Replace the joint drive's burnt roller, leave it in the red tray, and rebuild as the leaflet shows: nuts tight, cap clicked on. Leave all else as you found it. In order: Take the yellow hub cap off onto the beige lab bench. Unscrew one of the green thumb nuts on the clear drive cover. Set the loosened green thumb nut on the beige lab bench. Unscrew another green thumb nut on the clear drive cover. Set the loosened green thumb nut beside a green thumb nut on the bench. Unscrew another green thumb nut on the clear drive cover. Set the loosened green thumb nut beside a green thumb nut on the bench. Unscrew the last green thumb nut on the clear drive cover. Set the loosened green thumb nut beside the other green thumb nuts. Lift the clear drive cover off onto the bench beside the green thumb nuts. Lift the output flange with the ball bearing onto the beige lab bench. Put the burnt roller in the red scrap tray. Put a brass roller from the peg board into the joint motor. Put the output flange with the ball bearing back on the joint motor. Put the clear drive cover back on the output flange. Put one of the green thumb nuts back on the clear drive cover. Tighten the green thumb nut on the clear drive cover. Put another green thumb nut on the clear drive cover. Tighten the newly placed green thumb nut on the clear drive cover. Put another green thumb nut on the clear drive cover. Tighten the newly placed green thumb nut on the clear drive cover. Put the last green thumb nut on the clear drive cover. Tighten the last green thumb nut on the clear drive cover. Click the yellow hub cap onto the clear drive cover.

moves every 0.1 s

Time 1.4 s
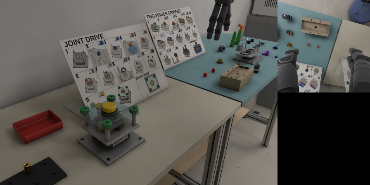C527 R586561509500600500445500417152t500408677i515590678m485590678e666469433

R500498498
R502498498
R504498499 B500500502
R506499499500501500500 B499500504
R508499499 B499500505
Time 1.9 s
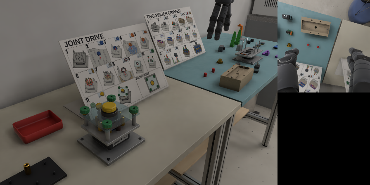C527 R586561509500600500445500417152t500408677i515590678m485590678e666469434

R511498499500501500500 B499501507
R514498500501502500500e506502498 B499501509
R516498500501502500500e507501497 B499501510
R519498501500502500500e508501496 B498501511
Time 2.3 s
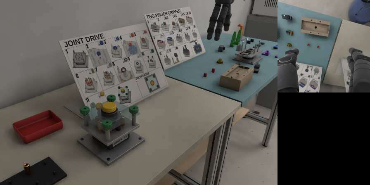C527 R586561509500600500445500417152t500408677i515590678m485590678e666469433

R521498501500503500500e509502497 B498501513
R524498501500503500500e511502496 B498501515
R525498501500503500500e512501495 B498501516
R528499501500504499500e512502494 B497501518
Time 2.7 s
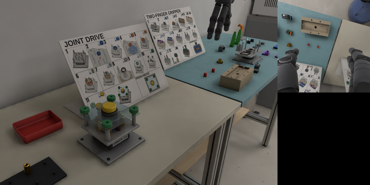C527 R586561509500600500445500416152t500408677i515590678m485590678e665469432

R530498501500504499500e513502494 B497501519
R531498501500504500500e514502493 B497501520
R533498502500504500500e515501492 B497501521
R535499502500504499500e516502492 B496501522
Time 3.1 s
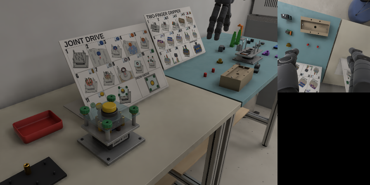C527 R586561509500600499445499417152t500408677i515590678m485590678e664469431

R536498502501505499500e516501492 B496502523
R536498502501505499500 B497502523
R537497502500505499500 B497502524
R538498503500505500500 B496501525
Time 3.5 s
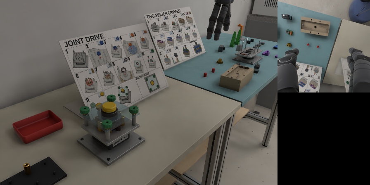C527 R586561509500600500445500417152t500408677i515590678m485590678e662469430

R539499503500505500500 B496501525
R540499502500504500500 B496502525
R540498502500504499500 B496502525
R539497502500505499500 B496502525
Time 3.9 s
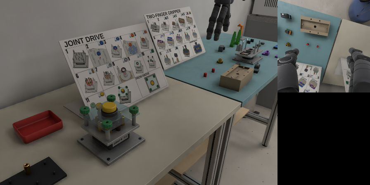C527 R586561509499600499445499416152t500408677i515590678m485590678e661470428

R539498503500505499500 B496502525
R539499503500505499500 B497501525
R539498503501505500500 B497501525
R537498503501505500500 B496502524
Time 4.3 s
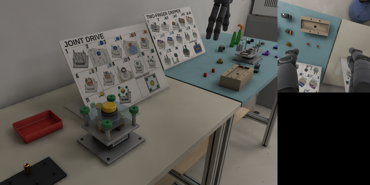C527 R585561509500600500445500416152t500408677i515590678m485590678e658470426

R536498502500505499500 B496502524
R536497501500505499500 B497501523
R534499502500504500500 B497501522
R532500503500504500500 B497502521
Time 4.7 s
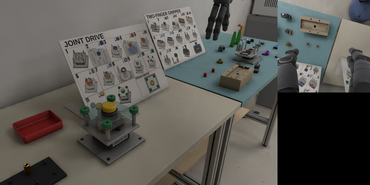C527 R584561509500600500445500416152t500408677i515590678m485590678e656470425

R531499502500504499500 B497502520
R529497501500504499500 B497501519
R527498502500503500500 B497501517
R525499502500503500500 B497501516
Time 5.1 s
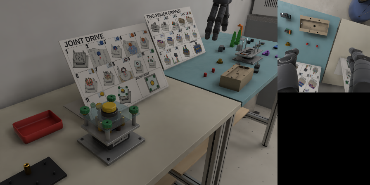C527 R584561509500600499445500416152t500408677i515590678m485590678e654469423

R523499502501503500500 B498501515
R521498501501503499500 B498501514
R518498501500502499500 B498501512
R515498500500502500500 B498500510
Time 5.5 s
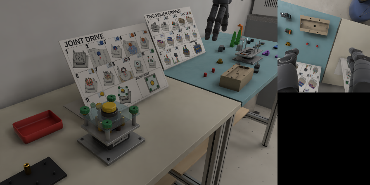C527 R584561509500600500446500416152t500408677i515590678m485590678e652469422

R513499501 B499500508
R511499501500501500500 B499501507
R507499500 B499501505
R504498498 B500500504
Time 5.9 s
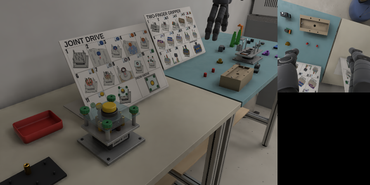C527 R584561509500600500446500416152t500408677i515590678m485590678e652469421

hold
hold
R500499499500501500500
hold
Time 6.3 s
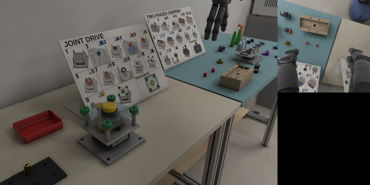C527 R583561509500600500446500416152t500408677i515590678m485590678e651469421

hold
hold
R494499493t500501500i500499500m500499500e493494500
R488499486t500510500i500490500m500490500e489484494
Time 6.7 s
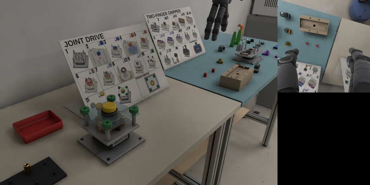C527 R583561508500600500446500416152t500408677i515590678m485590678e651468421

R479497477500501500500t500512500i500488500m500488500e485473488
R472497469t500511499i500489499m500489499e482469485
R466498464500502500500t500508499i500490499m500490499e487480490
R463499461t500507500i500489500m500489500e495496498
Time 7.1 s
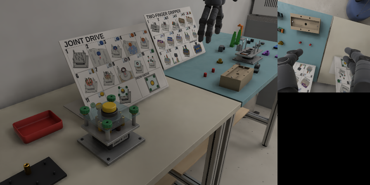C527 R572561496501600500444501417129t500423677i515575678m485574678e645456414

R463499461500502501500t500506500i500488500m500488500e499504504
R463499461t500506500i500489500m500489500e498505506
R463498460499501501500t500507500i500495500m500495500
R462498459499502501500t500508500i500497500m500497500
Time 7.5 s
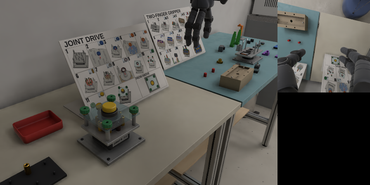C527 R556561480501600501442501418108t500431677i515562678m485562678e645456414

R462498459t500501500i500496500m500496500
R462499460499501501500t500514501i500485500m500485500
R463499460499502501500t500503500i500499500m500499500e485502510
R463499460t500512500i500495500m500495500e478488501
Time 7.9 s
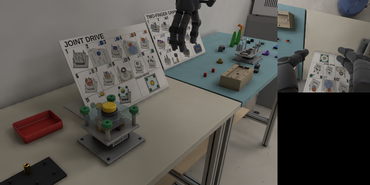C527 R540561463501600501440501420089t500441677i515553678m485553678e640456417

R462498460499501501500t500497499i500507500m500507500e475487501
R462498459499501501500e477496507
R463499460499502501500
R464499461499502501500
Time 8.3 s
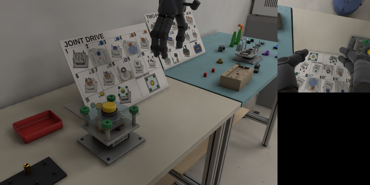C527 R527561449501600501438501421097t500440677i515559678m485559678e630452418

R463498461499502501500
R463498459
R463498459499501501500
R463498460499502501500
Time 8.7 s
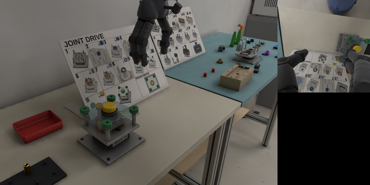C527 R509561430501600501436501423099t500439676i515560678m485560678e617452422

R463498460e464498507
R463499460499502501500e463496504
R463498460
R463498460499501501500e461504507
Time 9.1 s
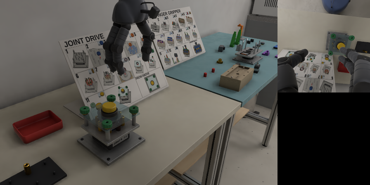C527 R493561414501600501434501425099t500439676i515560678m485560678e601448423

R463498460499502501500e460505506
R465501462e460502502
R474512471500501501500
R484524481500501501500
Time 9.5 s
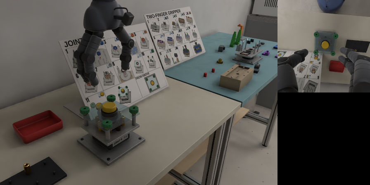C527 R479564399501600501433502426099t500439676i515560678m485560678e583447422

R493525491
R498518498
R501508500
R501502499
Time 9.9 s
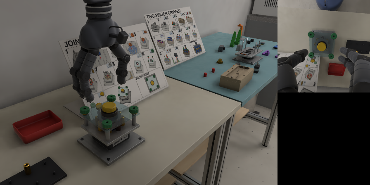C527 R477572397501600501432501427099t500439676i515560678m485560678e579451425

hold
hold
hold
hold
R502497498
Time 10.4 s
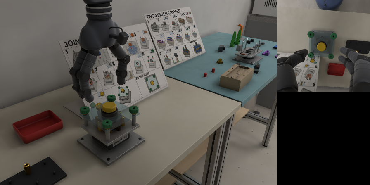C527 R477572397500600500432501427099t500439676i515560678m485560678e579452425

hold
hold
hold
R501500500t500506500i500496500m500496500
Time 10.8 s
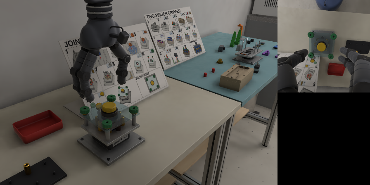C527 R477572397500600500432501427099t500439676i515560678m485560678e579451425

R502502500499501501500t500514500i500488500m500488500
R503505500i500488500m500488500
R504507501i500488500m500488500
R504508502t500510500i500488500m500488500
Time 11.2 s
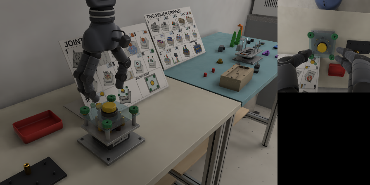C527 R478575398500600499431499427071t500452676i515546678m485546678e580454427

R504508502499500501500t500511500i500488500m500488500
R504508501t500511500i500489500m500489500
R504509501t500510499i500492499m500492499
R503509501t500502500i500497500m500497500
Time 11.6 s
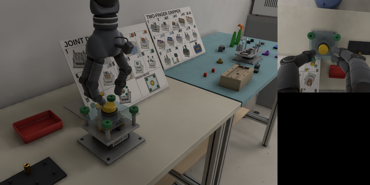C527 R479579398499600498432498427048t500464676i515535678m485535678e581457430

R502509500500500501500t500510498i500492498m500492498
R502509500t500499500i500500501m500500501
R502508499t500498501i500501501m500501501
R501507499i500503501m500503501
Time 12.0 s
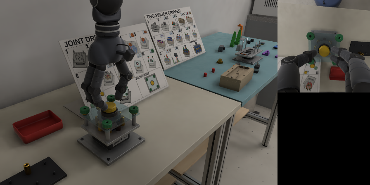C527 R480583399498600498431497427043t500467676i515532678m485532678e581460432

R500506499
R501505499
R501505498
R501504498
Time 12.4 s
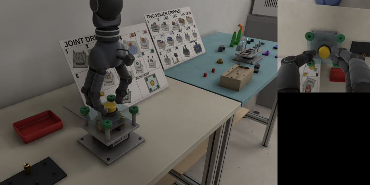C527 R480586399498600498432497427046t500465677i515533678m485533678e580461433

R501503499
hold
hold
hold
Rt500506500i500494500m500494500
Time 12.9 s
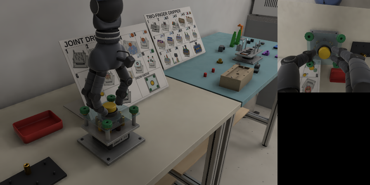C527 R480587399498600498432497427045t500465677i515533678m485533678e580462434

hold
Rt500506500i500494500m500494500
Rt500506500i500494500m500494500
Rt500506500i500494500m500494500
Rt500504499i500497499m500497499
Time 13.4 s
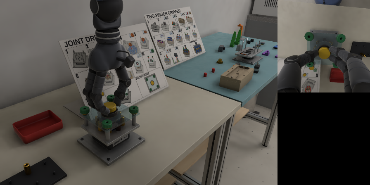C527 R480587399498600498432497427032t500472678i515526679m485527679e580462434

Rt500511496i500492497m500492497
Rt500518493i500487495m500486495
Rt500520492i500485495m500484495
Rt500520493i500484495m500483495
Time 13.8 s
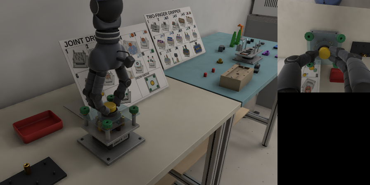C527 R480587399498600498432497427029t500474676i515526678m485526678e580462434

hold
Rt500519493
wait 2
R501495499
R501492499
R501490498
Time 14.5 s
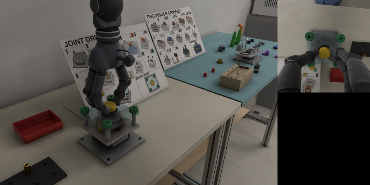C527 R480586399498600498431497427029t500474676i515525678m485526678e580462434

R501488498
R501486498
R501485499
R501489499
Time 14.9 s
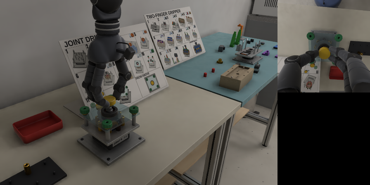C527 R480581399498600498432497427029t500474676i515525678m485526678e582459432

hold
hold
hold
R506498505500503500500
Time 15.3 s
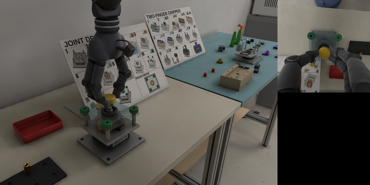C527 R480580399498600498432497427029t500474676i515525678m485526678e582459432

R513498512500506500500
R523498520500509500500
R529499527500511500500e534509506
R535499533500514500500e539502500
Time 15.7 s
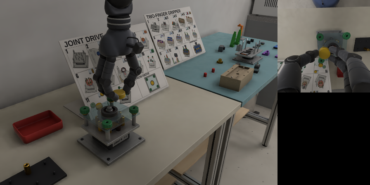C527 R488580407497600498423497436029t500474676i515525678m485526678e593463435

R537498536501516499500e542502499
R538498537501516499500e542507500
R538499537501516499500e541507498
R539499538501516499500e540504495
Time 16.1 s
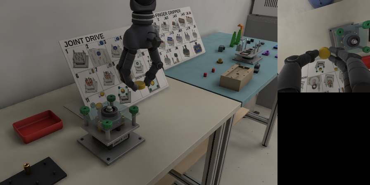C527 R503580423497600498411496455029t500474676i515525678m485526678e612465434

R539498538501516499500e537502492
R539498537501516499500e535500490
R538498537501517499500e532499489
R538498538501517499500e529499489
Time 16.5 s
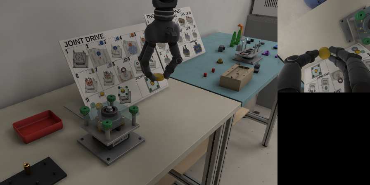C527 R519580439497600499403497478029t500474676i515525678m485526678e628465430

R538499538501516499500e527499490
R537505536501516499500e524502492
R534514533501517499500e519507497
R524530523501515499500e510515506
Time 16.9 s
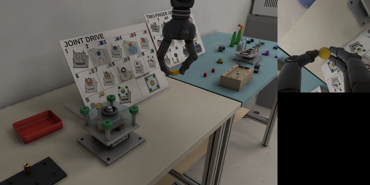C527 R534584455497600499400497502029t500474676i515525678m485526678e639466426

R513542513501512499500e501520514
R504550504501510500500e494524519
R501549500501508500500
R500541498501506500500
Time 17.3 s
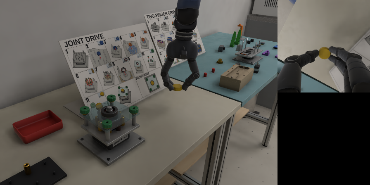C527 R538603459497600499402498517029t500474676i515525678m485526678e638475432

R500532498501505500500
R500521498501503500500
R500513498
R500508499
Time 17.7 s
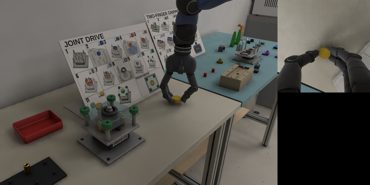C527 R538614458498600500402498522029t500474676i515525678m485526678e636480436

R500507499
R501504499
hold
hold
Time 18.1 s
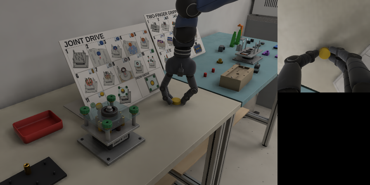C527 R538616458498600500402498522029t500475676i515525678m485526679e635481437

R500500499t500514495i500488496m500487496
R500499499t500505499i500496499m500496499
Rt500499500i500501500m500501500
Rt500498500i500502500m500502500
R501498499t500497500i500503500m500503500
Rt500496500i500503500m500504500
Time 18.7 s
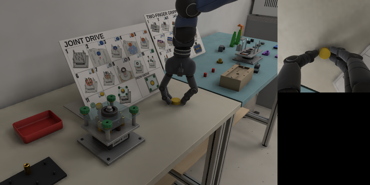C527 R537616458498600500402498522034t500472676i515529678m485529679e636480436

R500496499t500492500i500506499m500506499
R500493499m500504499
R500488499t500496501i500503500m500502500
R501486499t500499500
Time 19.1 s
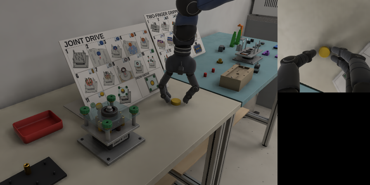C527 R537613458498600500402498522047t500465676i515534678m485534678e636479436

R500490498m500499500
R500496499500501500500
hold
hold
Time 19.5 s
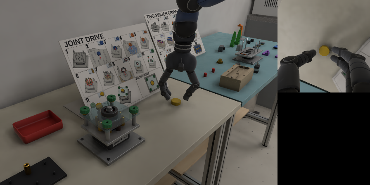C527 R537611458498600500403498523046t500465676i515534678m485534678e637479435

R500490498500500499500t500503500i500496500m500496500
R500479498500500498500t500504500i500495500m500495500
R501469499t500504500i500495500m500495500
R500461499499501499500t500504500i500495500m500495500
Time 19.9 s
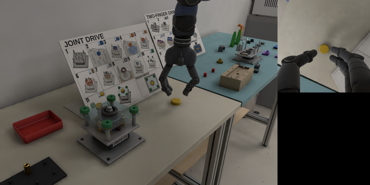C527 R537604458499600500403499523039t500468676i515530678m485529678e637475433

R499452498t500504500i500496500
R496447495500502500500t500501500i500499500m500499500
R484454486500503500500t500507498i500494498m500494498
R471466476500504499500t500502500i500498500m500498500
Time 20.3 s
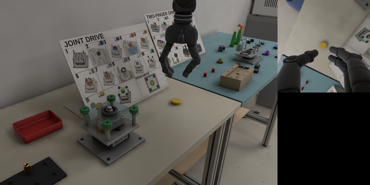C527 R535584456499600500403499525031t500472676i515526678m485525678e638468428

R461483469499504499500t500507498i500494498m500494498
R456494465499504500500t500498501i500502501m500502501
R454500463499503500500
R455499462500503500500
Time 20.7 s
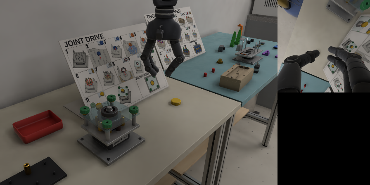C527 R517580442500600500405500531027t500474676i515524678m485524678e624469434

R456499462500504500500e457507515
R457499463500504501500m500501500e457506512
R460499465499503501500
R463498468499503501500e461512513
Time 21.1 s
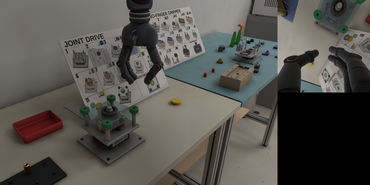C527 R501580429501600501406500535030t500473676i515525678m485525678e605470438

R465498470499503501500e462510510
R465499471499503501500e462496500
R465498470499503501500e461473483
R463497468500503501500e458465476
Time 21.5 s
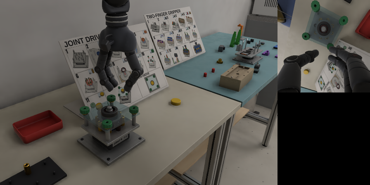C527 R484581415501600500408501540030t500473676i515525678m485525678e587465437

R460497466500503501500
R460498467499503501500e457497493
R463499471499503502500
R473500478
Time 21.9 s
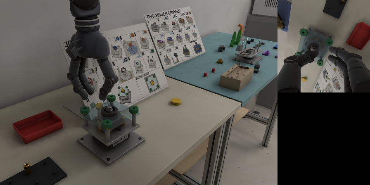C527 R467581401501600500410501544030t500473676i515525678m485525678e567458429

R484501485499502502500
R493500492
R498499497500500501500
hold
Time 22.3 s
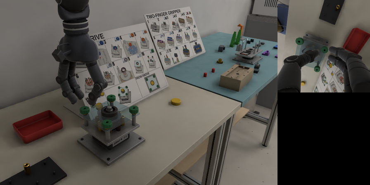C527 R462581397500600500411500545030t500473676i515525678m485525678e562458428

hold
R501504500
R501509500
R501513499
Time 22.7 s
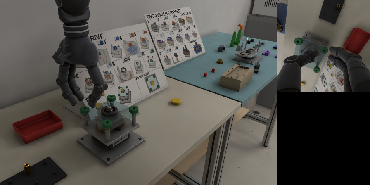C527 R462584398500600500411500545030t500473676i515525678m485525678e562459428

R501513499
R501511499
R501508499
R501504498
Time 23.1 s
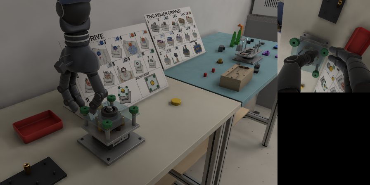C527 R462589398500600500411500545030t500473676i515525678m485525678e560461430

hold
hold
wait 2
Rt500503500i500496500m500496500
Rt500504500i500495500m500495500
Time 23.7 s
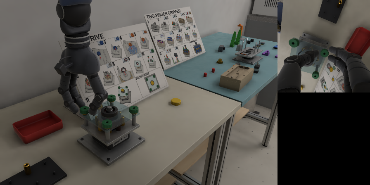C527 R462589398500600500411500545027t500474676i515524678m485524678e560461430

R501498499i500495500m500495500
Rt500504500i500495500m500495500
Rt500504500i500495500m500495500
Rt500504501i500499500m500499500
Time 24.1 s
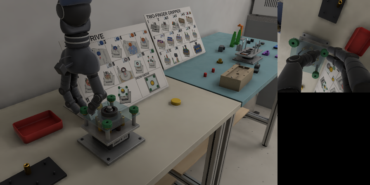C527 R462589398500600500411500545018t500479677i515519679m485519679e560461430

Rt500499500i500498499m500499499
Rt500511495i500489496m500490496
Rt500523489i500480492m500480492
Rt500531484i500474488m500474488
Rm500475489
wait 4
R501497499
hold
hold
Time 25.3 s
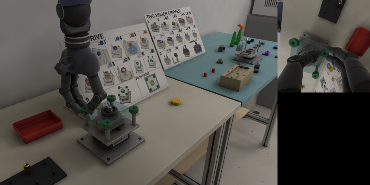C527 R462589398500600500411500545013t500481675i515517677m485517677e560461430

R501497499500498500500
R501497499500496500500
R501497499500492500500
R501497499500487500500
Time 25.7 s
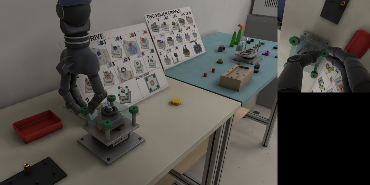C527 R462589398500600500407500537013t500481675i515517677m485517677e560461430

R501497499500480501500
R501497499500473501500
R501497500500464500500
R501497500501455500500
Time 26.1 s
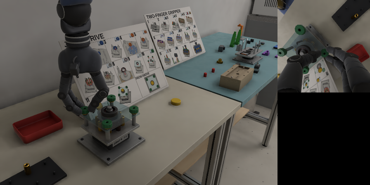C527 R462589398500600500400500493013t500481675i515517677m485517677e560459428

R500497500501451500500
R500497500500451500500e498489491
R500497500500451500500
R500497500500451501500
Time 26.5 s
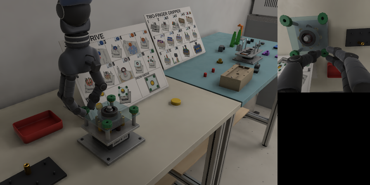C527 R462589398500600500430500429013t500481675i515517677m485517677e559454424

R500497500500451501500
R499497500500450500500
R499497499501450500500e494488487
R499497499501451501500
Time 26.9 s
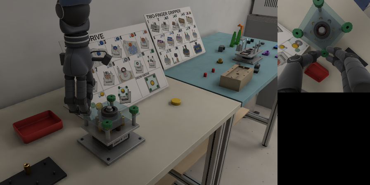C527 R462589399500600500495500400013t500481675i515517677m485517677e558449419

R499497499500451501500
R499497499500450500500e494489487
R499498498500449500500
R499497498500448500500
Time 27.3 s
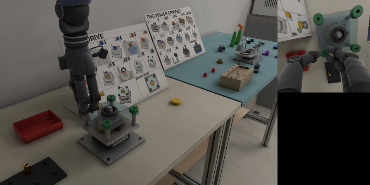C527 R461589399500600500555500417013t500482675i515517677m485517677e556443413

R499497498500448500500
R500498497500448501500e493488484
R500497497500448501500
R500497497501449500500
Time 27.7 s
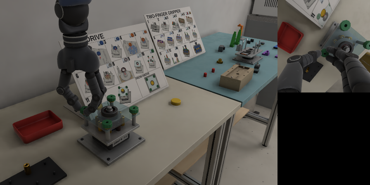C527 R461589398500600500598500478013t500482675i515517677m485517677e554438406

R500498497501449500500
R501498497500449500500
R501498497500449500500e496496492
R501498498500450500500e498500498
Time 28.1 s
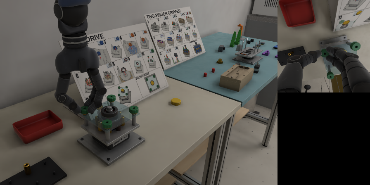C527 R461589398500600500582499558013t500482675i515517677m485518678e552434399

R501498498500451500500e499502502
R502498498500451500500e499502503
R502498498500451500500e500501503
R502498498500451500500e500502503
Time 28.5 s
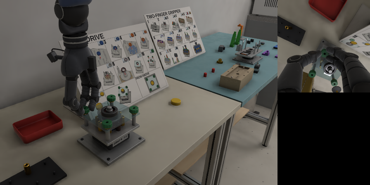C527 R461589397500600500523500597013t500482675i515516677m485518678e552433399

R502498498500451500500e499502503
R502498499500452500500e499502502
R502498499500466500500
hold
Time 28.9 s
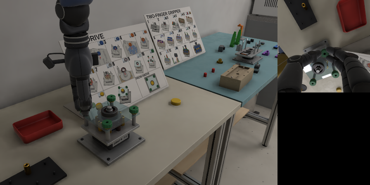C527 R462589397500600500467500595013t500482675i515516677m485518678e552433399

hold
hold
Rt500518492i500486495m500484494e501507510
Rt500503499i500497499m500497499e502510515
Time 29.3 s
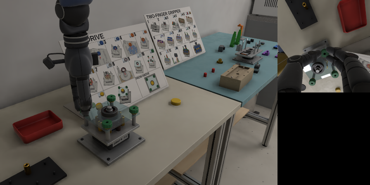C527 R462589397500600500468500595013t500481675i515517677m485518678e553434400

R501498499500503501500t500499500i500501500m500501500e503511517
R501498499500508500500t500498500i500502500m500502500e502511516
R500498498500524500500t500497500i500503500m500503500
R500499498500540500500t500496500i500506500m500505500
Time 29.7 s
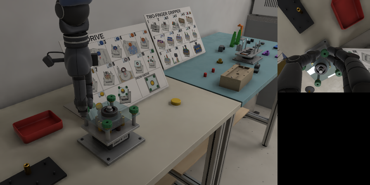C527 R461589397500600500491500600021t500478676i515520678m485522678e555438406

R500499499500549500500t500495501i500506500m500505500
R499498499500550500500
R499498499500550500500m500502500
R500498499500550500500
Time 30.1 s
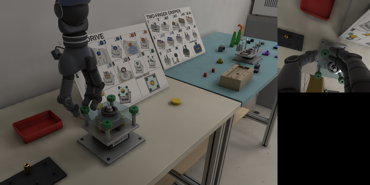C527 R461589397500600500552500585029t500474676i515525678m485526678e556443412

R501499500500550500500
R500499500500550500500
R500499500500550500500
R500498500500550500500
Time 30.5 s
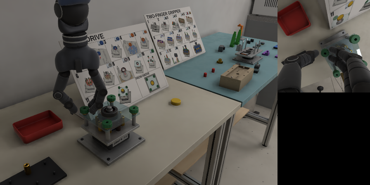C527 R461589398500600500598500519030t500474676i515526678m485526678e557449418

R501499500500550500500
R501499500500550500500
R502499500500550499500
R502498500500550499500
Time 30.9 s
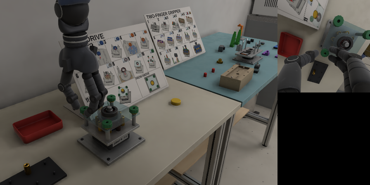C527 R461589398500600500586500448030t500474676i515526678m485526678e558454424

R502498499500550500500
R502498499500550500500
R502499500500550500500
R502499500500550500500
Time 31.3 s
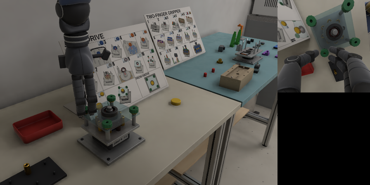C527 R461589399500600500529500404030t500474676i515526678m485526678e559459428

R502498499500550500500
R502498498500549500500
R502498498500547500500
R502499499500547500500e499503502
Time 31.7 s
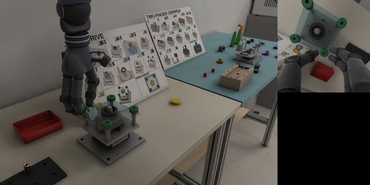C527 R462589399500600500459500409030t500474676i515526678m485526678e560464432

R502499499500548500500
R502498497500549500500
R502499498499549500500
R501499498499549500500
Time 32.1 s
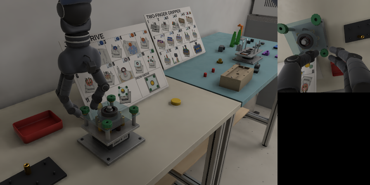C527 R462589398500600500409500458030t500474676i515526678m485526678e560466433

R502499498500550500500
R501498497500550500500
R501498497500544500500
R501498498500526500500
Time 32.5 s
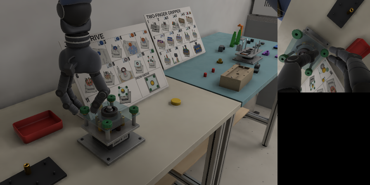C527 R462589398500600500403500522030t500474676i515526678m485526678e560470436

hold
hold
Rt500501500i500499500m500498500
R501499499500499500500t500505500i500495500m500495500
Rm500495500
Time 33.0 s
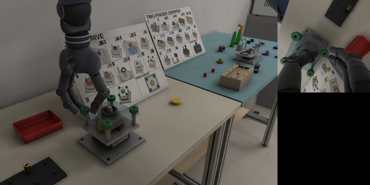C527 R462589398500600500403500525026t500475676i515524678m485524678e560470436

R501498499500499500500t500505500i500495500m500495500
Rt500505500i500495500m500495500
R501498499500498500500t500502500i500495500m500495500
R501499499500495500500t500503499i500498499m500497499
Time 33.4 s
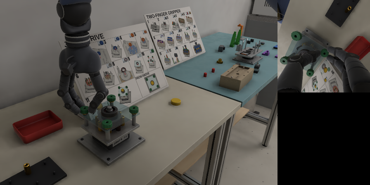C527 R462589398500600500403500523018t500479677i515520679m485520679e560470436

R501499499500488500500t500510496i500493497m500492497
R501498499500473500500t500517493i500488495m500487495
R501498500500459500500t500519491i500486494m500486494
R500498500500452500500t500519492i500486495m500485494
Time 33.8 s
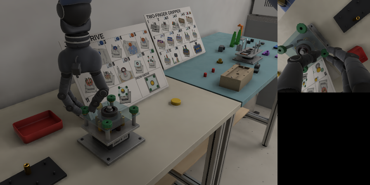C527 R462589398500600499401500486014t500481676i515517677m485518678e560468435

R500498500501450500500
R500497500501450501500
R499498500500451501500i500488496
R499498500500451500500
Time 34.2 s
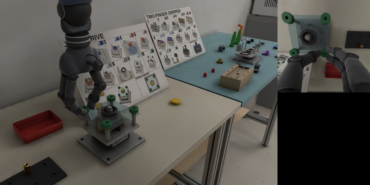C527 R462589399500600500435500424014t500481676i515517677m485518678e560464432

R499497500500450500500
R499498499501450500500
R499498499501450500500
R499498498500451500500
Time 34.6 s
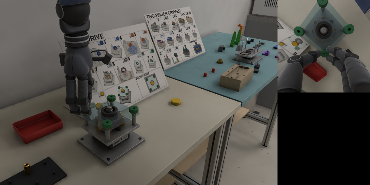C527 R462589399500600500502500400014t500481676i515517677m485518678e559459428

R499498498500451501500
R499498498500450501500
R499498498500450500500
R499498497500450500500
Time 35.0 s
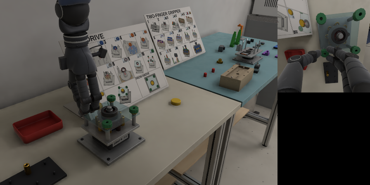C527 R461589399501600500568499427014t500481676i515517677m485518678e558454424

R500498497500451501500
R500498497500451501500
R500498497501450501500
R500498497501450500500
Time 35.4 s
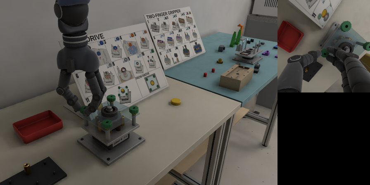C527 R461589398500600500599500490014t500481676i515517677m485518678e557449419

R501498497500450500500
R501498497500450500500
R502498497500449501500
R502498497500449501500e497489486
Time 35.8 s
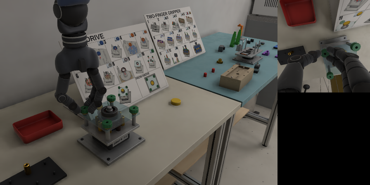C527 R461589398500600500580500559014t500482676i515518678m485519678e556443413

R502498498500450500500
R502498498500450500500
R502498498500450500500
R502498499500451500500
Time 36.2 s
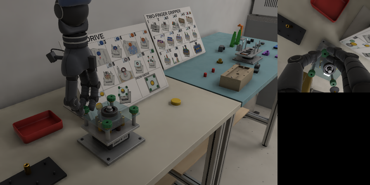C527 R461589397500600500520500598014t500482676i515518678m485519678e554438406

R502498499500451500500
R502498499500461500500
R501498500500480500500
hold
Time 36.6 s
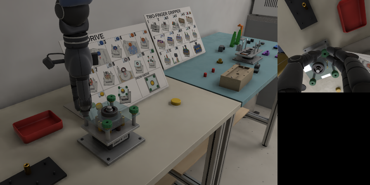C527 R462589397500600500467500594014t500482676i515518678m485519678e553435401

hold
Rt500514495i500490497m500488496e500505508
R501498499500502501500t500505498i500497499m500496499e502509513
R501499499500504501500t500499500i500501500m500501500e503511516
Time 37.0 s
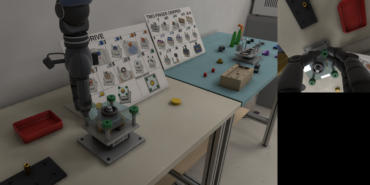C527 R462589397500600500467500595015t500481676i515518678m485519678e554436403

R501499499500508500500t500498500i500502500m500502500e502512516
R500499499500524500500t500497500i500503500m500503500
R500499499500541500500t500497500i500504500m500504500
R500498498500549500500t500495500i500506500m500505500
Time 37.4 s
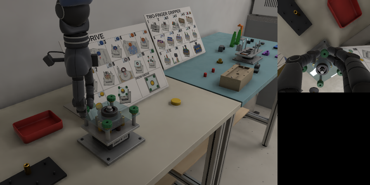C527 R461589397500600500500500600022t500477677i515521678m485522678e556440409

R500498499500550500500m500503500
R499498499500549500500i500503500
R500499500500549500500
R500499500500550500500
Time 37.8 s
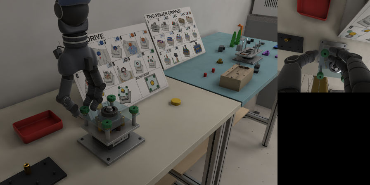C527 R461589397500600500567500575029t500473677i515526678m485525678e557445415

R500499500500550500500
R500498499500550500500
R501498500500550500500
R501498500500550500500
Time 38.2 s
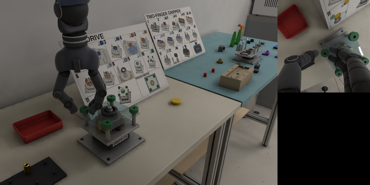C527 R460589398500600500599500510030t500473677i515526678m485525678e558451421

R502499500500550500500
R501499500500549500500
R501499500500549500500
R502498500500550500500
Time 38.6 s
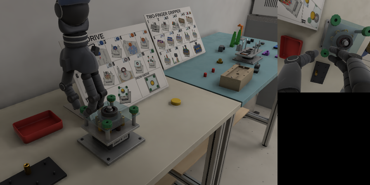C527 R461589398500600500581500442030t500473677i515526678m485525678e559456426

R502498499500550500500
R502499499500550500500
R502499499500550500500
R502499499500550500500
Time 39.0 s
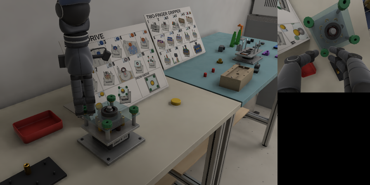C527 R461589399500600500521500402030t500473677i515526678m485525678e560461430

R502498499500549500500
R502498499500547500500e500506504
R502499499500546500500e500503502
R502498498500547500500
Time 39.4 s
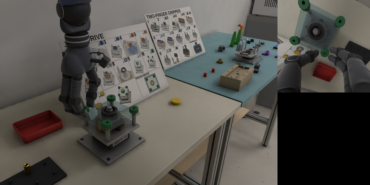C527 R462589399500600500453500412030t500473677i515526678m485525678e560463432

R502498497499549500500
R502499498499549500500
R502499498500549500500
R501499497500550500500
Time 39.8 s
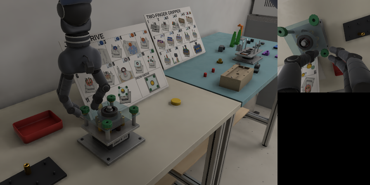C527 R462589398500600500407500464030t500473677i515526678m485525678e560468435

R501498497500550500500
R501498498500544500500
R501498498500526500500
hold
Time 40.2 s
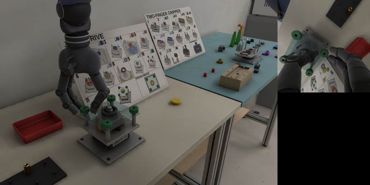C527 R462589398500600500403500522030t500473677i515526678m485525678e560470436

hold
Rt500502500i500499500m500498500
R501498499500499500500t500505500i500495500m500495500
Rt500505500m500495500
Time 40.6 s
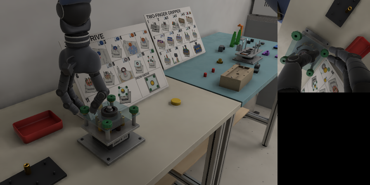C527 R462589398500600500403500523024t500476677i515523678m485522678e560470436

R501499499500499500500t500505500i500495500m500495500
R501499499t500505500i500495500m500495500
R501498499500498500500t500501500i500495500m500499500
R501498499500494500500t500501500i500499500m500498500
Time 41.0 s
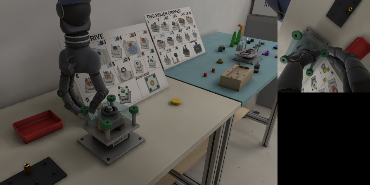C527 R462589398500600500402500521018t500479677i515519678m485520679e560470436

R501499499500488500500t500508497i500495498m500493498
R501499500500474500500t500516493i500490495m500488495
R501498500500459501500t500520491i500486494m500485493
R500498500500452501500m500485494
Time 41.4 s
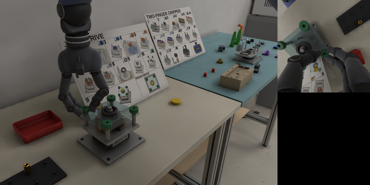C527 R462589398500600499403500476014t500481676i515517677m485518678e560469435

R500498500501450500500i500488496
R499497500501451500500
R499497500500451500500
R499498500500451500500
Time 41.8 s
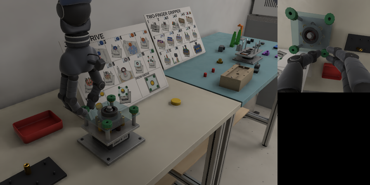C527 R462589399500600500443500418014t500481676i515517677m485518678e560464432

R499498499500450501500
R499497499500450501500
R499497499500451500500
R499498498501451500500
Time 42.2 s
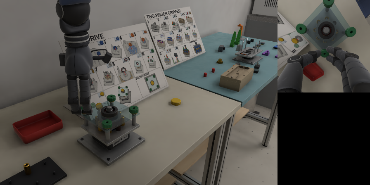C527 R461589399501600500512499401014t500481676i515517677m485518678e559460428

R499498498501451501500
R499497498500451501500
R499498498500450500500
R499498497500450500500
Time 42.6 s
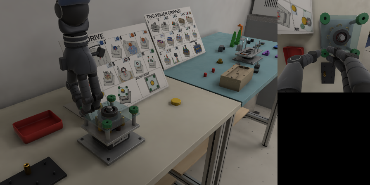C527 R461589399500600500568499427014t500481676i515517677m485518678e558455424

R500497497500451501500
R500498497500451501500
R500498497501450501500
R501498497501449500500
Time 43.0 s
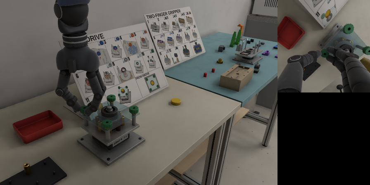C527 R461589398500600500600500500014t500481676i515517677m485518678e557449419

R501498497500448500500
R501498497500448500500
R502497497500449501500
R502498497500449501500
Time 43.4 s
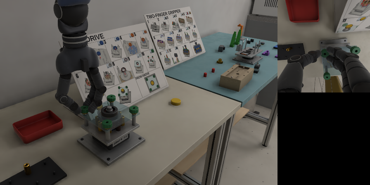C527 R461589398500600500579500562014t500481676i515518677m485518678e556444413

R502498498500448500500
R502498498500448500500
R502498498500448500500
R502497499500448500500
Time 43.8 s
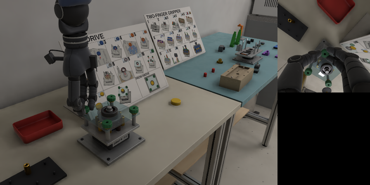C527 R461589397500600500505500600014t500482676i515517677m485519678e555439407

R502498499500451500500
R502498499500468500500
R501498499500487500500
hold
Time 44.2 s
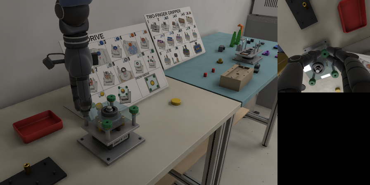C527 R462589397500600500467500594014t500482676i515517677m485519678e554436403

hold
Rt500514494i500490496m500487495
R501498499500501501500t500506498i500496499m500495499e502509512
R501498499500503501500t500499500i500501500m500501500e504513518
R501498499499508500500t500498500i500502500m500502500e503514518
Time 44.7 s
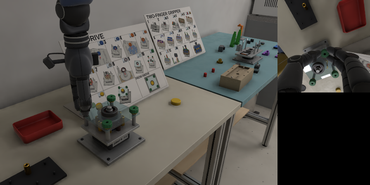C527 R462589397500600500469500595016t500480676i515518678m485519678e555438406

R500498499500524500500t500497500i500503500m500503500
R500498499500540500500t500497500i500504500m500504500
R500498499500548500500t500495500i500506500m500505500
R500499499500550500500m500503500
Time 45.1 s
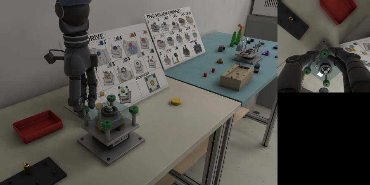C527 R461589397500600500518500598025t500476676i515523678m485524678e556442412

R500499499500550500500
R499499499500549500500
R500499500500549500500
R500498500500549500500
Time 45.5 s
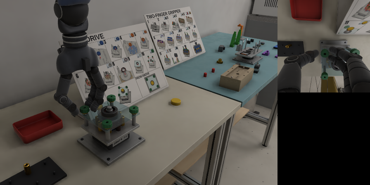C527 R461589398500600500579500562029t500473676i515526678m485525678e557448418

R501498500500550500500
R501499499500550500500
R501499500500549500500
R501499500500549500500
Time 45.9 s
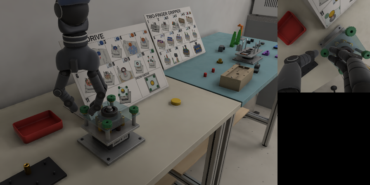C527 R461589398500600500600500493030t500473676i515526678m485525678e558453423

R501498500500549500500
R502499500500550500500
R501498500500549500500
R502499500500549500500
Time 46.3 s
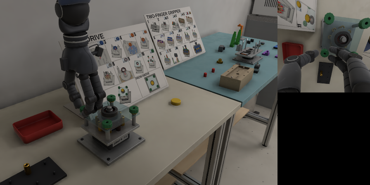C527 R461589399500600500570500429030t500473676i515526678m485525678e559458428

R502498499500550500500
R502498499500549500500
R502498499500547500500
R502499499500546500500e499506505
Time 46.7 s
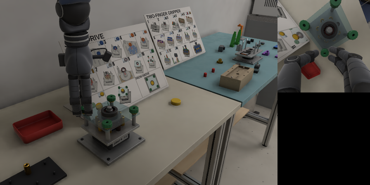C527 R461589399500600500507500400030t500473676i515526678m485525678e560463431

R503499499500547500500
R502498498500548500500
R502499498499549500500
R502499498499550500500
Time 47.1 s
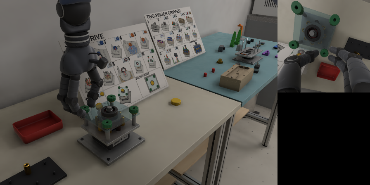C527 R462589398500600500441500419030t500473676i515526678m485525678e560466433

R502499498500550500500
R501498497500549500500
R501498497500549500500
R501498498500549500500
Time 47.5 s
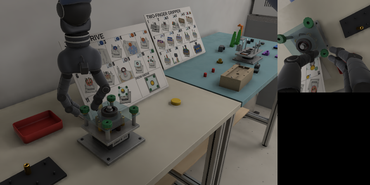C527 R462589398500600500402500479030t500473676i515526678m485525678e560470436

R501498498500544500500
R501499499500526500500
R501499498
hold
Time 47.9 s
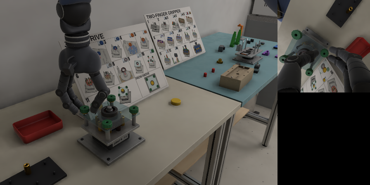C527 R462589398500600500402500520030t500473676i515526678m485525678e560471437

hold
R501498499t500504500i500496500m500494499
hold
R501498499500499500500t500504500i500496500m500495500
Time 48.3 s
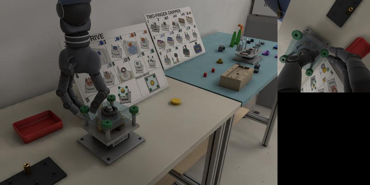C527 R462589398500600500402500520023t500476676i515523678m485521678e560471437

Rt500504500i500496500m500496500
R501498499500499500500t500504500i500496500m500496500
R501499499500498500500t500501500i500496500m500499500
R501499499500495500500t500499500i500499500
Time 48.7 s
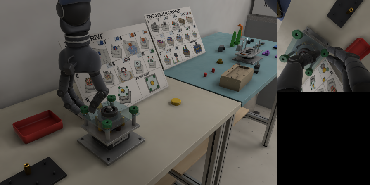C527 R462589398500600500402500518018t500479677i515519678m485519678e560471437

R501499499500488500500t500507498i500496499m500494498
R501498499500473500500t500515495i500491497m500489496
R501498500500459500500t500520491i500486494m500485494
R501498500500453500500t500519492i500487495
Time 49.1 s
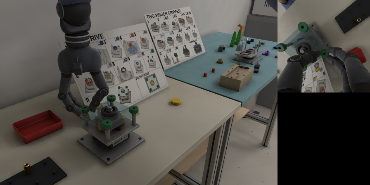C527 R462589398500600500402500481015t500481676i515518677m485518678e560469436

R500498500500451500500t500519492i500487495m500484494
R499498500500451501500
R499498500500451501500
R499498499501451500500
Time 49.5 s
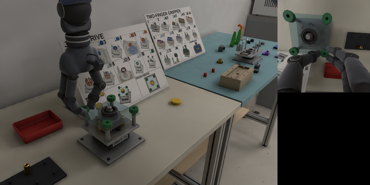C527 R462589399500600499431500427014t500481676i515517677m485518678e560466433

R499498499501451500500
R499497499500451500500
R499498499500451500500
R499498498500451501500
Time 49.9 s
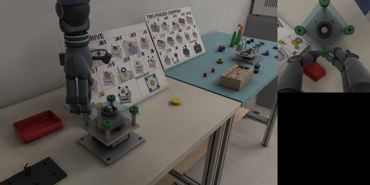C527 R461589399501600500505500400014t500481676i515517677m485517678e559461429

R499497498500451501500
R499498498500451500500
R499498498501450500500
R499497497501449501500
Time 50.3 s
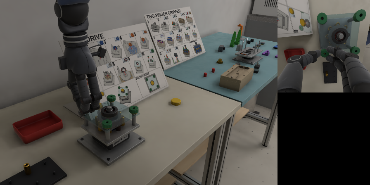C527 R461589399501600500570499428014t500481676i515517677m485517678e558455425

R500497497500449501500
R500498497500449500500
R500498497500448500500
R501497497500448501500
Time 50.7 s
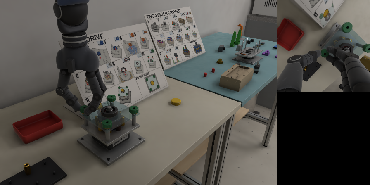C527 R461589398501600500600499496014t500481676i515518677m485518678e557450420

R501498497500449501500
R501498497500449500500
R501498497500449500500
R502498497500448501500
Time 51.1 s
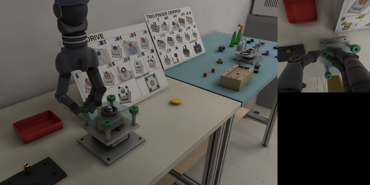C527 R461589397501600500576500565014t500481676i515518677m485518678e556445415

R502498498500448501500
R502498498500449500500
R502498499500449500500
R502498499500449501500
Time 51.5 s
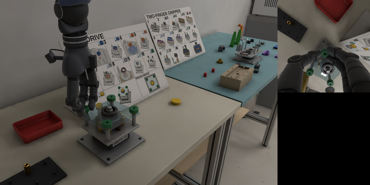C527 R461589397501600500520500598014t500481676i515518677m485518678e555440408

R502498499500453501500
R501498499500471500500
hold
hold
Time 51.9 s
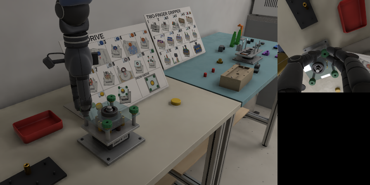C527 R462589397500600500467500594014t500481676i515517677m485518678e554437405

Rt500517493m500485495
R501498499t500508497i500494498m500493498e501505506
Rt500499500i500501500m500499500e502509511
R501498499500504500500t500498500i500502500m500501500e503512515
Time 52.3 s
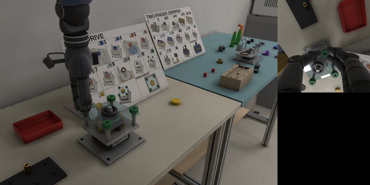C527 R462589397500600500467500594015t500481676i515518678m485519678e555438406

R500498499500509500500t500498500i500503500m500503500e502513516
R500498499500525500500t500497500i500503500m500504500
R500499499500541500500t500495500i500506500m500506500
R500499498500550500500i500504500
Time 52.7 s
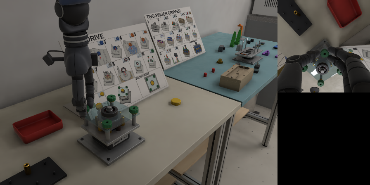C527 R461589397500600500501500600024t500476677i515522678m485523678e556443412

R500499499500551500500i500503500m500502500
R499498499500551500500
R500498500500551500500t500499500
R500498500500551500500
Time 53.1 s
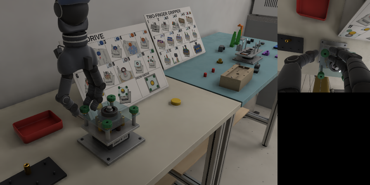C527 R461589397500600499569500572029t500473677i515525678m485526678e558448418

R501499500500551500500
R500499499500552500500
R501499500500552500500
R501499500500551500500
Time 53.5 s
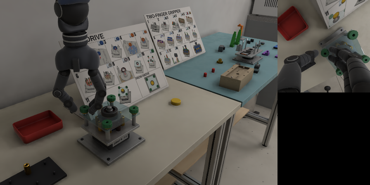C527 R460589398500600500600500505030t500473677i515525678m485526678e559454424

R501499500500551500500
R501498500500550499500
R502498500500550499500
R502498500500549500500
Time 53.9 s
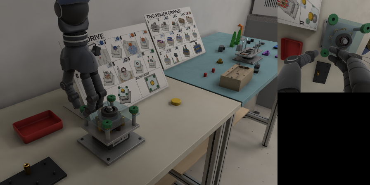C527 R461589398500600500577500437030t500473677i515525678m485526678e559459428

R502498500500549500500
R502499499500549500500
R502499499500547500500
R502499499500545500500e499504503
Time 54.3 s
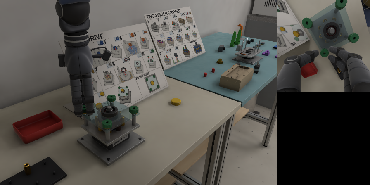C527 R461589399500600500517500402030t500473677i515525678m485526678e560464432

R502498499500546500500
R502498498500548500500
R502499498500548500500
R502499499500548500500
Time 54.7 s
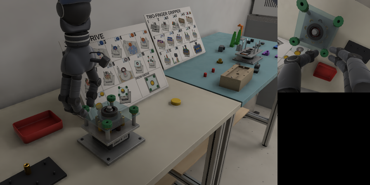C527 R462589398500600500451500413030t500473677i515525678m485526678e560466433

R502499498500549500500
R502498497499549500500
R502498497499549500500
R501498498500549500500
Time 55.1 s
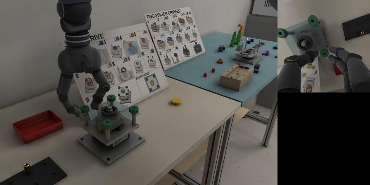C527 R462589398500600500406500467030t500473677i515525678m485526678e561470436

R501498498500548500500
R501499498500533500500
R501499498
R501498498500502500500
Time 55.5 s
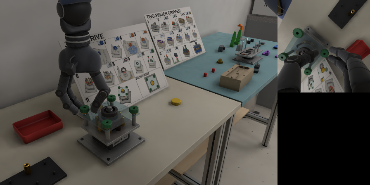C527 R462589398500600500401500514030t500473677i515525678m485526678e560472437

hold
Rt500502500i500498500m500497499
Rt500505500i500496500m500494499
Ri500496500
R501499499500499500500t500505500i500496500m500496500
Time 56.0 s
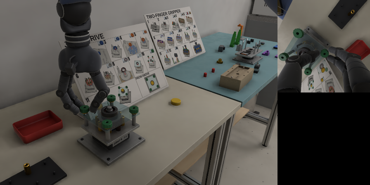C527 R462589398500600500401500513022t500477677i515522678m485521678e560472437

Rt500505500i500496500m500500501
R501498499t500505500i500496500m500501500
R501498499500499500500t500499500i500496500
R500498499500495500500t500503499i500499500m500497499
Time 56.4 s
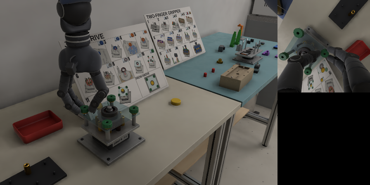C527 R462589398500600500401500513018t500480677i515519678m485522678e560472437

R500499499500490500500t500510496i500494498m500491498
R501499500500477500500t500514495i500492497m500489497
R501498500500462500500i500492497
R500498500501453500500t500515494i500491496m500490497
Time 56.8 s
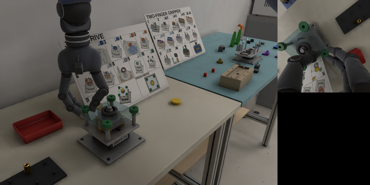C527 R462589398500600499402500479015t500480677i515518678m485519678e560470436

R500498500501452501500t500517493i500489496m500489496
R500498500500452501500t500519491i500487495m500487495
R500498500500451500500i500488495
R499498499500451500500t500519492
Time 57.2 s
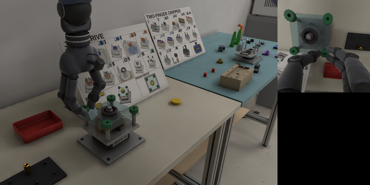C527 R462589399500600500432500426014t500481676i515518677m485519677e560466433

R499498499500452500500e498495496
R499497499501452500500
R499497498501451501500
R499498498500450501500
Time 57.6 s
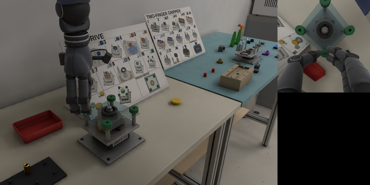C527 R461589399500600500506500400014t500481676i515518677m485518677e560462430

R499498498500449500500
R499497498500449500500
R499498497500449500500
R500497497500449501500
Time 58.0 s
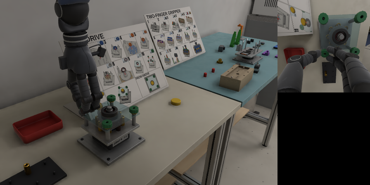C527 R461589399501600500572499431014t500481676i515518677m485518677e559457426

R500497497501449501500
R500498497501449501500
R500497497500449500500
R501497497500449500500
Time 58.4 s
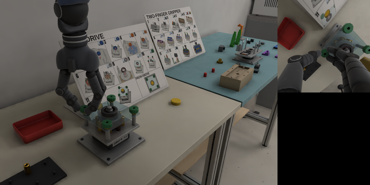C527 R461589398500600500600500498014t500482676i515518677m485519677e558451421

R501498497500449500500
R502498497500450501500
R502497497500450501500
R502498498500449500500
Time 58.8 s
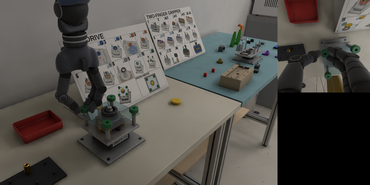C527 R461589397500600500575500566014t500482676i515518677m485519677e557446416

R502498498500449500500
R502497498500449500500
R503498499500449501500
R502498499500449501500
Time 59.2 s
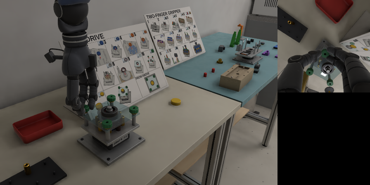C527 R461589397500600500510500600014t500482676i515518677m485519677e556441410

R502498499500454500500
R501496499500472500500e498499497
R501494499e503507509
R501490500e508512517
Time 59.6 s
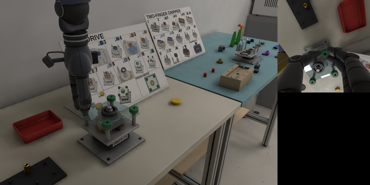C527 R462588397500600500467500594014t500482676i515518677m485519677e556439408

R501487500e508513518
R501490499e504509511
Rt500517493i500486495m500486495e499504504
hold
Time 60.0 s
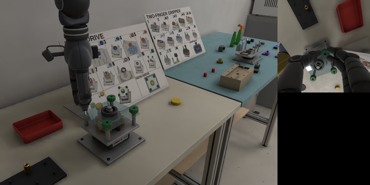C527 R462585397500600499467501594014t500482676i515519677m485519677e559442412

hold
hold
hold
R502499499
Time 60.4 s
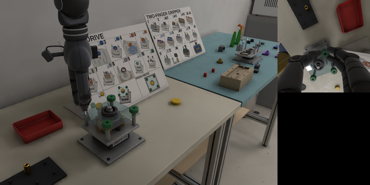C527 R461585397500600500467500595014t500482676i515518677m485519677e559442412

hold
hold
R501497499
R501491499501503500500e504508510
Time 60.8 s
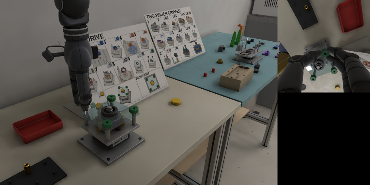C527 R462584397500600500468500595014t500482676i515518677m485519677e559442412

R504485500501509500500e510514518
R513487506500520500500e518515521
R523492512500531500500
R530497516500538500500
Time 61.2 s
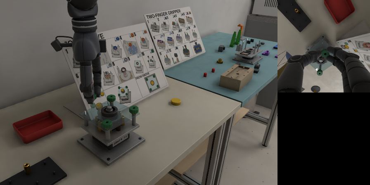C527 R468580401500600500501500600014t500482676i515518677m485519677e567447420

R533498517500542500500
R535499518500544499500
R535499518500544499500
R535499518500544499500
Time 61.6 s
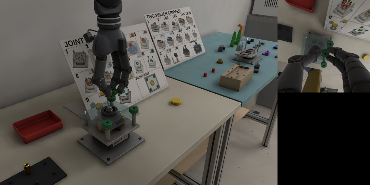C527 R482580409499600499561501580014t500482676i515518677m485519677e583454428

R535498518501544499500
R535498518501544499500e535510507
R535499518500544499500e535505502
R534500518500544499500e534507502
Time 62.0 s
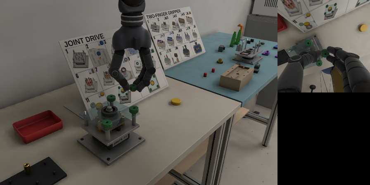C527 R497580417499600499596501527014t500482676i515518677m485519677e600459432

R533504517501544499500e531512505
R528515515501544499500e524519510
R522527512500543499500e514522513
R513539507500538499500e502527518
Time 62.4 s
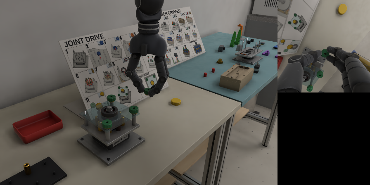C527 R507587423499600499596500471014t500482676i515518677m485519677e611466435

R506546502501533499500
R502548499501528500500
R501543498501524500500
R501533499501518500500
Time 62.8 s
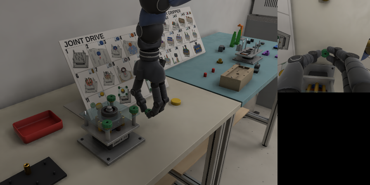C527 R508609424500600500573500431014t500482676i515518677m485519677e607479443

R501523499501512500500
R500515499
R501510499
R501505499500500500500
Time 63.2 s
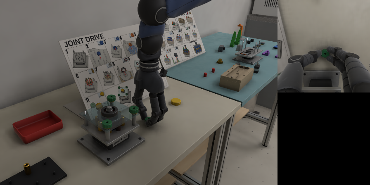C527 R508615424500600500567500426014t500482676i515518677m485519677e605484446

hold
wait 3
R500499499
hold
R500499498
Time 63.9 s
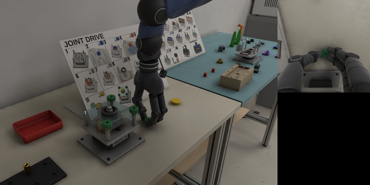C527 R508616424500600500567500426014t500482676i515518677m485519677e604484446

hold
hold
hold
Rt500508497i500492498m500493498
Rt500501500i500499500m500499500
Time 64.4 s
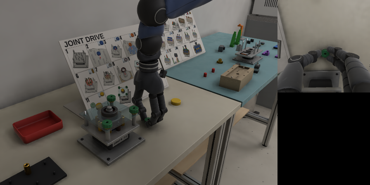C527 R508616424500600500567500426015t500482676i515519678m485519678e604485446

Rt500499500i500501500m500501500
Rt500498500i500503500m500503500
Rt500497499i500504500m500504500
Rt500494500i500506500m500506500
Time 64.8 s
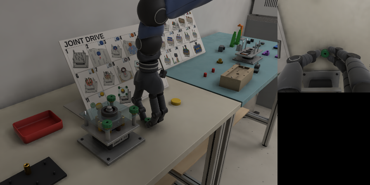C527 R508616424500600500567500426022t500478676i515522678m485523678e604485446

Rt500494500i500505500m500505500
Ri500502500m500502500
hold
hold
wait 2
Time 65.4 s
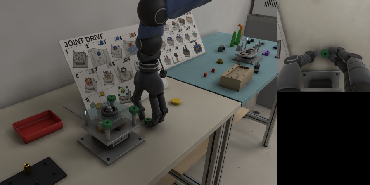C527 R508616424500600500567500426030t500473676i515525678m485526678e604485446

R501491499
R501482499500501501500
R501472499500507501500
R501466499500513500500
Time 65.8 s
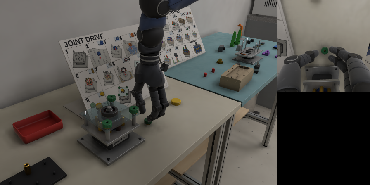C527 R508608424500600500562500422030t500473676i515525678m485526678e607481444

R500457499500520500500
R499451498500526500500
R498448495500532500500
R495453490499537499500
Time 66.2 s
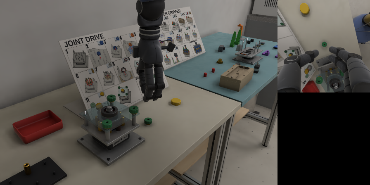C527 R507588423499600501526501403030t500473676i515525678m485526678e612473439

R490466482499540500500e492490495
R486480476499541500500
R483490471499542500500
R482495470499541500500
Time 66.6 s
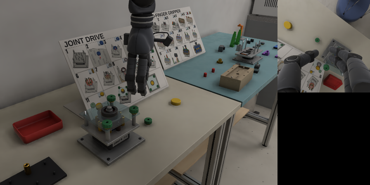C527 R501580413500600501466500406030t500473676i515525678m485526678e606470438

R482498469499540500500
R482499469499539500500
R482499469499539500500
R482498469499540500500
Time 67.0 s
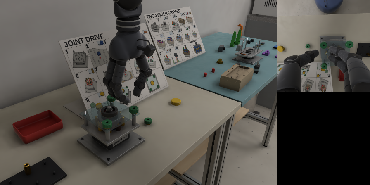C527 R493580400501600501421501439030t500473676i515525678m485526678e593469439

R482498469499540501500
R482498469500540501500
R482499469499540501500
R482498470499538501500
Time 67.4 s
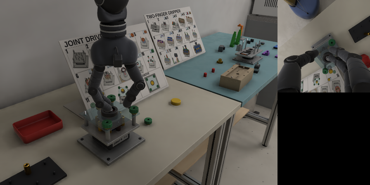C527 R485581387501600501400501493030t500473676i515525678m485526678e580464436

R484499474499535501500
R489500481499527501500
R494502488499517501500
R498501494499508501500
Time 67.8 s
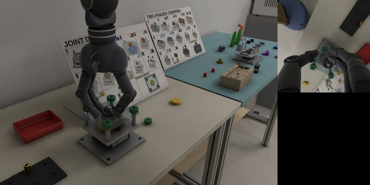C527 R480581380501600500404500527030t500473676i515525678m485526678e571461433

hold
hold
hold
R501504499
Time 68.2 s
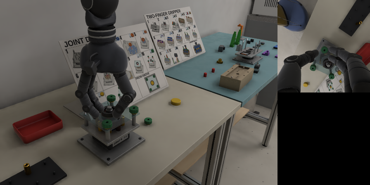C527 R480581380500600500404500528030t500473676i515525678m485526678e571462433

R501509500
R501513500
R501513499
R501512498
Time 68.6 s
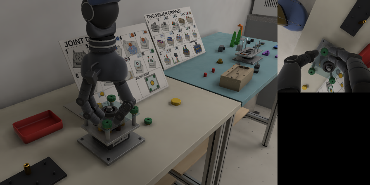C527 R480587381500600500404500528030t500473676i515525678m485526678e569464434

R501508498
R501504499
hold
hold
hold
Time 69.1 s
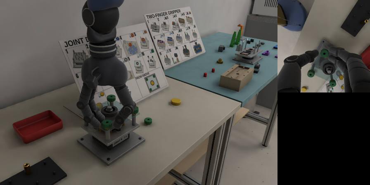C527 R480589381500600500404500528030t500473676i515525678m485526678e568465435

Rt500504500i500496500m500496500
hold
Rt500504500i500496500m500496500
Rt500504500i500496500m500496500
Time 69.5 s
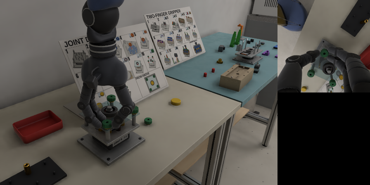C527 R480589381500600500404500528022t500477676i515521678m485522678e568465435

Rt500504500i500496500m500496500
Rt500499500i500496500m500496500
Rt500499500i500499500m500496500
Rt500512495i500492497m500492497
Rt500525490i500483493m500483493
Rt500526488i500481492m500482492
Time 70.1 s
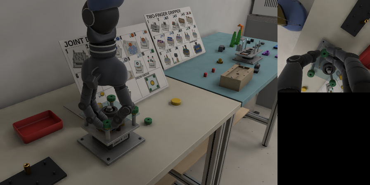C527 R480589381500600500404500528015t500480676i515517677m485518677e568465435

Rt500522490i500484493m500484493
Rt500522490i500483493m500483493
Rt500523490m500482493
Rt500525489i500482493m500481492
Rt500528486i500479491m500478490
Rt500530484i500477490m500476489
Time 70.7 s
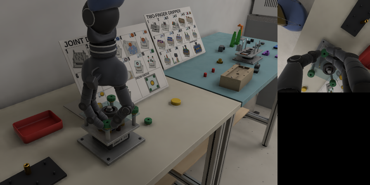C527 R480590381500600500404500528013t500481676i515516677m485517677e568465435

R500498499500497500500
R501498499500493500500
R501498499500489500500
R501498500501484501500
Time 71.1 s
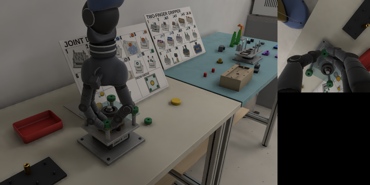C527 R480590381500600500402500519013t500481675i515516677m485518677e568465435

R500498500501477501500
R500498500500468500500
R500498500500459500500
R500498500500453500500
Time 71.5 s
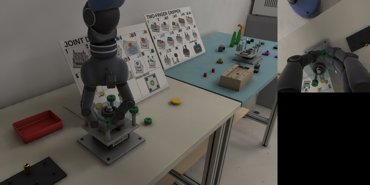C527 R480590381500600500406500467013t500481675i515516677m485517677e569464434

R499498500501450500500
R499498500501450500500
R499498500500450500500
R499498500500450500500
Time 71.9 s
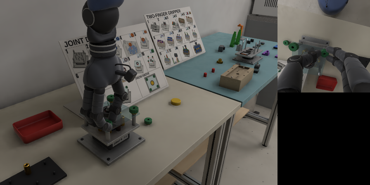C527 R480590381500600500451500413013t500481675i515516677m485517677e568461432

R499498500500450500500
R498498499501451501500
R498498499501450501500
R498498498500450500500
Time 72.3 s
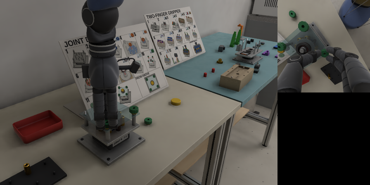C527 R480589382500600500521500402013t500481675i515516677m485518677e568459430

R498498498500450500500
R499498498500450500500
R499498497501450501500
R499498497501451501500
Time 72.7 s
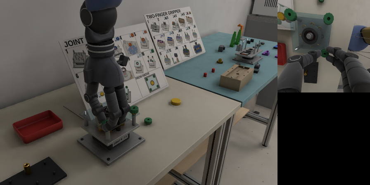C527 R479589381500600500581500441013t500482675i515516677m485518677e568456428

R499498497500451500500
R500498497500450500500
R500498497500450500500
R500498497500450501500
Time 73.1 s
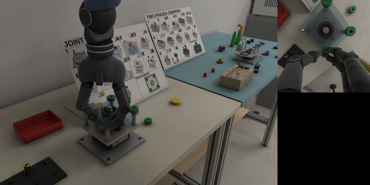C527 R479589381500600500600500500013t500482675i515516677m485518677e567453425

R501498497500450501500
R501498497500450500500
R501499497500451500500e499493493
R501499497500451500500
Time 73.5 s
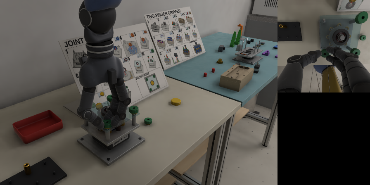C527 R479589380500600500569500573013t500482675i515516677m485518677e567450422

R502498498500451501500
R502498498500451501500
R502499498500451500500
R502499498501450500500
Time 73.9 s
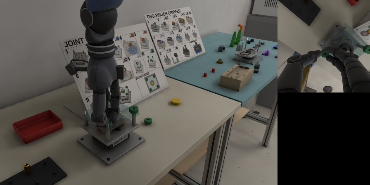C527 R479589380500600500504500600013t500482675i515516677m485518677e567447419

R502498499500450500500
R502498499500453500500
R502499500500469500500
R501499499
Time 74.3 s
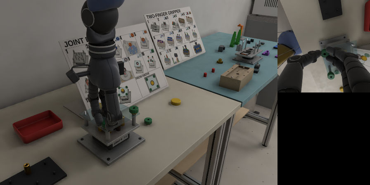C527 R480589380500600500451500587013t500482675i515516677m485518677e567444417

R501499499500498500500
hold
Rt500524489i500482492m500480491
Rt500509496i500493497m500492497e501507507
R501499499500501500500t500499500i500501500m500501500e501512512
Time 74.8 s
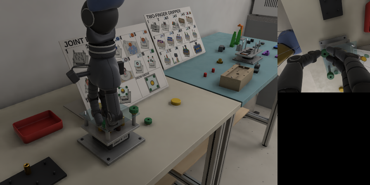C527 R480589380500600500451500587014t500481675i515517677m485519677e567445418

R500499499500503500500t500498500i500502500m500502500e501514514
R500499499500507500500t500497500i500503500m500503500e500514514
R500499499500522500500t500497500i500504500m500504500
R500498498500539500500t500495500i500507500m500505500
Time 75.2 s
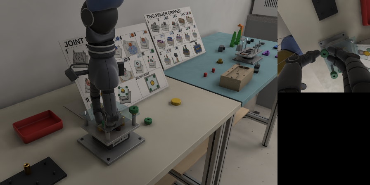C527 R480589380500600500464500593021t500477676i515520677m485522678e568450422

R500499498500548500500t500496501i500506501
R500499499500550500500
R500499499500550500500
R500498499500550500500
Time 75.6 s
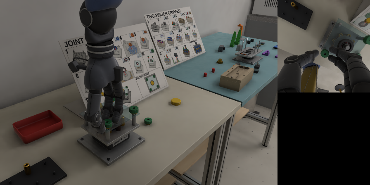C527 R479589380500600500543500590030t500473677i515525678m485525678e567452424

R500498500500550500500
R500498500500550501500
R500499499500550501500
R501499500500550500500
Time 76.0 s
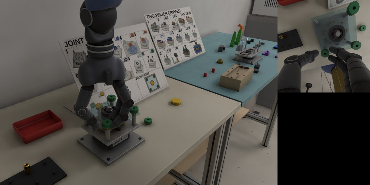C527 R479589380499600500588501547030t500473677i515526678m485525678e568455427

R501499500500550500500
R501498500500550500500
R501498500500550500500
R501499500500550500500
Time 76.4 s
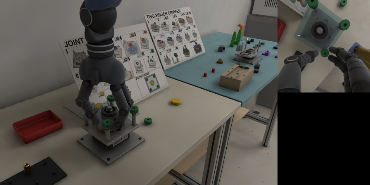C527 R479589381500600500594500466030t500473677i515526678m485525678e568458429

R501499500500550500500
R501498500500550500500
R502498500500550500500
R503499499500550500500
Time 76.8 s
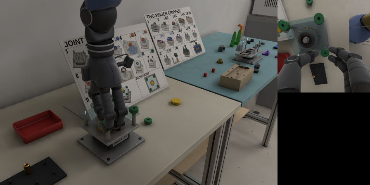C527 R479589382500600500547500412030t500473677i515526678m485525678e568460431

R502499499500550500500
R502499499500549500500
R502498499500548500500
R502499498500547500500e502506506
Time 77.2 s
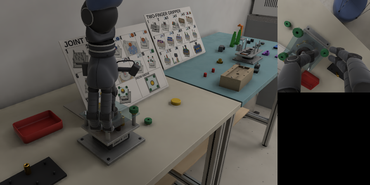C527 R480589382500600500478500402030t500473677i515526678m485525678e568463433

R502499498500547501500e502501501
R502499498500547500500
R502498498500547500500
R502498498499548500500
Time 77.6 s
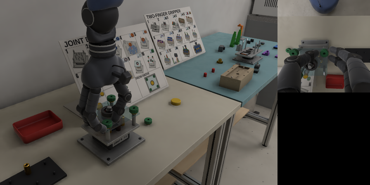C527 R480589381500600500421500439030t500473677i515526678m485525678e568463433

R502499498499548501500
R501499498500548500500
R501498498500546500500
R500498498500532500500
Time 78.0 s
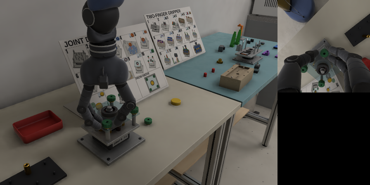C527 R480589381500600500400500501030t500473677i515526678m485525678e568465435

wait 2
R501499498500500500500
hold
R501498499
Rt500502500i500497500m500499500
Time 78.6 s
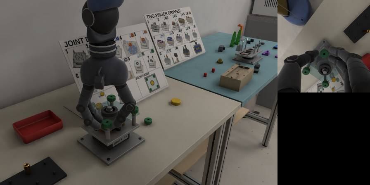C527 R480590381500600500400500507030t500473677i515526678m485525678e568466435

Rt500505500i500495500m500496500
Ri500495500
R501499499500499500500t500505500i500495500m500496500
Rt500505500i500495500m500496500
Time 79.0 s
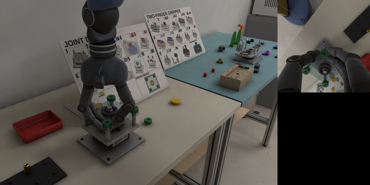C527 R480589381500600500400500507022t500477677i515521678m485522678e568466435

Rt500499500i500495500m500496501
R501498498500499500500t500499500i500500499m500496501
R501499499500495500500i500500499m500499500
R501499499501490500500t500508498i500494498m500496498
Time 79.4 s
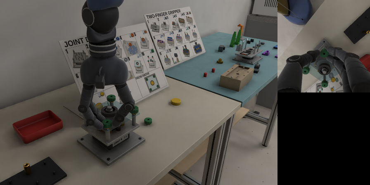C527 R480589381500600500400500503019t500477677i515519678m485519679e568466435

R501499499501476500500t500513495i500490497m500493496
R501498499500461500500t500514495i500489497m500491497
R500498500500453500500t500515494i500489496m500490496
R500498500500451501500t500517494i500488496m500489496
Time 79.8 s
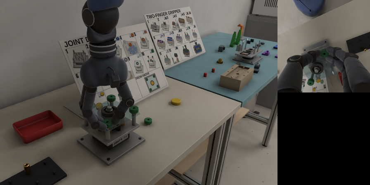C527 R480590381500600500410500455015t500480676i515517678m485518677e568464434

R500498500500450500500t500519492i500486495m500487495
R500498500500450500500
R499498499501451500500
R499498499501451501500
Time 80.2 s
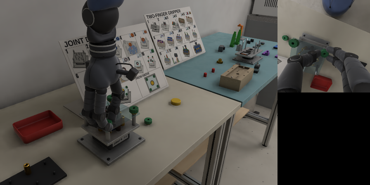C527 R480590381500600500454500411014t500480676i515517678m485518677e568462432

R499498499500450500500
R499498499500450500500
R499498498501450500500
R499498498501451501500
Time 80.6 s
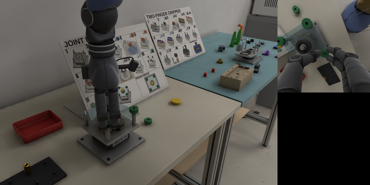C527 R480590382500600500534500406014t500481676i515517678m485518677e568459430

R499498498500451501500
R499498498500450500500
R499498497500450500500
R499498497501451500500
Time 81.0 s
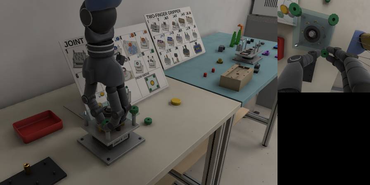C527 R479590381500600500588499452014t500481676i515517678m485518677e567456427

R500498497500451501500
R500498497500450501500i500485494
R500498497500450501500
R501498497500450500500
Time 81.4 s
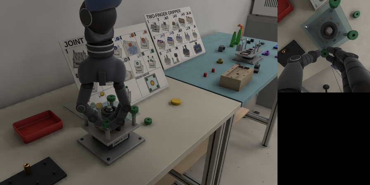C527 R479590381500600500597500523014t500481676i515517678m485518677e567453425

R501498497500451500500
R501498497500451500500
R502498497500450501500
R502498497500450501500
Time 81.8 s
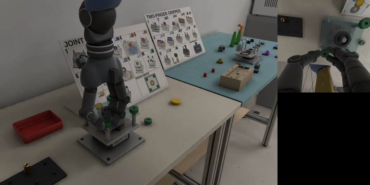C527 R479589380500600500558500581014t500481676i515517678m485518677e567450422

R502498498500450500500
R502498498500450500500
R502498498500451500500
R502498499500451500500
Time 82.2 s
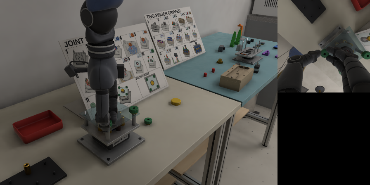C527 R480589380500600500489500599014t500481676i515517678m485518677e567447420

R502498499500456500500
R501498499500474500500
hold
Rt500515494i500488495m500490497
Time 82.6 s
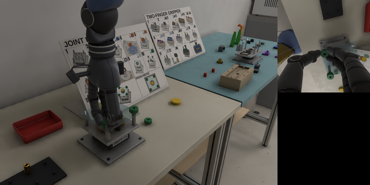C527 R480589380500600500450500587014t500481676i515516678m485518677e567446419

Rt500512495i500489496m500492497
Rt500508497i500493497m500494498
Rt500502499i500498499m500498499e501509509
R501499498500501501500t500499500i500501500m500501500e502514514
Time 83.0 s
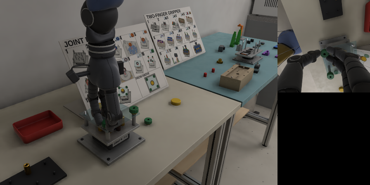C527 R480589380500600500451500587016t500480676i515517678m485519678e568447420

R501499499500504501500t500498500i500502500m500502500e501516515
R501498499500511500500t500497500i500503500m500503500e500514513
R500499498500527500500t500495500i500506500m500505500
R500499498500542500500i500507500m500505500
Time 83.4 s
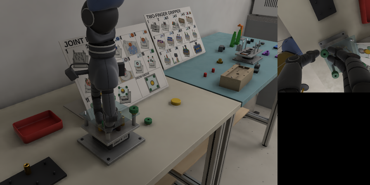C527 R479589380499600500477500597025t500475676i515522678m485523678e568452424

R500499498500548500500m500503500
R500499499500549500500
R500499499500550500500
R500498499499550500500
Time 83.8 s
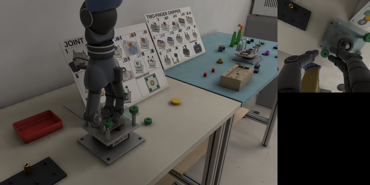C527 R479590380500600500539500592030t500473677i515526678m485525678e567454426

R500498500499550500500
R500498500500549500500
R500499500500549500500
R500499499500549500500
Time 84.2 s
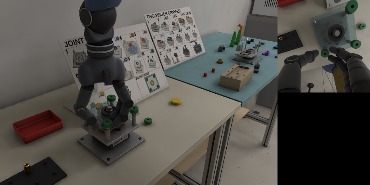C527 R479589380500600499594500535030t500473677i515526678m485525678e567457428

R501499500500550500500
R501498500500550500500
R501498500500549500500
R501498500500549500500
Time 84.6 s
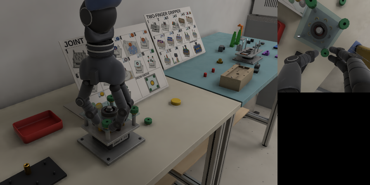C527 R479589381500600500593500464030t500473677i515526678m485525678e568460431

R502499500500550500500
R502499500500550500500
R502499500500549500500
R502498499500548500500
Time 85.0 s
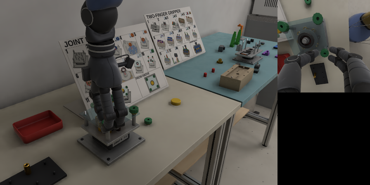C527 R479589381500600500553500415030t500473677i515526678m485525678e568462433

R502498499500548500500
R502499499500548500500e500501501
R502499499500548500500
R502498499500549500500
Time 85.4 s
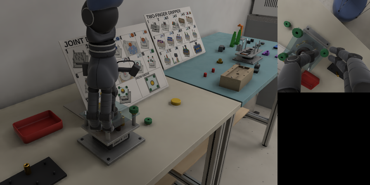C527 R480589381500600500486500401030t500473677i515526678m485525678e568462433

R502499498500549500500
R502499498499549500500
R502499498499550500500
R502498498500550500500
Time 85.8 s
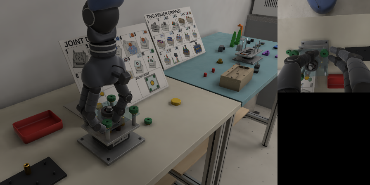C527 R480589381500600500418500443030t500473677i515526678m485525678e569465435

R501498498500549500500
R501498497500549500500
R501499498500539500500
R501499498500519500500
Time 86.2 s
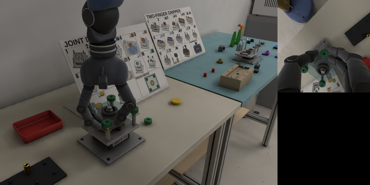C527 R480589381500600500400500497030t500473677i515526678m485525678e568466435

R501499499500505500500
R501498499
hold
Rt500505500i500496500m500496500
hold
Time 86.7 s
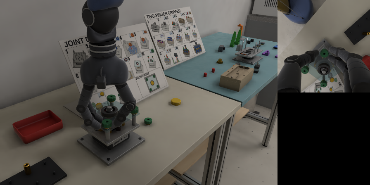C527 R480589381500600500400500501028t500474677i515525678m485524678e568466436

R501499499500499501500t500505500i500496500m500496500
Rt500505500i500496500m500496500
R501498499500499500500t500499500i500496500m500496500
Rt500499500i500496500m500496500
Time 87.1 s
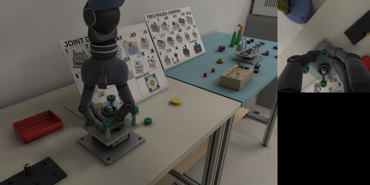C527 R480589381500600500400500500019t500479677i515520678m485520678e568467436

R500499499500497500500i500495500m500501500
R501499499500492500500i500495500m500501500
R502499499500481500500t500504498i500499499m500497499
R501499500501466500500t500512496i500494497m500491497
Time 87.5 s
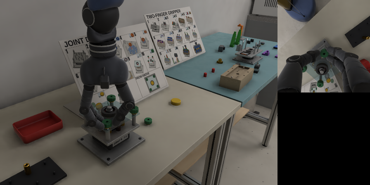C527 R480589381500600500401500486019t500478677i515518678m485520678e568466436

R501498500501455500500t500516494i500490495m500488496
R500498500500451500500t500516494i500488495m500488496
R500498500500451500500t500517493i500486495m500487495
R500498499500451500500i500486495m500486495
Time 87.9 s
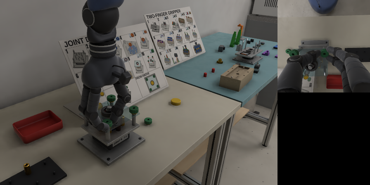C527 R480590381500600500432500427015t500480676i515518677m485517677e568464434

R500498499501451500500t500517493
R499498499501451500500m500487495
R499498499500451500500
R499498499500451500500
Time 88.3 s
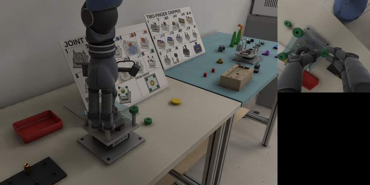C527 R480590381500600500497500400014t500480676i515517677m485517677e568461432

R499498499500451501500
R499498498501451501500
R500498498501451500500e499498498
R499498498501451500500
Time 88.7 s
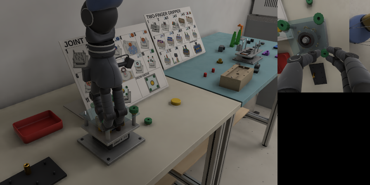C527 R479590381500600500563500422014t500480676i515517677m485517677e568459430

R499498498500451500500
R500498498500451500500
R500498498500451500500
R500498497500451500500
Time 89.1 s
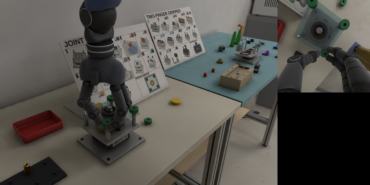C527 R479590381500600500597500475014t500481676i515518678m485517677e567457428

R500498497500451501500
R500498497500451501500
R501498498500451501500
R501498498501451500500
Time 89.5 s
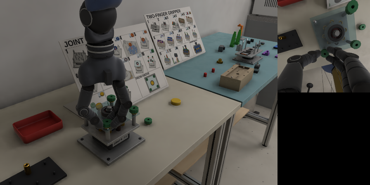C527 R479590380500600500585500552014t500481676i515518678m485517677e567454426

R501498498501451500500
R501498498500451500500
R501498498500451500500
R502498498500451501500
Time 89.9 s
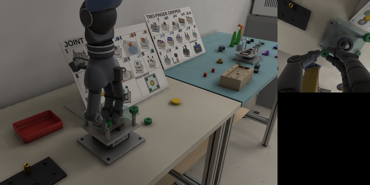C527 R479589380500600500530500595014t500481676i515518678m485517677e567451423

R501498498500451501500
R502498499500451500500
R501498499500453500500
R501498499500469500500
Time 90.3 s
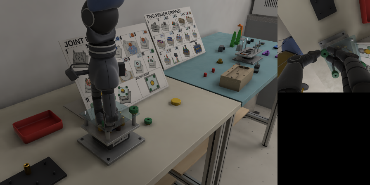C527 R480589380500600500461500592014t500481676i515518678m485517677e568448421

R501498499500487500500
hold
R500498498t500512496i500488496m500490497
Rt500508497i500491497m500493498
Rt500503499i500497499m500497499
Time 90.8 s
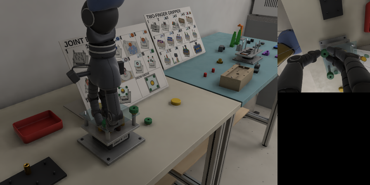C527 R480589380500600500450500587015t500480676i515518678m485518678e568448421

R500498498500501500500t500500499i500501500m500500499
R500498498500503500500t500499500i500502500m500502500
R500498498500507501500t500497500i500503500m500503500
R500498499500522501500t500496500i500504500m500503500
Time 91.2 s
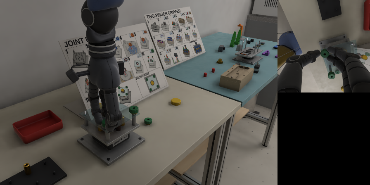C527 R480589380500600500458500591021t500477676i515521678m485521678e568448421

R500499499500539500500t500495500i500505500m500505500
R500499499500548500500m500505500
R500499499500549500500m500503500
R500499499500549500500
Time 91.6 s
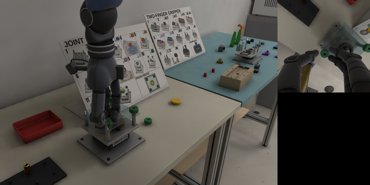C527 R479589380500600500516500599029t500473676i515525678m485526678e568450423

R500499499500549500500i500501500
R500498499500549501500
R500498500500549501500
R501499500500549500500
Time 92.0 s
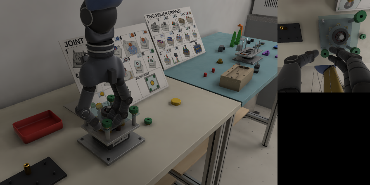C527 R479589380499600500577500564030t500473676i515526678m485526678e568453426

R500499499499549500500
R500499499500549500500
R501498500500549500500
R501498500500549500500
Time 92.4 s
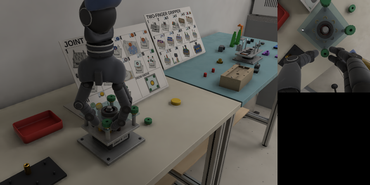C527 R479589381500600500599500488030t500473676i515526678m485526678e567456428

R501498500500549500500
R502499500500549500500
R502499500500549500500
R502499500500549500500
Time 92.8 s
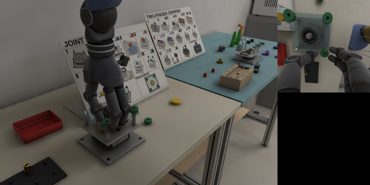C527 R479589381500600500567500426030t500473676i515526678m485526678e568459430

R502498500500549500500
R502498499500549500500
R502499499500549500500
R502499499500549500500
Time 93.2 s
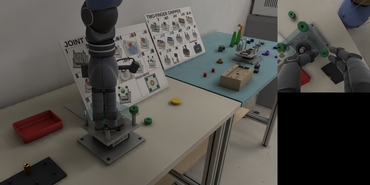C527 R480589382500600500501500400030t500473676i515526678m485526678e568462432

R502499499500549500500
R502498498500549500500
R502499498500549500500
R502499498500549500500
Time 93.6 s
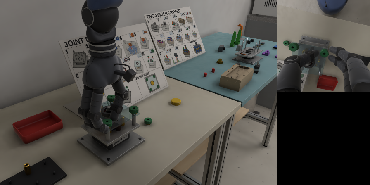C527 R480589381500600500435500424030t500473676i515526678m485526678e568464434

R502499498500549500500
R502498498500549501500
R501498498500549501500
R501498498500542500500
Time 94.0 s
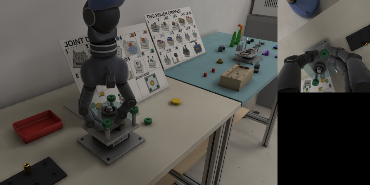C527 R480589381500600500401500485030t500473676i515526678m485526678e568466435

R501499498500523500500
R501499498500507500500
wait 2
Rt500504500i500495500m500495500
hold
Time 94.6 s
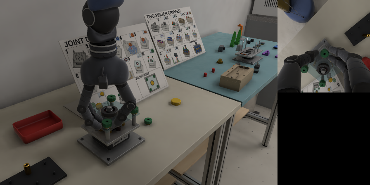C527 R480589381500600500400500497028t500474676i515525678m485525678e568466435

R500498499500499500500t500504500i500495500m500495500
Rt500504500i500495500m500495500
Rt500504500i500495500m500495500
R501499499500498500500t500499500i500495500m500495500
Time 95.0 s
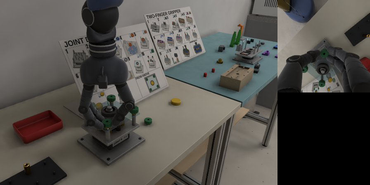C527 R480589381500600500400500496019t500478676i515519678m485520678e568466435

R501499499500494500500t500503499i500498499m500497499
R502499499500488500500t500510496i500493497m500493497
R502499499500474500500t500518493i500488495m500488495
R501498500500460500500t500519492i500485494m500486494
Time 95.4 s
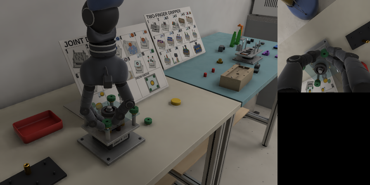C527 R480589381500600500403500476015t500480676i515518678m485518678e568466435

R500498500500453500500m500486494
R500498499501451500500
R500498499501451500500m500486495
R500498499500451500500
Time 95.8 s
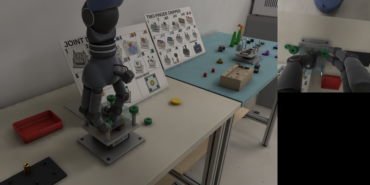C527 R480589381500600500441500419014t500480676i515517678m485517677e568463433

R500498500500451500500
R500498500500451500500e501501501
R499498499501452500500
R499498499500452500500
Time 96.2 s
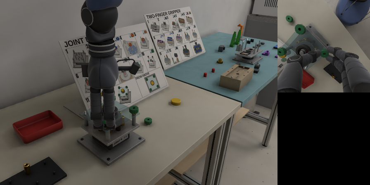C527 R480589381500600500508500400014t500480676i515517678m485517678e568462432

R499498498500451500500
R499498498500451501500
R499498498501452501500
R500498498501452501500
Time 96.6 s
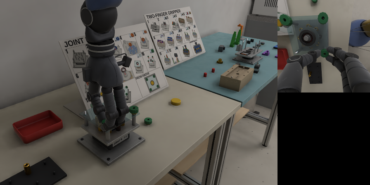C527 R479589381500600500571500430014t500480676i515517678m485517678e568459430

R499498498501451500500
R499498498500451500500
R500498498500451500500
R500498498500451501500
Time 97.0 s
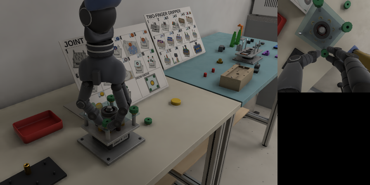C527 R479589381500600500599500485014t500481676i515518678m485517678e567456428

R500498497500451501500
R501498497500452501500
R501498498501452500500
R501498498501451500500
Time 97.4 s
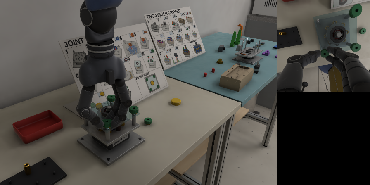C527 R479589380500600500580500561014t500481676i515518678m485517678e567453425

R501498497500451500500
R501498498500451501500
R501498498500451501500
R501498498500452500500
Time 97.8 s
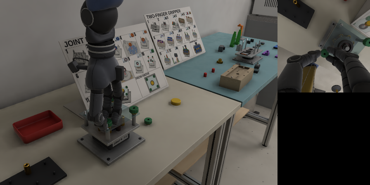C527 R479589380500600500529500596014t500481676i515518678m485517678e568450423

R501498498500452500500
R501498499500451500500
R501498499500460500500
R501498498500479500500
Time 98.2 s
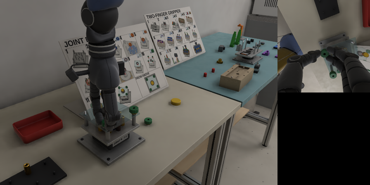C527 R480589380500600500455500590014t500481676i515518678m485517678e568448421

hold
hold
Rt500513495i500488496m500488496
Rt500505498i500495498m500495498
R500498498500503500500t500499500i500501500m500501500
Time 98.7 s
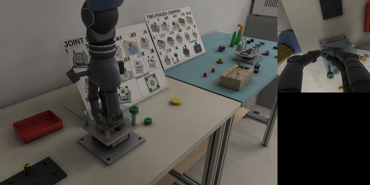C527 R480589380500600500451500587015t500480676i515518678m485518678e568448420

R500498498500509500500t500498500i500502500m500502500
R500498498500525501500t500497500i500503500m500502500
R500499499500541501500t500496500i500504500m500503500
R500499499499548500500t500495500i500505500m500505499
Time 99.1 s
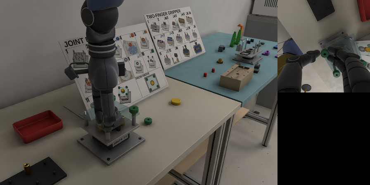C527 R480589380500600500482499598022t500477676i515521678m485522678e568449422

R499499499499550500500t500497500
R499499499500550500500t500498501m500503500
R500498499500550500500
R500498499500550500500
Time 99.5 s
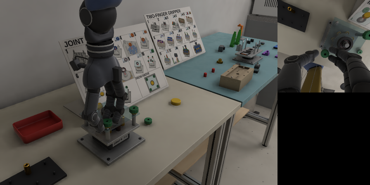C527 R479589380500600500552500585030t500473677i515525678m485526678e567452424

R501499500500550500500
R501499500500549500500
R500499500500549500500
R500498500500550500500
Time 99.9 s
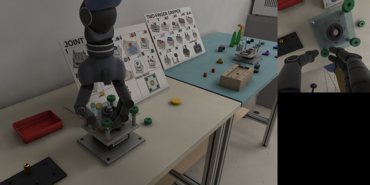C527 R479589381500600500596500529030t500473677i515525678m485526678e568455427

R501498500500550500500
R501498500500549500500
R501499500500549500500
R501499500500550500500
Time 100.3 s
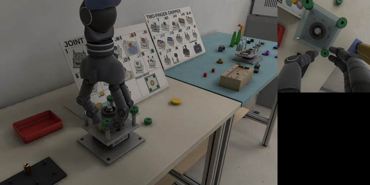C527 R479589381500600500591500458030t500473677i515525678m485526678e568458429

R502498500500550500500
R502498499500549500500
R502499499500549500500
R502499499500550500500
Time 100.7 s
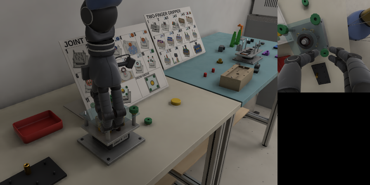C527 R479589381500600500540500408030t500473677i515525678m485526678e568461431

R502499499500550500500
R502498499500550500500
R503498499500550500500
R503499498500549500500
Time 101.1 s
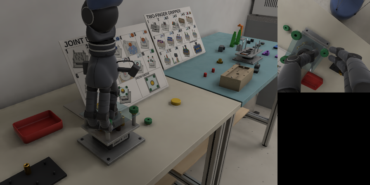C527 R480589381500600500468500405030t500473677i515525678m485526678e569463433

R502499498500549500500
R501499498500550500500
R501499498500550500500
R502499498499549500500
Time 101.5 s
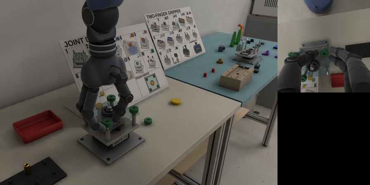C527 R480589381500600500418500443030t500473677i515525678m485526678e568465434

R502498498499549500500
R501498498500541500500
R501499498500522500500
hold
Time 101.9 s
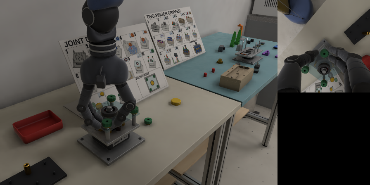C527 R480589381500600500400500503030t500473677i515525678m485526678e568467436

hold
R501498499t500504500i500497500m500497500
Rt500506500i500495500m500495500
R501498499501499500500i500495500m500495500
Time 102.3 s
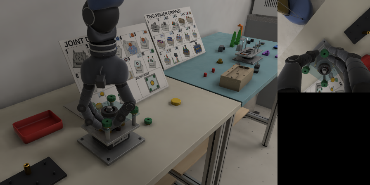C527 R480589381500600500400500503024t500476677i515523678m485524678e568467436

Rt500506500i500495500m500495500
R501499498500499500500t500506500i500495500m500495500
R500499499500498501500t500501500i500498500m500495500
R500499499500494501500t500507497i500495498m500495498
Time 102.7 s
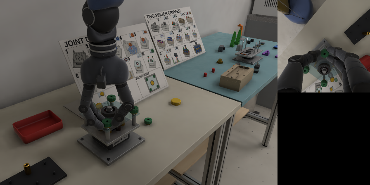C527 R480589381500600500400500502017t500479678i515519679m485520679e568467436

R501499499500488500500t500515493i500490496m500490496
R501499499500474500500t500518492i500488495m500489495
R500498500500459500500t500514494i500491496m500491496
R500498500501452500500t500515494i500490496m500491496
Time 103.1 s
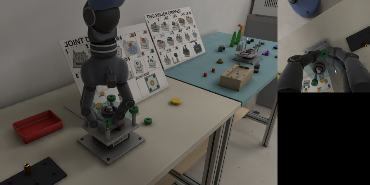C527 R480589381500600500406500466015t500481676i515518678m485518678e569466435

R500498500501451500500t500517493i500489496m500489496
R499498499500451500500t500518492i500487495m500488495
R499498499500451500500t500519492m500487495
R499498499500450500500i500487495
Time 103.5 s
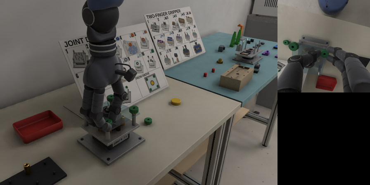C527 R480589381500600500452500412015t500481676i515518677m485518677e569463433

R499497499501450500500e500499500
R499497499501451500500
R499498498500451500500
R499498498500451500500
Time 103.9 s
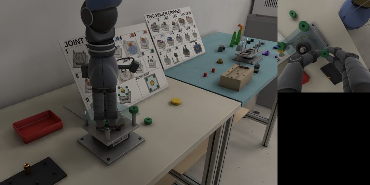C527 R479589382500600500522500402014t500481676i515518677m485518677e568461432

R499497498500451501500
R499497497500451501500
R500498497500451500500
R500498497501451500500
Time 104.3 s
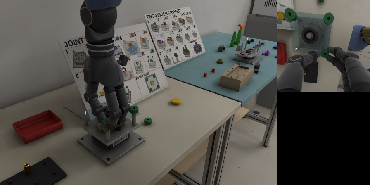C527 R479589381500600500581500441014t500481676i515518677m485518677e568459430

R500497497501450500500
R500497497500450500500
R501498497500451500500
R501498497500451501500
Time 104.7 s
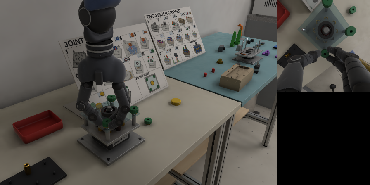C527 R479589381500600500600500509014t500482676i515518677m485519677e567455427

R501497497500451501500
R501497497500451500500
R502498497500451500500
R502498498500451500500
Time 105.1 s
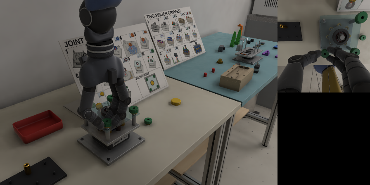C527 R479589380500600500569500573014t500482676i515519678m485519677e567453425

R502498498500451500500
R502498498500450500500
R502498499500450500500
R502498499500451500500
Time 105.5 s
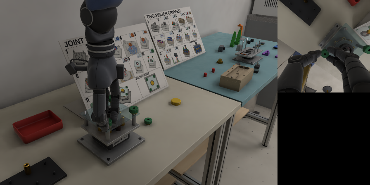C527 R479589380500600500503500600014t500482676i515518678m485519677e568450423

R502498499500451500500
R502498499500460500500
R501496499500479501500
R501493499
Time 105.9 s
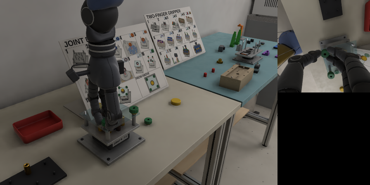C527 R480589380500600500451500587014t500482676i515518678m485519677e569448421

R501488499
R501487499
hold
hold
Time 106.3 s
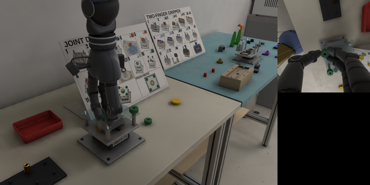C527 R480585380499600500451500587014t500482676i515518678m485519677e571447420

hold
R501498499
hold
hold
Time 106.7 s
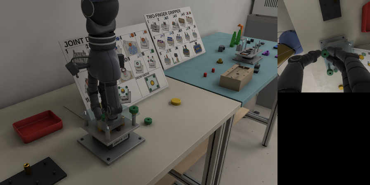C527 R480585380500600500451500587014t500482676i515518678m485519677e571447420

hold
R501498499
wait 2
R502490499501504500500
R504484500501510499500
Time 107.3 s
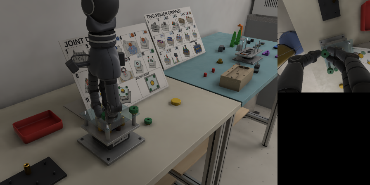C527 R480583380500600500455500589014t500482676i515518678m485519677e572446420

R512485506500521500500
R520493514500532500500
R526497520500540500500
R529499522500544500500
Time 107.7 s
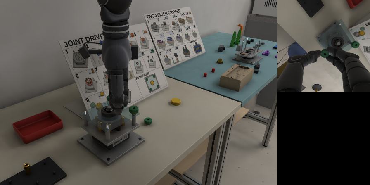C527 R489580387500600500501500600014t500482676i515518678m485519677e582449423

R530499522500546500500
R530499522500546499500
R530498522501546499500e534513509
R530499522501546499500e535512506
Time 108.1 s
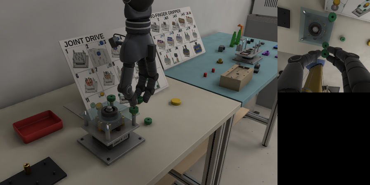C527 R499580395499600499557501582014t500482676i515518678m485519677e598456429

R530498522501546499500e536512505
R530499522500546499500e535512503
R530500521500546499500e534510501
R529503521501546499500
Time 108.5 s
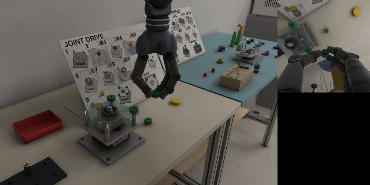C527 R513581406500600499598501521014t500482676i515518678m485519677e614461431

R525511518501545499500
R521522515501545499500
R513537509501541500500
R506547504501537500500
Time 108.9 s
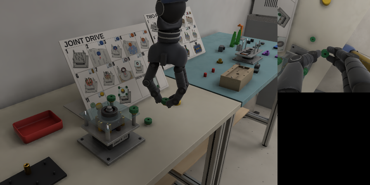C527 R520593412499600500591500459014t500482676i515518678m485519677e622469434

R502550501501532499500
R501546499501528500500
R500535498501521500500
R501524498500514500500
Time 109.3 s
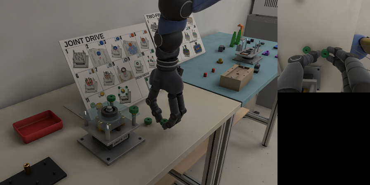C527 R520610412500600500572500431014t500482676i515518678m485519677e615480442

R501516499500507500500
R501512499501503501500
R501506499
hold
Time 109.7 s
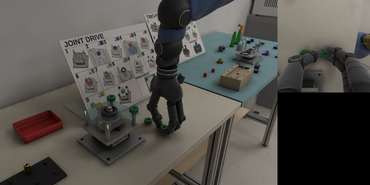C527 R521615412500600500567500426014t500482676i515518678m485519677e614483444

hold
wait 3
R499499499
hold
hold
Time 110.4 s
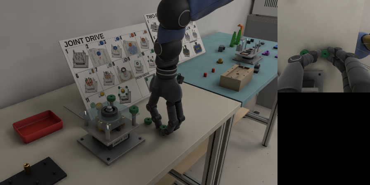C527 R520616412500600500567500426014t500482676i515518678m485519677e613483444

hold
Rt500509497i500492498m500493498
Rt500499500i500499500m500499500
Rt500499500i500501500m500501500
Rt500498500i500503500m500503500
Rt500497500i500504500m500504500
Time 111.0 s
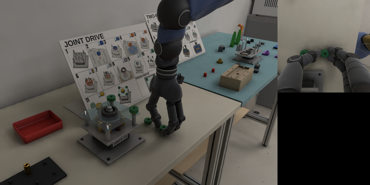C527 R520616412500600500567500426020t500479677i515521678m485522678e613483444

Rt500494500i500505500m500505500
hold
Rm500502500
hold
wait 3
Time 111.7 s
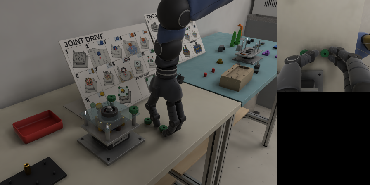C527 R520616412500600500567500426030t500473677i515525678m485525678e613483444

R501491499
R501483499500501500500
R501473498500509500500
R501466498500520500500
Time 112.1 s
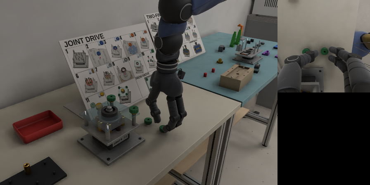C527 R520610412500600500563500423030t500473677i515525678m485525678e615480442

R500457499500531500500e513478485
R500452499500538500500
R499453498499542500500
R497459496499544500500
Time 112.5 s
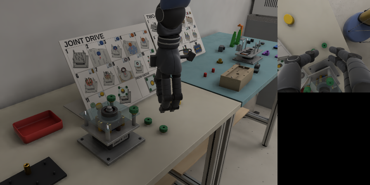C527 R520591412500600501516501401030t500473677i515525678m485525678e621471436

R492469494499544500500
R489478493500544500500e491490496
R486487491500544500500e485477489
R485491489499544500500e482480490
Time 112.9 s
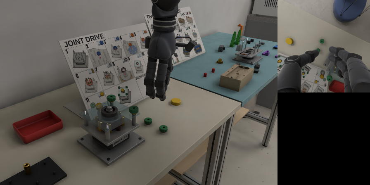C527 R515582410500600501454501411030t500473677i515525678m485525678e618464432

R484494488499544500500e482494499
R483497488499544501500e482504506
R483499489500544501500e480506508
R482498488500544501500e479506508
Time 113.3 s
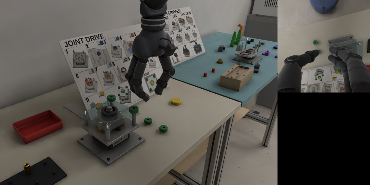C527 R508580405500600501410501457030t500473677i515525678m485525678e610462432

R482498487499543501500e479505506
R482498487499543501500e480504506
R484499489500540501500
R487499490500535501500
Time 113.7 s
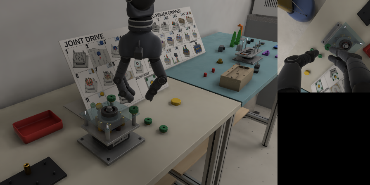C527 R500580400500600501402500518030t500473677i515525678m485525678e600462434

R491500493499526501500
R495502495499517500500
R499501497500509500500
R500500498
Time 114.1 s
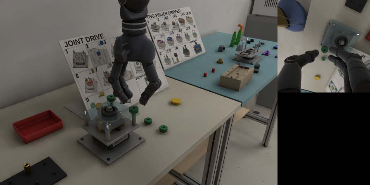C527 R497581399501600500411501545030t500473677i515525678m485525678e596462434

hold
hold
R501503499
R501509499
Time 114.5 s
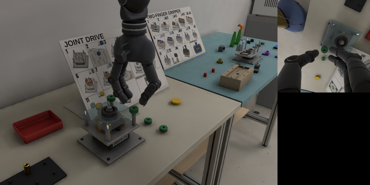C527 R497582399500600500411500545030t500473677i515525678m485525678e596463435

R501513499
R501513499
R501511499
R501509499
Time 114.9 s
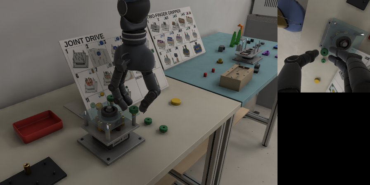C527 R497588399500600500411500545030t500473677i515525678m485525678e594466437

hold
hold
hold
Rt500506500i500495500m500496500
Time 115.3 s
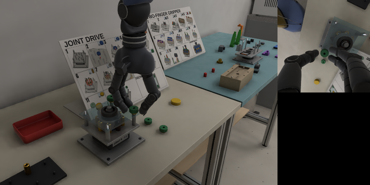C527 R497589399500600500411500545029t500473677i515525678m485525678e593467438

hold
Rt500506500i500495500m500496500
Rt500506500i500495500m500495500
Rt500501500i500495500
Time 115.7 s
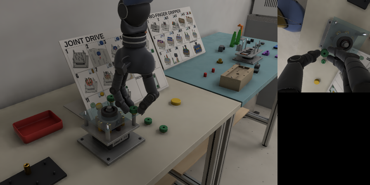C527 R497589399500600500411500545018t500480677i515520679m485520678e593467438

Ri500499500m500495500
Rt500508497i500495498m500496499
Rt500522491i500486494m500487495
Rt500532484i500477490m500479490
Rt500533482i500475489m500476489
Rt500533482i500475489m500476489
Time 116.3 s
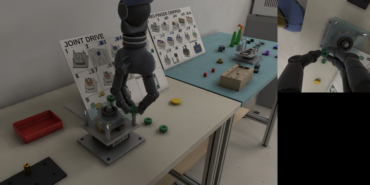C527 R498589399500600500411500545013t500482676i515518678m485518678e593467438

R500498499500499501500t500532483
R500498499500497501500
R500498499500494500500
R500498499500489500500
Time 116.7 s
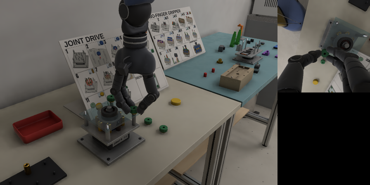C527 R498589399500600500409500541013t500482676i515517677m485518678e593467438

R500498500500483500500
R500498500500477500500
R500498500500468500500
R500498500500459500500e501495497
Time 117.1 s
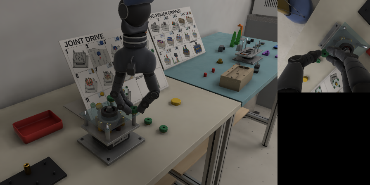C527 R498589399500600500400500509013t500482676i515517677m485518678e594466437

R500498500501453500500
R499498500501450500500
R499498500500450500500
R499498500500450500500
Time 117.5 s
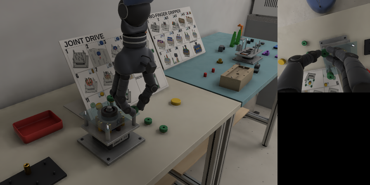C527 R498589399500600500418500443013t500482676i515517677m485518677e593463435

R499498500500450501500e501496496
R498498499500450500500
R498498499500450500500
R498498499500450500500
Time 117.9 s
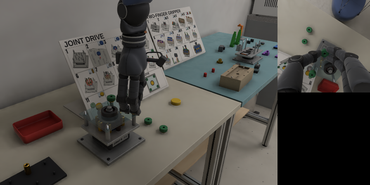C527 R497589400501600500476500403013t500482676i515517677m485518677e593461433

R499498498500450501500
R499498498500450501500e499495495
R499498498501450500500
R499498497501450500500
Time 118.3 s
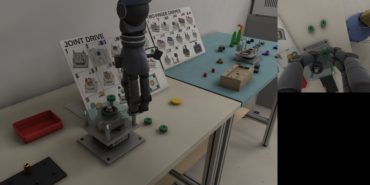C527 R496589400500600500547500412013t500482676i515517677m485518677e592457431

R499499497500450500500
R499499497500450500500
R500498497500450501500
R500498497500450501500e501495496
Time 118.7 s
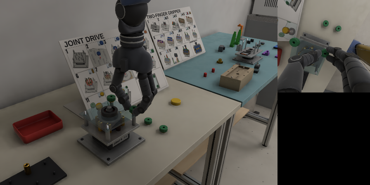C527 R496589399500600500594500465013t500482676i515517677m485518677e591455429

R501499497500451500500
R501499497500451500500
R501499497500451500500
R502498497500450500500
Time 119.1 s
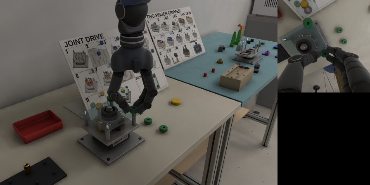C527 R496589399500600500593500536013t500482676i515517677m485518677e590452427

R502499497500450500500e500495495
R502499498500451501500
R502498498500451501500i500477490m500475489
R502499498500451500500
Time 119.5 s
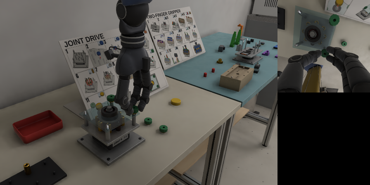C527 R496589398500600500546500589013t500482676i515517677m485518677e591449424

R502499499500451500500
R502499499500451500500e500494495
R502499499500453500500
R502499499500469500500
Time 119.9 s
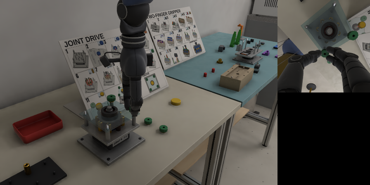C527 R497589398500600500485500599013t500482676i515517677m485518677e590446421

R501499500500487500500
hold
hold
Rt500526487i500481492m500480491
R501499499500502501500t500510496i500493497m500492497
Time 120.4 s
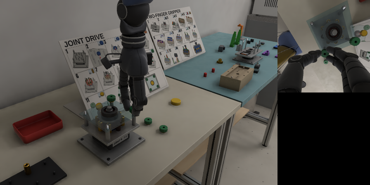C527 R497589398500600500466500594013t500482676i515517677m485518677e590446421

R500499499500504501500t500499500i500501500m500501500
R500499499500509500500t500498500i500502500m500502500
R500499499500524500500t500497500i500503500m500503500
R500499499500540500500t500497500i500504500m500503500
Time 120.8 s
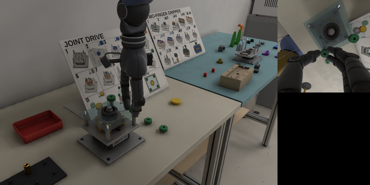C527 R497589398500600500483500598019t500479677i515519678m485521678e590447422

R500499499500548500500t500494500i500507500m500506500
R500498499500550500500e499507507
R500498499500550500500i500503500m500502500
R500498499500550500500
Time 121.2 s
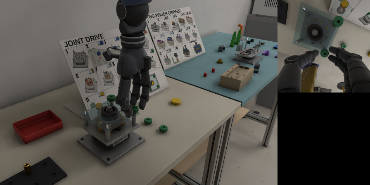C527 R496589398500600500552500586030t500473677i515525678m485526678e590449424

R500499500500550500500
R500499500500550500500e501508507
R500499500500550500500
R501498500500550500500
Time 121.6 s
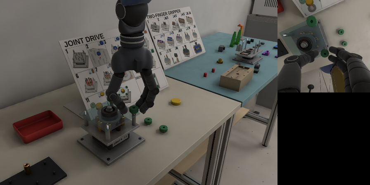C527 R496589399500600500596500529030t500473677i515525678m485526678e591452427

R501498500500550500500
R501499500500550500500e501507506
R501499500500550500500
R501499499500550500500
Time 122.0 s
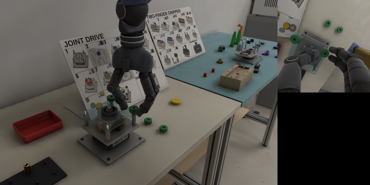C527 R496589399500600500590500457030t500473677i515525678m485526678e592455429

R502499499500550500500
R502498500500550500500
R502498500500550500500e501507505
R502499499500550500500
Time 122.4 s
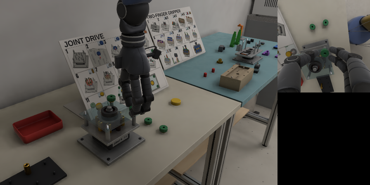C527 R496589400500600500539500408030t500473677i515525678m485526678e593459432

R502499498500550500500
R502498499500550500500
R502498499500550500500
R502499498500550500500e501507505
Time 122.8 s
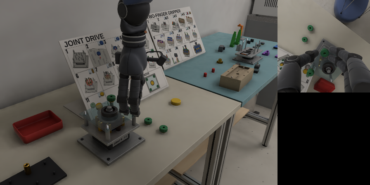C527 R497589400500600500467500406030t500473677i515525678m485526678e594462434

R502499498500549500500
R502498498500548500500
R501499498500548500500
R501499498500548500500
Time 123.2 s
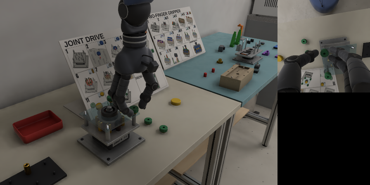C527 R497589399500600500413500450030t500473677i515525678m485526678e594464436

R501499498500548500500e501507505
R502498498500548500500
R501498497500543500500
R500499498500526501500
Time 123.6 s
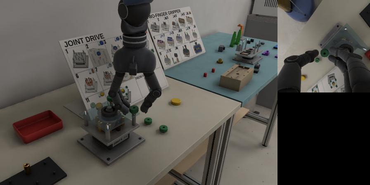C527 R497589399500600500401500516030t500473677i515525678m485526678e593466437

hold
R501498499500501500500
hold
hold
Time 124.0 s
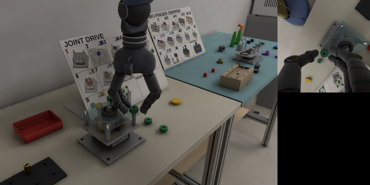C527 R497589399500600500403500524030t500473677i515525678m485526678e593467437

Rt500505500i500496500m500496500
hold
R501499499500499500500t500505500i500496500m500496500
Rt500505500i500496500m500496500
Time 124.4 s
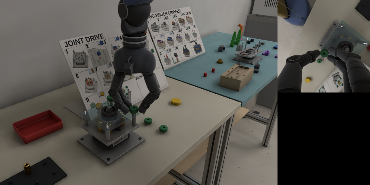C527 R497589399500600500403500523022t500478677i515522678m485522678e593467437

R501498499500499500500t500505500i500496500m500496500
R501498499500498500500t500499500i500496500m500496500
R501499499500494500500t500499499i500501500m500495500
R501499499500488500500t500509497i500496498m500496498
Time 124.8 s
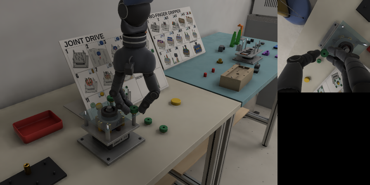C527 R497589399500600500402500521019t500478677i515520678m485519678e593467437

R501498499500473500500t500517494i500490496m500492496e502498499
R501498500500459500500i500489496m500492496
R500498500500452500500t500516494m500490497
R499498500500451500500t500517493i500488496m500488496
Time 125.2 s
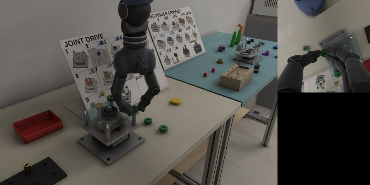C527 R498589399500600500405500468015t500481676i515518677m485519677e594465436

R499498500500450501500t500519492i500487495m500487495e501495497
R499498500501450501500
R499498499501450500500
R499498499500451500500
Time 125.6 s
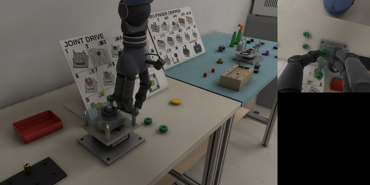C527 R497589400500600500451500413014t500481676i515518677m485518677e593462434

R499498499500451500500
R499498499500450501500
R499498498500450500500e499494495
R499498498501450500500
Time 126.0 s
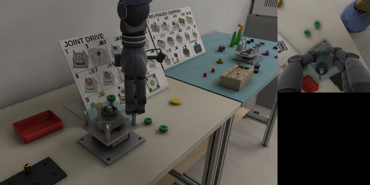C527 R497589400500600500521500402014t500481676i515518677m485518677e593459432

R499498498501451500500
R499498498500451500500
R500498498500450500500
R500498497500450500500e499494496
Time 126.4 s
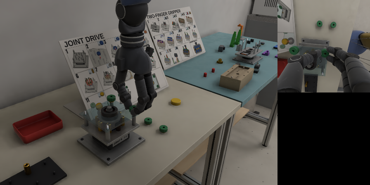C527 R496589400500600500580500441014t500482676i515518677m485518677e592456430

R500498497500451500500
R501498497500451500500
R501498497500450501500
R501498497500450501500e501495496
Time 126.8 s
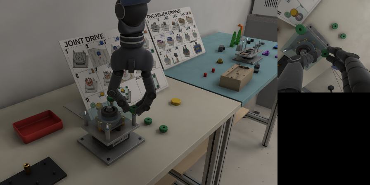C527 R496589399500600500600500509014t500482676i515518677m485518677e591454428

R501498498500450500500
R502498498500451500500
R502498498500451500500
R502498498500451501500
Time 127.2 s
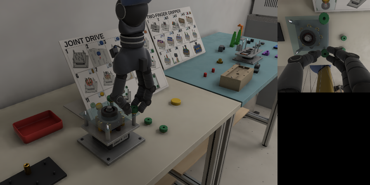C527 R496589398500600500569500573014t500482676i515518677m485519677e590450425

R502498498501450500500
R502498499501450500500e499494495
R502498499500450500500
R502498500500451500500
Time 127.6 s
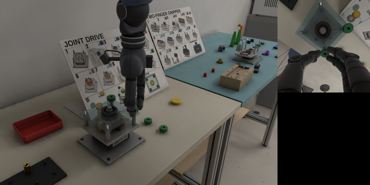C527 R497589398500600500503500600014t500482676i515518677m485519677e590448423

R502499500500460500500
R501498500500479500500
R500498500500494500500
hold
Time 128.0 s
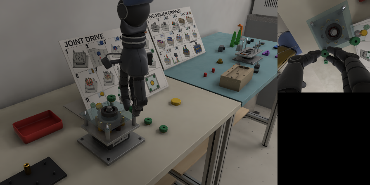C527 R497589398500600500466500594014t500482676i515518677m485518677e590447422

hold
Rt500510496i500493498m500492497
Rt500501500i500499500m500499500
R500499499500503500500t500499500i500501500m500501500e500500500
R500499499500509500500t500498500i500503500m500503500e500501501
R500499499500525501500t500497500i500504500m500504500
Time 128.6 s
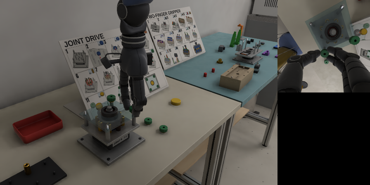C527 R497589398500600500471500596018t500479677i515520677m485520678e590446421

R500499499500540501500t500495499i500506500m500505500
R500498499500548500500t500495499m500505500
R500498499500550500500t500496500m500502500e498506506
R499499499500550500500i500501501
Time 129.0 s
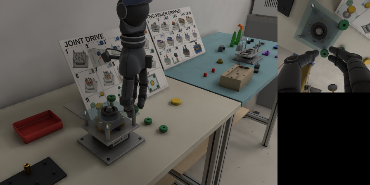C527 R496589398500600500535500594029t500473676i515525677m485525678e591449424

R500499499500550500500
R500499499500550500500
R500498500500550500500
R500498500500550500500e501508507
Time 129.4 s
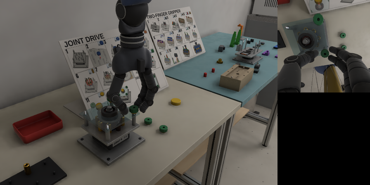C527 R496589399500600500589500546030t500473676i515525678m485525678e591452427

R501499500500550500500
R501499500500550500500
R501499500500549500500e502508507
R502498500500549500500
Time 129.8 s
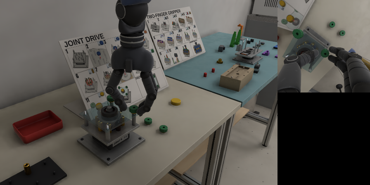C527 R496589399500600500597500475030t500473676i515525678m485525678e591455429

R502498499500550500500
R501499499500550500500
R501499500500550500500e501507506
R502498500500550500500
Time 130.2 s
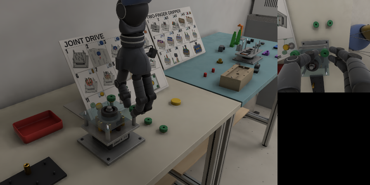C527 R496589400500600500555500417030t500473676i515525678m485525678e592458431

R503498499500550500500
R502499499500549500500
R502499499500549500500
R502499499500550500500e502507505
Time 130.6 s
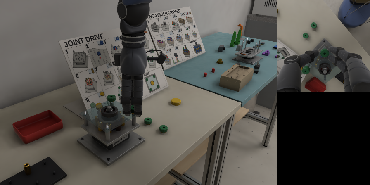C527 R497589400500600500495500400030t500473676i515525678m485525678e593461433

R502498498500550500500
R502498498500550500500
R502499498500550500500
R502499498500549500500
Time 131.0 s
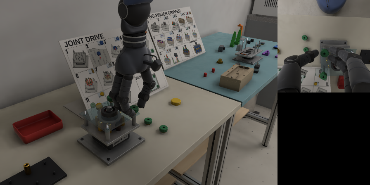C527 R497589400500600500429500429030t500473676i515525678m485525678e594463435

R501498497500548500500e501507505
R501498497500548500500
R501499498500548500500
R501499498500542500500
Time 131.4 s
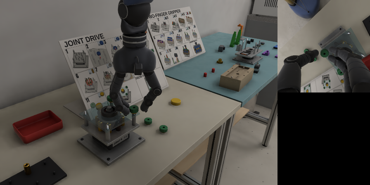C527 R497589399500600500400500501030t500473676i515525678m485525678e593466437

R500499498500524501500e501504503
hold
R501498499500501500500
hold
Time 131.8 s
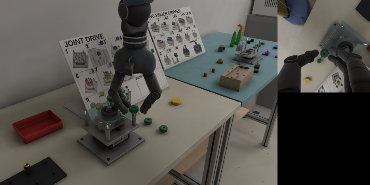C527 R497589399500600500403500523030t500473676i515525678m485525678e593466437

hold
Rt500505500i500495500m500496501
R501498499500499500500
Rt500505500i500494500m500495500
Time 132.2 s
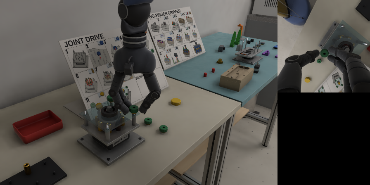C527 R497589399500600500402500522024t500476676i515522678m485523678e593466437

R501498498500499500500t500505500i500494500m500494500
Rt500505500i500494500m500494500
R501499499500498500500t500499500i500500499m500498500
R501499499500494500500t500507497i500494497m500495497
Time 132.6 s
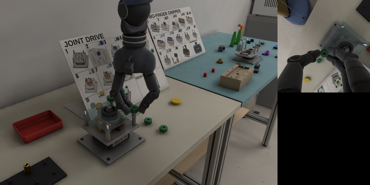C527 R497589399500600500402500521017t500479677i515519679m485519679e593466437

R501499499500488500500t500514494i500488495m500490495
R501499500500474500500t500520491i500484494m500486494
R501498500500459501500t500519492
R501498500501452501500
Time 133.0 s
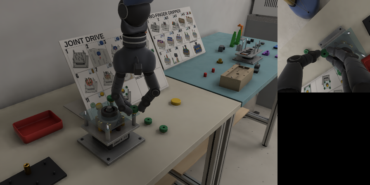C527 R497589399500600500401500484014t500481676i515517677m485518677e594466437

R500498500501451500500t500518493i500487495e499494496
R500498500501451500500m500486495
R499498500500450500500
R499498500500450500500
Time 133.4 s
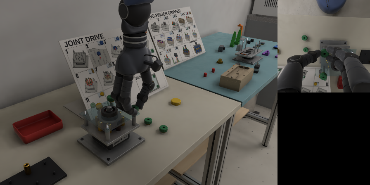C527 R497589399500600500437500423014t500481676i515517677m485518677e594463435

R499498500501451500500e498493496
R499498499501451500500
R499498499501450500500
R499498499500450500500
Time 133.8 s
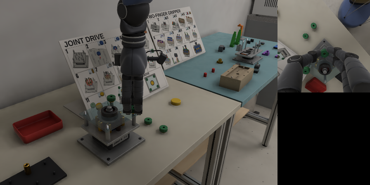C527 R497589400500600500504500400014t500481676i515517678m485518678e593460433

R499498499500451500500
R499498498500451500500e499494495
R499498498501451500500
R499498498501450501500
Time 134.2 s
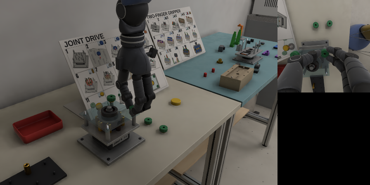C527 R496589400500600500569500428014t500481676i515517678m485518678e592457430

R500498498500450501500
R500498498500451500500
R500498497500451500500e497493495
R500498497500451500500
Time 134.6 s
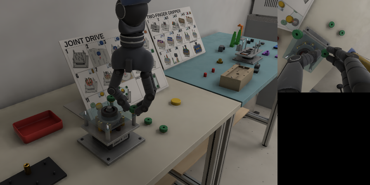C527 R496589399500600500600500491014t500481676i515517678m485518678e591454428

R501498497500451500500
R501498497500450501500
R501498498500450501500
R502498498500451501500
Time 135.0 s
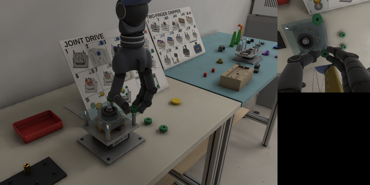C527 R496589399500600500580500560014t500481676i515517678m485518678e591451426

R502498498501451500500e499494494
R502498498501451500500
R502498498500450500500
R502498499500450500500
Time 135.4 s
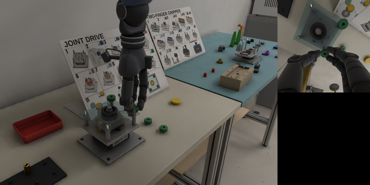C527 R497589398500600500521500598014t500481676i515517678m485518678e590448423

R502498499500451500500e500495495
R502498499500460500500
R501498499500479500500
hold
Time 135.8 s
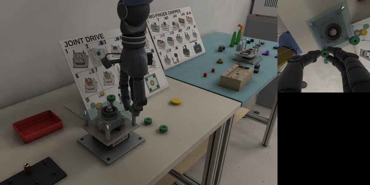C527 R497589398500600500468500595014t500481676i515517678m485518678e590446421

hold
Rt500514494i500489496m500488495
Rt500505498i500496499m500495499
R501498499500503500500t500499500i500501500m500501500
R501498499500508500500t500498500i500502500m500502500
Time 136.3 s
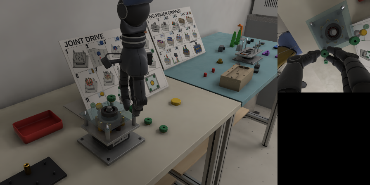C527 R497589398500600500468500595016t500480676i515518678m485519678e590446421

R500499499500524500500t500497500i500503500m500503500
R500499499500540500500t500497500i500504500m500504500
R500499499500548500500t500495500i500506500m500505500e500507508
R500499499500549501500
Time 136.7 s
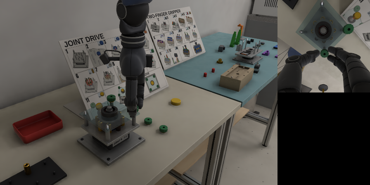C527 R497589398500600500517500598025t500476676i515523678m485523678e590448423

R500498499500550501500
R500498499500550500500
R500498500500549500500e499506505
R500499499500549500500
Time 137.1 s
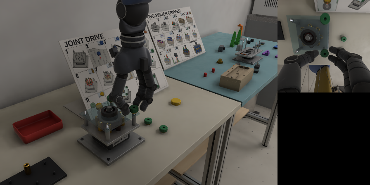C527 R496589399500600500578500562030t500473676i515526678m485526678e591451426

R500499499500550500500
R500499500500550500500
R501499501500549500500
R501498500500549500500e502508507
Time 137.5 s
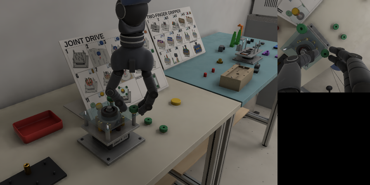C527 R496589399500600500600500494030t500473676i515526678m485526678e591454428

R502498500500550500500
R502499499500550500500
R501499499500549500500e502508507
R501499500500549500500
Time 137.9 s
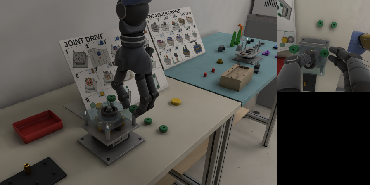C527 R496589399500600500571500429030t500473676i515526678m485526678e592457431

R502498500500549500500
R502498499500549500500
R502498499500550500500e502507506
R502499499500550500500
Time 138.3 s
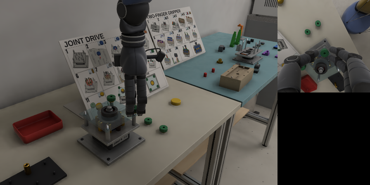C527 R497589400500600500506500400030t500473676i515526678m485526678e593460433

R502499499500550500500
R502499498500549500500
R502499498500549500500e502508506
R502498498500550500500
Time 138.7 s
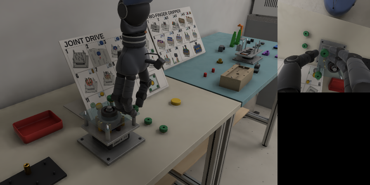C527 R497589400500600500438500421030t500473676i515526678m485526678e593463435

R502498498500550500500
R501498497500549500500e501508506
R501499498500549500500
R501499498500550500500e502508506
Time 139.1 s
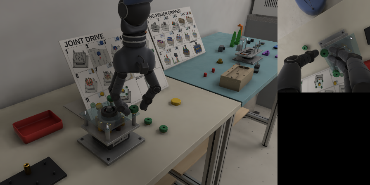C527 R497589399500600500402500482030t500473676i515526678m485526678e593465436

R501499498500541501500
R501498498500521501500
R501498498500506500500
hold
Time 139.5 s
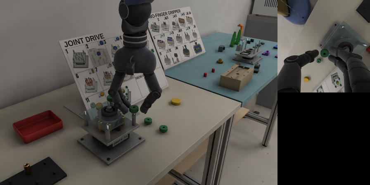C527 R497589399500600500402500520030t500473676i515526678m485526678e594467437

hold
R501499499500499500500t500504500i500495500m500495500
hold
R501498499500499500500t500504500i500495500m500495500
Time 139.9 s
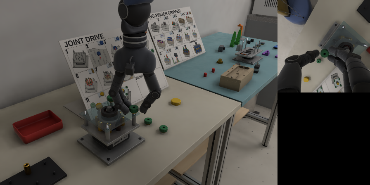C527 R498589399500600500402500519024t500476676i515522678m485523678e594467437

Rt500504500i500495500m500495500
R500498499500499500500t500504500i500495500m500495500
R501499499500498500500t500504500i500499500m500495500
R501499499500494500500t500503499i500497499m500497499
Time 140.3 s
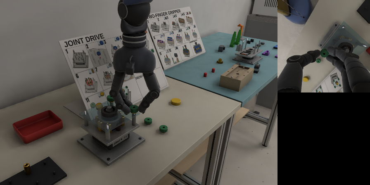C527 R497589399500600500402500518018t500478677i515519678m485519679e594466437

R501499499500488500500t500511496i500492497m500492497
R501499499500474500500t500516493i500487495m500488495
R501499500500460500500t500513495i500490496m500491496e502496498
R500498500500452501500t500514495i500489497m500489496
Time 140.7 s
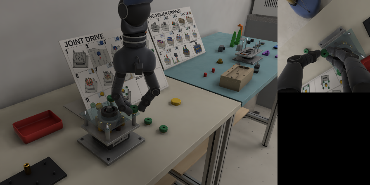C527 R497589399500600500402500481015t500480676i515518678m485518678e594465436

R500498500501451500500t500516494i500488496m500487496
R500498500501451500500t500518493i500487495m500486495
R500498500500451500500t500519492i500486494m500485494
R500498500500451500500e501495497
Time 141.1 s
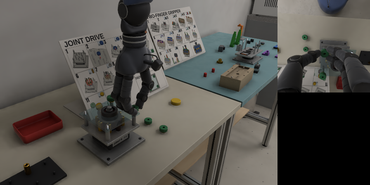C527 R497589400500600500438500421014t500481676i515517678m485517678e594463435

R499498500501451500500i500486495
R499498499501451500500
R499498499500450500500
R499498499500451500500e500496497
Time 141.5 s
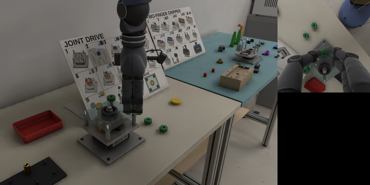C527 R497589400500600500506500400014t500481676i515517678m485517678e593460433

R499498499500451500500
R499498498501451500500
R500498498500451501500e500494495
R500498498500451501500
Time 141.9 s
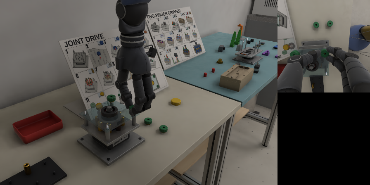C527 R496589400500600500570500429014t500481676i515518678m485517678e592457430

R500498498500451500500
R500498498501451500500
R500498497501451501500
R501498497500451501500
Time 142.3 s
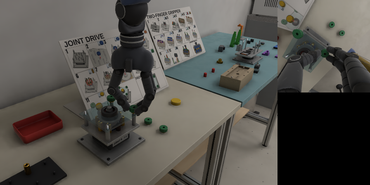C527 R496589399500600500600500492014t500481676i515518678m485518678e591454428

R501498498500451500500
R501498498500451500500e499494495
R501498498500451500500
R502498498500450500500
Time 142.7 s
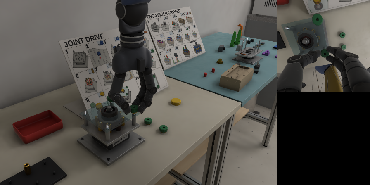C527 R496589399500600500580500560014t500481676i515517678m485518678e590451425

R502498498500450501500
R502498498500451501500
R502498499500451500500
R502498499501451500500e498494494
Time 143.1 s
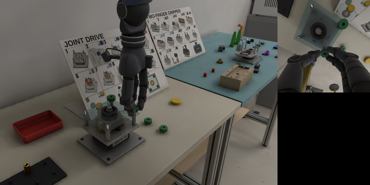C527 R497589398500600500529500596014t500481676i515517678m485518678e591449424

R502498499500451500500
R502498499500460500500
R501498499500479500500
hold
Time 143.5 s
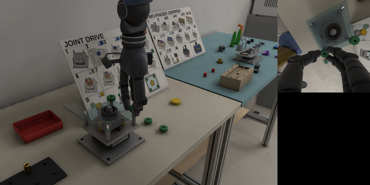C527 R497589398500600500468500595014t500481676i515517678m485518678e590446421

hold
Rt500515494i500489496m500488495
R501498499500501500500t500506498i500496499m500495499
R501498499500503500500t500499500i500501500m500501500
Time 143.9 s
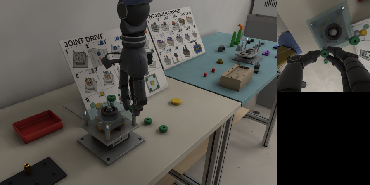C527 R497589398500600500467500595016t500480676i515518678m485518678e590446421

R500499499500508500500t500498500i500502500m500502500
R500499499500524501500t500497500i500503500m500503500
R500499499500539501500t500496500i500504500m500504500e501506506
R500498499500547500500t500495500i500507500m500506500
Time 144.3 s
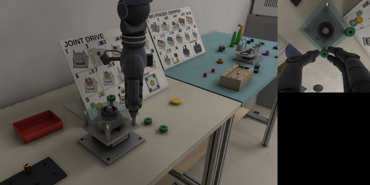C527 R497589398500600500507500600024t500476677i515522678m485523679e591448423

R500498499500549500500i500505500
R500499499500549500500m500502500
R500499499500549500500
R500499500500549500500e501508506
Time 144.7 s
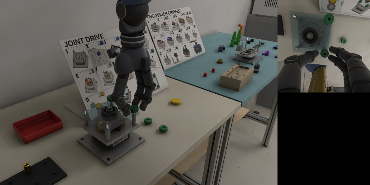C527 R496589399500600500571500570030t500473677i515526678m485526679e591450425

R500498499500549501500
R500498499500549500500
R501498500500548500500
R501500501500548500500e501508508
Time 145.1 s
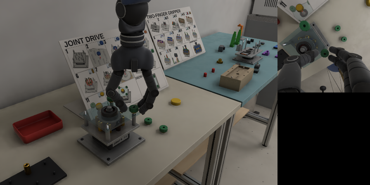C527 R496589399500600500600500506030t500473677i515526678m485526679e591453427

R501499500500549500500
R501498500500549500500
R501498499500549500500
R501499499500549500500e502508507
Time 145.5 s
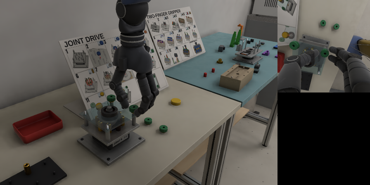C527 R496589399500600500579500439030t500473677i515526678m485526679e592456430

R502499500500549500500
R502498500500549500500
R502498499500548500500
R502499499500548500500e502507506
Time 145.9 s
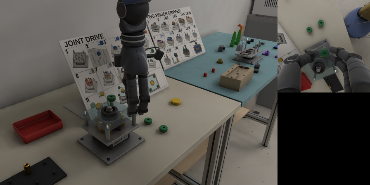C527 R496589400500600500528500404030t500473677i515526678m485526679e593459432

R502499499500549500500
R502498499500549500500
R502499498500549500500
R502499498500549500500e502508506
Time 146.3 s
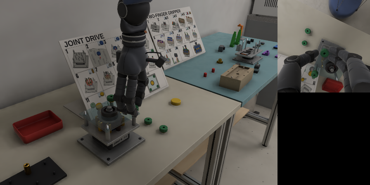C527 R497589400500600500450500413030t500473677i515526678m485526679e593462434

R502499498500549500500
R502498498500548500500
R501498498500548500500
R501498498500549500500e501507505
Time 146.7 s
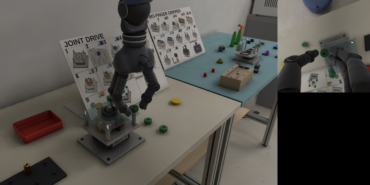C527 R497589399500600500409500458030t500473677i515526678m485526679e594464436

R501499497500549500500
R501499497500540500500
R501499498500521501500
hold
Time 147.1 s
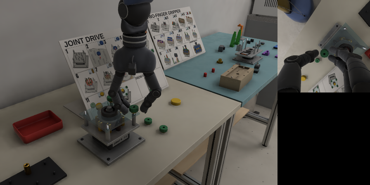C527 R497589399500600500401500512030t500473677i515526678m485526679e594466437

R501498499500500500500
hold
hold
Rt500505500i500494500m500494500
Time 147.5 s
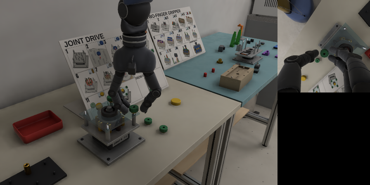C527 R497589399500600500401500512030t500473677i515526678m485525679e594466437

hold
R501499499500499500500t500505500i500494500m500494500
Rt500505500i500494500m500494500
Rt500502500i500494500m500494500
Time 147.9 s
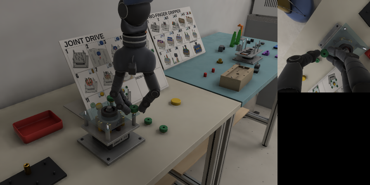C527 R497589399500600500401500511018t500478677i515519679m485519679e594466437

R501498499500498500500t500503499i500497499m500497499
R501498499500494500500t500510496i500493497m500492497
R501499499500488500500t500518492i500487494m500487494
R501498499500474500500t500519492i500485494m500485494e501498499
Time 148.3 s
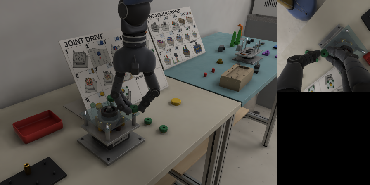C527 R497589399500600500400500497015t500480676i515517678m485517678e594466437

R501498500500460500500t500519492
R501498500501453500500
R500498500501452500500
R500498500500452500500i500485494e501495497
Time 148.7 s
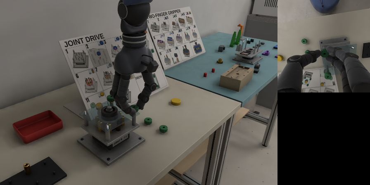C527 R497589399500600500424500435014t500480676i515517678m485516678e593464435

R500498500500451500500
R500498499500451500500
R500498499500452500500
R500498499500452500500
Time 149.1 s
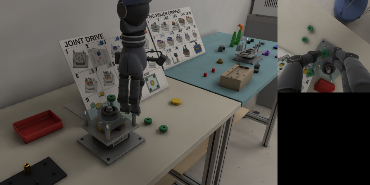C527 R497589400500600500484500401014t500480676i515518678m485517678e593461434

R500498499501451501500e499494495
R499498499501451501500
R500497499501452500500
R500498499500452500500
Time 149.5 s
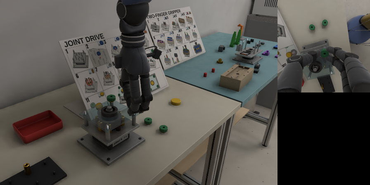C527 R496589400500600500552500415014t500480676i515518678m485517678e592458431

R499498499500452500500
R500497498500452500500e499494495
R500498498501451500500
R500498498501450501500
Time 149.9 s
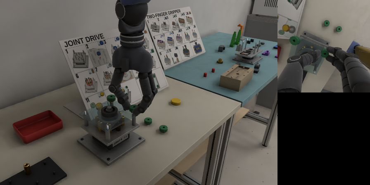C527 R496589399501600500595500470014t500481676i515518678m485517678e591455429

R500498498500449501500
R501498498500449500500e499494496
R501498498501450500500
R501498498501451500500
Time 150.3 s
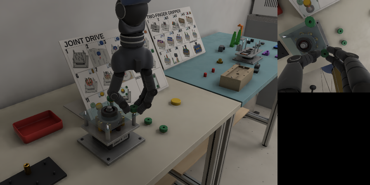C527 R496589399500600500591499542014t500481676i515518678m485517678e590452426

R501498498500451501500
R501498499500452501500
R501498499500452500500e500494495
R501498498500451500500
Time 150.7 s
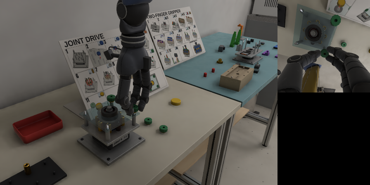C527 R496589398500600500542500591014t500481676i515518678m485517678e591450424

R501498498500451500500
R502498499500452500500
R502498499500452500500
R501497499500464500500
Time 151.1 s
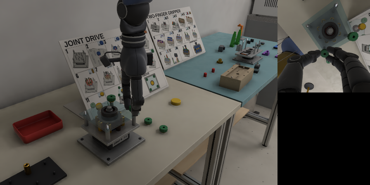C527 R497589398500600500474500596014t500481676i515518678m485517678e590447422

R501496499500483501500e504505505
R501492499e508513512
R501487499e509513511
R501488499e505507505
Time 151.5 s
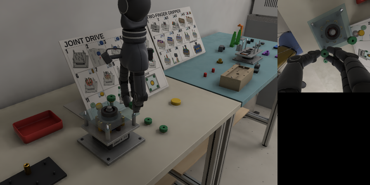C527 R497586398499600500466500594014t500481676i515518678m485517678e593450424

Re501502501
hold
hold
hold
R501498499
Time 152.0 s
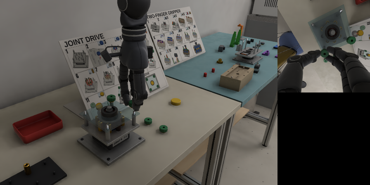C527 R497585398500600500466500594014t500481676i515518678m485517678e594450424

hold
hold
R502498499
hold
hold
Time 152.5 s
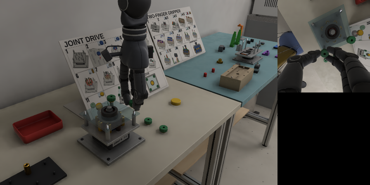C527 R497585398500600500467500594014t500481676i515518678m485517678e594449424

R501497499
R501491499500505500500
R503485501500511499500
R512487507500523499500
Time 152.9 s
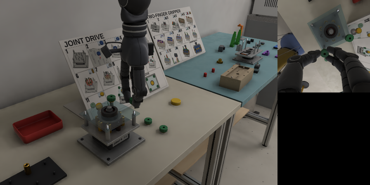C527 R498582399500600500474500596014t500481676i515518678m485517678e596448423

R521493513500535500500
R527497518500543501500
R529498520501546500500
R529498520501547499500
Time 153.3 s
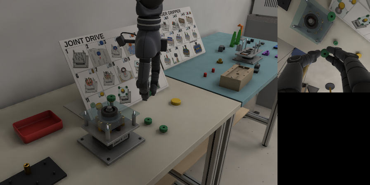C527 R508580406499600500531501595014t500481676i515518678m485517678e610453425

R528499520500547499500e531508499
R529499520500547500500
R530498520501547499500
R529499520501547499500
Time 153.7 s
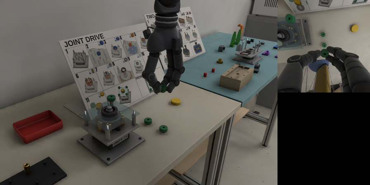C527 R519580415500600500585501553014t500481676i515518678m485517678e624456424

R527502520500547499500
R526509518500548500500
R522518515501547500500e516512503
R515533509501544499500
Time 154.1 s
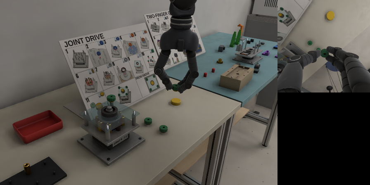C527 R529583422499600499600501495014t500481676i515518678m485517678e635461424

R507545504500540499500
R502551501500536499500
R501549500501531500500
R501539498501524500500
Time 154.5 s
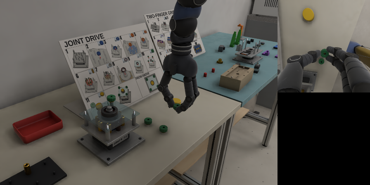C527 R532605425500600499578499438014t500481676i515518678m485517678e630471433

R501528497501517500500
R501518498501509500500
R500512499
R500505500
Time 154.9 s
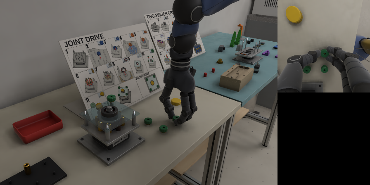C527 R532615425500600500567500426014t500481676i515518678m485517678e627477437

hold
hold
hold
Rt500509497i500492497m500493497
Rt500499500i500499500m500499500
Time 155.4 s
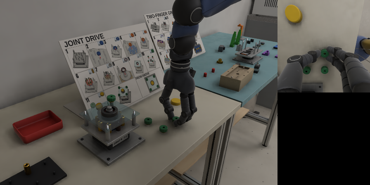C527 R532615425500600500567500426014t500480676i515518678m485517678e627477438

Rt500499500i500501500m500501500
Rt500498500i500503500m500503500
Rt500497500i500504500m500504500
Rt500495500i500506500m500508500
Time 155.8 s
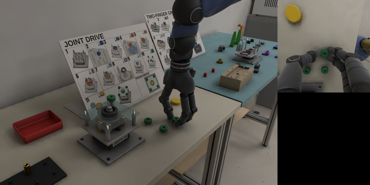C527 R532615425500600500567500426021t500477676i515521678m485520678e627477438

Rt500495500i500505500
Rt500498500m500504500
hold
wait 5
R500499499
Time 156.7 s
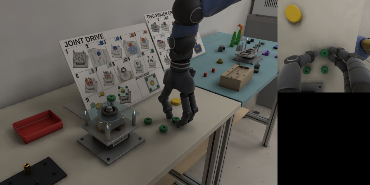C527 R532615425500600500567500426030t500473676i515526678m485526678e627477438

hold
hold
hold
R501491498
R501481498500501500500
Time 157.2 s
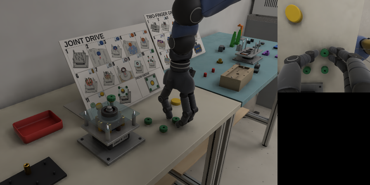C527 R532615425500600500567500426030t500473676i515526678m485526678e627476437

R501469499500509500500
R500461499500518500500
R501452499500526500500
R499447499500532500500
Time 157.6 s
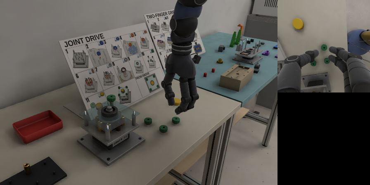C527 R532599425500600500549500413030t500473676i515526678m485526678e632470431

R493449498500539500500
R485457496499544500500
R476471495499545500500
R470484494499546500500
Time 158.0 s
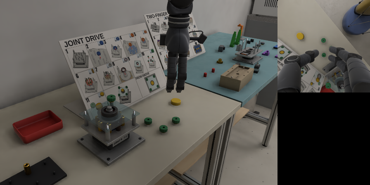C527 R526581424500600500490500400030t500473676i515526678m485526678e632465428

R466494494500545500500e466505516
R465498493500544500500e463507517
R465499492500544500500e463509517
R464499492499545500500e464511516
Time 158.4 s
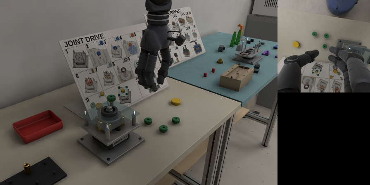C527 R511580421501600501431501427030t500473676i515526678m485526678e617466434

R464499493500545501500
R464498493500546501500
R465498492500546501500
R465499492500545501500
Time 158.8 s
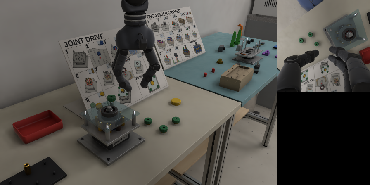C527 R496580418501600500401501486030t500473676i515526678m485526678e600469438

R465499493500544501500e465491497
R467498493500542501500e467481489
R473498494500536501500e474489493
R482500496500526502500
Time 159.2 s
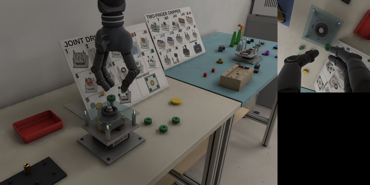C527 R482581416501600500410501544030t500473676i515526678m485526678e585463435

R491502498500516502500
hold
hold
hold
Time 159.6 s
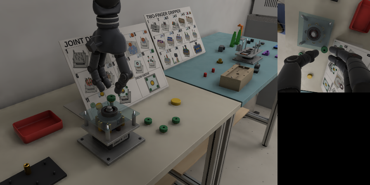C527 R479581416500600500417500556030t500473676i515526678m485526678e583464436

R501498499500500500500
R501501499
R501506499
R501511499
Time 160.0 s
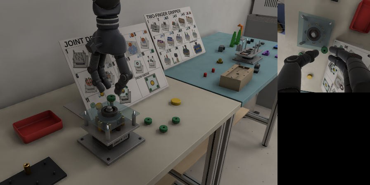C527 R479583415500600500417500556030t500473676i515526678m485526678e583465436

R501513499
R501512499
R501510499
R501506499
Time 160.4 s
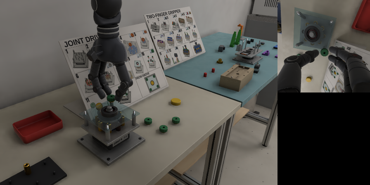C527 R479588416500600500417500556030t500473676i515526678m485526678e582468438

R501502498
hold
hold
hold
Rt500505500i500495500m500494500
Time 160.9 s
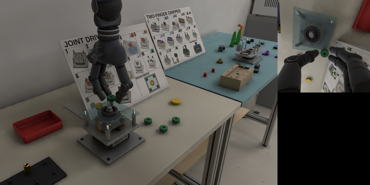C527 R479589416500600500417500556030t500473676i515526678m485526678e581469439

hold
Rt500505500i500495500m500494500
Rt500505500i500494500m500494500
Rt500505500i500495500m500499499
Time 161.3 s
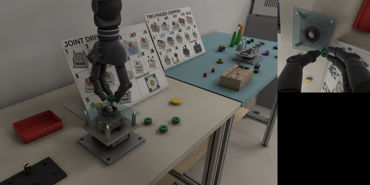C527 R479589416500600500417500556020t500478676i515521678m485521679e581469439

Rt500499500i500494500
Rt500510496i500492497m500489496
Rt500521490i500484493m500481493
Rt500524489i500482492m500479493
Rm500481493
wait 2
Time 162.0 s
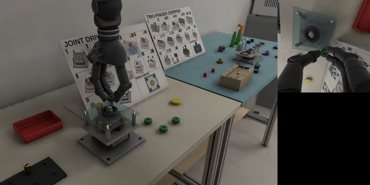C527 R479589416500600500417500556014t500481676i515517678m485518678e581469439

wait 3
R501498498500498500500
R501498498500495500500
R501498498500491500500t500524489i500482492m500480492
R501498499500487500500t500527487i500479490m500478491
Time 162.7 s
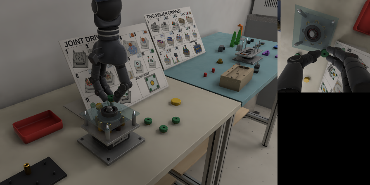C527 R479589416500600500414500551014t500481676i515517678m485518678e581468438

R501498499500480500500t500529485i500477489m500476490
R501498499500473500500t500531484i500476489m500475489
R501498499500464500500t500526487i500480491m500478491
R501498500500455500500e498490493
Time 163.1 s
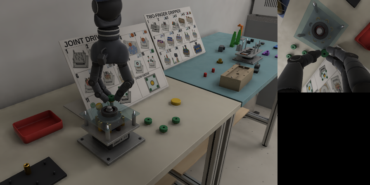C527 R479589416500600500401500515013t500481676i515517678m485518678e581466437

R501498500500451500500t500529485i500477490m500476490
R500498500500450500500t500531484i500476489m500475489
R500498500500450500500
R500498499500451500500e496488491
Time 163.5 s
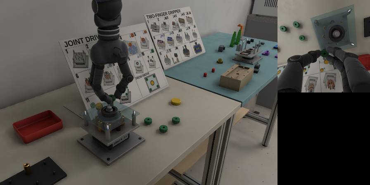C527 R479589416500600500416500446013t500481676i515517678m485517678e580461433

R500498499500451500500
R499498499500451500500
R499498499500451500500
R499498499500450501500
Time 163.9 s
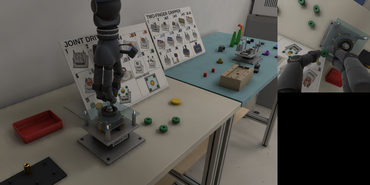C527 R479589417501600500472500404013t500481676i515517678m485517678e579455429

R499498498500450501500e495488490
R499498498501451501500
R499498498501451500500
R499498498500450500500
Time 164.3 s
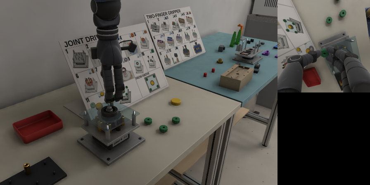C527 R478589417500600500543500410013t500481676i515517678m485517678e577449424

R499498497500449500500
R500498497500448501500e493488487
R500498497500448501500
R500498497500449500500
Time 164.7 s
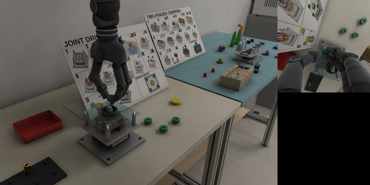C527 R478589416500600500593500464013t500481676i515517678m485517678e574444418

R500498497500449500500
R500498496500448501500
R501498496500448501500
R501498497500448500500e491489485
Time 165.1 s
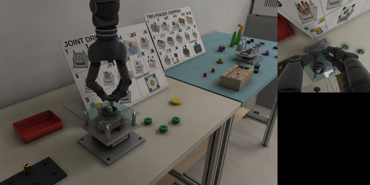C527 R478589416500600500593500538013t500482676i515517678m485517678e572439412

R501498497500449500500
R502498497500449500500
R502498497500448501500i500475488m500476490
R502498498500448501500e491490486
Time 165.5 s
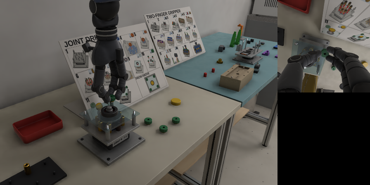C527 R478589415501600500542500591013t500482676i515518678m485517678e568434405

R502498498500449500500
R502498498500454500500e493496492
R501498499500471500500
R501498499
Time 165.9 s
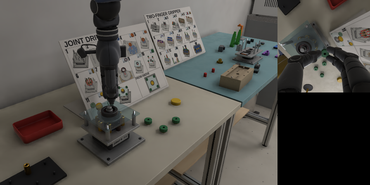C527 R479589415501600500484500599013t500482676i515517678m485518678e566430399

hold
R501498498500500501500t500525487i500478490m500479491
Rt500524488i500479490m500480492
Rt500527486i500477489m500478491
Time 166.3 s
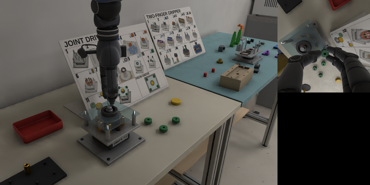C527 R479589415500600500480500598013t500482676i515518678m485518678e566430399

Rt500522490i500481492m500482493
Rt500508497i500493498m500494498e501507510
R500498499500501500500t500499500i500501500m500501500e504510516
R500499499499503500500t500498500i500502500m500502500e505512518
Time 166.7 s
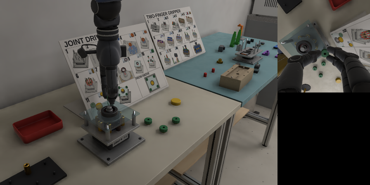C527 R479589415500600500480500598016t500481676i515519678m485519679e568431402

R500499499500508500500t500497500i500503500m500502500e505512517
R500499499500525500500t500496500i500504500m500503500
R500498498500541500500t500493500i500506500m500506500
R500498499500548500500t500495500i500504499m500506499
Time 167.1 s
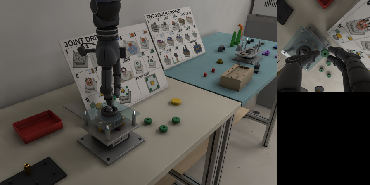C527 R478589415500600500513500599025t500476676i515523678m485523679e571436408

R500498500500550500500m500503499
R500499500500550500500i500501500
R500499500500550500500m500499500e502514516
R500499499500550500500
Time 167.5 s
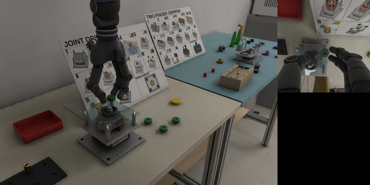C527 R478589416500600500576500565031t500473676i515526678m485526678e573441415

R500498499500550500500
R501499500500550500500
R501498500500550500500e502514514
R501499500500550500500
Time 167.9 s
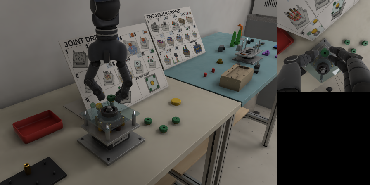C527 R478589416500600500600500497030t500473676i515526678m485526678e576447421

R501498500500550500500
R501499500500550500500
R502499500500550500500
R502499500500550499500e501513511
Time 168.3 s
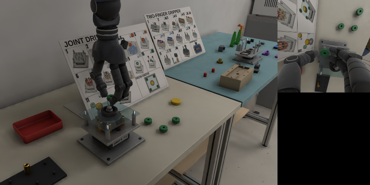C527 R478589416500600500572500431030t500473676i515526678m485526678e578453427

R502498499500550499500
R502498499500550500500
R502498499500550500500
R502498499500550500500
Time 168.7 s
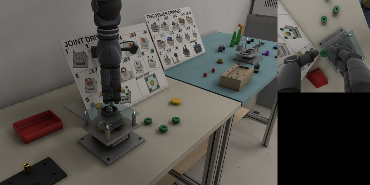C527 R479589417500600500507500400030t500473676i515526678m485526678e580459431

R502499499500550499500e500513509
R502499498500550500500
R502498498500549500500
R502498498500548500500e499507506
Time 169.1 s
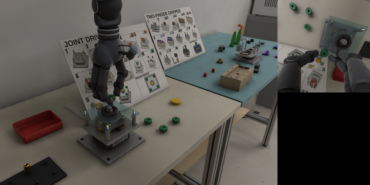C527 R479589416500600500439500421030t500473676i515526678m485526678e581464435

R502499498500547500500e497502502
R501498497500547500500
R501499497500548500500
R501499498500549500500
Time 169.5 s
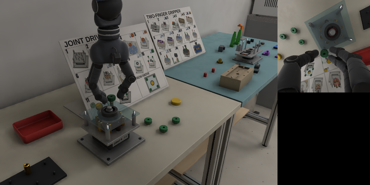C527 R479589416500600500402500479030t500473676i515526678m485526678e581466437

R501499498500550500500e500513508
R501499498500544500500
R501498498500526500500
hold
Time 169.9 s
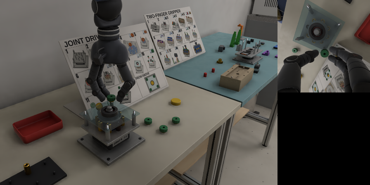C527 R479589416500600500407500537030t500473676i515526678m485526678e581470439

hold
Rt500501500i500498500m500499500
Rt500504500i500495500m500496500
R501498499500499500500
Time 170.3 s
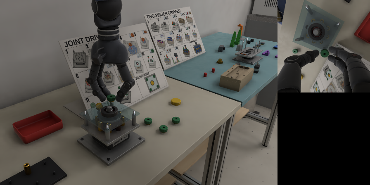C527 R479589416500600500407500537026t500475676i515523678m485523678e581470439

Rt500504500i500495500m500496500
R501498498500499500500t500504500i500495500m500496500
R501499498500498500500t500504500i500495500m500496500
R501499499500494500500t500504500i500495500m500501500
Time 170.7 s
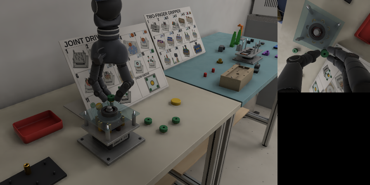C527 R479589416500600500406500534018t500479676i515519678m485521678e581469439

R501499499500488500500t500502499i500497499m500497499
R501499499500473500500t500509496i500492497m500492497
R501499500500459500500t500512495i500490496m500489497
R501498500500452500500t500513495i500490496m500489496e499490493
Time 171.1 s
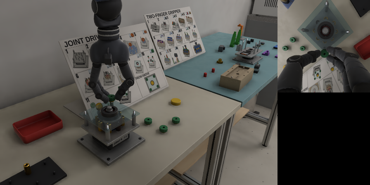C527 R479589416500600500400500490016t500480676i515517678m485519677e581467438

R501498500500451500500t500514494i500489495m500489496
R500498500500450500500t500516494i500487495m500488496
R500498500500450501500t500517493m500487495
R500498500500451501500e497489492
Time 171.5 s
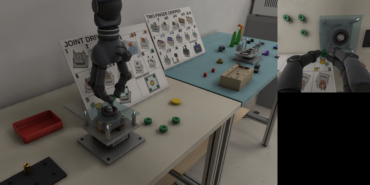C527 R479589416500600500432500427015t500480676i515517677m485519677e581462434

R500498500501451500500
R499498499501450500500
R499498499500450500500
R499498499500450500500
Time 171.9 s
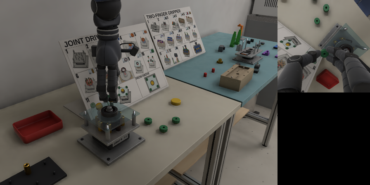C527 R479589417501600500498500400015t500480676i515517677m485518677e579456430

R499498498500451501500
R499498498500451501500e495489490
R499498498500450500500
R499498497500450500500
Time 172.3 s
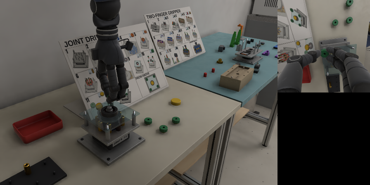C527 R478589417501600500565500424014t500480676i515517677m485518677e577451425

R499498497500450500500
R500498497500451501500
R500498496500451501500
R500498496500450500500e493489488
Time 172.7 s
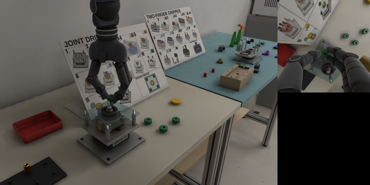C527 R478589416500600500599500486014t500481676i515517678m485518677e575446420

R500498496500450500500e491488486
R500498496500451500500e493489488
R501498496500451501500e494490489
R502498496500450501500
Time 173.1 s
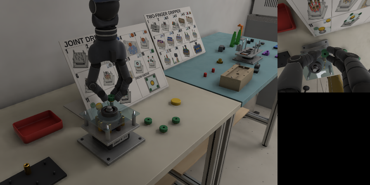C527 R478589416500600500583500555014t500481675i515518678m485519677e572440413

R502498497500450500500
R502498497500451500500
R502498497500451500500
R503498498500450500500
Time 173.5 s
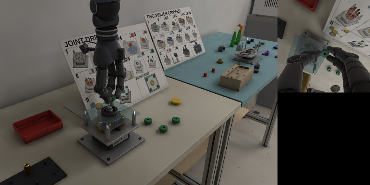C527 R478589415500600501526499597014t500482675i515518678m485519677e569435407

R503498498500450500500e491491486
R502498498499460500500
R502498499499479500500
R501499499500494500500i500486494
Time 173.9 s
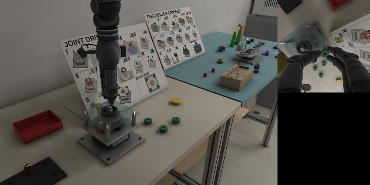C527 R479589415500600500480500598014t500482675i515518678m485520677e567432402

hold
Rt500511496i500489496m500490497
Rt500506498i500494498m500495499
Rt500501500i500499500m500499500e502507510
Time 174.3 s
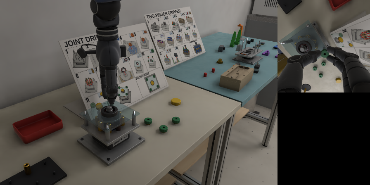C527 R479589415500600500480500598016t500481676i515518678m485520678e567431402

R501498499500501500500t500499500i500501500m500501500e505511515
R501499499500504500500t500498500i500502500m500502500e506512517
R501499499500514500500t500497499i500503499m500503499e505512517
R500499498500531500500t500497500i500504500m500504500
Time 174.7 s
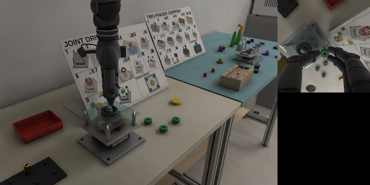C527 R479589415500600500495500600021t500478676i515521678m485523677e570435407

R500498499500544500500t500497500m500503500
R500498499500549500500i500503500m500501500
R500498499500550500500t500498500
R500499499500550500500t500498500i500502500
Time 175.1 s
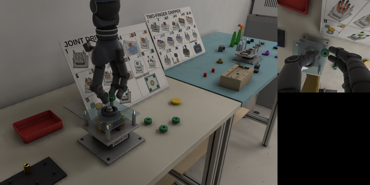C527 R478589415500600500554500584026t500475676i515524678m485525678e573441414

R499499500500549500500e503514515
R500499500500549500500t500498501m500501501
R500498500500550500500
R501498500500550500500
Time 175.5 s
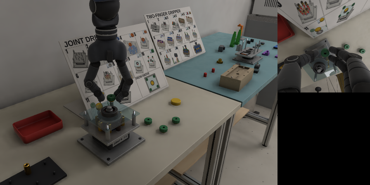C527 R478589416500600500598500518030t500473677i515525678m485526678e575446420

R501499500501549500500e502513513
R501499500501549500500
R501498500500550500500
R502499500500550500500
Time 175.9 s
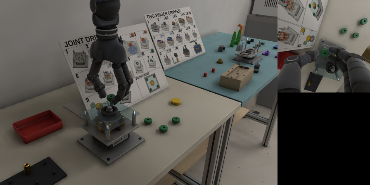C527 R478589416500600500585500448030t500473677i515525678m485526678e577452426

R502499500500549500500e502514512
R502498499500549500500
R502498499500550500500
R502498499500550500500
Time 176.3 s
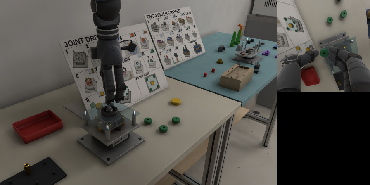C527 R478589417500600500529500404030t500473677i515525678m485526678e579457430

R502499499500549500500
R502499499500549500500e501513510
R502499498500549500500
R502498498500550500500
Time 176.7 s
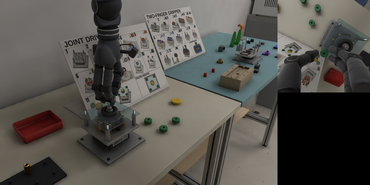C527 R479589416500600500459500409030t500473677i515525678m485526678e581462434

R502499498499549500500e500507505
R502499499499547500500
R502498498500546500500e500507504
R501498498500547500500
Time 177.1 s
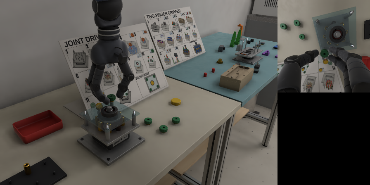C527 R479589416500600500410500456030t500473677i515525678m485526678e581465436

R501498497500549500500
R501498497500549500500
R501499498500549500500
R501499498500537500500
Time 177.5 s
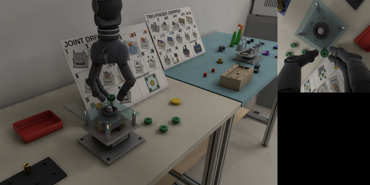C527 R479589416500600500403500525030t500473677i515525678m485526678e582470439

R501499498500518500500
hold
hold
Rt500501500m500498500
Rt500505500i500496501m500494500
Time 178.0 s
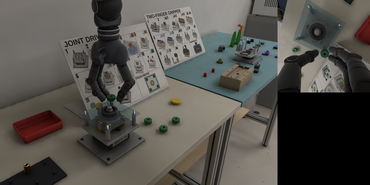C527 R479589416500600500406500533030t500473677i515525678m485525678e582471440

R501498499500499500500t500505500
Rt500505500i500495500m500494500
R501498499500499500500t500505500i500494500m500499500
Rt500505500i500494499m500499499
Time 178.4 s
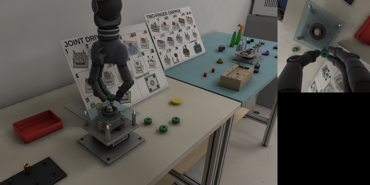C527 R479589416500600500405500532019t500479677i515520678m485521679e582471440

R501499499500498500500t500500499i500494500
R501499499500495500500t500505498i500496498m500494498
R501499499500488500500t500512495i500491496m500488496
R501498500500473500500t500515494i500490495m500487496e499494496
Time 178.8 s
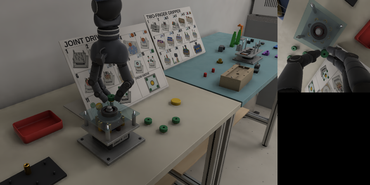C527 R479589416500600500403500524016t500480676i515517678m485520678e582471440

R501498500500459500500
R501498500501453500500t500516494i500490496m500488496
R501497500501451500500t500517493i500489496m500486495
R500498500500451500500t500519492i500488496m500485495
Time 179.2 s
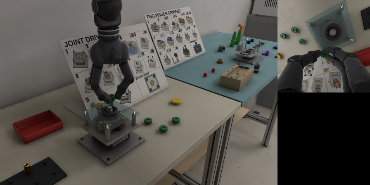C527 R479589416500600501408501461014t500481676i515516677m485519678e581466436

R499498500500451500500e498490494
R499497500500451501500
R499498500500450500500
R499498500500450500500e495488491
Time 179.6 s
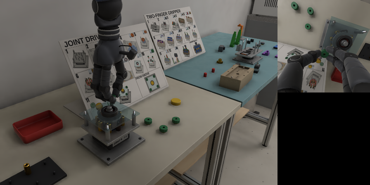C527 R479589417500600500457500410014t500481676i515516677m485519678e580461433

R498498499500451500500
R498498498500451501500
R498497498500451501500
R498497498500451501500
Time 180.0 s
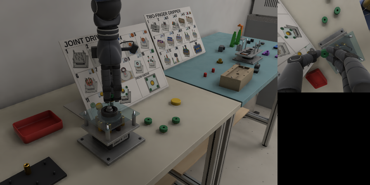C527 R479589417500600500527500404014t500481676i515516677m485519678e579455429

R498498497501450500500e493487488
R499498497501449500500
R499498496500449500500
R499498496500449501500
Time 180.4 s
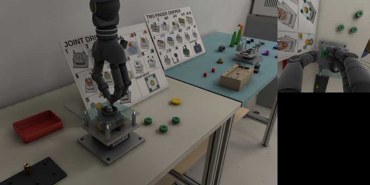C527 R478589417501600500580500440014t500481676i515516678m485519678e576449423

R500498496500448501500e495488489
R500498495500448500500e493487487
R500498495500448500500e492488488
R501498496500448500500e495490489
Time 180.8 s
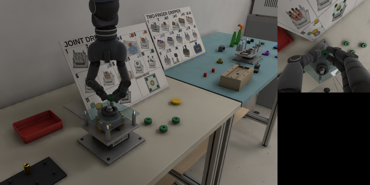C527 R478589416501600500598499520014t500481676i515516678m485519678e573443417

R502498496500449501500e495490489
R502498496500449500500
R502498496500448500500
R502498496499448500500
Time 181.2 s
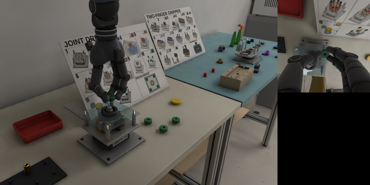C527 R478589416501600501558499582014t500482676i515516678m485519678e571438411

R503498497499449500500
R503498498500449500500
R503498498500453500500e493491487
R502498498500471500500
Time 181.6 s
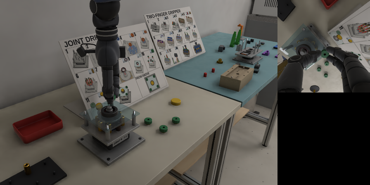C527 R478589415500600501489499599014t500482676i515516678m485519678e568433404

hold
R502498499
hold
Rt500513495i500491497m500488496
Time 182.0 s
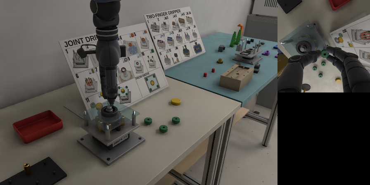C527 R478589415500600501479500598014t500482676i515516678m485519678e568433404

Rt500504499i500497499m500497499e502506508
R502498499499501500500t500499500i500501500m500501500e504510514
R502498499499504500500t500498500i500502500m500502500e505512516
R501499499500510500500t500497500i500503500m500503500e505513517
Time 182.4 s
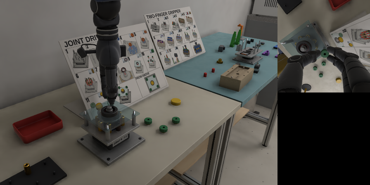C527 R479589415500600500480500598017t500480677i515518678m485521679e570435407

R500499499500526500500t500496500i500505500m500504500
R500498498500541500500t500494500i500507500m500505500
R500498499500549500500t500496500m500503500
R500499499500550500500i500503500
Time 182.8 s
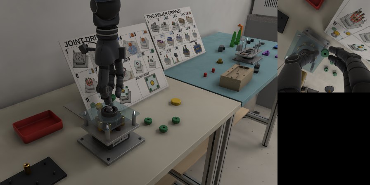C527 R478589415500600500532500595029t500474677i515525678m485526679e573440414

R499499499500550500500t500499500m500500499
R499498499500551500500
R500498500500551500500e502513514
R501499500500551500500
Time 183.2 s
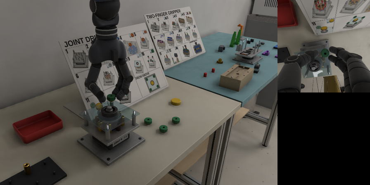C527 R478589416500600499588500548030t500473677i515526678m485526678e575446420

R501499500501552500500
R501499500500552500500
R501498500500551500500
R502499500500550500500
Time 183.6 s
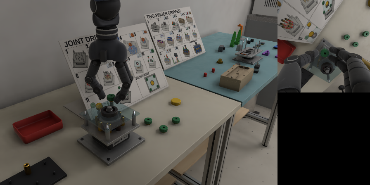C527 R478589416500600500597500474030t500473677i515526678m485526678e578452426

R501498500500549500500
R501498500500549500500e500513510
R502498500500549499500
R502499499500549500500
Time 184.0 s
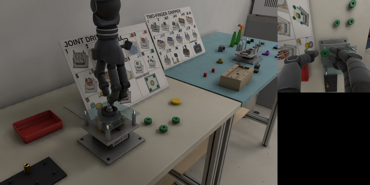C527 R478589417500600500563500422030t500473677i515526678m485526678e579457430

R502499499500550500500
R502499499500550500500
R502498498500549500500
R502498498500548500500e501512508
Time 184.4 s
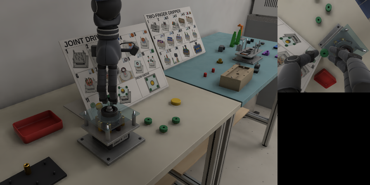C527 R479589417500600500486500401030t500473677i515526678m485526678e581463435

R502499499500546500500e499504503
R502499499500546500500e499502502
R502498498500547500500
R502498497499548500500
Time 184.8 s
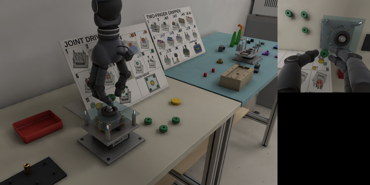C527 R479589416500600500427500432030t500473677i515526678m485526678e581464436

R501498498499549500500
R501499498500550500500
R501499498500550500500
R501498497500549500500e499511506
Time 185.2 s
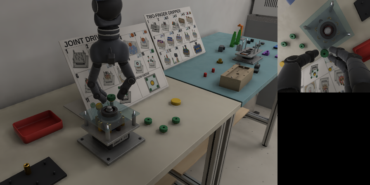C527 R479589416500600500400500498030t500473677i515526678m485526678e582470440

R501498498500536500500
R501498498500517500500
hold
hold
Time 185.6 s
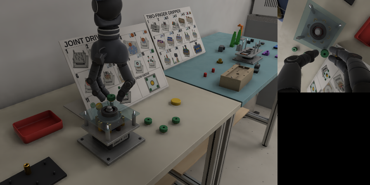C527 R479589416500600500405500531030t500473677i515526678m485526678e582472440

Rt500505500i500494500m500496500
hold
R501499499500499500500t500505500i500494500m500496500
Rt500505500i500494500m500496500
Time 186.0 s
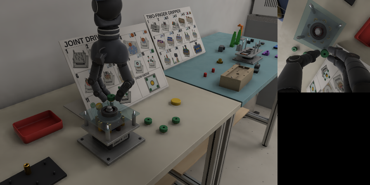C527 R479589416500600500404500530020t500478677i515520678m485522678e582472440

R501498499500499500500t500505500i500494500m500496500
R501498499500498500500t500501500i500499499m500496500
R501498499501495500500t500504498i500496498m500498499
R501499499501488500500t500511495i500490496m500493497
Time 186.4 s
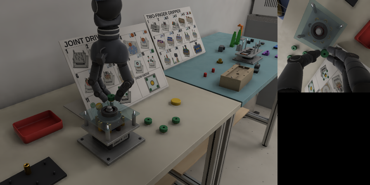C527 R479589416500600500403500524017t500480677i515518678m485520678e582471440

R501498499500473500500t500517493i500486495m500488496
R501498500500459500500t500514495i500489497m500491497
R501498500500453500500t500515494i500489496m500490496
R500498500500452500500t500517493i500488496m500489496
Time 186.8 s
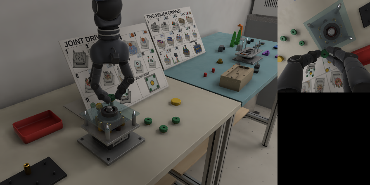C527 R479589416500600500406500467014t500481676i515516678m485519677e582468438

R500498500500451500500t500519492i500487495m500487495e498489493
R500498500500451500500
R499498500500451500500
R499497499500451501500
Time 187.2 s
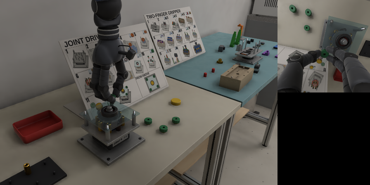C527 R479589417501600500451500413014t500481676i515516678m485519677e581463435

R499497499500451501500
R499498499501451500500e495488491
R498498498501451500500
R498497497500450500500
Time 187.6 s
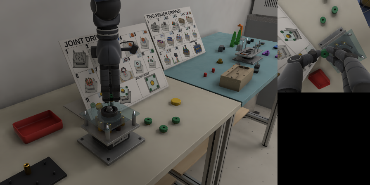C527 R479589417501600500520500402014t500481676i515516678m485518677e579458431

R499497498500449501500e496488490
R499498497500449501500
R499497496500449501500
R499498496500449500500
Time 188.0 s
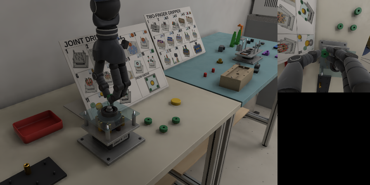C527 R478589417500600500581500442014t500481676i515516678m485519677e577452426

R499498496500449500500
R500497496500448500500
R501497496500448501500e496489488
R501498496500449501500e495488487
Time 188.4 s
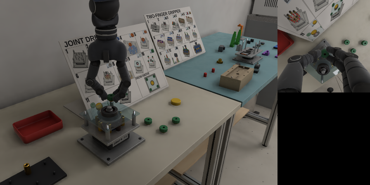C527 R478589416500600500599500514014t500482676i515517678m485519677e575446420

R501498495500449500500
R502498496500449500500
R502497496499449500500
R503497497499449500500
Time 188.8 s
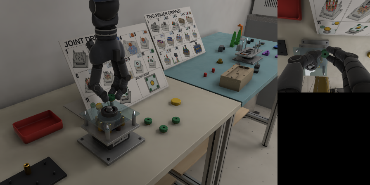C527 R478589416500600500564500577014t500482676i515517678m485519677e573441414

R503498497500449500500
R503498497500449500500e492489486
R503498498500448500500
R503498498500455500500
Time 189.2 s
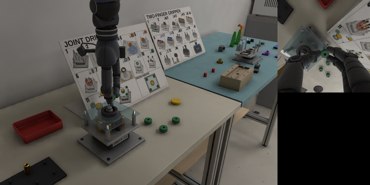C527 R478589415500600500503500600014t500482676i515517678m485520677e570435407

R502498499500474500500
R502498499499491500500
Rt500517493
Rt500512495i500490497m500490497
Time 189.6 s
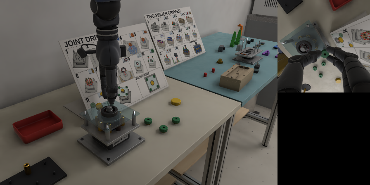C527 R479589415500600500479500598014t500482676i515517678m485520677e569434406

Rt500508497i500493498m500493498
Rt500502499i500498499m500498499e501506507
R501498499500502500500t500499500i500501500m500501500e503509512
R501498499500504500500t500498500i500502500m500502500e504512515
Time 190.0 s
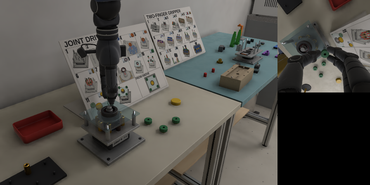C527 R479589415500600500481500598017t500480676i515518678m485521678e571435408

R501498499501511500500t500497500i500503500m500503500e504513516
R501499499500528500500t500495500i500507500m500505500
R500498499500542500500t500495500i500507500m500505500
R500499499500548500500t500496500m500501500
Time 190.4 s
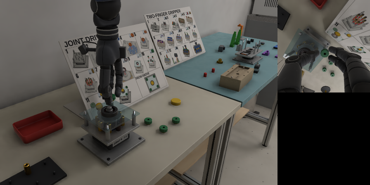C527 R478589415500600500525500597028t500475677i515525678m485526678e574440414

R499498499500550500500i500502500
R499499499500550500500m500499500
R500498500500549500500e501513513
R500499499500549500500
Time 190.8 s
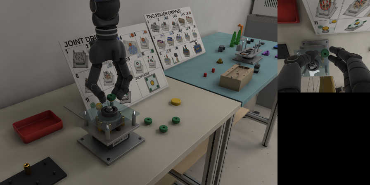C527 R478589416500600500583500556030t500473676i515526678m485525678e575446420

R501498500500550500500
R501499500500549500500
R501499500500549500500
R501499500500549500500
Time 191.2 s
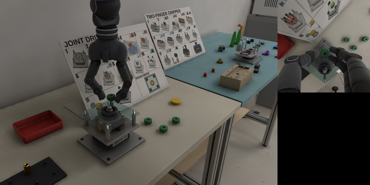C527 R478589416500600500599500487030t500473676i515526678m485525678e578452425

R501498500500550500500
R501498499500550500500e500512510
R502498500500549499500
R502498499500549499500
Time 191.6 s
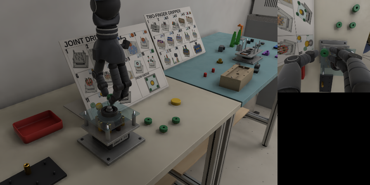C527 R478589416500600500565500424030t500473676i515526678m485525678e579456430

R502499499500549500500
R502499500500549500500
R502499499500549500500
R502498499500550500500
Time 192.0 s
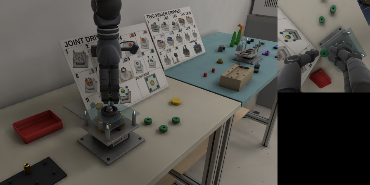C527 R479589417500600500499500400030t500473676i515526678m485525678e581463434

R502498498500549500500e499505503
R502498499500547500500
R502498498500546500500e498507504
R502499498500547500500
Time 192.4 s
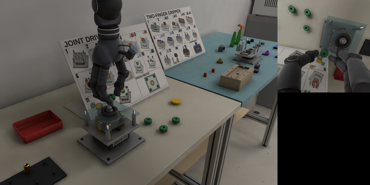C527 R479589416500600500435500424030t500473676i515526678m485525678e582465436

R502499498500548500500
R501499498500549500500
R501499498500549500500
R501498497500550500500
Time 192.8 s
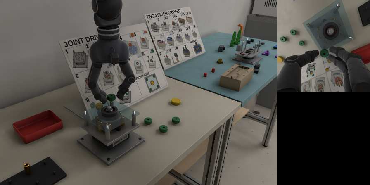C527 R479589416500600500401500486030t500473676i515526678m485525678e582470439

R501498497500550500500e500512507
R501498498500540500500
R501499498500521500500
hold
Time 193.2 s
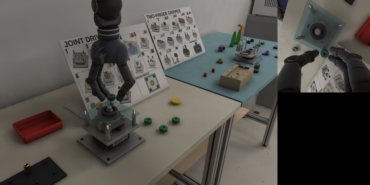C527 R479589416500600500405500532030t500473676i515526678m485525678e582473441

hold
R501498499
Rt500505500i500494499m500496500e500499500
Re500494497
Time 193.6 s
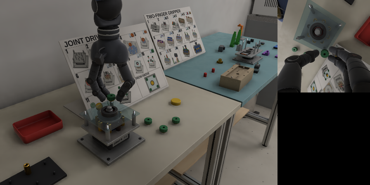C527 R479589416500600500405500531025t500476676i515524678m485524678e582472441

Rt500505500i500494500m500496500e499490494
R501498499500499500500t500505500i500495500m500496500e499489493
R501498499t500505500i500496500m500496500e499492495
Rt500501500i500499500m500499500e500498499
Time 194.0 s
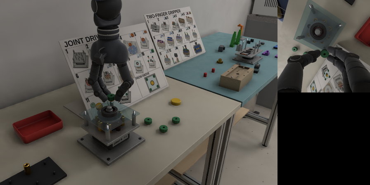C527 R479589416500600500405500530017t500480677i515519678m485521678e581467438

R501498499500497500500t500506497i500495498m500495498
R501498499500492500500t500513494i500490496m500490496
R501498499500482500500t500516493i500488495m500488495
R501498500500467501500
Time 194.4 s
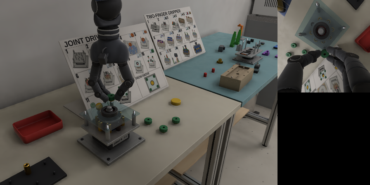C527 R479589416501600500401501512014t500481676i515517677m485519677e581466437

R500498500500457501500t500516494i500489496m500488496
R500497500500454500500t500518493i500488496m500486496
R500497500500454500500t500518492m500486495e497497498
R499498500500453500500
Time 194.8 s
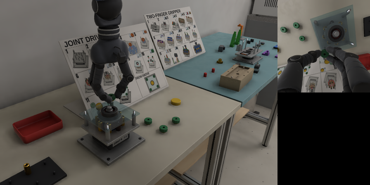C527 R479589416500600500415500447014t500481676i515516677m485519678e581463435

R499498500500452500500
R499497499501451500500
R499498499501451501500
R499498499500451501500
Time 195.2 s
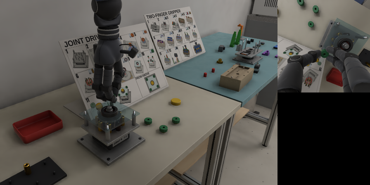C527 R479589417500600500470500405014t500481676i515516677m485519677e580459432

R499497499500451500500
R498498498500451500500
R498498497500450500500e494487489
R498497497500449500500
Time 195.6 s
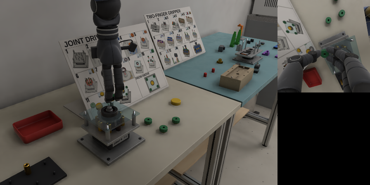C527 R479589417501600500541500409014t500481676i515516677m485519677e578454428

R499497497500449501500
R499498496500449501500
R500497496500448500500
R499497496500448500500e492487487
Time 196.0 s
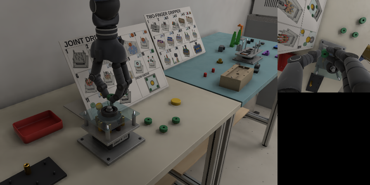C527 R478589417501600500592499462014t500481676i515517677m485519677e576448423

R500498496500449500500e493488487
R501497495500449501500e495489488
R501497496500449501500
R501498496500448500500
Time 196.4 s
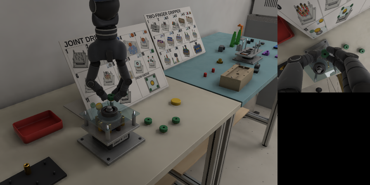C527 R478589416500600500597500526014t500481676i515517677m485519677e574442416

R502498496500448500500
R502498496500449500500
R503497497500449500500e493490487
R503498497499449500500
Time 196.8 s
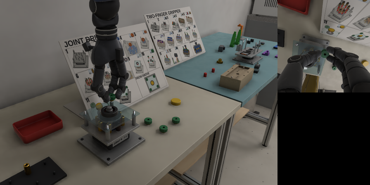C527 R478589415500600501545499590014t500482676i515517677m485519677e571437410

R503498498499449500500
R503498498500449500500e491490486
R502497499500458500500
R502496498500477500500e499501500
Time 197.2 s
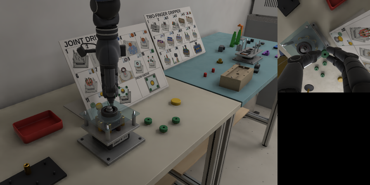C527 R479588415500600500481500598014t500482676i515517677m485519677e568432403

R502493499e508509512
R501489500e513512518
R500487500e511511516
hold
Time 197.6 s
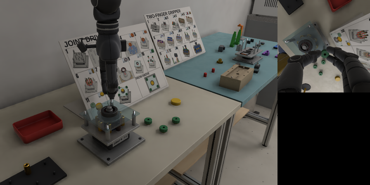C527 R479585415500600500479500598014t500482676i515517677m485519677e574435408

hold
hold
R501498498
R502495499500502500500e503504506
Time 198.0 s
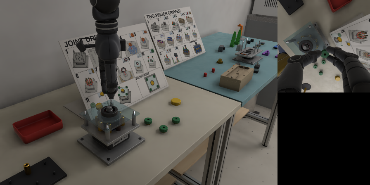C527 R479585415500600500480500598014t500482676i515517677m485519677e574436408

R503487499500506500500e511510514
R508485502500515500500e519513518
R518489508500527500500e524513517
R527495512500537500500e528512516
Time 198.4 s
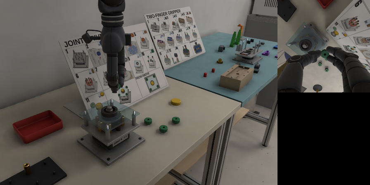C527 R484580418500600500509500600014t500482676i515517677m485519677e582439414

R532497515500543500500
R535499516500545499500
R535499516500546499500
R535499516500546499500
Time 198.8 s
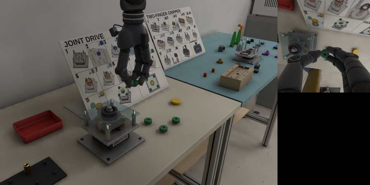C527 R497580425500600499568501573014t500482676i515517677m485519677e598445420

R535498517501546499500
R535499516501546499500e532510504
R534500515500546499500e531510503
R533505515500546499500e528513505
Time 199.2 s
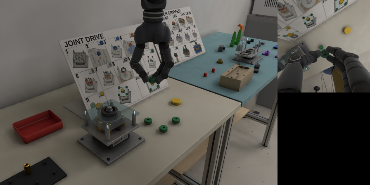C527 R512581432499600499599501514014t500482676i515517677m485519677e613450422

R529514514501547499500e522517510
R522527510501544499500e512522515
R512540505500540499500e501528523
R505549501500535500500e492532527
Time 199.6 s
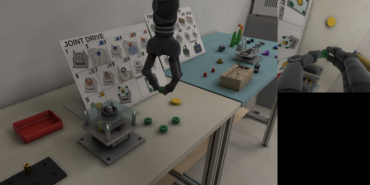C527 R519592436500600499592500460014t500482676i515517677m485519677e620459427

R501550500501530500500
R501543499501525500500
R501532499501518500500
R501522499501511500500
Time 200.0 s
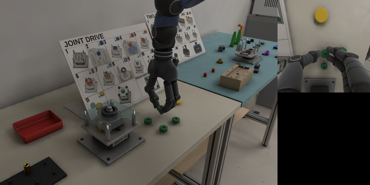C527 R520612436500600500569500428014t500482676i515517677m485519677e616470437

R501515498501505500500
R501509498
hold
hold
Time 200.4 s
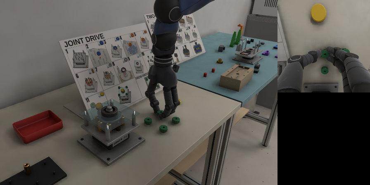C527 R520616436500600500567500426014t500482676i515517677m485519677e614473439

hold
Rt500509496i500493497m500491497
Rt500501500i500499500m500499500
Rt500499500i500501500m500501500
Rt500498500i500503500m500503500
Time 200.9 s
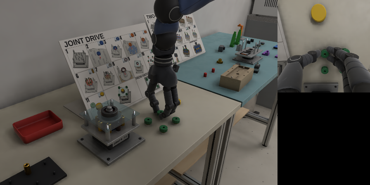C527 R520616436500600500567500426017t500480676i515518678m485521678e614473439

Rt500497500i500504500m500504500
Rt500495500i500506500m500505500
Rt500495500i500506500
Ri500504500m500501500
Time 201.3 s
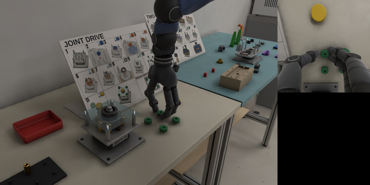C527 R520616436500600500567500426027t500475676i515524678m485526678e614473439

hold
hold
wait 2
R500496499t500491500i500508500m500508500
R500492499t500483500i500516500m500516500
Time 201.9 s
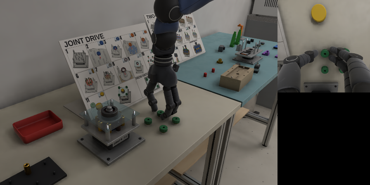C527 R520615436500600500567500426038t500469676i515529678m485529678e614473439

R501489499t500477500i500523500m500523500
R501486499t500474500i500526500m500526500
R501484499t500474500i500527500m500527500
R501483499t500474500i500527500m500527500
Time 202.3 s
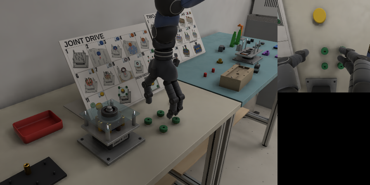C527 R520610436500600500567500426093t500441677i515557678m485557679e616470437

R501480499t500481500i500523499m500523499
R501477499t500486500i500514499m500514499
R501474499
R500472499i500502500m500502500
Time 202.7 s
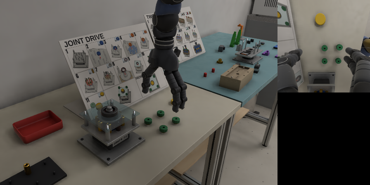C527 R520600436500600501567500426137t500419677i515579678m485579678e618465433

R501471499
R501471499499499500500
R499471498
R497472496
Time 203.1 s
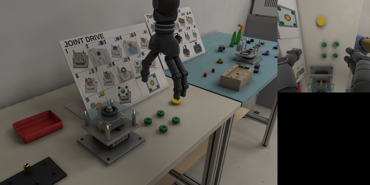C527 R519590436500600500568500427138t500419677i515580678m485580678e621460428

R493474492
R489478487500499500500
R484485483
R482491482500499500500
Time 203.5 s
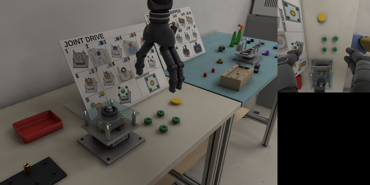C527 R514581431500600500569500427139t500419677i515580678m485580678e619456426

R481496481
R481498480500499500500
R481498479
R481498480500499500500e479500504
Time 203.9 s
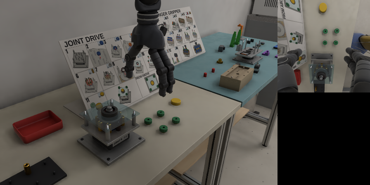C527 R505580423500600500570500428139t500419677i515580678m485580678e610456428

R481498480e478499503
R480498480e479500503
R480498480499499501500e479502504
R481499480
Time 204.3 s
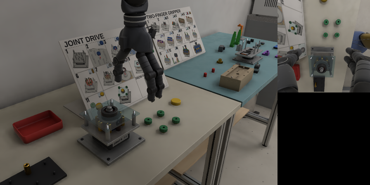C527 R498580415501600500570500429139t500419677i515580678m485580678e600455428

R481499480500499501500
R481499480
R480498480500499500500
R480498480
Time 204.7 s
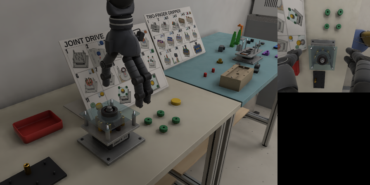C527 R488580406501600501571500430139t500419677i515580678m485580678e590453427

R481498480499499501500
R483499481499499501500
R486501484
R488504487500499501500
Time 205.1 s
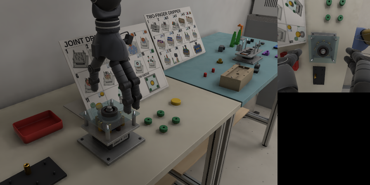C527 R481581399501600500572500431139t500419677i515580678m485580678e580451426

R493508492
R498510496
R501508499
R502505499
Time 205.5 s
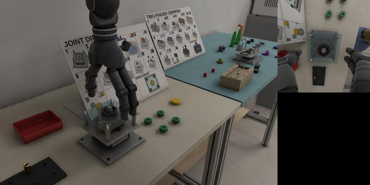C527 R479585398500600500573500431139t500419677i515580678m485580678e577453427

R501502499500500500500
hold
hold
hold
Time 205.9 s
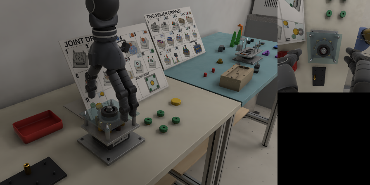C527 R479586398500600500573500431139t500419677i515580678m485580678e576453427

R501503499
R501509499
R501513499500501500500
R501513499
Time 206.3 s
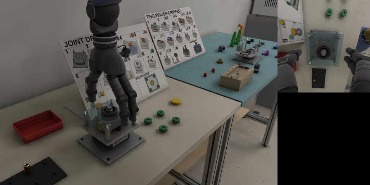C527 R479590398500600500572500431139t500419677i515580678m485580678e575455428

R501511499
R501508498
R501504498
hold
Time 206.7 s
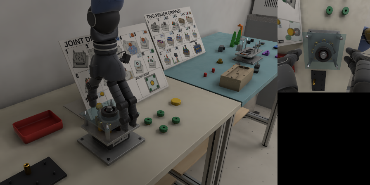C527 R479594398500600500572500430139t500419677i515580678m485580678e573457429

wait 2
Rt500507500i500495500m500495500
hold
Ri500495500m500495500
Ri500495500m500495500
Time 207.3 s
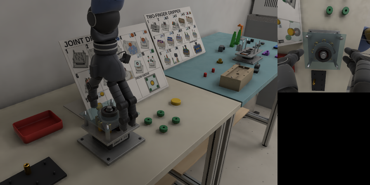C527 R479594398500600500572500431127t500425677i515575678m485575678e573457430

Ri500495500m500495500
Rt500502500i500494500m500495500
Rt500503500i500494500m500499500
Rt500500501i500499500m500499500
Rt500504501i500497501m500496501
Rt500510501i500493501m500492501
Rt500512501i500491501m500490501
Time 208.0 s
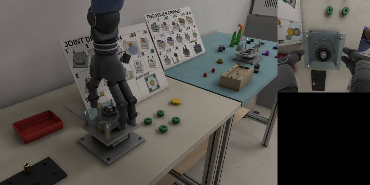C527 R479594398500600500572500431120t500427677i515569678m485570678e573457430

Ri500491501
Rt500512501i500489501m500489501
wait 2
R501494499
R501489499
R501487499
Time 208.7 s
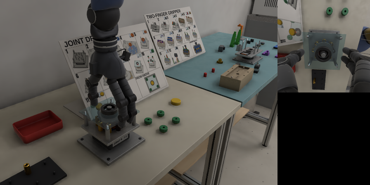C527 R479591398500600500572500431120t500427677i515569678m485569678e574456429

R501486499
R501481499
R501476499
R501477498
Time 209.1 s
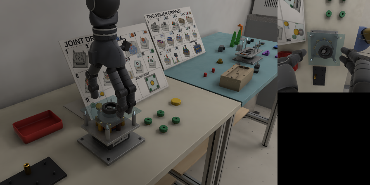C527 R479584398500600500572500431103t500436678i515561679m485562679e577453427

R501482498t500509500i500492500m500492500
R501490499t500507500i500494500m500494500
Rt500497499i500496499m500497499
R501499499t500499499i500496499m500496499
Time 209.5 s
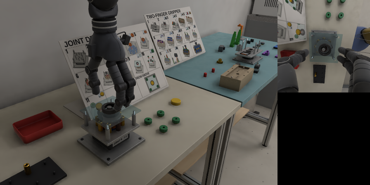C527 R479580398500600500572500431093t500439677i515554678m485555678e579451426

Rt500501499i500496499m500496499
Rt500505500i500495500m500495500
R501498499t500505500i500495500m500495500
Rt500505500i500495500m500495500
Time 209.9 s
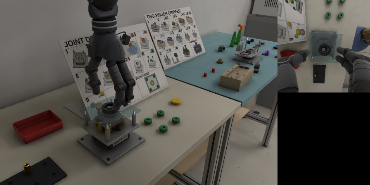C527 R479580398500600500572500431083t500444677i515549678m485550678e579451425

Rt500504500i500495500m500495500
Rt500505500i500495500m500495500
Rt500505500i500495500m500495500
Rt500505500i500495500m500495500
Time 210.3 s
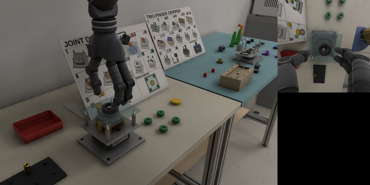C527 R479580398500600500572500431071t500450677i515543678m485544678e579451425

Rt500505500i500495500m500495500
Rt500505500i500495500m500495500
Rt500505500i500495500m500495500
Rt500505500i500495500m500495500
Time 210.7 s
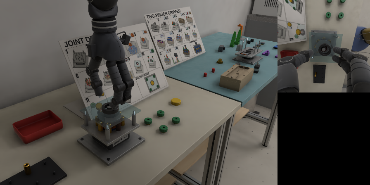C527 R479580398500600500572500431060t500456677i515538678m485538678e579451425

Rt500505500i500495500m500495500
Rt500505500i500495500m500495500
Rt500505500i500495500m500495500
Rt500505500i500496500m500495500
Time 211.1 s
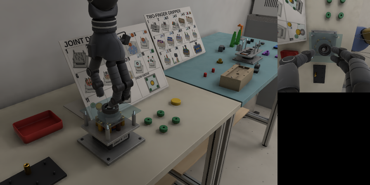C527 R479580398500600500572500431048t500462677i515532678m485532678e579451425

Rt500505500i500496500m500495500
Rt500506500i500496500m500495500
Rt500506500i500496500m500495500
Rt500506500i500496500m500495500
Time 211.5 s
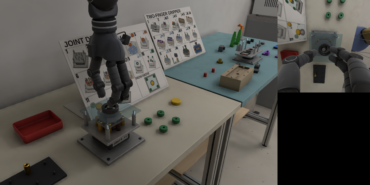C527 R479580398500600500572500431035t500469677i515527678m485526678e579451425

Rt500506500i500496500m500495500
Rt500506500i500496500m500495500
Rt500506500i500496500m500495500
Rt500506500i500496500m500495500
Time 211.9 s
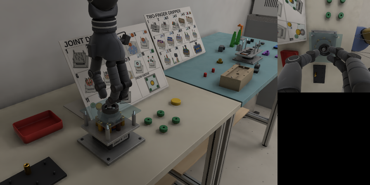C527 R479580398500600500572500431022t500476677i515522678m485520678e579451425

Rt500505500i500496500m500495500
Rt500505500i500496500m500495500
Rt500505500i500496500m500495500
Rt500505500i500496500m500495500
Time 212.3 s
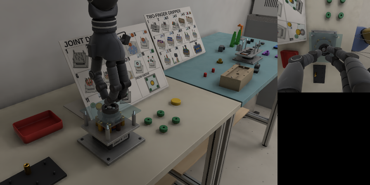C527 R479580398500600500572500431011t500483677i515518678m485515678e579451425

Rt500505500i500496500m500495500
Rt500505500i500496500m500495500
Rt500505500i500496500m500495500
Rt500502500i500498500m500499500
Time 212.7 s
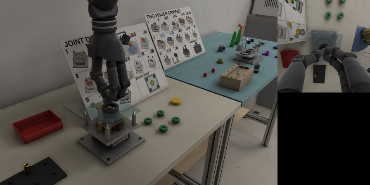C527 R479580398500600500572500431000t500489677i515513678m485509678e579451425

Rt500489500i500508500m500512500
Rt500480500i500517500m500521500
Rt500474500i500524500m500527500
Rt500473500i500527500m500528500
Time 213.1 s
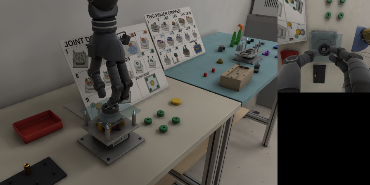C527 R479580398500600500572500431043t500466677i515532678m485532678e579451425

Rt500473500i500527500m500528500
Rt500473500i500527500m500527500
Rt500474500i500527500m500527500
Rt500475499i500526499m500526499
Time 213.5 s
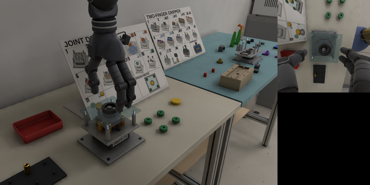C527 R479580398500600500572500431112t500432678i515566679m485566679e579451425

Rt500483499i500518499
hold
Ri500503500m500503500
hold
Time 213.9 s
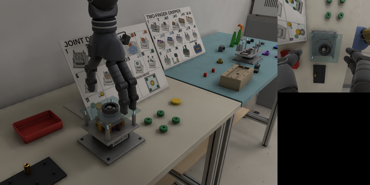C527 R479580398500600500572500431137t500420677i515580678m485579678e579451425

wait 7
R501499499
hold
hold
hold
hold
hold
hold
R501499498
hold
R501499499
hold
hold
hold
hold
hold
hold
R501499499
hold
hold
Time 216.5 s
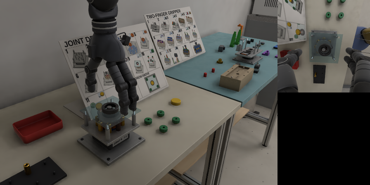C527 R479581398500600500572500431138t500419677i515580678m485580678e578452426

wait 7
R501499499
hold
hold
hold
R502505497
R503512496
R503516497
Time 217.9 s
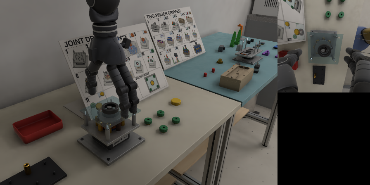C527 R480584398500600500572500431138t500419677i515580678m485580678e577453427

R503516498e494508506
R502514498
R501510498
R501505499
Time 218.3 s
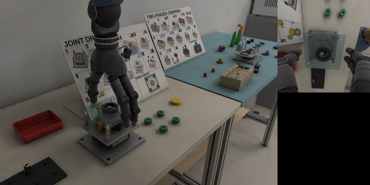C527 R480590397500600500572500431138t500419677i515580678m485580678e575455428

hold
hold
hold
Rt500507500i500494500m500495500
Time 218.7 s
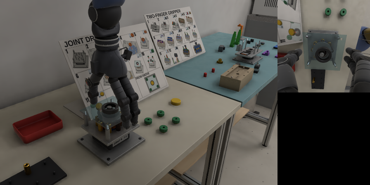C527 R480591397500600500572500431138t500419677i515579678m485579678e575455429

hold
Ri500495500m500495500
Ri500494500m500495500
Ri500494500m500495500
Rt500502500i500494500m500495500
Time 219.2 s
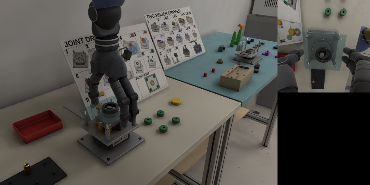C527 R480591397500600500572500431123t500425676i515571678m485571678e575456429

Rt500498500i500500501m500495500
Rt500500501i500498500m500499500
Rt500506501i500495501m500497501
Rt500512502i500491501m500494501
Rt500513501i500490501m500492501
hold
Rt500513501i500489501m500491501
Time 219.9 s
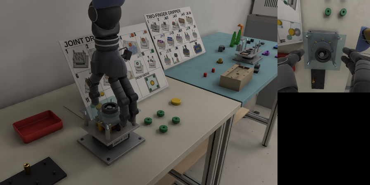C527 R480591397500600500572500431120t500427677i515569678m485569678e575456429

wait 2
R501495499
R501491499
R501488499
R501487499
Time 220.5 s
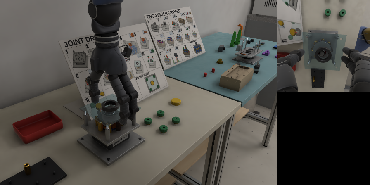C527 R480588398500600500572500431120t500427677i515569678m485569678e576455428

R500485499
R500482498
R501482498
R501485499
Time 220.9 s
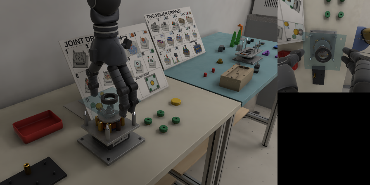C527 R480582397500600500572500431120t500427677i515569678m485569678e579452426

R501491499
hold
R501498499
hold
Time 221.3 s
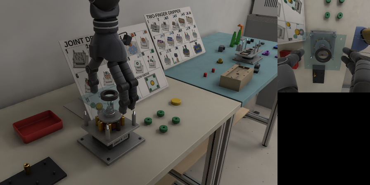C527 R480580398500600500572500431120t500427677i515569678m485569678e579451425

R502498499
R508498503
R516498508500499500500
R527498516
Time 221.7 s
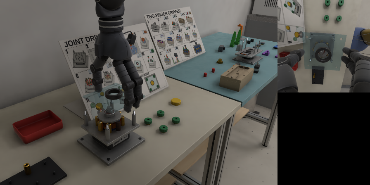C527 R485580400500600500573500431120t500427677i515569678m485569678e583452426

R536498522
R541498525e546509506
R544499526e547507502
R545498527e548506498
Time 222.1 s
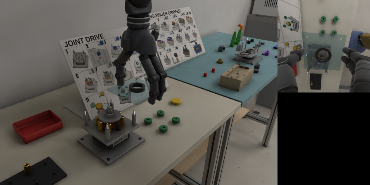C527 R502580411499600499573500431120t500427677i515569678m485569678e603456429

R546499528e548505495
R544507527e542507496
R540518525e533509499
R527534516
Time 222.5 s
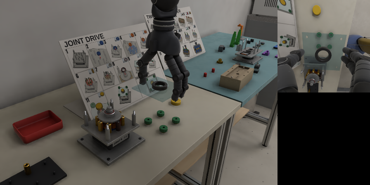C527 R519586423499600499573500431120t500427677i515569678m485569678e621459427

R514545507
R504550502
R501547500
R501538498501499500500
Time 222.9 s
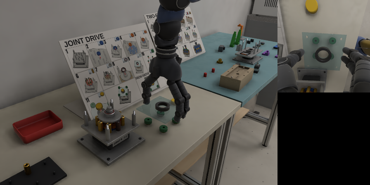C527 R520607424500600499573499431120t500427677i515569678m485569678e618469435

R501526498
R501517499
R501512499
R501506499
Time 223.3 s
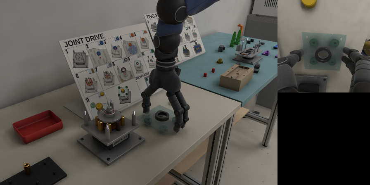C527 R521614424500600500573500432120t500427677i515569678m485569678e615474439

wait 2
R500499499t500509501i500491501m500492501
Rt500504500i500496500m500497500
R500498499t500499500i500501500m500501500
Rt500498500i500502500m500502500
Rt500497500i500503500m500503500
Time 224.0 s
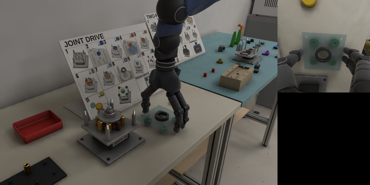C527 R520614424500600500573500432124t500425676i515571678m485571678e614474439

Rt500496500i500504500m500504500
R501496499t500494500i500508500m500508500
R501493499t500496500
R501488499
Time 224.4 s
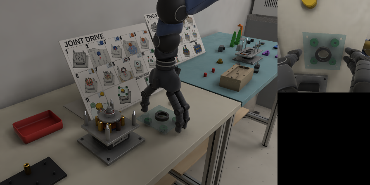C527 R520614424500600500573500432135t500419676i515577678m485577678e615474439

R501486498
R501490498
hold
hold
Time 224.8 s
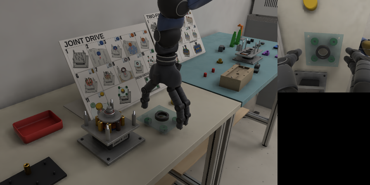C527 R520610424500600500573500432138t500418676i515579678m485579678e616472438

hold
R501498499
R501494499t500511500i500491500m500492500
R501488499499500499500t500515500i500488500m500488500
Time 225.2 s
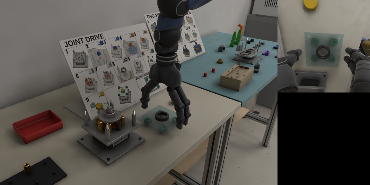C527 R520610424500600500573500432137t500419676i515579678m485579678e616472437

R500481499499499499500i500488500m500488500
R500475499499497499500i500488500m500488500
R501467499499493499500t500503500i500488500m500488500
R501459499500489500500t500504500i500488500m500488500
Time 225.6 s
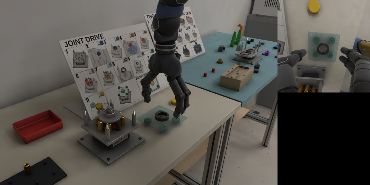C527 R520600424502600499577498436105t500434676i515561678m485561678e618466434

R497455497500485500500t500506500i500489500m500488500e506476481
R490455492500480500500t500509500i500495500m500495500e498476483
R479465487500476500500t500509500i500496500m500495500e484481490
R468479481500472500500t500509500e469487497
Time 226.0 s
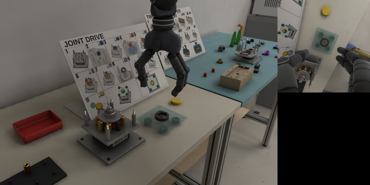C527 R516582421501600500591499459087t500443676i515552678m485552678e618456426

R461491478499470499500t500499500i500497500
R459497476499470500500t500503500i500494500m500494500
R459498475500471501500t500502500i500499500m500499500
R459498475500471501500t500507500i500497500m500497500
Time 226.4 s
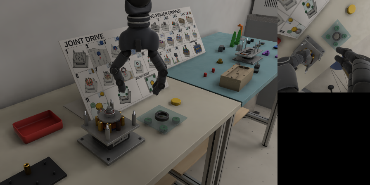C527 R499580412503600500600497502078t500447676i515547678m485547678e599452426

R459498475500471501500t500503500i500502500m500502500
R459499475499471501500t500501500
R465503479499473501500
R474511484500477501500
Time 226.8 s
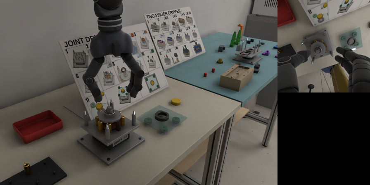C527 R482581402503600501590497543077t500449676i515549678m485548678e579447422

R485515491500484501500m500501500
R494515496499491501500
R500510499499496502500
R502504499
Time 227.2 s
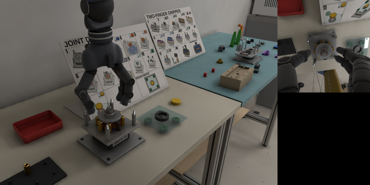C527 R478587400503600501582497557077t500449676i515549678m485549678e572449422

hold
hold
hold
hold
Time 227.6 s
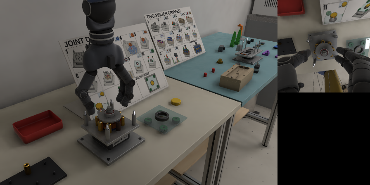C527 R478588399502600501582498557077t500449676i515549678m485549678e573449423

hold
R501499500
hold
hold
hold
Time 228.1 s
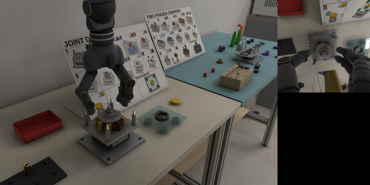C527 R478588400501600501582498557077t500449676i515549678m485549678e573449423

R501504500
R501509500501500500500
R501513500
R501513499e491505503
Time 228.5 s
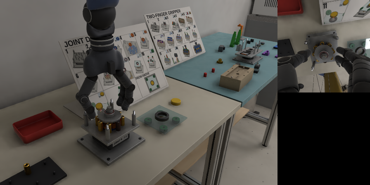C527 R478591400502600501582498557077t500449676i515549678m485549678e571451424

R501511499e492505503
R501508499500500500500e494506504
R501504498
hold
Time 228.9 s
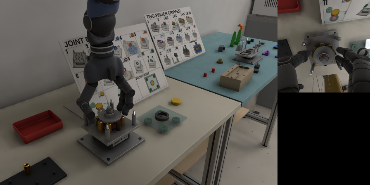C527 R478596400502600501582498557077t500449676i515549678m485549678e568452424

hold
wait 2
Rt500504500i500496500m500496500
Rt500512500i500488500m500488500
Rt500512500i500488500m500488500
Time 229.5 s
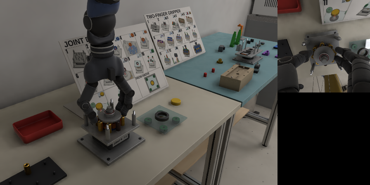C527 R478596400502600501582498557064t500456677i515542678m485543678e568452424

Rt500502500i500499500m500498500
Rt500502499i500500499m500497499
Rt500507498i500498499m500493498
Rt500510498i500494499m500491498
hold
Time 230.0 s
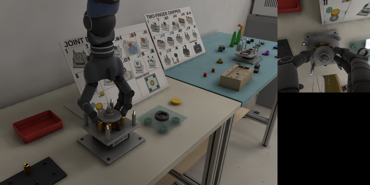C527 R478596400502600501582498557060t500458676i515538677m485543678e568452424

Rt500512498i500493499m500488498
Rm500487498
hold
hold
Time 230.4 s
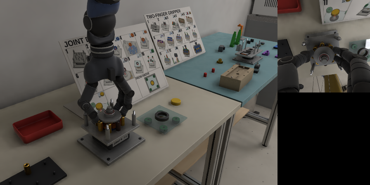C527 R478596400502600501582498557058t500459676i515536677m485543678e568452424

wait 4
R501495499
R501492499
R501490499
R501490498
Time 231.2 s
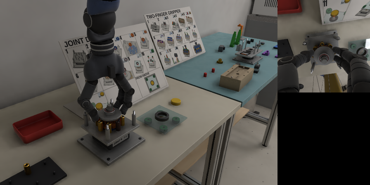C527 R478594400502600501582498557058t500459676i515536677m485543678e569451424

R501489498
R501486499
R501480499
R501474499e510501503
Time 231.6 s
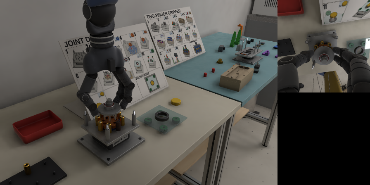C527 R478590400502600501582498557058t500459676i515536677m485543678e572449422

R501474499e511509510
R501479499e508508507
R501488499
R500494498
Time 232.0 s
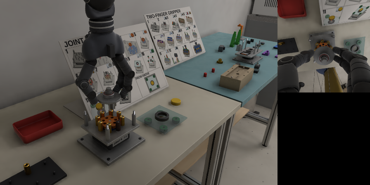C527 R478580400501600501582498557058t500459676i515536677m485543678e576450424

hold
hold
hold
hold
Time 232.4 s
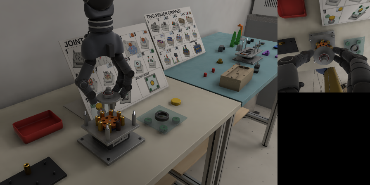C527 R478580400502600501582498557058t500459676i515536677m485543678e576450424

R500498491
R498498482
R495498470
R492498460
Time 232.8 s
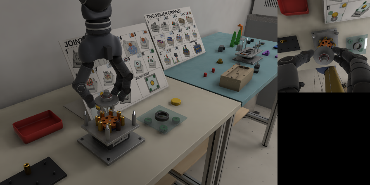C527 R477580395502600502582498557058t500459676i515536677m485543678e573449422

R491498452e474503499
R491498449e471509503
R490499448e470507499
R490499447e467510499
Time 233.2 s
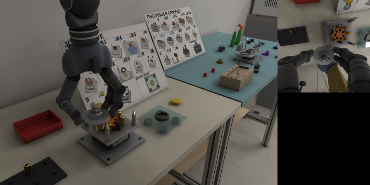C527 R473580376502600502582497557058t500459676i515536677m485543678e560449419

R490500447e465508495
R491505450e463510496
R493517460e462519502
R495529472e464522505
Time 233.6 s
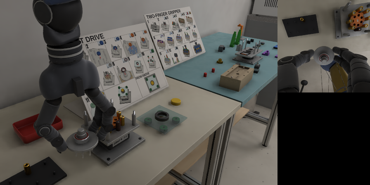C527 R468584353502600503582497557058t500459676i515536677m485543678e544452416

R498540485498500500500e469523505
R499545493e472523506
R501542498e477524507
R501534500499500500500
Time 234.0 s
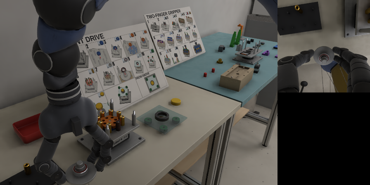C527 R467602349503600501582497557058t500459676i515536677m485543678e531460416

R502524499
R502515499
R501509499
R501507499
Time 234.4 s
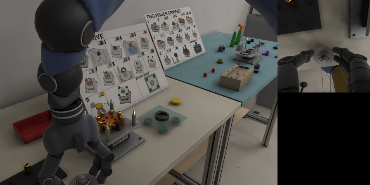C527 R468610349503600501582497557058t500459676i515536677m485543678e526464417

R501504500
hold
R500498499
hold
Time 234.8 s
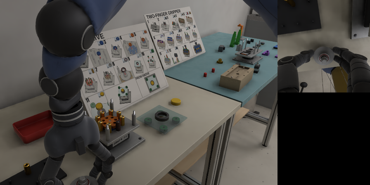C527 R468612349503600500582497557058t500459676i515536677m485543678e526465417

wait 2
Rt500508499i500497499m500492499
Rt500502500i500499500m500498500
Rt500499500i500501500m500501500
R501499499t500498500i500503500m500502500
Rt500497500i500504500m500503500
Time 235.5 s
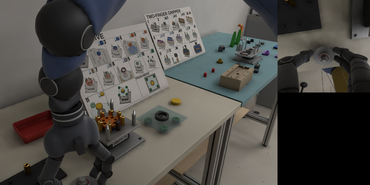C527 R468612349503600500582497557062t500457676i515538677m485544678e525464417

Rt500495500i500507500m500505500
Rt500493500i500509501m500506500
Ri500508501m500503500
hold
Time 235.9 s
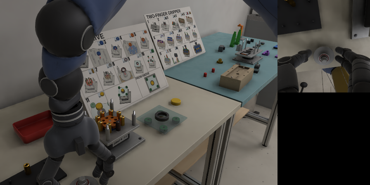C527 R468612349503600500582497557075t500450676i515547678m485549678e525465417

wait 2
Ri500501500
R501498499
hold
R501497499
R501496499
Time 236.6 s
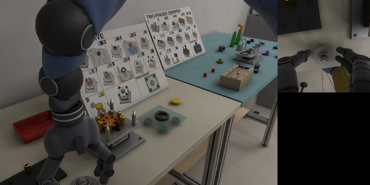C527 R468612349503600500582497557077t500449676i515549678m485549678e526464417

R501493499
R501488499
R501487499
R501491498
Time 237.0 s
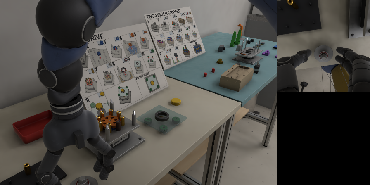C527 R468608349503600500582498557077t500449676i515549678m485549678e528463417

hold
hold
hold
R501493499t500506500i500494500m500494500
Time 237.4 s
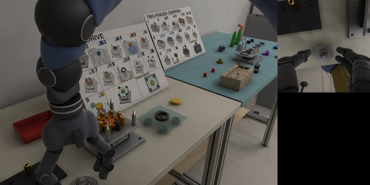C527 R468607349503600500582497557077t500450676i515549678m485549678e528462417

R501487499t500512500i500488500m500488500
R501481499501500501500t500512500i500488500m500488500
R502478499501501501500t500512500i500488500m500488500
R501474499501504501500t500511500i500488500m500488500e514494503
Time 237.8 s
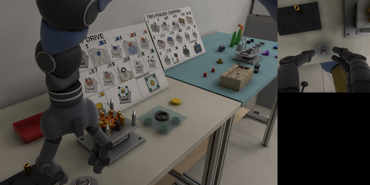C527 R468599349502600501583498556048t500464676i515535678m485535678e532459417

R501471499500507500500t500511500i500488500m500488500
R501465501500511500500t500511500i500488500m500488500
R503461504500516500500t500511500i500488500m500488500
R508465514500522499500t500502499i500497499m500497499
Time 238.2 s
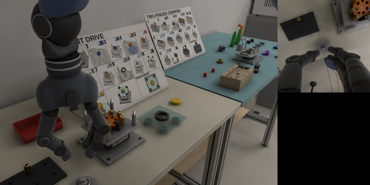C527 R468585351501600501592499539020t500478676i515520678m485521678e541455418

R512475526500527499500t500502500i500497500m500497500
R515487534500528500500t500502500i500498500m500498500
R516495538500528500500t500507499i500494499m500494499e531521527
R517499539501528499500t500501500i500499500m500499500e530524528
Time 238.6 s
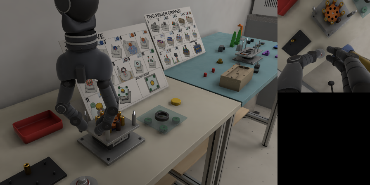C527 R474580366502600499600498499013t500481676i515517678m485517678e556459427

R517499539501528499500t500503499i500496499m500497499e530522524
R516499539501528499500t500500501i500501501m500500501e533510515
R516499539501528499500t500502499i500498499m500498499e534504509
R517499538502528500500t500506498i500495498m500495498e534499504
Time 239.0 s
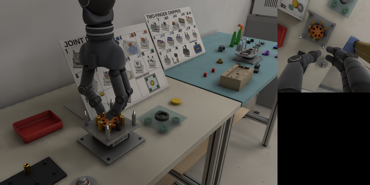C527 R481580382502600498591497459011t500483675i515516677m485516677e570465435

R517500536502527500500t500499501i500501500m500501500e532502506
R513507527503522503500e523510509
R508516516505517505500e513516511
R504517506506511505500
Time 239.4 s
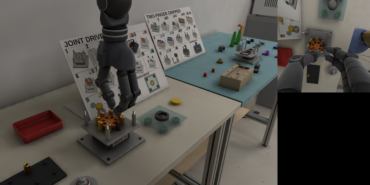C527 R485585393497600502575504434013t500481677i515517678m485517678e581468438

R502512500505506504500
R501505498
hold
hold
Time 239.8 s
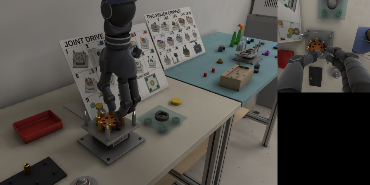C527 R485587393494600505573508432013t500481677i515517678m485517678e581469439

R501506500
R501512500
R501514499
R501512499
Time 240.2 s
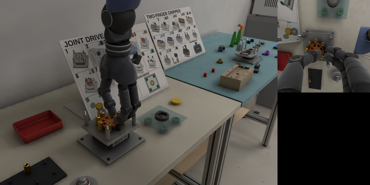C527 R485592393495600505573508432013t500481677i515517678m485517678e579471440

R502512499
R502511499
R501506499
hold
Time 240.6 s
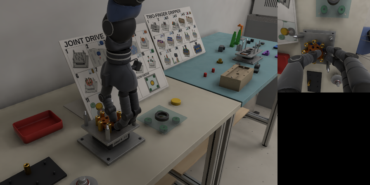C527 R485597393495600505573508432013t500481677i515517678m485517678e578474441

hold
R501498498t500504500i500497501m500497501
Rt500505500i500496501m500496501
Rt500505500i500495500m500495500
Rt500505500i500494500m500494500
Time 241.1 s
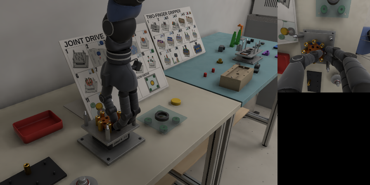C527 R485596393494600505573508432006t500486677i515514679m485514678e578474441

Rt500505500i500494500m500494500
Rt500501500i500498500m500499500
Rt500502499i500500499m500498499
Ri500500499
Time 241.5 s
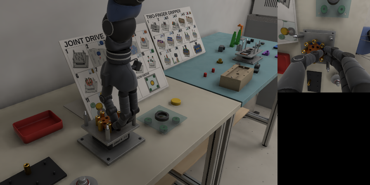C527 R485596393494600505573508432001t500487677i515510679m485512679e578474441

hold
hold
R501493499
R501486499
R501482499
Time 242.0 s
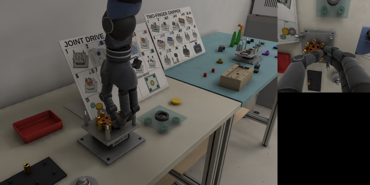C527 R485594393494600505573508432001t500487677i515510678m485512679e579473441

R501482499
R501483499t500503499i500499500m500497499
R500485499
R500490498
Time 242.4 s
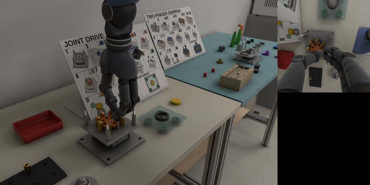C527 R485588393494600505573508432000t500488677i515510678m485511679e581470439

R501496498
hold
hold
R500489499500503500500
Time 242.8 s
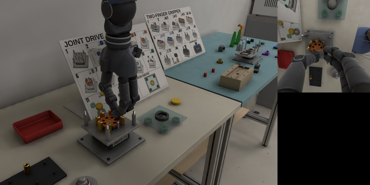C527 R485587393494600505573508432000t500488677i515510678m485511679e581469439

R497481500500506500500e504486491
R482481504500512500500e491480486
R466487509500518500500
R453493513500522500500
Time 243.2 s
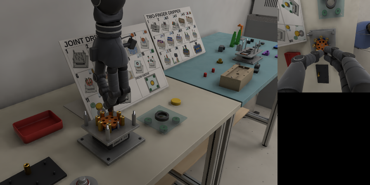C527 R478581395496600506560507421000t500488677i515510678m485511679e576462433

R447497515500524501500
R446498516500525501500
R447498515500525501500
R446497515501524501500
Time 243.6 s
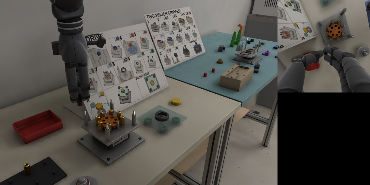C527 R455580402499600507529507404000t500488677i515510678m485511679e556458426

R446497515501524501500
R445498516501525502500
R447500516500525502500
R452510515500525501500
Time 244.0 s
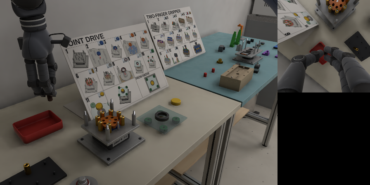C527 R434581408501600508498508400000t500488677i515510678m485511679e535458418

R459522512501524501500
R475536507501520501500
R491541502501514502500
R501534501501509502500
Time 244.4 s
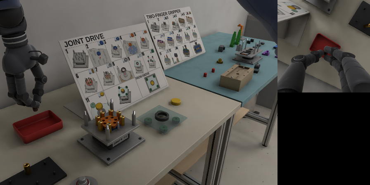C527 R419595412504600507465508407000t500488677i515510678m485511679e521467416

R502521500500505502500
R502509498500502501500
R501502498
hold
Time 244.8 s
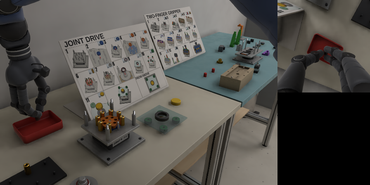C527 R420601412503600507461508408000t500488677i515510678m485511679e519471418

hold
R500507500
R499514501
R498518501
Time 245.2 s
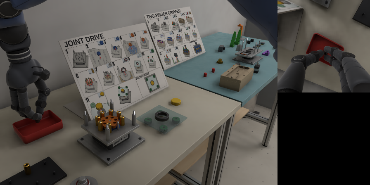C527 R419604413503600507461508408000t500488677i515510678m485511679e518472418

R498516501
R500512500
R501509499
hold
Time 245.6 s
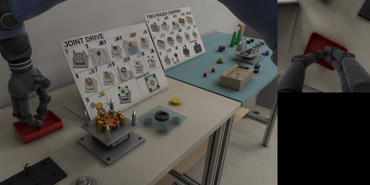C527 R418611413503600507461508408000t500488677i515510678m485511679e516475419

R501500499
hold
hold
Rm500498499
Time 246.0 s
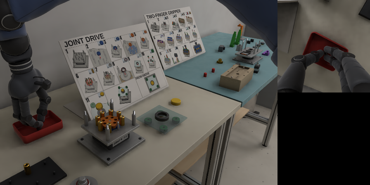C527 R418611413503600507461508408000t500488677i515510678m485511679e516476419

Rt500501499i500500499m500499499
Rt500498500i500503500m500502500
Rt500496500i500505500m500504500
Rt500496500i500505500
Ri500504500m500503500
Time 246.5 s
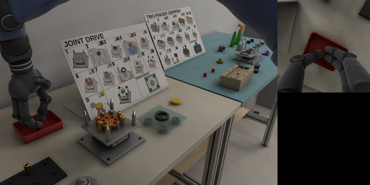C527 R418611413503600507461508408006t500485677i515513678m485514678e516476419

Rm500502500
Ri500502501m500502500
hold
hold
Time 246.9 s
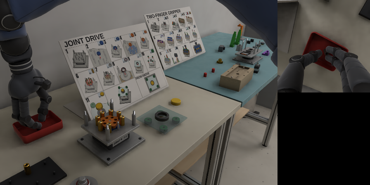C527 R418611413503600507461508408010t500484677i515516678m485516678e516476419

hold
Ri500507499
hold
Ri500507500
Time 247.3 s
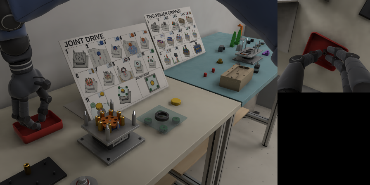C527 R418611413503600507461508408012t500484677i515519678m485516678e516476419

Ri500508500
hold
Ri500504500
hold
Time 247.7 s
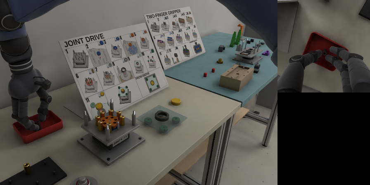C527 R418611413503600507461508408016t500484677i515528678m485516678e516476419

hold
hold
R501490499497500502500t500497500i500492500m500502500
R501481499494500503500i500490500
R502471500494501503500i500491500
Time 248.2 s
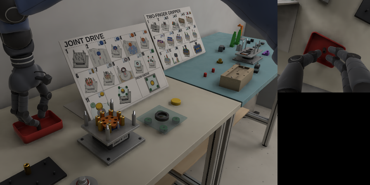C527 R418606413500600502460502408016t500481677i515521678m485518678e520475421

R502464500e511494504
R501454498499500500500
R501449494
R505452482
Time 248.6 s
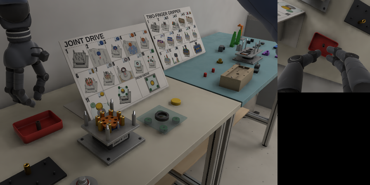C527 R419588412499600500460500408015t500481677i515518678m485518678e526469421

R508462468
R511478455
R512492448
R512498446
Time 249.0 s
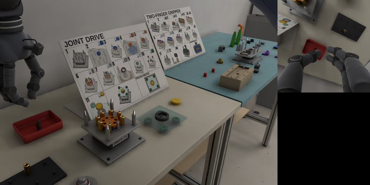C527 R423580393499600501460501408015t500481677i515518678m485518678e528462417

R512499445
R513500445
R514503447e491502495
R511516454
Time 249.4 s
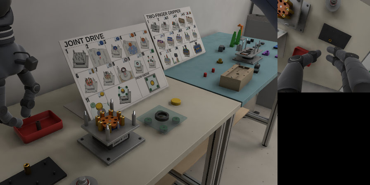C527 R428581371500600501460501408015t500481677i515518678m485518678e526460413

R508531464
R504541479
R502541492
R502533499
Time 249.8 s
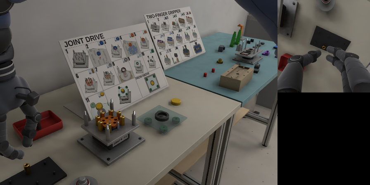C527 R429596364500600501460501408015t500481677i515518678m485518678e518465413

R502521500
R501509499
hold
hold
hold
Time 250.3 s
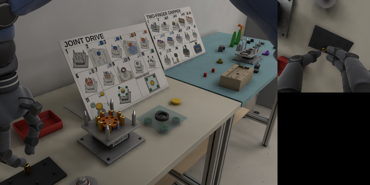C527 R430602364500600500460500408015t500481677i515518678m485518678e517468414

R501504501
R502509501
R502513501
R502512500
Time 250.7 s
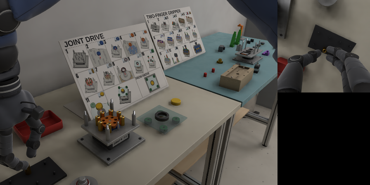C527 R430606364500600500460500408015t500481677i515518678m485518678e516470414

R502511499
R502509499
hold
R501500499
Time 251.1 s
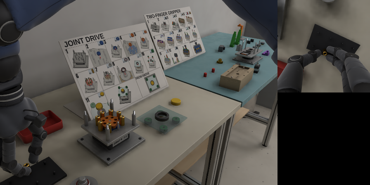C527 R430610364500600500460500408015t500481677i515518678m485518678e514472415

hold
hold
Rt500505500i500495500m500494500
hold
Rt500505500i500495500m500494500
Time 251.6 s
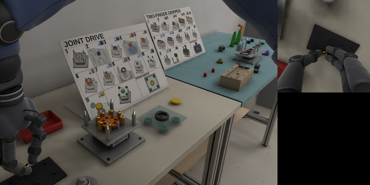C527 R430610364500600500460500408008t500484677i515515678m485514678e514472415

Rt500505500i500495500m500494500
Rt500505500i500495500m500494500
Rt500501500i500495500
Rt500502499i500499499m500498499
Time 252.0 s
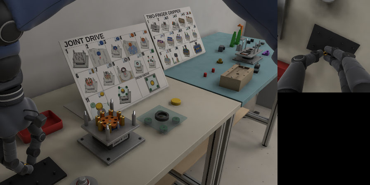C527 R430610364500600500460500408000t500487677i515511679m485510679e514472415

hold
Ri500500499
hold
hold
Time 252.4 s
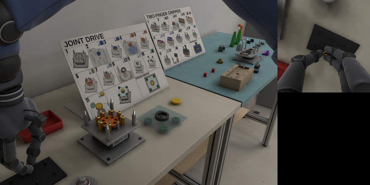C527 R430610364500600500460500408001t500487677i515511678m485510679e514472415

R501493499
R501488499
R501484499500499500500e504499503
R501483499500498500500
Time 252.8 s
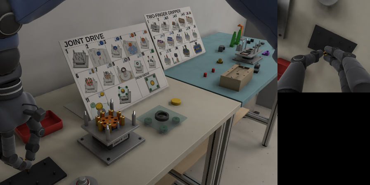C527 R430607364500600500461500408001t500487677i515511678m485510679e516471415

R501476499500496500500
R501467499500493500500
R502456499500490500500e514487500
R506451501500487500500e518487502
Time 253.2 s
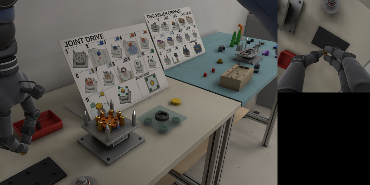C527 R431591364499600500472499404001t500487677i515511678m485510679e521465415

R519457508501482500500e527486507
R532468516501478500500
R542482521500476499500
R547493523500476499500
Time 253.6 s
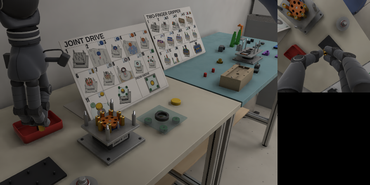C527 R444580372499600499504499400001t500487677i515511678m485510679e536461420

R549499524501476499500
R549500523501476499500
R549500523501476499500e545516526
R549500524501475499500e546521527
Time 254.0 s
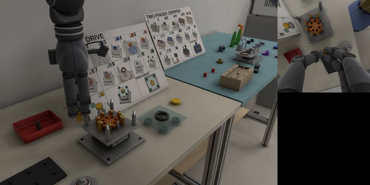C527 R464580382499600500538500407001t500487677i515511678m485510679e557465432

R549500524501475499500
R547500523501476499500
R540506519501479499500e539511512
R531514514501482499500e529494499
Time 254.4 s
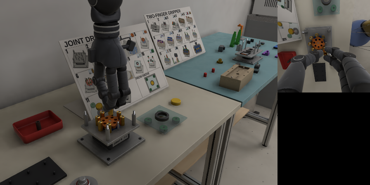C527 R482582392499600499566500425001t500487677i515511678m485510679e577473441

R518516507501487498500e513483491
R507515502501493499500e501483489
R501509500e498490494
hold
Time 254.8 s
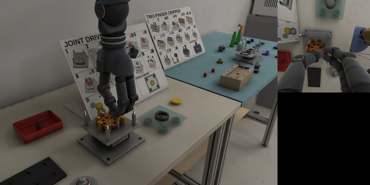C527 R485588393500600500573500431001t500487677i515511678m485510679e579466437

hold
hold
R501501498
R501504499
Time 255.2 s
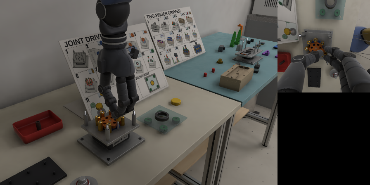C527 R485589393500600500573500431001t500487677i515511678m485510679e580466437

R501505499
R501505499
R501505499
R501505499
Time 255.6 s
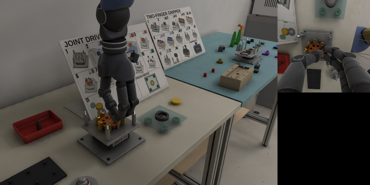C527 R485592393500600500573500431001t500487677i515511678m485510679e579468438

R501506499
R501508499
R501508499
R501507499
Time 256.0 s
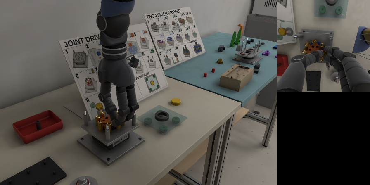C527 R485595393500600500573500431001t500487677i515511678m485510679e577469439

R502504499
R502501499
hold
hold
Rt500501499m500499499
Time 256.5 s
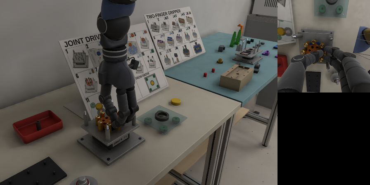C527 R485596393500600500573500431001t500487677i515511678m485510678e577470439

Rt500498499i500503500m500503499
Rt500495500i500506500m500507500
Rt500494500i500507500m500508500
Rm500507500
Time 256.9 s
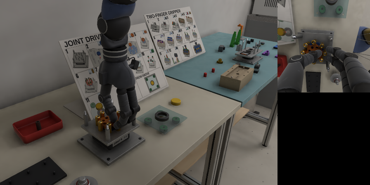C527 R485596393500600500572500431012t500482677i515517678m485516678e577470439

Rm500503500
hold
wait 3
R501493499500500499500t500491500i500509500m500508500
R500487499499500499500t500483500i500517500m500517500
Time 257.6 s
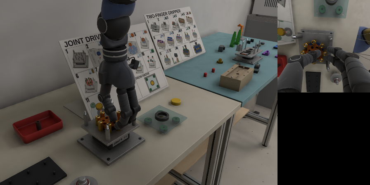C527 R485596393500600500573500431019t500479677i515520678m485520678e577470439

R500481498499498499500t500476500i500524500m500524500
R501476498499496499500t500477500i500524500m500524500
R500470495500491500500i500516500
R497468490500486500500
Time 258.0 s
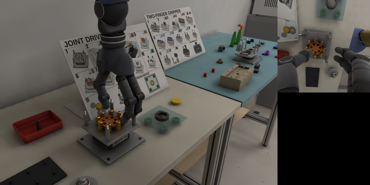C527 R485586393501600499577498436072t500452677i515547678m485546678e580465436

R492477478500480500500
R488489467500475499500
R485496460500473499500
R484498459500473500500
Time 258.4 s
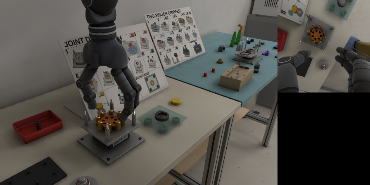C527 R481580383502600500592498461077t500450677i515549678m485549678e571455428

R485499459500473501500
R486499460499473501500
R486498460499474500500e470494485
R485499460499474500500e467505493
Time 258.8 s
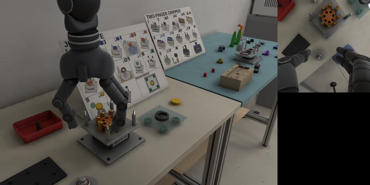C527 R474580364502600501600497504077t500450677i515549678m485549678e557448418

R485505460499473500500e464511497
R487512464499472501500e462517501
R491523474499476501500e466518503
R495532486499481501500e472518503
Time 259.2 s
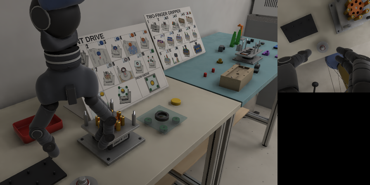C527 R468586350502600502591497541077t500450677i515549678m485549678e541452416

R499533494499486500500e479517504
R501527498499490500500e485516506
R502519499500494501500e490516509
R501513499500496501500e493517511
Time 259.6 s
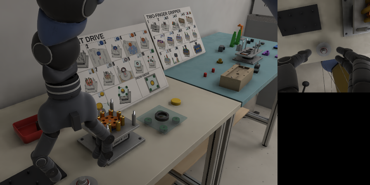C527 R468598349502600501583497555077t500450677i515549678m485549678e533458416

R501506499e496513509
Re499506505
hold
hold
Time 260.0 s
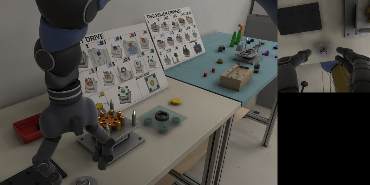C527 R468600349502600501582498557077t500450677i515549678m485549678e532460418

R501507499500501500500
R501515499
R501520499500501500500
R501520499
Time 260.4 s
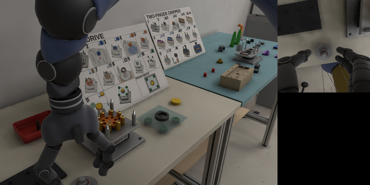C527 R468605349502600501583498556077t500450677i515549678m485549678e529463418

R502518499
R501513499
R501506499
hold
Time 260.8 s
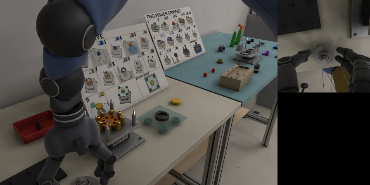C527 R468612349502600501583498556077t500450677i515549678m485549678e525465418

hold
Rt500504500i500496500m500496500
Rt500512500i500488500m500488500
Rt500512500i500488500m500488500
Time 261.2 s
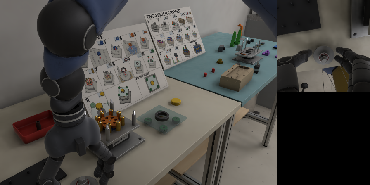C527 R468612349502600501583498556068t500454677i515545678m485545678e526465418

Rt500502500i500499500m500499500
Rt500503499i500500499m500497499
Rt500508498i500497499m500493499
Rt500511498i500493499m500491499
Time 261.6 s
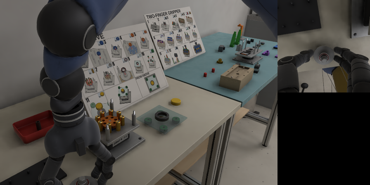C527 R468612349502600501583498556061t500458676i515540677m485543678e526465418

hold
Rt500512498i500493499m500487498
hold
Rm500486498
R501498499
R501492499
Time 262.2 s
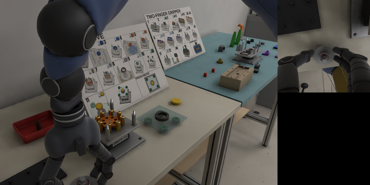C527 R468611349502600501583498556059t500459676i515537677m485543678e526465418

R501484499
R501474498
R501466498
R501456499e523486502
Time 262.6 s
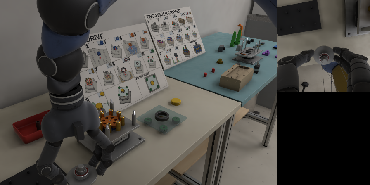C527 R468600349502600501583498556059t500459676i515537677m485543678e531461418

R501450501
R503452511
R506458523
R509473537
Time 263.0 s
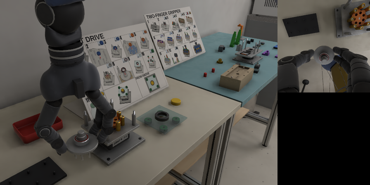C527 R469582356501600501583499556059t500459676i515537677m485543678e545455420

R510488547e535515526
R511497551e532521527
R511499551501499500500e531522525
R511499550e532510515
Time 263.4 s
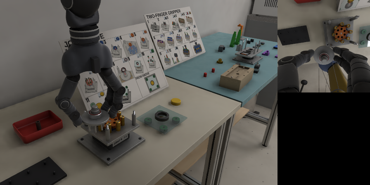C527 R473580377501600500582499557059t500459676i515537677m485543678e561462431

R511499550e531501507
R511498547e527503507
R510499541e523500503
R508500531e515491495
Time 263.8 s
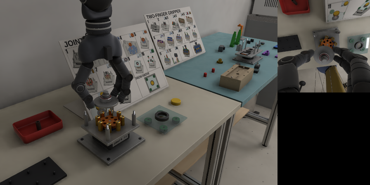C527 R477581396501600500582499557059t500459676i515537677m485543678e574463434

R505499521e509491494
R503498509e503497498
Re499502501
R501498500
hold
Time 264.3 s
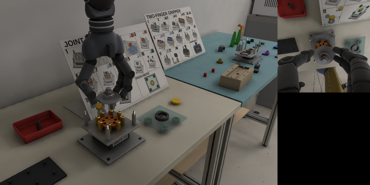C527 R478580400501600501582498557059t500459676i515537677m485543678e577461433

R501499499
R501506499500499499500
R501514499500498499500
R500519499500498499500
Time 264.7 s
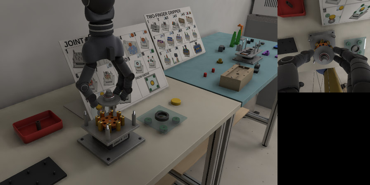C527 R478584400502600501582498558059t500459676i515537677m485543678e575461433

R500520499
R501517499500499500500
R502513499
R501509499
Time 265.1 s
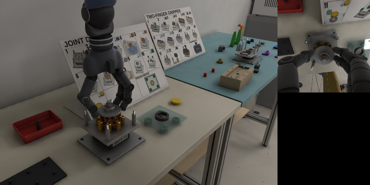C527 R478592400503600501581497559059t500459676i515537677m485543678e572465435

R501507498
R500507499
R500506499
R501503499
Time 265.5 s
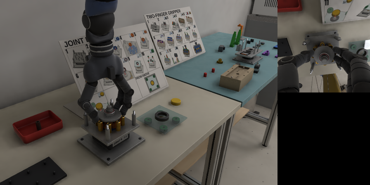C527 R478596400503600501581497559059t500459676i515537677m485543678e570466436

hold
hold
hold
Rt500506499i500497499m500493499
Rt500499500i500499500m500499500
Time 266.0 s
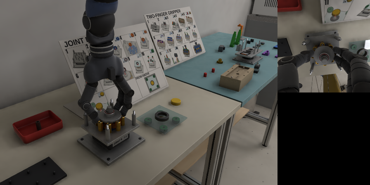C527 R478596400503600501581497559059t500458676i515538677m485543678e570467436

Rt500498500i500502500m500501500
Rt500498500i500503500m500503500
Rt500497500i500504500m500504500
Rt500492500i500509500m500508500
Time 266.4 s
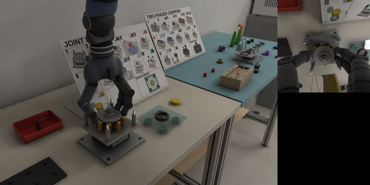C527 R478596400503600501581497559065t500456676i515540677m485546678e570467436

Ri500509501
Rm500502500
Rt500499500
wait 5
R501496499
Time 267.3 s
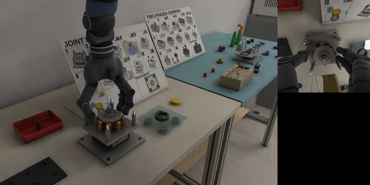C527 R478596400503600501581497559078t500449676i515549678m485550678e570467436

R501494499
R501491499
R501487499
R501488499
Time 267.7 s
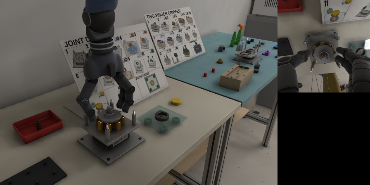C527 R478593400503600501581497559078t500449676i515549678m485550678e571465435

R501493499
hold
R500498499
hold
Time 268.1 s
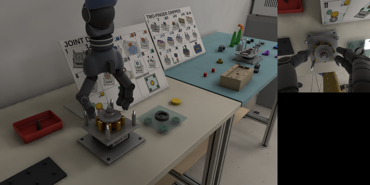C527 R478591400503600501581497559078t500449676i515549678m485550678e572465435

R501495498t500492500i500509500m500508500
R502489498500500501500t500483500i500517500m500516500
R502481499499502502500t500477500i500524500m500523500
R502474500499504502500t500479500i500523499m500522499
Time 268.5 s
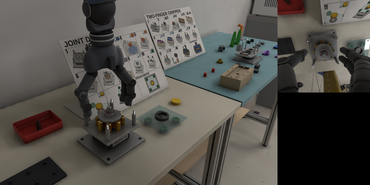C527 R478587400501600500581499558109t500433677i515565679m485565679e575464435

R510475504500511502500t500485500i500515499
R525483511500520501500
R536492518500526500500i500502500e541510508
R539497521500528499500m500501500e541492494
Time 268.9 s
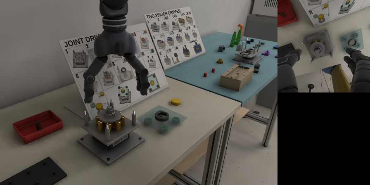C527 R484580404499600500591501540138t500419677i515579678m485579678e589466437

R540499520500528499500e540480484
R541498520501529499500t500501500e544491490
R543498522501530499500e546506499
R543500524500530499500e545511500
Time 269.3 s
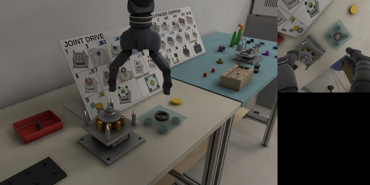C527 R503580414499600500600501494138t500419677i515580678m485580678e608463433

R542504522500530499500e542509498
R538513519500530499500e535512499
R530524515501528499500e523515504
R517537508501523499500
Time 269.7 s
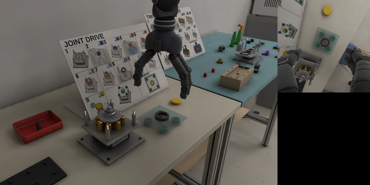C527 R519586423499600499588500452138t500419677i515580678m485580678e624468433

R507542503501518499500
R502541500501513499500
R501532499501510500500
R501522498501507500500
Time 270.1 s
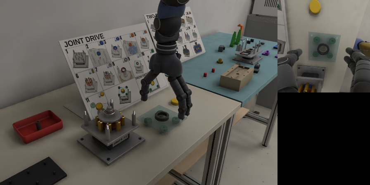C527 R521603424500600500575500434138t500419677i515580678m485580678e621476439

R501512498500504500500
R501505498
R500500499
hold
hold
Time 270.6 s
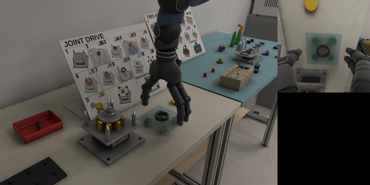C527 R521607424500600500573499432138t500419677i515580678m485580678e620478440

R500504499
R500509500
R499513500501499501500
R499512500
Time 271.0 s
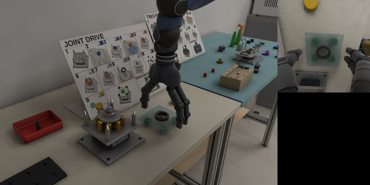C527 R520610424500600500573500432138t500419677i515580678m485580678e618480442

R501511499
R501509499500500500500
hold
hold
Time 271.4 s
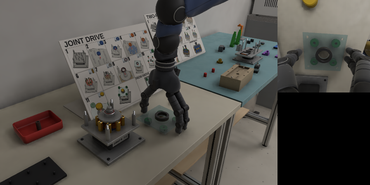C527 R520615424500600500573500432138t500419677i515580678m485580678e617483443

hold
hold
Rt500504500i500496500m500495500
R501499499t500505500i500495500m500494500
Ri500495500m500494500
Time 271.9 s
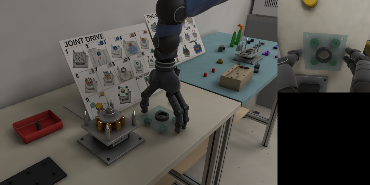C527 R520615424500600500573500432131t500423677i515576678m485576678e617482443

Rt500502500i500495500m500494500
Rt500502500i500495500m500494500
Rt500502500i500495500m500498501
Rt500503500i500495500
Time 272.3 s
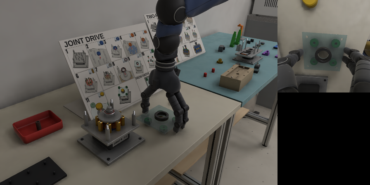C527 R520615424500600500573500432123t500425677i515570678m485571678e617482443

Rt500499500i500499500m500498500
Rt500504501i500496501m500494501
Rt500509501i500493501m500491500
Rt500513502i500491501m500491501
Rm500491501
Rt500513501i500490501m500490501
hold
Rm500489501
R500497499
R500490499
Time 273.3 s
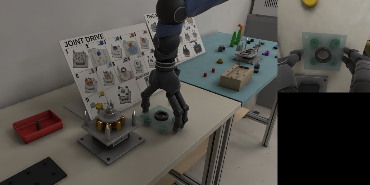C527 R520615424500600500574500432120t500426677i515569678m485569678e617482443

R501482499
R501472498
R501464498
R501455499
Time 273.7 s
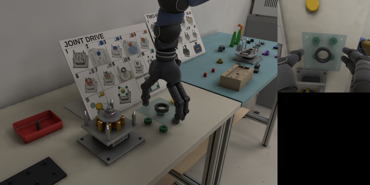C527 R520604424500600501574501432120t500426677i515569678m485569678e620477440

R500449498
R494448494
R484453489
R471469481
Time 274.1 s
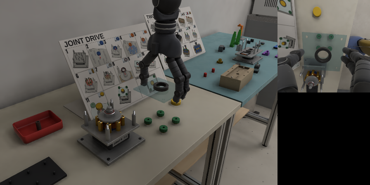C527 R517584422499600501574501432120t500426677i515569678m485569678e622468434

R461485475e458495507
R458495473e453505513
R461498475500501500500e456510514
R464499476e458505508
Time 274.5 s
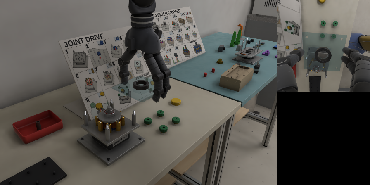C527 R500580412501600501573500432120t500426677i515569678m485569678e603468437

R465498476e459496501
R465497475e460484491
R464499475499500501500e461482488
R466501477
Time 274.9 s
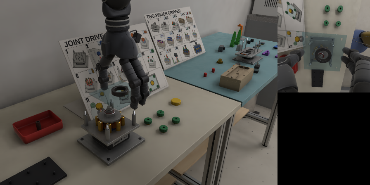C527 R485580402501600501573500431120t500426677i515569678m485569678e584460433

R478507486
R493511495
R501508500
hold
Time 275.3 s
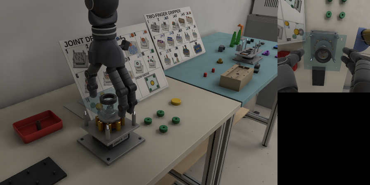C527 R479585399501600500573500431120t500426677i515569678m485569678e577461433

hold
hold
hold
hold
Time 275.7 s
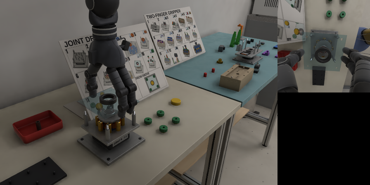C527 R479584398500600500573500432120t500426677i515569678m485569678e577461433

hold
R501499499
hold
hold
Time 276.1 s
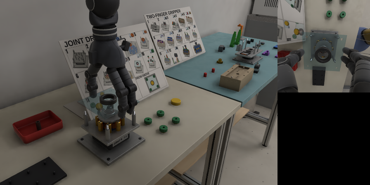C527 R479585398500600500573500432120t500426677i515569678m485569678e577461433

hold
R502504499
R502511499501500500500
R502514499
R501513499
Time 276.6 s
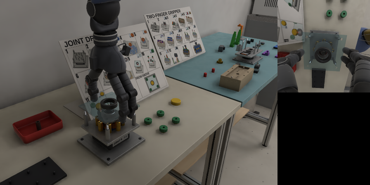C527 R480589399500600501573500431120t500426677i515569678m485569678e576462434

R501510499
R501508499
R501507499
R501506499
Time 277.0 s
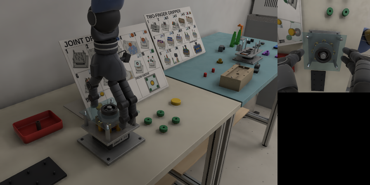C527 R480594398500600501573500432120t500426677i515569678m485569678e574465435

R501503499
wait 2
Rt500509502i500493501m500492501
Rt500503500i500498500m500497500
Rt500499500i500501500m500501500
R501499499t500498500i500502500m500502500
Rt500497500i500503500m500503500
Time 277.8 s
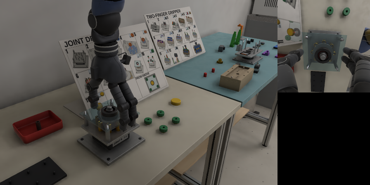C527 R480595398500600501573500432124t500424676i515571678m485570678e574465435

Rt500496500i500504500m500504500
Rt500494500i500508500m500509500
Rt500496500i500507500
Rt500499500
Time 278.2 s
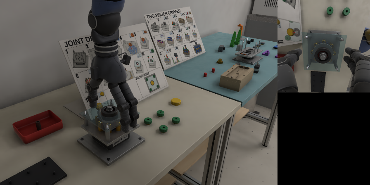C527 R480595398500600501573500432138t500418676i515579678m485579678e574465435

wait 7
R501498499
R501495499
R501493499
R501489498
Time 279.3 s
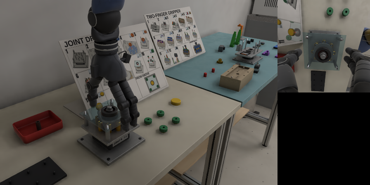C527 R480593399500600501573500431138t500419676i515579678m485579678e574465435

R501486498
R501489499
hold
hold
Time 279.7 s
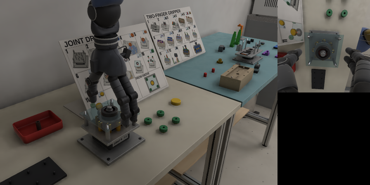C527 R480590398500600501573501431138t500419676i515579678m485579678e576463434

hold
R501496498t500507500i500496500m500496500
R501493498t500515500i500488500m500488500
R501491499i500488500m500488500
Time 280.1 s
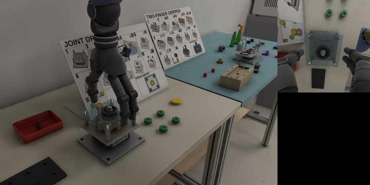C527 R480589398500600501573501432126t500426676i515574678m485574678e576463434

R501489499i500488500m500488500
R501487499t500503500i500488500m500488500
R501486499t500503500i500488500m500488500
R502485500499500500500t500505500i500488500m500488500
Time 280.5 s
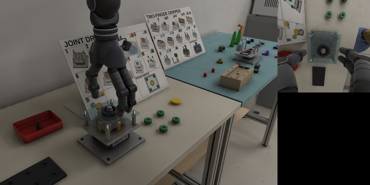C527 R480584399500600501573501432099t500435676i515557678m485557678e578461433

R504485501t500508500i500488500m500488500
R509489506t500509500i500488500m500488500
R514493510501501500500t500509500i500488500m500488500
R518497513t500509500i500488500m500488500
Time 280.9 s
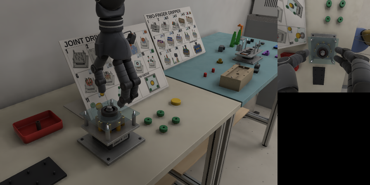C527 R483581401500600500573500431077t500444676i515544678m485544678e584461433

R519499514500501500500t500510500i500488500m500488500
R519499515500501500500t500512500i500488500m500488500
R518498515t500512500i500489500m500488500
R518498515501501500500t500512500i500495500m500495500
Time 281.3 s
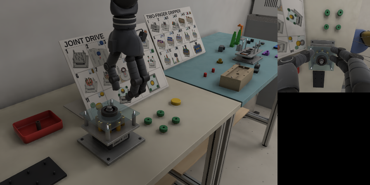C527 R491580409499600500572500430046t500460676i515528678m485528678e594465436

R518499515501502499500t500512500i500496500m500496500e519504502
R518499515t500511500e518494495
R518498515500501500500t500501499i500496499m500496499e519485487
R519498515500501500500t500502500i500499500m500499500e520489490
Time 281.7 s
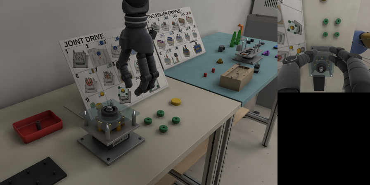C527 R498581415500600500570500429033t500470676i515526678m485526678e602462434

R519500514t500502500i500498500m500499500
R518504514501501500500t500507499i500496499m500496499
R517509514501502500500t500502500i500501500m500501500
R514513511t500502500i500499500m500499500
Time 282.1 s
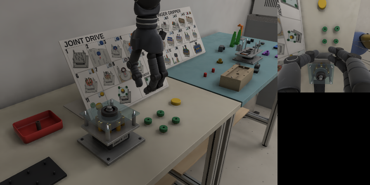C527 R506584422499600500569500427028t500473676i515524678m485524677e610463433

R510517507t500499501i500503501m500502501
R506520503
R504522501500501500500
R502522500
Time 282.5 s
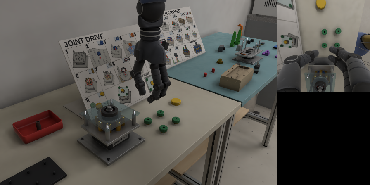C527 R508592424500600500568500427030t500473677i515525678m485525678e611468436

R501521500
R501520499
R501519498501501500500
R500516499
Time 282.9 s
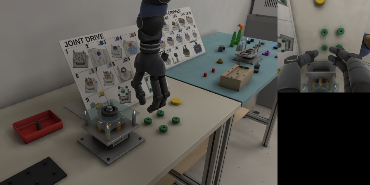C527 R508602424500600500567500426030t500472677i515526678m485525678e608473440

R500514499
R501511499
R501508498
R501506499
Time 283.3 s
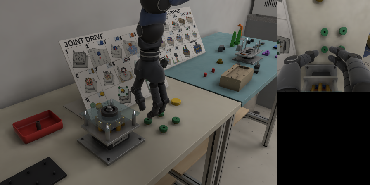C527 R508607424500600500567500426030t500472677i515526678m485525678e607476442

R501504499
hold
hold
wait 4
R500498498
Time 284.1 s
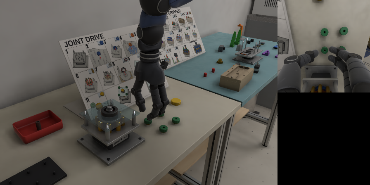C527 R508608424500600500567501426030t500472677i515526678m485525678e606477442

hold
hold
hold
R501504499
R501509498
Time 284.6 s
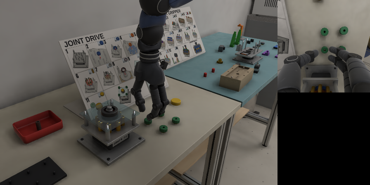C527 R508609424500600500567501426030t500472677i515526678m485525678e606477442

R500513498
R500513499500500500500
R501511499
R501508499
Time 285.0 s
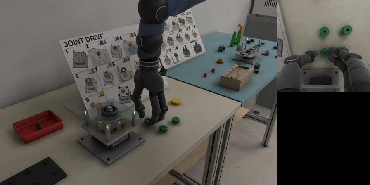C527 R508614424500600500567500426030t500472677i515526678m485525678e604481445

R501504499
hold
hold
Rt500505500i500495500m500495500
hold
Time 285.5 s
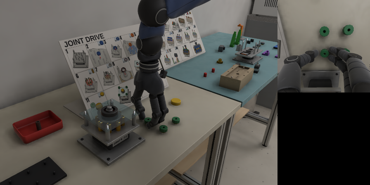C527 R508616424500600500567500426029t500474677i515525678m485524678e604481445

Rt500505500i500494500m500494500
Rt500505500i500495500m500494500
Rt500505500i500495500m500495500
Rt500500499i500498500m500499500
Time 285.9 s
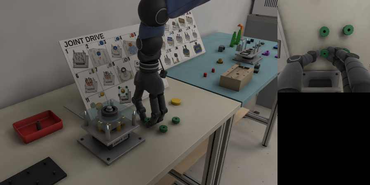C527 R508616424500600500567500426018t500479677i515519679m485519679e604481445

Rt500505498i500496498m500496498
Rt500511496i500492497m500491497
Rt500516494i500489496m500489496
Rm500489496
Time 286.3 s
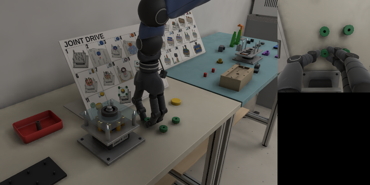C527 R508616424500600500567500426016t500480676i515518678m485518678e604481445

Ri500489496m500489496
hold
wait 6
R501490499
R501480499500498500500e504488493
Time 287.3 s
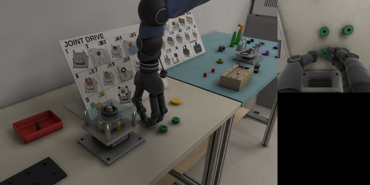C527 R508616424500600500567500426015t500481676i515518678m485517678e604481445

R501468498500490500500
R501460498500482500500
R500451499500476500500
R500447499500472500500
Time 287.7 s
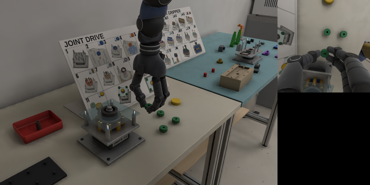C527 R508599424500600500582500443015t500481676i515518678m485517678e608470438

R494450495500465500500
R486457491500460500500
R477471486500456499500e479477487
R471484483500455499500e469481490
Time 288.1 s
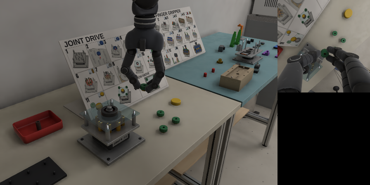C527 R504583421499600501599501488015t500481676i515518678m485517678e606458430

R467493481500454500500
R467497479500454500500
R467498479500454500500
R466498479499454501500
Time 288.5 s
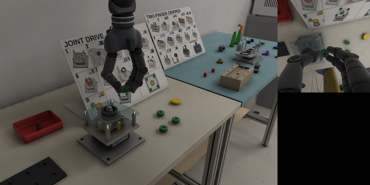C527 R488580412501600501580499560015t500481676i515518678m485517678e589451426

R465499479499455501500
R466499479500455501500e463498496
R466498479500454501500e465504500
R466499479499454501500e466501495
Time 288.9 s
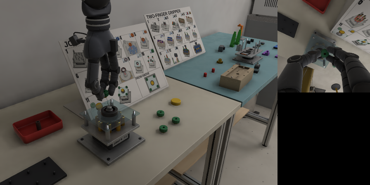C527 R473580404501600501526499597015t500481676i515518678m485517678e573448422

R469500481499458501500e468504497
R474502484500463501500e472510503
R485508491500474501500e482512507
R495512496500484501500
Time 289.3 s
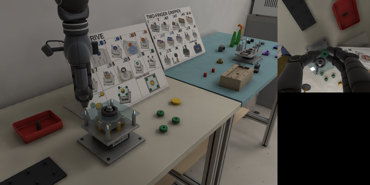C527 R462582398501600501473500596015t500481676i515518678m485517678e561450421

R501508498
hold
hold
R500498499500500500500
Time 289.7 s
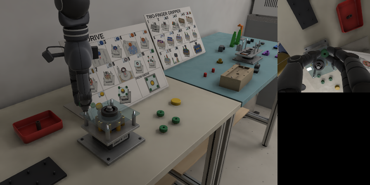C527 R462585397500600500468500595015t500481676i515518678m485517678e560450421

hold
R501499499
R501503499
R501507499
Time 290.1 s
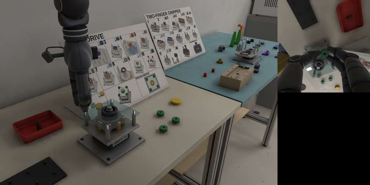C527 R462585397500600500467500595015t500481676i515518678m485517678e560451421

R501509499
R501508499
R501504498
hold
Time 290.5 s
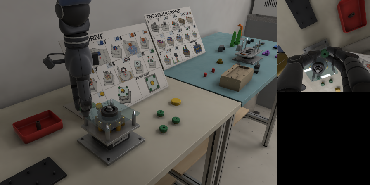C527 R462589397500600500467500595014t500481676i515518678m485517678e558452422

hold
R501499499499503500500
R500499499499508500500
R500499499500515500500
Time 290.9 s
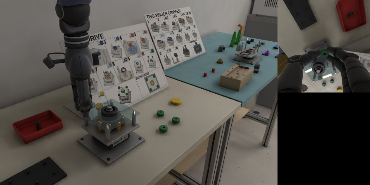C527 R462589397500600500472500596015t500480676i515518678m485517678e559453423

R500499498500523500500
R500499499500534500500
R499499499500545500500
R499499499500550500500
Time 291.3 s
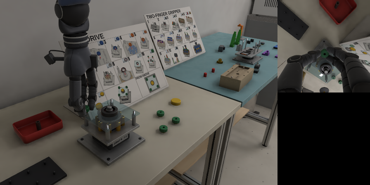C527 R461589397500600500510500600015t500480676i515517678m485517678e558456425

R499499499500550501500
R500499500500550501500
R500499500500551500500e500517513
R500499500500551500500
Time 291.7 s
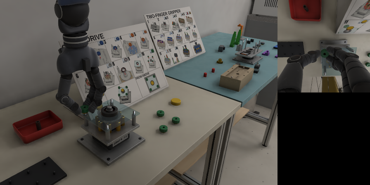C527 R461589398500600500580500560015t500481676i515518678m485518678e559461429

R500499500500550500500
R500499500500550500500
R500499500500550500500
R501499500500550501500
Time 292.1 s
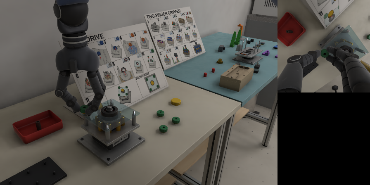C527 R461589398500600500600500490014t500481676i515518678m485518678e558465432

R501499500500551501500
R501499500500551500500
R501499500500550500500e499515509
R502499499500550500500
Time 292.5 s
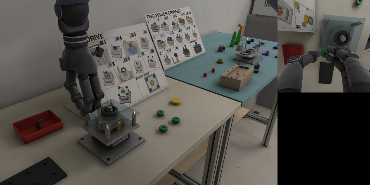C527 R461589399500600500567500426015t500481676i515518678m485518678e559470435

R502499499500550500500
R502499499500550500500
R502499499500550500500
R502499499500551500500
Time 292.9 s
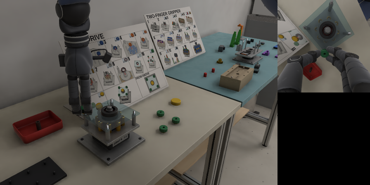C527 R461589399500600500509500400014t500480676i515518678m485517678e560474438

R502499498500551500500
R502499498500549500500e500513508
R502499498500548500500
R502499498500548500500
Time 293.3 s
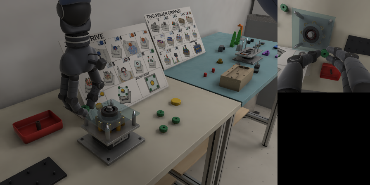C527 R462589399500600500434500425014t500480676i515517678m485517678e560477440

R501499498500548500500
R501499498500548500500
R501498497500548500500e498510505
R501499497500548500500
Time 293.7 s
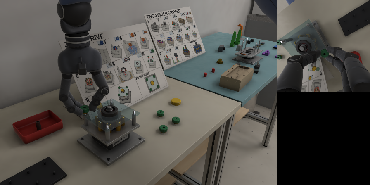C527 R462589398500600500401500486015t500480676i515517678m485517678e560480442

R500499498500548500500
R500498498500545500500
R500499498500529500500
hold
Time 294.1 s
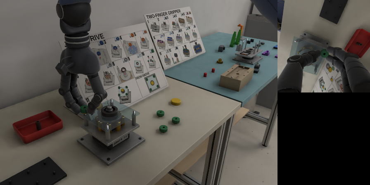C527 R462589398500600500410500544014t500480676i515517678m485517678e559481442

hold
hold
Rt500507498i500495498m500494498
Rt500501500i500499500m500499500e501498499
R501499499500497500500t500499500i500502500m500502500
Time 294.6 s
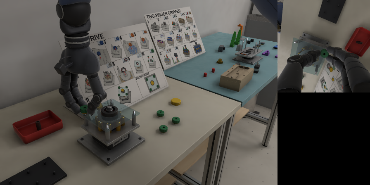C527 R462589398500600500411500545016t500479677i515518678m485517678e559481442

R501499499500491500500t500498499i500503500m500503500
R501499499500476500500t500497500i500504500m500504500
R501498500500461500500t500495500i500506500m500507500
R501498500500453500500
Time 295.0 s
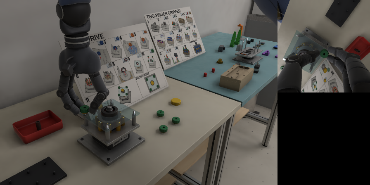C527 R462590398500600500401500514024t500476676i515522678m485522678e559479441

R501498500500452500500
R501498500500452500500m500501500
R501498500500451501500
R500498500501451501500e501498499
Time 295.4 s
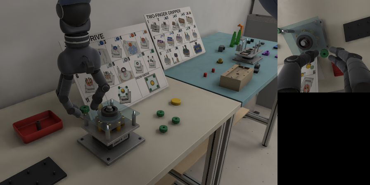C527 R462589398500600499416500446030t500473676i515525678m485526678e560475439

R500498500501452500500
R499498499500452500500
R499498499500452500500
R500498499500452500500
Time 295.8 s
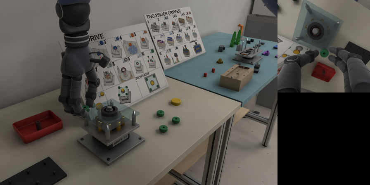C527 R461589399500600500471500404030t500473676i515525678m485526678e560472437

R500498499501452500500
R500498499500451501500
R501499499500451500500e500496498
R500498498500450500500
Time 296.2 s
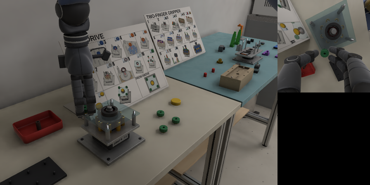C527 R461589399500600500533500406030t500473676i515525678m485526678e559468435

R500498498501450500500
R500498498501449501500
R500498498500449501500
R500498498500450500500
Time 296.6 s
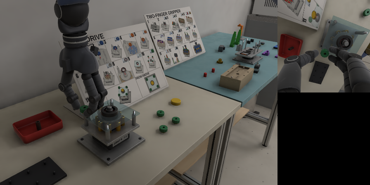C527 R461589398500600500592500461030t500473676i515525678m485526678e559464431

R501498498500450500500
R501499497500449500500e499494495
R501498497500449500500
R501498498500449500500
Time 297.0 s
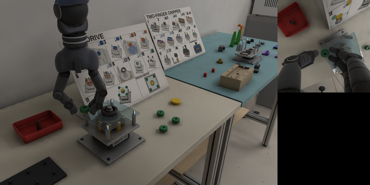C527 R461589398500600500594500533030t500473676i515525678m485526678e558459428

R502498498500450500500
R502498498500450501500
R502498498500449501500
R502498499500449500500
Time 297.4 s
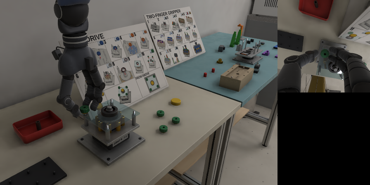C527 R461589397500600500547500588030t500473676i515525678m485526678e558454423

R503498499501450500500
R502499498500450500500
R502498498500452500500e499494494
R502498499500470500500
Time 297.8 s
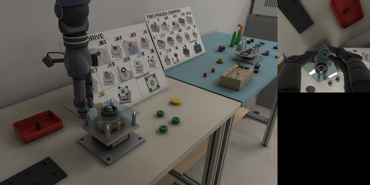C527 R461589397500600500477500597030t500473676i515525678m485526678e557449419

R501498499500489500500
hold
R501499499
hold
hold
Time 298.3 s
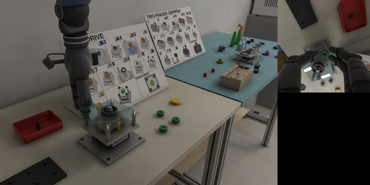C527 R462589397500600500467500594030t500473676i515525678m485526678e557448418

R501498499t500505500i500496500m500495500
hold
Rt500505500i500496500m500495500
R501498499500501501500t500505500i500496500m500495500
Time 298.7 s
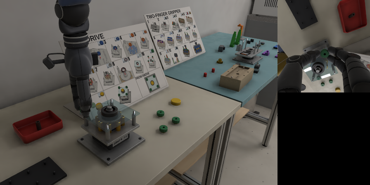C527 R462589397500600500467500595020t500478676i515521678m485521678e558448418

Rt500505500i500496500m500495500
R501498499500502500500t500499500i500496500m500500499
R501499499500506500500t500504498i500498499m500496498
R500499499500512500500t500513495i500492497m500489496
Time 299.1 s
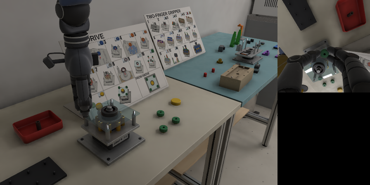C527 R462589397500600500474500597017t500480676i515519678m485520678e558449419

R500498499500526500500t500521491i500487494m500484494
R500498499500541500500i500487495
R500498499500548500500t500521491i500486495m500483494
R500498499500549500500t500522490i500485494m500482493
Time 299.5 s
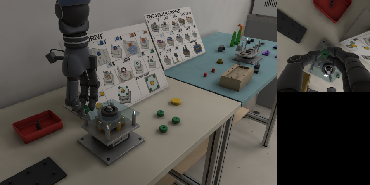C527 R461589397500600500531500595014t500481676i515518677m485519678e558453422

R500498499500550500500
R500498500500550500500
R500498500500549500500
R500498500500549500500
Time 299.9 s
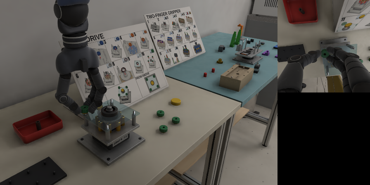C527 R461589398500600500586500550014t500482676i515517677m485519678e558457426

R501498499500549500500
R501498499500549500500
R501498500500550500500
R501498500500550500500
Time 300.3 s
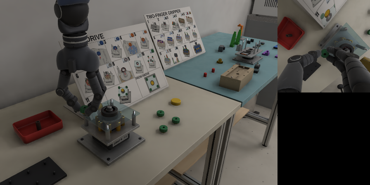C527 R461589398500600500598500480014t500482676i515518677m485519678e559462430

R501498499500549500500
R501498499500549500500
R501498499500549500500e500515511
R502498499500549500500
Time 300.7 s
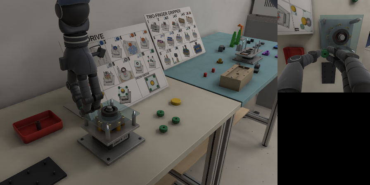C527 R461589399500600500561500421014t500482676i515518677m485519678e559467434

R501498499500550500500
R502498498500550500500
R501498498500549500500
R501498498500549500500
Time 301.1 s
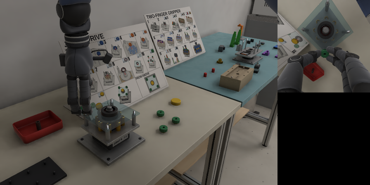C527 R462590399500600500502500400014t500482676i515518677m485519677e560471436

R501498498500550500500
R501498498500550500500e499513507
R501498498500549500500
R501498498500549500500
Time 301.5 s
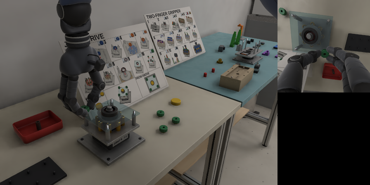C527 R462590399500600500435500424014t500482676i515518677m485519677e560475439

R501498498500549500500
R500498498500549500500
R500498498500550500500
R500498498500550500500e499511506
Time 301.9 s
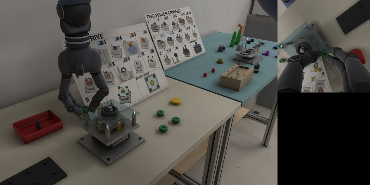C527 R462590398500600500400500495014t500482676i515517677m485519678e560477440

R500498498500549500500
R500498498500545500500
R500498498500528500500
hold
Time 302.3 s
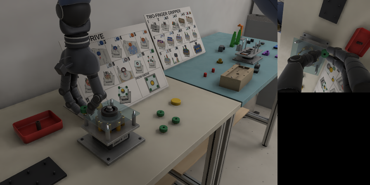C527 R462590398500600500411501545014t500482676i515517677m485519678e559480441

hold
Rt500520491i500486495m500483494
Rt500510496i500493498m500492498
R501498499500499501500t500499500i500501500m500500501e501496498
R501498500500497501500t500498500i500501500m500501500e501495497
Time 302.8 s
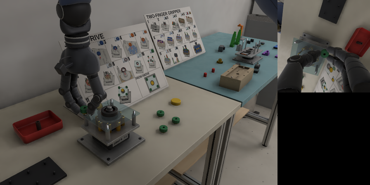C527 R462589398500600500410500544017t500480676i515519677m485520678e559479441

R501498500500492500500t500498500i500503500m500503500e500498499
R501499500500477500500t500497499i500503499m500504499
R501499500500461500500t500495500i500505500m500505500
R501498500501453500500t500495500i500505501
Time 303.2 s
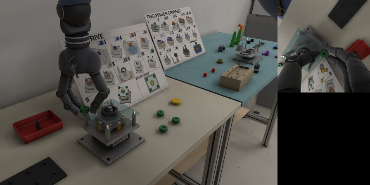C527 R462590398500600499400500505026t500475676i515523677m485524678e560476440

R501498500501451500500i500503501
R501498500500452500500e501498499
R500498500500452500500i500501500
R500498500500452500500
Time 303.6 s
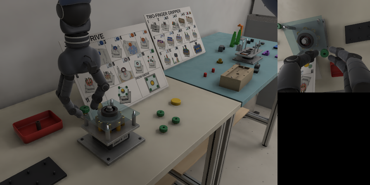C527 R462590399500600500421500439030t500473676i515525678m485525678e560473438

R500498499500451500500
R500498499500451500500
R500498499500452501500
R500499500500452501500
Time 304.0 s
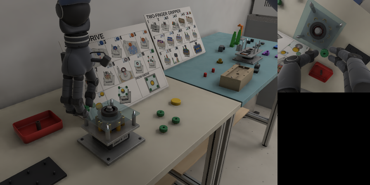C527 R461589399500600499480499402030t500473676i515525678m485525678e560469435

R500498499501451500500e498495496
R500498499501450500500
R499498498500449500500
R499498498500449500500
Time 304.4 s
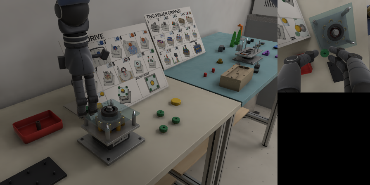C527 R461589399500600500551500414030t500473676i515525678m485525678e559465433

R500498498500450500500
R500498498500450501500
R501498498500449501500
R501499498500449500500
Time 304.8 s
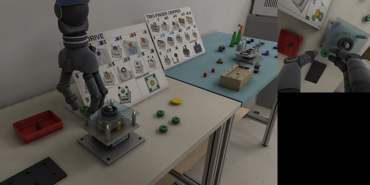C527 R461589398500600500596500471030t500473676i515525678m485525678e559460429

R501498498501450500500
R501498498500450500500
R501498497500449501500
R501499498500449501500
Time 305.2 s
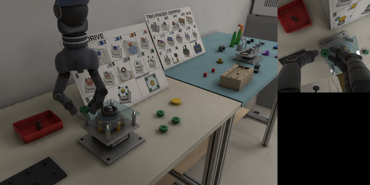C527 R461590398500600500594500535030t500473676i515526678m485525678e558455424

R502498498500449500500
R502498498500450500500
R502498498500450500500
R502498498500449500500
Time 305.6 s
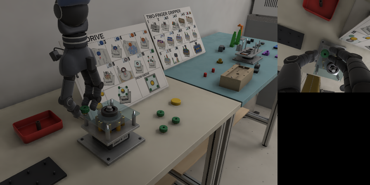C527 R461589397501600500537500593030t500473676i515526678m485525678e557450419

R503498499500449500500e498493493
R502498499500449501500
R502499499500454501500
R502498499500472500500
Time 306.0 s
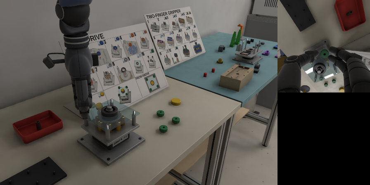C527 R462590397500600500470500595030t500473676i515526678m485525678e557445415

R501498499
hold
hold
Rt500504500i500496500m500495500e500506506
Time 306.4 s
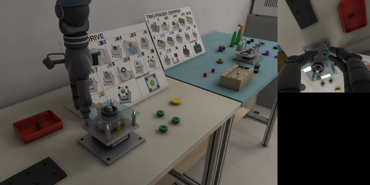C527 R461589397500600500467500594030t500473676i515525678m485525678e557445414

Re501510511
Rt500504500i500496500m500495500e501513513
R501498499501501500500t500504500i500496500m500495500e500512512
Rt500504500i500496500m500495500e499508508
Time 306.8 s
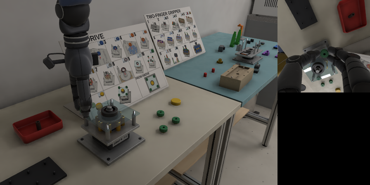C527 R462589397500600500468500595020t500478676i515520678m485520678e558449418

R501499498500502500500t500504500i500496500m500500499
R501499498500506500500t500499500i500496500m500501499
R500499499500512500500t500503499i500498499m500495498
R500499499500527500500t500511496i500492497m500487497
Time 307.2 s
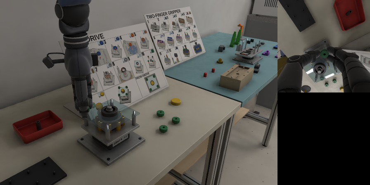C527 R461589397500600500481500598017t500479676i515518678m485520678e558450420

R500498499500541500500t500514495i500491496m500486496
R500498499500548500500t500515494i500490496m500486495
R500498499500549500500t500517493i500489496m500484494
R500498499500549500500t500519491i500488495m500482493
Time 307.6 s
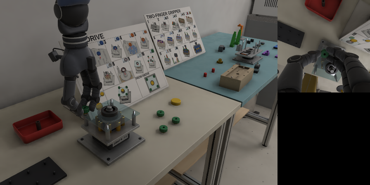C527 R461590398500600500548500588014t500481676i515516677m485518678e558454424

R500498499500549501500t500521490i500486494m500480492
R500498499500549501500
R501498499500550500500t500520491
R500498499500550500500
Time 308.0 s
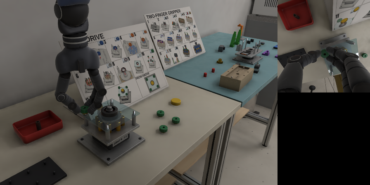C527 R461590398500600500594500534013t500481676i515516677m485518678e558459428

R501498499500549500500
R501498499500549500500
R501498499500549500500
R501498499500547500500e500507505
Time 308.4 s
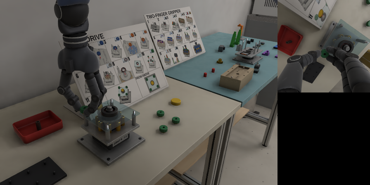C527 R461590399500600500593500464013t500481676i515516677m485518678e559463431

R501498499500546501500
R501497499500547501500
R501498499500548500500
R501498499500549500500
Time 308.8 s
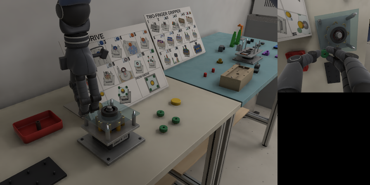C527 R461590399500600500549500413013t500481676i515516677m485518678e559466433

R500498498500550500500
R501498498500550500500
R501497499500549500500
R500498499500549500500
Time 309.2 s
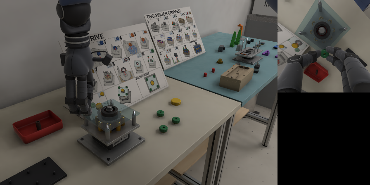C527 R462590399500600500479500402013t500481676i515516677m485518678e560470436

R501498498500550500500
R501497498500550500500
R500498498500549500500
R500498498500549500500
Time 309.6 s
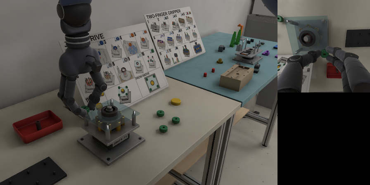C527 R462590398500600500419500441013t500481676i515516677m485518678e560473438

R500497499500550500500e499512507
R500497499500550500500
R500498498500549500500
R500498498500549500500
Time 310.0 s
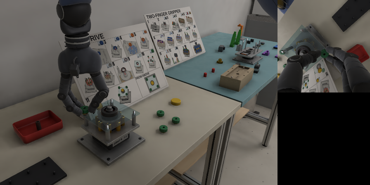C527 R462590398500600500400500509013t500481676i515516677m485518678e560477440

R500497498500547500500
R501497499500531500500
R501498499500513500500
hold
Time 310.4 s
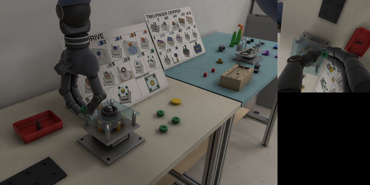C527 R462590397500600500411500545013t500481676i515516677m485518678e559478441

Rt500519492i500489496m500482493
Rt500513495i500493498m500487496
Rt500505498i500497499m500495498
R501498500500499500500t500499500i500500499m500501500e500497498
R501498500500497500500t500498500i500502500m500502500
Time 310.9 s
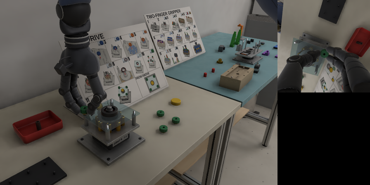C527 R462590398500600500411500545016t500479676i515517677m485519678e559477440

R501498499500493500500t500498500i500503500m500503500
R501498500500478500500t500497500i500504500m500504500
R501498500501462500500t500495500i500506500m500506500
R501498500501453500500i500506501m500504500
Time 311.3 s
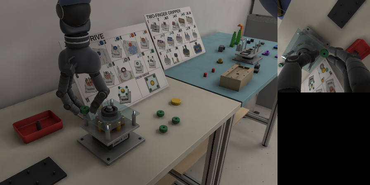C527 R462590398500600500400500507027t500474676i515522677m485525678e559475439

R501498500500452500500t500498500i500504501
R501498500500452500500
R501498500500452500500
R500499500500451500500
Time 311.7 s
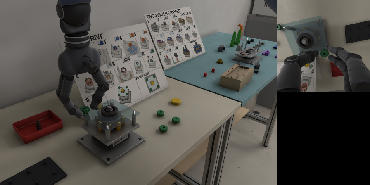C527 R462589398500600500420500440029t500473676i515525678m485526678e560471437

R500499500500451500500e500497498
R500499500500452500500
R500498499500452501500
R499497499500452501500
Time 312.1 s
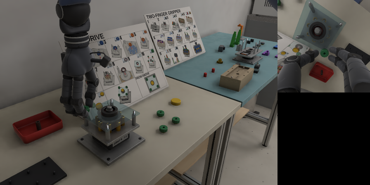C527 R461590399500600500478500402030t500473676i515525678m485526678e560468435

R500498499501451500500
R499498498501450500500
R500498498500449500500
R500498499500449500500
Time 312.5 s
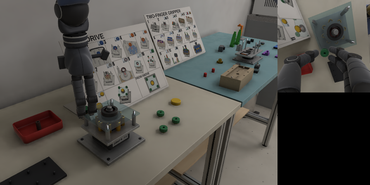C527 R461589398500600500550500413030t500473676i515525678m485526678e559463431

R500498499500450500500
R500499498500450500500
R500498497500449501500
R501498498500449501500
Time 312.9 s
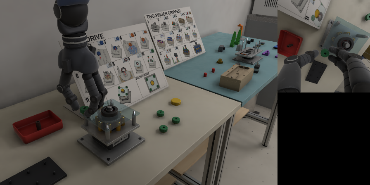C527 R460590398500600500595500470030t500473676i515525678m485526678e558458427

R501498498500450500500
R501498498500450500500e497493494
R501498497500449501500
R502498498500449501500
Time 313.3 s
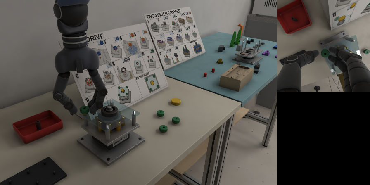C527 R461589398500600500591500542030t500473676i515525678m485526678e558454423

R502498498501449500500
R502498498501449500500
R502499497500450500500
R503499498500450500500
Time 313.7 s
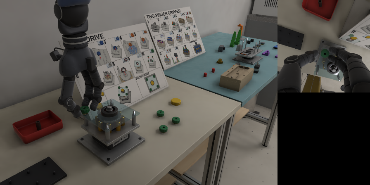C527 R461590397500600500539500592030t500473676i515525678m485526678e557448418

R502498499500449500500
R502498499500449500500
R502498499500453500500
R502498499500470500500
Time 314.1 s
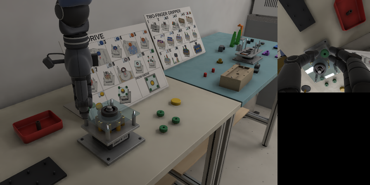C527 R462590397500600500476500597030t500473676i515525678m485526678e556443412

hold
hold
R501499500
hold
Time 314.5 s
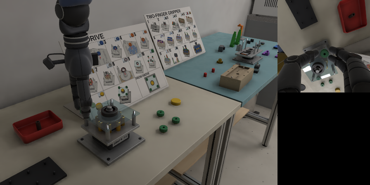C527 R462590397500600500467500594030t500473676i515525678m485526678e556442411

hold
Rt500504500i500495500m500494500e500507508
Re501511512
Rt500504500i500495500m500494500
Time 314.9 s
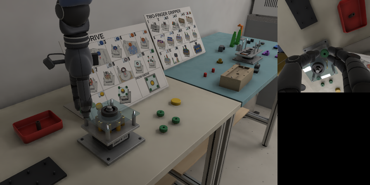C527 R462590397500600500467500594023t500476676i515522678m485522678e557444414

R500498499500501500500t500504500i500495500m500494500
R501498498t500504500i500495500m500494500
R501498498500502500500t500499500i500495500m500499499
R501499498500505500500t500503499i500497499m500495498
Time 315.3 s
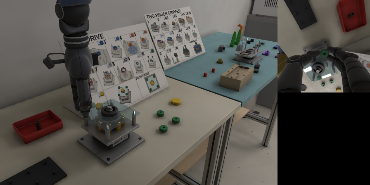C527 R462589397500600500469500595018t500478677i515518679m485520679e557444414

R501499498500512500500t500512495i500491496m500488495
R500499498500527500500t500521491i500485493m500481493
R500498498500541501500t500522490i500483493m500480492
R500498499500548501500t500521491
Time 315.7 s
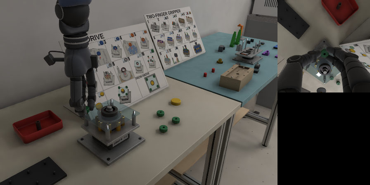C527 R461590397500600500514500599014t500480676i515517678m485517678e557447417

R499498499500550500500
R499498499500550500500
R499498499500549500500m500482493
R500498499500549500500
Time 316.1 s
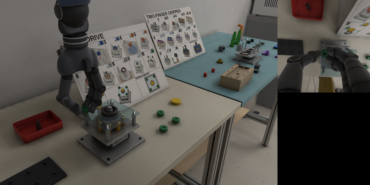C527 R461590398500600500576500565014t500481676i515517678m485517678e558452422

R500498500500550500500
R500498500500550501500
R500497500500549501500
R500498500500549500500
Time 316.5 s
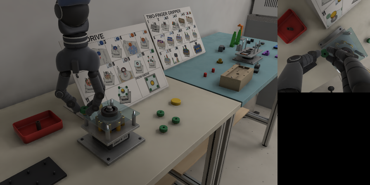C527 R461590398500600500600500498014t500481676i515517678m485517678e558457426

R500498500500550500500
R501497500500549500500
R501498500500549500500
R501498500500549500500
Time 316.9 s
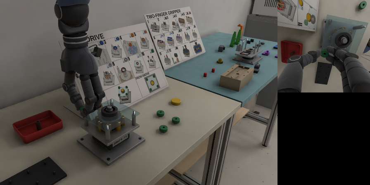C527 R461590399501600500574499433014t500481676i515517678m485517678e559462430

R501498499500550501500
R501498499500550501500
R501497499500549500500
R501498499500549500500
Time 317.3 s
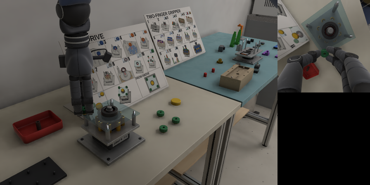C527 R461590399500600500511500401014t500481676i515517678m485517678e560467434

R501498499500550500500
R502497499500550500500e500514509
R502497499500549500500
R501498498500549500500
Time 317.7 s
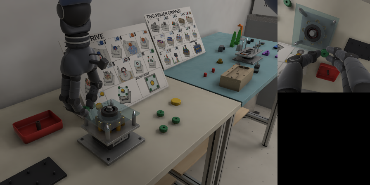C527 R462590399500600500442500418014t500481676i515517678m485517678e560471437

R501498498500549500500
R501497498500549500500
R501497498500550500500
R501498498500550500500
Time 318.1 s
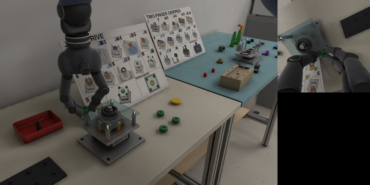C527 R462590398500600500403500477014t500481676i515517678m485517678e560474439

R501497498500549500500e498512506
R501497498500549500500
R500498498500545500500
R500497498500528500500
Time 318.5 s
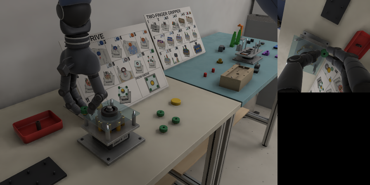C527 R462590398500600500407500537014t500480676i515517678m485517678e559478440

R501497498
hold
Rt500518492i500485494m500485494
Rt500514494i500488495m500488495
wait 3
R501496498t500510496i500491497m500491497e500498499
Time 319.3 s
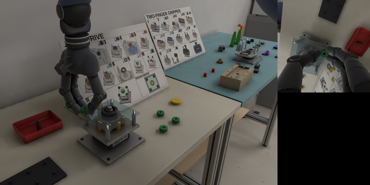C527 R462590398500600500411500545014t500480676i515517678m485517678e559478440

R501496498500499500500t500503499i500497499m500497499e501494497
R501497498500497500500t500499500i500501500m500501500e501491495
R501497499500492500500t500498500i500502500m500502500e501490494
R501497499500476500500t500497500i500503500m500503500
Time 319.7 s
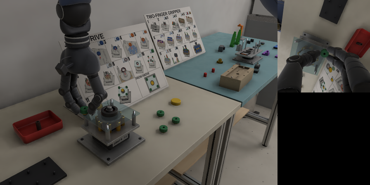C527 R462590398500600500408500540019t500478676i515519678m485520679e560473438

R501497500500461500500t500496500i500505500m500505500
R502499500500453500500t500495500i500506500m500506499
R501499500500452500500t500497500
R501499500501452500500m500502500
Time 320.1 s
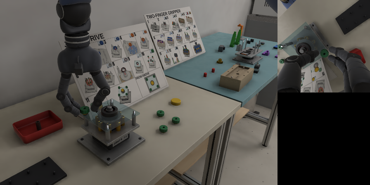C527 R462589398500600500402500479029t500473676i515525678m485525678e560470436

R500498500500452501500
R500497500500451500500
R501498501500451500500
R500498500501452500500
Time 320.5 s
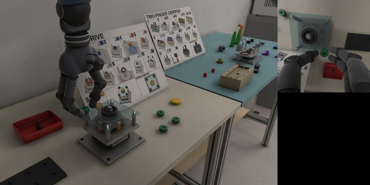C527 R462589398500600500440500420030t500473676i515526678m485526678e560465433

R500499500501454500500
R499498499500455500500e498500500
R500498499500454500500e499505504
R500499499500451500500
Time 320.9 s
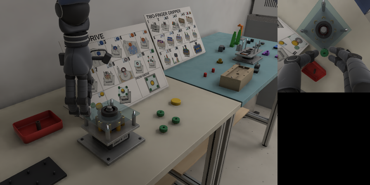C527 R461589399500600500503500400030t500473676i515526678m485526678e560464432

R499499498500450500500
R500498498500450500500
R500498498500449501500
R500498498500449501500
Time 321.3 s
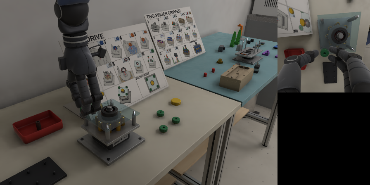C527 R461589398501600500563499422030t500473676i515526678m485526678e559459428

R500498498500449500500
R500498498501449500500
R501498497500450501500
R501498497500450501500
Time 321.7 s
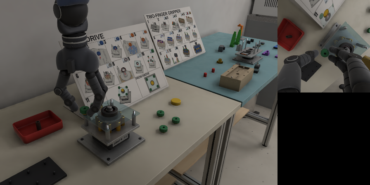C527 R460589398500600500600500495030t500473676i515526678m485526678e558454423

R502498498500449500500
R502498498500449500500
R501498498500449500500
R502498498500450500500
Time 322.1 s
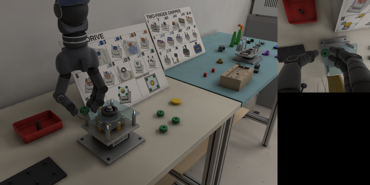C527 R461589397500600500583500556030t500473676i515526678m485526678e557449418

R502498498500450500500
R503499498500449501500
R502498499500449501500
R502498499500450500500
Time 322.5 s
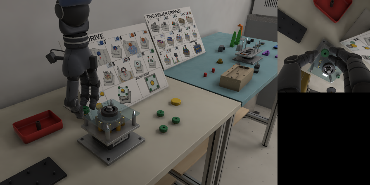C527 R461589397500600500513500599030t500473676i515526678m485526678e556443413

R501498499500452500500
R502498499500468500500
R502498499500487500500
hold
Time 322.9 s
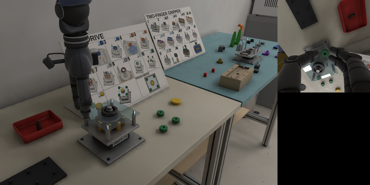C527 R462589397500600500467500594030t500473676i515526678m485526678e556440409

hold
hold
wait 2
R500499499
hold
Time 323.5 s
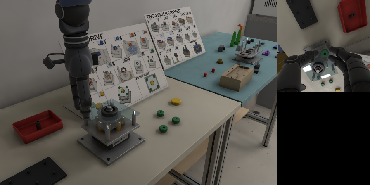C527 R462589397501600500467500594030t500473676i515526678m485526678e555440409

hold
hold
Rt500504501i500495500m500494500e500506507
Re502510512
R501499499500501501500t500505500i500494500m500494500e502512514
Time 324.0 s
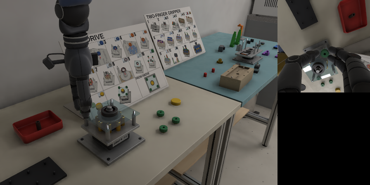C527 R461589397500600500467500594026t500475677i515524678m485523679e556442411

R501499499t500506500i500494500m500494500e501512514
R501499499501501500500t500506500i500494500m500499500e500512513
R501498499501502500500t500501499i500499499m500498499e500514513
R501498499500505500500t500509496i500494497m500492497e501517517
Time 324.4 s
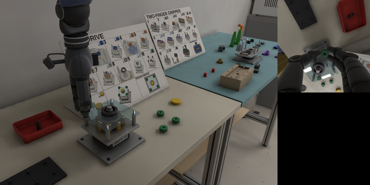C527 R461589397500600500469500595018t500479677i515519679m485520679e557446416

R501499499500512500500t500516492i500488494m500485494e500515515
R500499499500527500500i500488495
R500498498500541500500i500489496
R500498499500548500500t500518493i500488496m500485495
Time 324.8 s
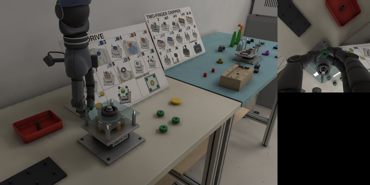C527 R461590397500600500505500600014t500481676i515517677m485519678e558451421

R500498499500550500500t500519492i500486495m500483494
R500497499500550500500t500522490i500484494m500481493
R500498499500550500500
R500498499500549500500
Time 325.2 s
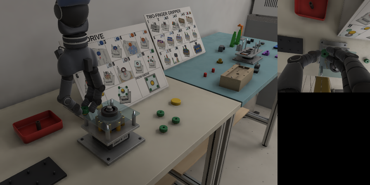C527 R461590398500600500570500571014t500481676i515517677m485518678e558456425

R500497499500549500500
R501497499500550501500
R501498499500550501500
R501498499500549500500e500516512
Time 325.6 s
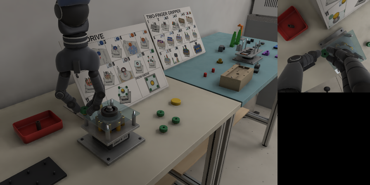C527 R461590398500600500600500506014t500481676i515517677m485518678e559461429

R501497499500548500500
R501498499500547500500e500507505
R501497499500547500500
R501497499500548500500
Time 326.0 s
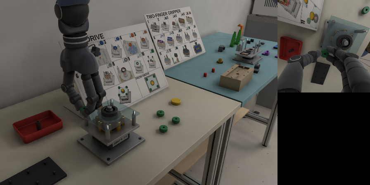C527 R461590399500600500581500441014t500481676i515517677m485518678e559464431

R501498499500549501500
R501497499500549501500
R501497499500550500500
R501497498500550500500
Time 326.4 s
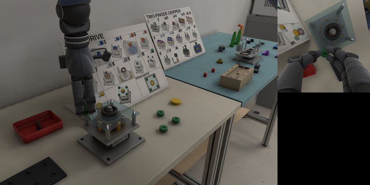C527 R461590399500600500521500402014t500481676i515517677m485518678e559468435

R501497498500550500500
R501497498500549500500
R501497498500549500500
R501497498500550500500
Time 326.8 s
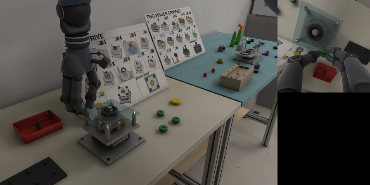C527 R462590399500600500451500413014t500481676i515516677m485518678e560472437

R501497498500550500500
R500497498500537500500
R500497499500518500500
R500497499
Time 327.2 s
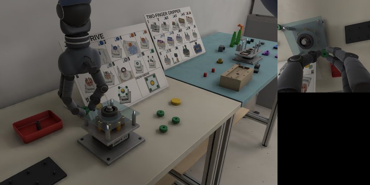C527 R462590398501600500415500447013t500481676i515516677m485518678e560474438

hold
hold
R500497499501504501500e500499499
R500497499501511501500e500491495
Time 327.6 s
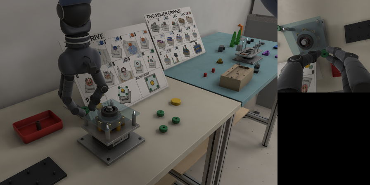C527 R462590398500600500414500449013t500481676i515516677m485518678e560474438

R500497499500516500500e500490494
R500497499500518500500
R500497499500514500500i500486495m500481492
R500497499500507500500
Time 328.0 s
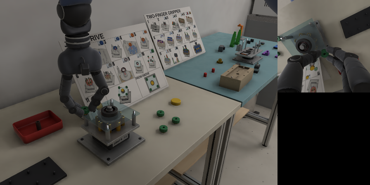C527 R462590398500600500405500469014t500481676i515516677m485519678e560471437

hold
hold
R500497499500508500500
R500497499500515500500
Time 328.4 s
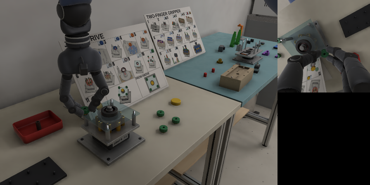C527 R462590398500600500403500476014t500481676i515516677m485519678e560471437

R500497499500518500500
R500497499500517500500
R500498499501511500500
hold
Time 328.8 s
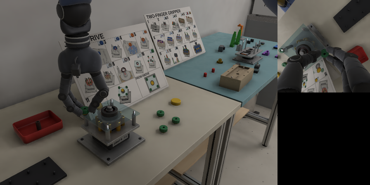C527 R462590398500600500400500497014t500481676i515516678m485518678e560472437

hold
Rt500516493i500489496m500485494
Rt500506498i500496499m500495498
Rt500499500i500501500m500501500
Rt500498500i500502500m500502500
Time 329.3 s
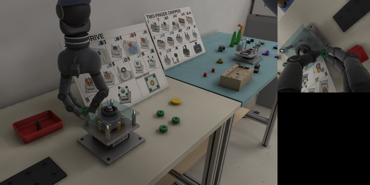C527 R462590398500600500400500498018t500479677i515517678m485520678e559472437

Rt500498500i500504500m500503500
R501498499t500497500i500504500m500504500
Rt500495500i500508500m500505500
Ri500506500
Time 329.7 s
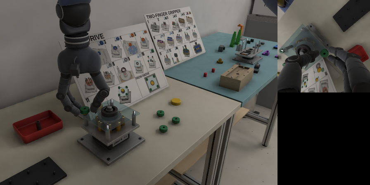C527 R462590398500600500400500498027t500474677i515524678m485525678e559472437

Rt500498500
Ri500501500
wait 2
R501490499
R502482499500499501500e507487494
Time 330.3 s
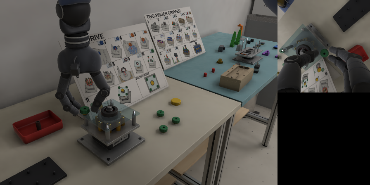C527 R462589398500600500400500498030t500473677i515526678m485526678e560471437

R508477501500492501500e514479490
R516477504500484500500e521483494
R530484510500475500500
R541494515500468500500
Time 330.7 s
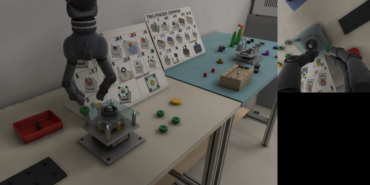C527 R469580400499600500403500476030t500473677i515526678m485526678e570465435

R544499516500466499500
R542499515500468499500
R540499513501469499500e539506505
R539499513501470499500e539485490
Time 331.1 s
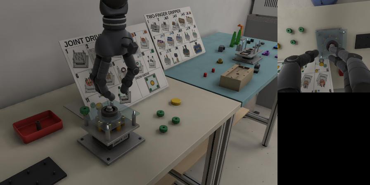C527 R486581407499600499425499434030t500473677i515526678m485526678e589470440

R539498512501470499500e538467476
R542497513501469499500e541474479
R545498516501467500500e546491487
R547499518500464500500
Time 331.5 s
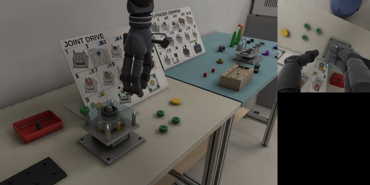C527 R503580413499600500462500408030t500473677i515526678m485526678e608461432

R550499519500462499500
R550501518501461499500
R548506516501460499500
R543515514501461499500
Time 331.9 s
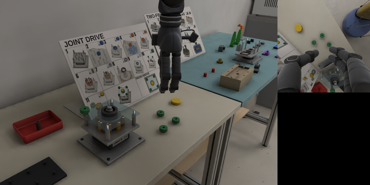C527 R524582421499600499518499402030t500473677i515526678m485526678e629460426

R529531510501466499500e519518506
R515544505501471500500e502526518
R504548502501477500500
R501541499501483499500
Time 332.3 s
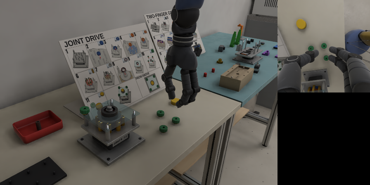C527 R532598425499600499558500418030t500473677i515526678m485526678e633468430

R500530497501489499500
R500518498501493500500
R501507499
hold
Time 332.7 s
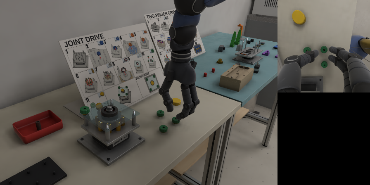C527 R532608425500600500567499426030t500473677i515526678m485526678e629472434

hold
hold
R500499499
hold
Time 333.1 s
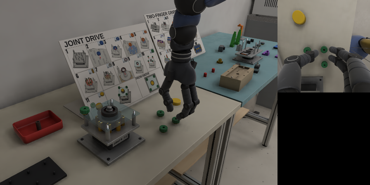C527 R532608425500600500567500426030t500473677i515526678m485526678e629472434

R500499499
R500499499
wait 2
R500504500
R500509500
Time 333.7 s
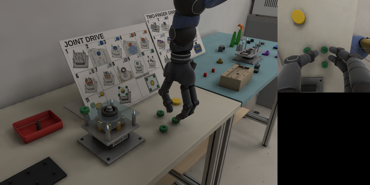C527 R532609425500600500567500426030t500473677i515526678m485526678e629473435

R501513500
R501513499
R500511499500499501500
R500508499
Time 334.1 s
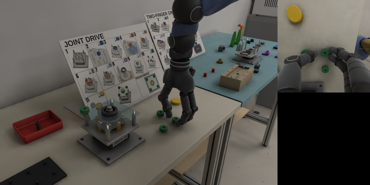C527 R531615425500600500568500426030t500473677i515526678m485526678e627476437

R501504499
hold
hold
Rt500504500i500496500m500496500
Rt500505500m500495500
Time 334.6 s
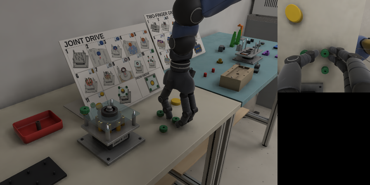C527 R532616425500600500568500426027t500475677i515524678m485524678e627476437

Rt500505500i500496500m500495500
Rt500505500i500496500m500495500
Rt500505500i500496500m500495500
Rt500505500i500496500m500495500
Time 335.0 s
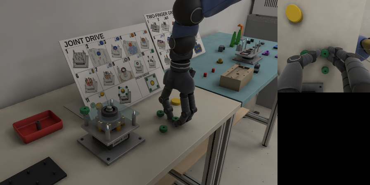C527 R532616425499600500568500426018t500479677i515520678m485519678e627476437

Rt500503499i500499499m500498499
Rt500508497i500495498m500495498
Rt500513494i500491496m500491496
Rt500514494i500489496m500489496
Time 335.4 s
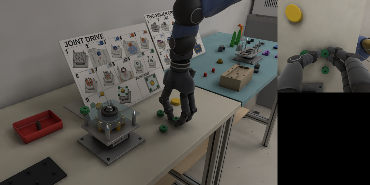C527 R532616425499600500568500426015t500481676i515520677m485518678e627476437

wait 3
R501498499
hold
Rt500511496i500491497m500492497
Rt500508497i500492498m500493498
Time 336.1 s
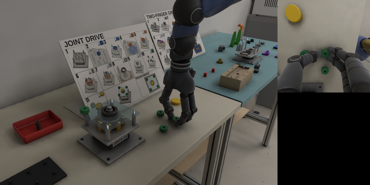C527 R532616425500600500568500426015t500481676i515519677m485518678e627476437

hold
hold
hold
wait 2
R501490498
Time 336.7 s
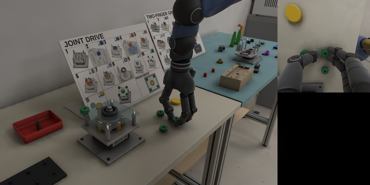C527 R532616425500600500568500426015t500481676i515520678m485518678e627476437

R501481498500498500500
R501470499500490500500
R501461499500480500500
R501452499500473500500t500509497
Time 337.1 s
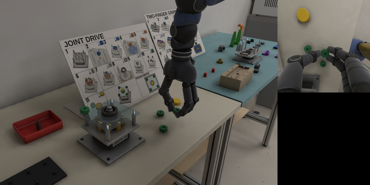C527 R532605425500600500578500437015t500481676i515520678m485518678e631470432

R500448498500469500500t500511496i500490497m500491497
R496451495500464500500t500512495i500489496m500490496
R490458491500460500500t500513495
R484471488500457499500
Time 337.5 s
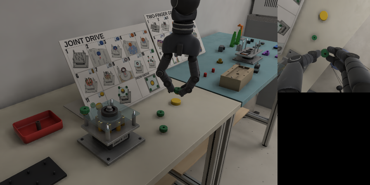C527 R530585423499600500599501484015t500481676i515519678m485518677e634460423

R479482484500455499500
R475492481500454500500
R473497479500455500500
R473499478500455500500
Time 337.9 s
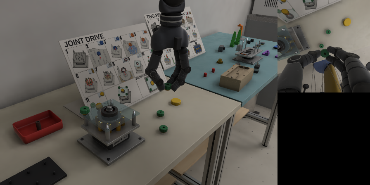C527 R520580416500600501588499548015t500481676i515519678m485517677e624456424

R473498477500455500500e470495505
R473498477499455501500e471495503
R474498478499455501500
R474498479500455501500
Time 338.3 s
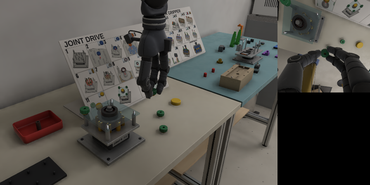C527 R509580407500600500540499592015t500481676i515519678m485517677e610452425

R474499479500456501500
R477501480500459500500
R481503483499464500500
R489508489499474501500
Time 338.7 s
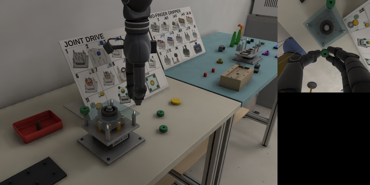C527 R498581399501600501481500598015t500481676i515519678m485517677e596449424

R497511496499484501500
R501508499500493501500
Rt500511496i500490496m500492497
Rt500508497i500492497m500494498
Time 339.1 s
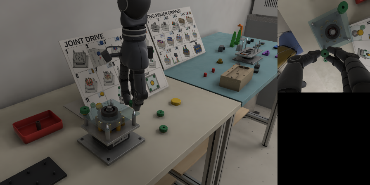C527 R497585398500600500467500594015t500481676i515519678m485518677e594450425

R501498498500500500500
R501499498t500509497
R501503499
R501508499
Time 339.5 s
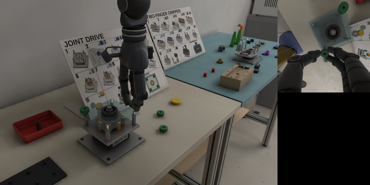C527 R497585398500600500466500594015t500481676i515519677m485518677e593451425

R501509499e495505504
R501508499
hold
hold
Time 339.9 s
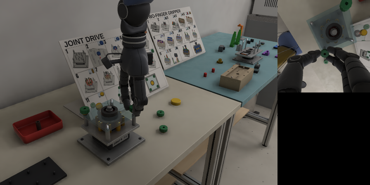C527 R497589398500600500467500594015t500481676i515519677m485518677e592452426

R501499498m500493498
hold
Rt500510496i500491497
R500499499500504500500t500512496i500490497m500491497
R500499499500508500500t500513495i500489496m500490497
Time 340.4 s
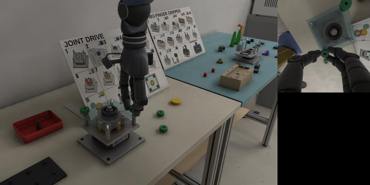C527 R497589398500600500467500594015t500481676i515519677m485518678e592452426

R500499499500515500500
R500499499500522500500
R499499499500533500500
R499499499500543501500
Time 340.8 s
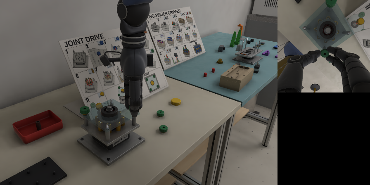C527 R497589398500600500501500600015t500481676i515519677m485518678e591453427

R499499499500548501500
R499499500499550500500e500508506
R499499500499550500500
R499499500500550500500
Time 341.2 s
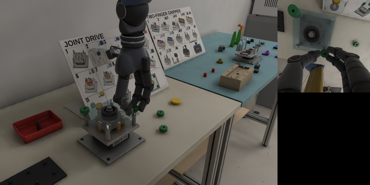C527 R496589398500600499566500575015t500481676i515519677m485518678e592456430

R500499500500550500500
R500499500500550500500
R500499500500550500500
R501499500501551500500
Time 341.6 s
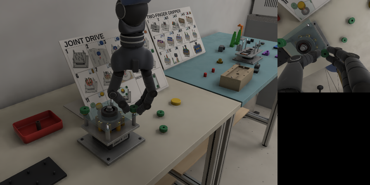C527 R496589399500600499599500511015t500481676i515519677m485518678e592459432

R501499500501551500500e501507506
R501499500500550500500
R502499500500550500500
R502499500500550500500
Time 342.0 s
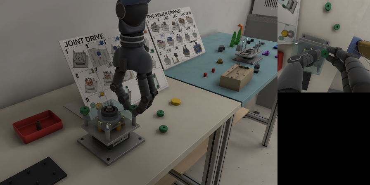C527 R496589399500600500586500449015t500481676i515519677m485517678e592462434

R502499500500550500500e502507505
R502499499500550500500
R502499499500549500500
R502499499500549500500
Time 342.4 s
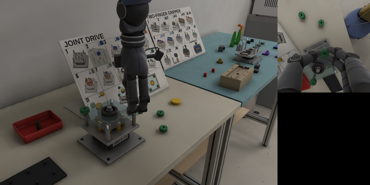C527 R496589400500600500522500402015t500481676i515519677m485517678e593465436

R503499499500548500500
R502499498500548500500
R502499498500548500500e500506504
R502499498500548500500
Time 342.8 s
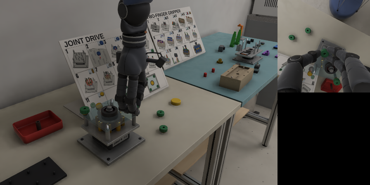C527 R497589400500600500453500412015t500481676i515519677m485517678e594467438

R502499497500548500500
R502499497500548500500
R501499497500548500500
R501499497499548500500
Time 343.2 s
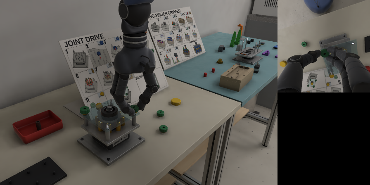C527 R497589399500600500407500463015t500481676i515518677m485517678e594470439

R501499497499548500500
R501499497500548500500e500506503
R500499497500548500500
R500498497500534500500
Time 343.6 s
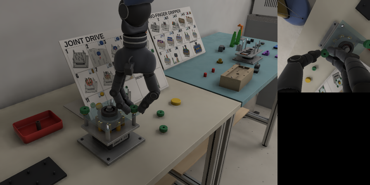C527 R498589399500600500403500524015t500481676i515518677m485517678e594472440

R500499498500515500500
hold
hold
Rt500512495i500491497
Rt500505498i500496499m500496499
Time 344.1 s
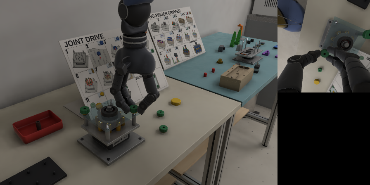C527 R498589399500600500411500545015t500481676i515519677m485517678e593472441

R500499498500496500500t500499500i500501500m500501500
R501499498500491500500t500498500i500502500m500502500
R501499499500476500500t500498500i500503500m500503500
R501499499500461500500t500497500i500504500m500504500
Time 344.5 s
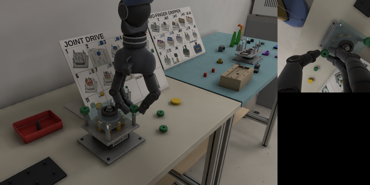C527 R498589399500600500403500522020t500478676i515521678m485520678e593471440

R500498500500452500500t500495500i500505500m500507500
R500498500500451500500i500503500
R501498500500451500500m500503500e503496498
R501498500500452500500
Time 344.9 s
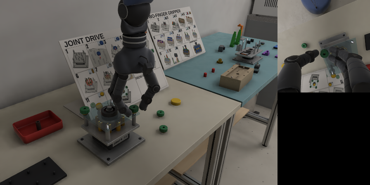C527 R497589399500600500408500461029t500474676i515525678m485526678e594470439

R500498500500452500500
R500499500500452500500
R500499500500451500500
R500498499500451500500
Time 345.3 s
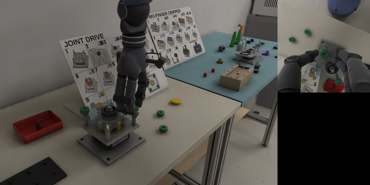C527 R497589400500600500464500407029t500473676i515525678m485526678e594468438

R499498499501452500500e500494497
R499498499501452501500
R500498499500452500500
R500498499500452500500
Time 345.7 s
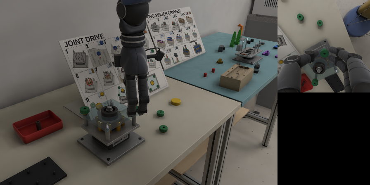C527 R497589400500600500533500406029t500473676i515525678m485526678e593465436

R500499498500452500500e499494496
R500499498500452500500
R500498498500451500500
R500498498500451501500
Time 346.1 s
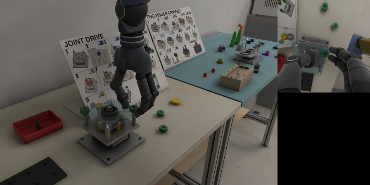C527 R496589399501600500587499450029t500473676i515525678m485526678e592461434

R500498498500452501500
R501498497500452500500
R501498497500452500500
R501498497500452500500e500494496
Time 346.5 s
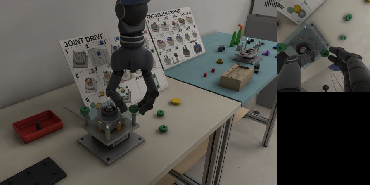C527 R496589399500600500598500518029t500473676i515525678m485526678e592459432

R501499498500452501500
R501499498500452501500
R502499498501452500500
R502498498501452500500
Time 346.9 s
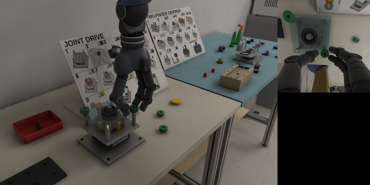C527 R496589398500600500563500578029t500473676i515525678m485526678e591456430

R502498498500451500500
R502498499500451500500e502495496
R502499499500452500500
R502498499500452500500
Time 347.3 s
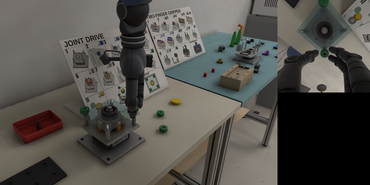C527 R497589398500600500497500600029t500473676i515525678m485526678e591453427

R502498499500458500500
R502498499500475500500
hold
hold
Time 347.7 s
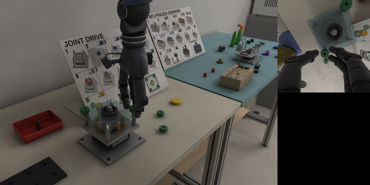C527 R497589398500600500466500594029t500473676i515525678m485526678e592452426

Rt500501500m500498500
Rt500505500i500496500m500495500
hold
R501499499500501500500t500505500m500495500
Rt500505500i500496500m500495500
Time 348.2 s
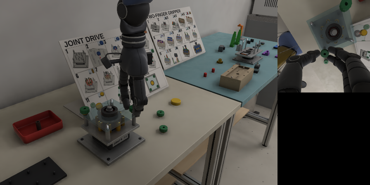C527 R497589398500600500467500594021t500478676i515522678m485522678e592452426

R501499499500502500500t500505500m500495500
R501498499500506501500t500499500i500496501m500500499
R500498498500512501500t500505498i500498499m500496498
R500499498500527500500t500514495i500492497m500489496
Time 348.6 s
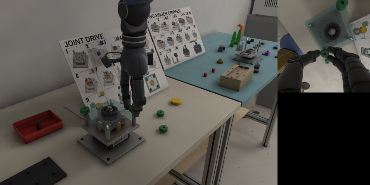C527 R497589398500600500473500596018t500479677i515520678m485520678e592453427

R500499499500541500500t500522491i500486494m500482494e497504504
R499498499500548500500t500522490i500484494m500481493
R499498499500549500500t500522490i500484494
R499498500500549500500
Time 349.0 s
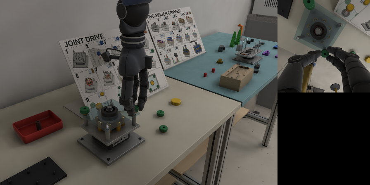C527 R496589398500600500539500592014t500482676i515518677m485518678e591455429

R500498500500549500500m500482493
R500498500500550500500
R500498500500550500500
R501498500500549500500e501507505
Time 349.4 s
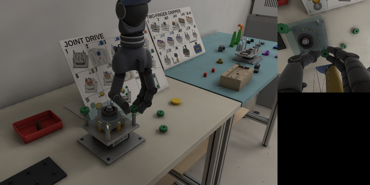C527 R496589399500600500586500550014t500482676i515518677m485518678e592458431

R501498500500549500500
R501498500500549500500
R501498500500549500500
R502498500500550500500
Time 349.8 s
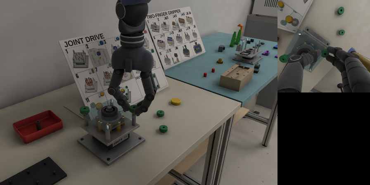C527 R496589399500600499596500472014t500482676i515518677m485518678e592461433

R502498500500550500500
R502498499500549500500e501507504
R502498499500549500500
R502498499500549500500
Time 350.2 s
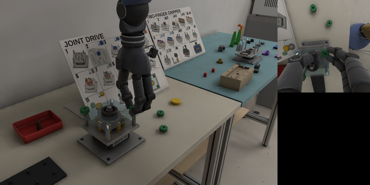C527 R496589400500600500554500416014t500482676i515518677m485518678e593463435

R502498499500550500500
R502498498500550500500
R502498498500549500500
R502498498500549500500
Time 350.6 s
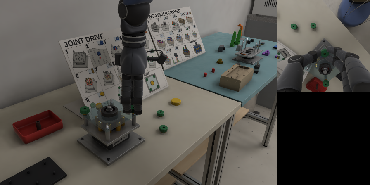C527 R497589400500600500484500401014t500482676i515518677m485517678e594467437

R502498498500549500500e500506503
R502498497500549500500
R502498497500550500500
R501498497499550500500
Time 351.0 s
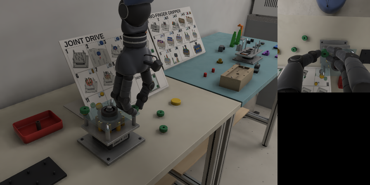C527 R497589400500600500423500437014t500482676i515518677m485518678e594469439

R501498497499549500500
R501498497500549500500
R500498497500549500500e499505503
R500498497500550500500
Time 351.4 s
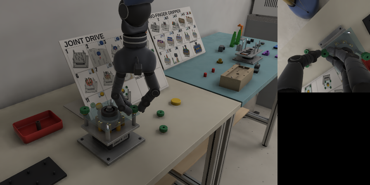C527 R498589399500600500400500503014t500482676i515518677m485517678e594471440

R500498497500545500500
R500498498500527500500
hold
hold
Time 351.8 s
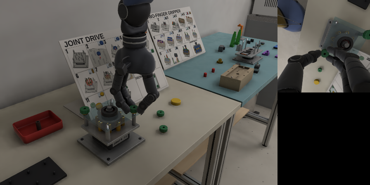C527 R498589399500600500410500544014t500482676i515518677m485518678e593472441

R500498498500500501500t500521490m500484494
Rt500510496i500493497m500492497
R500498499500499500500t500499500i500501500m500500501
R500498499500497500500t500498500i500502500m500501500
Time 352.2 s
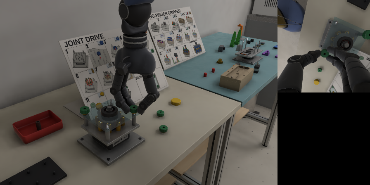C527 R497589399500600500410500544016t500480676i515519677m485518678e593472441

R501498499500492500500t500498500i500503500m500503500
R501499499500476500500t500497500i500504500m500504500
R501499499500461500500t500495500i500506500m500506500
R501499500500453500500i500504501
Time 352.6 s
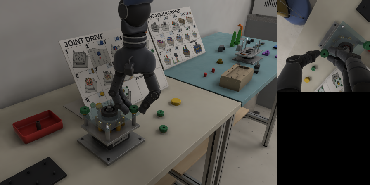C527 R497589399500600500402500521023t500477677i515522678m485522678e594472440

R501498500500452500500t500497500
R501498500500452500500e501495497
R500498500501452500500
R500498500501451500500
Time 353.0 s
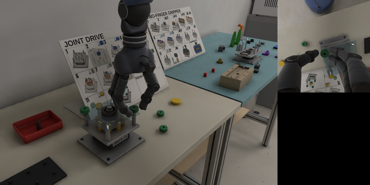C527 R497589399500600500416500446030t500473677i515526678m485526678e594469439

R500499500500451500500
R500499500500452500500
R500498499500452500500
R500498499500452500500e500495496
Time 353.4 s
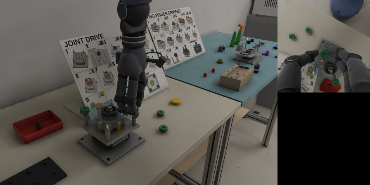C527 R497589400500600500472500404030t500473677i515526678m485526678e593467438

R500498499500452500500
R499498499500451501500
R500499498500451501500
R500499499501452500500
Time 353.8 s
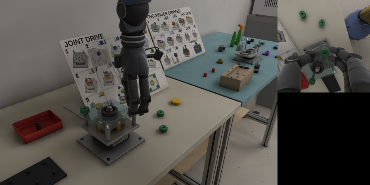C527 R496589400500600499542500409030t500473677i515526678m485526678e593464436

R500499498501452500500
R499498497500452500500e499494496
R500498498500452500500
R501498498500452500500
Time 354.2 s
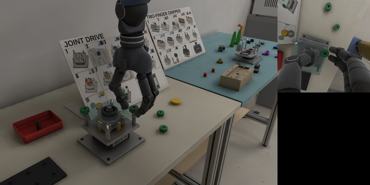C527 R496589399500600500587500450030t500473677i515526678m485526678e592461433

R501498498500452501500
R501498498500452501500
R501498498500452500500
R501499497500451500500e498493496
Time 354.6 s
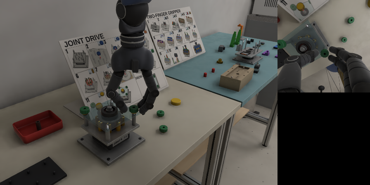C527 R496589399500600500596500527030t500473677i515526678m485526678e592459432

R501499497500451500500
R502499498500452500500
R502499498500452500500
R502498498500452501500
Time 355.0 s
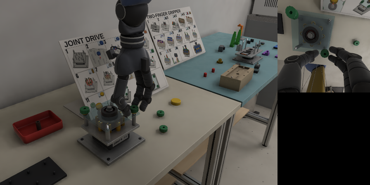C527 R496589398501600500563500578030t500473677i515526678m485526678e591455429

R502498498500452501500
R503498499500452500500
R502498499501451500500
R501498499500457500500
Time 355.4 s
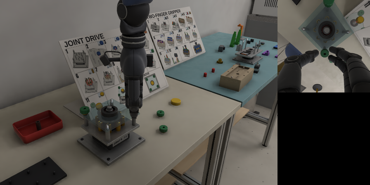C527 R497589398500600500497500600030t500473677i515526678m485526678e591453428

R501499499500475500500
hold
hold
hold
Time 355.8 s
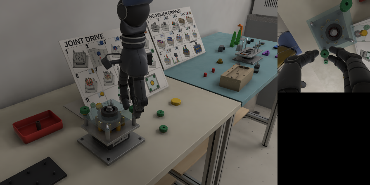C527 R497589398500600500466500594030t500473677i515526678m485526678e591453427

Rt500505500i500494500m500495500
hold
R501498499500501500500t500505500i500494500m500495500
Rt500505500i500494500m500494500
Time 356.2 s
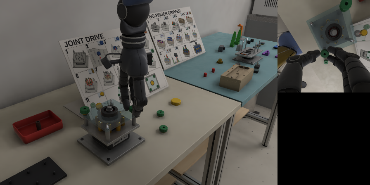C527 R497589398500600500467500594020t500478677i515520679m485521678e591453427

R501498499500501500500t500505500i500494500m500494500
R501499498500502500500t500501499i500498499m500499499
R501499498500506500500t500509496i500492497m500493497e500501500
R501499499500512500500t500517492i500486494m500486494
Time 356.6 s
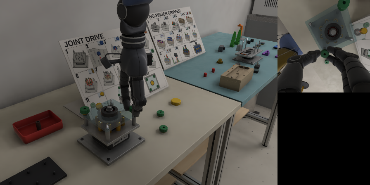C527 R497589398500600500473500596016t500480676i515518678m485519678e591452427

R501498499500526500500t500522490i500482492m500481493
R500498499500541500500
R500498499500548500500t500522490i500483493
R500497499500549500500
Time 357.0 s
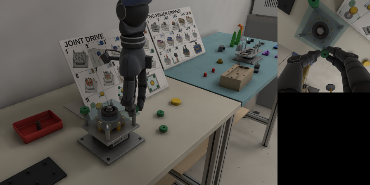C527 R496590398500600500522500598014t500481676i515517678m485518678e591455428

R500498499500549500500m500483493e500507506
R500498499500550500500
R500497499501550500500
R501498499500550500500
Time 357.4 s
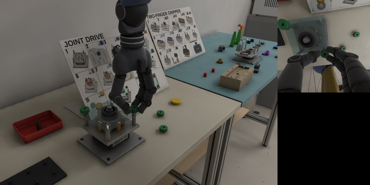C527 R496590399500600500586500551014t500481676i515517678m485518678e591457430

R501498499500549500500
R501497499500549500500
R501497499500549500500e502507505
R501497499500549500500
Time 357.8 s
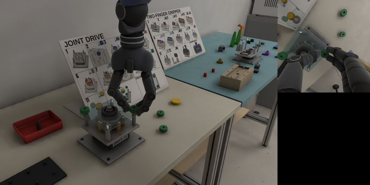C527 R496590399500600500600500490014t500481676i515517678m485518678e592460433

R501497499500550500500
R501498499500550500500
R501497499500549500500
R502497499500549500500e502507505
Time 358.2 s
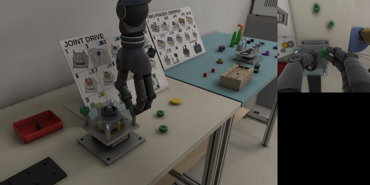C527 R496590400500600499561499421014t500481676i515517678m485518678e593463435

R502497499500549500500
R501497498501550500500
R501498498500550500500
R501497498500549500500
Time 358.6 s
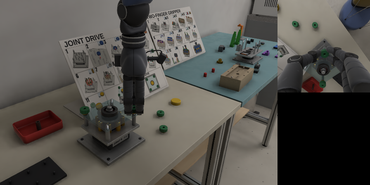C527 R497590400500600500493500400014t500481676i515516678m485518678e593466437

R502497498500549500500
R501497498500549500500e502506504
R501497498500549500500
R501497498500550500500
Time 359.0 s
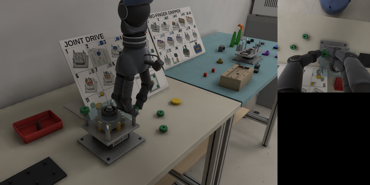C527 R497590399500600500429500430014t500481676i515516678m485518678e594468438

R501497498500550500500
R501497498500549500500
R501497498500549500500
R501497498500550500500e501506503
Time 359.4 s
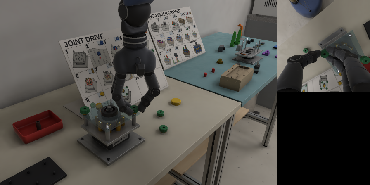C527 R498590399500600500400500494014t500481676i515517678m485518678e594471440

R500497498500550500500
R500497498500545500500
R501497498500527500500
R501497499
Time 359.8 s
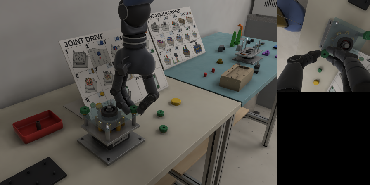C527 R497590399500600500410500544014t500481676i515517678m485518678e593473441

hold
R501497499
Rt500515494i500489496m500487495
Rt500504499i500497499m500496499
Rt500499500i500501500m500501500
R501498499500497500500t500498500i500502500m500502500
R501498499500491500500t500497499i500503499m500503499
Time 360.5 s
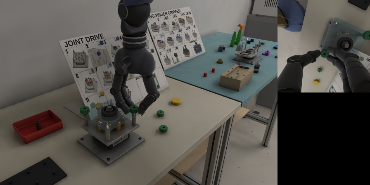C527 R497590399500600500410500543018t500479676i515519678m485520678e593473441

R501498500501475500500t500496500i500505500m500504500
R501498500501460500500t500495500i500507500m500505500
R501499499500453500500i500505500
R501499500500452500500e503498499
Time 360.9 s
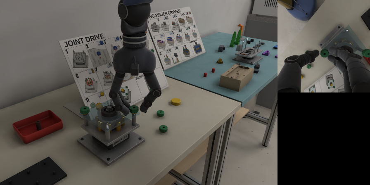C527 R497589399500600500400500494029t500474676i515525678m485525678e593471440

R501498500500451500500
R500498500500451500500
R500498500500452500500
R500499500500452500500e501496498
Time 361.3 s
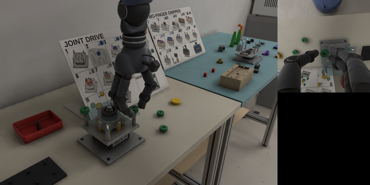C527 R497589399500600500428500430030t500473676i515526678m485526678e594469439

R500499499500452501500
R500498499500452501500
R500498499501451500500
R499498499501451500500
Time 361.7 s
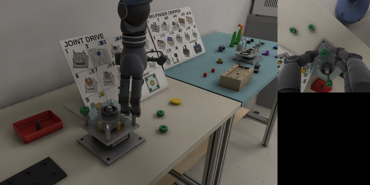C527 R497589400500600499482499402030t500473676i515526678m485526678e593466437

R499499499500452500500e499494496
R500498499500452500500
R500498498500452500500
R500498498500452501500
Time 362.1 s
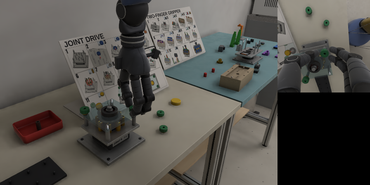C527 R496589399501600500558499419030t500473676i515526678m485526678e592463435

R500499498500452501500
R501498498501452500500
R500498497501452500500
R500498497500451500500
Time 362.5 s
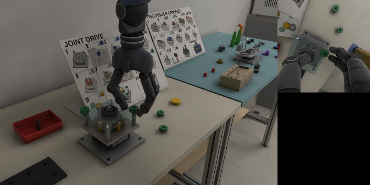C527 R496589399500600500597500476030t500473676i515526678m485526678e592460433

R501499498500451500500e501495497
R501499498500452500500
R502498498500452500500
R502498497500452500500
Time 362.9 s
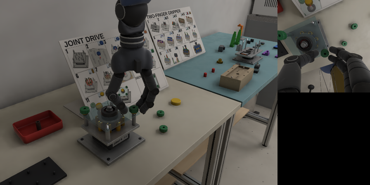C527 R496589399500600500589500545030t500473676i515526678m485526678e591457431

R502498498500452501500
R502499498500452500500e501496497
R502499499500451500500
R501498498500451500500
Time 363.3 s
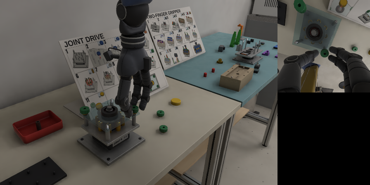C527 R497590398500600500538500592030t500473676i515526678m485526678e591455429

R502498498500452500500
R502498499500452500500e501495496
R502499499500459500500
R501498499500477500500
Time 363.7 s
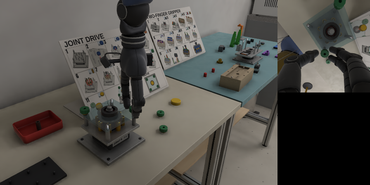C527 R497589398500600500472500596030t500473676i515526678m485526678e591452427

hold
hold
hold
R501499499t500504500i500496500m500495500
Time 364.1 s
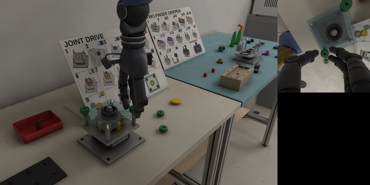C527 R497589398500600500466500594030t500473676i515526678m485526678e591452426

hold
R501499499500501501500t500504500i500496500m500495500
Rt500504500i500496500m500495500
R501498499500501500500t500504500i500496500m500499500
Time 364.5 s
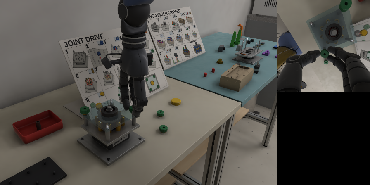C527 R497590398500600500467500594020t500478676i515521678m485520678e592453427

R501498499500502500500t500504500i500496500
R501498498500506500500t500499500i500495500m500501500
R501498499500512500500t500504499i500498499m500496499
R500499499500527500500t500512495i500492496m500489496
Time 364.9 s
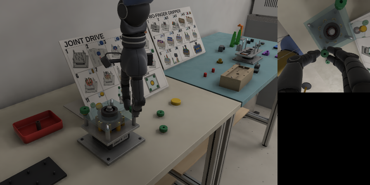C527 R497589398500600499480501598017t500479677i515519678m485520678e592453427

R500499499500541500500t500513495i500491496m500488496
R500498499500548500500i500492497m500491497
R500498499500549500500t500513495i500491497m500490497e498505505
R500498499500549500500t500516493i500489496m500488496
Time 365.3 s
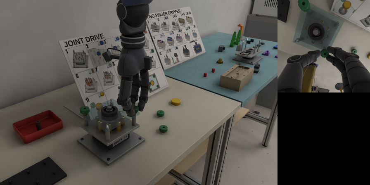C527 R496589398500600500547500588015t500480676i515518677m485519678e592455429

R500498499500549500500t500518492i500487495m500486495
R500498500500550500500t500520491i500485494m500484494
R501498500500550500500t500521491i500484494
R501498500500549500500
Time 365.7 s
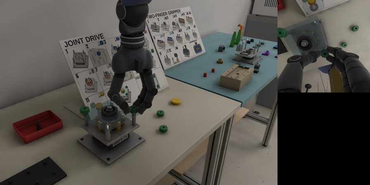C527 R496590399500600500594500534014t500481676i515517677m485518678e592458432

R501498499500549500500i500485494
R501498499500549500500e500506504
R501498499500550500500
R501498499500550500500
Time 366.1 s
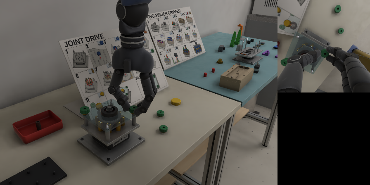C527 R496590399500600500593500463014t500481676i515517677m485518678e592460433

R502498499500549500500
R502498499500549500500
R502498499500549500500
R502497499500549500500
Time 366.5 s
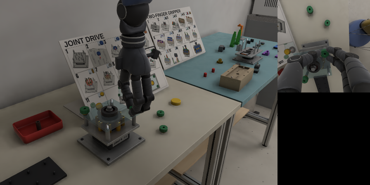C527 R496590400500600500554500416014t500481676i515517677m485518678e593464436

R502498499500549500500e501507504
R502498498500550500500
R502497498500550500500
R501498498500550500500
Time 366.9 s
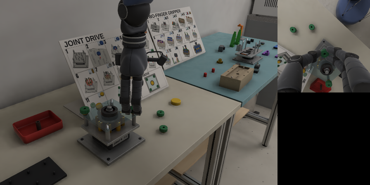C527 R497590400500600500475500403014t500481676i515517677m485518678e594466437

R501498498500549500500
R501497498500549500500
R501497498500549500500e502507504
R501498497500550500500
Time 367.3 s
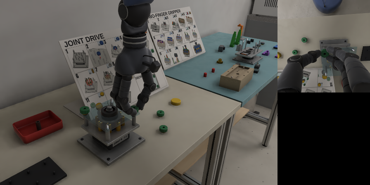C527 R498590399500600500417500444014t500481676i515517677m485518678e594469439

R501497497500550500500
R501497498500549500500
R501498498500549500500
R500497498500549501500e502507504
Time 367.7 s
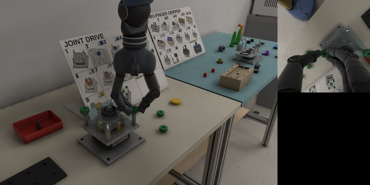C527 R498590399500600500401500512014t500481676i515517677m485518678e593472440

R500497498500545501500
R500497498500528500500
hold
Rt500518492i500488495m500486495
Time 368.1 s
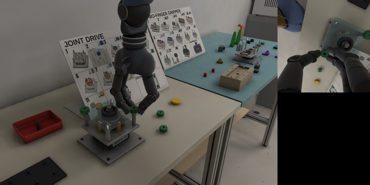C527 R497590399500600500410500544014t500481676i515517677m485518678e593472441

Rt500520491i500486495m500485494
Rt500515494i500490496m500489496
Rt500504499i500497499m500497499
R501498499500499500500t500499500i500501500m500501500
R501498499500497500500t500498500i500502500m500502500
R501498499500491500500t500497500i500503500m500503500
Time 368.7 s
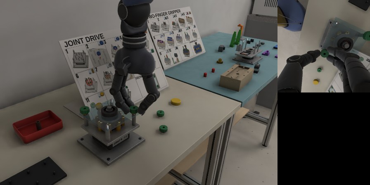C527 R497589399500600500409500541019t500478676i515519678m485520678e593472441

R501498500500475501500t500496500i500504500m500504500
R501498500500460501500t500495500i500506500m500505500
R501498500500453500500t500497500i500504500
R501499500500452500500t500498500e500494496
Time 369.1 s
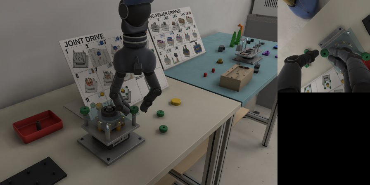C527 R497589399500600500401500485029t500474677i515525678m485525678e594471440

R500499500501451500500
R501498500501451500500
R500498499500452500500i500501500
R500499500500452500500
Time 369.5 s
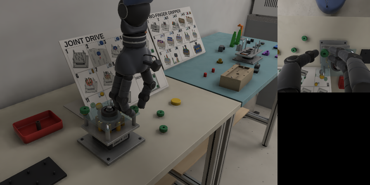C527 R497589399500600500435500424030t500473677i515525678m485526678e594468438

R500499500500451500500
R500498499500452500500
R500498499501452500500
R499498499501452501500
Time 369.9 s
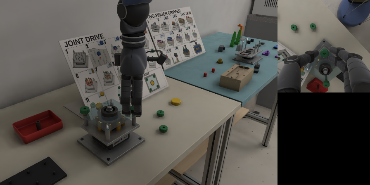C527 R497589400500600500500500400030t500473677i515526678m485526678e593466437

R499498498500452500500
R500498498500452500500e499495496
R500499499500451500500
R500498498500451500500
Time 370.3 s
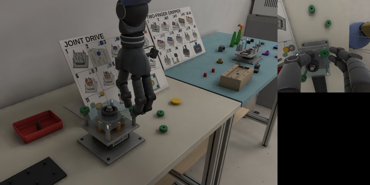C527 R496590399500600500565500424030t500473677i515526678m485526678e592463435

R500498498500452501500
R500498498500452501500
R501499498500452500500
R501499498501452500500e498493495
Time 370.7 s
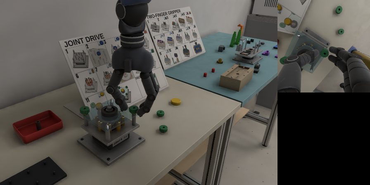C527 R496590399500600500599500485030t500473677i515526678m485526678e592461433

R500498497500452500500
R501498497500452500500
R502498498500451501500
R502499498500451501500
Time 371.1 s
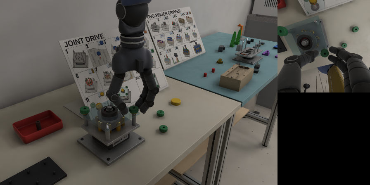C527 R496589399500600500585500553030t500473677i515526678m485526678e592458431

R502499498500452500500
R502499498501452500500e498493495
R502498498500452500500
R502498498500452500500
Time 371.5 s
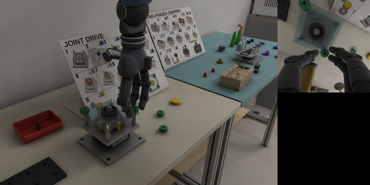C527 R497589398500600500530500595030t500473677i515526678m485526678e591455429

R502498499500452500500
R502498499500451500500
R502498499500459500500
R501499499500477500500
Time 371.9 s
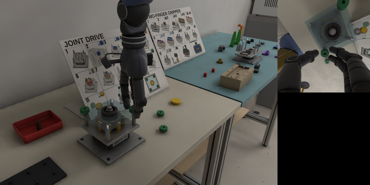C527 R497589398500600500468500595030t500473677i515526678m485526678e591453427

hold
hold
hold
Rt500505500i500496500m500495500
hold
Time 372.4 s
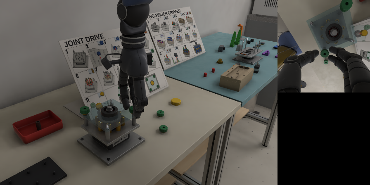C527 R497590398500600500466500594028t500474676i515525678m485525678e591453427

R501498499500501501500t500505500i500496500m500495500
Rt500505500i500496500m500495500
R501498499500501500500t500505500i500496500m500495500
R501498499500502500500t500499500i500496500m500499500
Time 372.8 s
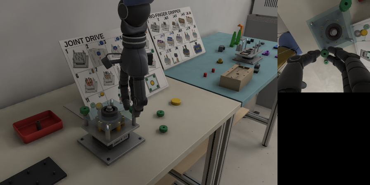C527 R497589398500600500467500595018t500480677i515520678m485520679e592453427

R501499498500506500500t500504498i500498499m500496498
R501499498500512500500t500513495i500492497m500489496
R500499499500526500500t500521492i500486495m500483494e498502501
R500498499500540500500t500520491i500485494m500483493
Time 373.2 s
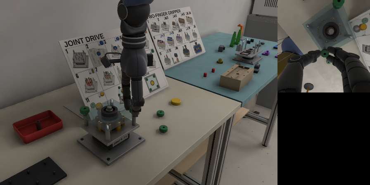C527 R497590398500600499487500599015t500481676i515519677m485519678e592453427

R499498499500548500500t500522490i500485494m500482493
R499498499500549500500i500485494
R500498499500549500500
R500498500500549500500
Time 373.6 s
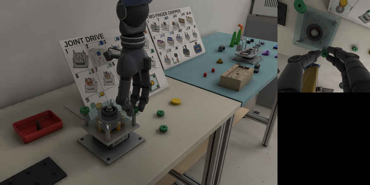C527 R496590398500600500555500584014t500482676i515518677m485518678e592456430

R500498500500549500500
R500498500500549500500
R500498500500549500500
R501498500500549500500e501506505
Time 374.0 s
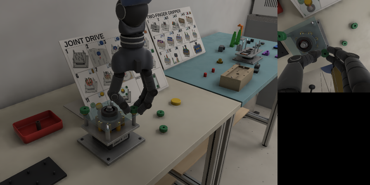C527 R496590399500600500596500527014t500482676i515518677m485518678e592459432

R501498500500549500500
R501498500500548500500
R502498500500548500500
R502498499500549500500
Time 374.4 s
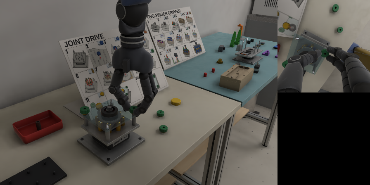C527 R496590399500600500591500458014t500482676i515518677m485518678e592462434

R502498499500549500500
R502497499500549500500
R502497499500549500500e501506503
R502498499500549500500
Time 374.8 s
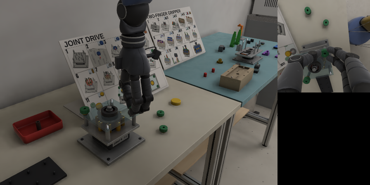C527 R496590400500600500540500408014t500482676i515518677m485518678e593464436

R502498498500549500500
R502498498500548500500
R502498498500548500500
R502497498500549500500
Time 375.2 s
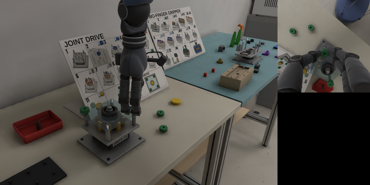C527 R497590400500600500480500402014t500482676i515518677m485518678e594467438

R502497498500549500500
R502498497500549500500e501506504
R501497497500548500500
R501497497499535500500
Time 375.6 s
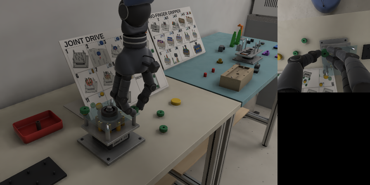C527 R497590399500600500416500446014t500482676i515518677m485518678e594469439

R501498498499516500500
R501497498500504500500
R500497498
hold
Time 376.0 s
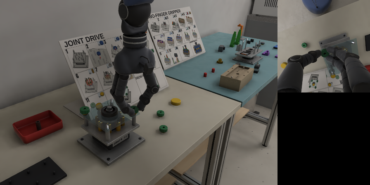C527 R498590399500600500409500459014t500482676i515518677m485518678e594470439

R501497498500505500500
R501498498500512500500
R501498498500517500500
R501497498500518500500
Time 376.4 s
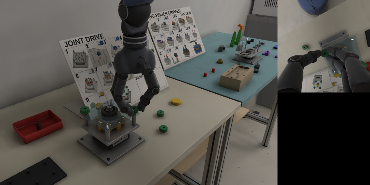C527 R498590399500600500404500472014t500482676i515518677m485518678e594470440

R500497498500513500500
R500498498500506500500
hold
hold
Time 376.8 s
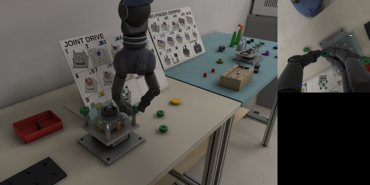C527 R498590399500600500401500483014t500482676i515518677m485518678e594471440

R500497498500508500500
R500497498500515500500
R500498498500518501500
R500497498500517501500
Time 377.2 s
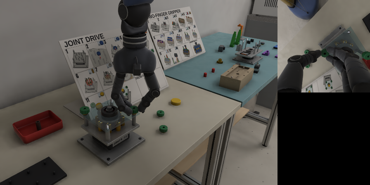C527 R498590399500600500400500500014t500482676i515518677m485518678e594472440

R500497498500511500500
R500498499500505500500
hold
hold
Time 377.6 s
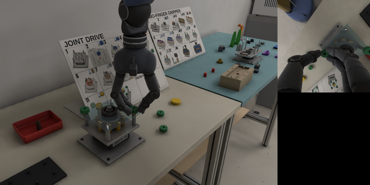C527 R498590399500600500400500510013t500482676i515516677m485518678e594472441

Rt500516493i500490496m500486495
Rt500506498i500497499m500495499
Rt500499500i500501500m500501500
Rt500498500i500502500m500502500
Rt500497500i500503500m500503500
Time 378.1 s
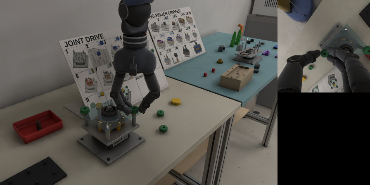C527 R498590399500600500400500510018t500479677i515519677m485521678e594472441

Rt500497500i500504500m500504500
Rt500495500i500507500m500505500
Ri500507501
R501498498i500504501
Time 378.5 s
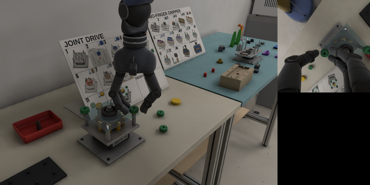C527 R498590399500600500401500510029t500474677i515526678m485525678e594472441

hold
hold
Ri500499500
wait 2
R501491499
R501483499500498500500
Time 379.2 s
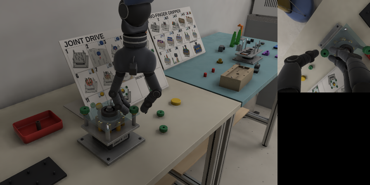C527 R498589399500600500401500510030t500473677i515525678m485526678e594471440

R503477500500491500500e510481487
R506477501500481500500e514468477
R512484505500469500500e520475481
R518493509500461500500e524492492
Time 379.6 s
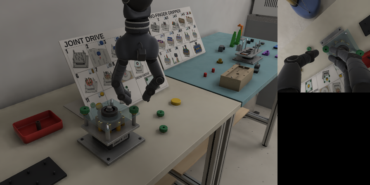C527 R500580400500600500401500483030t500473677i515525678m485526678e600461433

R522499512500457500500
R523499513500456500500
R523498512501455500500
R522498511501455500500
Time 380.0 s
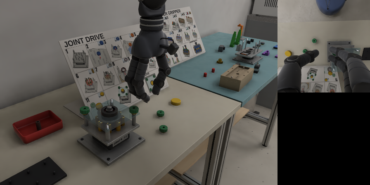C527 R509580406500600499431499428030t500473677i515525678m485526678e612461431

R521501510501456500500e521498494
R520505510501456499500e518498494
R518510509501455499500e514501497
R516517508501456500500e512514507
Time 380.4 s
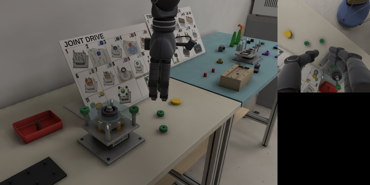C527 R517583410500600500489500401030t500473677i515525678m485526678e620461429

R511528506501457500500e504523516
R507539503501458500500e494524518
R503543500501463500500
R501539498501469500500
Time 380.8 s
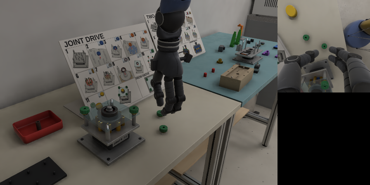C527 R520596413500600500542500409030t500473677i515525678m485526678e619470436

R501529498500477500500
R501519499500485500500
R501508499501493500500
hold
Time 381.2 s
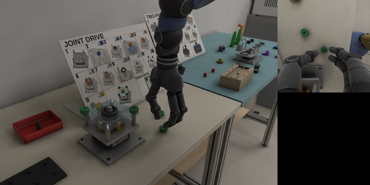C527 R520608412501600500567499426030t500473677i515525678m485526678e615475439

hold
R501498499500500501500
hold
hold
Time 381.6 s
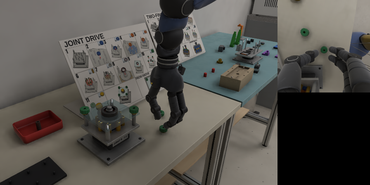C527 R520608412500600500567500426030t500473677i515525678m485526678e615474439

R500504499
R499509500
R500513500
R501513499
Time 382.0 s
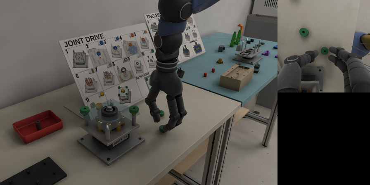C527 R520611412500600500567500426030t500473677i515525678m485526678e614477441

R501511499
R501508498
R501504498
R501501499
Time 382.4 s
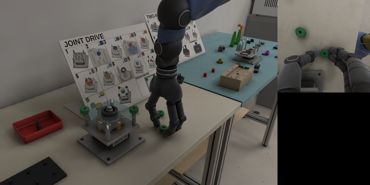C527 R520616412500600500567500426030t500473677i515525678m485526678e612479443

hold
hold
Rt500505500i500495500m500494500
hold
Rt500505500i500495500
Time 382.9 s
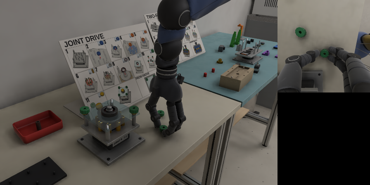C527 R520616412500600500567500426023t500477677i515522678m485522678e612479443

Rt500505500i500495500m500494500
Rt500505500i500495500m500495500
Rt500499500i500499500m500499500
Rt500505498i500496498m500496498
Rt500511496i500492497m500492497
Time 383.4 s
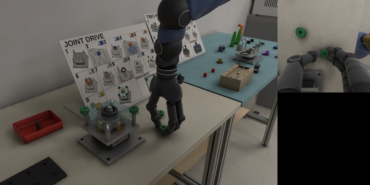C527 R520616412500600500567500426018t500479677i515519678m485519678e612479443

Rt500516494i500489496m500489496
hold
Ri500489496m500488496
hold
R500498499
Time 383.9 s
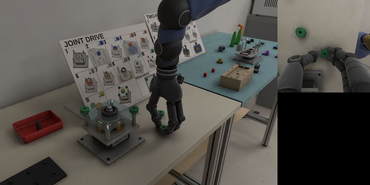C527 R520616412500600500567500426015t500481676i515518678m485518678e612479443

hold
hold
hold
R501490498500499500500
R501480498500497500500
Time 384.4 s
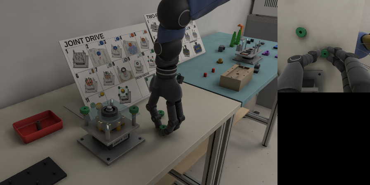C527 R520616412500600500567500426015t500481676i515518678m485518678e613479442

R501467499501489500500
R501457499500479500500
R501449499500472500500
R499445498500467500500
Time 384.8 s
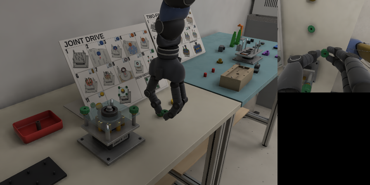C527 R520598412500600500585500447014t500481676i515518678m485517678e619469435

R494450493500461500500e506472479
R487460488500456499500e494476485
R479474483500453499500e481484493
R474486479500452500500e473491499
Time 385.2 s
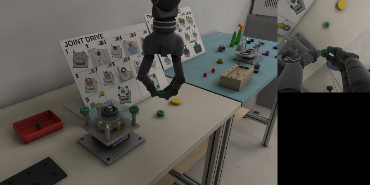C527 R515581408500600501600500506014t500481676i515518678m485517678e617458428

R471495476499453500500e467493502
R471498475499453500500
R471499474500452500500
R471498474500452501500
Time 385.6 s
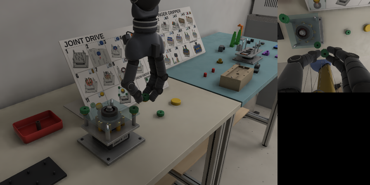C527 R503580398501600501573499569014t500481676i515518678m485517678e601453427

R471498474499453501500
R471498475499453501500e466490492
R471499475500453501500
R471499475500453501500e464500498
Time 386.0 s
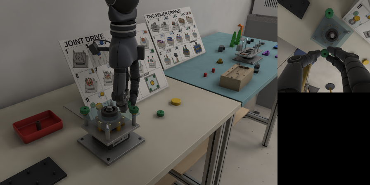C527 R490580388501600501512499599014t500481676i515518678m485517678e584447422

R473500477499456500500e467510507
R477503481499461500500e472507504
R486508488499471501500
R495511494500482501500
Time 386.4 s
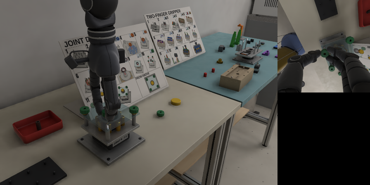C527 R481582381501600500460500592014t500481676i515518678m485517678e571448421

R501508498500492501500
hold
R501499499
hold
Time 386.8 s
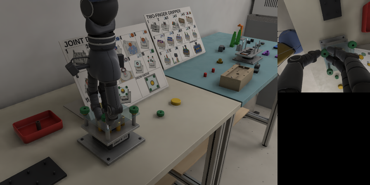C527 R480585380500600500450500587014t500481676i515518678m485517678e570449422

hold
R501503499
R501508499
R501510499
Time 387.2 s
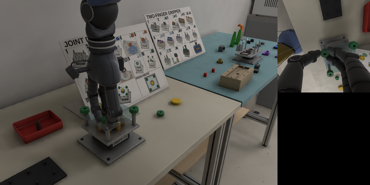C527 R480587380500600500450500587014t500481676i515518678m485517678e569450422

R501508499
hold
Rt500512495i500490496m500492497
Rt500510496i500491497m500493498
hold
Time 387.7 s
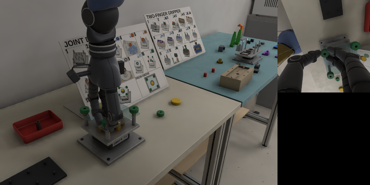C527 R480589380500600500451500587015t500481676i515519678m485518678e568451423

Rt500512495i500490496m500491497
R500499498499504500500t500514494i500488496m500490496
R500499498499509500500
R500499498500515501500t500513495
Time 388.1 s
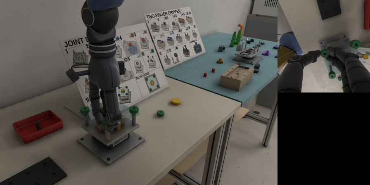C527 R480589380500600500458500591014t500481676i515518678m485518678e568451424

R500499498500522501500
R499499498500533500500
R499499498500543500500
R499499499500548500500
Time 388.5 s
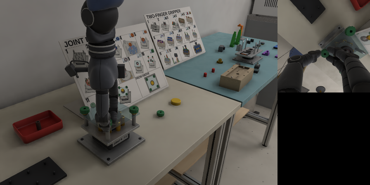C527 R480589380500600500508500600014t500481676i515519678m485518678e568453425

R499499499499550500500
R499499499499551500500
R499499499500551500500
R499499500500551500500
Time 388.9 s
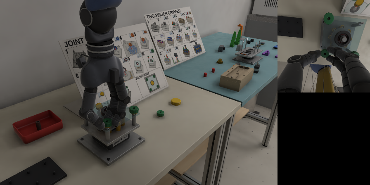C527 R479589380500600500573500568014t500481676i515519678m485518678e567455427

R500499500500551500500
R500499500500551501500
R500499500500551501500
R501499500500551500500
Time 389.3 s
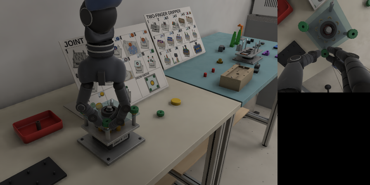C527 R479589381500600500600500501014t500481676i515518678m485518678e568458429

R501499500499551500500
R501499500499550500500
R502499500500550500500
R502499499500550500500
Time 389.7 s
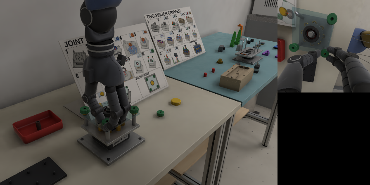C527 R479589381500600500575500434014t500481676i515518678m485518678e568461431

R502499499500550500500
R502499499500551500500
R502499499500550500500
R502499498500549500500
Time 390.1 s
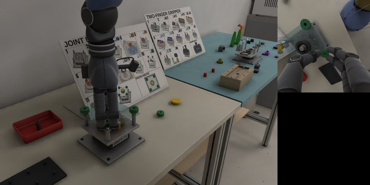C527 R479589382500600500511500401014t500481676i515518678m485517677e568463433

R502499498500548500500
R502499498500548500500
R502499498500548500500
R502499498500548500500
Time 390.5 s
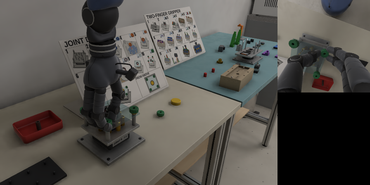C527 R480589381500600500444500417014t500481676i515518678m485517677e568465435

R502499497500548500500
R502499497500548500500
R501499497500548500500e500512508
R501499497500548501500
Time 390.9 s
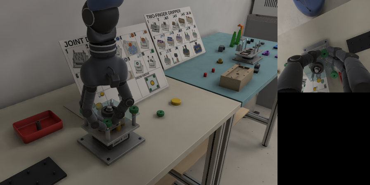C527 R480589381500600500404500473014t500481676i515518678m485517677e568468436

R501499497499548501500
R501499497499547500500
R500499497500533500500
R500499497500514500500
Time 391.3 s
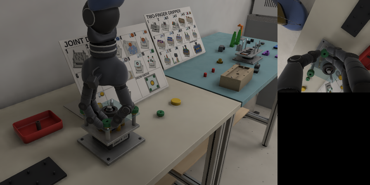C527 R480589381500600500404500528014t500481676i515518678m485517677e568470437

hold
hold
Rt500509497i500493498m500495499
R501499498500498500500t500501500i500499500m500499500
R501499498500496500500t500499500i500501500m500501500
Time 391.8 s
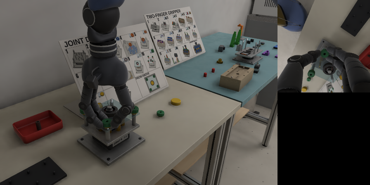C527 R480589381500600500404500528016t500480677i515518678m485518678e568470438

R500499498500491500500t500497500i500502500m500502500
R500499499501476500500t500497500i500503500m500503500
R501499499501460500500t500495500i500506500m500505500
R501498500500453500500t500495500m500505500
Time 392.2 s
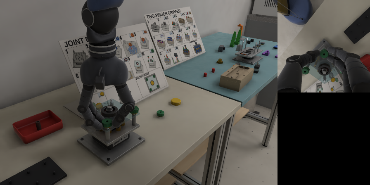C527 R480590381500600500400500496023t500476677i515522678m485522678e568468436

R501498501500452500500t500497500
R501498501500452500500
R500498500500451500500
R500499499500451500500
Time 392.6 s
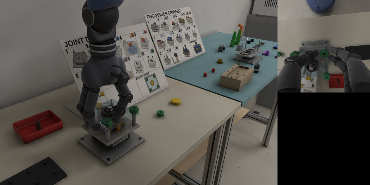C527 R480589381500600500427500432030t500473677i515525678m485525678e568467435

R500499499500452500500
R500498499500452501500e501501501
R500498500501452501500
R500499499501452500500
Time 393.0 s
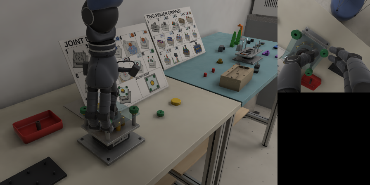C527 R480589381500600500489500401030t500473677i515525678m485525678e568465434

R499499498501451500500
R499498498500451500500
R500498499500452500500
R500498499500452500500
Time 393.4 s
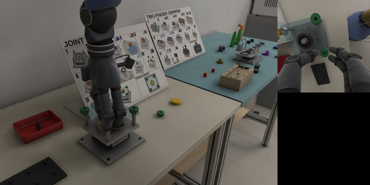C527 R479589381500600500557500418030t500473677i515525678m485525678e568462432

R500498498500452500500
R500498497500452501500
R501499498500452501500
R501499498501452500500
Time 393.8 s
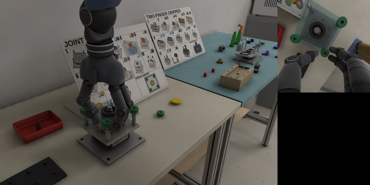C527 R479589381500600500597500474030t500473677i515525678m485525678e568459430

R501498498501452500500e499498499
R501498497500451500500
R501498498500451500500
R501498498500452500500
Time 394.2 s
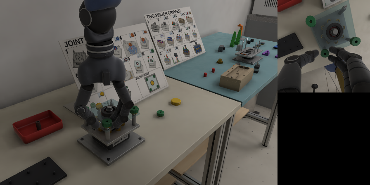C527 R479589380500600500590500544030t500473677i515525678m485525678e567457428

R502498497500452500500
R502499498500452500500
R502498499500452501500
R502498499500452501500
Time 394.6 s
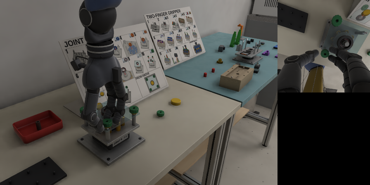C527 R479589380500600500540500592030t500473677i515525678m485525678e567454426

R503498498500451500500
R502499498501451500500
R502499499501452500500
R502498500500458500500
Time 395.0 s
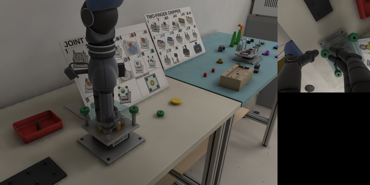C527 R480589380500600500471500596030t500473677i515525678m485525678e568451424

R501498499500475500500
hold
R501499499
hold
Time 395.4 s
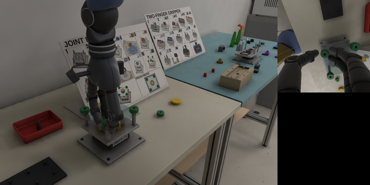C527 R480589380500600500450500587030t500473677i515525678m485525678e568451423

hold
Rt500502500i500498500m500498500
R501498499500501500500t500505500i500495500m500495500
Rt500505500i500495500m500495500
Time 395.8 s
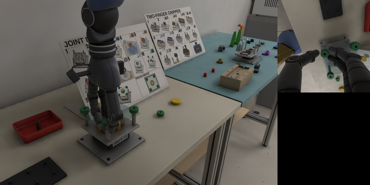C527 R480589380500600500451500587024t500476677i515523678m485523678e568451423

Rt500505500i500495500m500495500
R501499499500501500500t500505500i500495500m500495500
R501499498500502500500t500505500i500495500m500495500
R501499498500505500500t500504499i500497499m500497499
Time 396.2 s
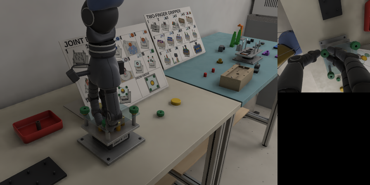C527 R480589380500600500453500588017t500480677i515519679m485520679e568451423

R500499499500512500500t500512495i500491496m500490496
R500499499500527500500t500520490i500484493m500483493
R500499498500541500500t500522489i500483493m500482492
R500498499500548500500t500522490i500483494m500481493
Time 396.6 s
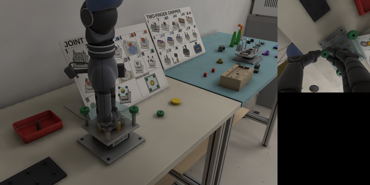C527 R480589380500600500496500600014t500482676i515518677m485519678e567452424

R500498499500549500500
R500498499500549501500
R500498499500550501500
R500498499500550500500
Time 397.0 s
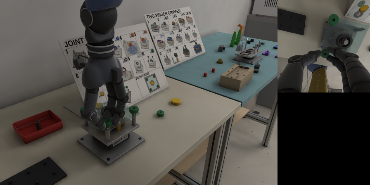C527 R479589380500600500563500578014t500482676i515517678m485519678e568455427

R500498500500549500500
R501498499500549500500
R501498499499550500500
R501498499499550500500
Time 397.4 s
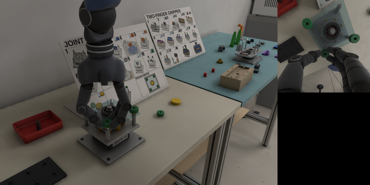C527 R479589381500600500599500516014t500482676i515517678m485519678e567457429

R501498499500549500500
R501498499500549500500
R501498499500549500500
R502498499500550500500
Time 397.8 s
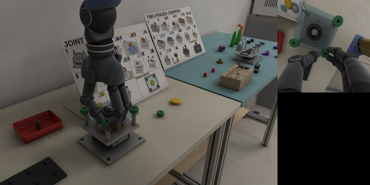C527 R479589381500600500585500447014t500482676i515517678m485519678e568460431

R502498499500550500500
R501498498500549501500
R501498498500549501500
R501498498500549500500
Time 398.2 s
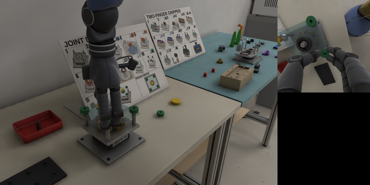C527 R479589382500600500537500407014t500481676i515517678m485518678e568463433

R501498498500550500500
R501498498500550500500
R501498498500549500500
R501498498500549500500
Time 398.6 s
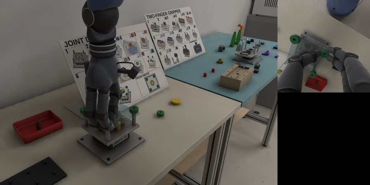C527 R480589381500600500458500409013t500481676i515517678m485518678e568465434

R501498498500549500500e501512508
R501498497500549500500
R501498497500550501500
R500498497500550501500
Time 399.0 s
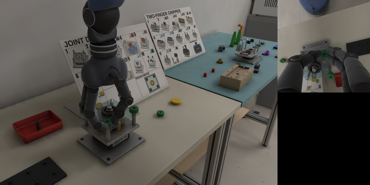C527 R480589381500600500408500460013t500481676i515517678m485518678e568468436

R500498498500549500500
R500498498500549500500
R500498498500545500500
R500498498500528500500
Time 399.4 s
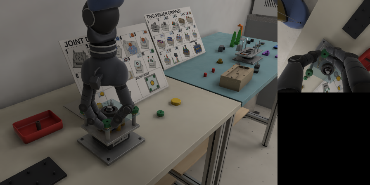C527 R480590380500600500403500525013t500481676i515517678m485518678e568469437

hold
hold
Rt500521490i500485494m500482493
Rt500510496i500493497m500491497
R501498499500499500500t500499500i500500501m500500501
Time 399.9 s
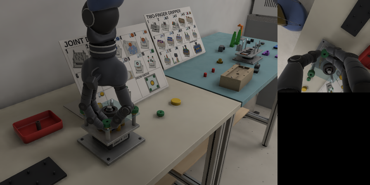C527 R480589380500600500404500528015t500481676i515517678m485518678e567469437

R501498499500497500500t500499500i500502500m500502500
R501498499500492500500t500498500i500503500m500503500
R501499499500477500500t500497499i500503499m500504499
R501499500500461500500t500494500i500507500m500506500
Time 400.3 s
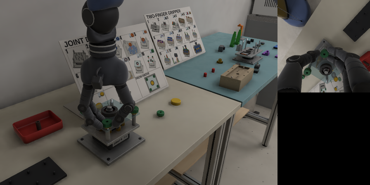C527 R480589380500600500401500512021t500478677i515520678m485522678e568469437

R501499500500453500500i500506500m500505500
R501498500500452501500i500504500m500502500
R500498500500452501500t500499500e502502501
R500498500501451500500
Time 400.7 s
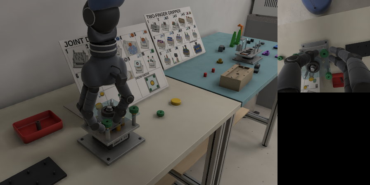C527 R480589381500600499421499439030t500473677i515525678m485526678e569468436

R500499500501451500500
R500499499500452500500
R500498499500452500500
R500498500501452500500
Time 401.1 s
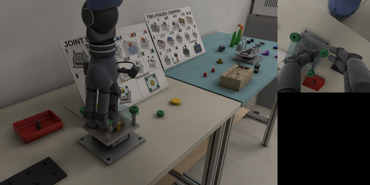C527 R480589381500600500480500402030t500473677i515526678m485526678e568465435

R500498499501452500500
R500499499500451500500
R499499498500451500500e500501501
R500499499500452500500
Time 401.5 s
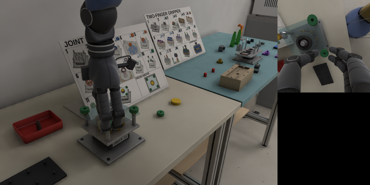C527 R479589381500600500549500413030t500473677i515526678m485526678e568463433

R500498498500452500500
R500498498500452500500
R500498497500452501500
R500498498500452501500
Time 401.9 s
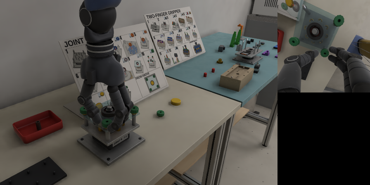C527 R479589381500600499594500466030t500473677i515526678m485526678e567460431

R501498498501452500500
R501499498501452500500
R501499497500451500500
R501498498500451500500
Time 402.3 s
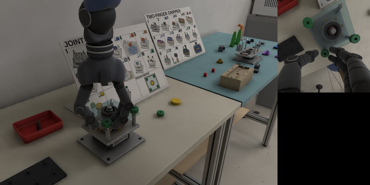C527 R479590380500600500593500536030t500473677i515526678m485526678e567457428

R502498498500452501500
R502498498500452501500
R502498498500452500500
R502498498500452500500
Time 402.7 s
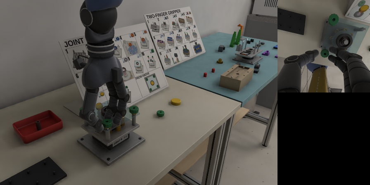C527 R479589380500600500548500588030t500473677i515526678m485526678e568455427

R502499498500452500500
R502499499500451500500
R502499499501451500500
R502498499501452500500
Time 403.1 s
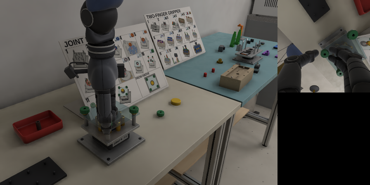C527 R480590380500600500479500598030t500473677i515526678m485526678e568452424

R502498499500458500500
R502498499500475500500
hold
hold
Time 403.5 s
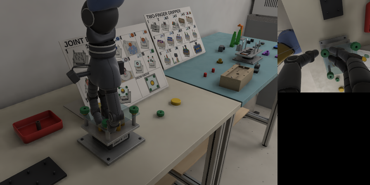C527 R480589380500600500450500587030t500473677i515526678m485526678e568450423

Rt500502500i500499500m500498500
Rt500505500i500496500m500495500
R500499499500501500500t500505500m500495500
Rt500505500i500496500m500495500
R501498499500501500500t500505500i500495500m500494500
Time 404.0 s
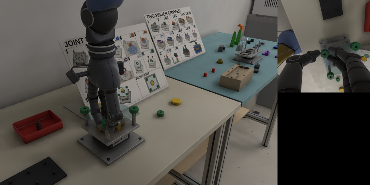C527 R480589380500600500451500587022t500478677i515522678m485521678e568450423

R501498499500502501500t500501500m500499500
R501499498500506501500i500495500m500500499
R501499498500512500500t500502499i500499500m500497499
R500499499500527500500t500511496i500495498m500490497
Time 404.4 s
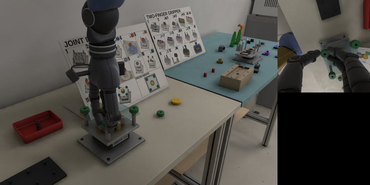C527 R480589380500600500459500591018t500479677i515519678m485521678e568451423

R500498499500541500500t500517493i500489495m500485495
R500498499500548500500t500519492i500487495m500484494
R500498499500549500500t500520492i500486495m500483494
R500498499500549500500t500522490i500485494m500481493
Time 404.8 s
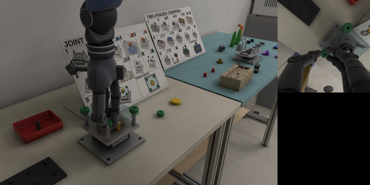C527 R479590380500600500514500599014t500481676i515517677m485519678e567453425

R500498499500549500500
R501498499500549500500
R501498499500550501500
R501498499500550501500
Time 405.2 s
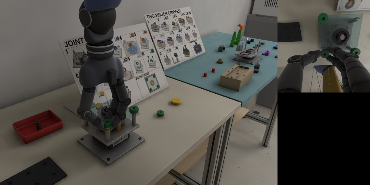C527 R479590381500600500582500558014t500481676i515517677m485519678e567456427

R501498499499549500500
R501498499499549500500
R501498499500549500500
R501498499500550500500
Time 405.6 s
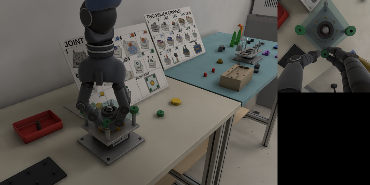C527 R479590381500600500599500489014t500481676i515517677m485519678e568459430

R501498498500550500500
R502498498500549500500
R502498498500549500500
R501498498500549500500e501512509
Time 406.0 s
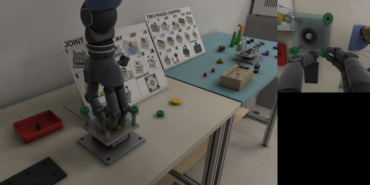C527 R479590382500600500567500426014t500481676i515516677m485518678e568461432

R501498498500549500500
R501498498500550500500
R501498498500550501500
R501498498500549501500
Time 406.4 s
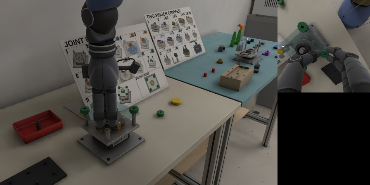C527 R480590382500600500501500400014t500481676i515516677m485518678e568465434

R501498498500549500500
R501498498500549500500
R501498497500549500500
R501497497500550500500
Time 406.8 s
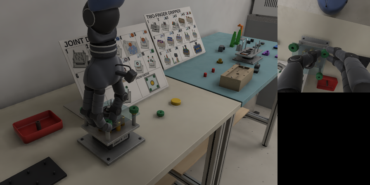C527 R480590381500600500442500418014t500481676i515516677m485518678e568467436

R500498498500550500500
R500498498500549500500
R500497498500549501500
R500498498500549501500
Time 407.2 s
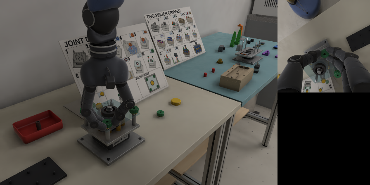C527 R480590381500600500401500486013t500481676i515516677m485518678e568468437

R500497498500545500500
R500497498500528500500
hold
hold
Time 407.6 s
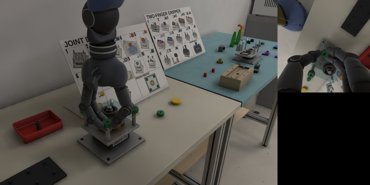C527 R480590380500600500404500528013t500481676i515516677m485519678e568469437

Rt500516493i500490496m500486494
Rt500508497i500495498m500493497
R501498499500499500500t500499500i500500501m500500501
R501498499500497500500t500499500i500501500m500501500
R501498500500492500500t500498500i500502500m500502500
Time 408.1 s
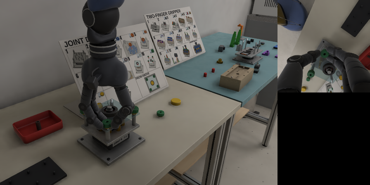C527 R480590380500600500404500526017t500479677i515518678m485520679e568469437

R501498500500477500500t500497499i500504499m500503499e501505504
R501498500500461500500t500495500i500506500m500506500
R501499500500453500500t500495500i500506500m500505500
R500499500500452500500m500503500
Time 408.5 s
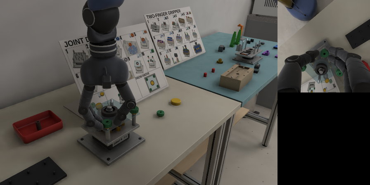C527 R480590381500600500402500478027t500474676i515523678m485525678e568469437

R500498500501452500500t500499500
R500498500501451501500
R500498499500451500500
R500499499500452500500
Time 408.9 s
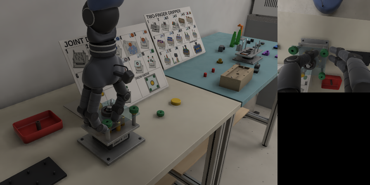C527 R480589381500600500440500420030t500473676i515526678m485526678e568466435

R500499500500452500500
R500498500500452500500
R500498499501452500500
R500498498501451501500e500499499
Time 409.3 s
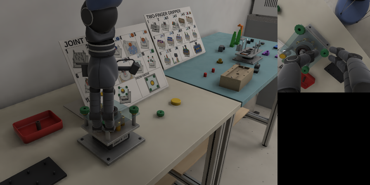C527 R479589382500600500507500400030t500473676i515526678m485526678e568463433

R500499498500451500500
R500499499500452500500
R500499498500452500500
R500498498500452500500
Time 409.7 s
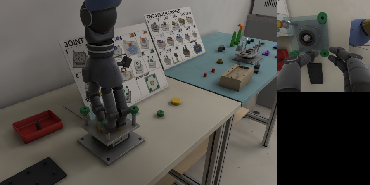C527 R479590381500600500570500429030t500473676i515526678m485526678e568462432

R500498498500452501500
R500498497500452501500
R501498498501452500500
R501498498501451500500
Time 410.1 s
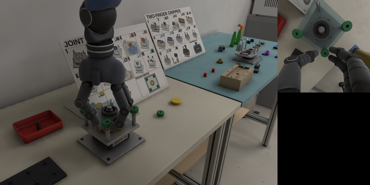C527 R479589381500600500600500491030t500473676i515526678m485526678e567458430

R501499497500451500500
R501499497500452500500
R502498498500452500500
R502498498500452501500
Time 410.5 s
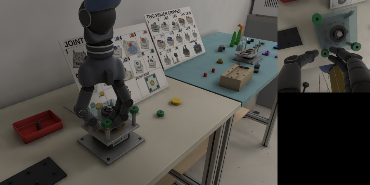C527 R479590380500600500581500559030t500473676i515526678m485526678e567456427

R502498498500452501500e503501501
R502498499500452500500
R502498499500451500500
R502499498500451500500
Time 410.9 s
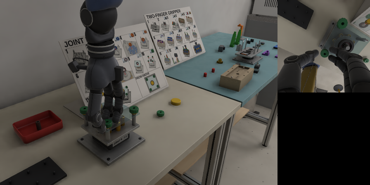C527 R479589380500600500523500597030t500473676i515526678m485526678e568454426

R502499498501452500500
R502499499501452500500
R502498500500458500500
R502498500500475500500
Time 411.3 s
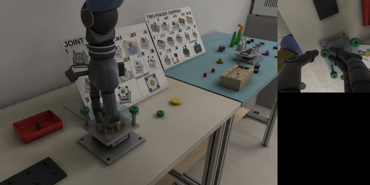C527 R480590380500600500457500590030t500473676i515526678m485526678e568451424

R501498499
hold
hold
Rt500504501i500496501m500495500
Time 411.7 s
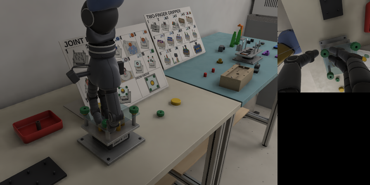C527 R480589380500600500450500587030t500473676i515526678m485526678e568451423

hold
R501499499500501500500t500505500i500495500m500495500
Rt500506500i500494500m500494500
R501498499500501500500t500506500i500494500m500494500
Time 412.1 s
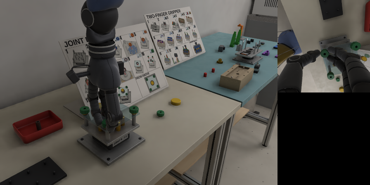C527 R480590380500600500451500587021t500478677i515521678m485521678e568451423

R501498498500502500500t500501500i500494500m500500499
R501499498500506500500t500506497i500496498m500495498
R501499498500512501500t500514493i500490495m500488495
R500498499500526501500t500522490i500484493m500481493
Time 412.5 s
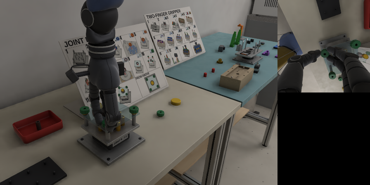C527 R480590380500600500460500591016t500481676i515519678m485520678e568451424

R500498499500541500500t500517493i500487495m500485495
R499498499500548500500t500517493i500487495
R499498499500549500500t500519491i500485494m500484494
R500498499499549500500t500522490i500483493m500482493
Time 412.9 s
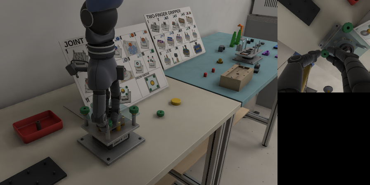C527 R479590380500600500522500597014t500481676i515518678m485519678e567454426

R500498499499550500500
R500497499500550500500
R500497499500550500500
R500498499500549500500
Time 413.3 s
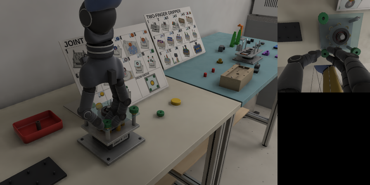C527 R479590380500600500576500565014t500482676i515518678m485518678e567456428

R501497500500549500500
R501497500500549500500
R501498500500549500500
R501497499500550500500
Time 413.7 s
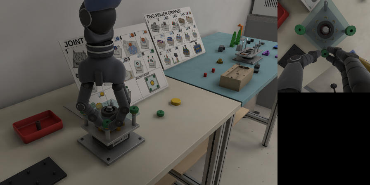C527 R479590381500600500599500490014t500482676i515518678m485518678e567459430

R501497499500550500500
R502498499500549500500
R502497499500549500500
R502497499500549500500
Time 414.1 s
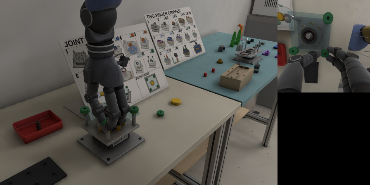C527 R479590381500600499567499426014t500481676i515518678m485518678e568462432

R502497499500549500500
R502497498500550500500
R502497498500550500500
R502497498500549500500
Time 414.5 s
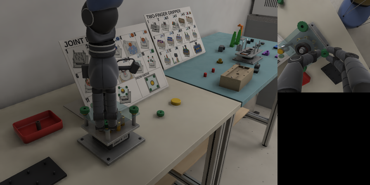C527 R480590382500600499501499400014t500481676i515518678m485518678e568464434

R502497498500549500500
R502497497500550500500
R502497497500550500500e499510506
R501497497500549500500
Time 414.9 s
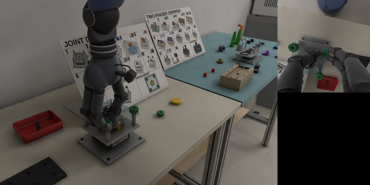C527 R480590381500600500435500424014t500481676i515518678m485518678e568467436

R501497497500549500500
R501497497500549500500
R501497497500549500500
R500497497500549500500
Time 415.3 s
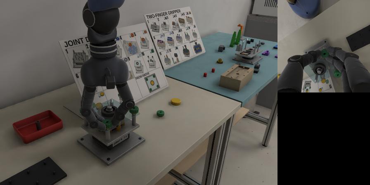C527 R480590381500600500401500486014t500481676i515518678m485518678e568469437

R500497497500545500500
R500497498500528501500
hold
R500497498500501500500
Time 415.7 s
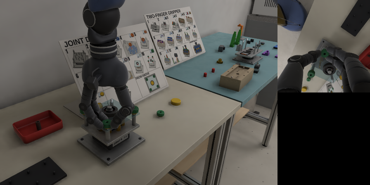C527 R480590381500600500404500528014t500481676i515518678m485518678e568469437

hold
hold
Rt500516494i500488496m500488496
R500497499500499500500t500505499i500496499m500497499
R501497499500496500500t500499500i500501500m500501500
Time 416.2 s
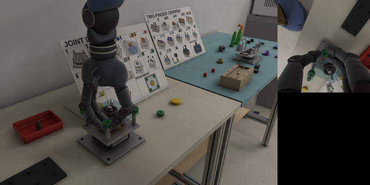C527 R480590381500600500404500528015t500481677i515518678m485518678e567469437

R501498499500491501500t500498500i500502500m500502500
R501498499500476501500t500497499i500503499m500503499
R501498500500461500500t500496499i500504499m500504499
R501498500500453500500t500495500i500505500m500506500e501501500
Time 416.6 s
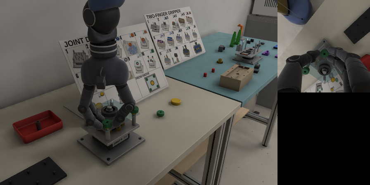C527 R480589381500600500400500496022t500477676i515521677m485522677e568469437

R500498500500452500500m500504500
R500498500501452500500
R500498500501452500500m500501500
R500499499500451500500
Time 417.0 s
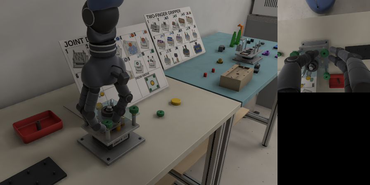C527 R480589381500600500427500432029t500473677i515525678m485525678e568466436

R500499500500451500500e501502501
R500499500500452500500
R500498499500452500500
R500498498501452500500
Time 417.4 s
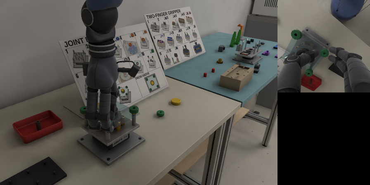C527 R480590381500600499489499401030t500473677i515525678m485526678e568465435

R500498498501452501500
R500499499500452501500
R500499499500451500500
R500499499501451500500
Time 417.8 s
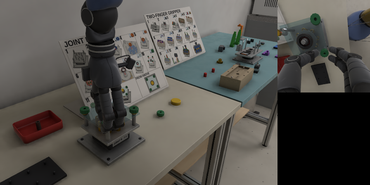C527 R479590381500600500557500418030t500473677i515525678m485526678e568462433

R500498498501452500500
R500498497500452500500
R500498497500452500500
R501498498500452500500
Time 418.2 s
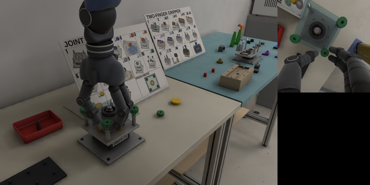C527 R479589381500600500597500474030t500473677i515525678m485526678e567459430

R501498498500452500500
R501498498500452500500
R501499497500452501500e501500500
R502499498500451501500
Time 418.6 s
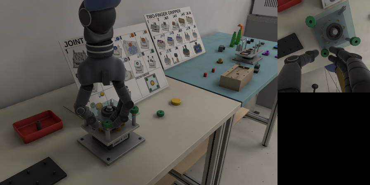C527 R479589380500600500594500535030t500473677i515525678m485526678e567457428

R502498498500451500500
R502498498500452500500
R502498498500452500500
R502498499501452500500
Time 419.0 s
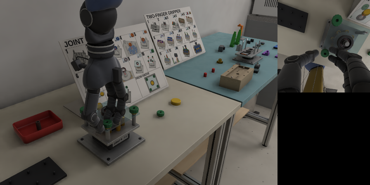C527 R479590380500600500540500592030t500473677i515525678m485526678e567454426

R502498499501452501500
R502499498500452500500
R502499499500451500500
R502499500500457500500
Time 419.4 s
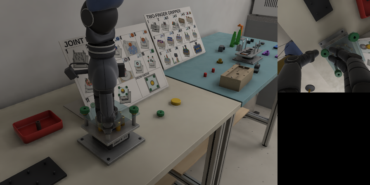C527 R480590380500600500471500596030t500473677i515525678m485526678e568452424

R502498499500475500500
hold
hold
Rt500502500i500499500m500499500
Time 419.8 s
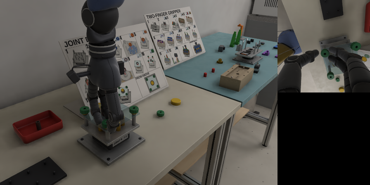C527 R480589380500600500450500587029t500473677i515525678m485526678e568451423

Rt500505500i500495500m500496500
R500499499500501500500t500505500
Rt500505500i500495500m500496500
R501498499500501500500t500505500i500495500m500496500
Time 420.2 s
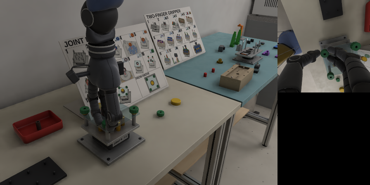C527 R480590380500600500451500587019t500479677i515520678m485522678e568451423

R501498499500502500500t500505500i500495500m500496500
R501499499500506500500t500500499i500499500m500500501
R501499499500512500500t500509496i500494497m500495498
R501499499500526500500t500517492i500488495m500488495
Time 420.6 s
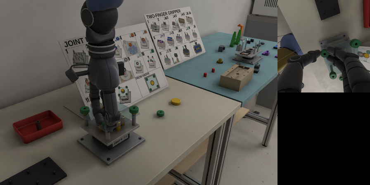C527 R480590380500600500464501593016t500481676i515518678m485520678e568451424

R500498498500540500500t500520492i500486495m500486495
R500498499500547500500t500517493i500487496m500488496
R500498499500549500500t500519492i500486495m500486495
R500498499500549500500t500521490i500484493m500484493
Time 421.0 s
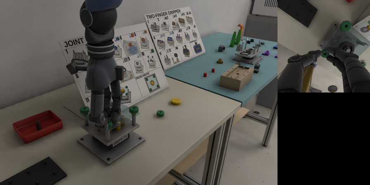C527 R479590380500600500530500595014t500482676i515517678m485520677e567454426

R500498499500548500500
R501498499500548500500m500484494
R501497499500549500500
R501497499500549500500
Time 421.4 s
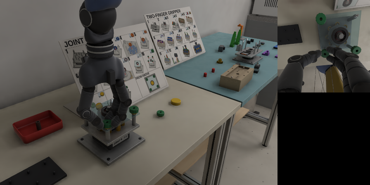C527 R479590381500600500585500552014t500482676i515517677m485519677e567456428

R501498499500548500500
R501497499500548500500
R502497499500549500500
R502498499500549500500
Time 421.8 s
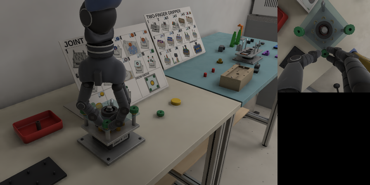C527 R479590381500600500599500484014t500482676i515517677m485519677e567459430

R502497499500548500500
R502497498500548500500
R502497498500548500500
R502497498500549500500
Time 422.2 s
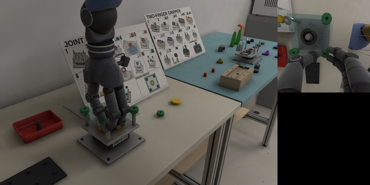C527 R479590382500600500565500424014t500482676i515517677m485519677e568461432

R501497498500549500500
R501497498500548500500
R501497498500548501500e502513509
R501497498500548501500
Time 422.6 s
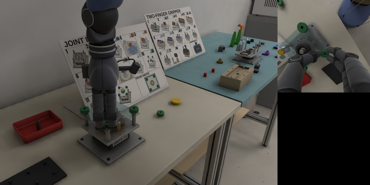C527 R480590382500600500508500400014t500482676i515517677m485519677e568464434

R501497498499549500500
R501497497499549500500
R501497497500548500500
R501497497500547500500
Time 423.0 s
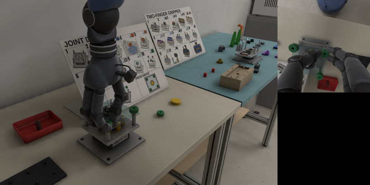C527 R480590381500600500441500419014t500482676i515517677m485519677e568467436

R500497498500534500500
R500497498500516501500
hold
hold
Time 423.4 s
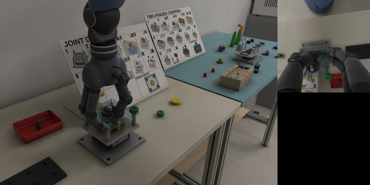C527 R481590381500600500419500441013t500482676i515517677m485519677e568468436

R500497499500507500500
R500497498500514500500
R500497498500517500500
R500497498500517500500
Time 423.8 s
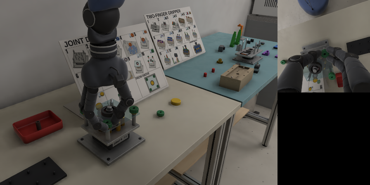C527 R481590381500600500409500458014t500482676i515517677m485519677e568468436

R500497499500511501500
hold
R500497499
hold
R499497499500501500500t500521491i500485494m500483493
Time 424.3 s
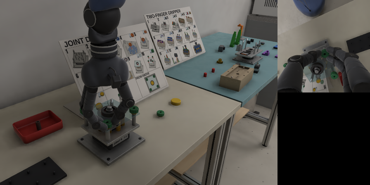C527 R481590381500600500407500464014t500482676i515516677m485520677e568469437

R500497499500508500500
R500497499500514500500
R500497499500517500500
R500497499500517500500
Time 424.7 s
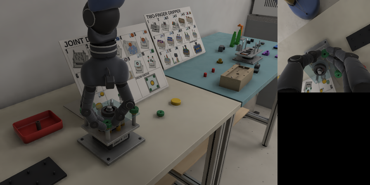C527 R481590381500600499402500482014t500482676i515516677m485520677e568469437

R500497499501512500500
hold
R500497499500501501500
hold
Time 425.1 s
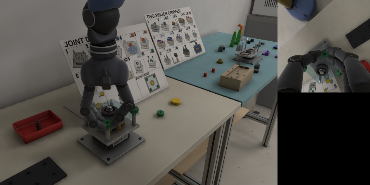C527 R481590381500600500401500489014t500482676i515516677m485520677e568469437

hold
Rt500516493i500490496m500486495
Rt500505498i500496499m500495499
Rt500499500i500501500m500501500
Rt500498500i500502500m500502500
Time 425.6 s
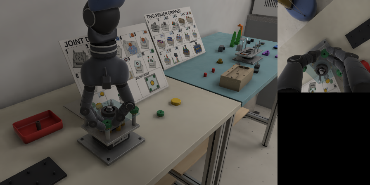C527 R480590381500600500401500489016t500480676i515517678m485521678e568469437

Rt500498500i500503500m500503500
Rt500497500i500504500m500504500
Rt500495500i500506500
Ri500506500m500502500
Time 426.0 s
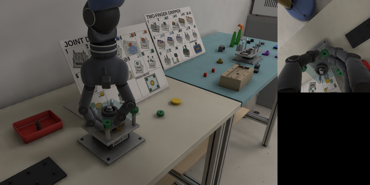C527 R480589381500600500401500489027t500475677i515523678m485525678e568469437

hold
hold
hold
hold
R501490499
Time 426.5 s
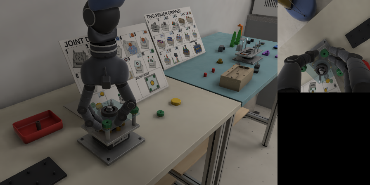C527 R480589381500600500401500489030t500473677i515526678m485526678e568469437

R502482500500498500500
R506477506500490500500e516493498
R512478514501481500500e525485493
R520485526501472500500e535494499
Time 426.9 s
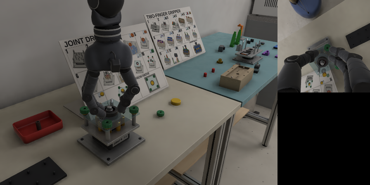C527 R482582384500600500403499475030t500473677i515526678m485526678e575464435

R527494534500466500500e541511509
R529499539500464499500
R528500539501463499500e541499500
R528499537502464500500e539472479
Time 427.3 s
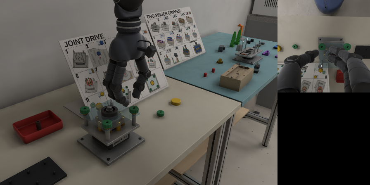C527 R495581402500600499433499426030t500473677i515526678m485526678e594468438

R529497536502464500500e538470476
R529497537501464500500e536487486
R528499539501464500500
R529500540501464500500
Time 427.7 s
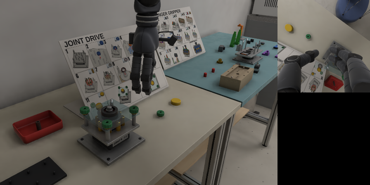C527 R507581418499600499479499402030t500473677i515526678m485526678e610460431

R528501538501464500500
R527503536502463500500
R526510533502463499500
R520527525502465499500e508514508
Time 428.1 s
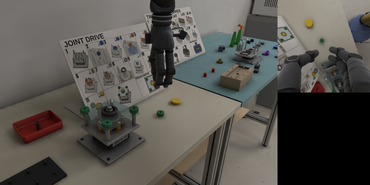C527 R518584433500600499532499405030t500473677i515526678m485526678e621459427

R512543515501468500500
R505550507501473500500
R501545501501480500500
R500533497501486500500
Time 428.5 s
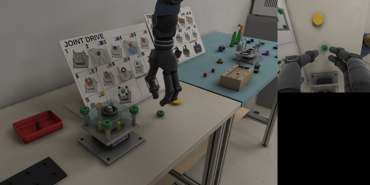C527 R519604436500600499563499422030t500473677i515526678m485526678e619468434

R501521497501491500500
R501509498
hold
hold
R501499499
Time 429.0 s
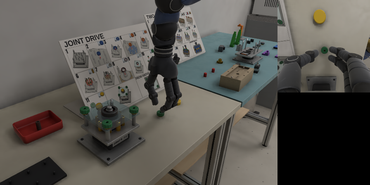C527 R520608436500600500567500426030t500473677i515526678m485526678e617470436

R500504498
R500509498
R500512498
R500512499
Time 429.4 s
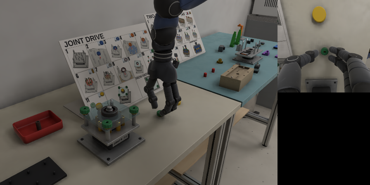C527 R519612436500600500567500426030t500473677i515526678m485526678e616472438

R500511498
R501508498
R501504499
hold
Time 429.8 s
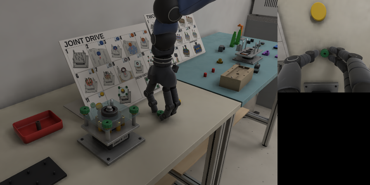C527 R519616436500600500567500426030t500474676i515526678m485526678e614475440

hold
Rt500504500i500497500m500496500
Ri500496500m500495500
Rt500505500
Rt500505500i500496500m500495500
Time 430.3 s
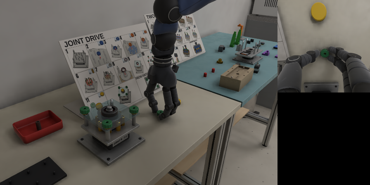C527 R519616436500600500567500426022t500477676i515523678m485522678e614475440

Ri500496500m500495500
Rt500505500i500496500m500495500
Rt500502499i500499500m500498499
Rt500508497i500496498m500495498
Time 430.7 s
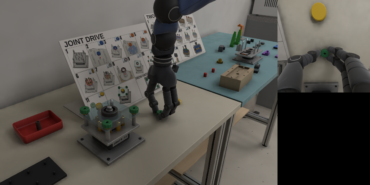C527 R519616436500600500567500426018t500479677i515520678m485519678e614475440

Rt500513494i500492496m500491496
Rt500514494i500490496m500489496
R501498499
hold
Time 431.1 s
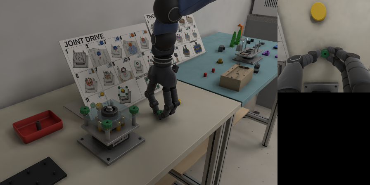C527 R519616436500600500567500426015t500481676i515519677m485518678e614475440

Rm500489496
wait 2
R501491499
R501482499501498500500
R501470499501491501500
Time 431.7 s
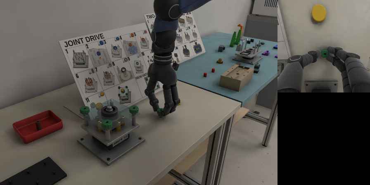C527 R519613436500600500568500427015t500481676i515519677m485518678e615473438

R500462498500483500500
R501455498500476500500
R500450498500472500500
R497450497500467500500
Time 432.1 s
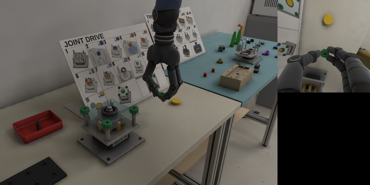C527 R519595436499600501588501452015t500481676i515519677m485518678e620462430

R491455494500462499500e496472480
R482468491500459499500e484478487
R475480487499457500500e477484493
R471491485499456500500
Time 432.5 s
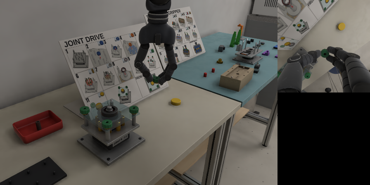C527 R514582433500600501600500500015t500481676i515519677m485518678e615452423

R470496484500456500500
R469498483500456500500
R469498482500456501500e471504507
R469498482500456501500e474512513
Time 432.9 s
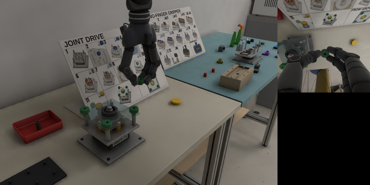C527 R501580427501600500579499561015t500481675i515519677m485518678e601448423

R469499483500457501500
R469499483500457501500
R469498482500457500500
R472500484500460500500
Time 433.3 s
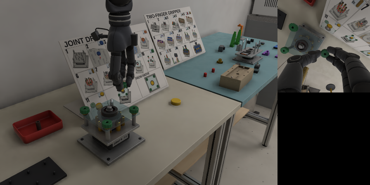C527 R485581419501600501520499598015t500481675i515519677m485518678e587447422

R477503487500465501500
R488508493499475501500
R497510497499486501500
R501507499500494501500
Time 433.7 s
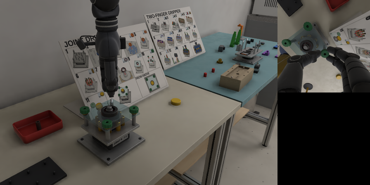C527 R479584415501600500482500598015t500481675i515519677m485518678e578446420

R501502499
hold
hold
R501503498
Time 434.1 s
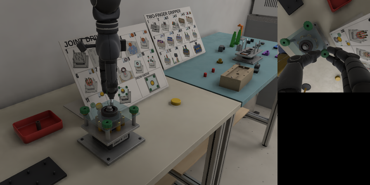C527 R479585415500600500480500598015t500481675i515519677m485518678e578446420

R501508498
R501509499
R501507499
R501504499
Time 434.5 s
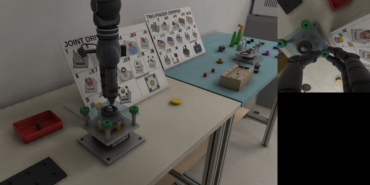C527 R479589415500600500480500598015t500481675i515519677m485519678e577448422

hold
hold
R501498498500504500500
R500498498499509500500t500512496i500492498m500488496
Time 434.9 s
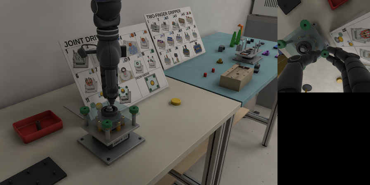C527 R479589415500600500484500599015t500481675i515519677m485519678e577448422

R500499499499515500500
R500498499500522501500
R500499499500534501500
R500499499500545500500
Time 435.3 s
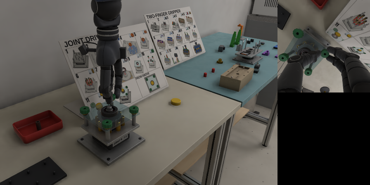C527 R478589415499600500523500597015t500481676i515519677m485519678e578451425

R499499499500550500500
R500499499500550500500
R500499500499550500500
R500499500499551500500
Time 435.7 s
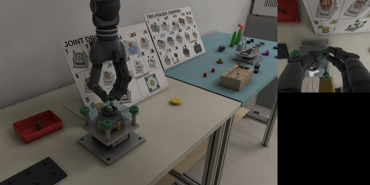C527 R478589416500600500583500556015t500481676i515519677m485518678e579456430

R501499500500551500500
R501499500500550500500
R501499499500550500500
R501499499500550500500
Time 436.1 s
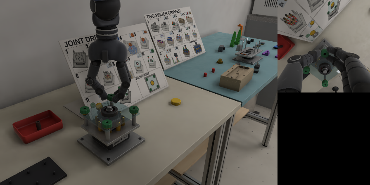C527 R478589416500600500599500486015t500481676i515518677m485518678e580462434

R501499499500550500500
R502499499500551500500
R502499499500551500500
R502499499500550500500
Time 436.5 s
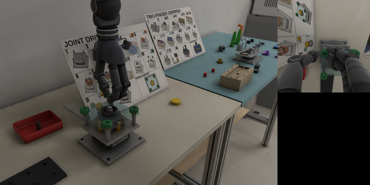C527 R478589417500600500564500423015t500481676i515518677m485518678e581468438

R502499499500550500500
R502499499499550500500
R502499499499550500500
R502499498500550500500e500510506
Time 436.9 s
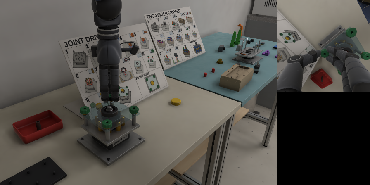C527 R479589417499600500496500400015t500481676i515518677m485518678e582473441

R502499498500551500500
R502499498500551500500
R502499498500550500500
R501499497500550500500
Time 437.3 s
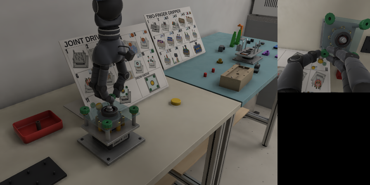C527 R479589417499600500436500423015t500481676i515518677m485518678e582477443

R501499497499549500500
R501499497499547500500e500508504
R501499497500546500500e499492496
R501498497500546500500e499492496
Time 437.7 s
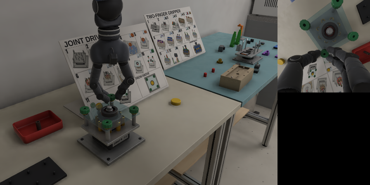C527 R479589416500600500400500490015t500481676i515518677m485518678e582478444

R501498497500546500500t500514494i500494498
R501499498499547500500
R500499498499546501500
R500498498500531500500
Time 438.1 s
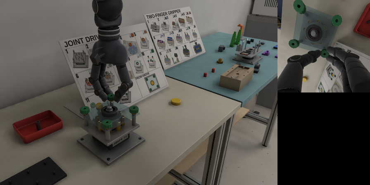C527 R479589416499600500415500553015t500481676i515518677m485518678e582479445

R501498498500512500500
hold
hold
Rt500510496i500495498m500490496e499497498
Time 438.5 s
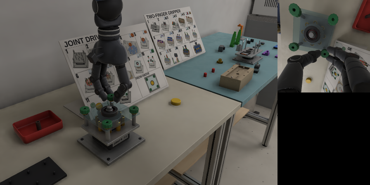C527 R479589416500600500418500557015t500481676i515518677m485518678e582480445

R500499498500499500500t500504499i500498500m500496499e499489494
R500498498500497500500t500499500i500501500m500501500e499487493
R501498499500492500500t500498500i500502500m500502500e500489494
R501499500500476500500t500497500i500503500m500503500
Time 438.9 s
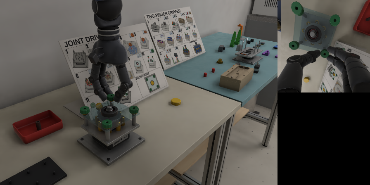C527 R479589416500600500415500552018t500479676i515520678m485520678e582474442

R501499500500461500500t500496500i500504500m500504500
R501498500500453500500t500495500i500504500m500505500
R501498500500452501500i500503500
R501498500501452501500i500502500e500490494
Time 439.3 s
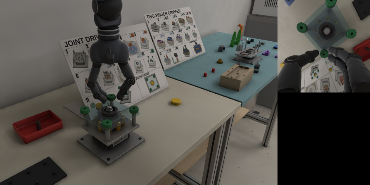C527 R479589416500600500400500492028t500474676i515524678m485525678e582470440

R501498500501452500500
R500498500500451500500
R500499500500451500500
R501498500500452500500
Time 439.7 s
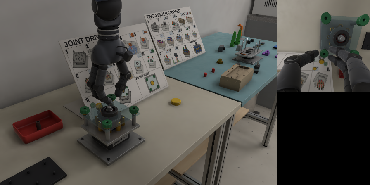C527 R479589417500600500436500423030t500473676i515525678m485526678e581465436

R500498499501454500500e499499499
R500498499501455501500
R500499500500454500500
R500497500500451500500
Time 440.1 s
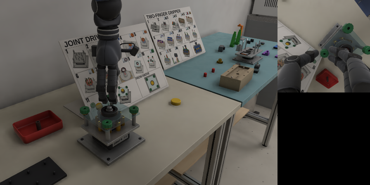C527 R479589417500600500499500400030t500473676i515525678m485526678e581463434

R499498498501450500500
R499498498501450500500
R500498498500449500500
R500498498500449500500e497488491
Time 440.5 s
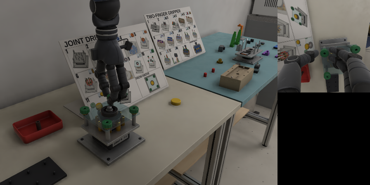C527 R478589416500600500567500426030t500473676i515525678m485526678e579457430

R500498499500449501500
R500498498500450501500
R501498498500450500500
R501498497501449500500e494487488
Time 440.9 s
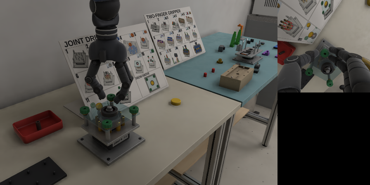C527 R478589416500600500600500490030t500473676i515525678m485526678e577452425

R501498497501449500500
R501498497500449500500
R502498498500450500500
R502498498500450501500e496489489
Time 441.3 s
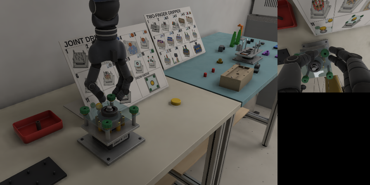C527 R478589415500600500580500560030t500473676i515525678m485526678e575446420

R502498498500449501500
R502498498500449500500
R502498499500450500500
R502498499500450500500
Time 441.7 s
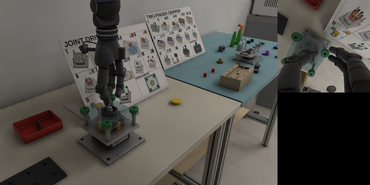C527 R478589415500600500518500598030t500473676i515525678m485526678e573440414

R502498499500451500500
R502498499500468500500
R501499499500487500500
R501499499
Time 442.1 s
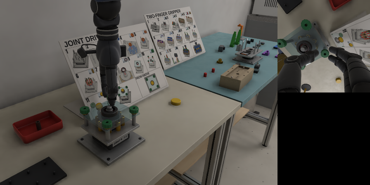C527 R479589415500600500479500598030t500473676i515525678m485526678e571437410

hold
Rt500503500i500498500m500496500
Rt500505500i500496500m500495500
R501498499500501501500m500495500e502508509
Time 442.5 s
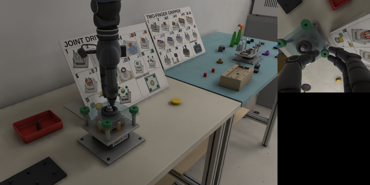C527 R479589415500600500480500598023t500477676i515523678m485522678e572437410

Rt500505500i500496500m500495500e503509511
R501498499500501500500t500505500i500496500m500498500
Rt500505500i500496500m500500499
R500498498500502500500t500501500i500501500m500498499
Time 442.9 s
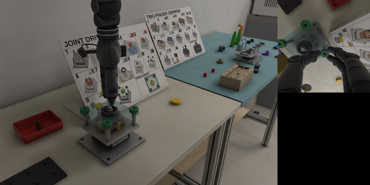C527 R479589415500600500481500598018t500480677i515520678m485521678e573438412

R501499499500505500500t500507497i500495498m500492497
R501499499500511500500t500515493i500488495m500484495
R500499499500525500500t500522489i500482493m500480492
R499498499500540500500m500482494
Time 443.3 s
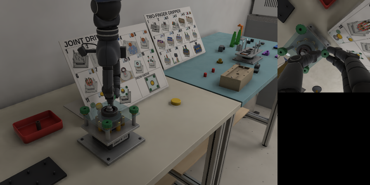C527 R479589415500600500508500600014t500482676i515519677m485518677e573440414

R499498500500548500500
R499498500500549500500
R500498500500549500500
R500498500500549500500
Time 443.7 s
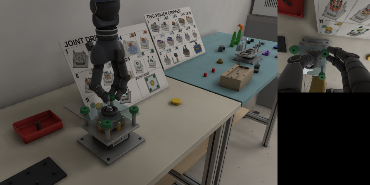C527 R478589415500600500565500576014t500482676i515518677m485518678e575446420

R500498500500550500500
R500498500500551500500e503514513
R501498500500551500500
R501498500500551500500
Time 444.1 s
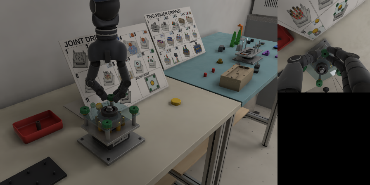C527 R478589416500600499600500503014t500482676i515518677m485518678e577451425

R501498500500550500500
R502498499500549500500
R502498499500549500500
R502498499500550500500
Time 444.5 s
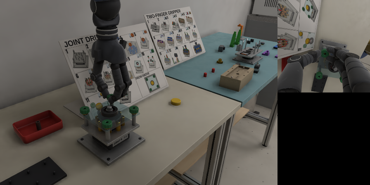C527 R478589417500600499577500436014t500481676i515518677m485517678e579457430

R502498499500550500500e501512509
R502498499500549500500
R502498498500549500500
R502498498500549500500
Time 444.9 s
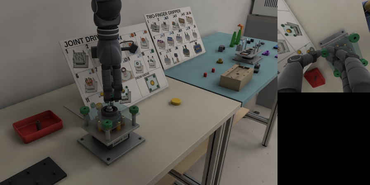C527 R478589417499600500515500401014t500481676i515518677m485517678e581462434

R502498498500549500500
R502498498500549500500
R502498498500550500500
R502498497500550500500
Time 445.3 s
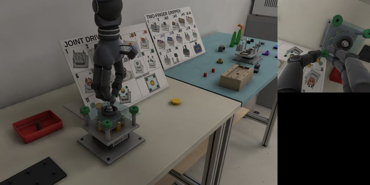C527 R479589417499600500446500416014t500481676i515518677m485517678e582468438

R502498497499549500500
R501498497499549500500
R501498497500549500500
R501498497500549499500e498509505
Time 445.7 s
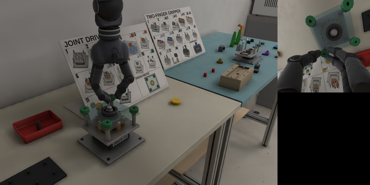C527 R479589416499600500404499473014t500481676i515518677m485517678e583473441

R501498497499549500500
R500498497500550500500
R500498497500550500500
R500498497500545500500
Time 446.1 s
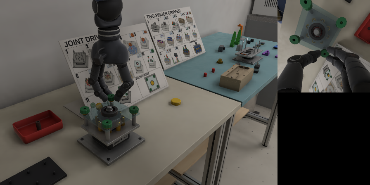C527 R479589416500600500410500543014t500481676i515518677m485517678e582477443

R500498498499527500500
hold
R501498498500501500500
hold
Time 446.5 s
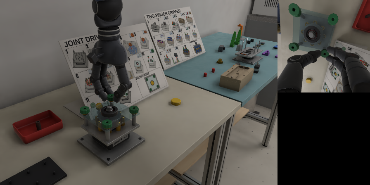C527 R479589416500600500418500557014t500481676i515518677m485517678e582479444

hold
Rt500515494i500489496m500489496e499495498
Rt500505498i500497499m500497499e500490495
R500498498500496500500t500499500i500501500m500501500e499488493
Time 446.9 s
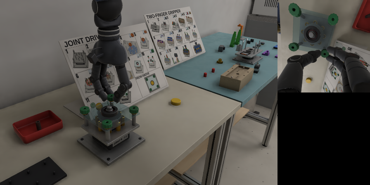C527 R479589416500600500418500557015t500481676i515518677m485518678e582476443

R500498499500491500500t500498500i500502500m500502500e500488493
R501498499500476500500t500497500i500503500m500503500
R501498499500461500500t500496500i500504500m500505500
R501498500500453501500t500495500i500505500m500506500
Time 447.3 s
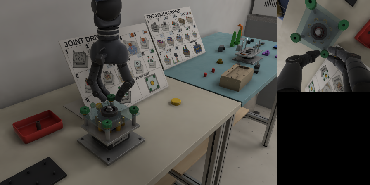C527 R479589416500600500402500519024t500476676i515523677m485523678e581470440

R501498501500451500500i500503500m500504500e501491495
R501499501500451500500m500502500
R500498500501452500500i500501501
R501498500501453500500
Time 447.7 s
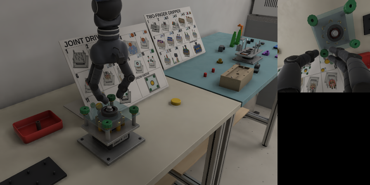C527 R479589416500600500413500450030t500473676i515525678m485526678e581466437

R501498500500454500500
R500499500500454500500e500499500
R500498500500453501500
R500499499500451500500
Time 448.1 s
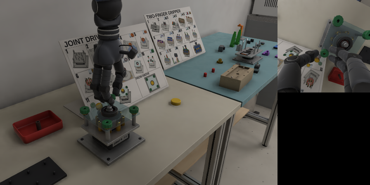C527 R479589417500600500465499406030t500473676i515526678m485526678e581463435

R500498499501450500500
R499498498501450500500
R499498499500449500500
R500498499500449500500
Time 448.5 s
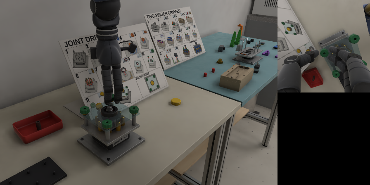C527 R478589417500600500528500404030t500473676i515526678m485526678e579458431

R500498499500449501500e497488491
R500498498500450501500
R500498497500450500500
R500498498501449500500
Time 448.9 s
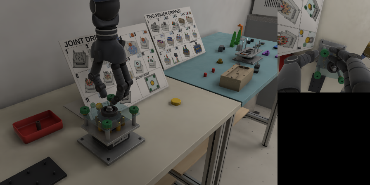C527 R478589416500600500590500457030t500473676i515526678m485526678e577452426

R500498498501449501500
R501498497500449501500
R502498498500450500500
R502498498500450500500e493488487
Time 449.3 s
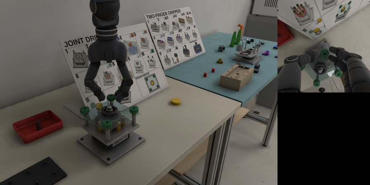C527 R478589416500600500596500529030t500473676i515526678m485526678e575447421

R501498497500449500500
R502498498500449500500
R502498498500449501500
R502499499500450501500
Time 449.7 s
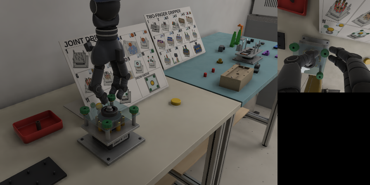C527 R478589415500600500550500586030t500473676i515526678m485526678e573441415

R502499499500450500500
R502498499501449500500e491489485
R502498498501453500500
R502498498500470500500
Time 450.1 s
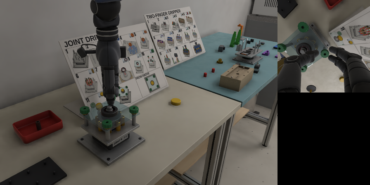C527 R479589415500600500484500599030t500473676i515526678m485526678e570436408

hold
hold
R501498500
Rt500503501i500495500m500496500
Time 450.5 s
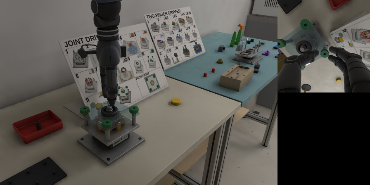C527 R479589415500600500480500598030t500473676i515526678m485526678e570435408

Rt500504501i500494500m500495500e501505507
Rt500505500i500494500m500495500e503508511
Rt500506500i500494500m500495500
R501499499500501500500t500506500i500494500m500495500
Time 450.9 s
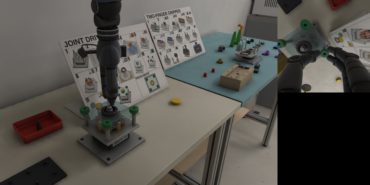C527 R479589415500600500480500598019t500479677i515520679m485521678e572437410

Rt500501500i500500499m500495500
R501499498500502500500t500505498i500495498m500496499
R501499498500505500500t500514494i500488495m500490496
R501499499500512500500t500521490i500482493m500484493
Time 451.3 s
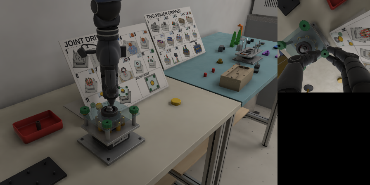C527 R479589415500600500486500599015t500481676i515518678m485519678e572437410

R500498499500527500500t500522489i500481492m500482492
R500498499500541500500t500517493i500486495m500487495
R500498499500548501500t500518492m500485494
R500498499500549501500t500520491i500484494m500484493
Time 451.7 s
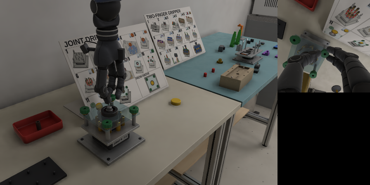C527 R478590415500600500544500590014t500482676i515517678m485519678e574441415

R500498499500550500500t500521490i500483493m500483493
R500498499500551500500
R500498499500551500500e502514514
R501497499499551500500
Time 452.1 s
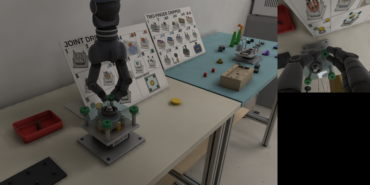C527 R478590416500600500589500545014t500482676i515517678m485519678e576447421

R501498499499552500500
R501498499500551500500
R501497499500550500500
R501497499500549500500e502513512
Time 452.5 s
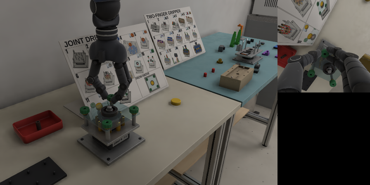C527 R478590417500600500596500472014t500482676i515517678m485519678e578453427

R502498499500549500500
R502497499500550500500
R501497498500550500500
R501498498500549500500
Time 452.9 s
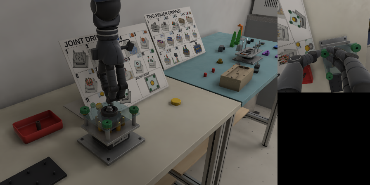C527 R478590417500600500554500416014t500481676i515517678m485518678e579458431

R502497498500549500500e503514510
R502497498500549501500
R501498498500549500500
R501497498500550500500
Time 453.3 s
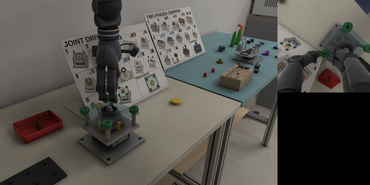C527 R479590417500600500476500403014t500481676i515517678m485518678e581464435

R501497498500550500500
R501497498500549500500e502513509
R501497498500549500500
R501497497500549500500
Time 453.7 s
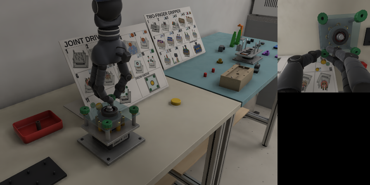C527 R479590416500600500418500443014t500481676i515517678m485518678e582469439

R501497497500549501500
R501497498500550501500e501512507
R500497498500550500500
R500497497500549500500
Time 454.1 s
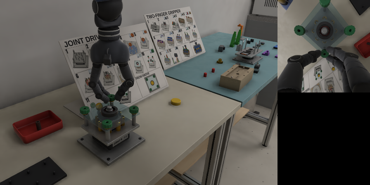C527 R479590416500600500401500512014t500481676i515517677m485518678e582473441

R500497498499549500500
R500497498499542500500
R501497498500524500500
hold
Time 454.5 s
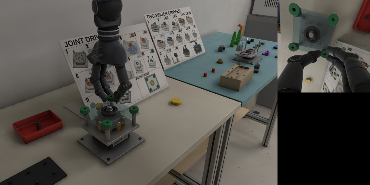C527 R479590416500600500418500557014t500481676i515517678m485518678e582477443

hold
R501497499t500520491i500485494
Rt500515494i500489496m500487495
hold
R501496499
Ri500489496
Rt500516493i500488496
Rt500519492i500486495m500485494
Rt500521491i500484494m500483493
Rt500513495i500490497m500490496e500498499
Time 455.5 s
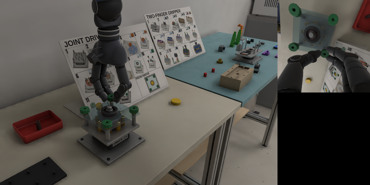C527 R479590416500600500417500556014t500481676i515517678m485518678e582477443

Rt500502499i500499499m500498499e500493496
R501496499500499500500t500499500i500501500m500501500e500489494
R501497499500496500500t500497500i500502500m500502500e500488493
R502497499500488500500t500497500i500503500m500503500e500488493
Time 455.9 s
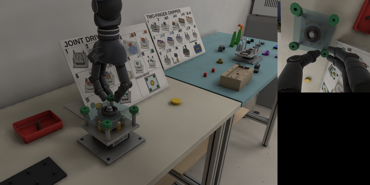C527 R479589416500600500415500553019t500478677i515520679m485521678e582472441

R502498499501472500500t500495500i500507500m500505500
R502498500501458500500m500506500
R501499500500452500500t500497500m500503500
R500498500500452500500i500501500
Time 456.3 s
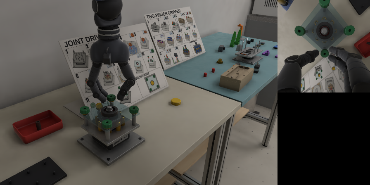C527 R479589416500600500400500495030t500474677i515526679m485526678e582467438

R501498501500452500500t500499500e499490494
R501498500500452500500
R500498500500453501500e500500500
R500499500500454501500
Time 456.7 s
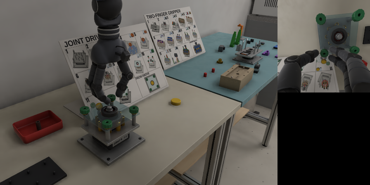C527 R479589416500600500426499432030t500473677i515526679m485526678e581463435

R500499500500454500500
R500498500501452500500
R499498499501450500500
R500498499501450500500
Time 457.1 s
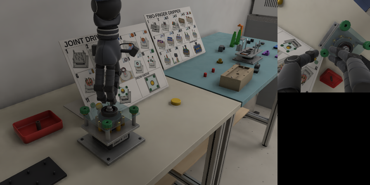C527 R479589417500600500488500401030t500473677i515526679m485526678e580460432

R500498499500450500500
R500498499500449500500
R500498498500449501500
R500498498500450501500e496489490
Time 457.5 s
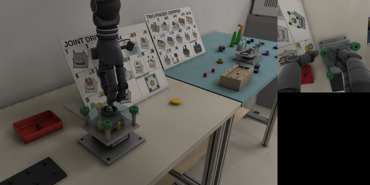C527 R478589416500600500558500419030t500473677i515526679m485526678e579455428

R500498498500450500500
R500497498501449500500
R500498498500449501500
R501499498500449501500
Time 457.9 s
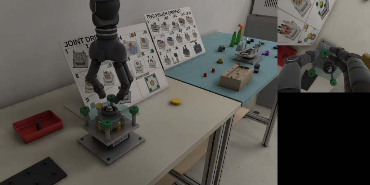C527 R478589416500600500598500480030t500473677i515526679m485526678e576449423

R501499498500450500500
R501498497501450500500e492487487
R501498497500449500500
R502497498500449501500
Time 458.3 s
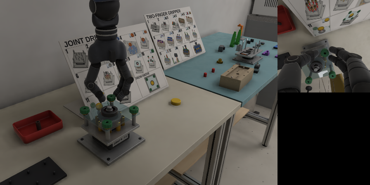C527 R478589416500600500586500552030t500473677i515526679m485526678e574443417

R502498498500450501500
R502498499500450500500e493489486
R502498498500449500500
R502498498501449500500
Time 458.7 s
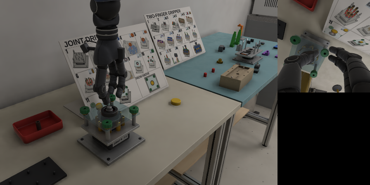C527 R478589415500600500537500593030t500473677i515526679m485526678e572438410

R502498499500450501500
R502498499500457500500
R502499500500476500500
hold
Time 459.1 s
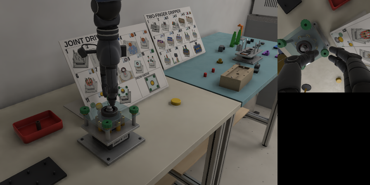C527 R479589415500600500480500598030t500473677i515526679m485526678e570434406

hold
hold
R501498498
hold
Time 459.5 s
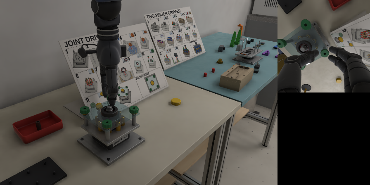C527 R479589415500600500480500598030t500473677i515526679m485526678e570434406

R501499498
R501499498
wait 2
Rt500503500i500496500m500497500
Rt500505500i500494500m500495500e502508511
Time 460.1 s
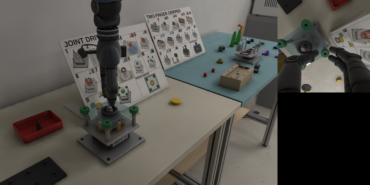C527 R479589415500600500480500598029t500474677i515525678m485526678e570434406

Rt500505500i500494500m500495500e504511516
R501499499500501500500t500505500i500494500m500495500e504512516
Rt500505500i500499500m500500499e503512514
R501499498500502500500t500505500i500500499m500501500e503512513
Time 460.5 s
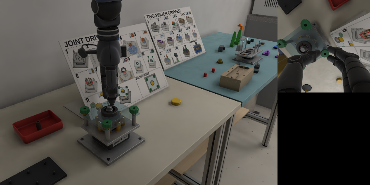C527 R479589415500600500481500598018t500480677i515520679m485521678e572438411

R501498498500505500500t500504499i500494498m500496499e501509511
R501498499500512500500t500511495i500486495m500487496
R500499499500527500500t500519491i500480493m500481494
R500498499500541500500t500521490i500480492m500481493
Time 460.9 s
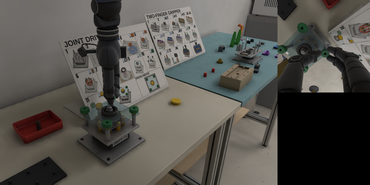C527 R479589415500600500502500600014t500482676i515519678m485519678e574441415

R500498499500548500500
R500498499500550500500m500483494
R500498499500550500500m500484494
R500498499500549500500
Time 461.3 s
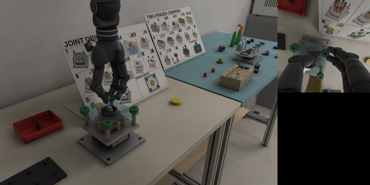C527 R478589415500600500560500580014t500482676i515519678m485519678e576447421

R501498499500549500500e502514512
R501498499500550500500
R502498499500550500500
R502498499499550500500
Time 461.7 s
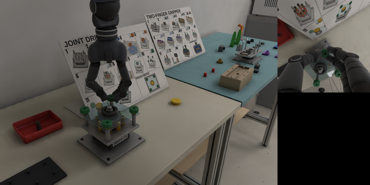C527 R478589416500600500599500512014t500482676i515518678m485518677e578452426

R502498499499549500500
R502498499500549500500
R502498498500550500500e500512510
R502498498500550500500
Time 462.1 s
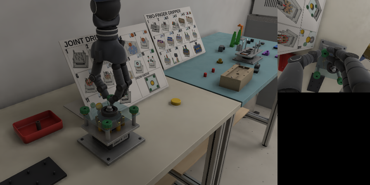C527 R478590417499600500582501443014t500481676i515518678m485518677e579458431

R502498498499550500500
R503498498499549500500
R502498497500549500500
R502498497500550499500
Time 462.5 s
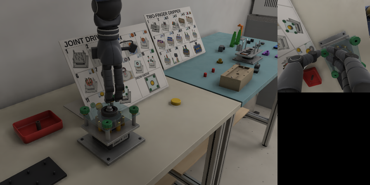C527 R478590417499600500524500403014t500481676i515517678m485517677e581463435

R502498497499550500500
R502498497499549500500t500522489i500484493m500486494
R502498497500549500500
R502498496500550500500
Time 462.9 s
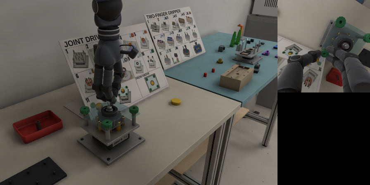C527 R479590417500600500462500407014t500481676i515517678m485517677e582469439

R502497496500550500500e501512507
R502497496499549500500e500511506
R501497496499549500500
R501497496500550500500
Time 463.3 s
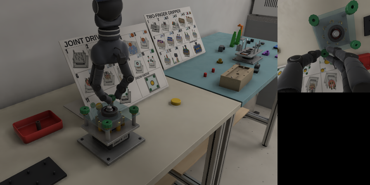C527 R479590416500600500410500456014t500481676i515517677m485518677e582473441

R501497496500550500500
R500497496500549500500
R500497496499549500500
R500497497499545500500
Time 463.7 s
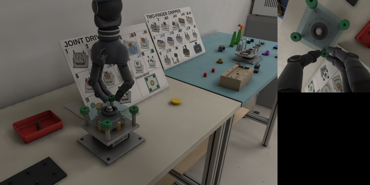C527 R479590416500600500406500535014t500481676i515517677m485518677e582477444

R501497497500528500500
hold
hold
Rt500520491i500484494
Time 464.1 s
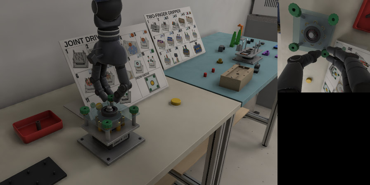C527 R479590415500600500418500557014t500482675i515518677m485519677e582479444

Rt500510497i500492498m500493498e501496498
Rt500499500i500500501m500500501e501490495
R501497498500497500500t500499500i500501500m500502500e500488494
R501498498500491500500t500497499i500502499m500502499e500489494
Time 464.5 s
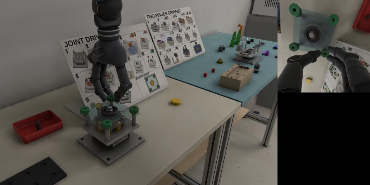C527 R479589415500600500417500556018t500480676i515520679m485521679e582475442

R501498499500476500500t500497500i500503499m500503499
R501498500500461500500t500495500i500505499m500504499e501492495
R501498500500453501500i500505500m500504500
R501498500500451500500t500497500i500503500m500502500
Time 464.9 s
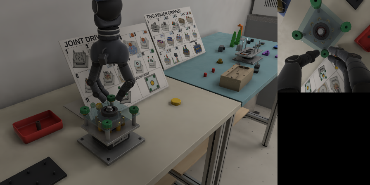C527 R479589416500600500402500519025t500476676i515523678m485524677e582470439

R501499500500451500500t500498501m500501501
R500498500500452500500e498489493
R500498500500453500500
R500498500501454500500
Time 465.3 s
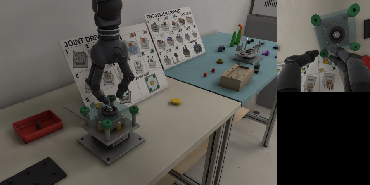C527 R479589416500600500418500443030t500473677i515525678m485526678e581465436

R500499500501454501500e499501501
R500498500500453501500
R500499500500451500500
R500498499501450500500
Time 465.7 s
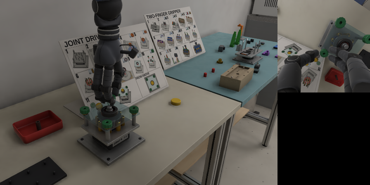C527 R479589417500600500473500404030t500473677i515525678m485526678e581462434

R499498498501449500500
R500498498500449500500
R500498499500450500500
R500498499500450500500
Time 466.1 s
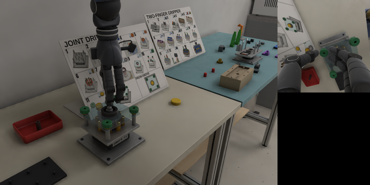C527 R478589416500600500545500411030t500473677i515525678m485526678e579457430

R500498498500449501500
R500498498500449501500e495488489
R500498498501449500500
R500498498501450500500
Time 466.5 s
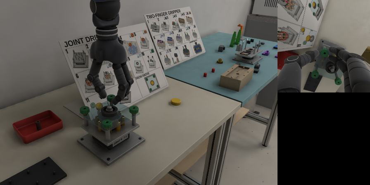C527 R478589416500600500594500466030t500473677i515525678m485526678e577451425

R501498497500450501500
R502498498500449501500
R502498498500449500500
R501498497500450500500
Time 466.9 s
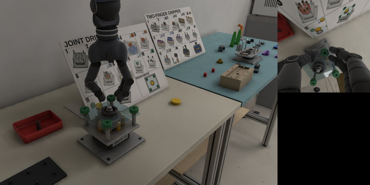C527 R478589416500600500596500529030t500473677i515525678m485526678e575446420

R501499498500450500500e493489487
R502498498500449501500
R502498498501449501500
R502498499501449500500
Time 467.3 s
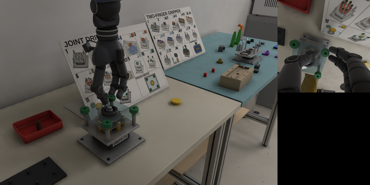C527 R478589415500600500542500591030t500473677i515525678m485526678e573440414

R502498499500450500500
R502498499500453500500
R502498499500470500500
R502498499500489500500
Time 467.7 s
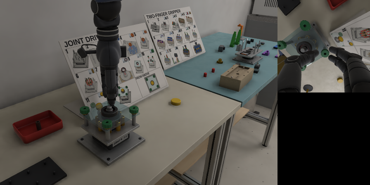C527 R479589415500600500481500598030t500473677i515525678m485526678e571436409

hold
R501499499
hold
hold
Rt500505500i500496501m500494500
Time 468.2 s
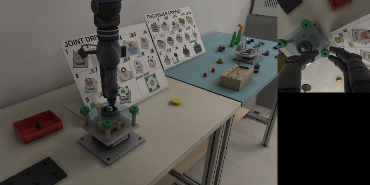C527 R479589415500600500480500598030t500473677i515525678m485526678e571436409

Re502508510
Rt500505500i500495500m500494500e504512515
R501498499500501500500t500505500i500494500m500499500e504513516
Rt500505500i500499500e503512514
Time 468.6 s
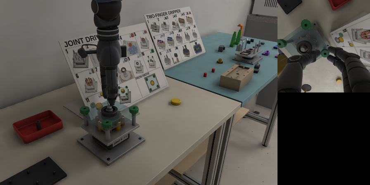C527 R479589415500600500481500598019t500479677i515521679m485522679e573439413

R501499498500502500500t500505500m500500499e503512514
R501498499500506500500t500504498i500494498m500494498e501509510
R500499499500512500500t500512494i500486495m500487495
R500499499500526500500t500518491i500481493m500481494
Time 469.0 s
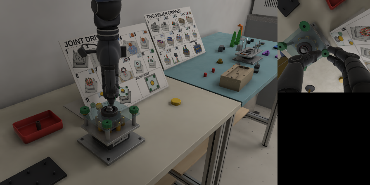C527 R479589415500600499490501599016t500482676i515520678m485521678e575442416

R500498499500541500500t500516493i500485494m500485495
R500498499500548500500t500518492i500483494m500485495
R500498499500549500500t500520491i500482493m500484494
R500498499500550500500t500521490i500481493m500483494
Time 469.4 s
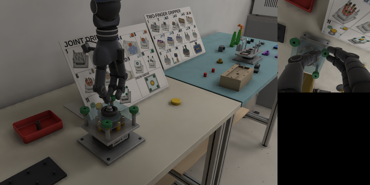C527 R478589415500600500552500586014t500482676i515519678m485519678e576447422

R500498499500550500500
R501498499500549500500
R501498499500549500500
R501498499500549500500
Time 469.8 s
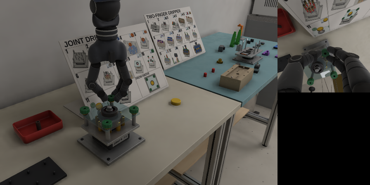C527 R478589416500600500596500530014t500482676i515519678m485518678e578453427

R502498499500549500500
R502498499500550500500e502513511
R502498499499550500500
R502498498499549500500
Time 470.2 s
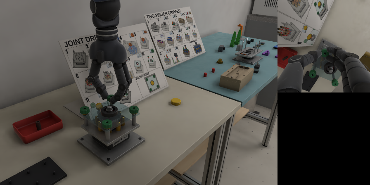C527 R478590416500600500591500459014t500482676i515518678m485518678e579459431

R503498498500549500500
R502498498500549500500
R502498498500549500500i500483493m500486495
R503498498499550500500
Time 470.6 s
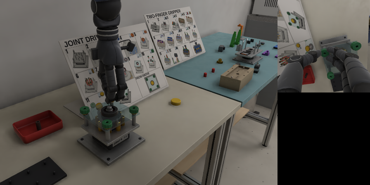C527 R478590417499600500541500409014t500481676i515518678m485517678e581464436

R503498497499550500500
R503498497500549500500e500511507
R502497497500549500500
R502497496499549500500
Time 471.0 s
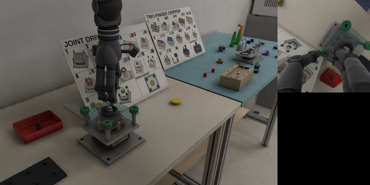C527 R479589417499600500470500404014t500481676i515518678m485518678e582469439

R502498496499549500500
R502498496499549500500
R502497496500548500500
R501497496500533500500
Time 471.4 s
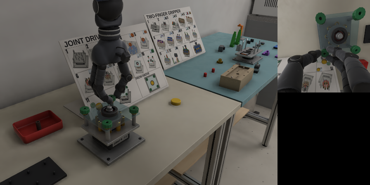C527 R479590417499600500420499440014t500481676i515518678m485518678e583474442

R501498497500514500500
hold
R501497497
R501497497500500500500
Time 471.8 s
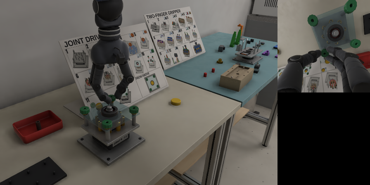C527 R479590416499600500409500459014t500481676i515518678m485518678e583475442

R501498497500506500500e498493496
R501498497499513500500e498484490
R501497496499516500500
R501497497500517500500
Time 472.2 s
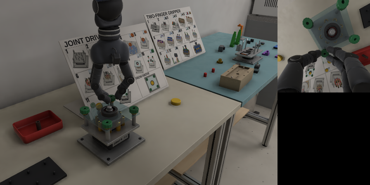C527 R479590416500600500403500476014t500481676i515517678m485518678e582470440

R501498497500512500500
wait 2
Rt500520491i500487495m500487495
Rt500508497i500494498m500494498
Rt500499500i500501500m500501500
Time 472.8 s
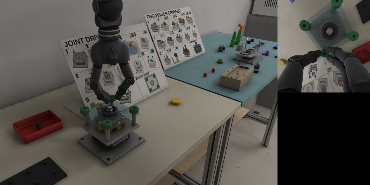C527 R480590416500600500401500484014t500481676i515517678m485519678e582471440

Rt500498500i500502500m500501500
Rt500497500i500503500m500502500
Rt500497500i500504500m500503500
Rt500495500i500506500m500505500
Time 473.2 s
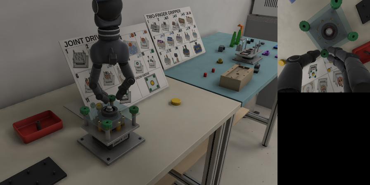C527 R479589416500600500401500484021t500477677i515520678m485522679e582471440

R501498499m500505499
Rm500503500
Rm500501500
hold
Rm500499500
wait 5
R501499500
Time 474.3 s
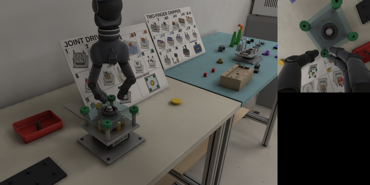C527 R479589416500600500401500483029t500473677i515525678m485526678e582471440

hold
hold
hold
R501490498500500501500t500493500i500507500m500506500
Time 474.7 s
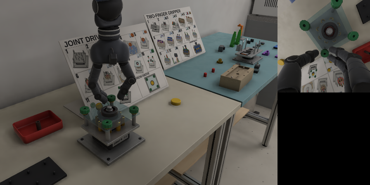C527 R479589416500600500401500483030t500473677i515525678m485526678e582471440

R502482499t500492500i500508500m500508500
R506477502500501501500e514493497
R512478507500503501500e519484491
R524484516500505501500e530481487
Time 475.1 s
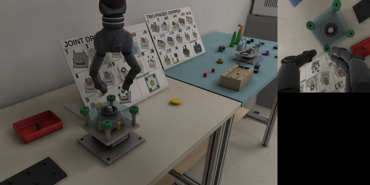C527 R483581419498600500401498486045t500466677i515533678m485533678e588467438

R536493524500506500500e538485488
R543498529500506500500e543497495
R544499530500507500500e543503498
R544499530500507500500
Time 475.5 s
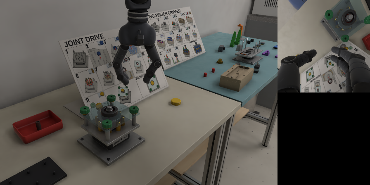C527 R500581431497600499400497496045t500466677i515533678m485533678e606463434

R544499530501507499500
R544498530501507499500
R544498530501507499500
R544498530501507499500
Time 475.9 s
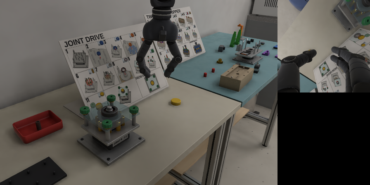C527 R518581444497600500400497506045t500466677i515533678m485533678e624464430

R544499531501507499500
R543505529500507499500e526499488
R540514527500507499500e521502492
R527529518501506499500
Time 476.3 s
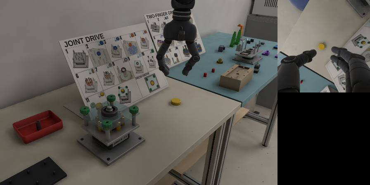C527 R535585457498600499401498516045t500465677i515533678m485533678e637464425

R514542510501505499500
R505547503501504499500
R501543500501503500500
R500531498501502500500
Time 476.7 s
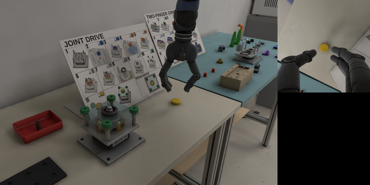C527 R538602459498600500402498521045t500465677i515533678m485533678e637472431

R500520497
R500509498501501500500
hold
hold
hold
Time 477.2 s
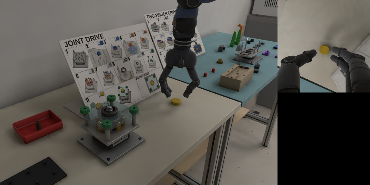C527 R537608458498600500403498522045t500465677i515533678m485533678e636475433

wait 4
R500504499
R500509500
R500513500
R501513499
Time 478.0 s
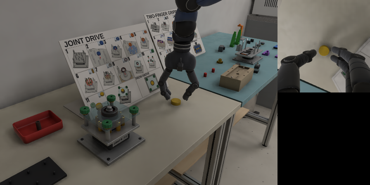C527 R537612458498600500402498522045t500465677i515533678m485533678e635476435

R501511499
R501508499
hold
R500500498
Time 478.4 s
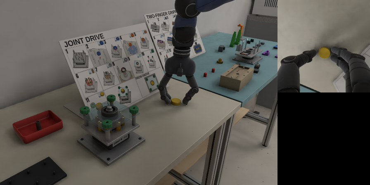C527 R537616458499600500403499522045t500466677i515533678m485533678e634478436

hold
hold
Rt500504500i500496500m500495500
Rt500505500i500495500
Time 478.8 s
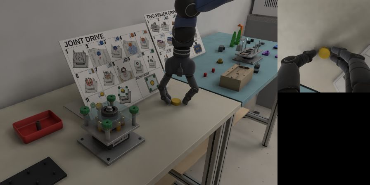C527 R537616458499600500402499522042t500467677i515531678m485531678e634478436

Ri500495500m500495500
Rt500505500i500495500m500495500
Rt500505500i500495500m500495500
Rt500505500i500495500m500495500
Rt500501500i500499500m500499500
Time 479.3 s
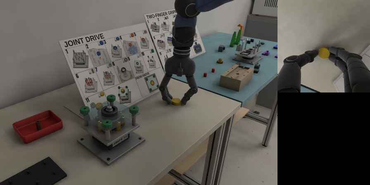C527 R537616458499600500403499522032t500471677i515526678m485526679e634478436

Rt500504499i500498499m500497499
hold
Rt500505499i500496499m500495499
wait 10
R500499499
hold
hold
hold
R501491499
R501482499500499501500
R501470499500497501500
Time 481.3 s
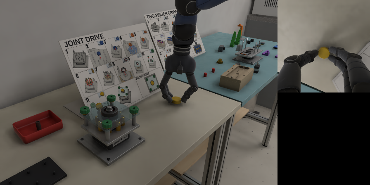C527 R537612458498600500402498522031t500471677i515525678m485526679e635477435

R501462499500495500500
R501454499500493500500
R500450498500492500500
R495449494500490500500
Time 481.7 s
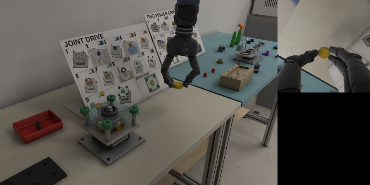C527 R537595458498600501401498512031t500471677i515525678m485526679e638468428

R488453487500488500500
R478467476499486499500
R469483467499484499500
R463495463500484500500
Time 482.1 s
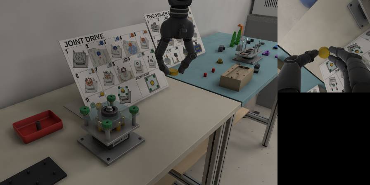C527 R529580449498600500400498492031t500471677i515525678m485526679e634462425

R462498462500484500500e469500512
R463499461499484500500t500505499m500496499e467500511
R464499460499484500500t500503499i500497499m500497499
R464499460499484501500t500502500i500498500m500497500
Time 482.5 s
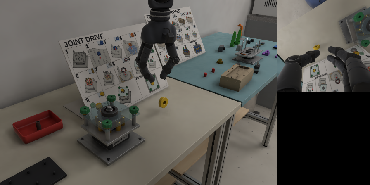C527 R513580433499600500405499469022t500477676i515522677m485521678e620461429

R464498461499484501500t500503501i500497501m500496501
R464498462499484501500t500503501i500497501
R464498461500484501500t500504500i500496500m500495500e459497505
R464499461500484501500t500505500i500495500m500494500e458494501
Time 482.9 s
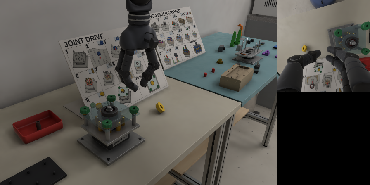C527 R497580417499600500415499448014t500481677i515518678m485517678e603459431

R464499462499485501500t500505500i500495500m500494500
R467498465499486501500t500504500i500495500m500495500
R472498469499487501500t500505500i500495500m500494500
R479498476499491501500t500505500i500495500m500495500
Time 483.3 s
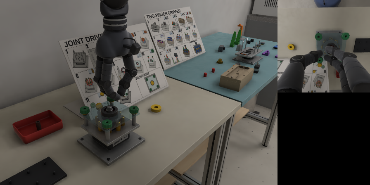C527 R485580404499600500426499433004t500486676i515513678m485511678e585455429

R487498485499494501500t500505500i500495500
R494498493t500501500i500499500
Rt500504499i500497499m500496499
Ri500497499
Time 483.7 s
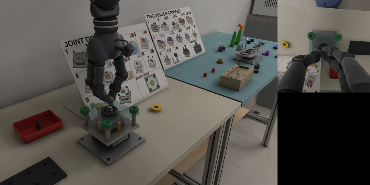C527 R480580399499600499431498427000t500490676i515509678m485506678e581454428

Rm500497499
Rt500498500i500502500m500502500
Ri500502500
Ri500504502
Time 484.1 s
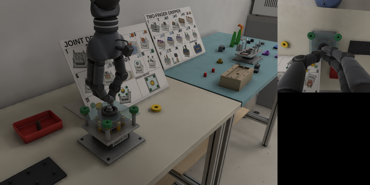C527 R479580399499600498431498428000t500490676i515508677m485507678e581454428

Rt500498500i500504502m500502500
Ri500504502
Rt500498500i500504502m500502500
Ri500504502
Rt500498500i500504502m500502500
Ri500504502
Rt500498500i500504502m500502500
Ri500504501
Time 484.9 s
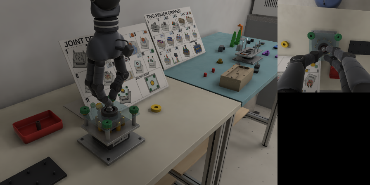C527 R479580399499600498431498428005t500486676i515518683m485510678e581454428

Rt500498500i500504501m500502500
Ri500504501
Rt500498500i500504501m500502500
Ri500504501
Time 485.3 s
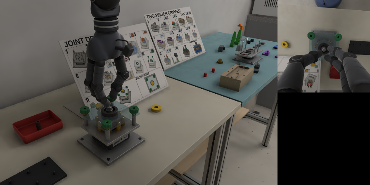C527 R479580399499600498431498428010t500484676i515522684m485512678e581454428

Rt500498500i500504501m500502500
R502498498i500504501
Rt500498500i500504501m500502500
Ri500504501
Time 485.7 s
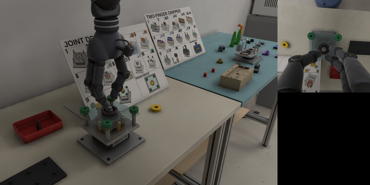C527 R480580399499600498431498428016t500482676i515527685m485514678e581454428

Rt500498500i500504501m500502500
Ri500504501
R502498500t500497500i500506501m500502500
R503498501499501501500i500506501m500502500
R506498503498503501500t500497500i500506501m500502500
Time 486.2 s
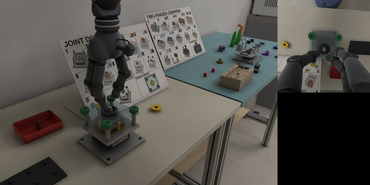C527 R480580399498600498431497428024t500479676i515534686m485517678e582455429

R509498506496505502500t500497500i500506501m500502500
R511497509495507502500t500497500i500506501m500502500
R513497511494509503500t500496500i500506501m500502500
R516497513493510503500t500496500i500506500m500502499e536521513
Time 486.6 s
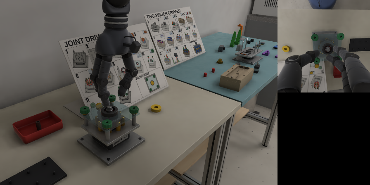C527 R484580403494599491424490436032t500475676i515541688m485519678e593462434

R518498515491511503500t500496500i500506500m500502499e541515507
R519498516490513504500t500496500i500506500m500502499e543508500
R520499517490514504500t500495500i500506500m500503500e545506497
R520500519490514504500t500495500i500506500m500503500e544505494
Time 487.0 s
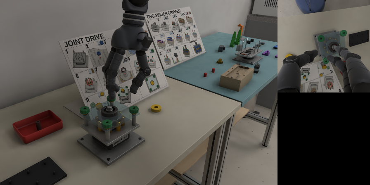C527 R491579410486597479415478453042t500470676i515548688m485521677e612466435

R519501519489514505500t500495500i500506499m500504500e542504492
R519502519489515505500t500495500i500506499m500504500e542507493
R520503519489515505500t500495500i500506499m500504500e542515496
R519504518489514505500i500506499m500504500e541523499
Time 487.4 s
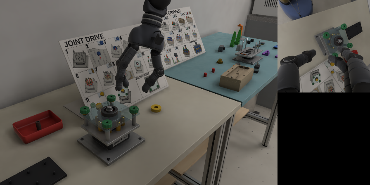C527 R499581418474591468409466476054t500464676i515555687m485526677e630470432

R518504517489514505500i500506499m500504500e539527500
R517505516490514504500i500506499m500505501e537525499
R516506516490515504500i500506499m500505501e535524497
R515507516489515504500i500506499m500505500
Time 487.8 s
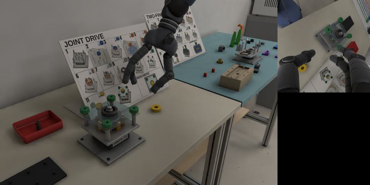C527 R505583425461583461409458502062t500462676i515562686m485531678e647480431

R515507516489514505500i500506499m500504500
R515508515490514505500i500506499m500504500
R514509514490515504500i500506499
R512509513489515504500i500506499
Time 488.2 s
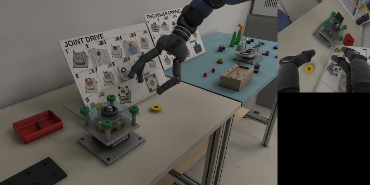C527 R511587432447573458415455528068t500462676i515569685m485536678e661490428

R511510513489514505500i500506499
R511510512489514505500i500506498
R510511511489515505500i500506498
R509511510490515504500i500506498
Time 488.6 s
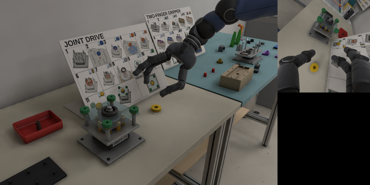C527 R515591437435564459425455549072t500462676i515576683m485536678e673502425

R508512509490514504500i500506498
R507513508489514505500i500506498
R506513507489515505500i500506498
R505513507489515504500i500506498
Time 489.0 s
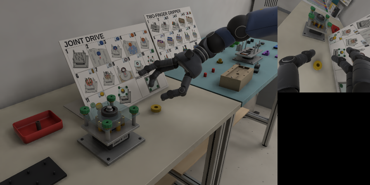C527 R518597442421551466443462573076t500462676i515584681m485536678e682515421

R503513505490515504500i500506498
R502513504490514505500i500505498
R501513503490514505500
R500513502491512504500
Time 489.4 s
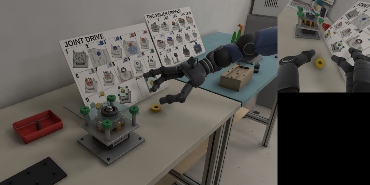C527 R519602444412541476462471588079t500462676i515590678m485536678e690528416

R499511500493510503500
R499509499496506501500
R499507499498503500500
R498505500500501500500
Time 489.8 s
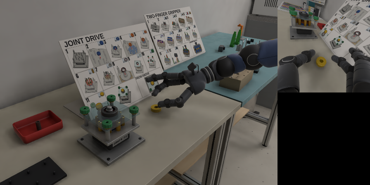C527 R519606445409537482472477593079t500462676i515590678m485536678e692534415

R498503500
hold
R499500499
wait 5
R498499499
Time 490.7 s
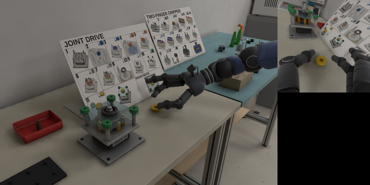C527 R519608445409537482472477593079t500462676i515590678m485536678e692535415

hold
hold
hold
R499499499t500504500m500497500
hold
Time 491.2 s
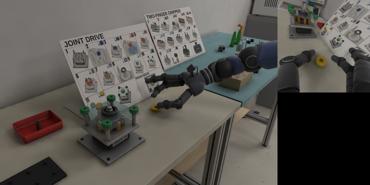C527 R518608445409537482472477593078t500463676i515590678m485536678e692535415

Rt500504500m500497500
Rt500503500m500497500
Rm500497500
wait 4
R499502499
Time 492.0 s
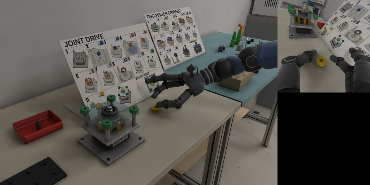C527 R518608445409537482472477593070t500468676i515590678m485531678e692535415

R499506499
R499509500
R499510500
R499510499
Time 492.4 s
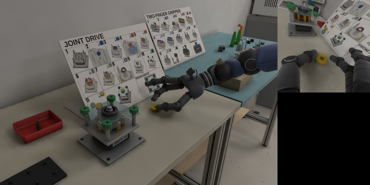C527 R518611445409537482472477593070t500468676i515590678m485531678e691536416

R499508499
R499506499
R499505499
R499503499
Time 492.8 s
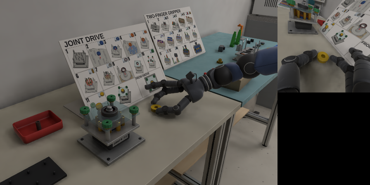C527 R518614445409537482472477593070t500468676i515590678m485531678e690538417

R499502500
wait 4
R499500499
hold
hold
Rm500498501
Rt500502501
Rm500498501
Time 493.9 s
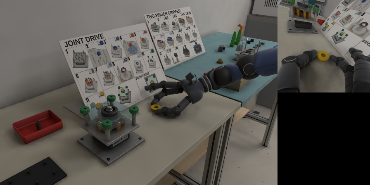C527 R518615445409537482472477593069t500469677i515590678m485530679e690538417

Rm500498501
Rm500497500
Rm500496500
hold
Rm500496499
hold
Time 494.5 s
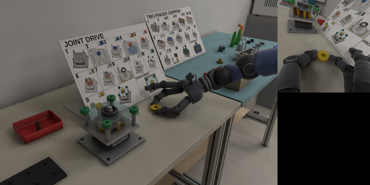C527 R518615445409537482472477593067t500469677i515590678m485527679e690538417

hold
R499499499
R499497499
R499495499
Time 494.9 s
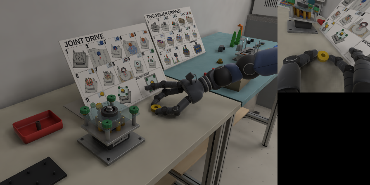C527 R518615445409537482472477593067t500469677i515590678m485527679e690538417

R499493498500500499500
R499492498500500498500t500501501m500498500
R499491499501500498500
R499491499501500498500
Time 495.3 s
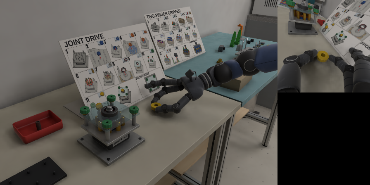C527 R518613445410539482472477593067t500468678i515590678m485527679e690535417

R499491499501500498500t500502500
R499494499500500498500
hold
hold
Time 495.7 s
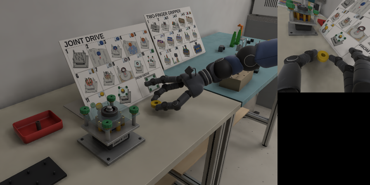C527 R518610445411541482471477593067t500469679i515590678m485527679e690533417

hold
R499497499501500498500
R498494499501500495500
R498492499501500493500
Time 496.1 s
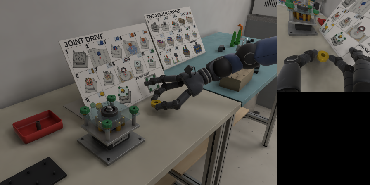C527 R518610445412544483471478593067t500469679i515590678m485527679e689530418

R498490499502500494500
R499491499505498497500
R500493499509495500500
R502494498515491502500
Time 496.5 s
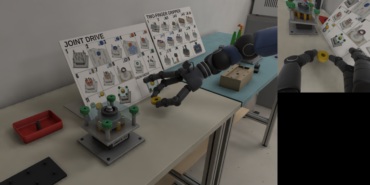C527 R518607445415550483466472590067t500469679i515590678m485527679e688524418

R503492498521488504500e500492498
R505491497527484505500e500490497
R506491497532482506500
R506492498534480507500
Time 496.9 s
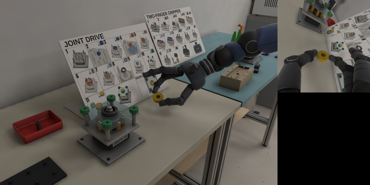C527 R520604445415550483454445569067t500469679i515590678m485527679e688518416

R506493498534480507500
R506495499534480506500
R507497499534480506500
R506498500534480507500
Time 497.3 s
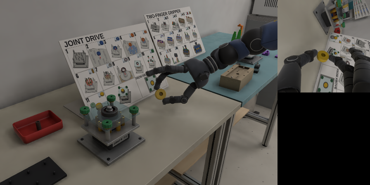C527 R523602444415550483447417519067t500469679i515590678m485527679e688511414

R506500500534480507500e498491499
R506501500534480507500e497492500
R506503500534481506500e495491501
R505505501534481506500
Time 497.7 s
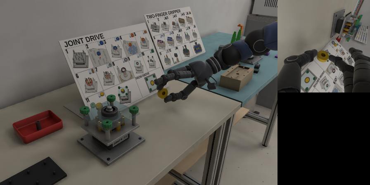C527 R526602445415550483462419455067t500469679i515590678m485527679e687506413

R505507501534480506500
R504508501534480507500
R503509501534480507500
R503511501534481506500
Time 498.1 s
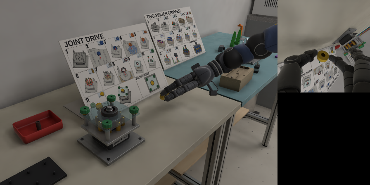C527 R528606446415550483488450414067t500469679i515590678m485527679e684501414

R502512501533481506500
R501511501526485505500
R500510501518490504500e494505508
R500507500510495502500e497507506
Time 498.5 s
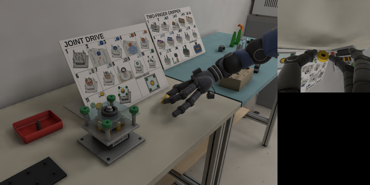C527 R529611446415549483511486402067t500469679i515590678m485527679e681499417

R500504499
R499501499
R499500499
hold
hold
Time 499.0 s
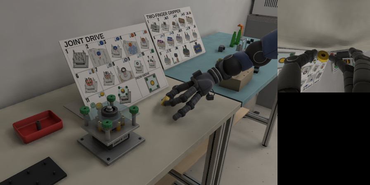C527 R529613446415550484513489401067t500469679i515590678m485527679e681500417

R499500499
R499502499501499501500
R499504499501499502500
R499505499500500502500
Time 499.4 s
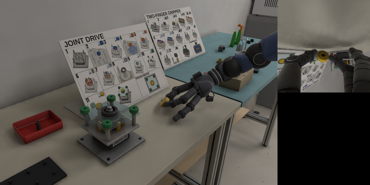C527 R529614446414549483514490401067t500469679i515590678m485527679e680501418

R499504499500500502500
R500503499
R500502499
R499501499
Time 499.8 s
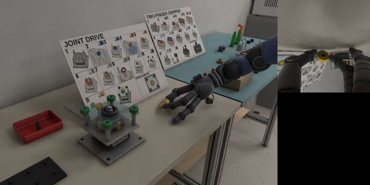C527 R529616446413547483514490401067t500469679i515590678m485527679e681504419

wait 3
R499500499
R499501499
hold
R500502499
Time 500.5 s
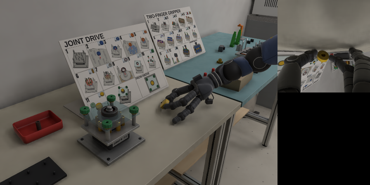C527 R529616446413547483514491401067t500469679i515590678m485527679e680504419

hold
Rt500501500
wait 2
Rt500497500m500503500
Rt500497499
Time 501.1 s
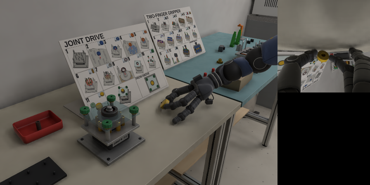C527 R529616446413546483514491401067t500469678i515590678m485528680e681504419

Rt500498499
Rt500497499m500503500
Rt500495500m500503500
Rt500492501i500501500m500504500
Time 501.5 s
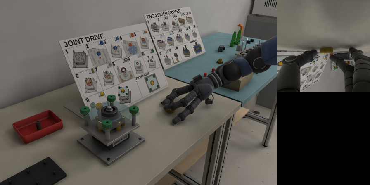C527 R529616446413546483514491401070t500468677i515590678m485531680e680504419

Rm500504500
Rt500492501m500504500
R499501500t500492501i500499500m500504500
Rt500492501m500504500
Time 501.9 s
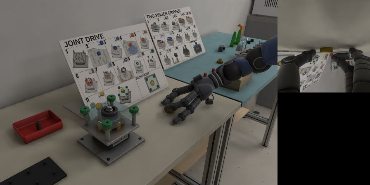C527 R529616446413547483514491401077t500464677i515590678m485537680e681504419

Rt500492501
Rt500492501
Rt500502499i500496500m500495498
R499500500i500488500
R499498500t500503500i500488500m500496499
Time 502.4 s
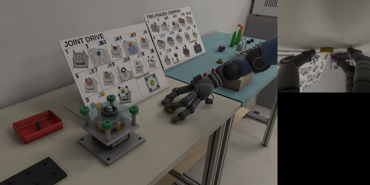C527 R529616447413547483514491401072t500464676i515582678m485534678e680504419

R500495499i500489500
R500492498i500488500
R499490498502497497500i500488500
R499488499504495494500i500488500
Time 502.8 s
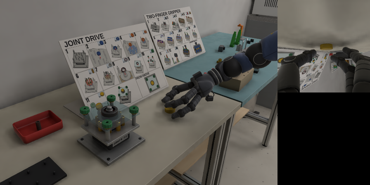C527 R529613446415550482516492402063t500465677i515567678m485533678e680501418

R499488499506494491500i500488500
R499488499507493489500i500488500
R499489499507492488500i500488500
R499490499506492488500i500488500
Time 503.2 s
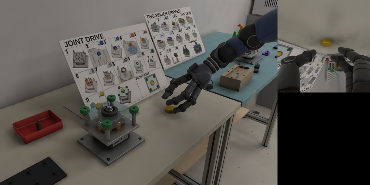C527 R529609446426564479526498403055t500465677i515553678m485533678e672487418

R499491499507492488500i500488500
R499491499507492488500i500488500
R499492498507492489500i500488500
R500493498507492489500t500503499i500499500m500498500
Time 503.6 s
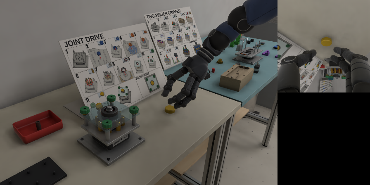C527 R529607446440577478537503407048t500465677i515539678m485533678e662473418

R500495498507492488500t500511497i500495499m500492498
R500495499507492488500t500500499i500499500m500500499
R500496498507492488500t500496501i500494500m500503500
R500497498507492488500
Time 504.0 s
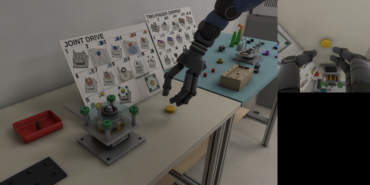C527 R530605446457588481548504412045t500467676i515536678m485532677e648462418

R500498498507492488500m500502501
R500498498507492489500
R500499498507492489500
R500500498507492488500
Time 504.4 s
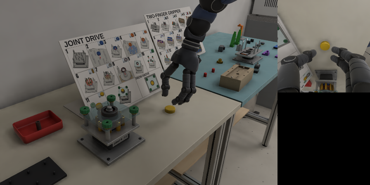C527 R531606445474595486559504419046t500465677i515533678m485533678e634452417

R499501498507492488500
R499502497507492488500e468497508
R500502497506493489500e477506513
R500502498506493490500
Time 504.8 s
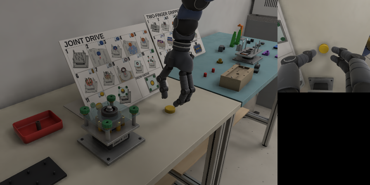C527 R531607445489599492567501426046t500465677i515533678m485533678e621449419

R500501499505494492500e476502509
R500501497504495493500e483507510
R500500498503497495500e491510511
R501500499503498497500e495510510
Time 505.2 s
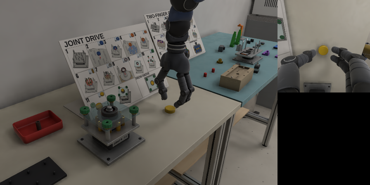C527 R531608445500600498572499431046t500465677i515533678m485533678e614450422

hold
R501499499500500499500
hold
hold
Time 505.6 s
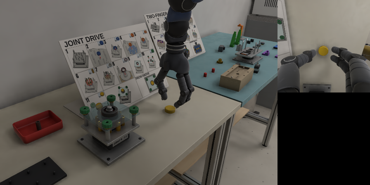C527 R531608445501600499573498431046t500465677i515533678m485533678e613451423

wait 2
R502498499
hold
R502498498
hold
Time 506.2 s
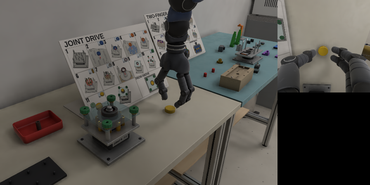C527 R531608445501600499573498431046t500465677i515533678m485533678e614451423

R501498499
hold
R499501499
R497506498
R496510498
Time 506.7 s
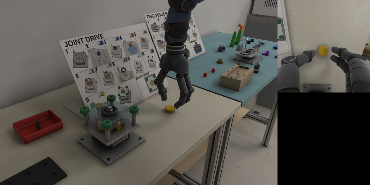C527 R531609445501600499573498431046t500465677i515533678m485533678e613452424

R497513498
R498512499
R500511498
R501507499
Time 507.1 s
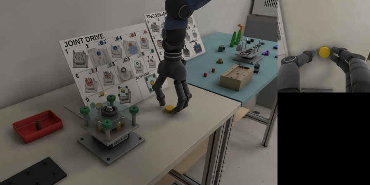C527 R529615445501600498573498431046t500465677i515533678m485533678e611456427

hold
hold
Rt500504500i500496500m500496500
Rt500505500i500495500m500495500
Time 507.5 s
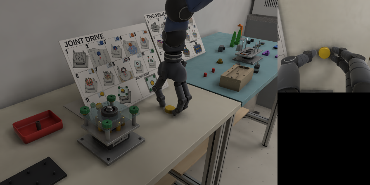C527 R529616445501600499573499431044t500466677i515533678m485533678e611456428

Rt500505500i500495500m500495500
Rt500505500i500495500m500495500
Rt500505500i500495500m500495500
Rt500505500i500495500m500495500
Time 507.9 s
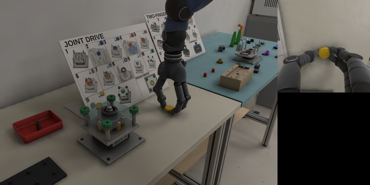C527 R529616445501600499573499431033t500471677i515527678m485527678e611456428

Rt500501500i500499500m500499500
R501500498500500500500t500504499i500498499m500497499
hold
Rt500505499i500497499m500496499
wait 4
R502499499
hold
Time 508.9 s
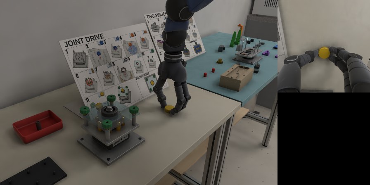C527 R529616445501600499573499431032t500472677i515526678m485526678e611456428

hold
hold
hold
R501498498
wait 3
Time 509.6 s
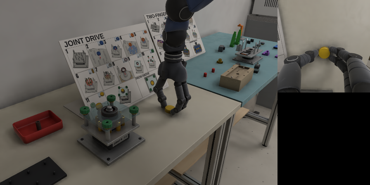C527 R529616444501600499573499431032t500472677i515526678m485526678e611456427

hold
R501493499
R501488499
R500486499
R500488499
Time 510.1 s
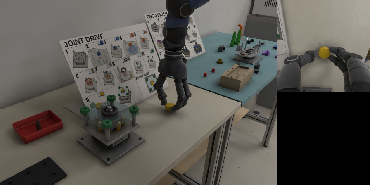C527 R529612444501600499573499431032t500472677i515526678m485526678e612454426

R500492499
hold
hold
hold
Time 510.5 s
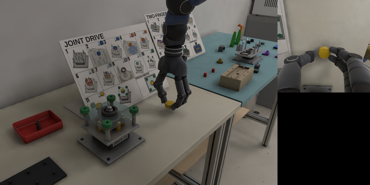C527 R529611445501600499573499431032t500472677i515526678m485526678e612453425

R497493496
R493488492
R488481487
R484476483
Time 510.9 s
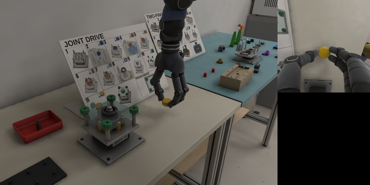C527 R525605441501600499573499431032t500472677i515526678m485526678e612451424

R480471479e499501501
R477468477e502508506
R477467477e498504503
R476467477e492498500
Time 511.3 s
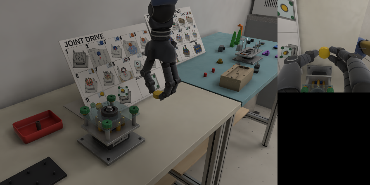C527 R516592432501600499573499431032t500472677i515526678m485526678e612451423

R475469476e493508509
R474471475e490510511
R472477474
R470483471
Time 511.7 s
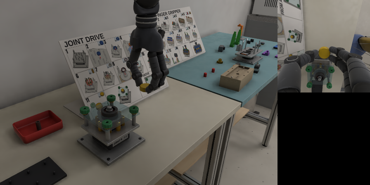C527 R505583423501600499573499431032t500472677i515526678m485526678e607451424

R468491469
R467495469
R466498469
R467498470
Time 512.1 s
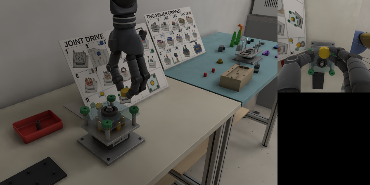C527 R489580409502600499573499431032t500472677i515526678m485526678e592449424

R471498472
R476498476
R482499482
R488499488
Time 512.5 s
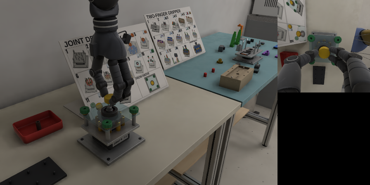C527 R480581400502600499573498431032t500472677i515526678m485526678e579448422

R494498493
R499498497
hold
hold
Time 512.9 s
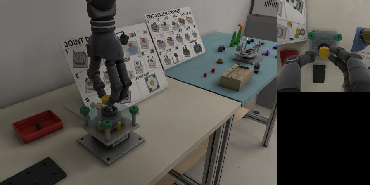C527 R479581399501600499573499431032t500472677i515526678m485526678e577448422

R501503499
R501507499
R501508499
R501507499
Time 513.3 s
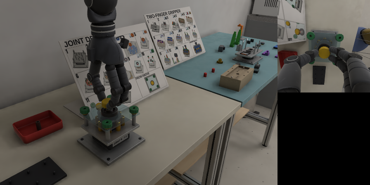C527 R479583399501600499573498431032t500472677i515526678m485526678e576449423

R502507499e495503501
R501506499e495503501
R501504498
R501503499
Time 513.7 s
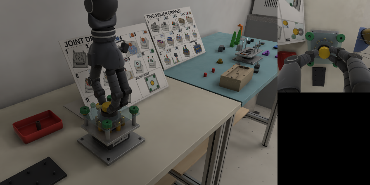C527 R479586399501600499573499431032t500472677i515526678m485526678e575450423

hold
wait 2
Rt500510497i500494499m500493498
R501501498t500516494i500489497m500488496
Rt500520492i500485496m500484495
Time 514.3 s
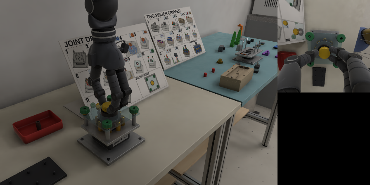C527 R479587399501600499573499431030t500473676i515526678m485526678e575450424

hold
R501502499m500484495
R501504499
R502506499
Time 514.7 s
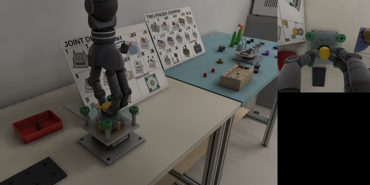C527 R479587399501600499573499431029t500474676i515526678m485526678e575450424

R502507499
hold
hold
R501503499
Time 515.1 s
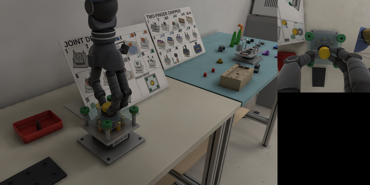C527 R479587399501600499573498431029t500474676i515525677m485525678e574450424

R501500499
R501497499
R502495499
R502495498
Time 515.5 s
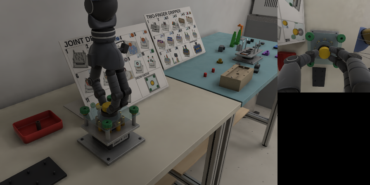C527 R479587399501600499573498431029t500474676i515525678m485526678e575450424

hold
hold
hold
R501498499t500510497i500492498m500492498
R501499499t500499500i500499500m500499500
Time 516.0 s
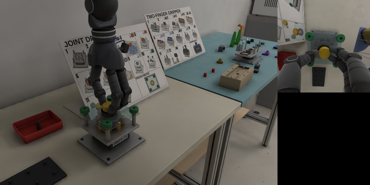C527 R479586399501600499573498431030t500473676i515526678m485526678e575450424

Rt500499500i500501500m500501500
R501499499t500498500i500503500m500503500
Rt500497500i500504500m500504500
Rt500494500i500507500m500506500
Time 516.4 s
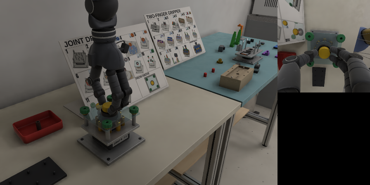C527 R479587399501600499573499431037t500469676i515529678m485529678e575450424

hold
Rt500497500i500503500
Rt500497500i500503500m500504500
R501494499t500489500i500511499m500511499
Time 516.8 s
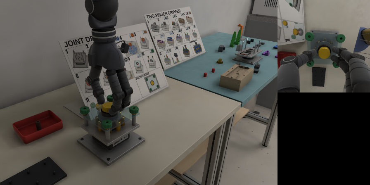C527 R479587399501600499573498431048t500464676i515535678m485535678e575450424

R501488499t500483500i500517499m500517499
R501483498i500514500m500514500
R501481498m500508500
R500478499e506502502
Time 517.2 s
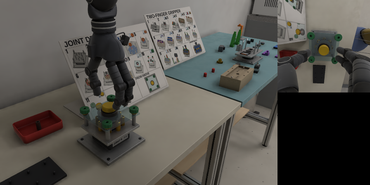C527 R479580399501600499573499431079t500449676i515550678m485550678e578448422

R500474499e508508508
R501468499e509502503
R502464499e509492493
R501464498e508489490
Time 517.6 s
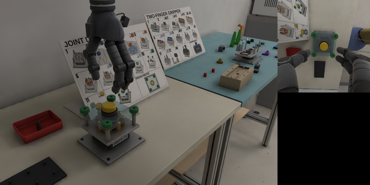C527 R479567399501600499573499431080t500448676i515550678m485550678e583447422

R501470498e505498497
R500478499e502505504
R501486499e500507507
R501493499e498505505
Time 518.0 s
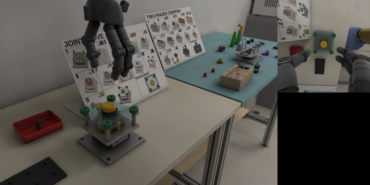C527 R479559399501600499573499431080t500448676i515550678m485550678e585447422

Re497503503
hold
R501498499
R501498499
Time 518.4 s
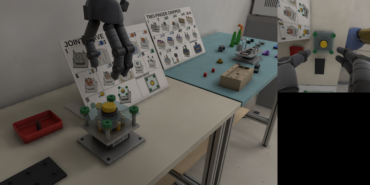C527 R479559399501600499573499431080t500448676i515550678m485550678e585447422

hold
hold
hold
hold
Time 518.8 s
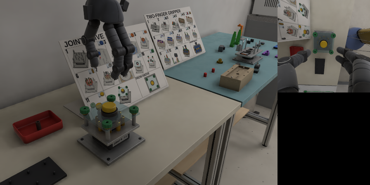C527 R479559399501600499573499431080t500448676i515550678m485550678e585447422

hold
hold
hold
hold
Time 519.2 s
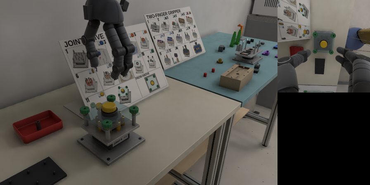C527 R479559399501600499573499431080t500448676i515550678m485550678e585447422

done
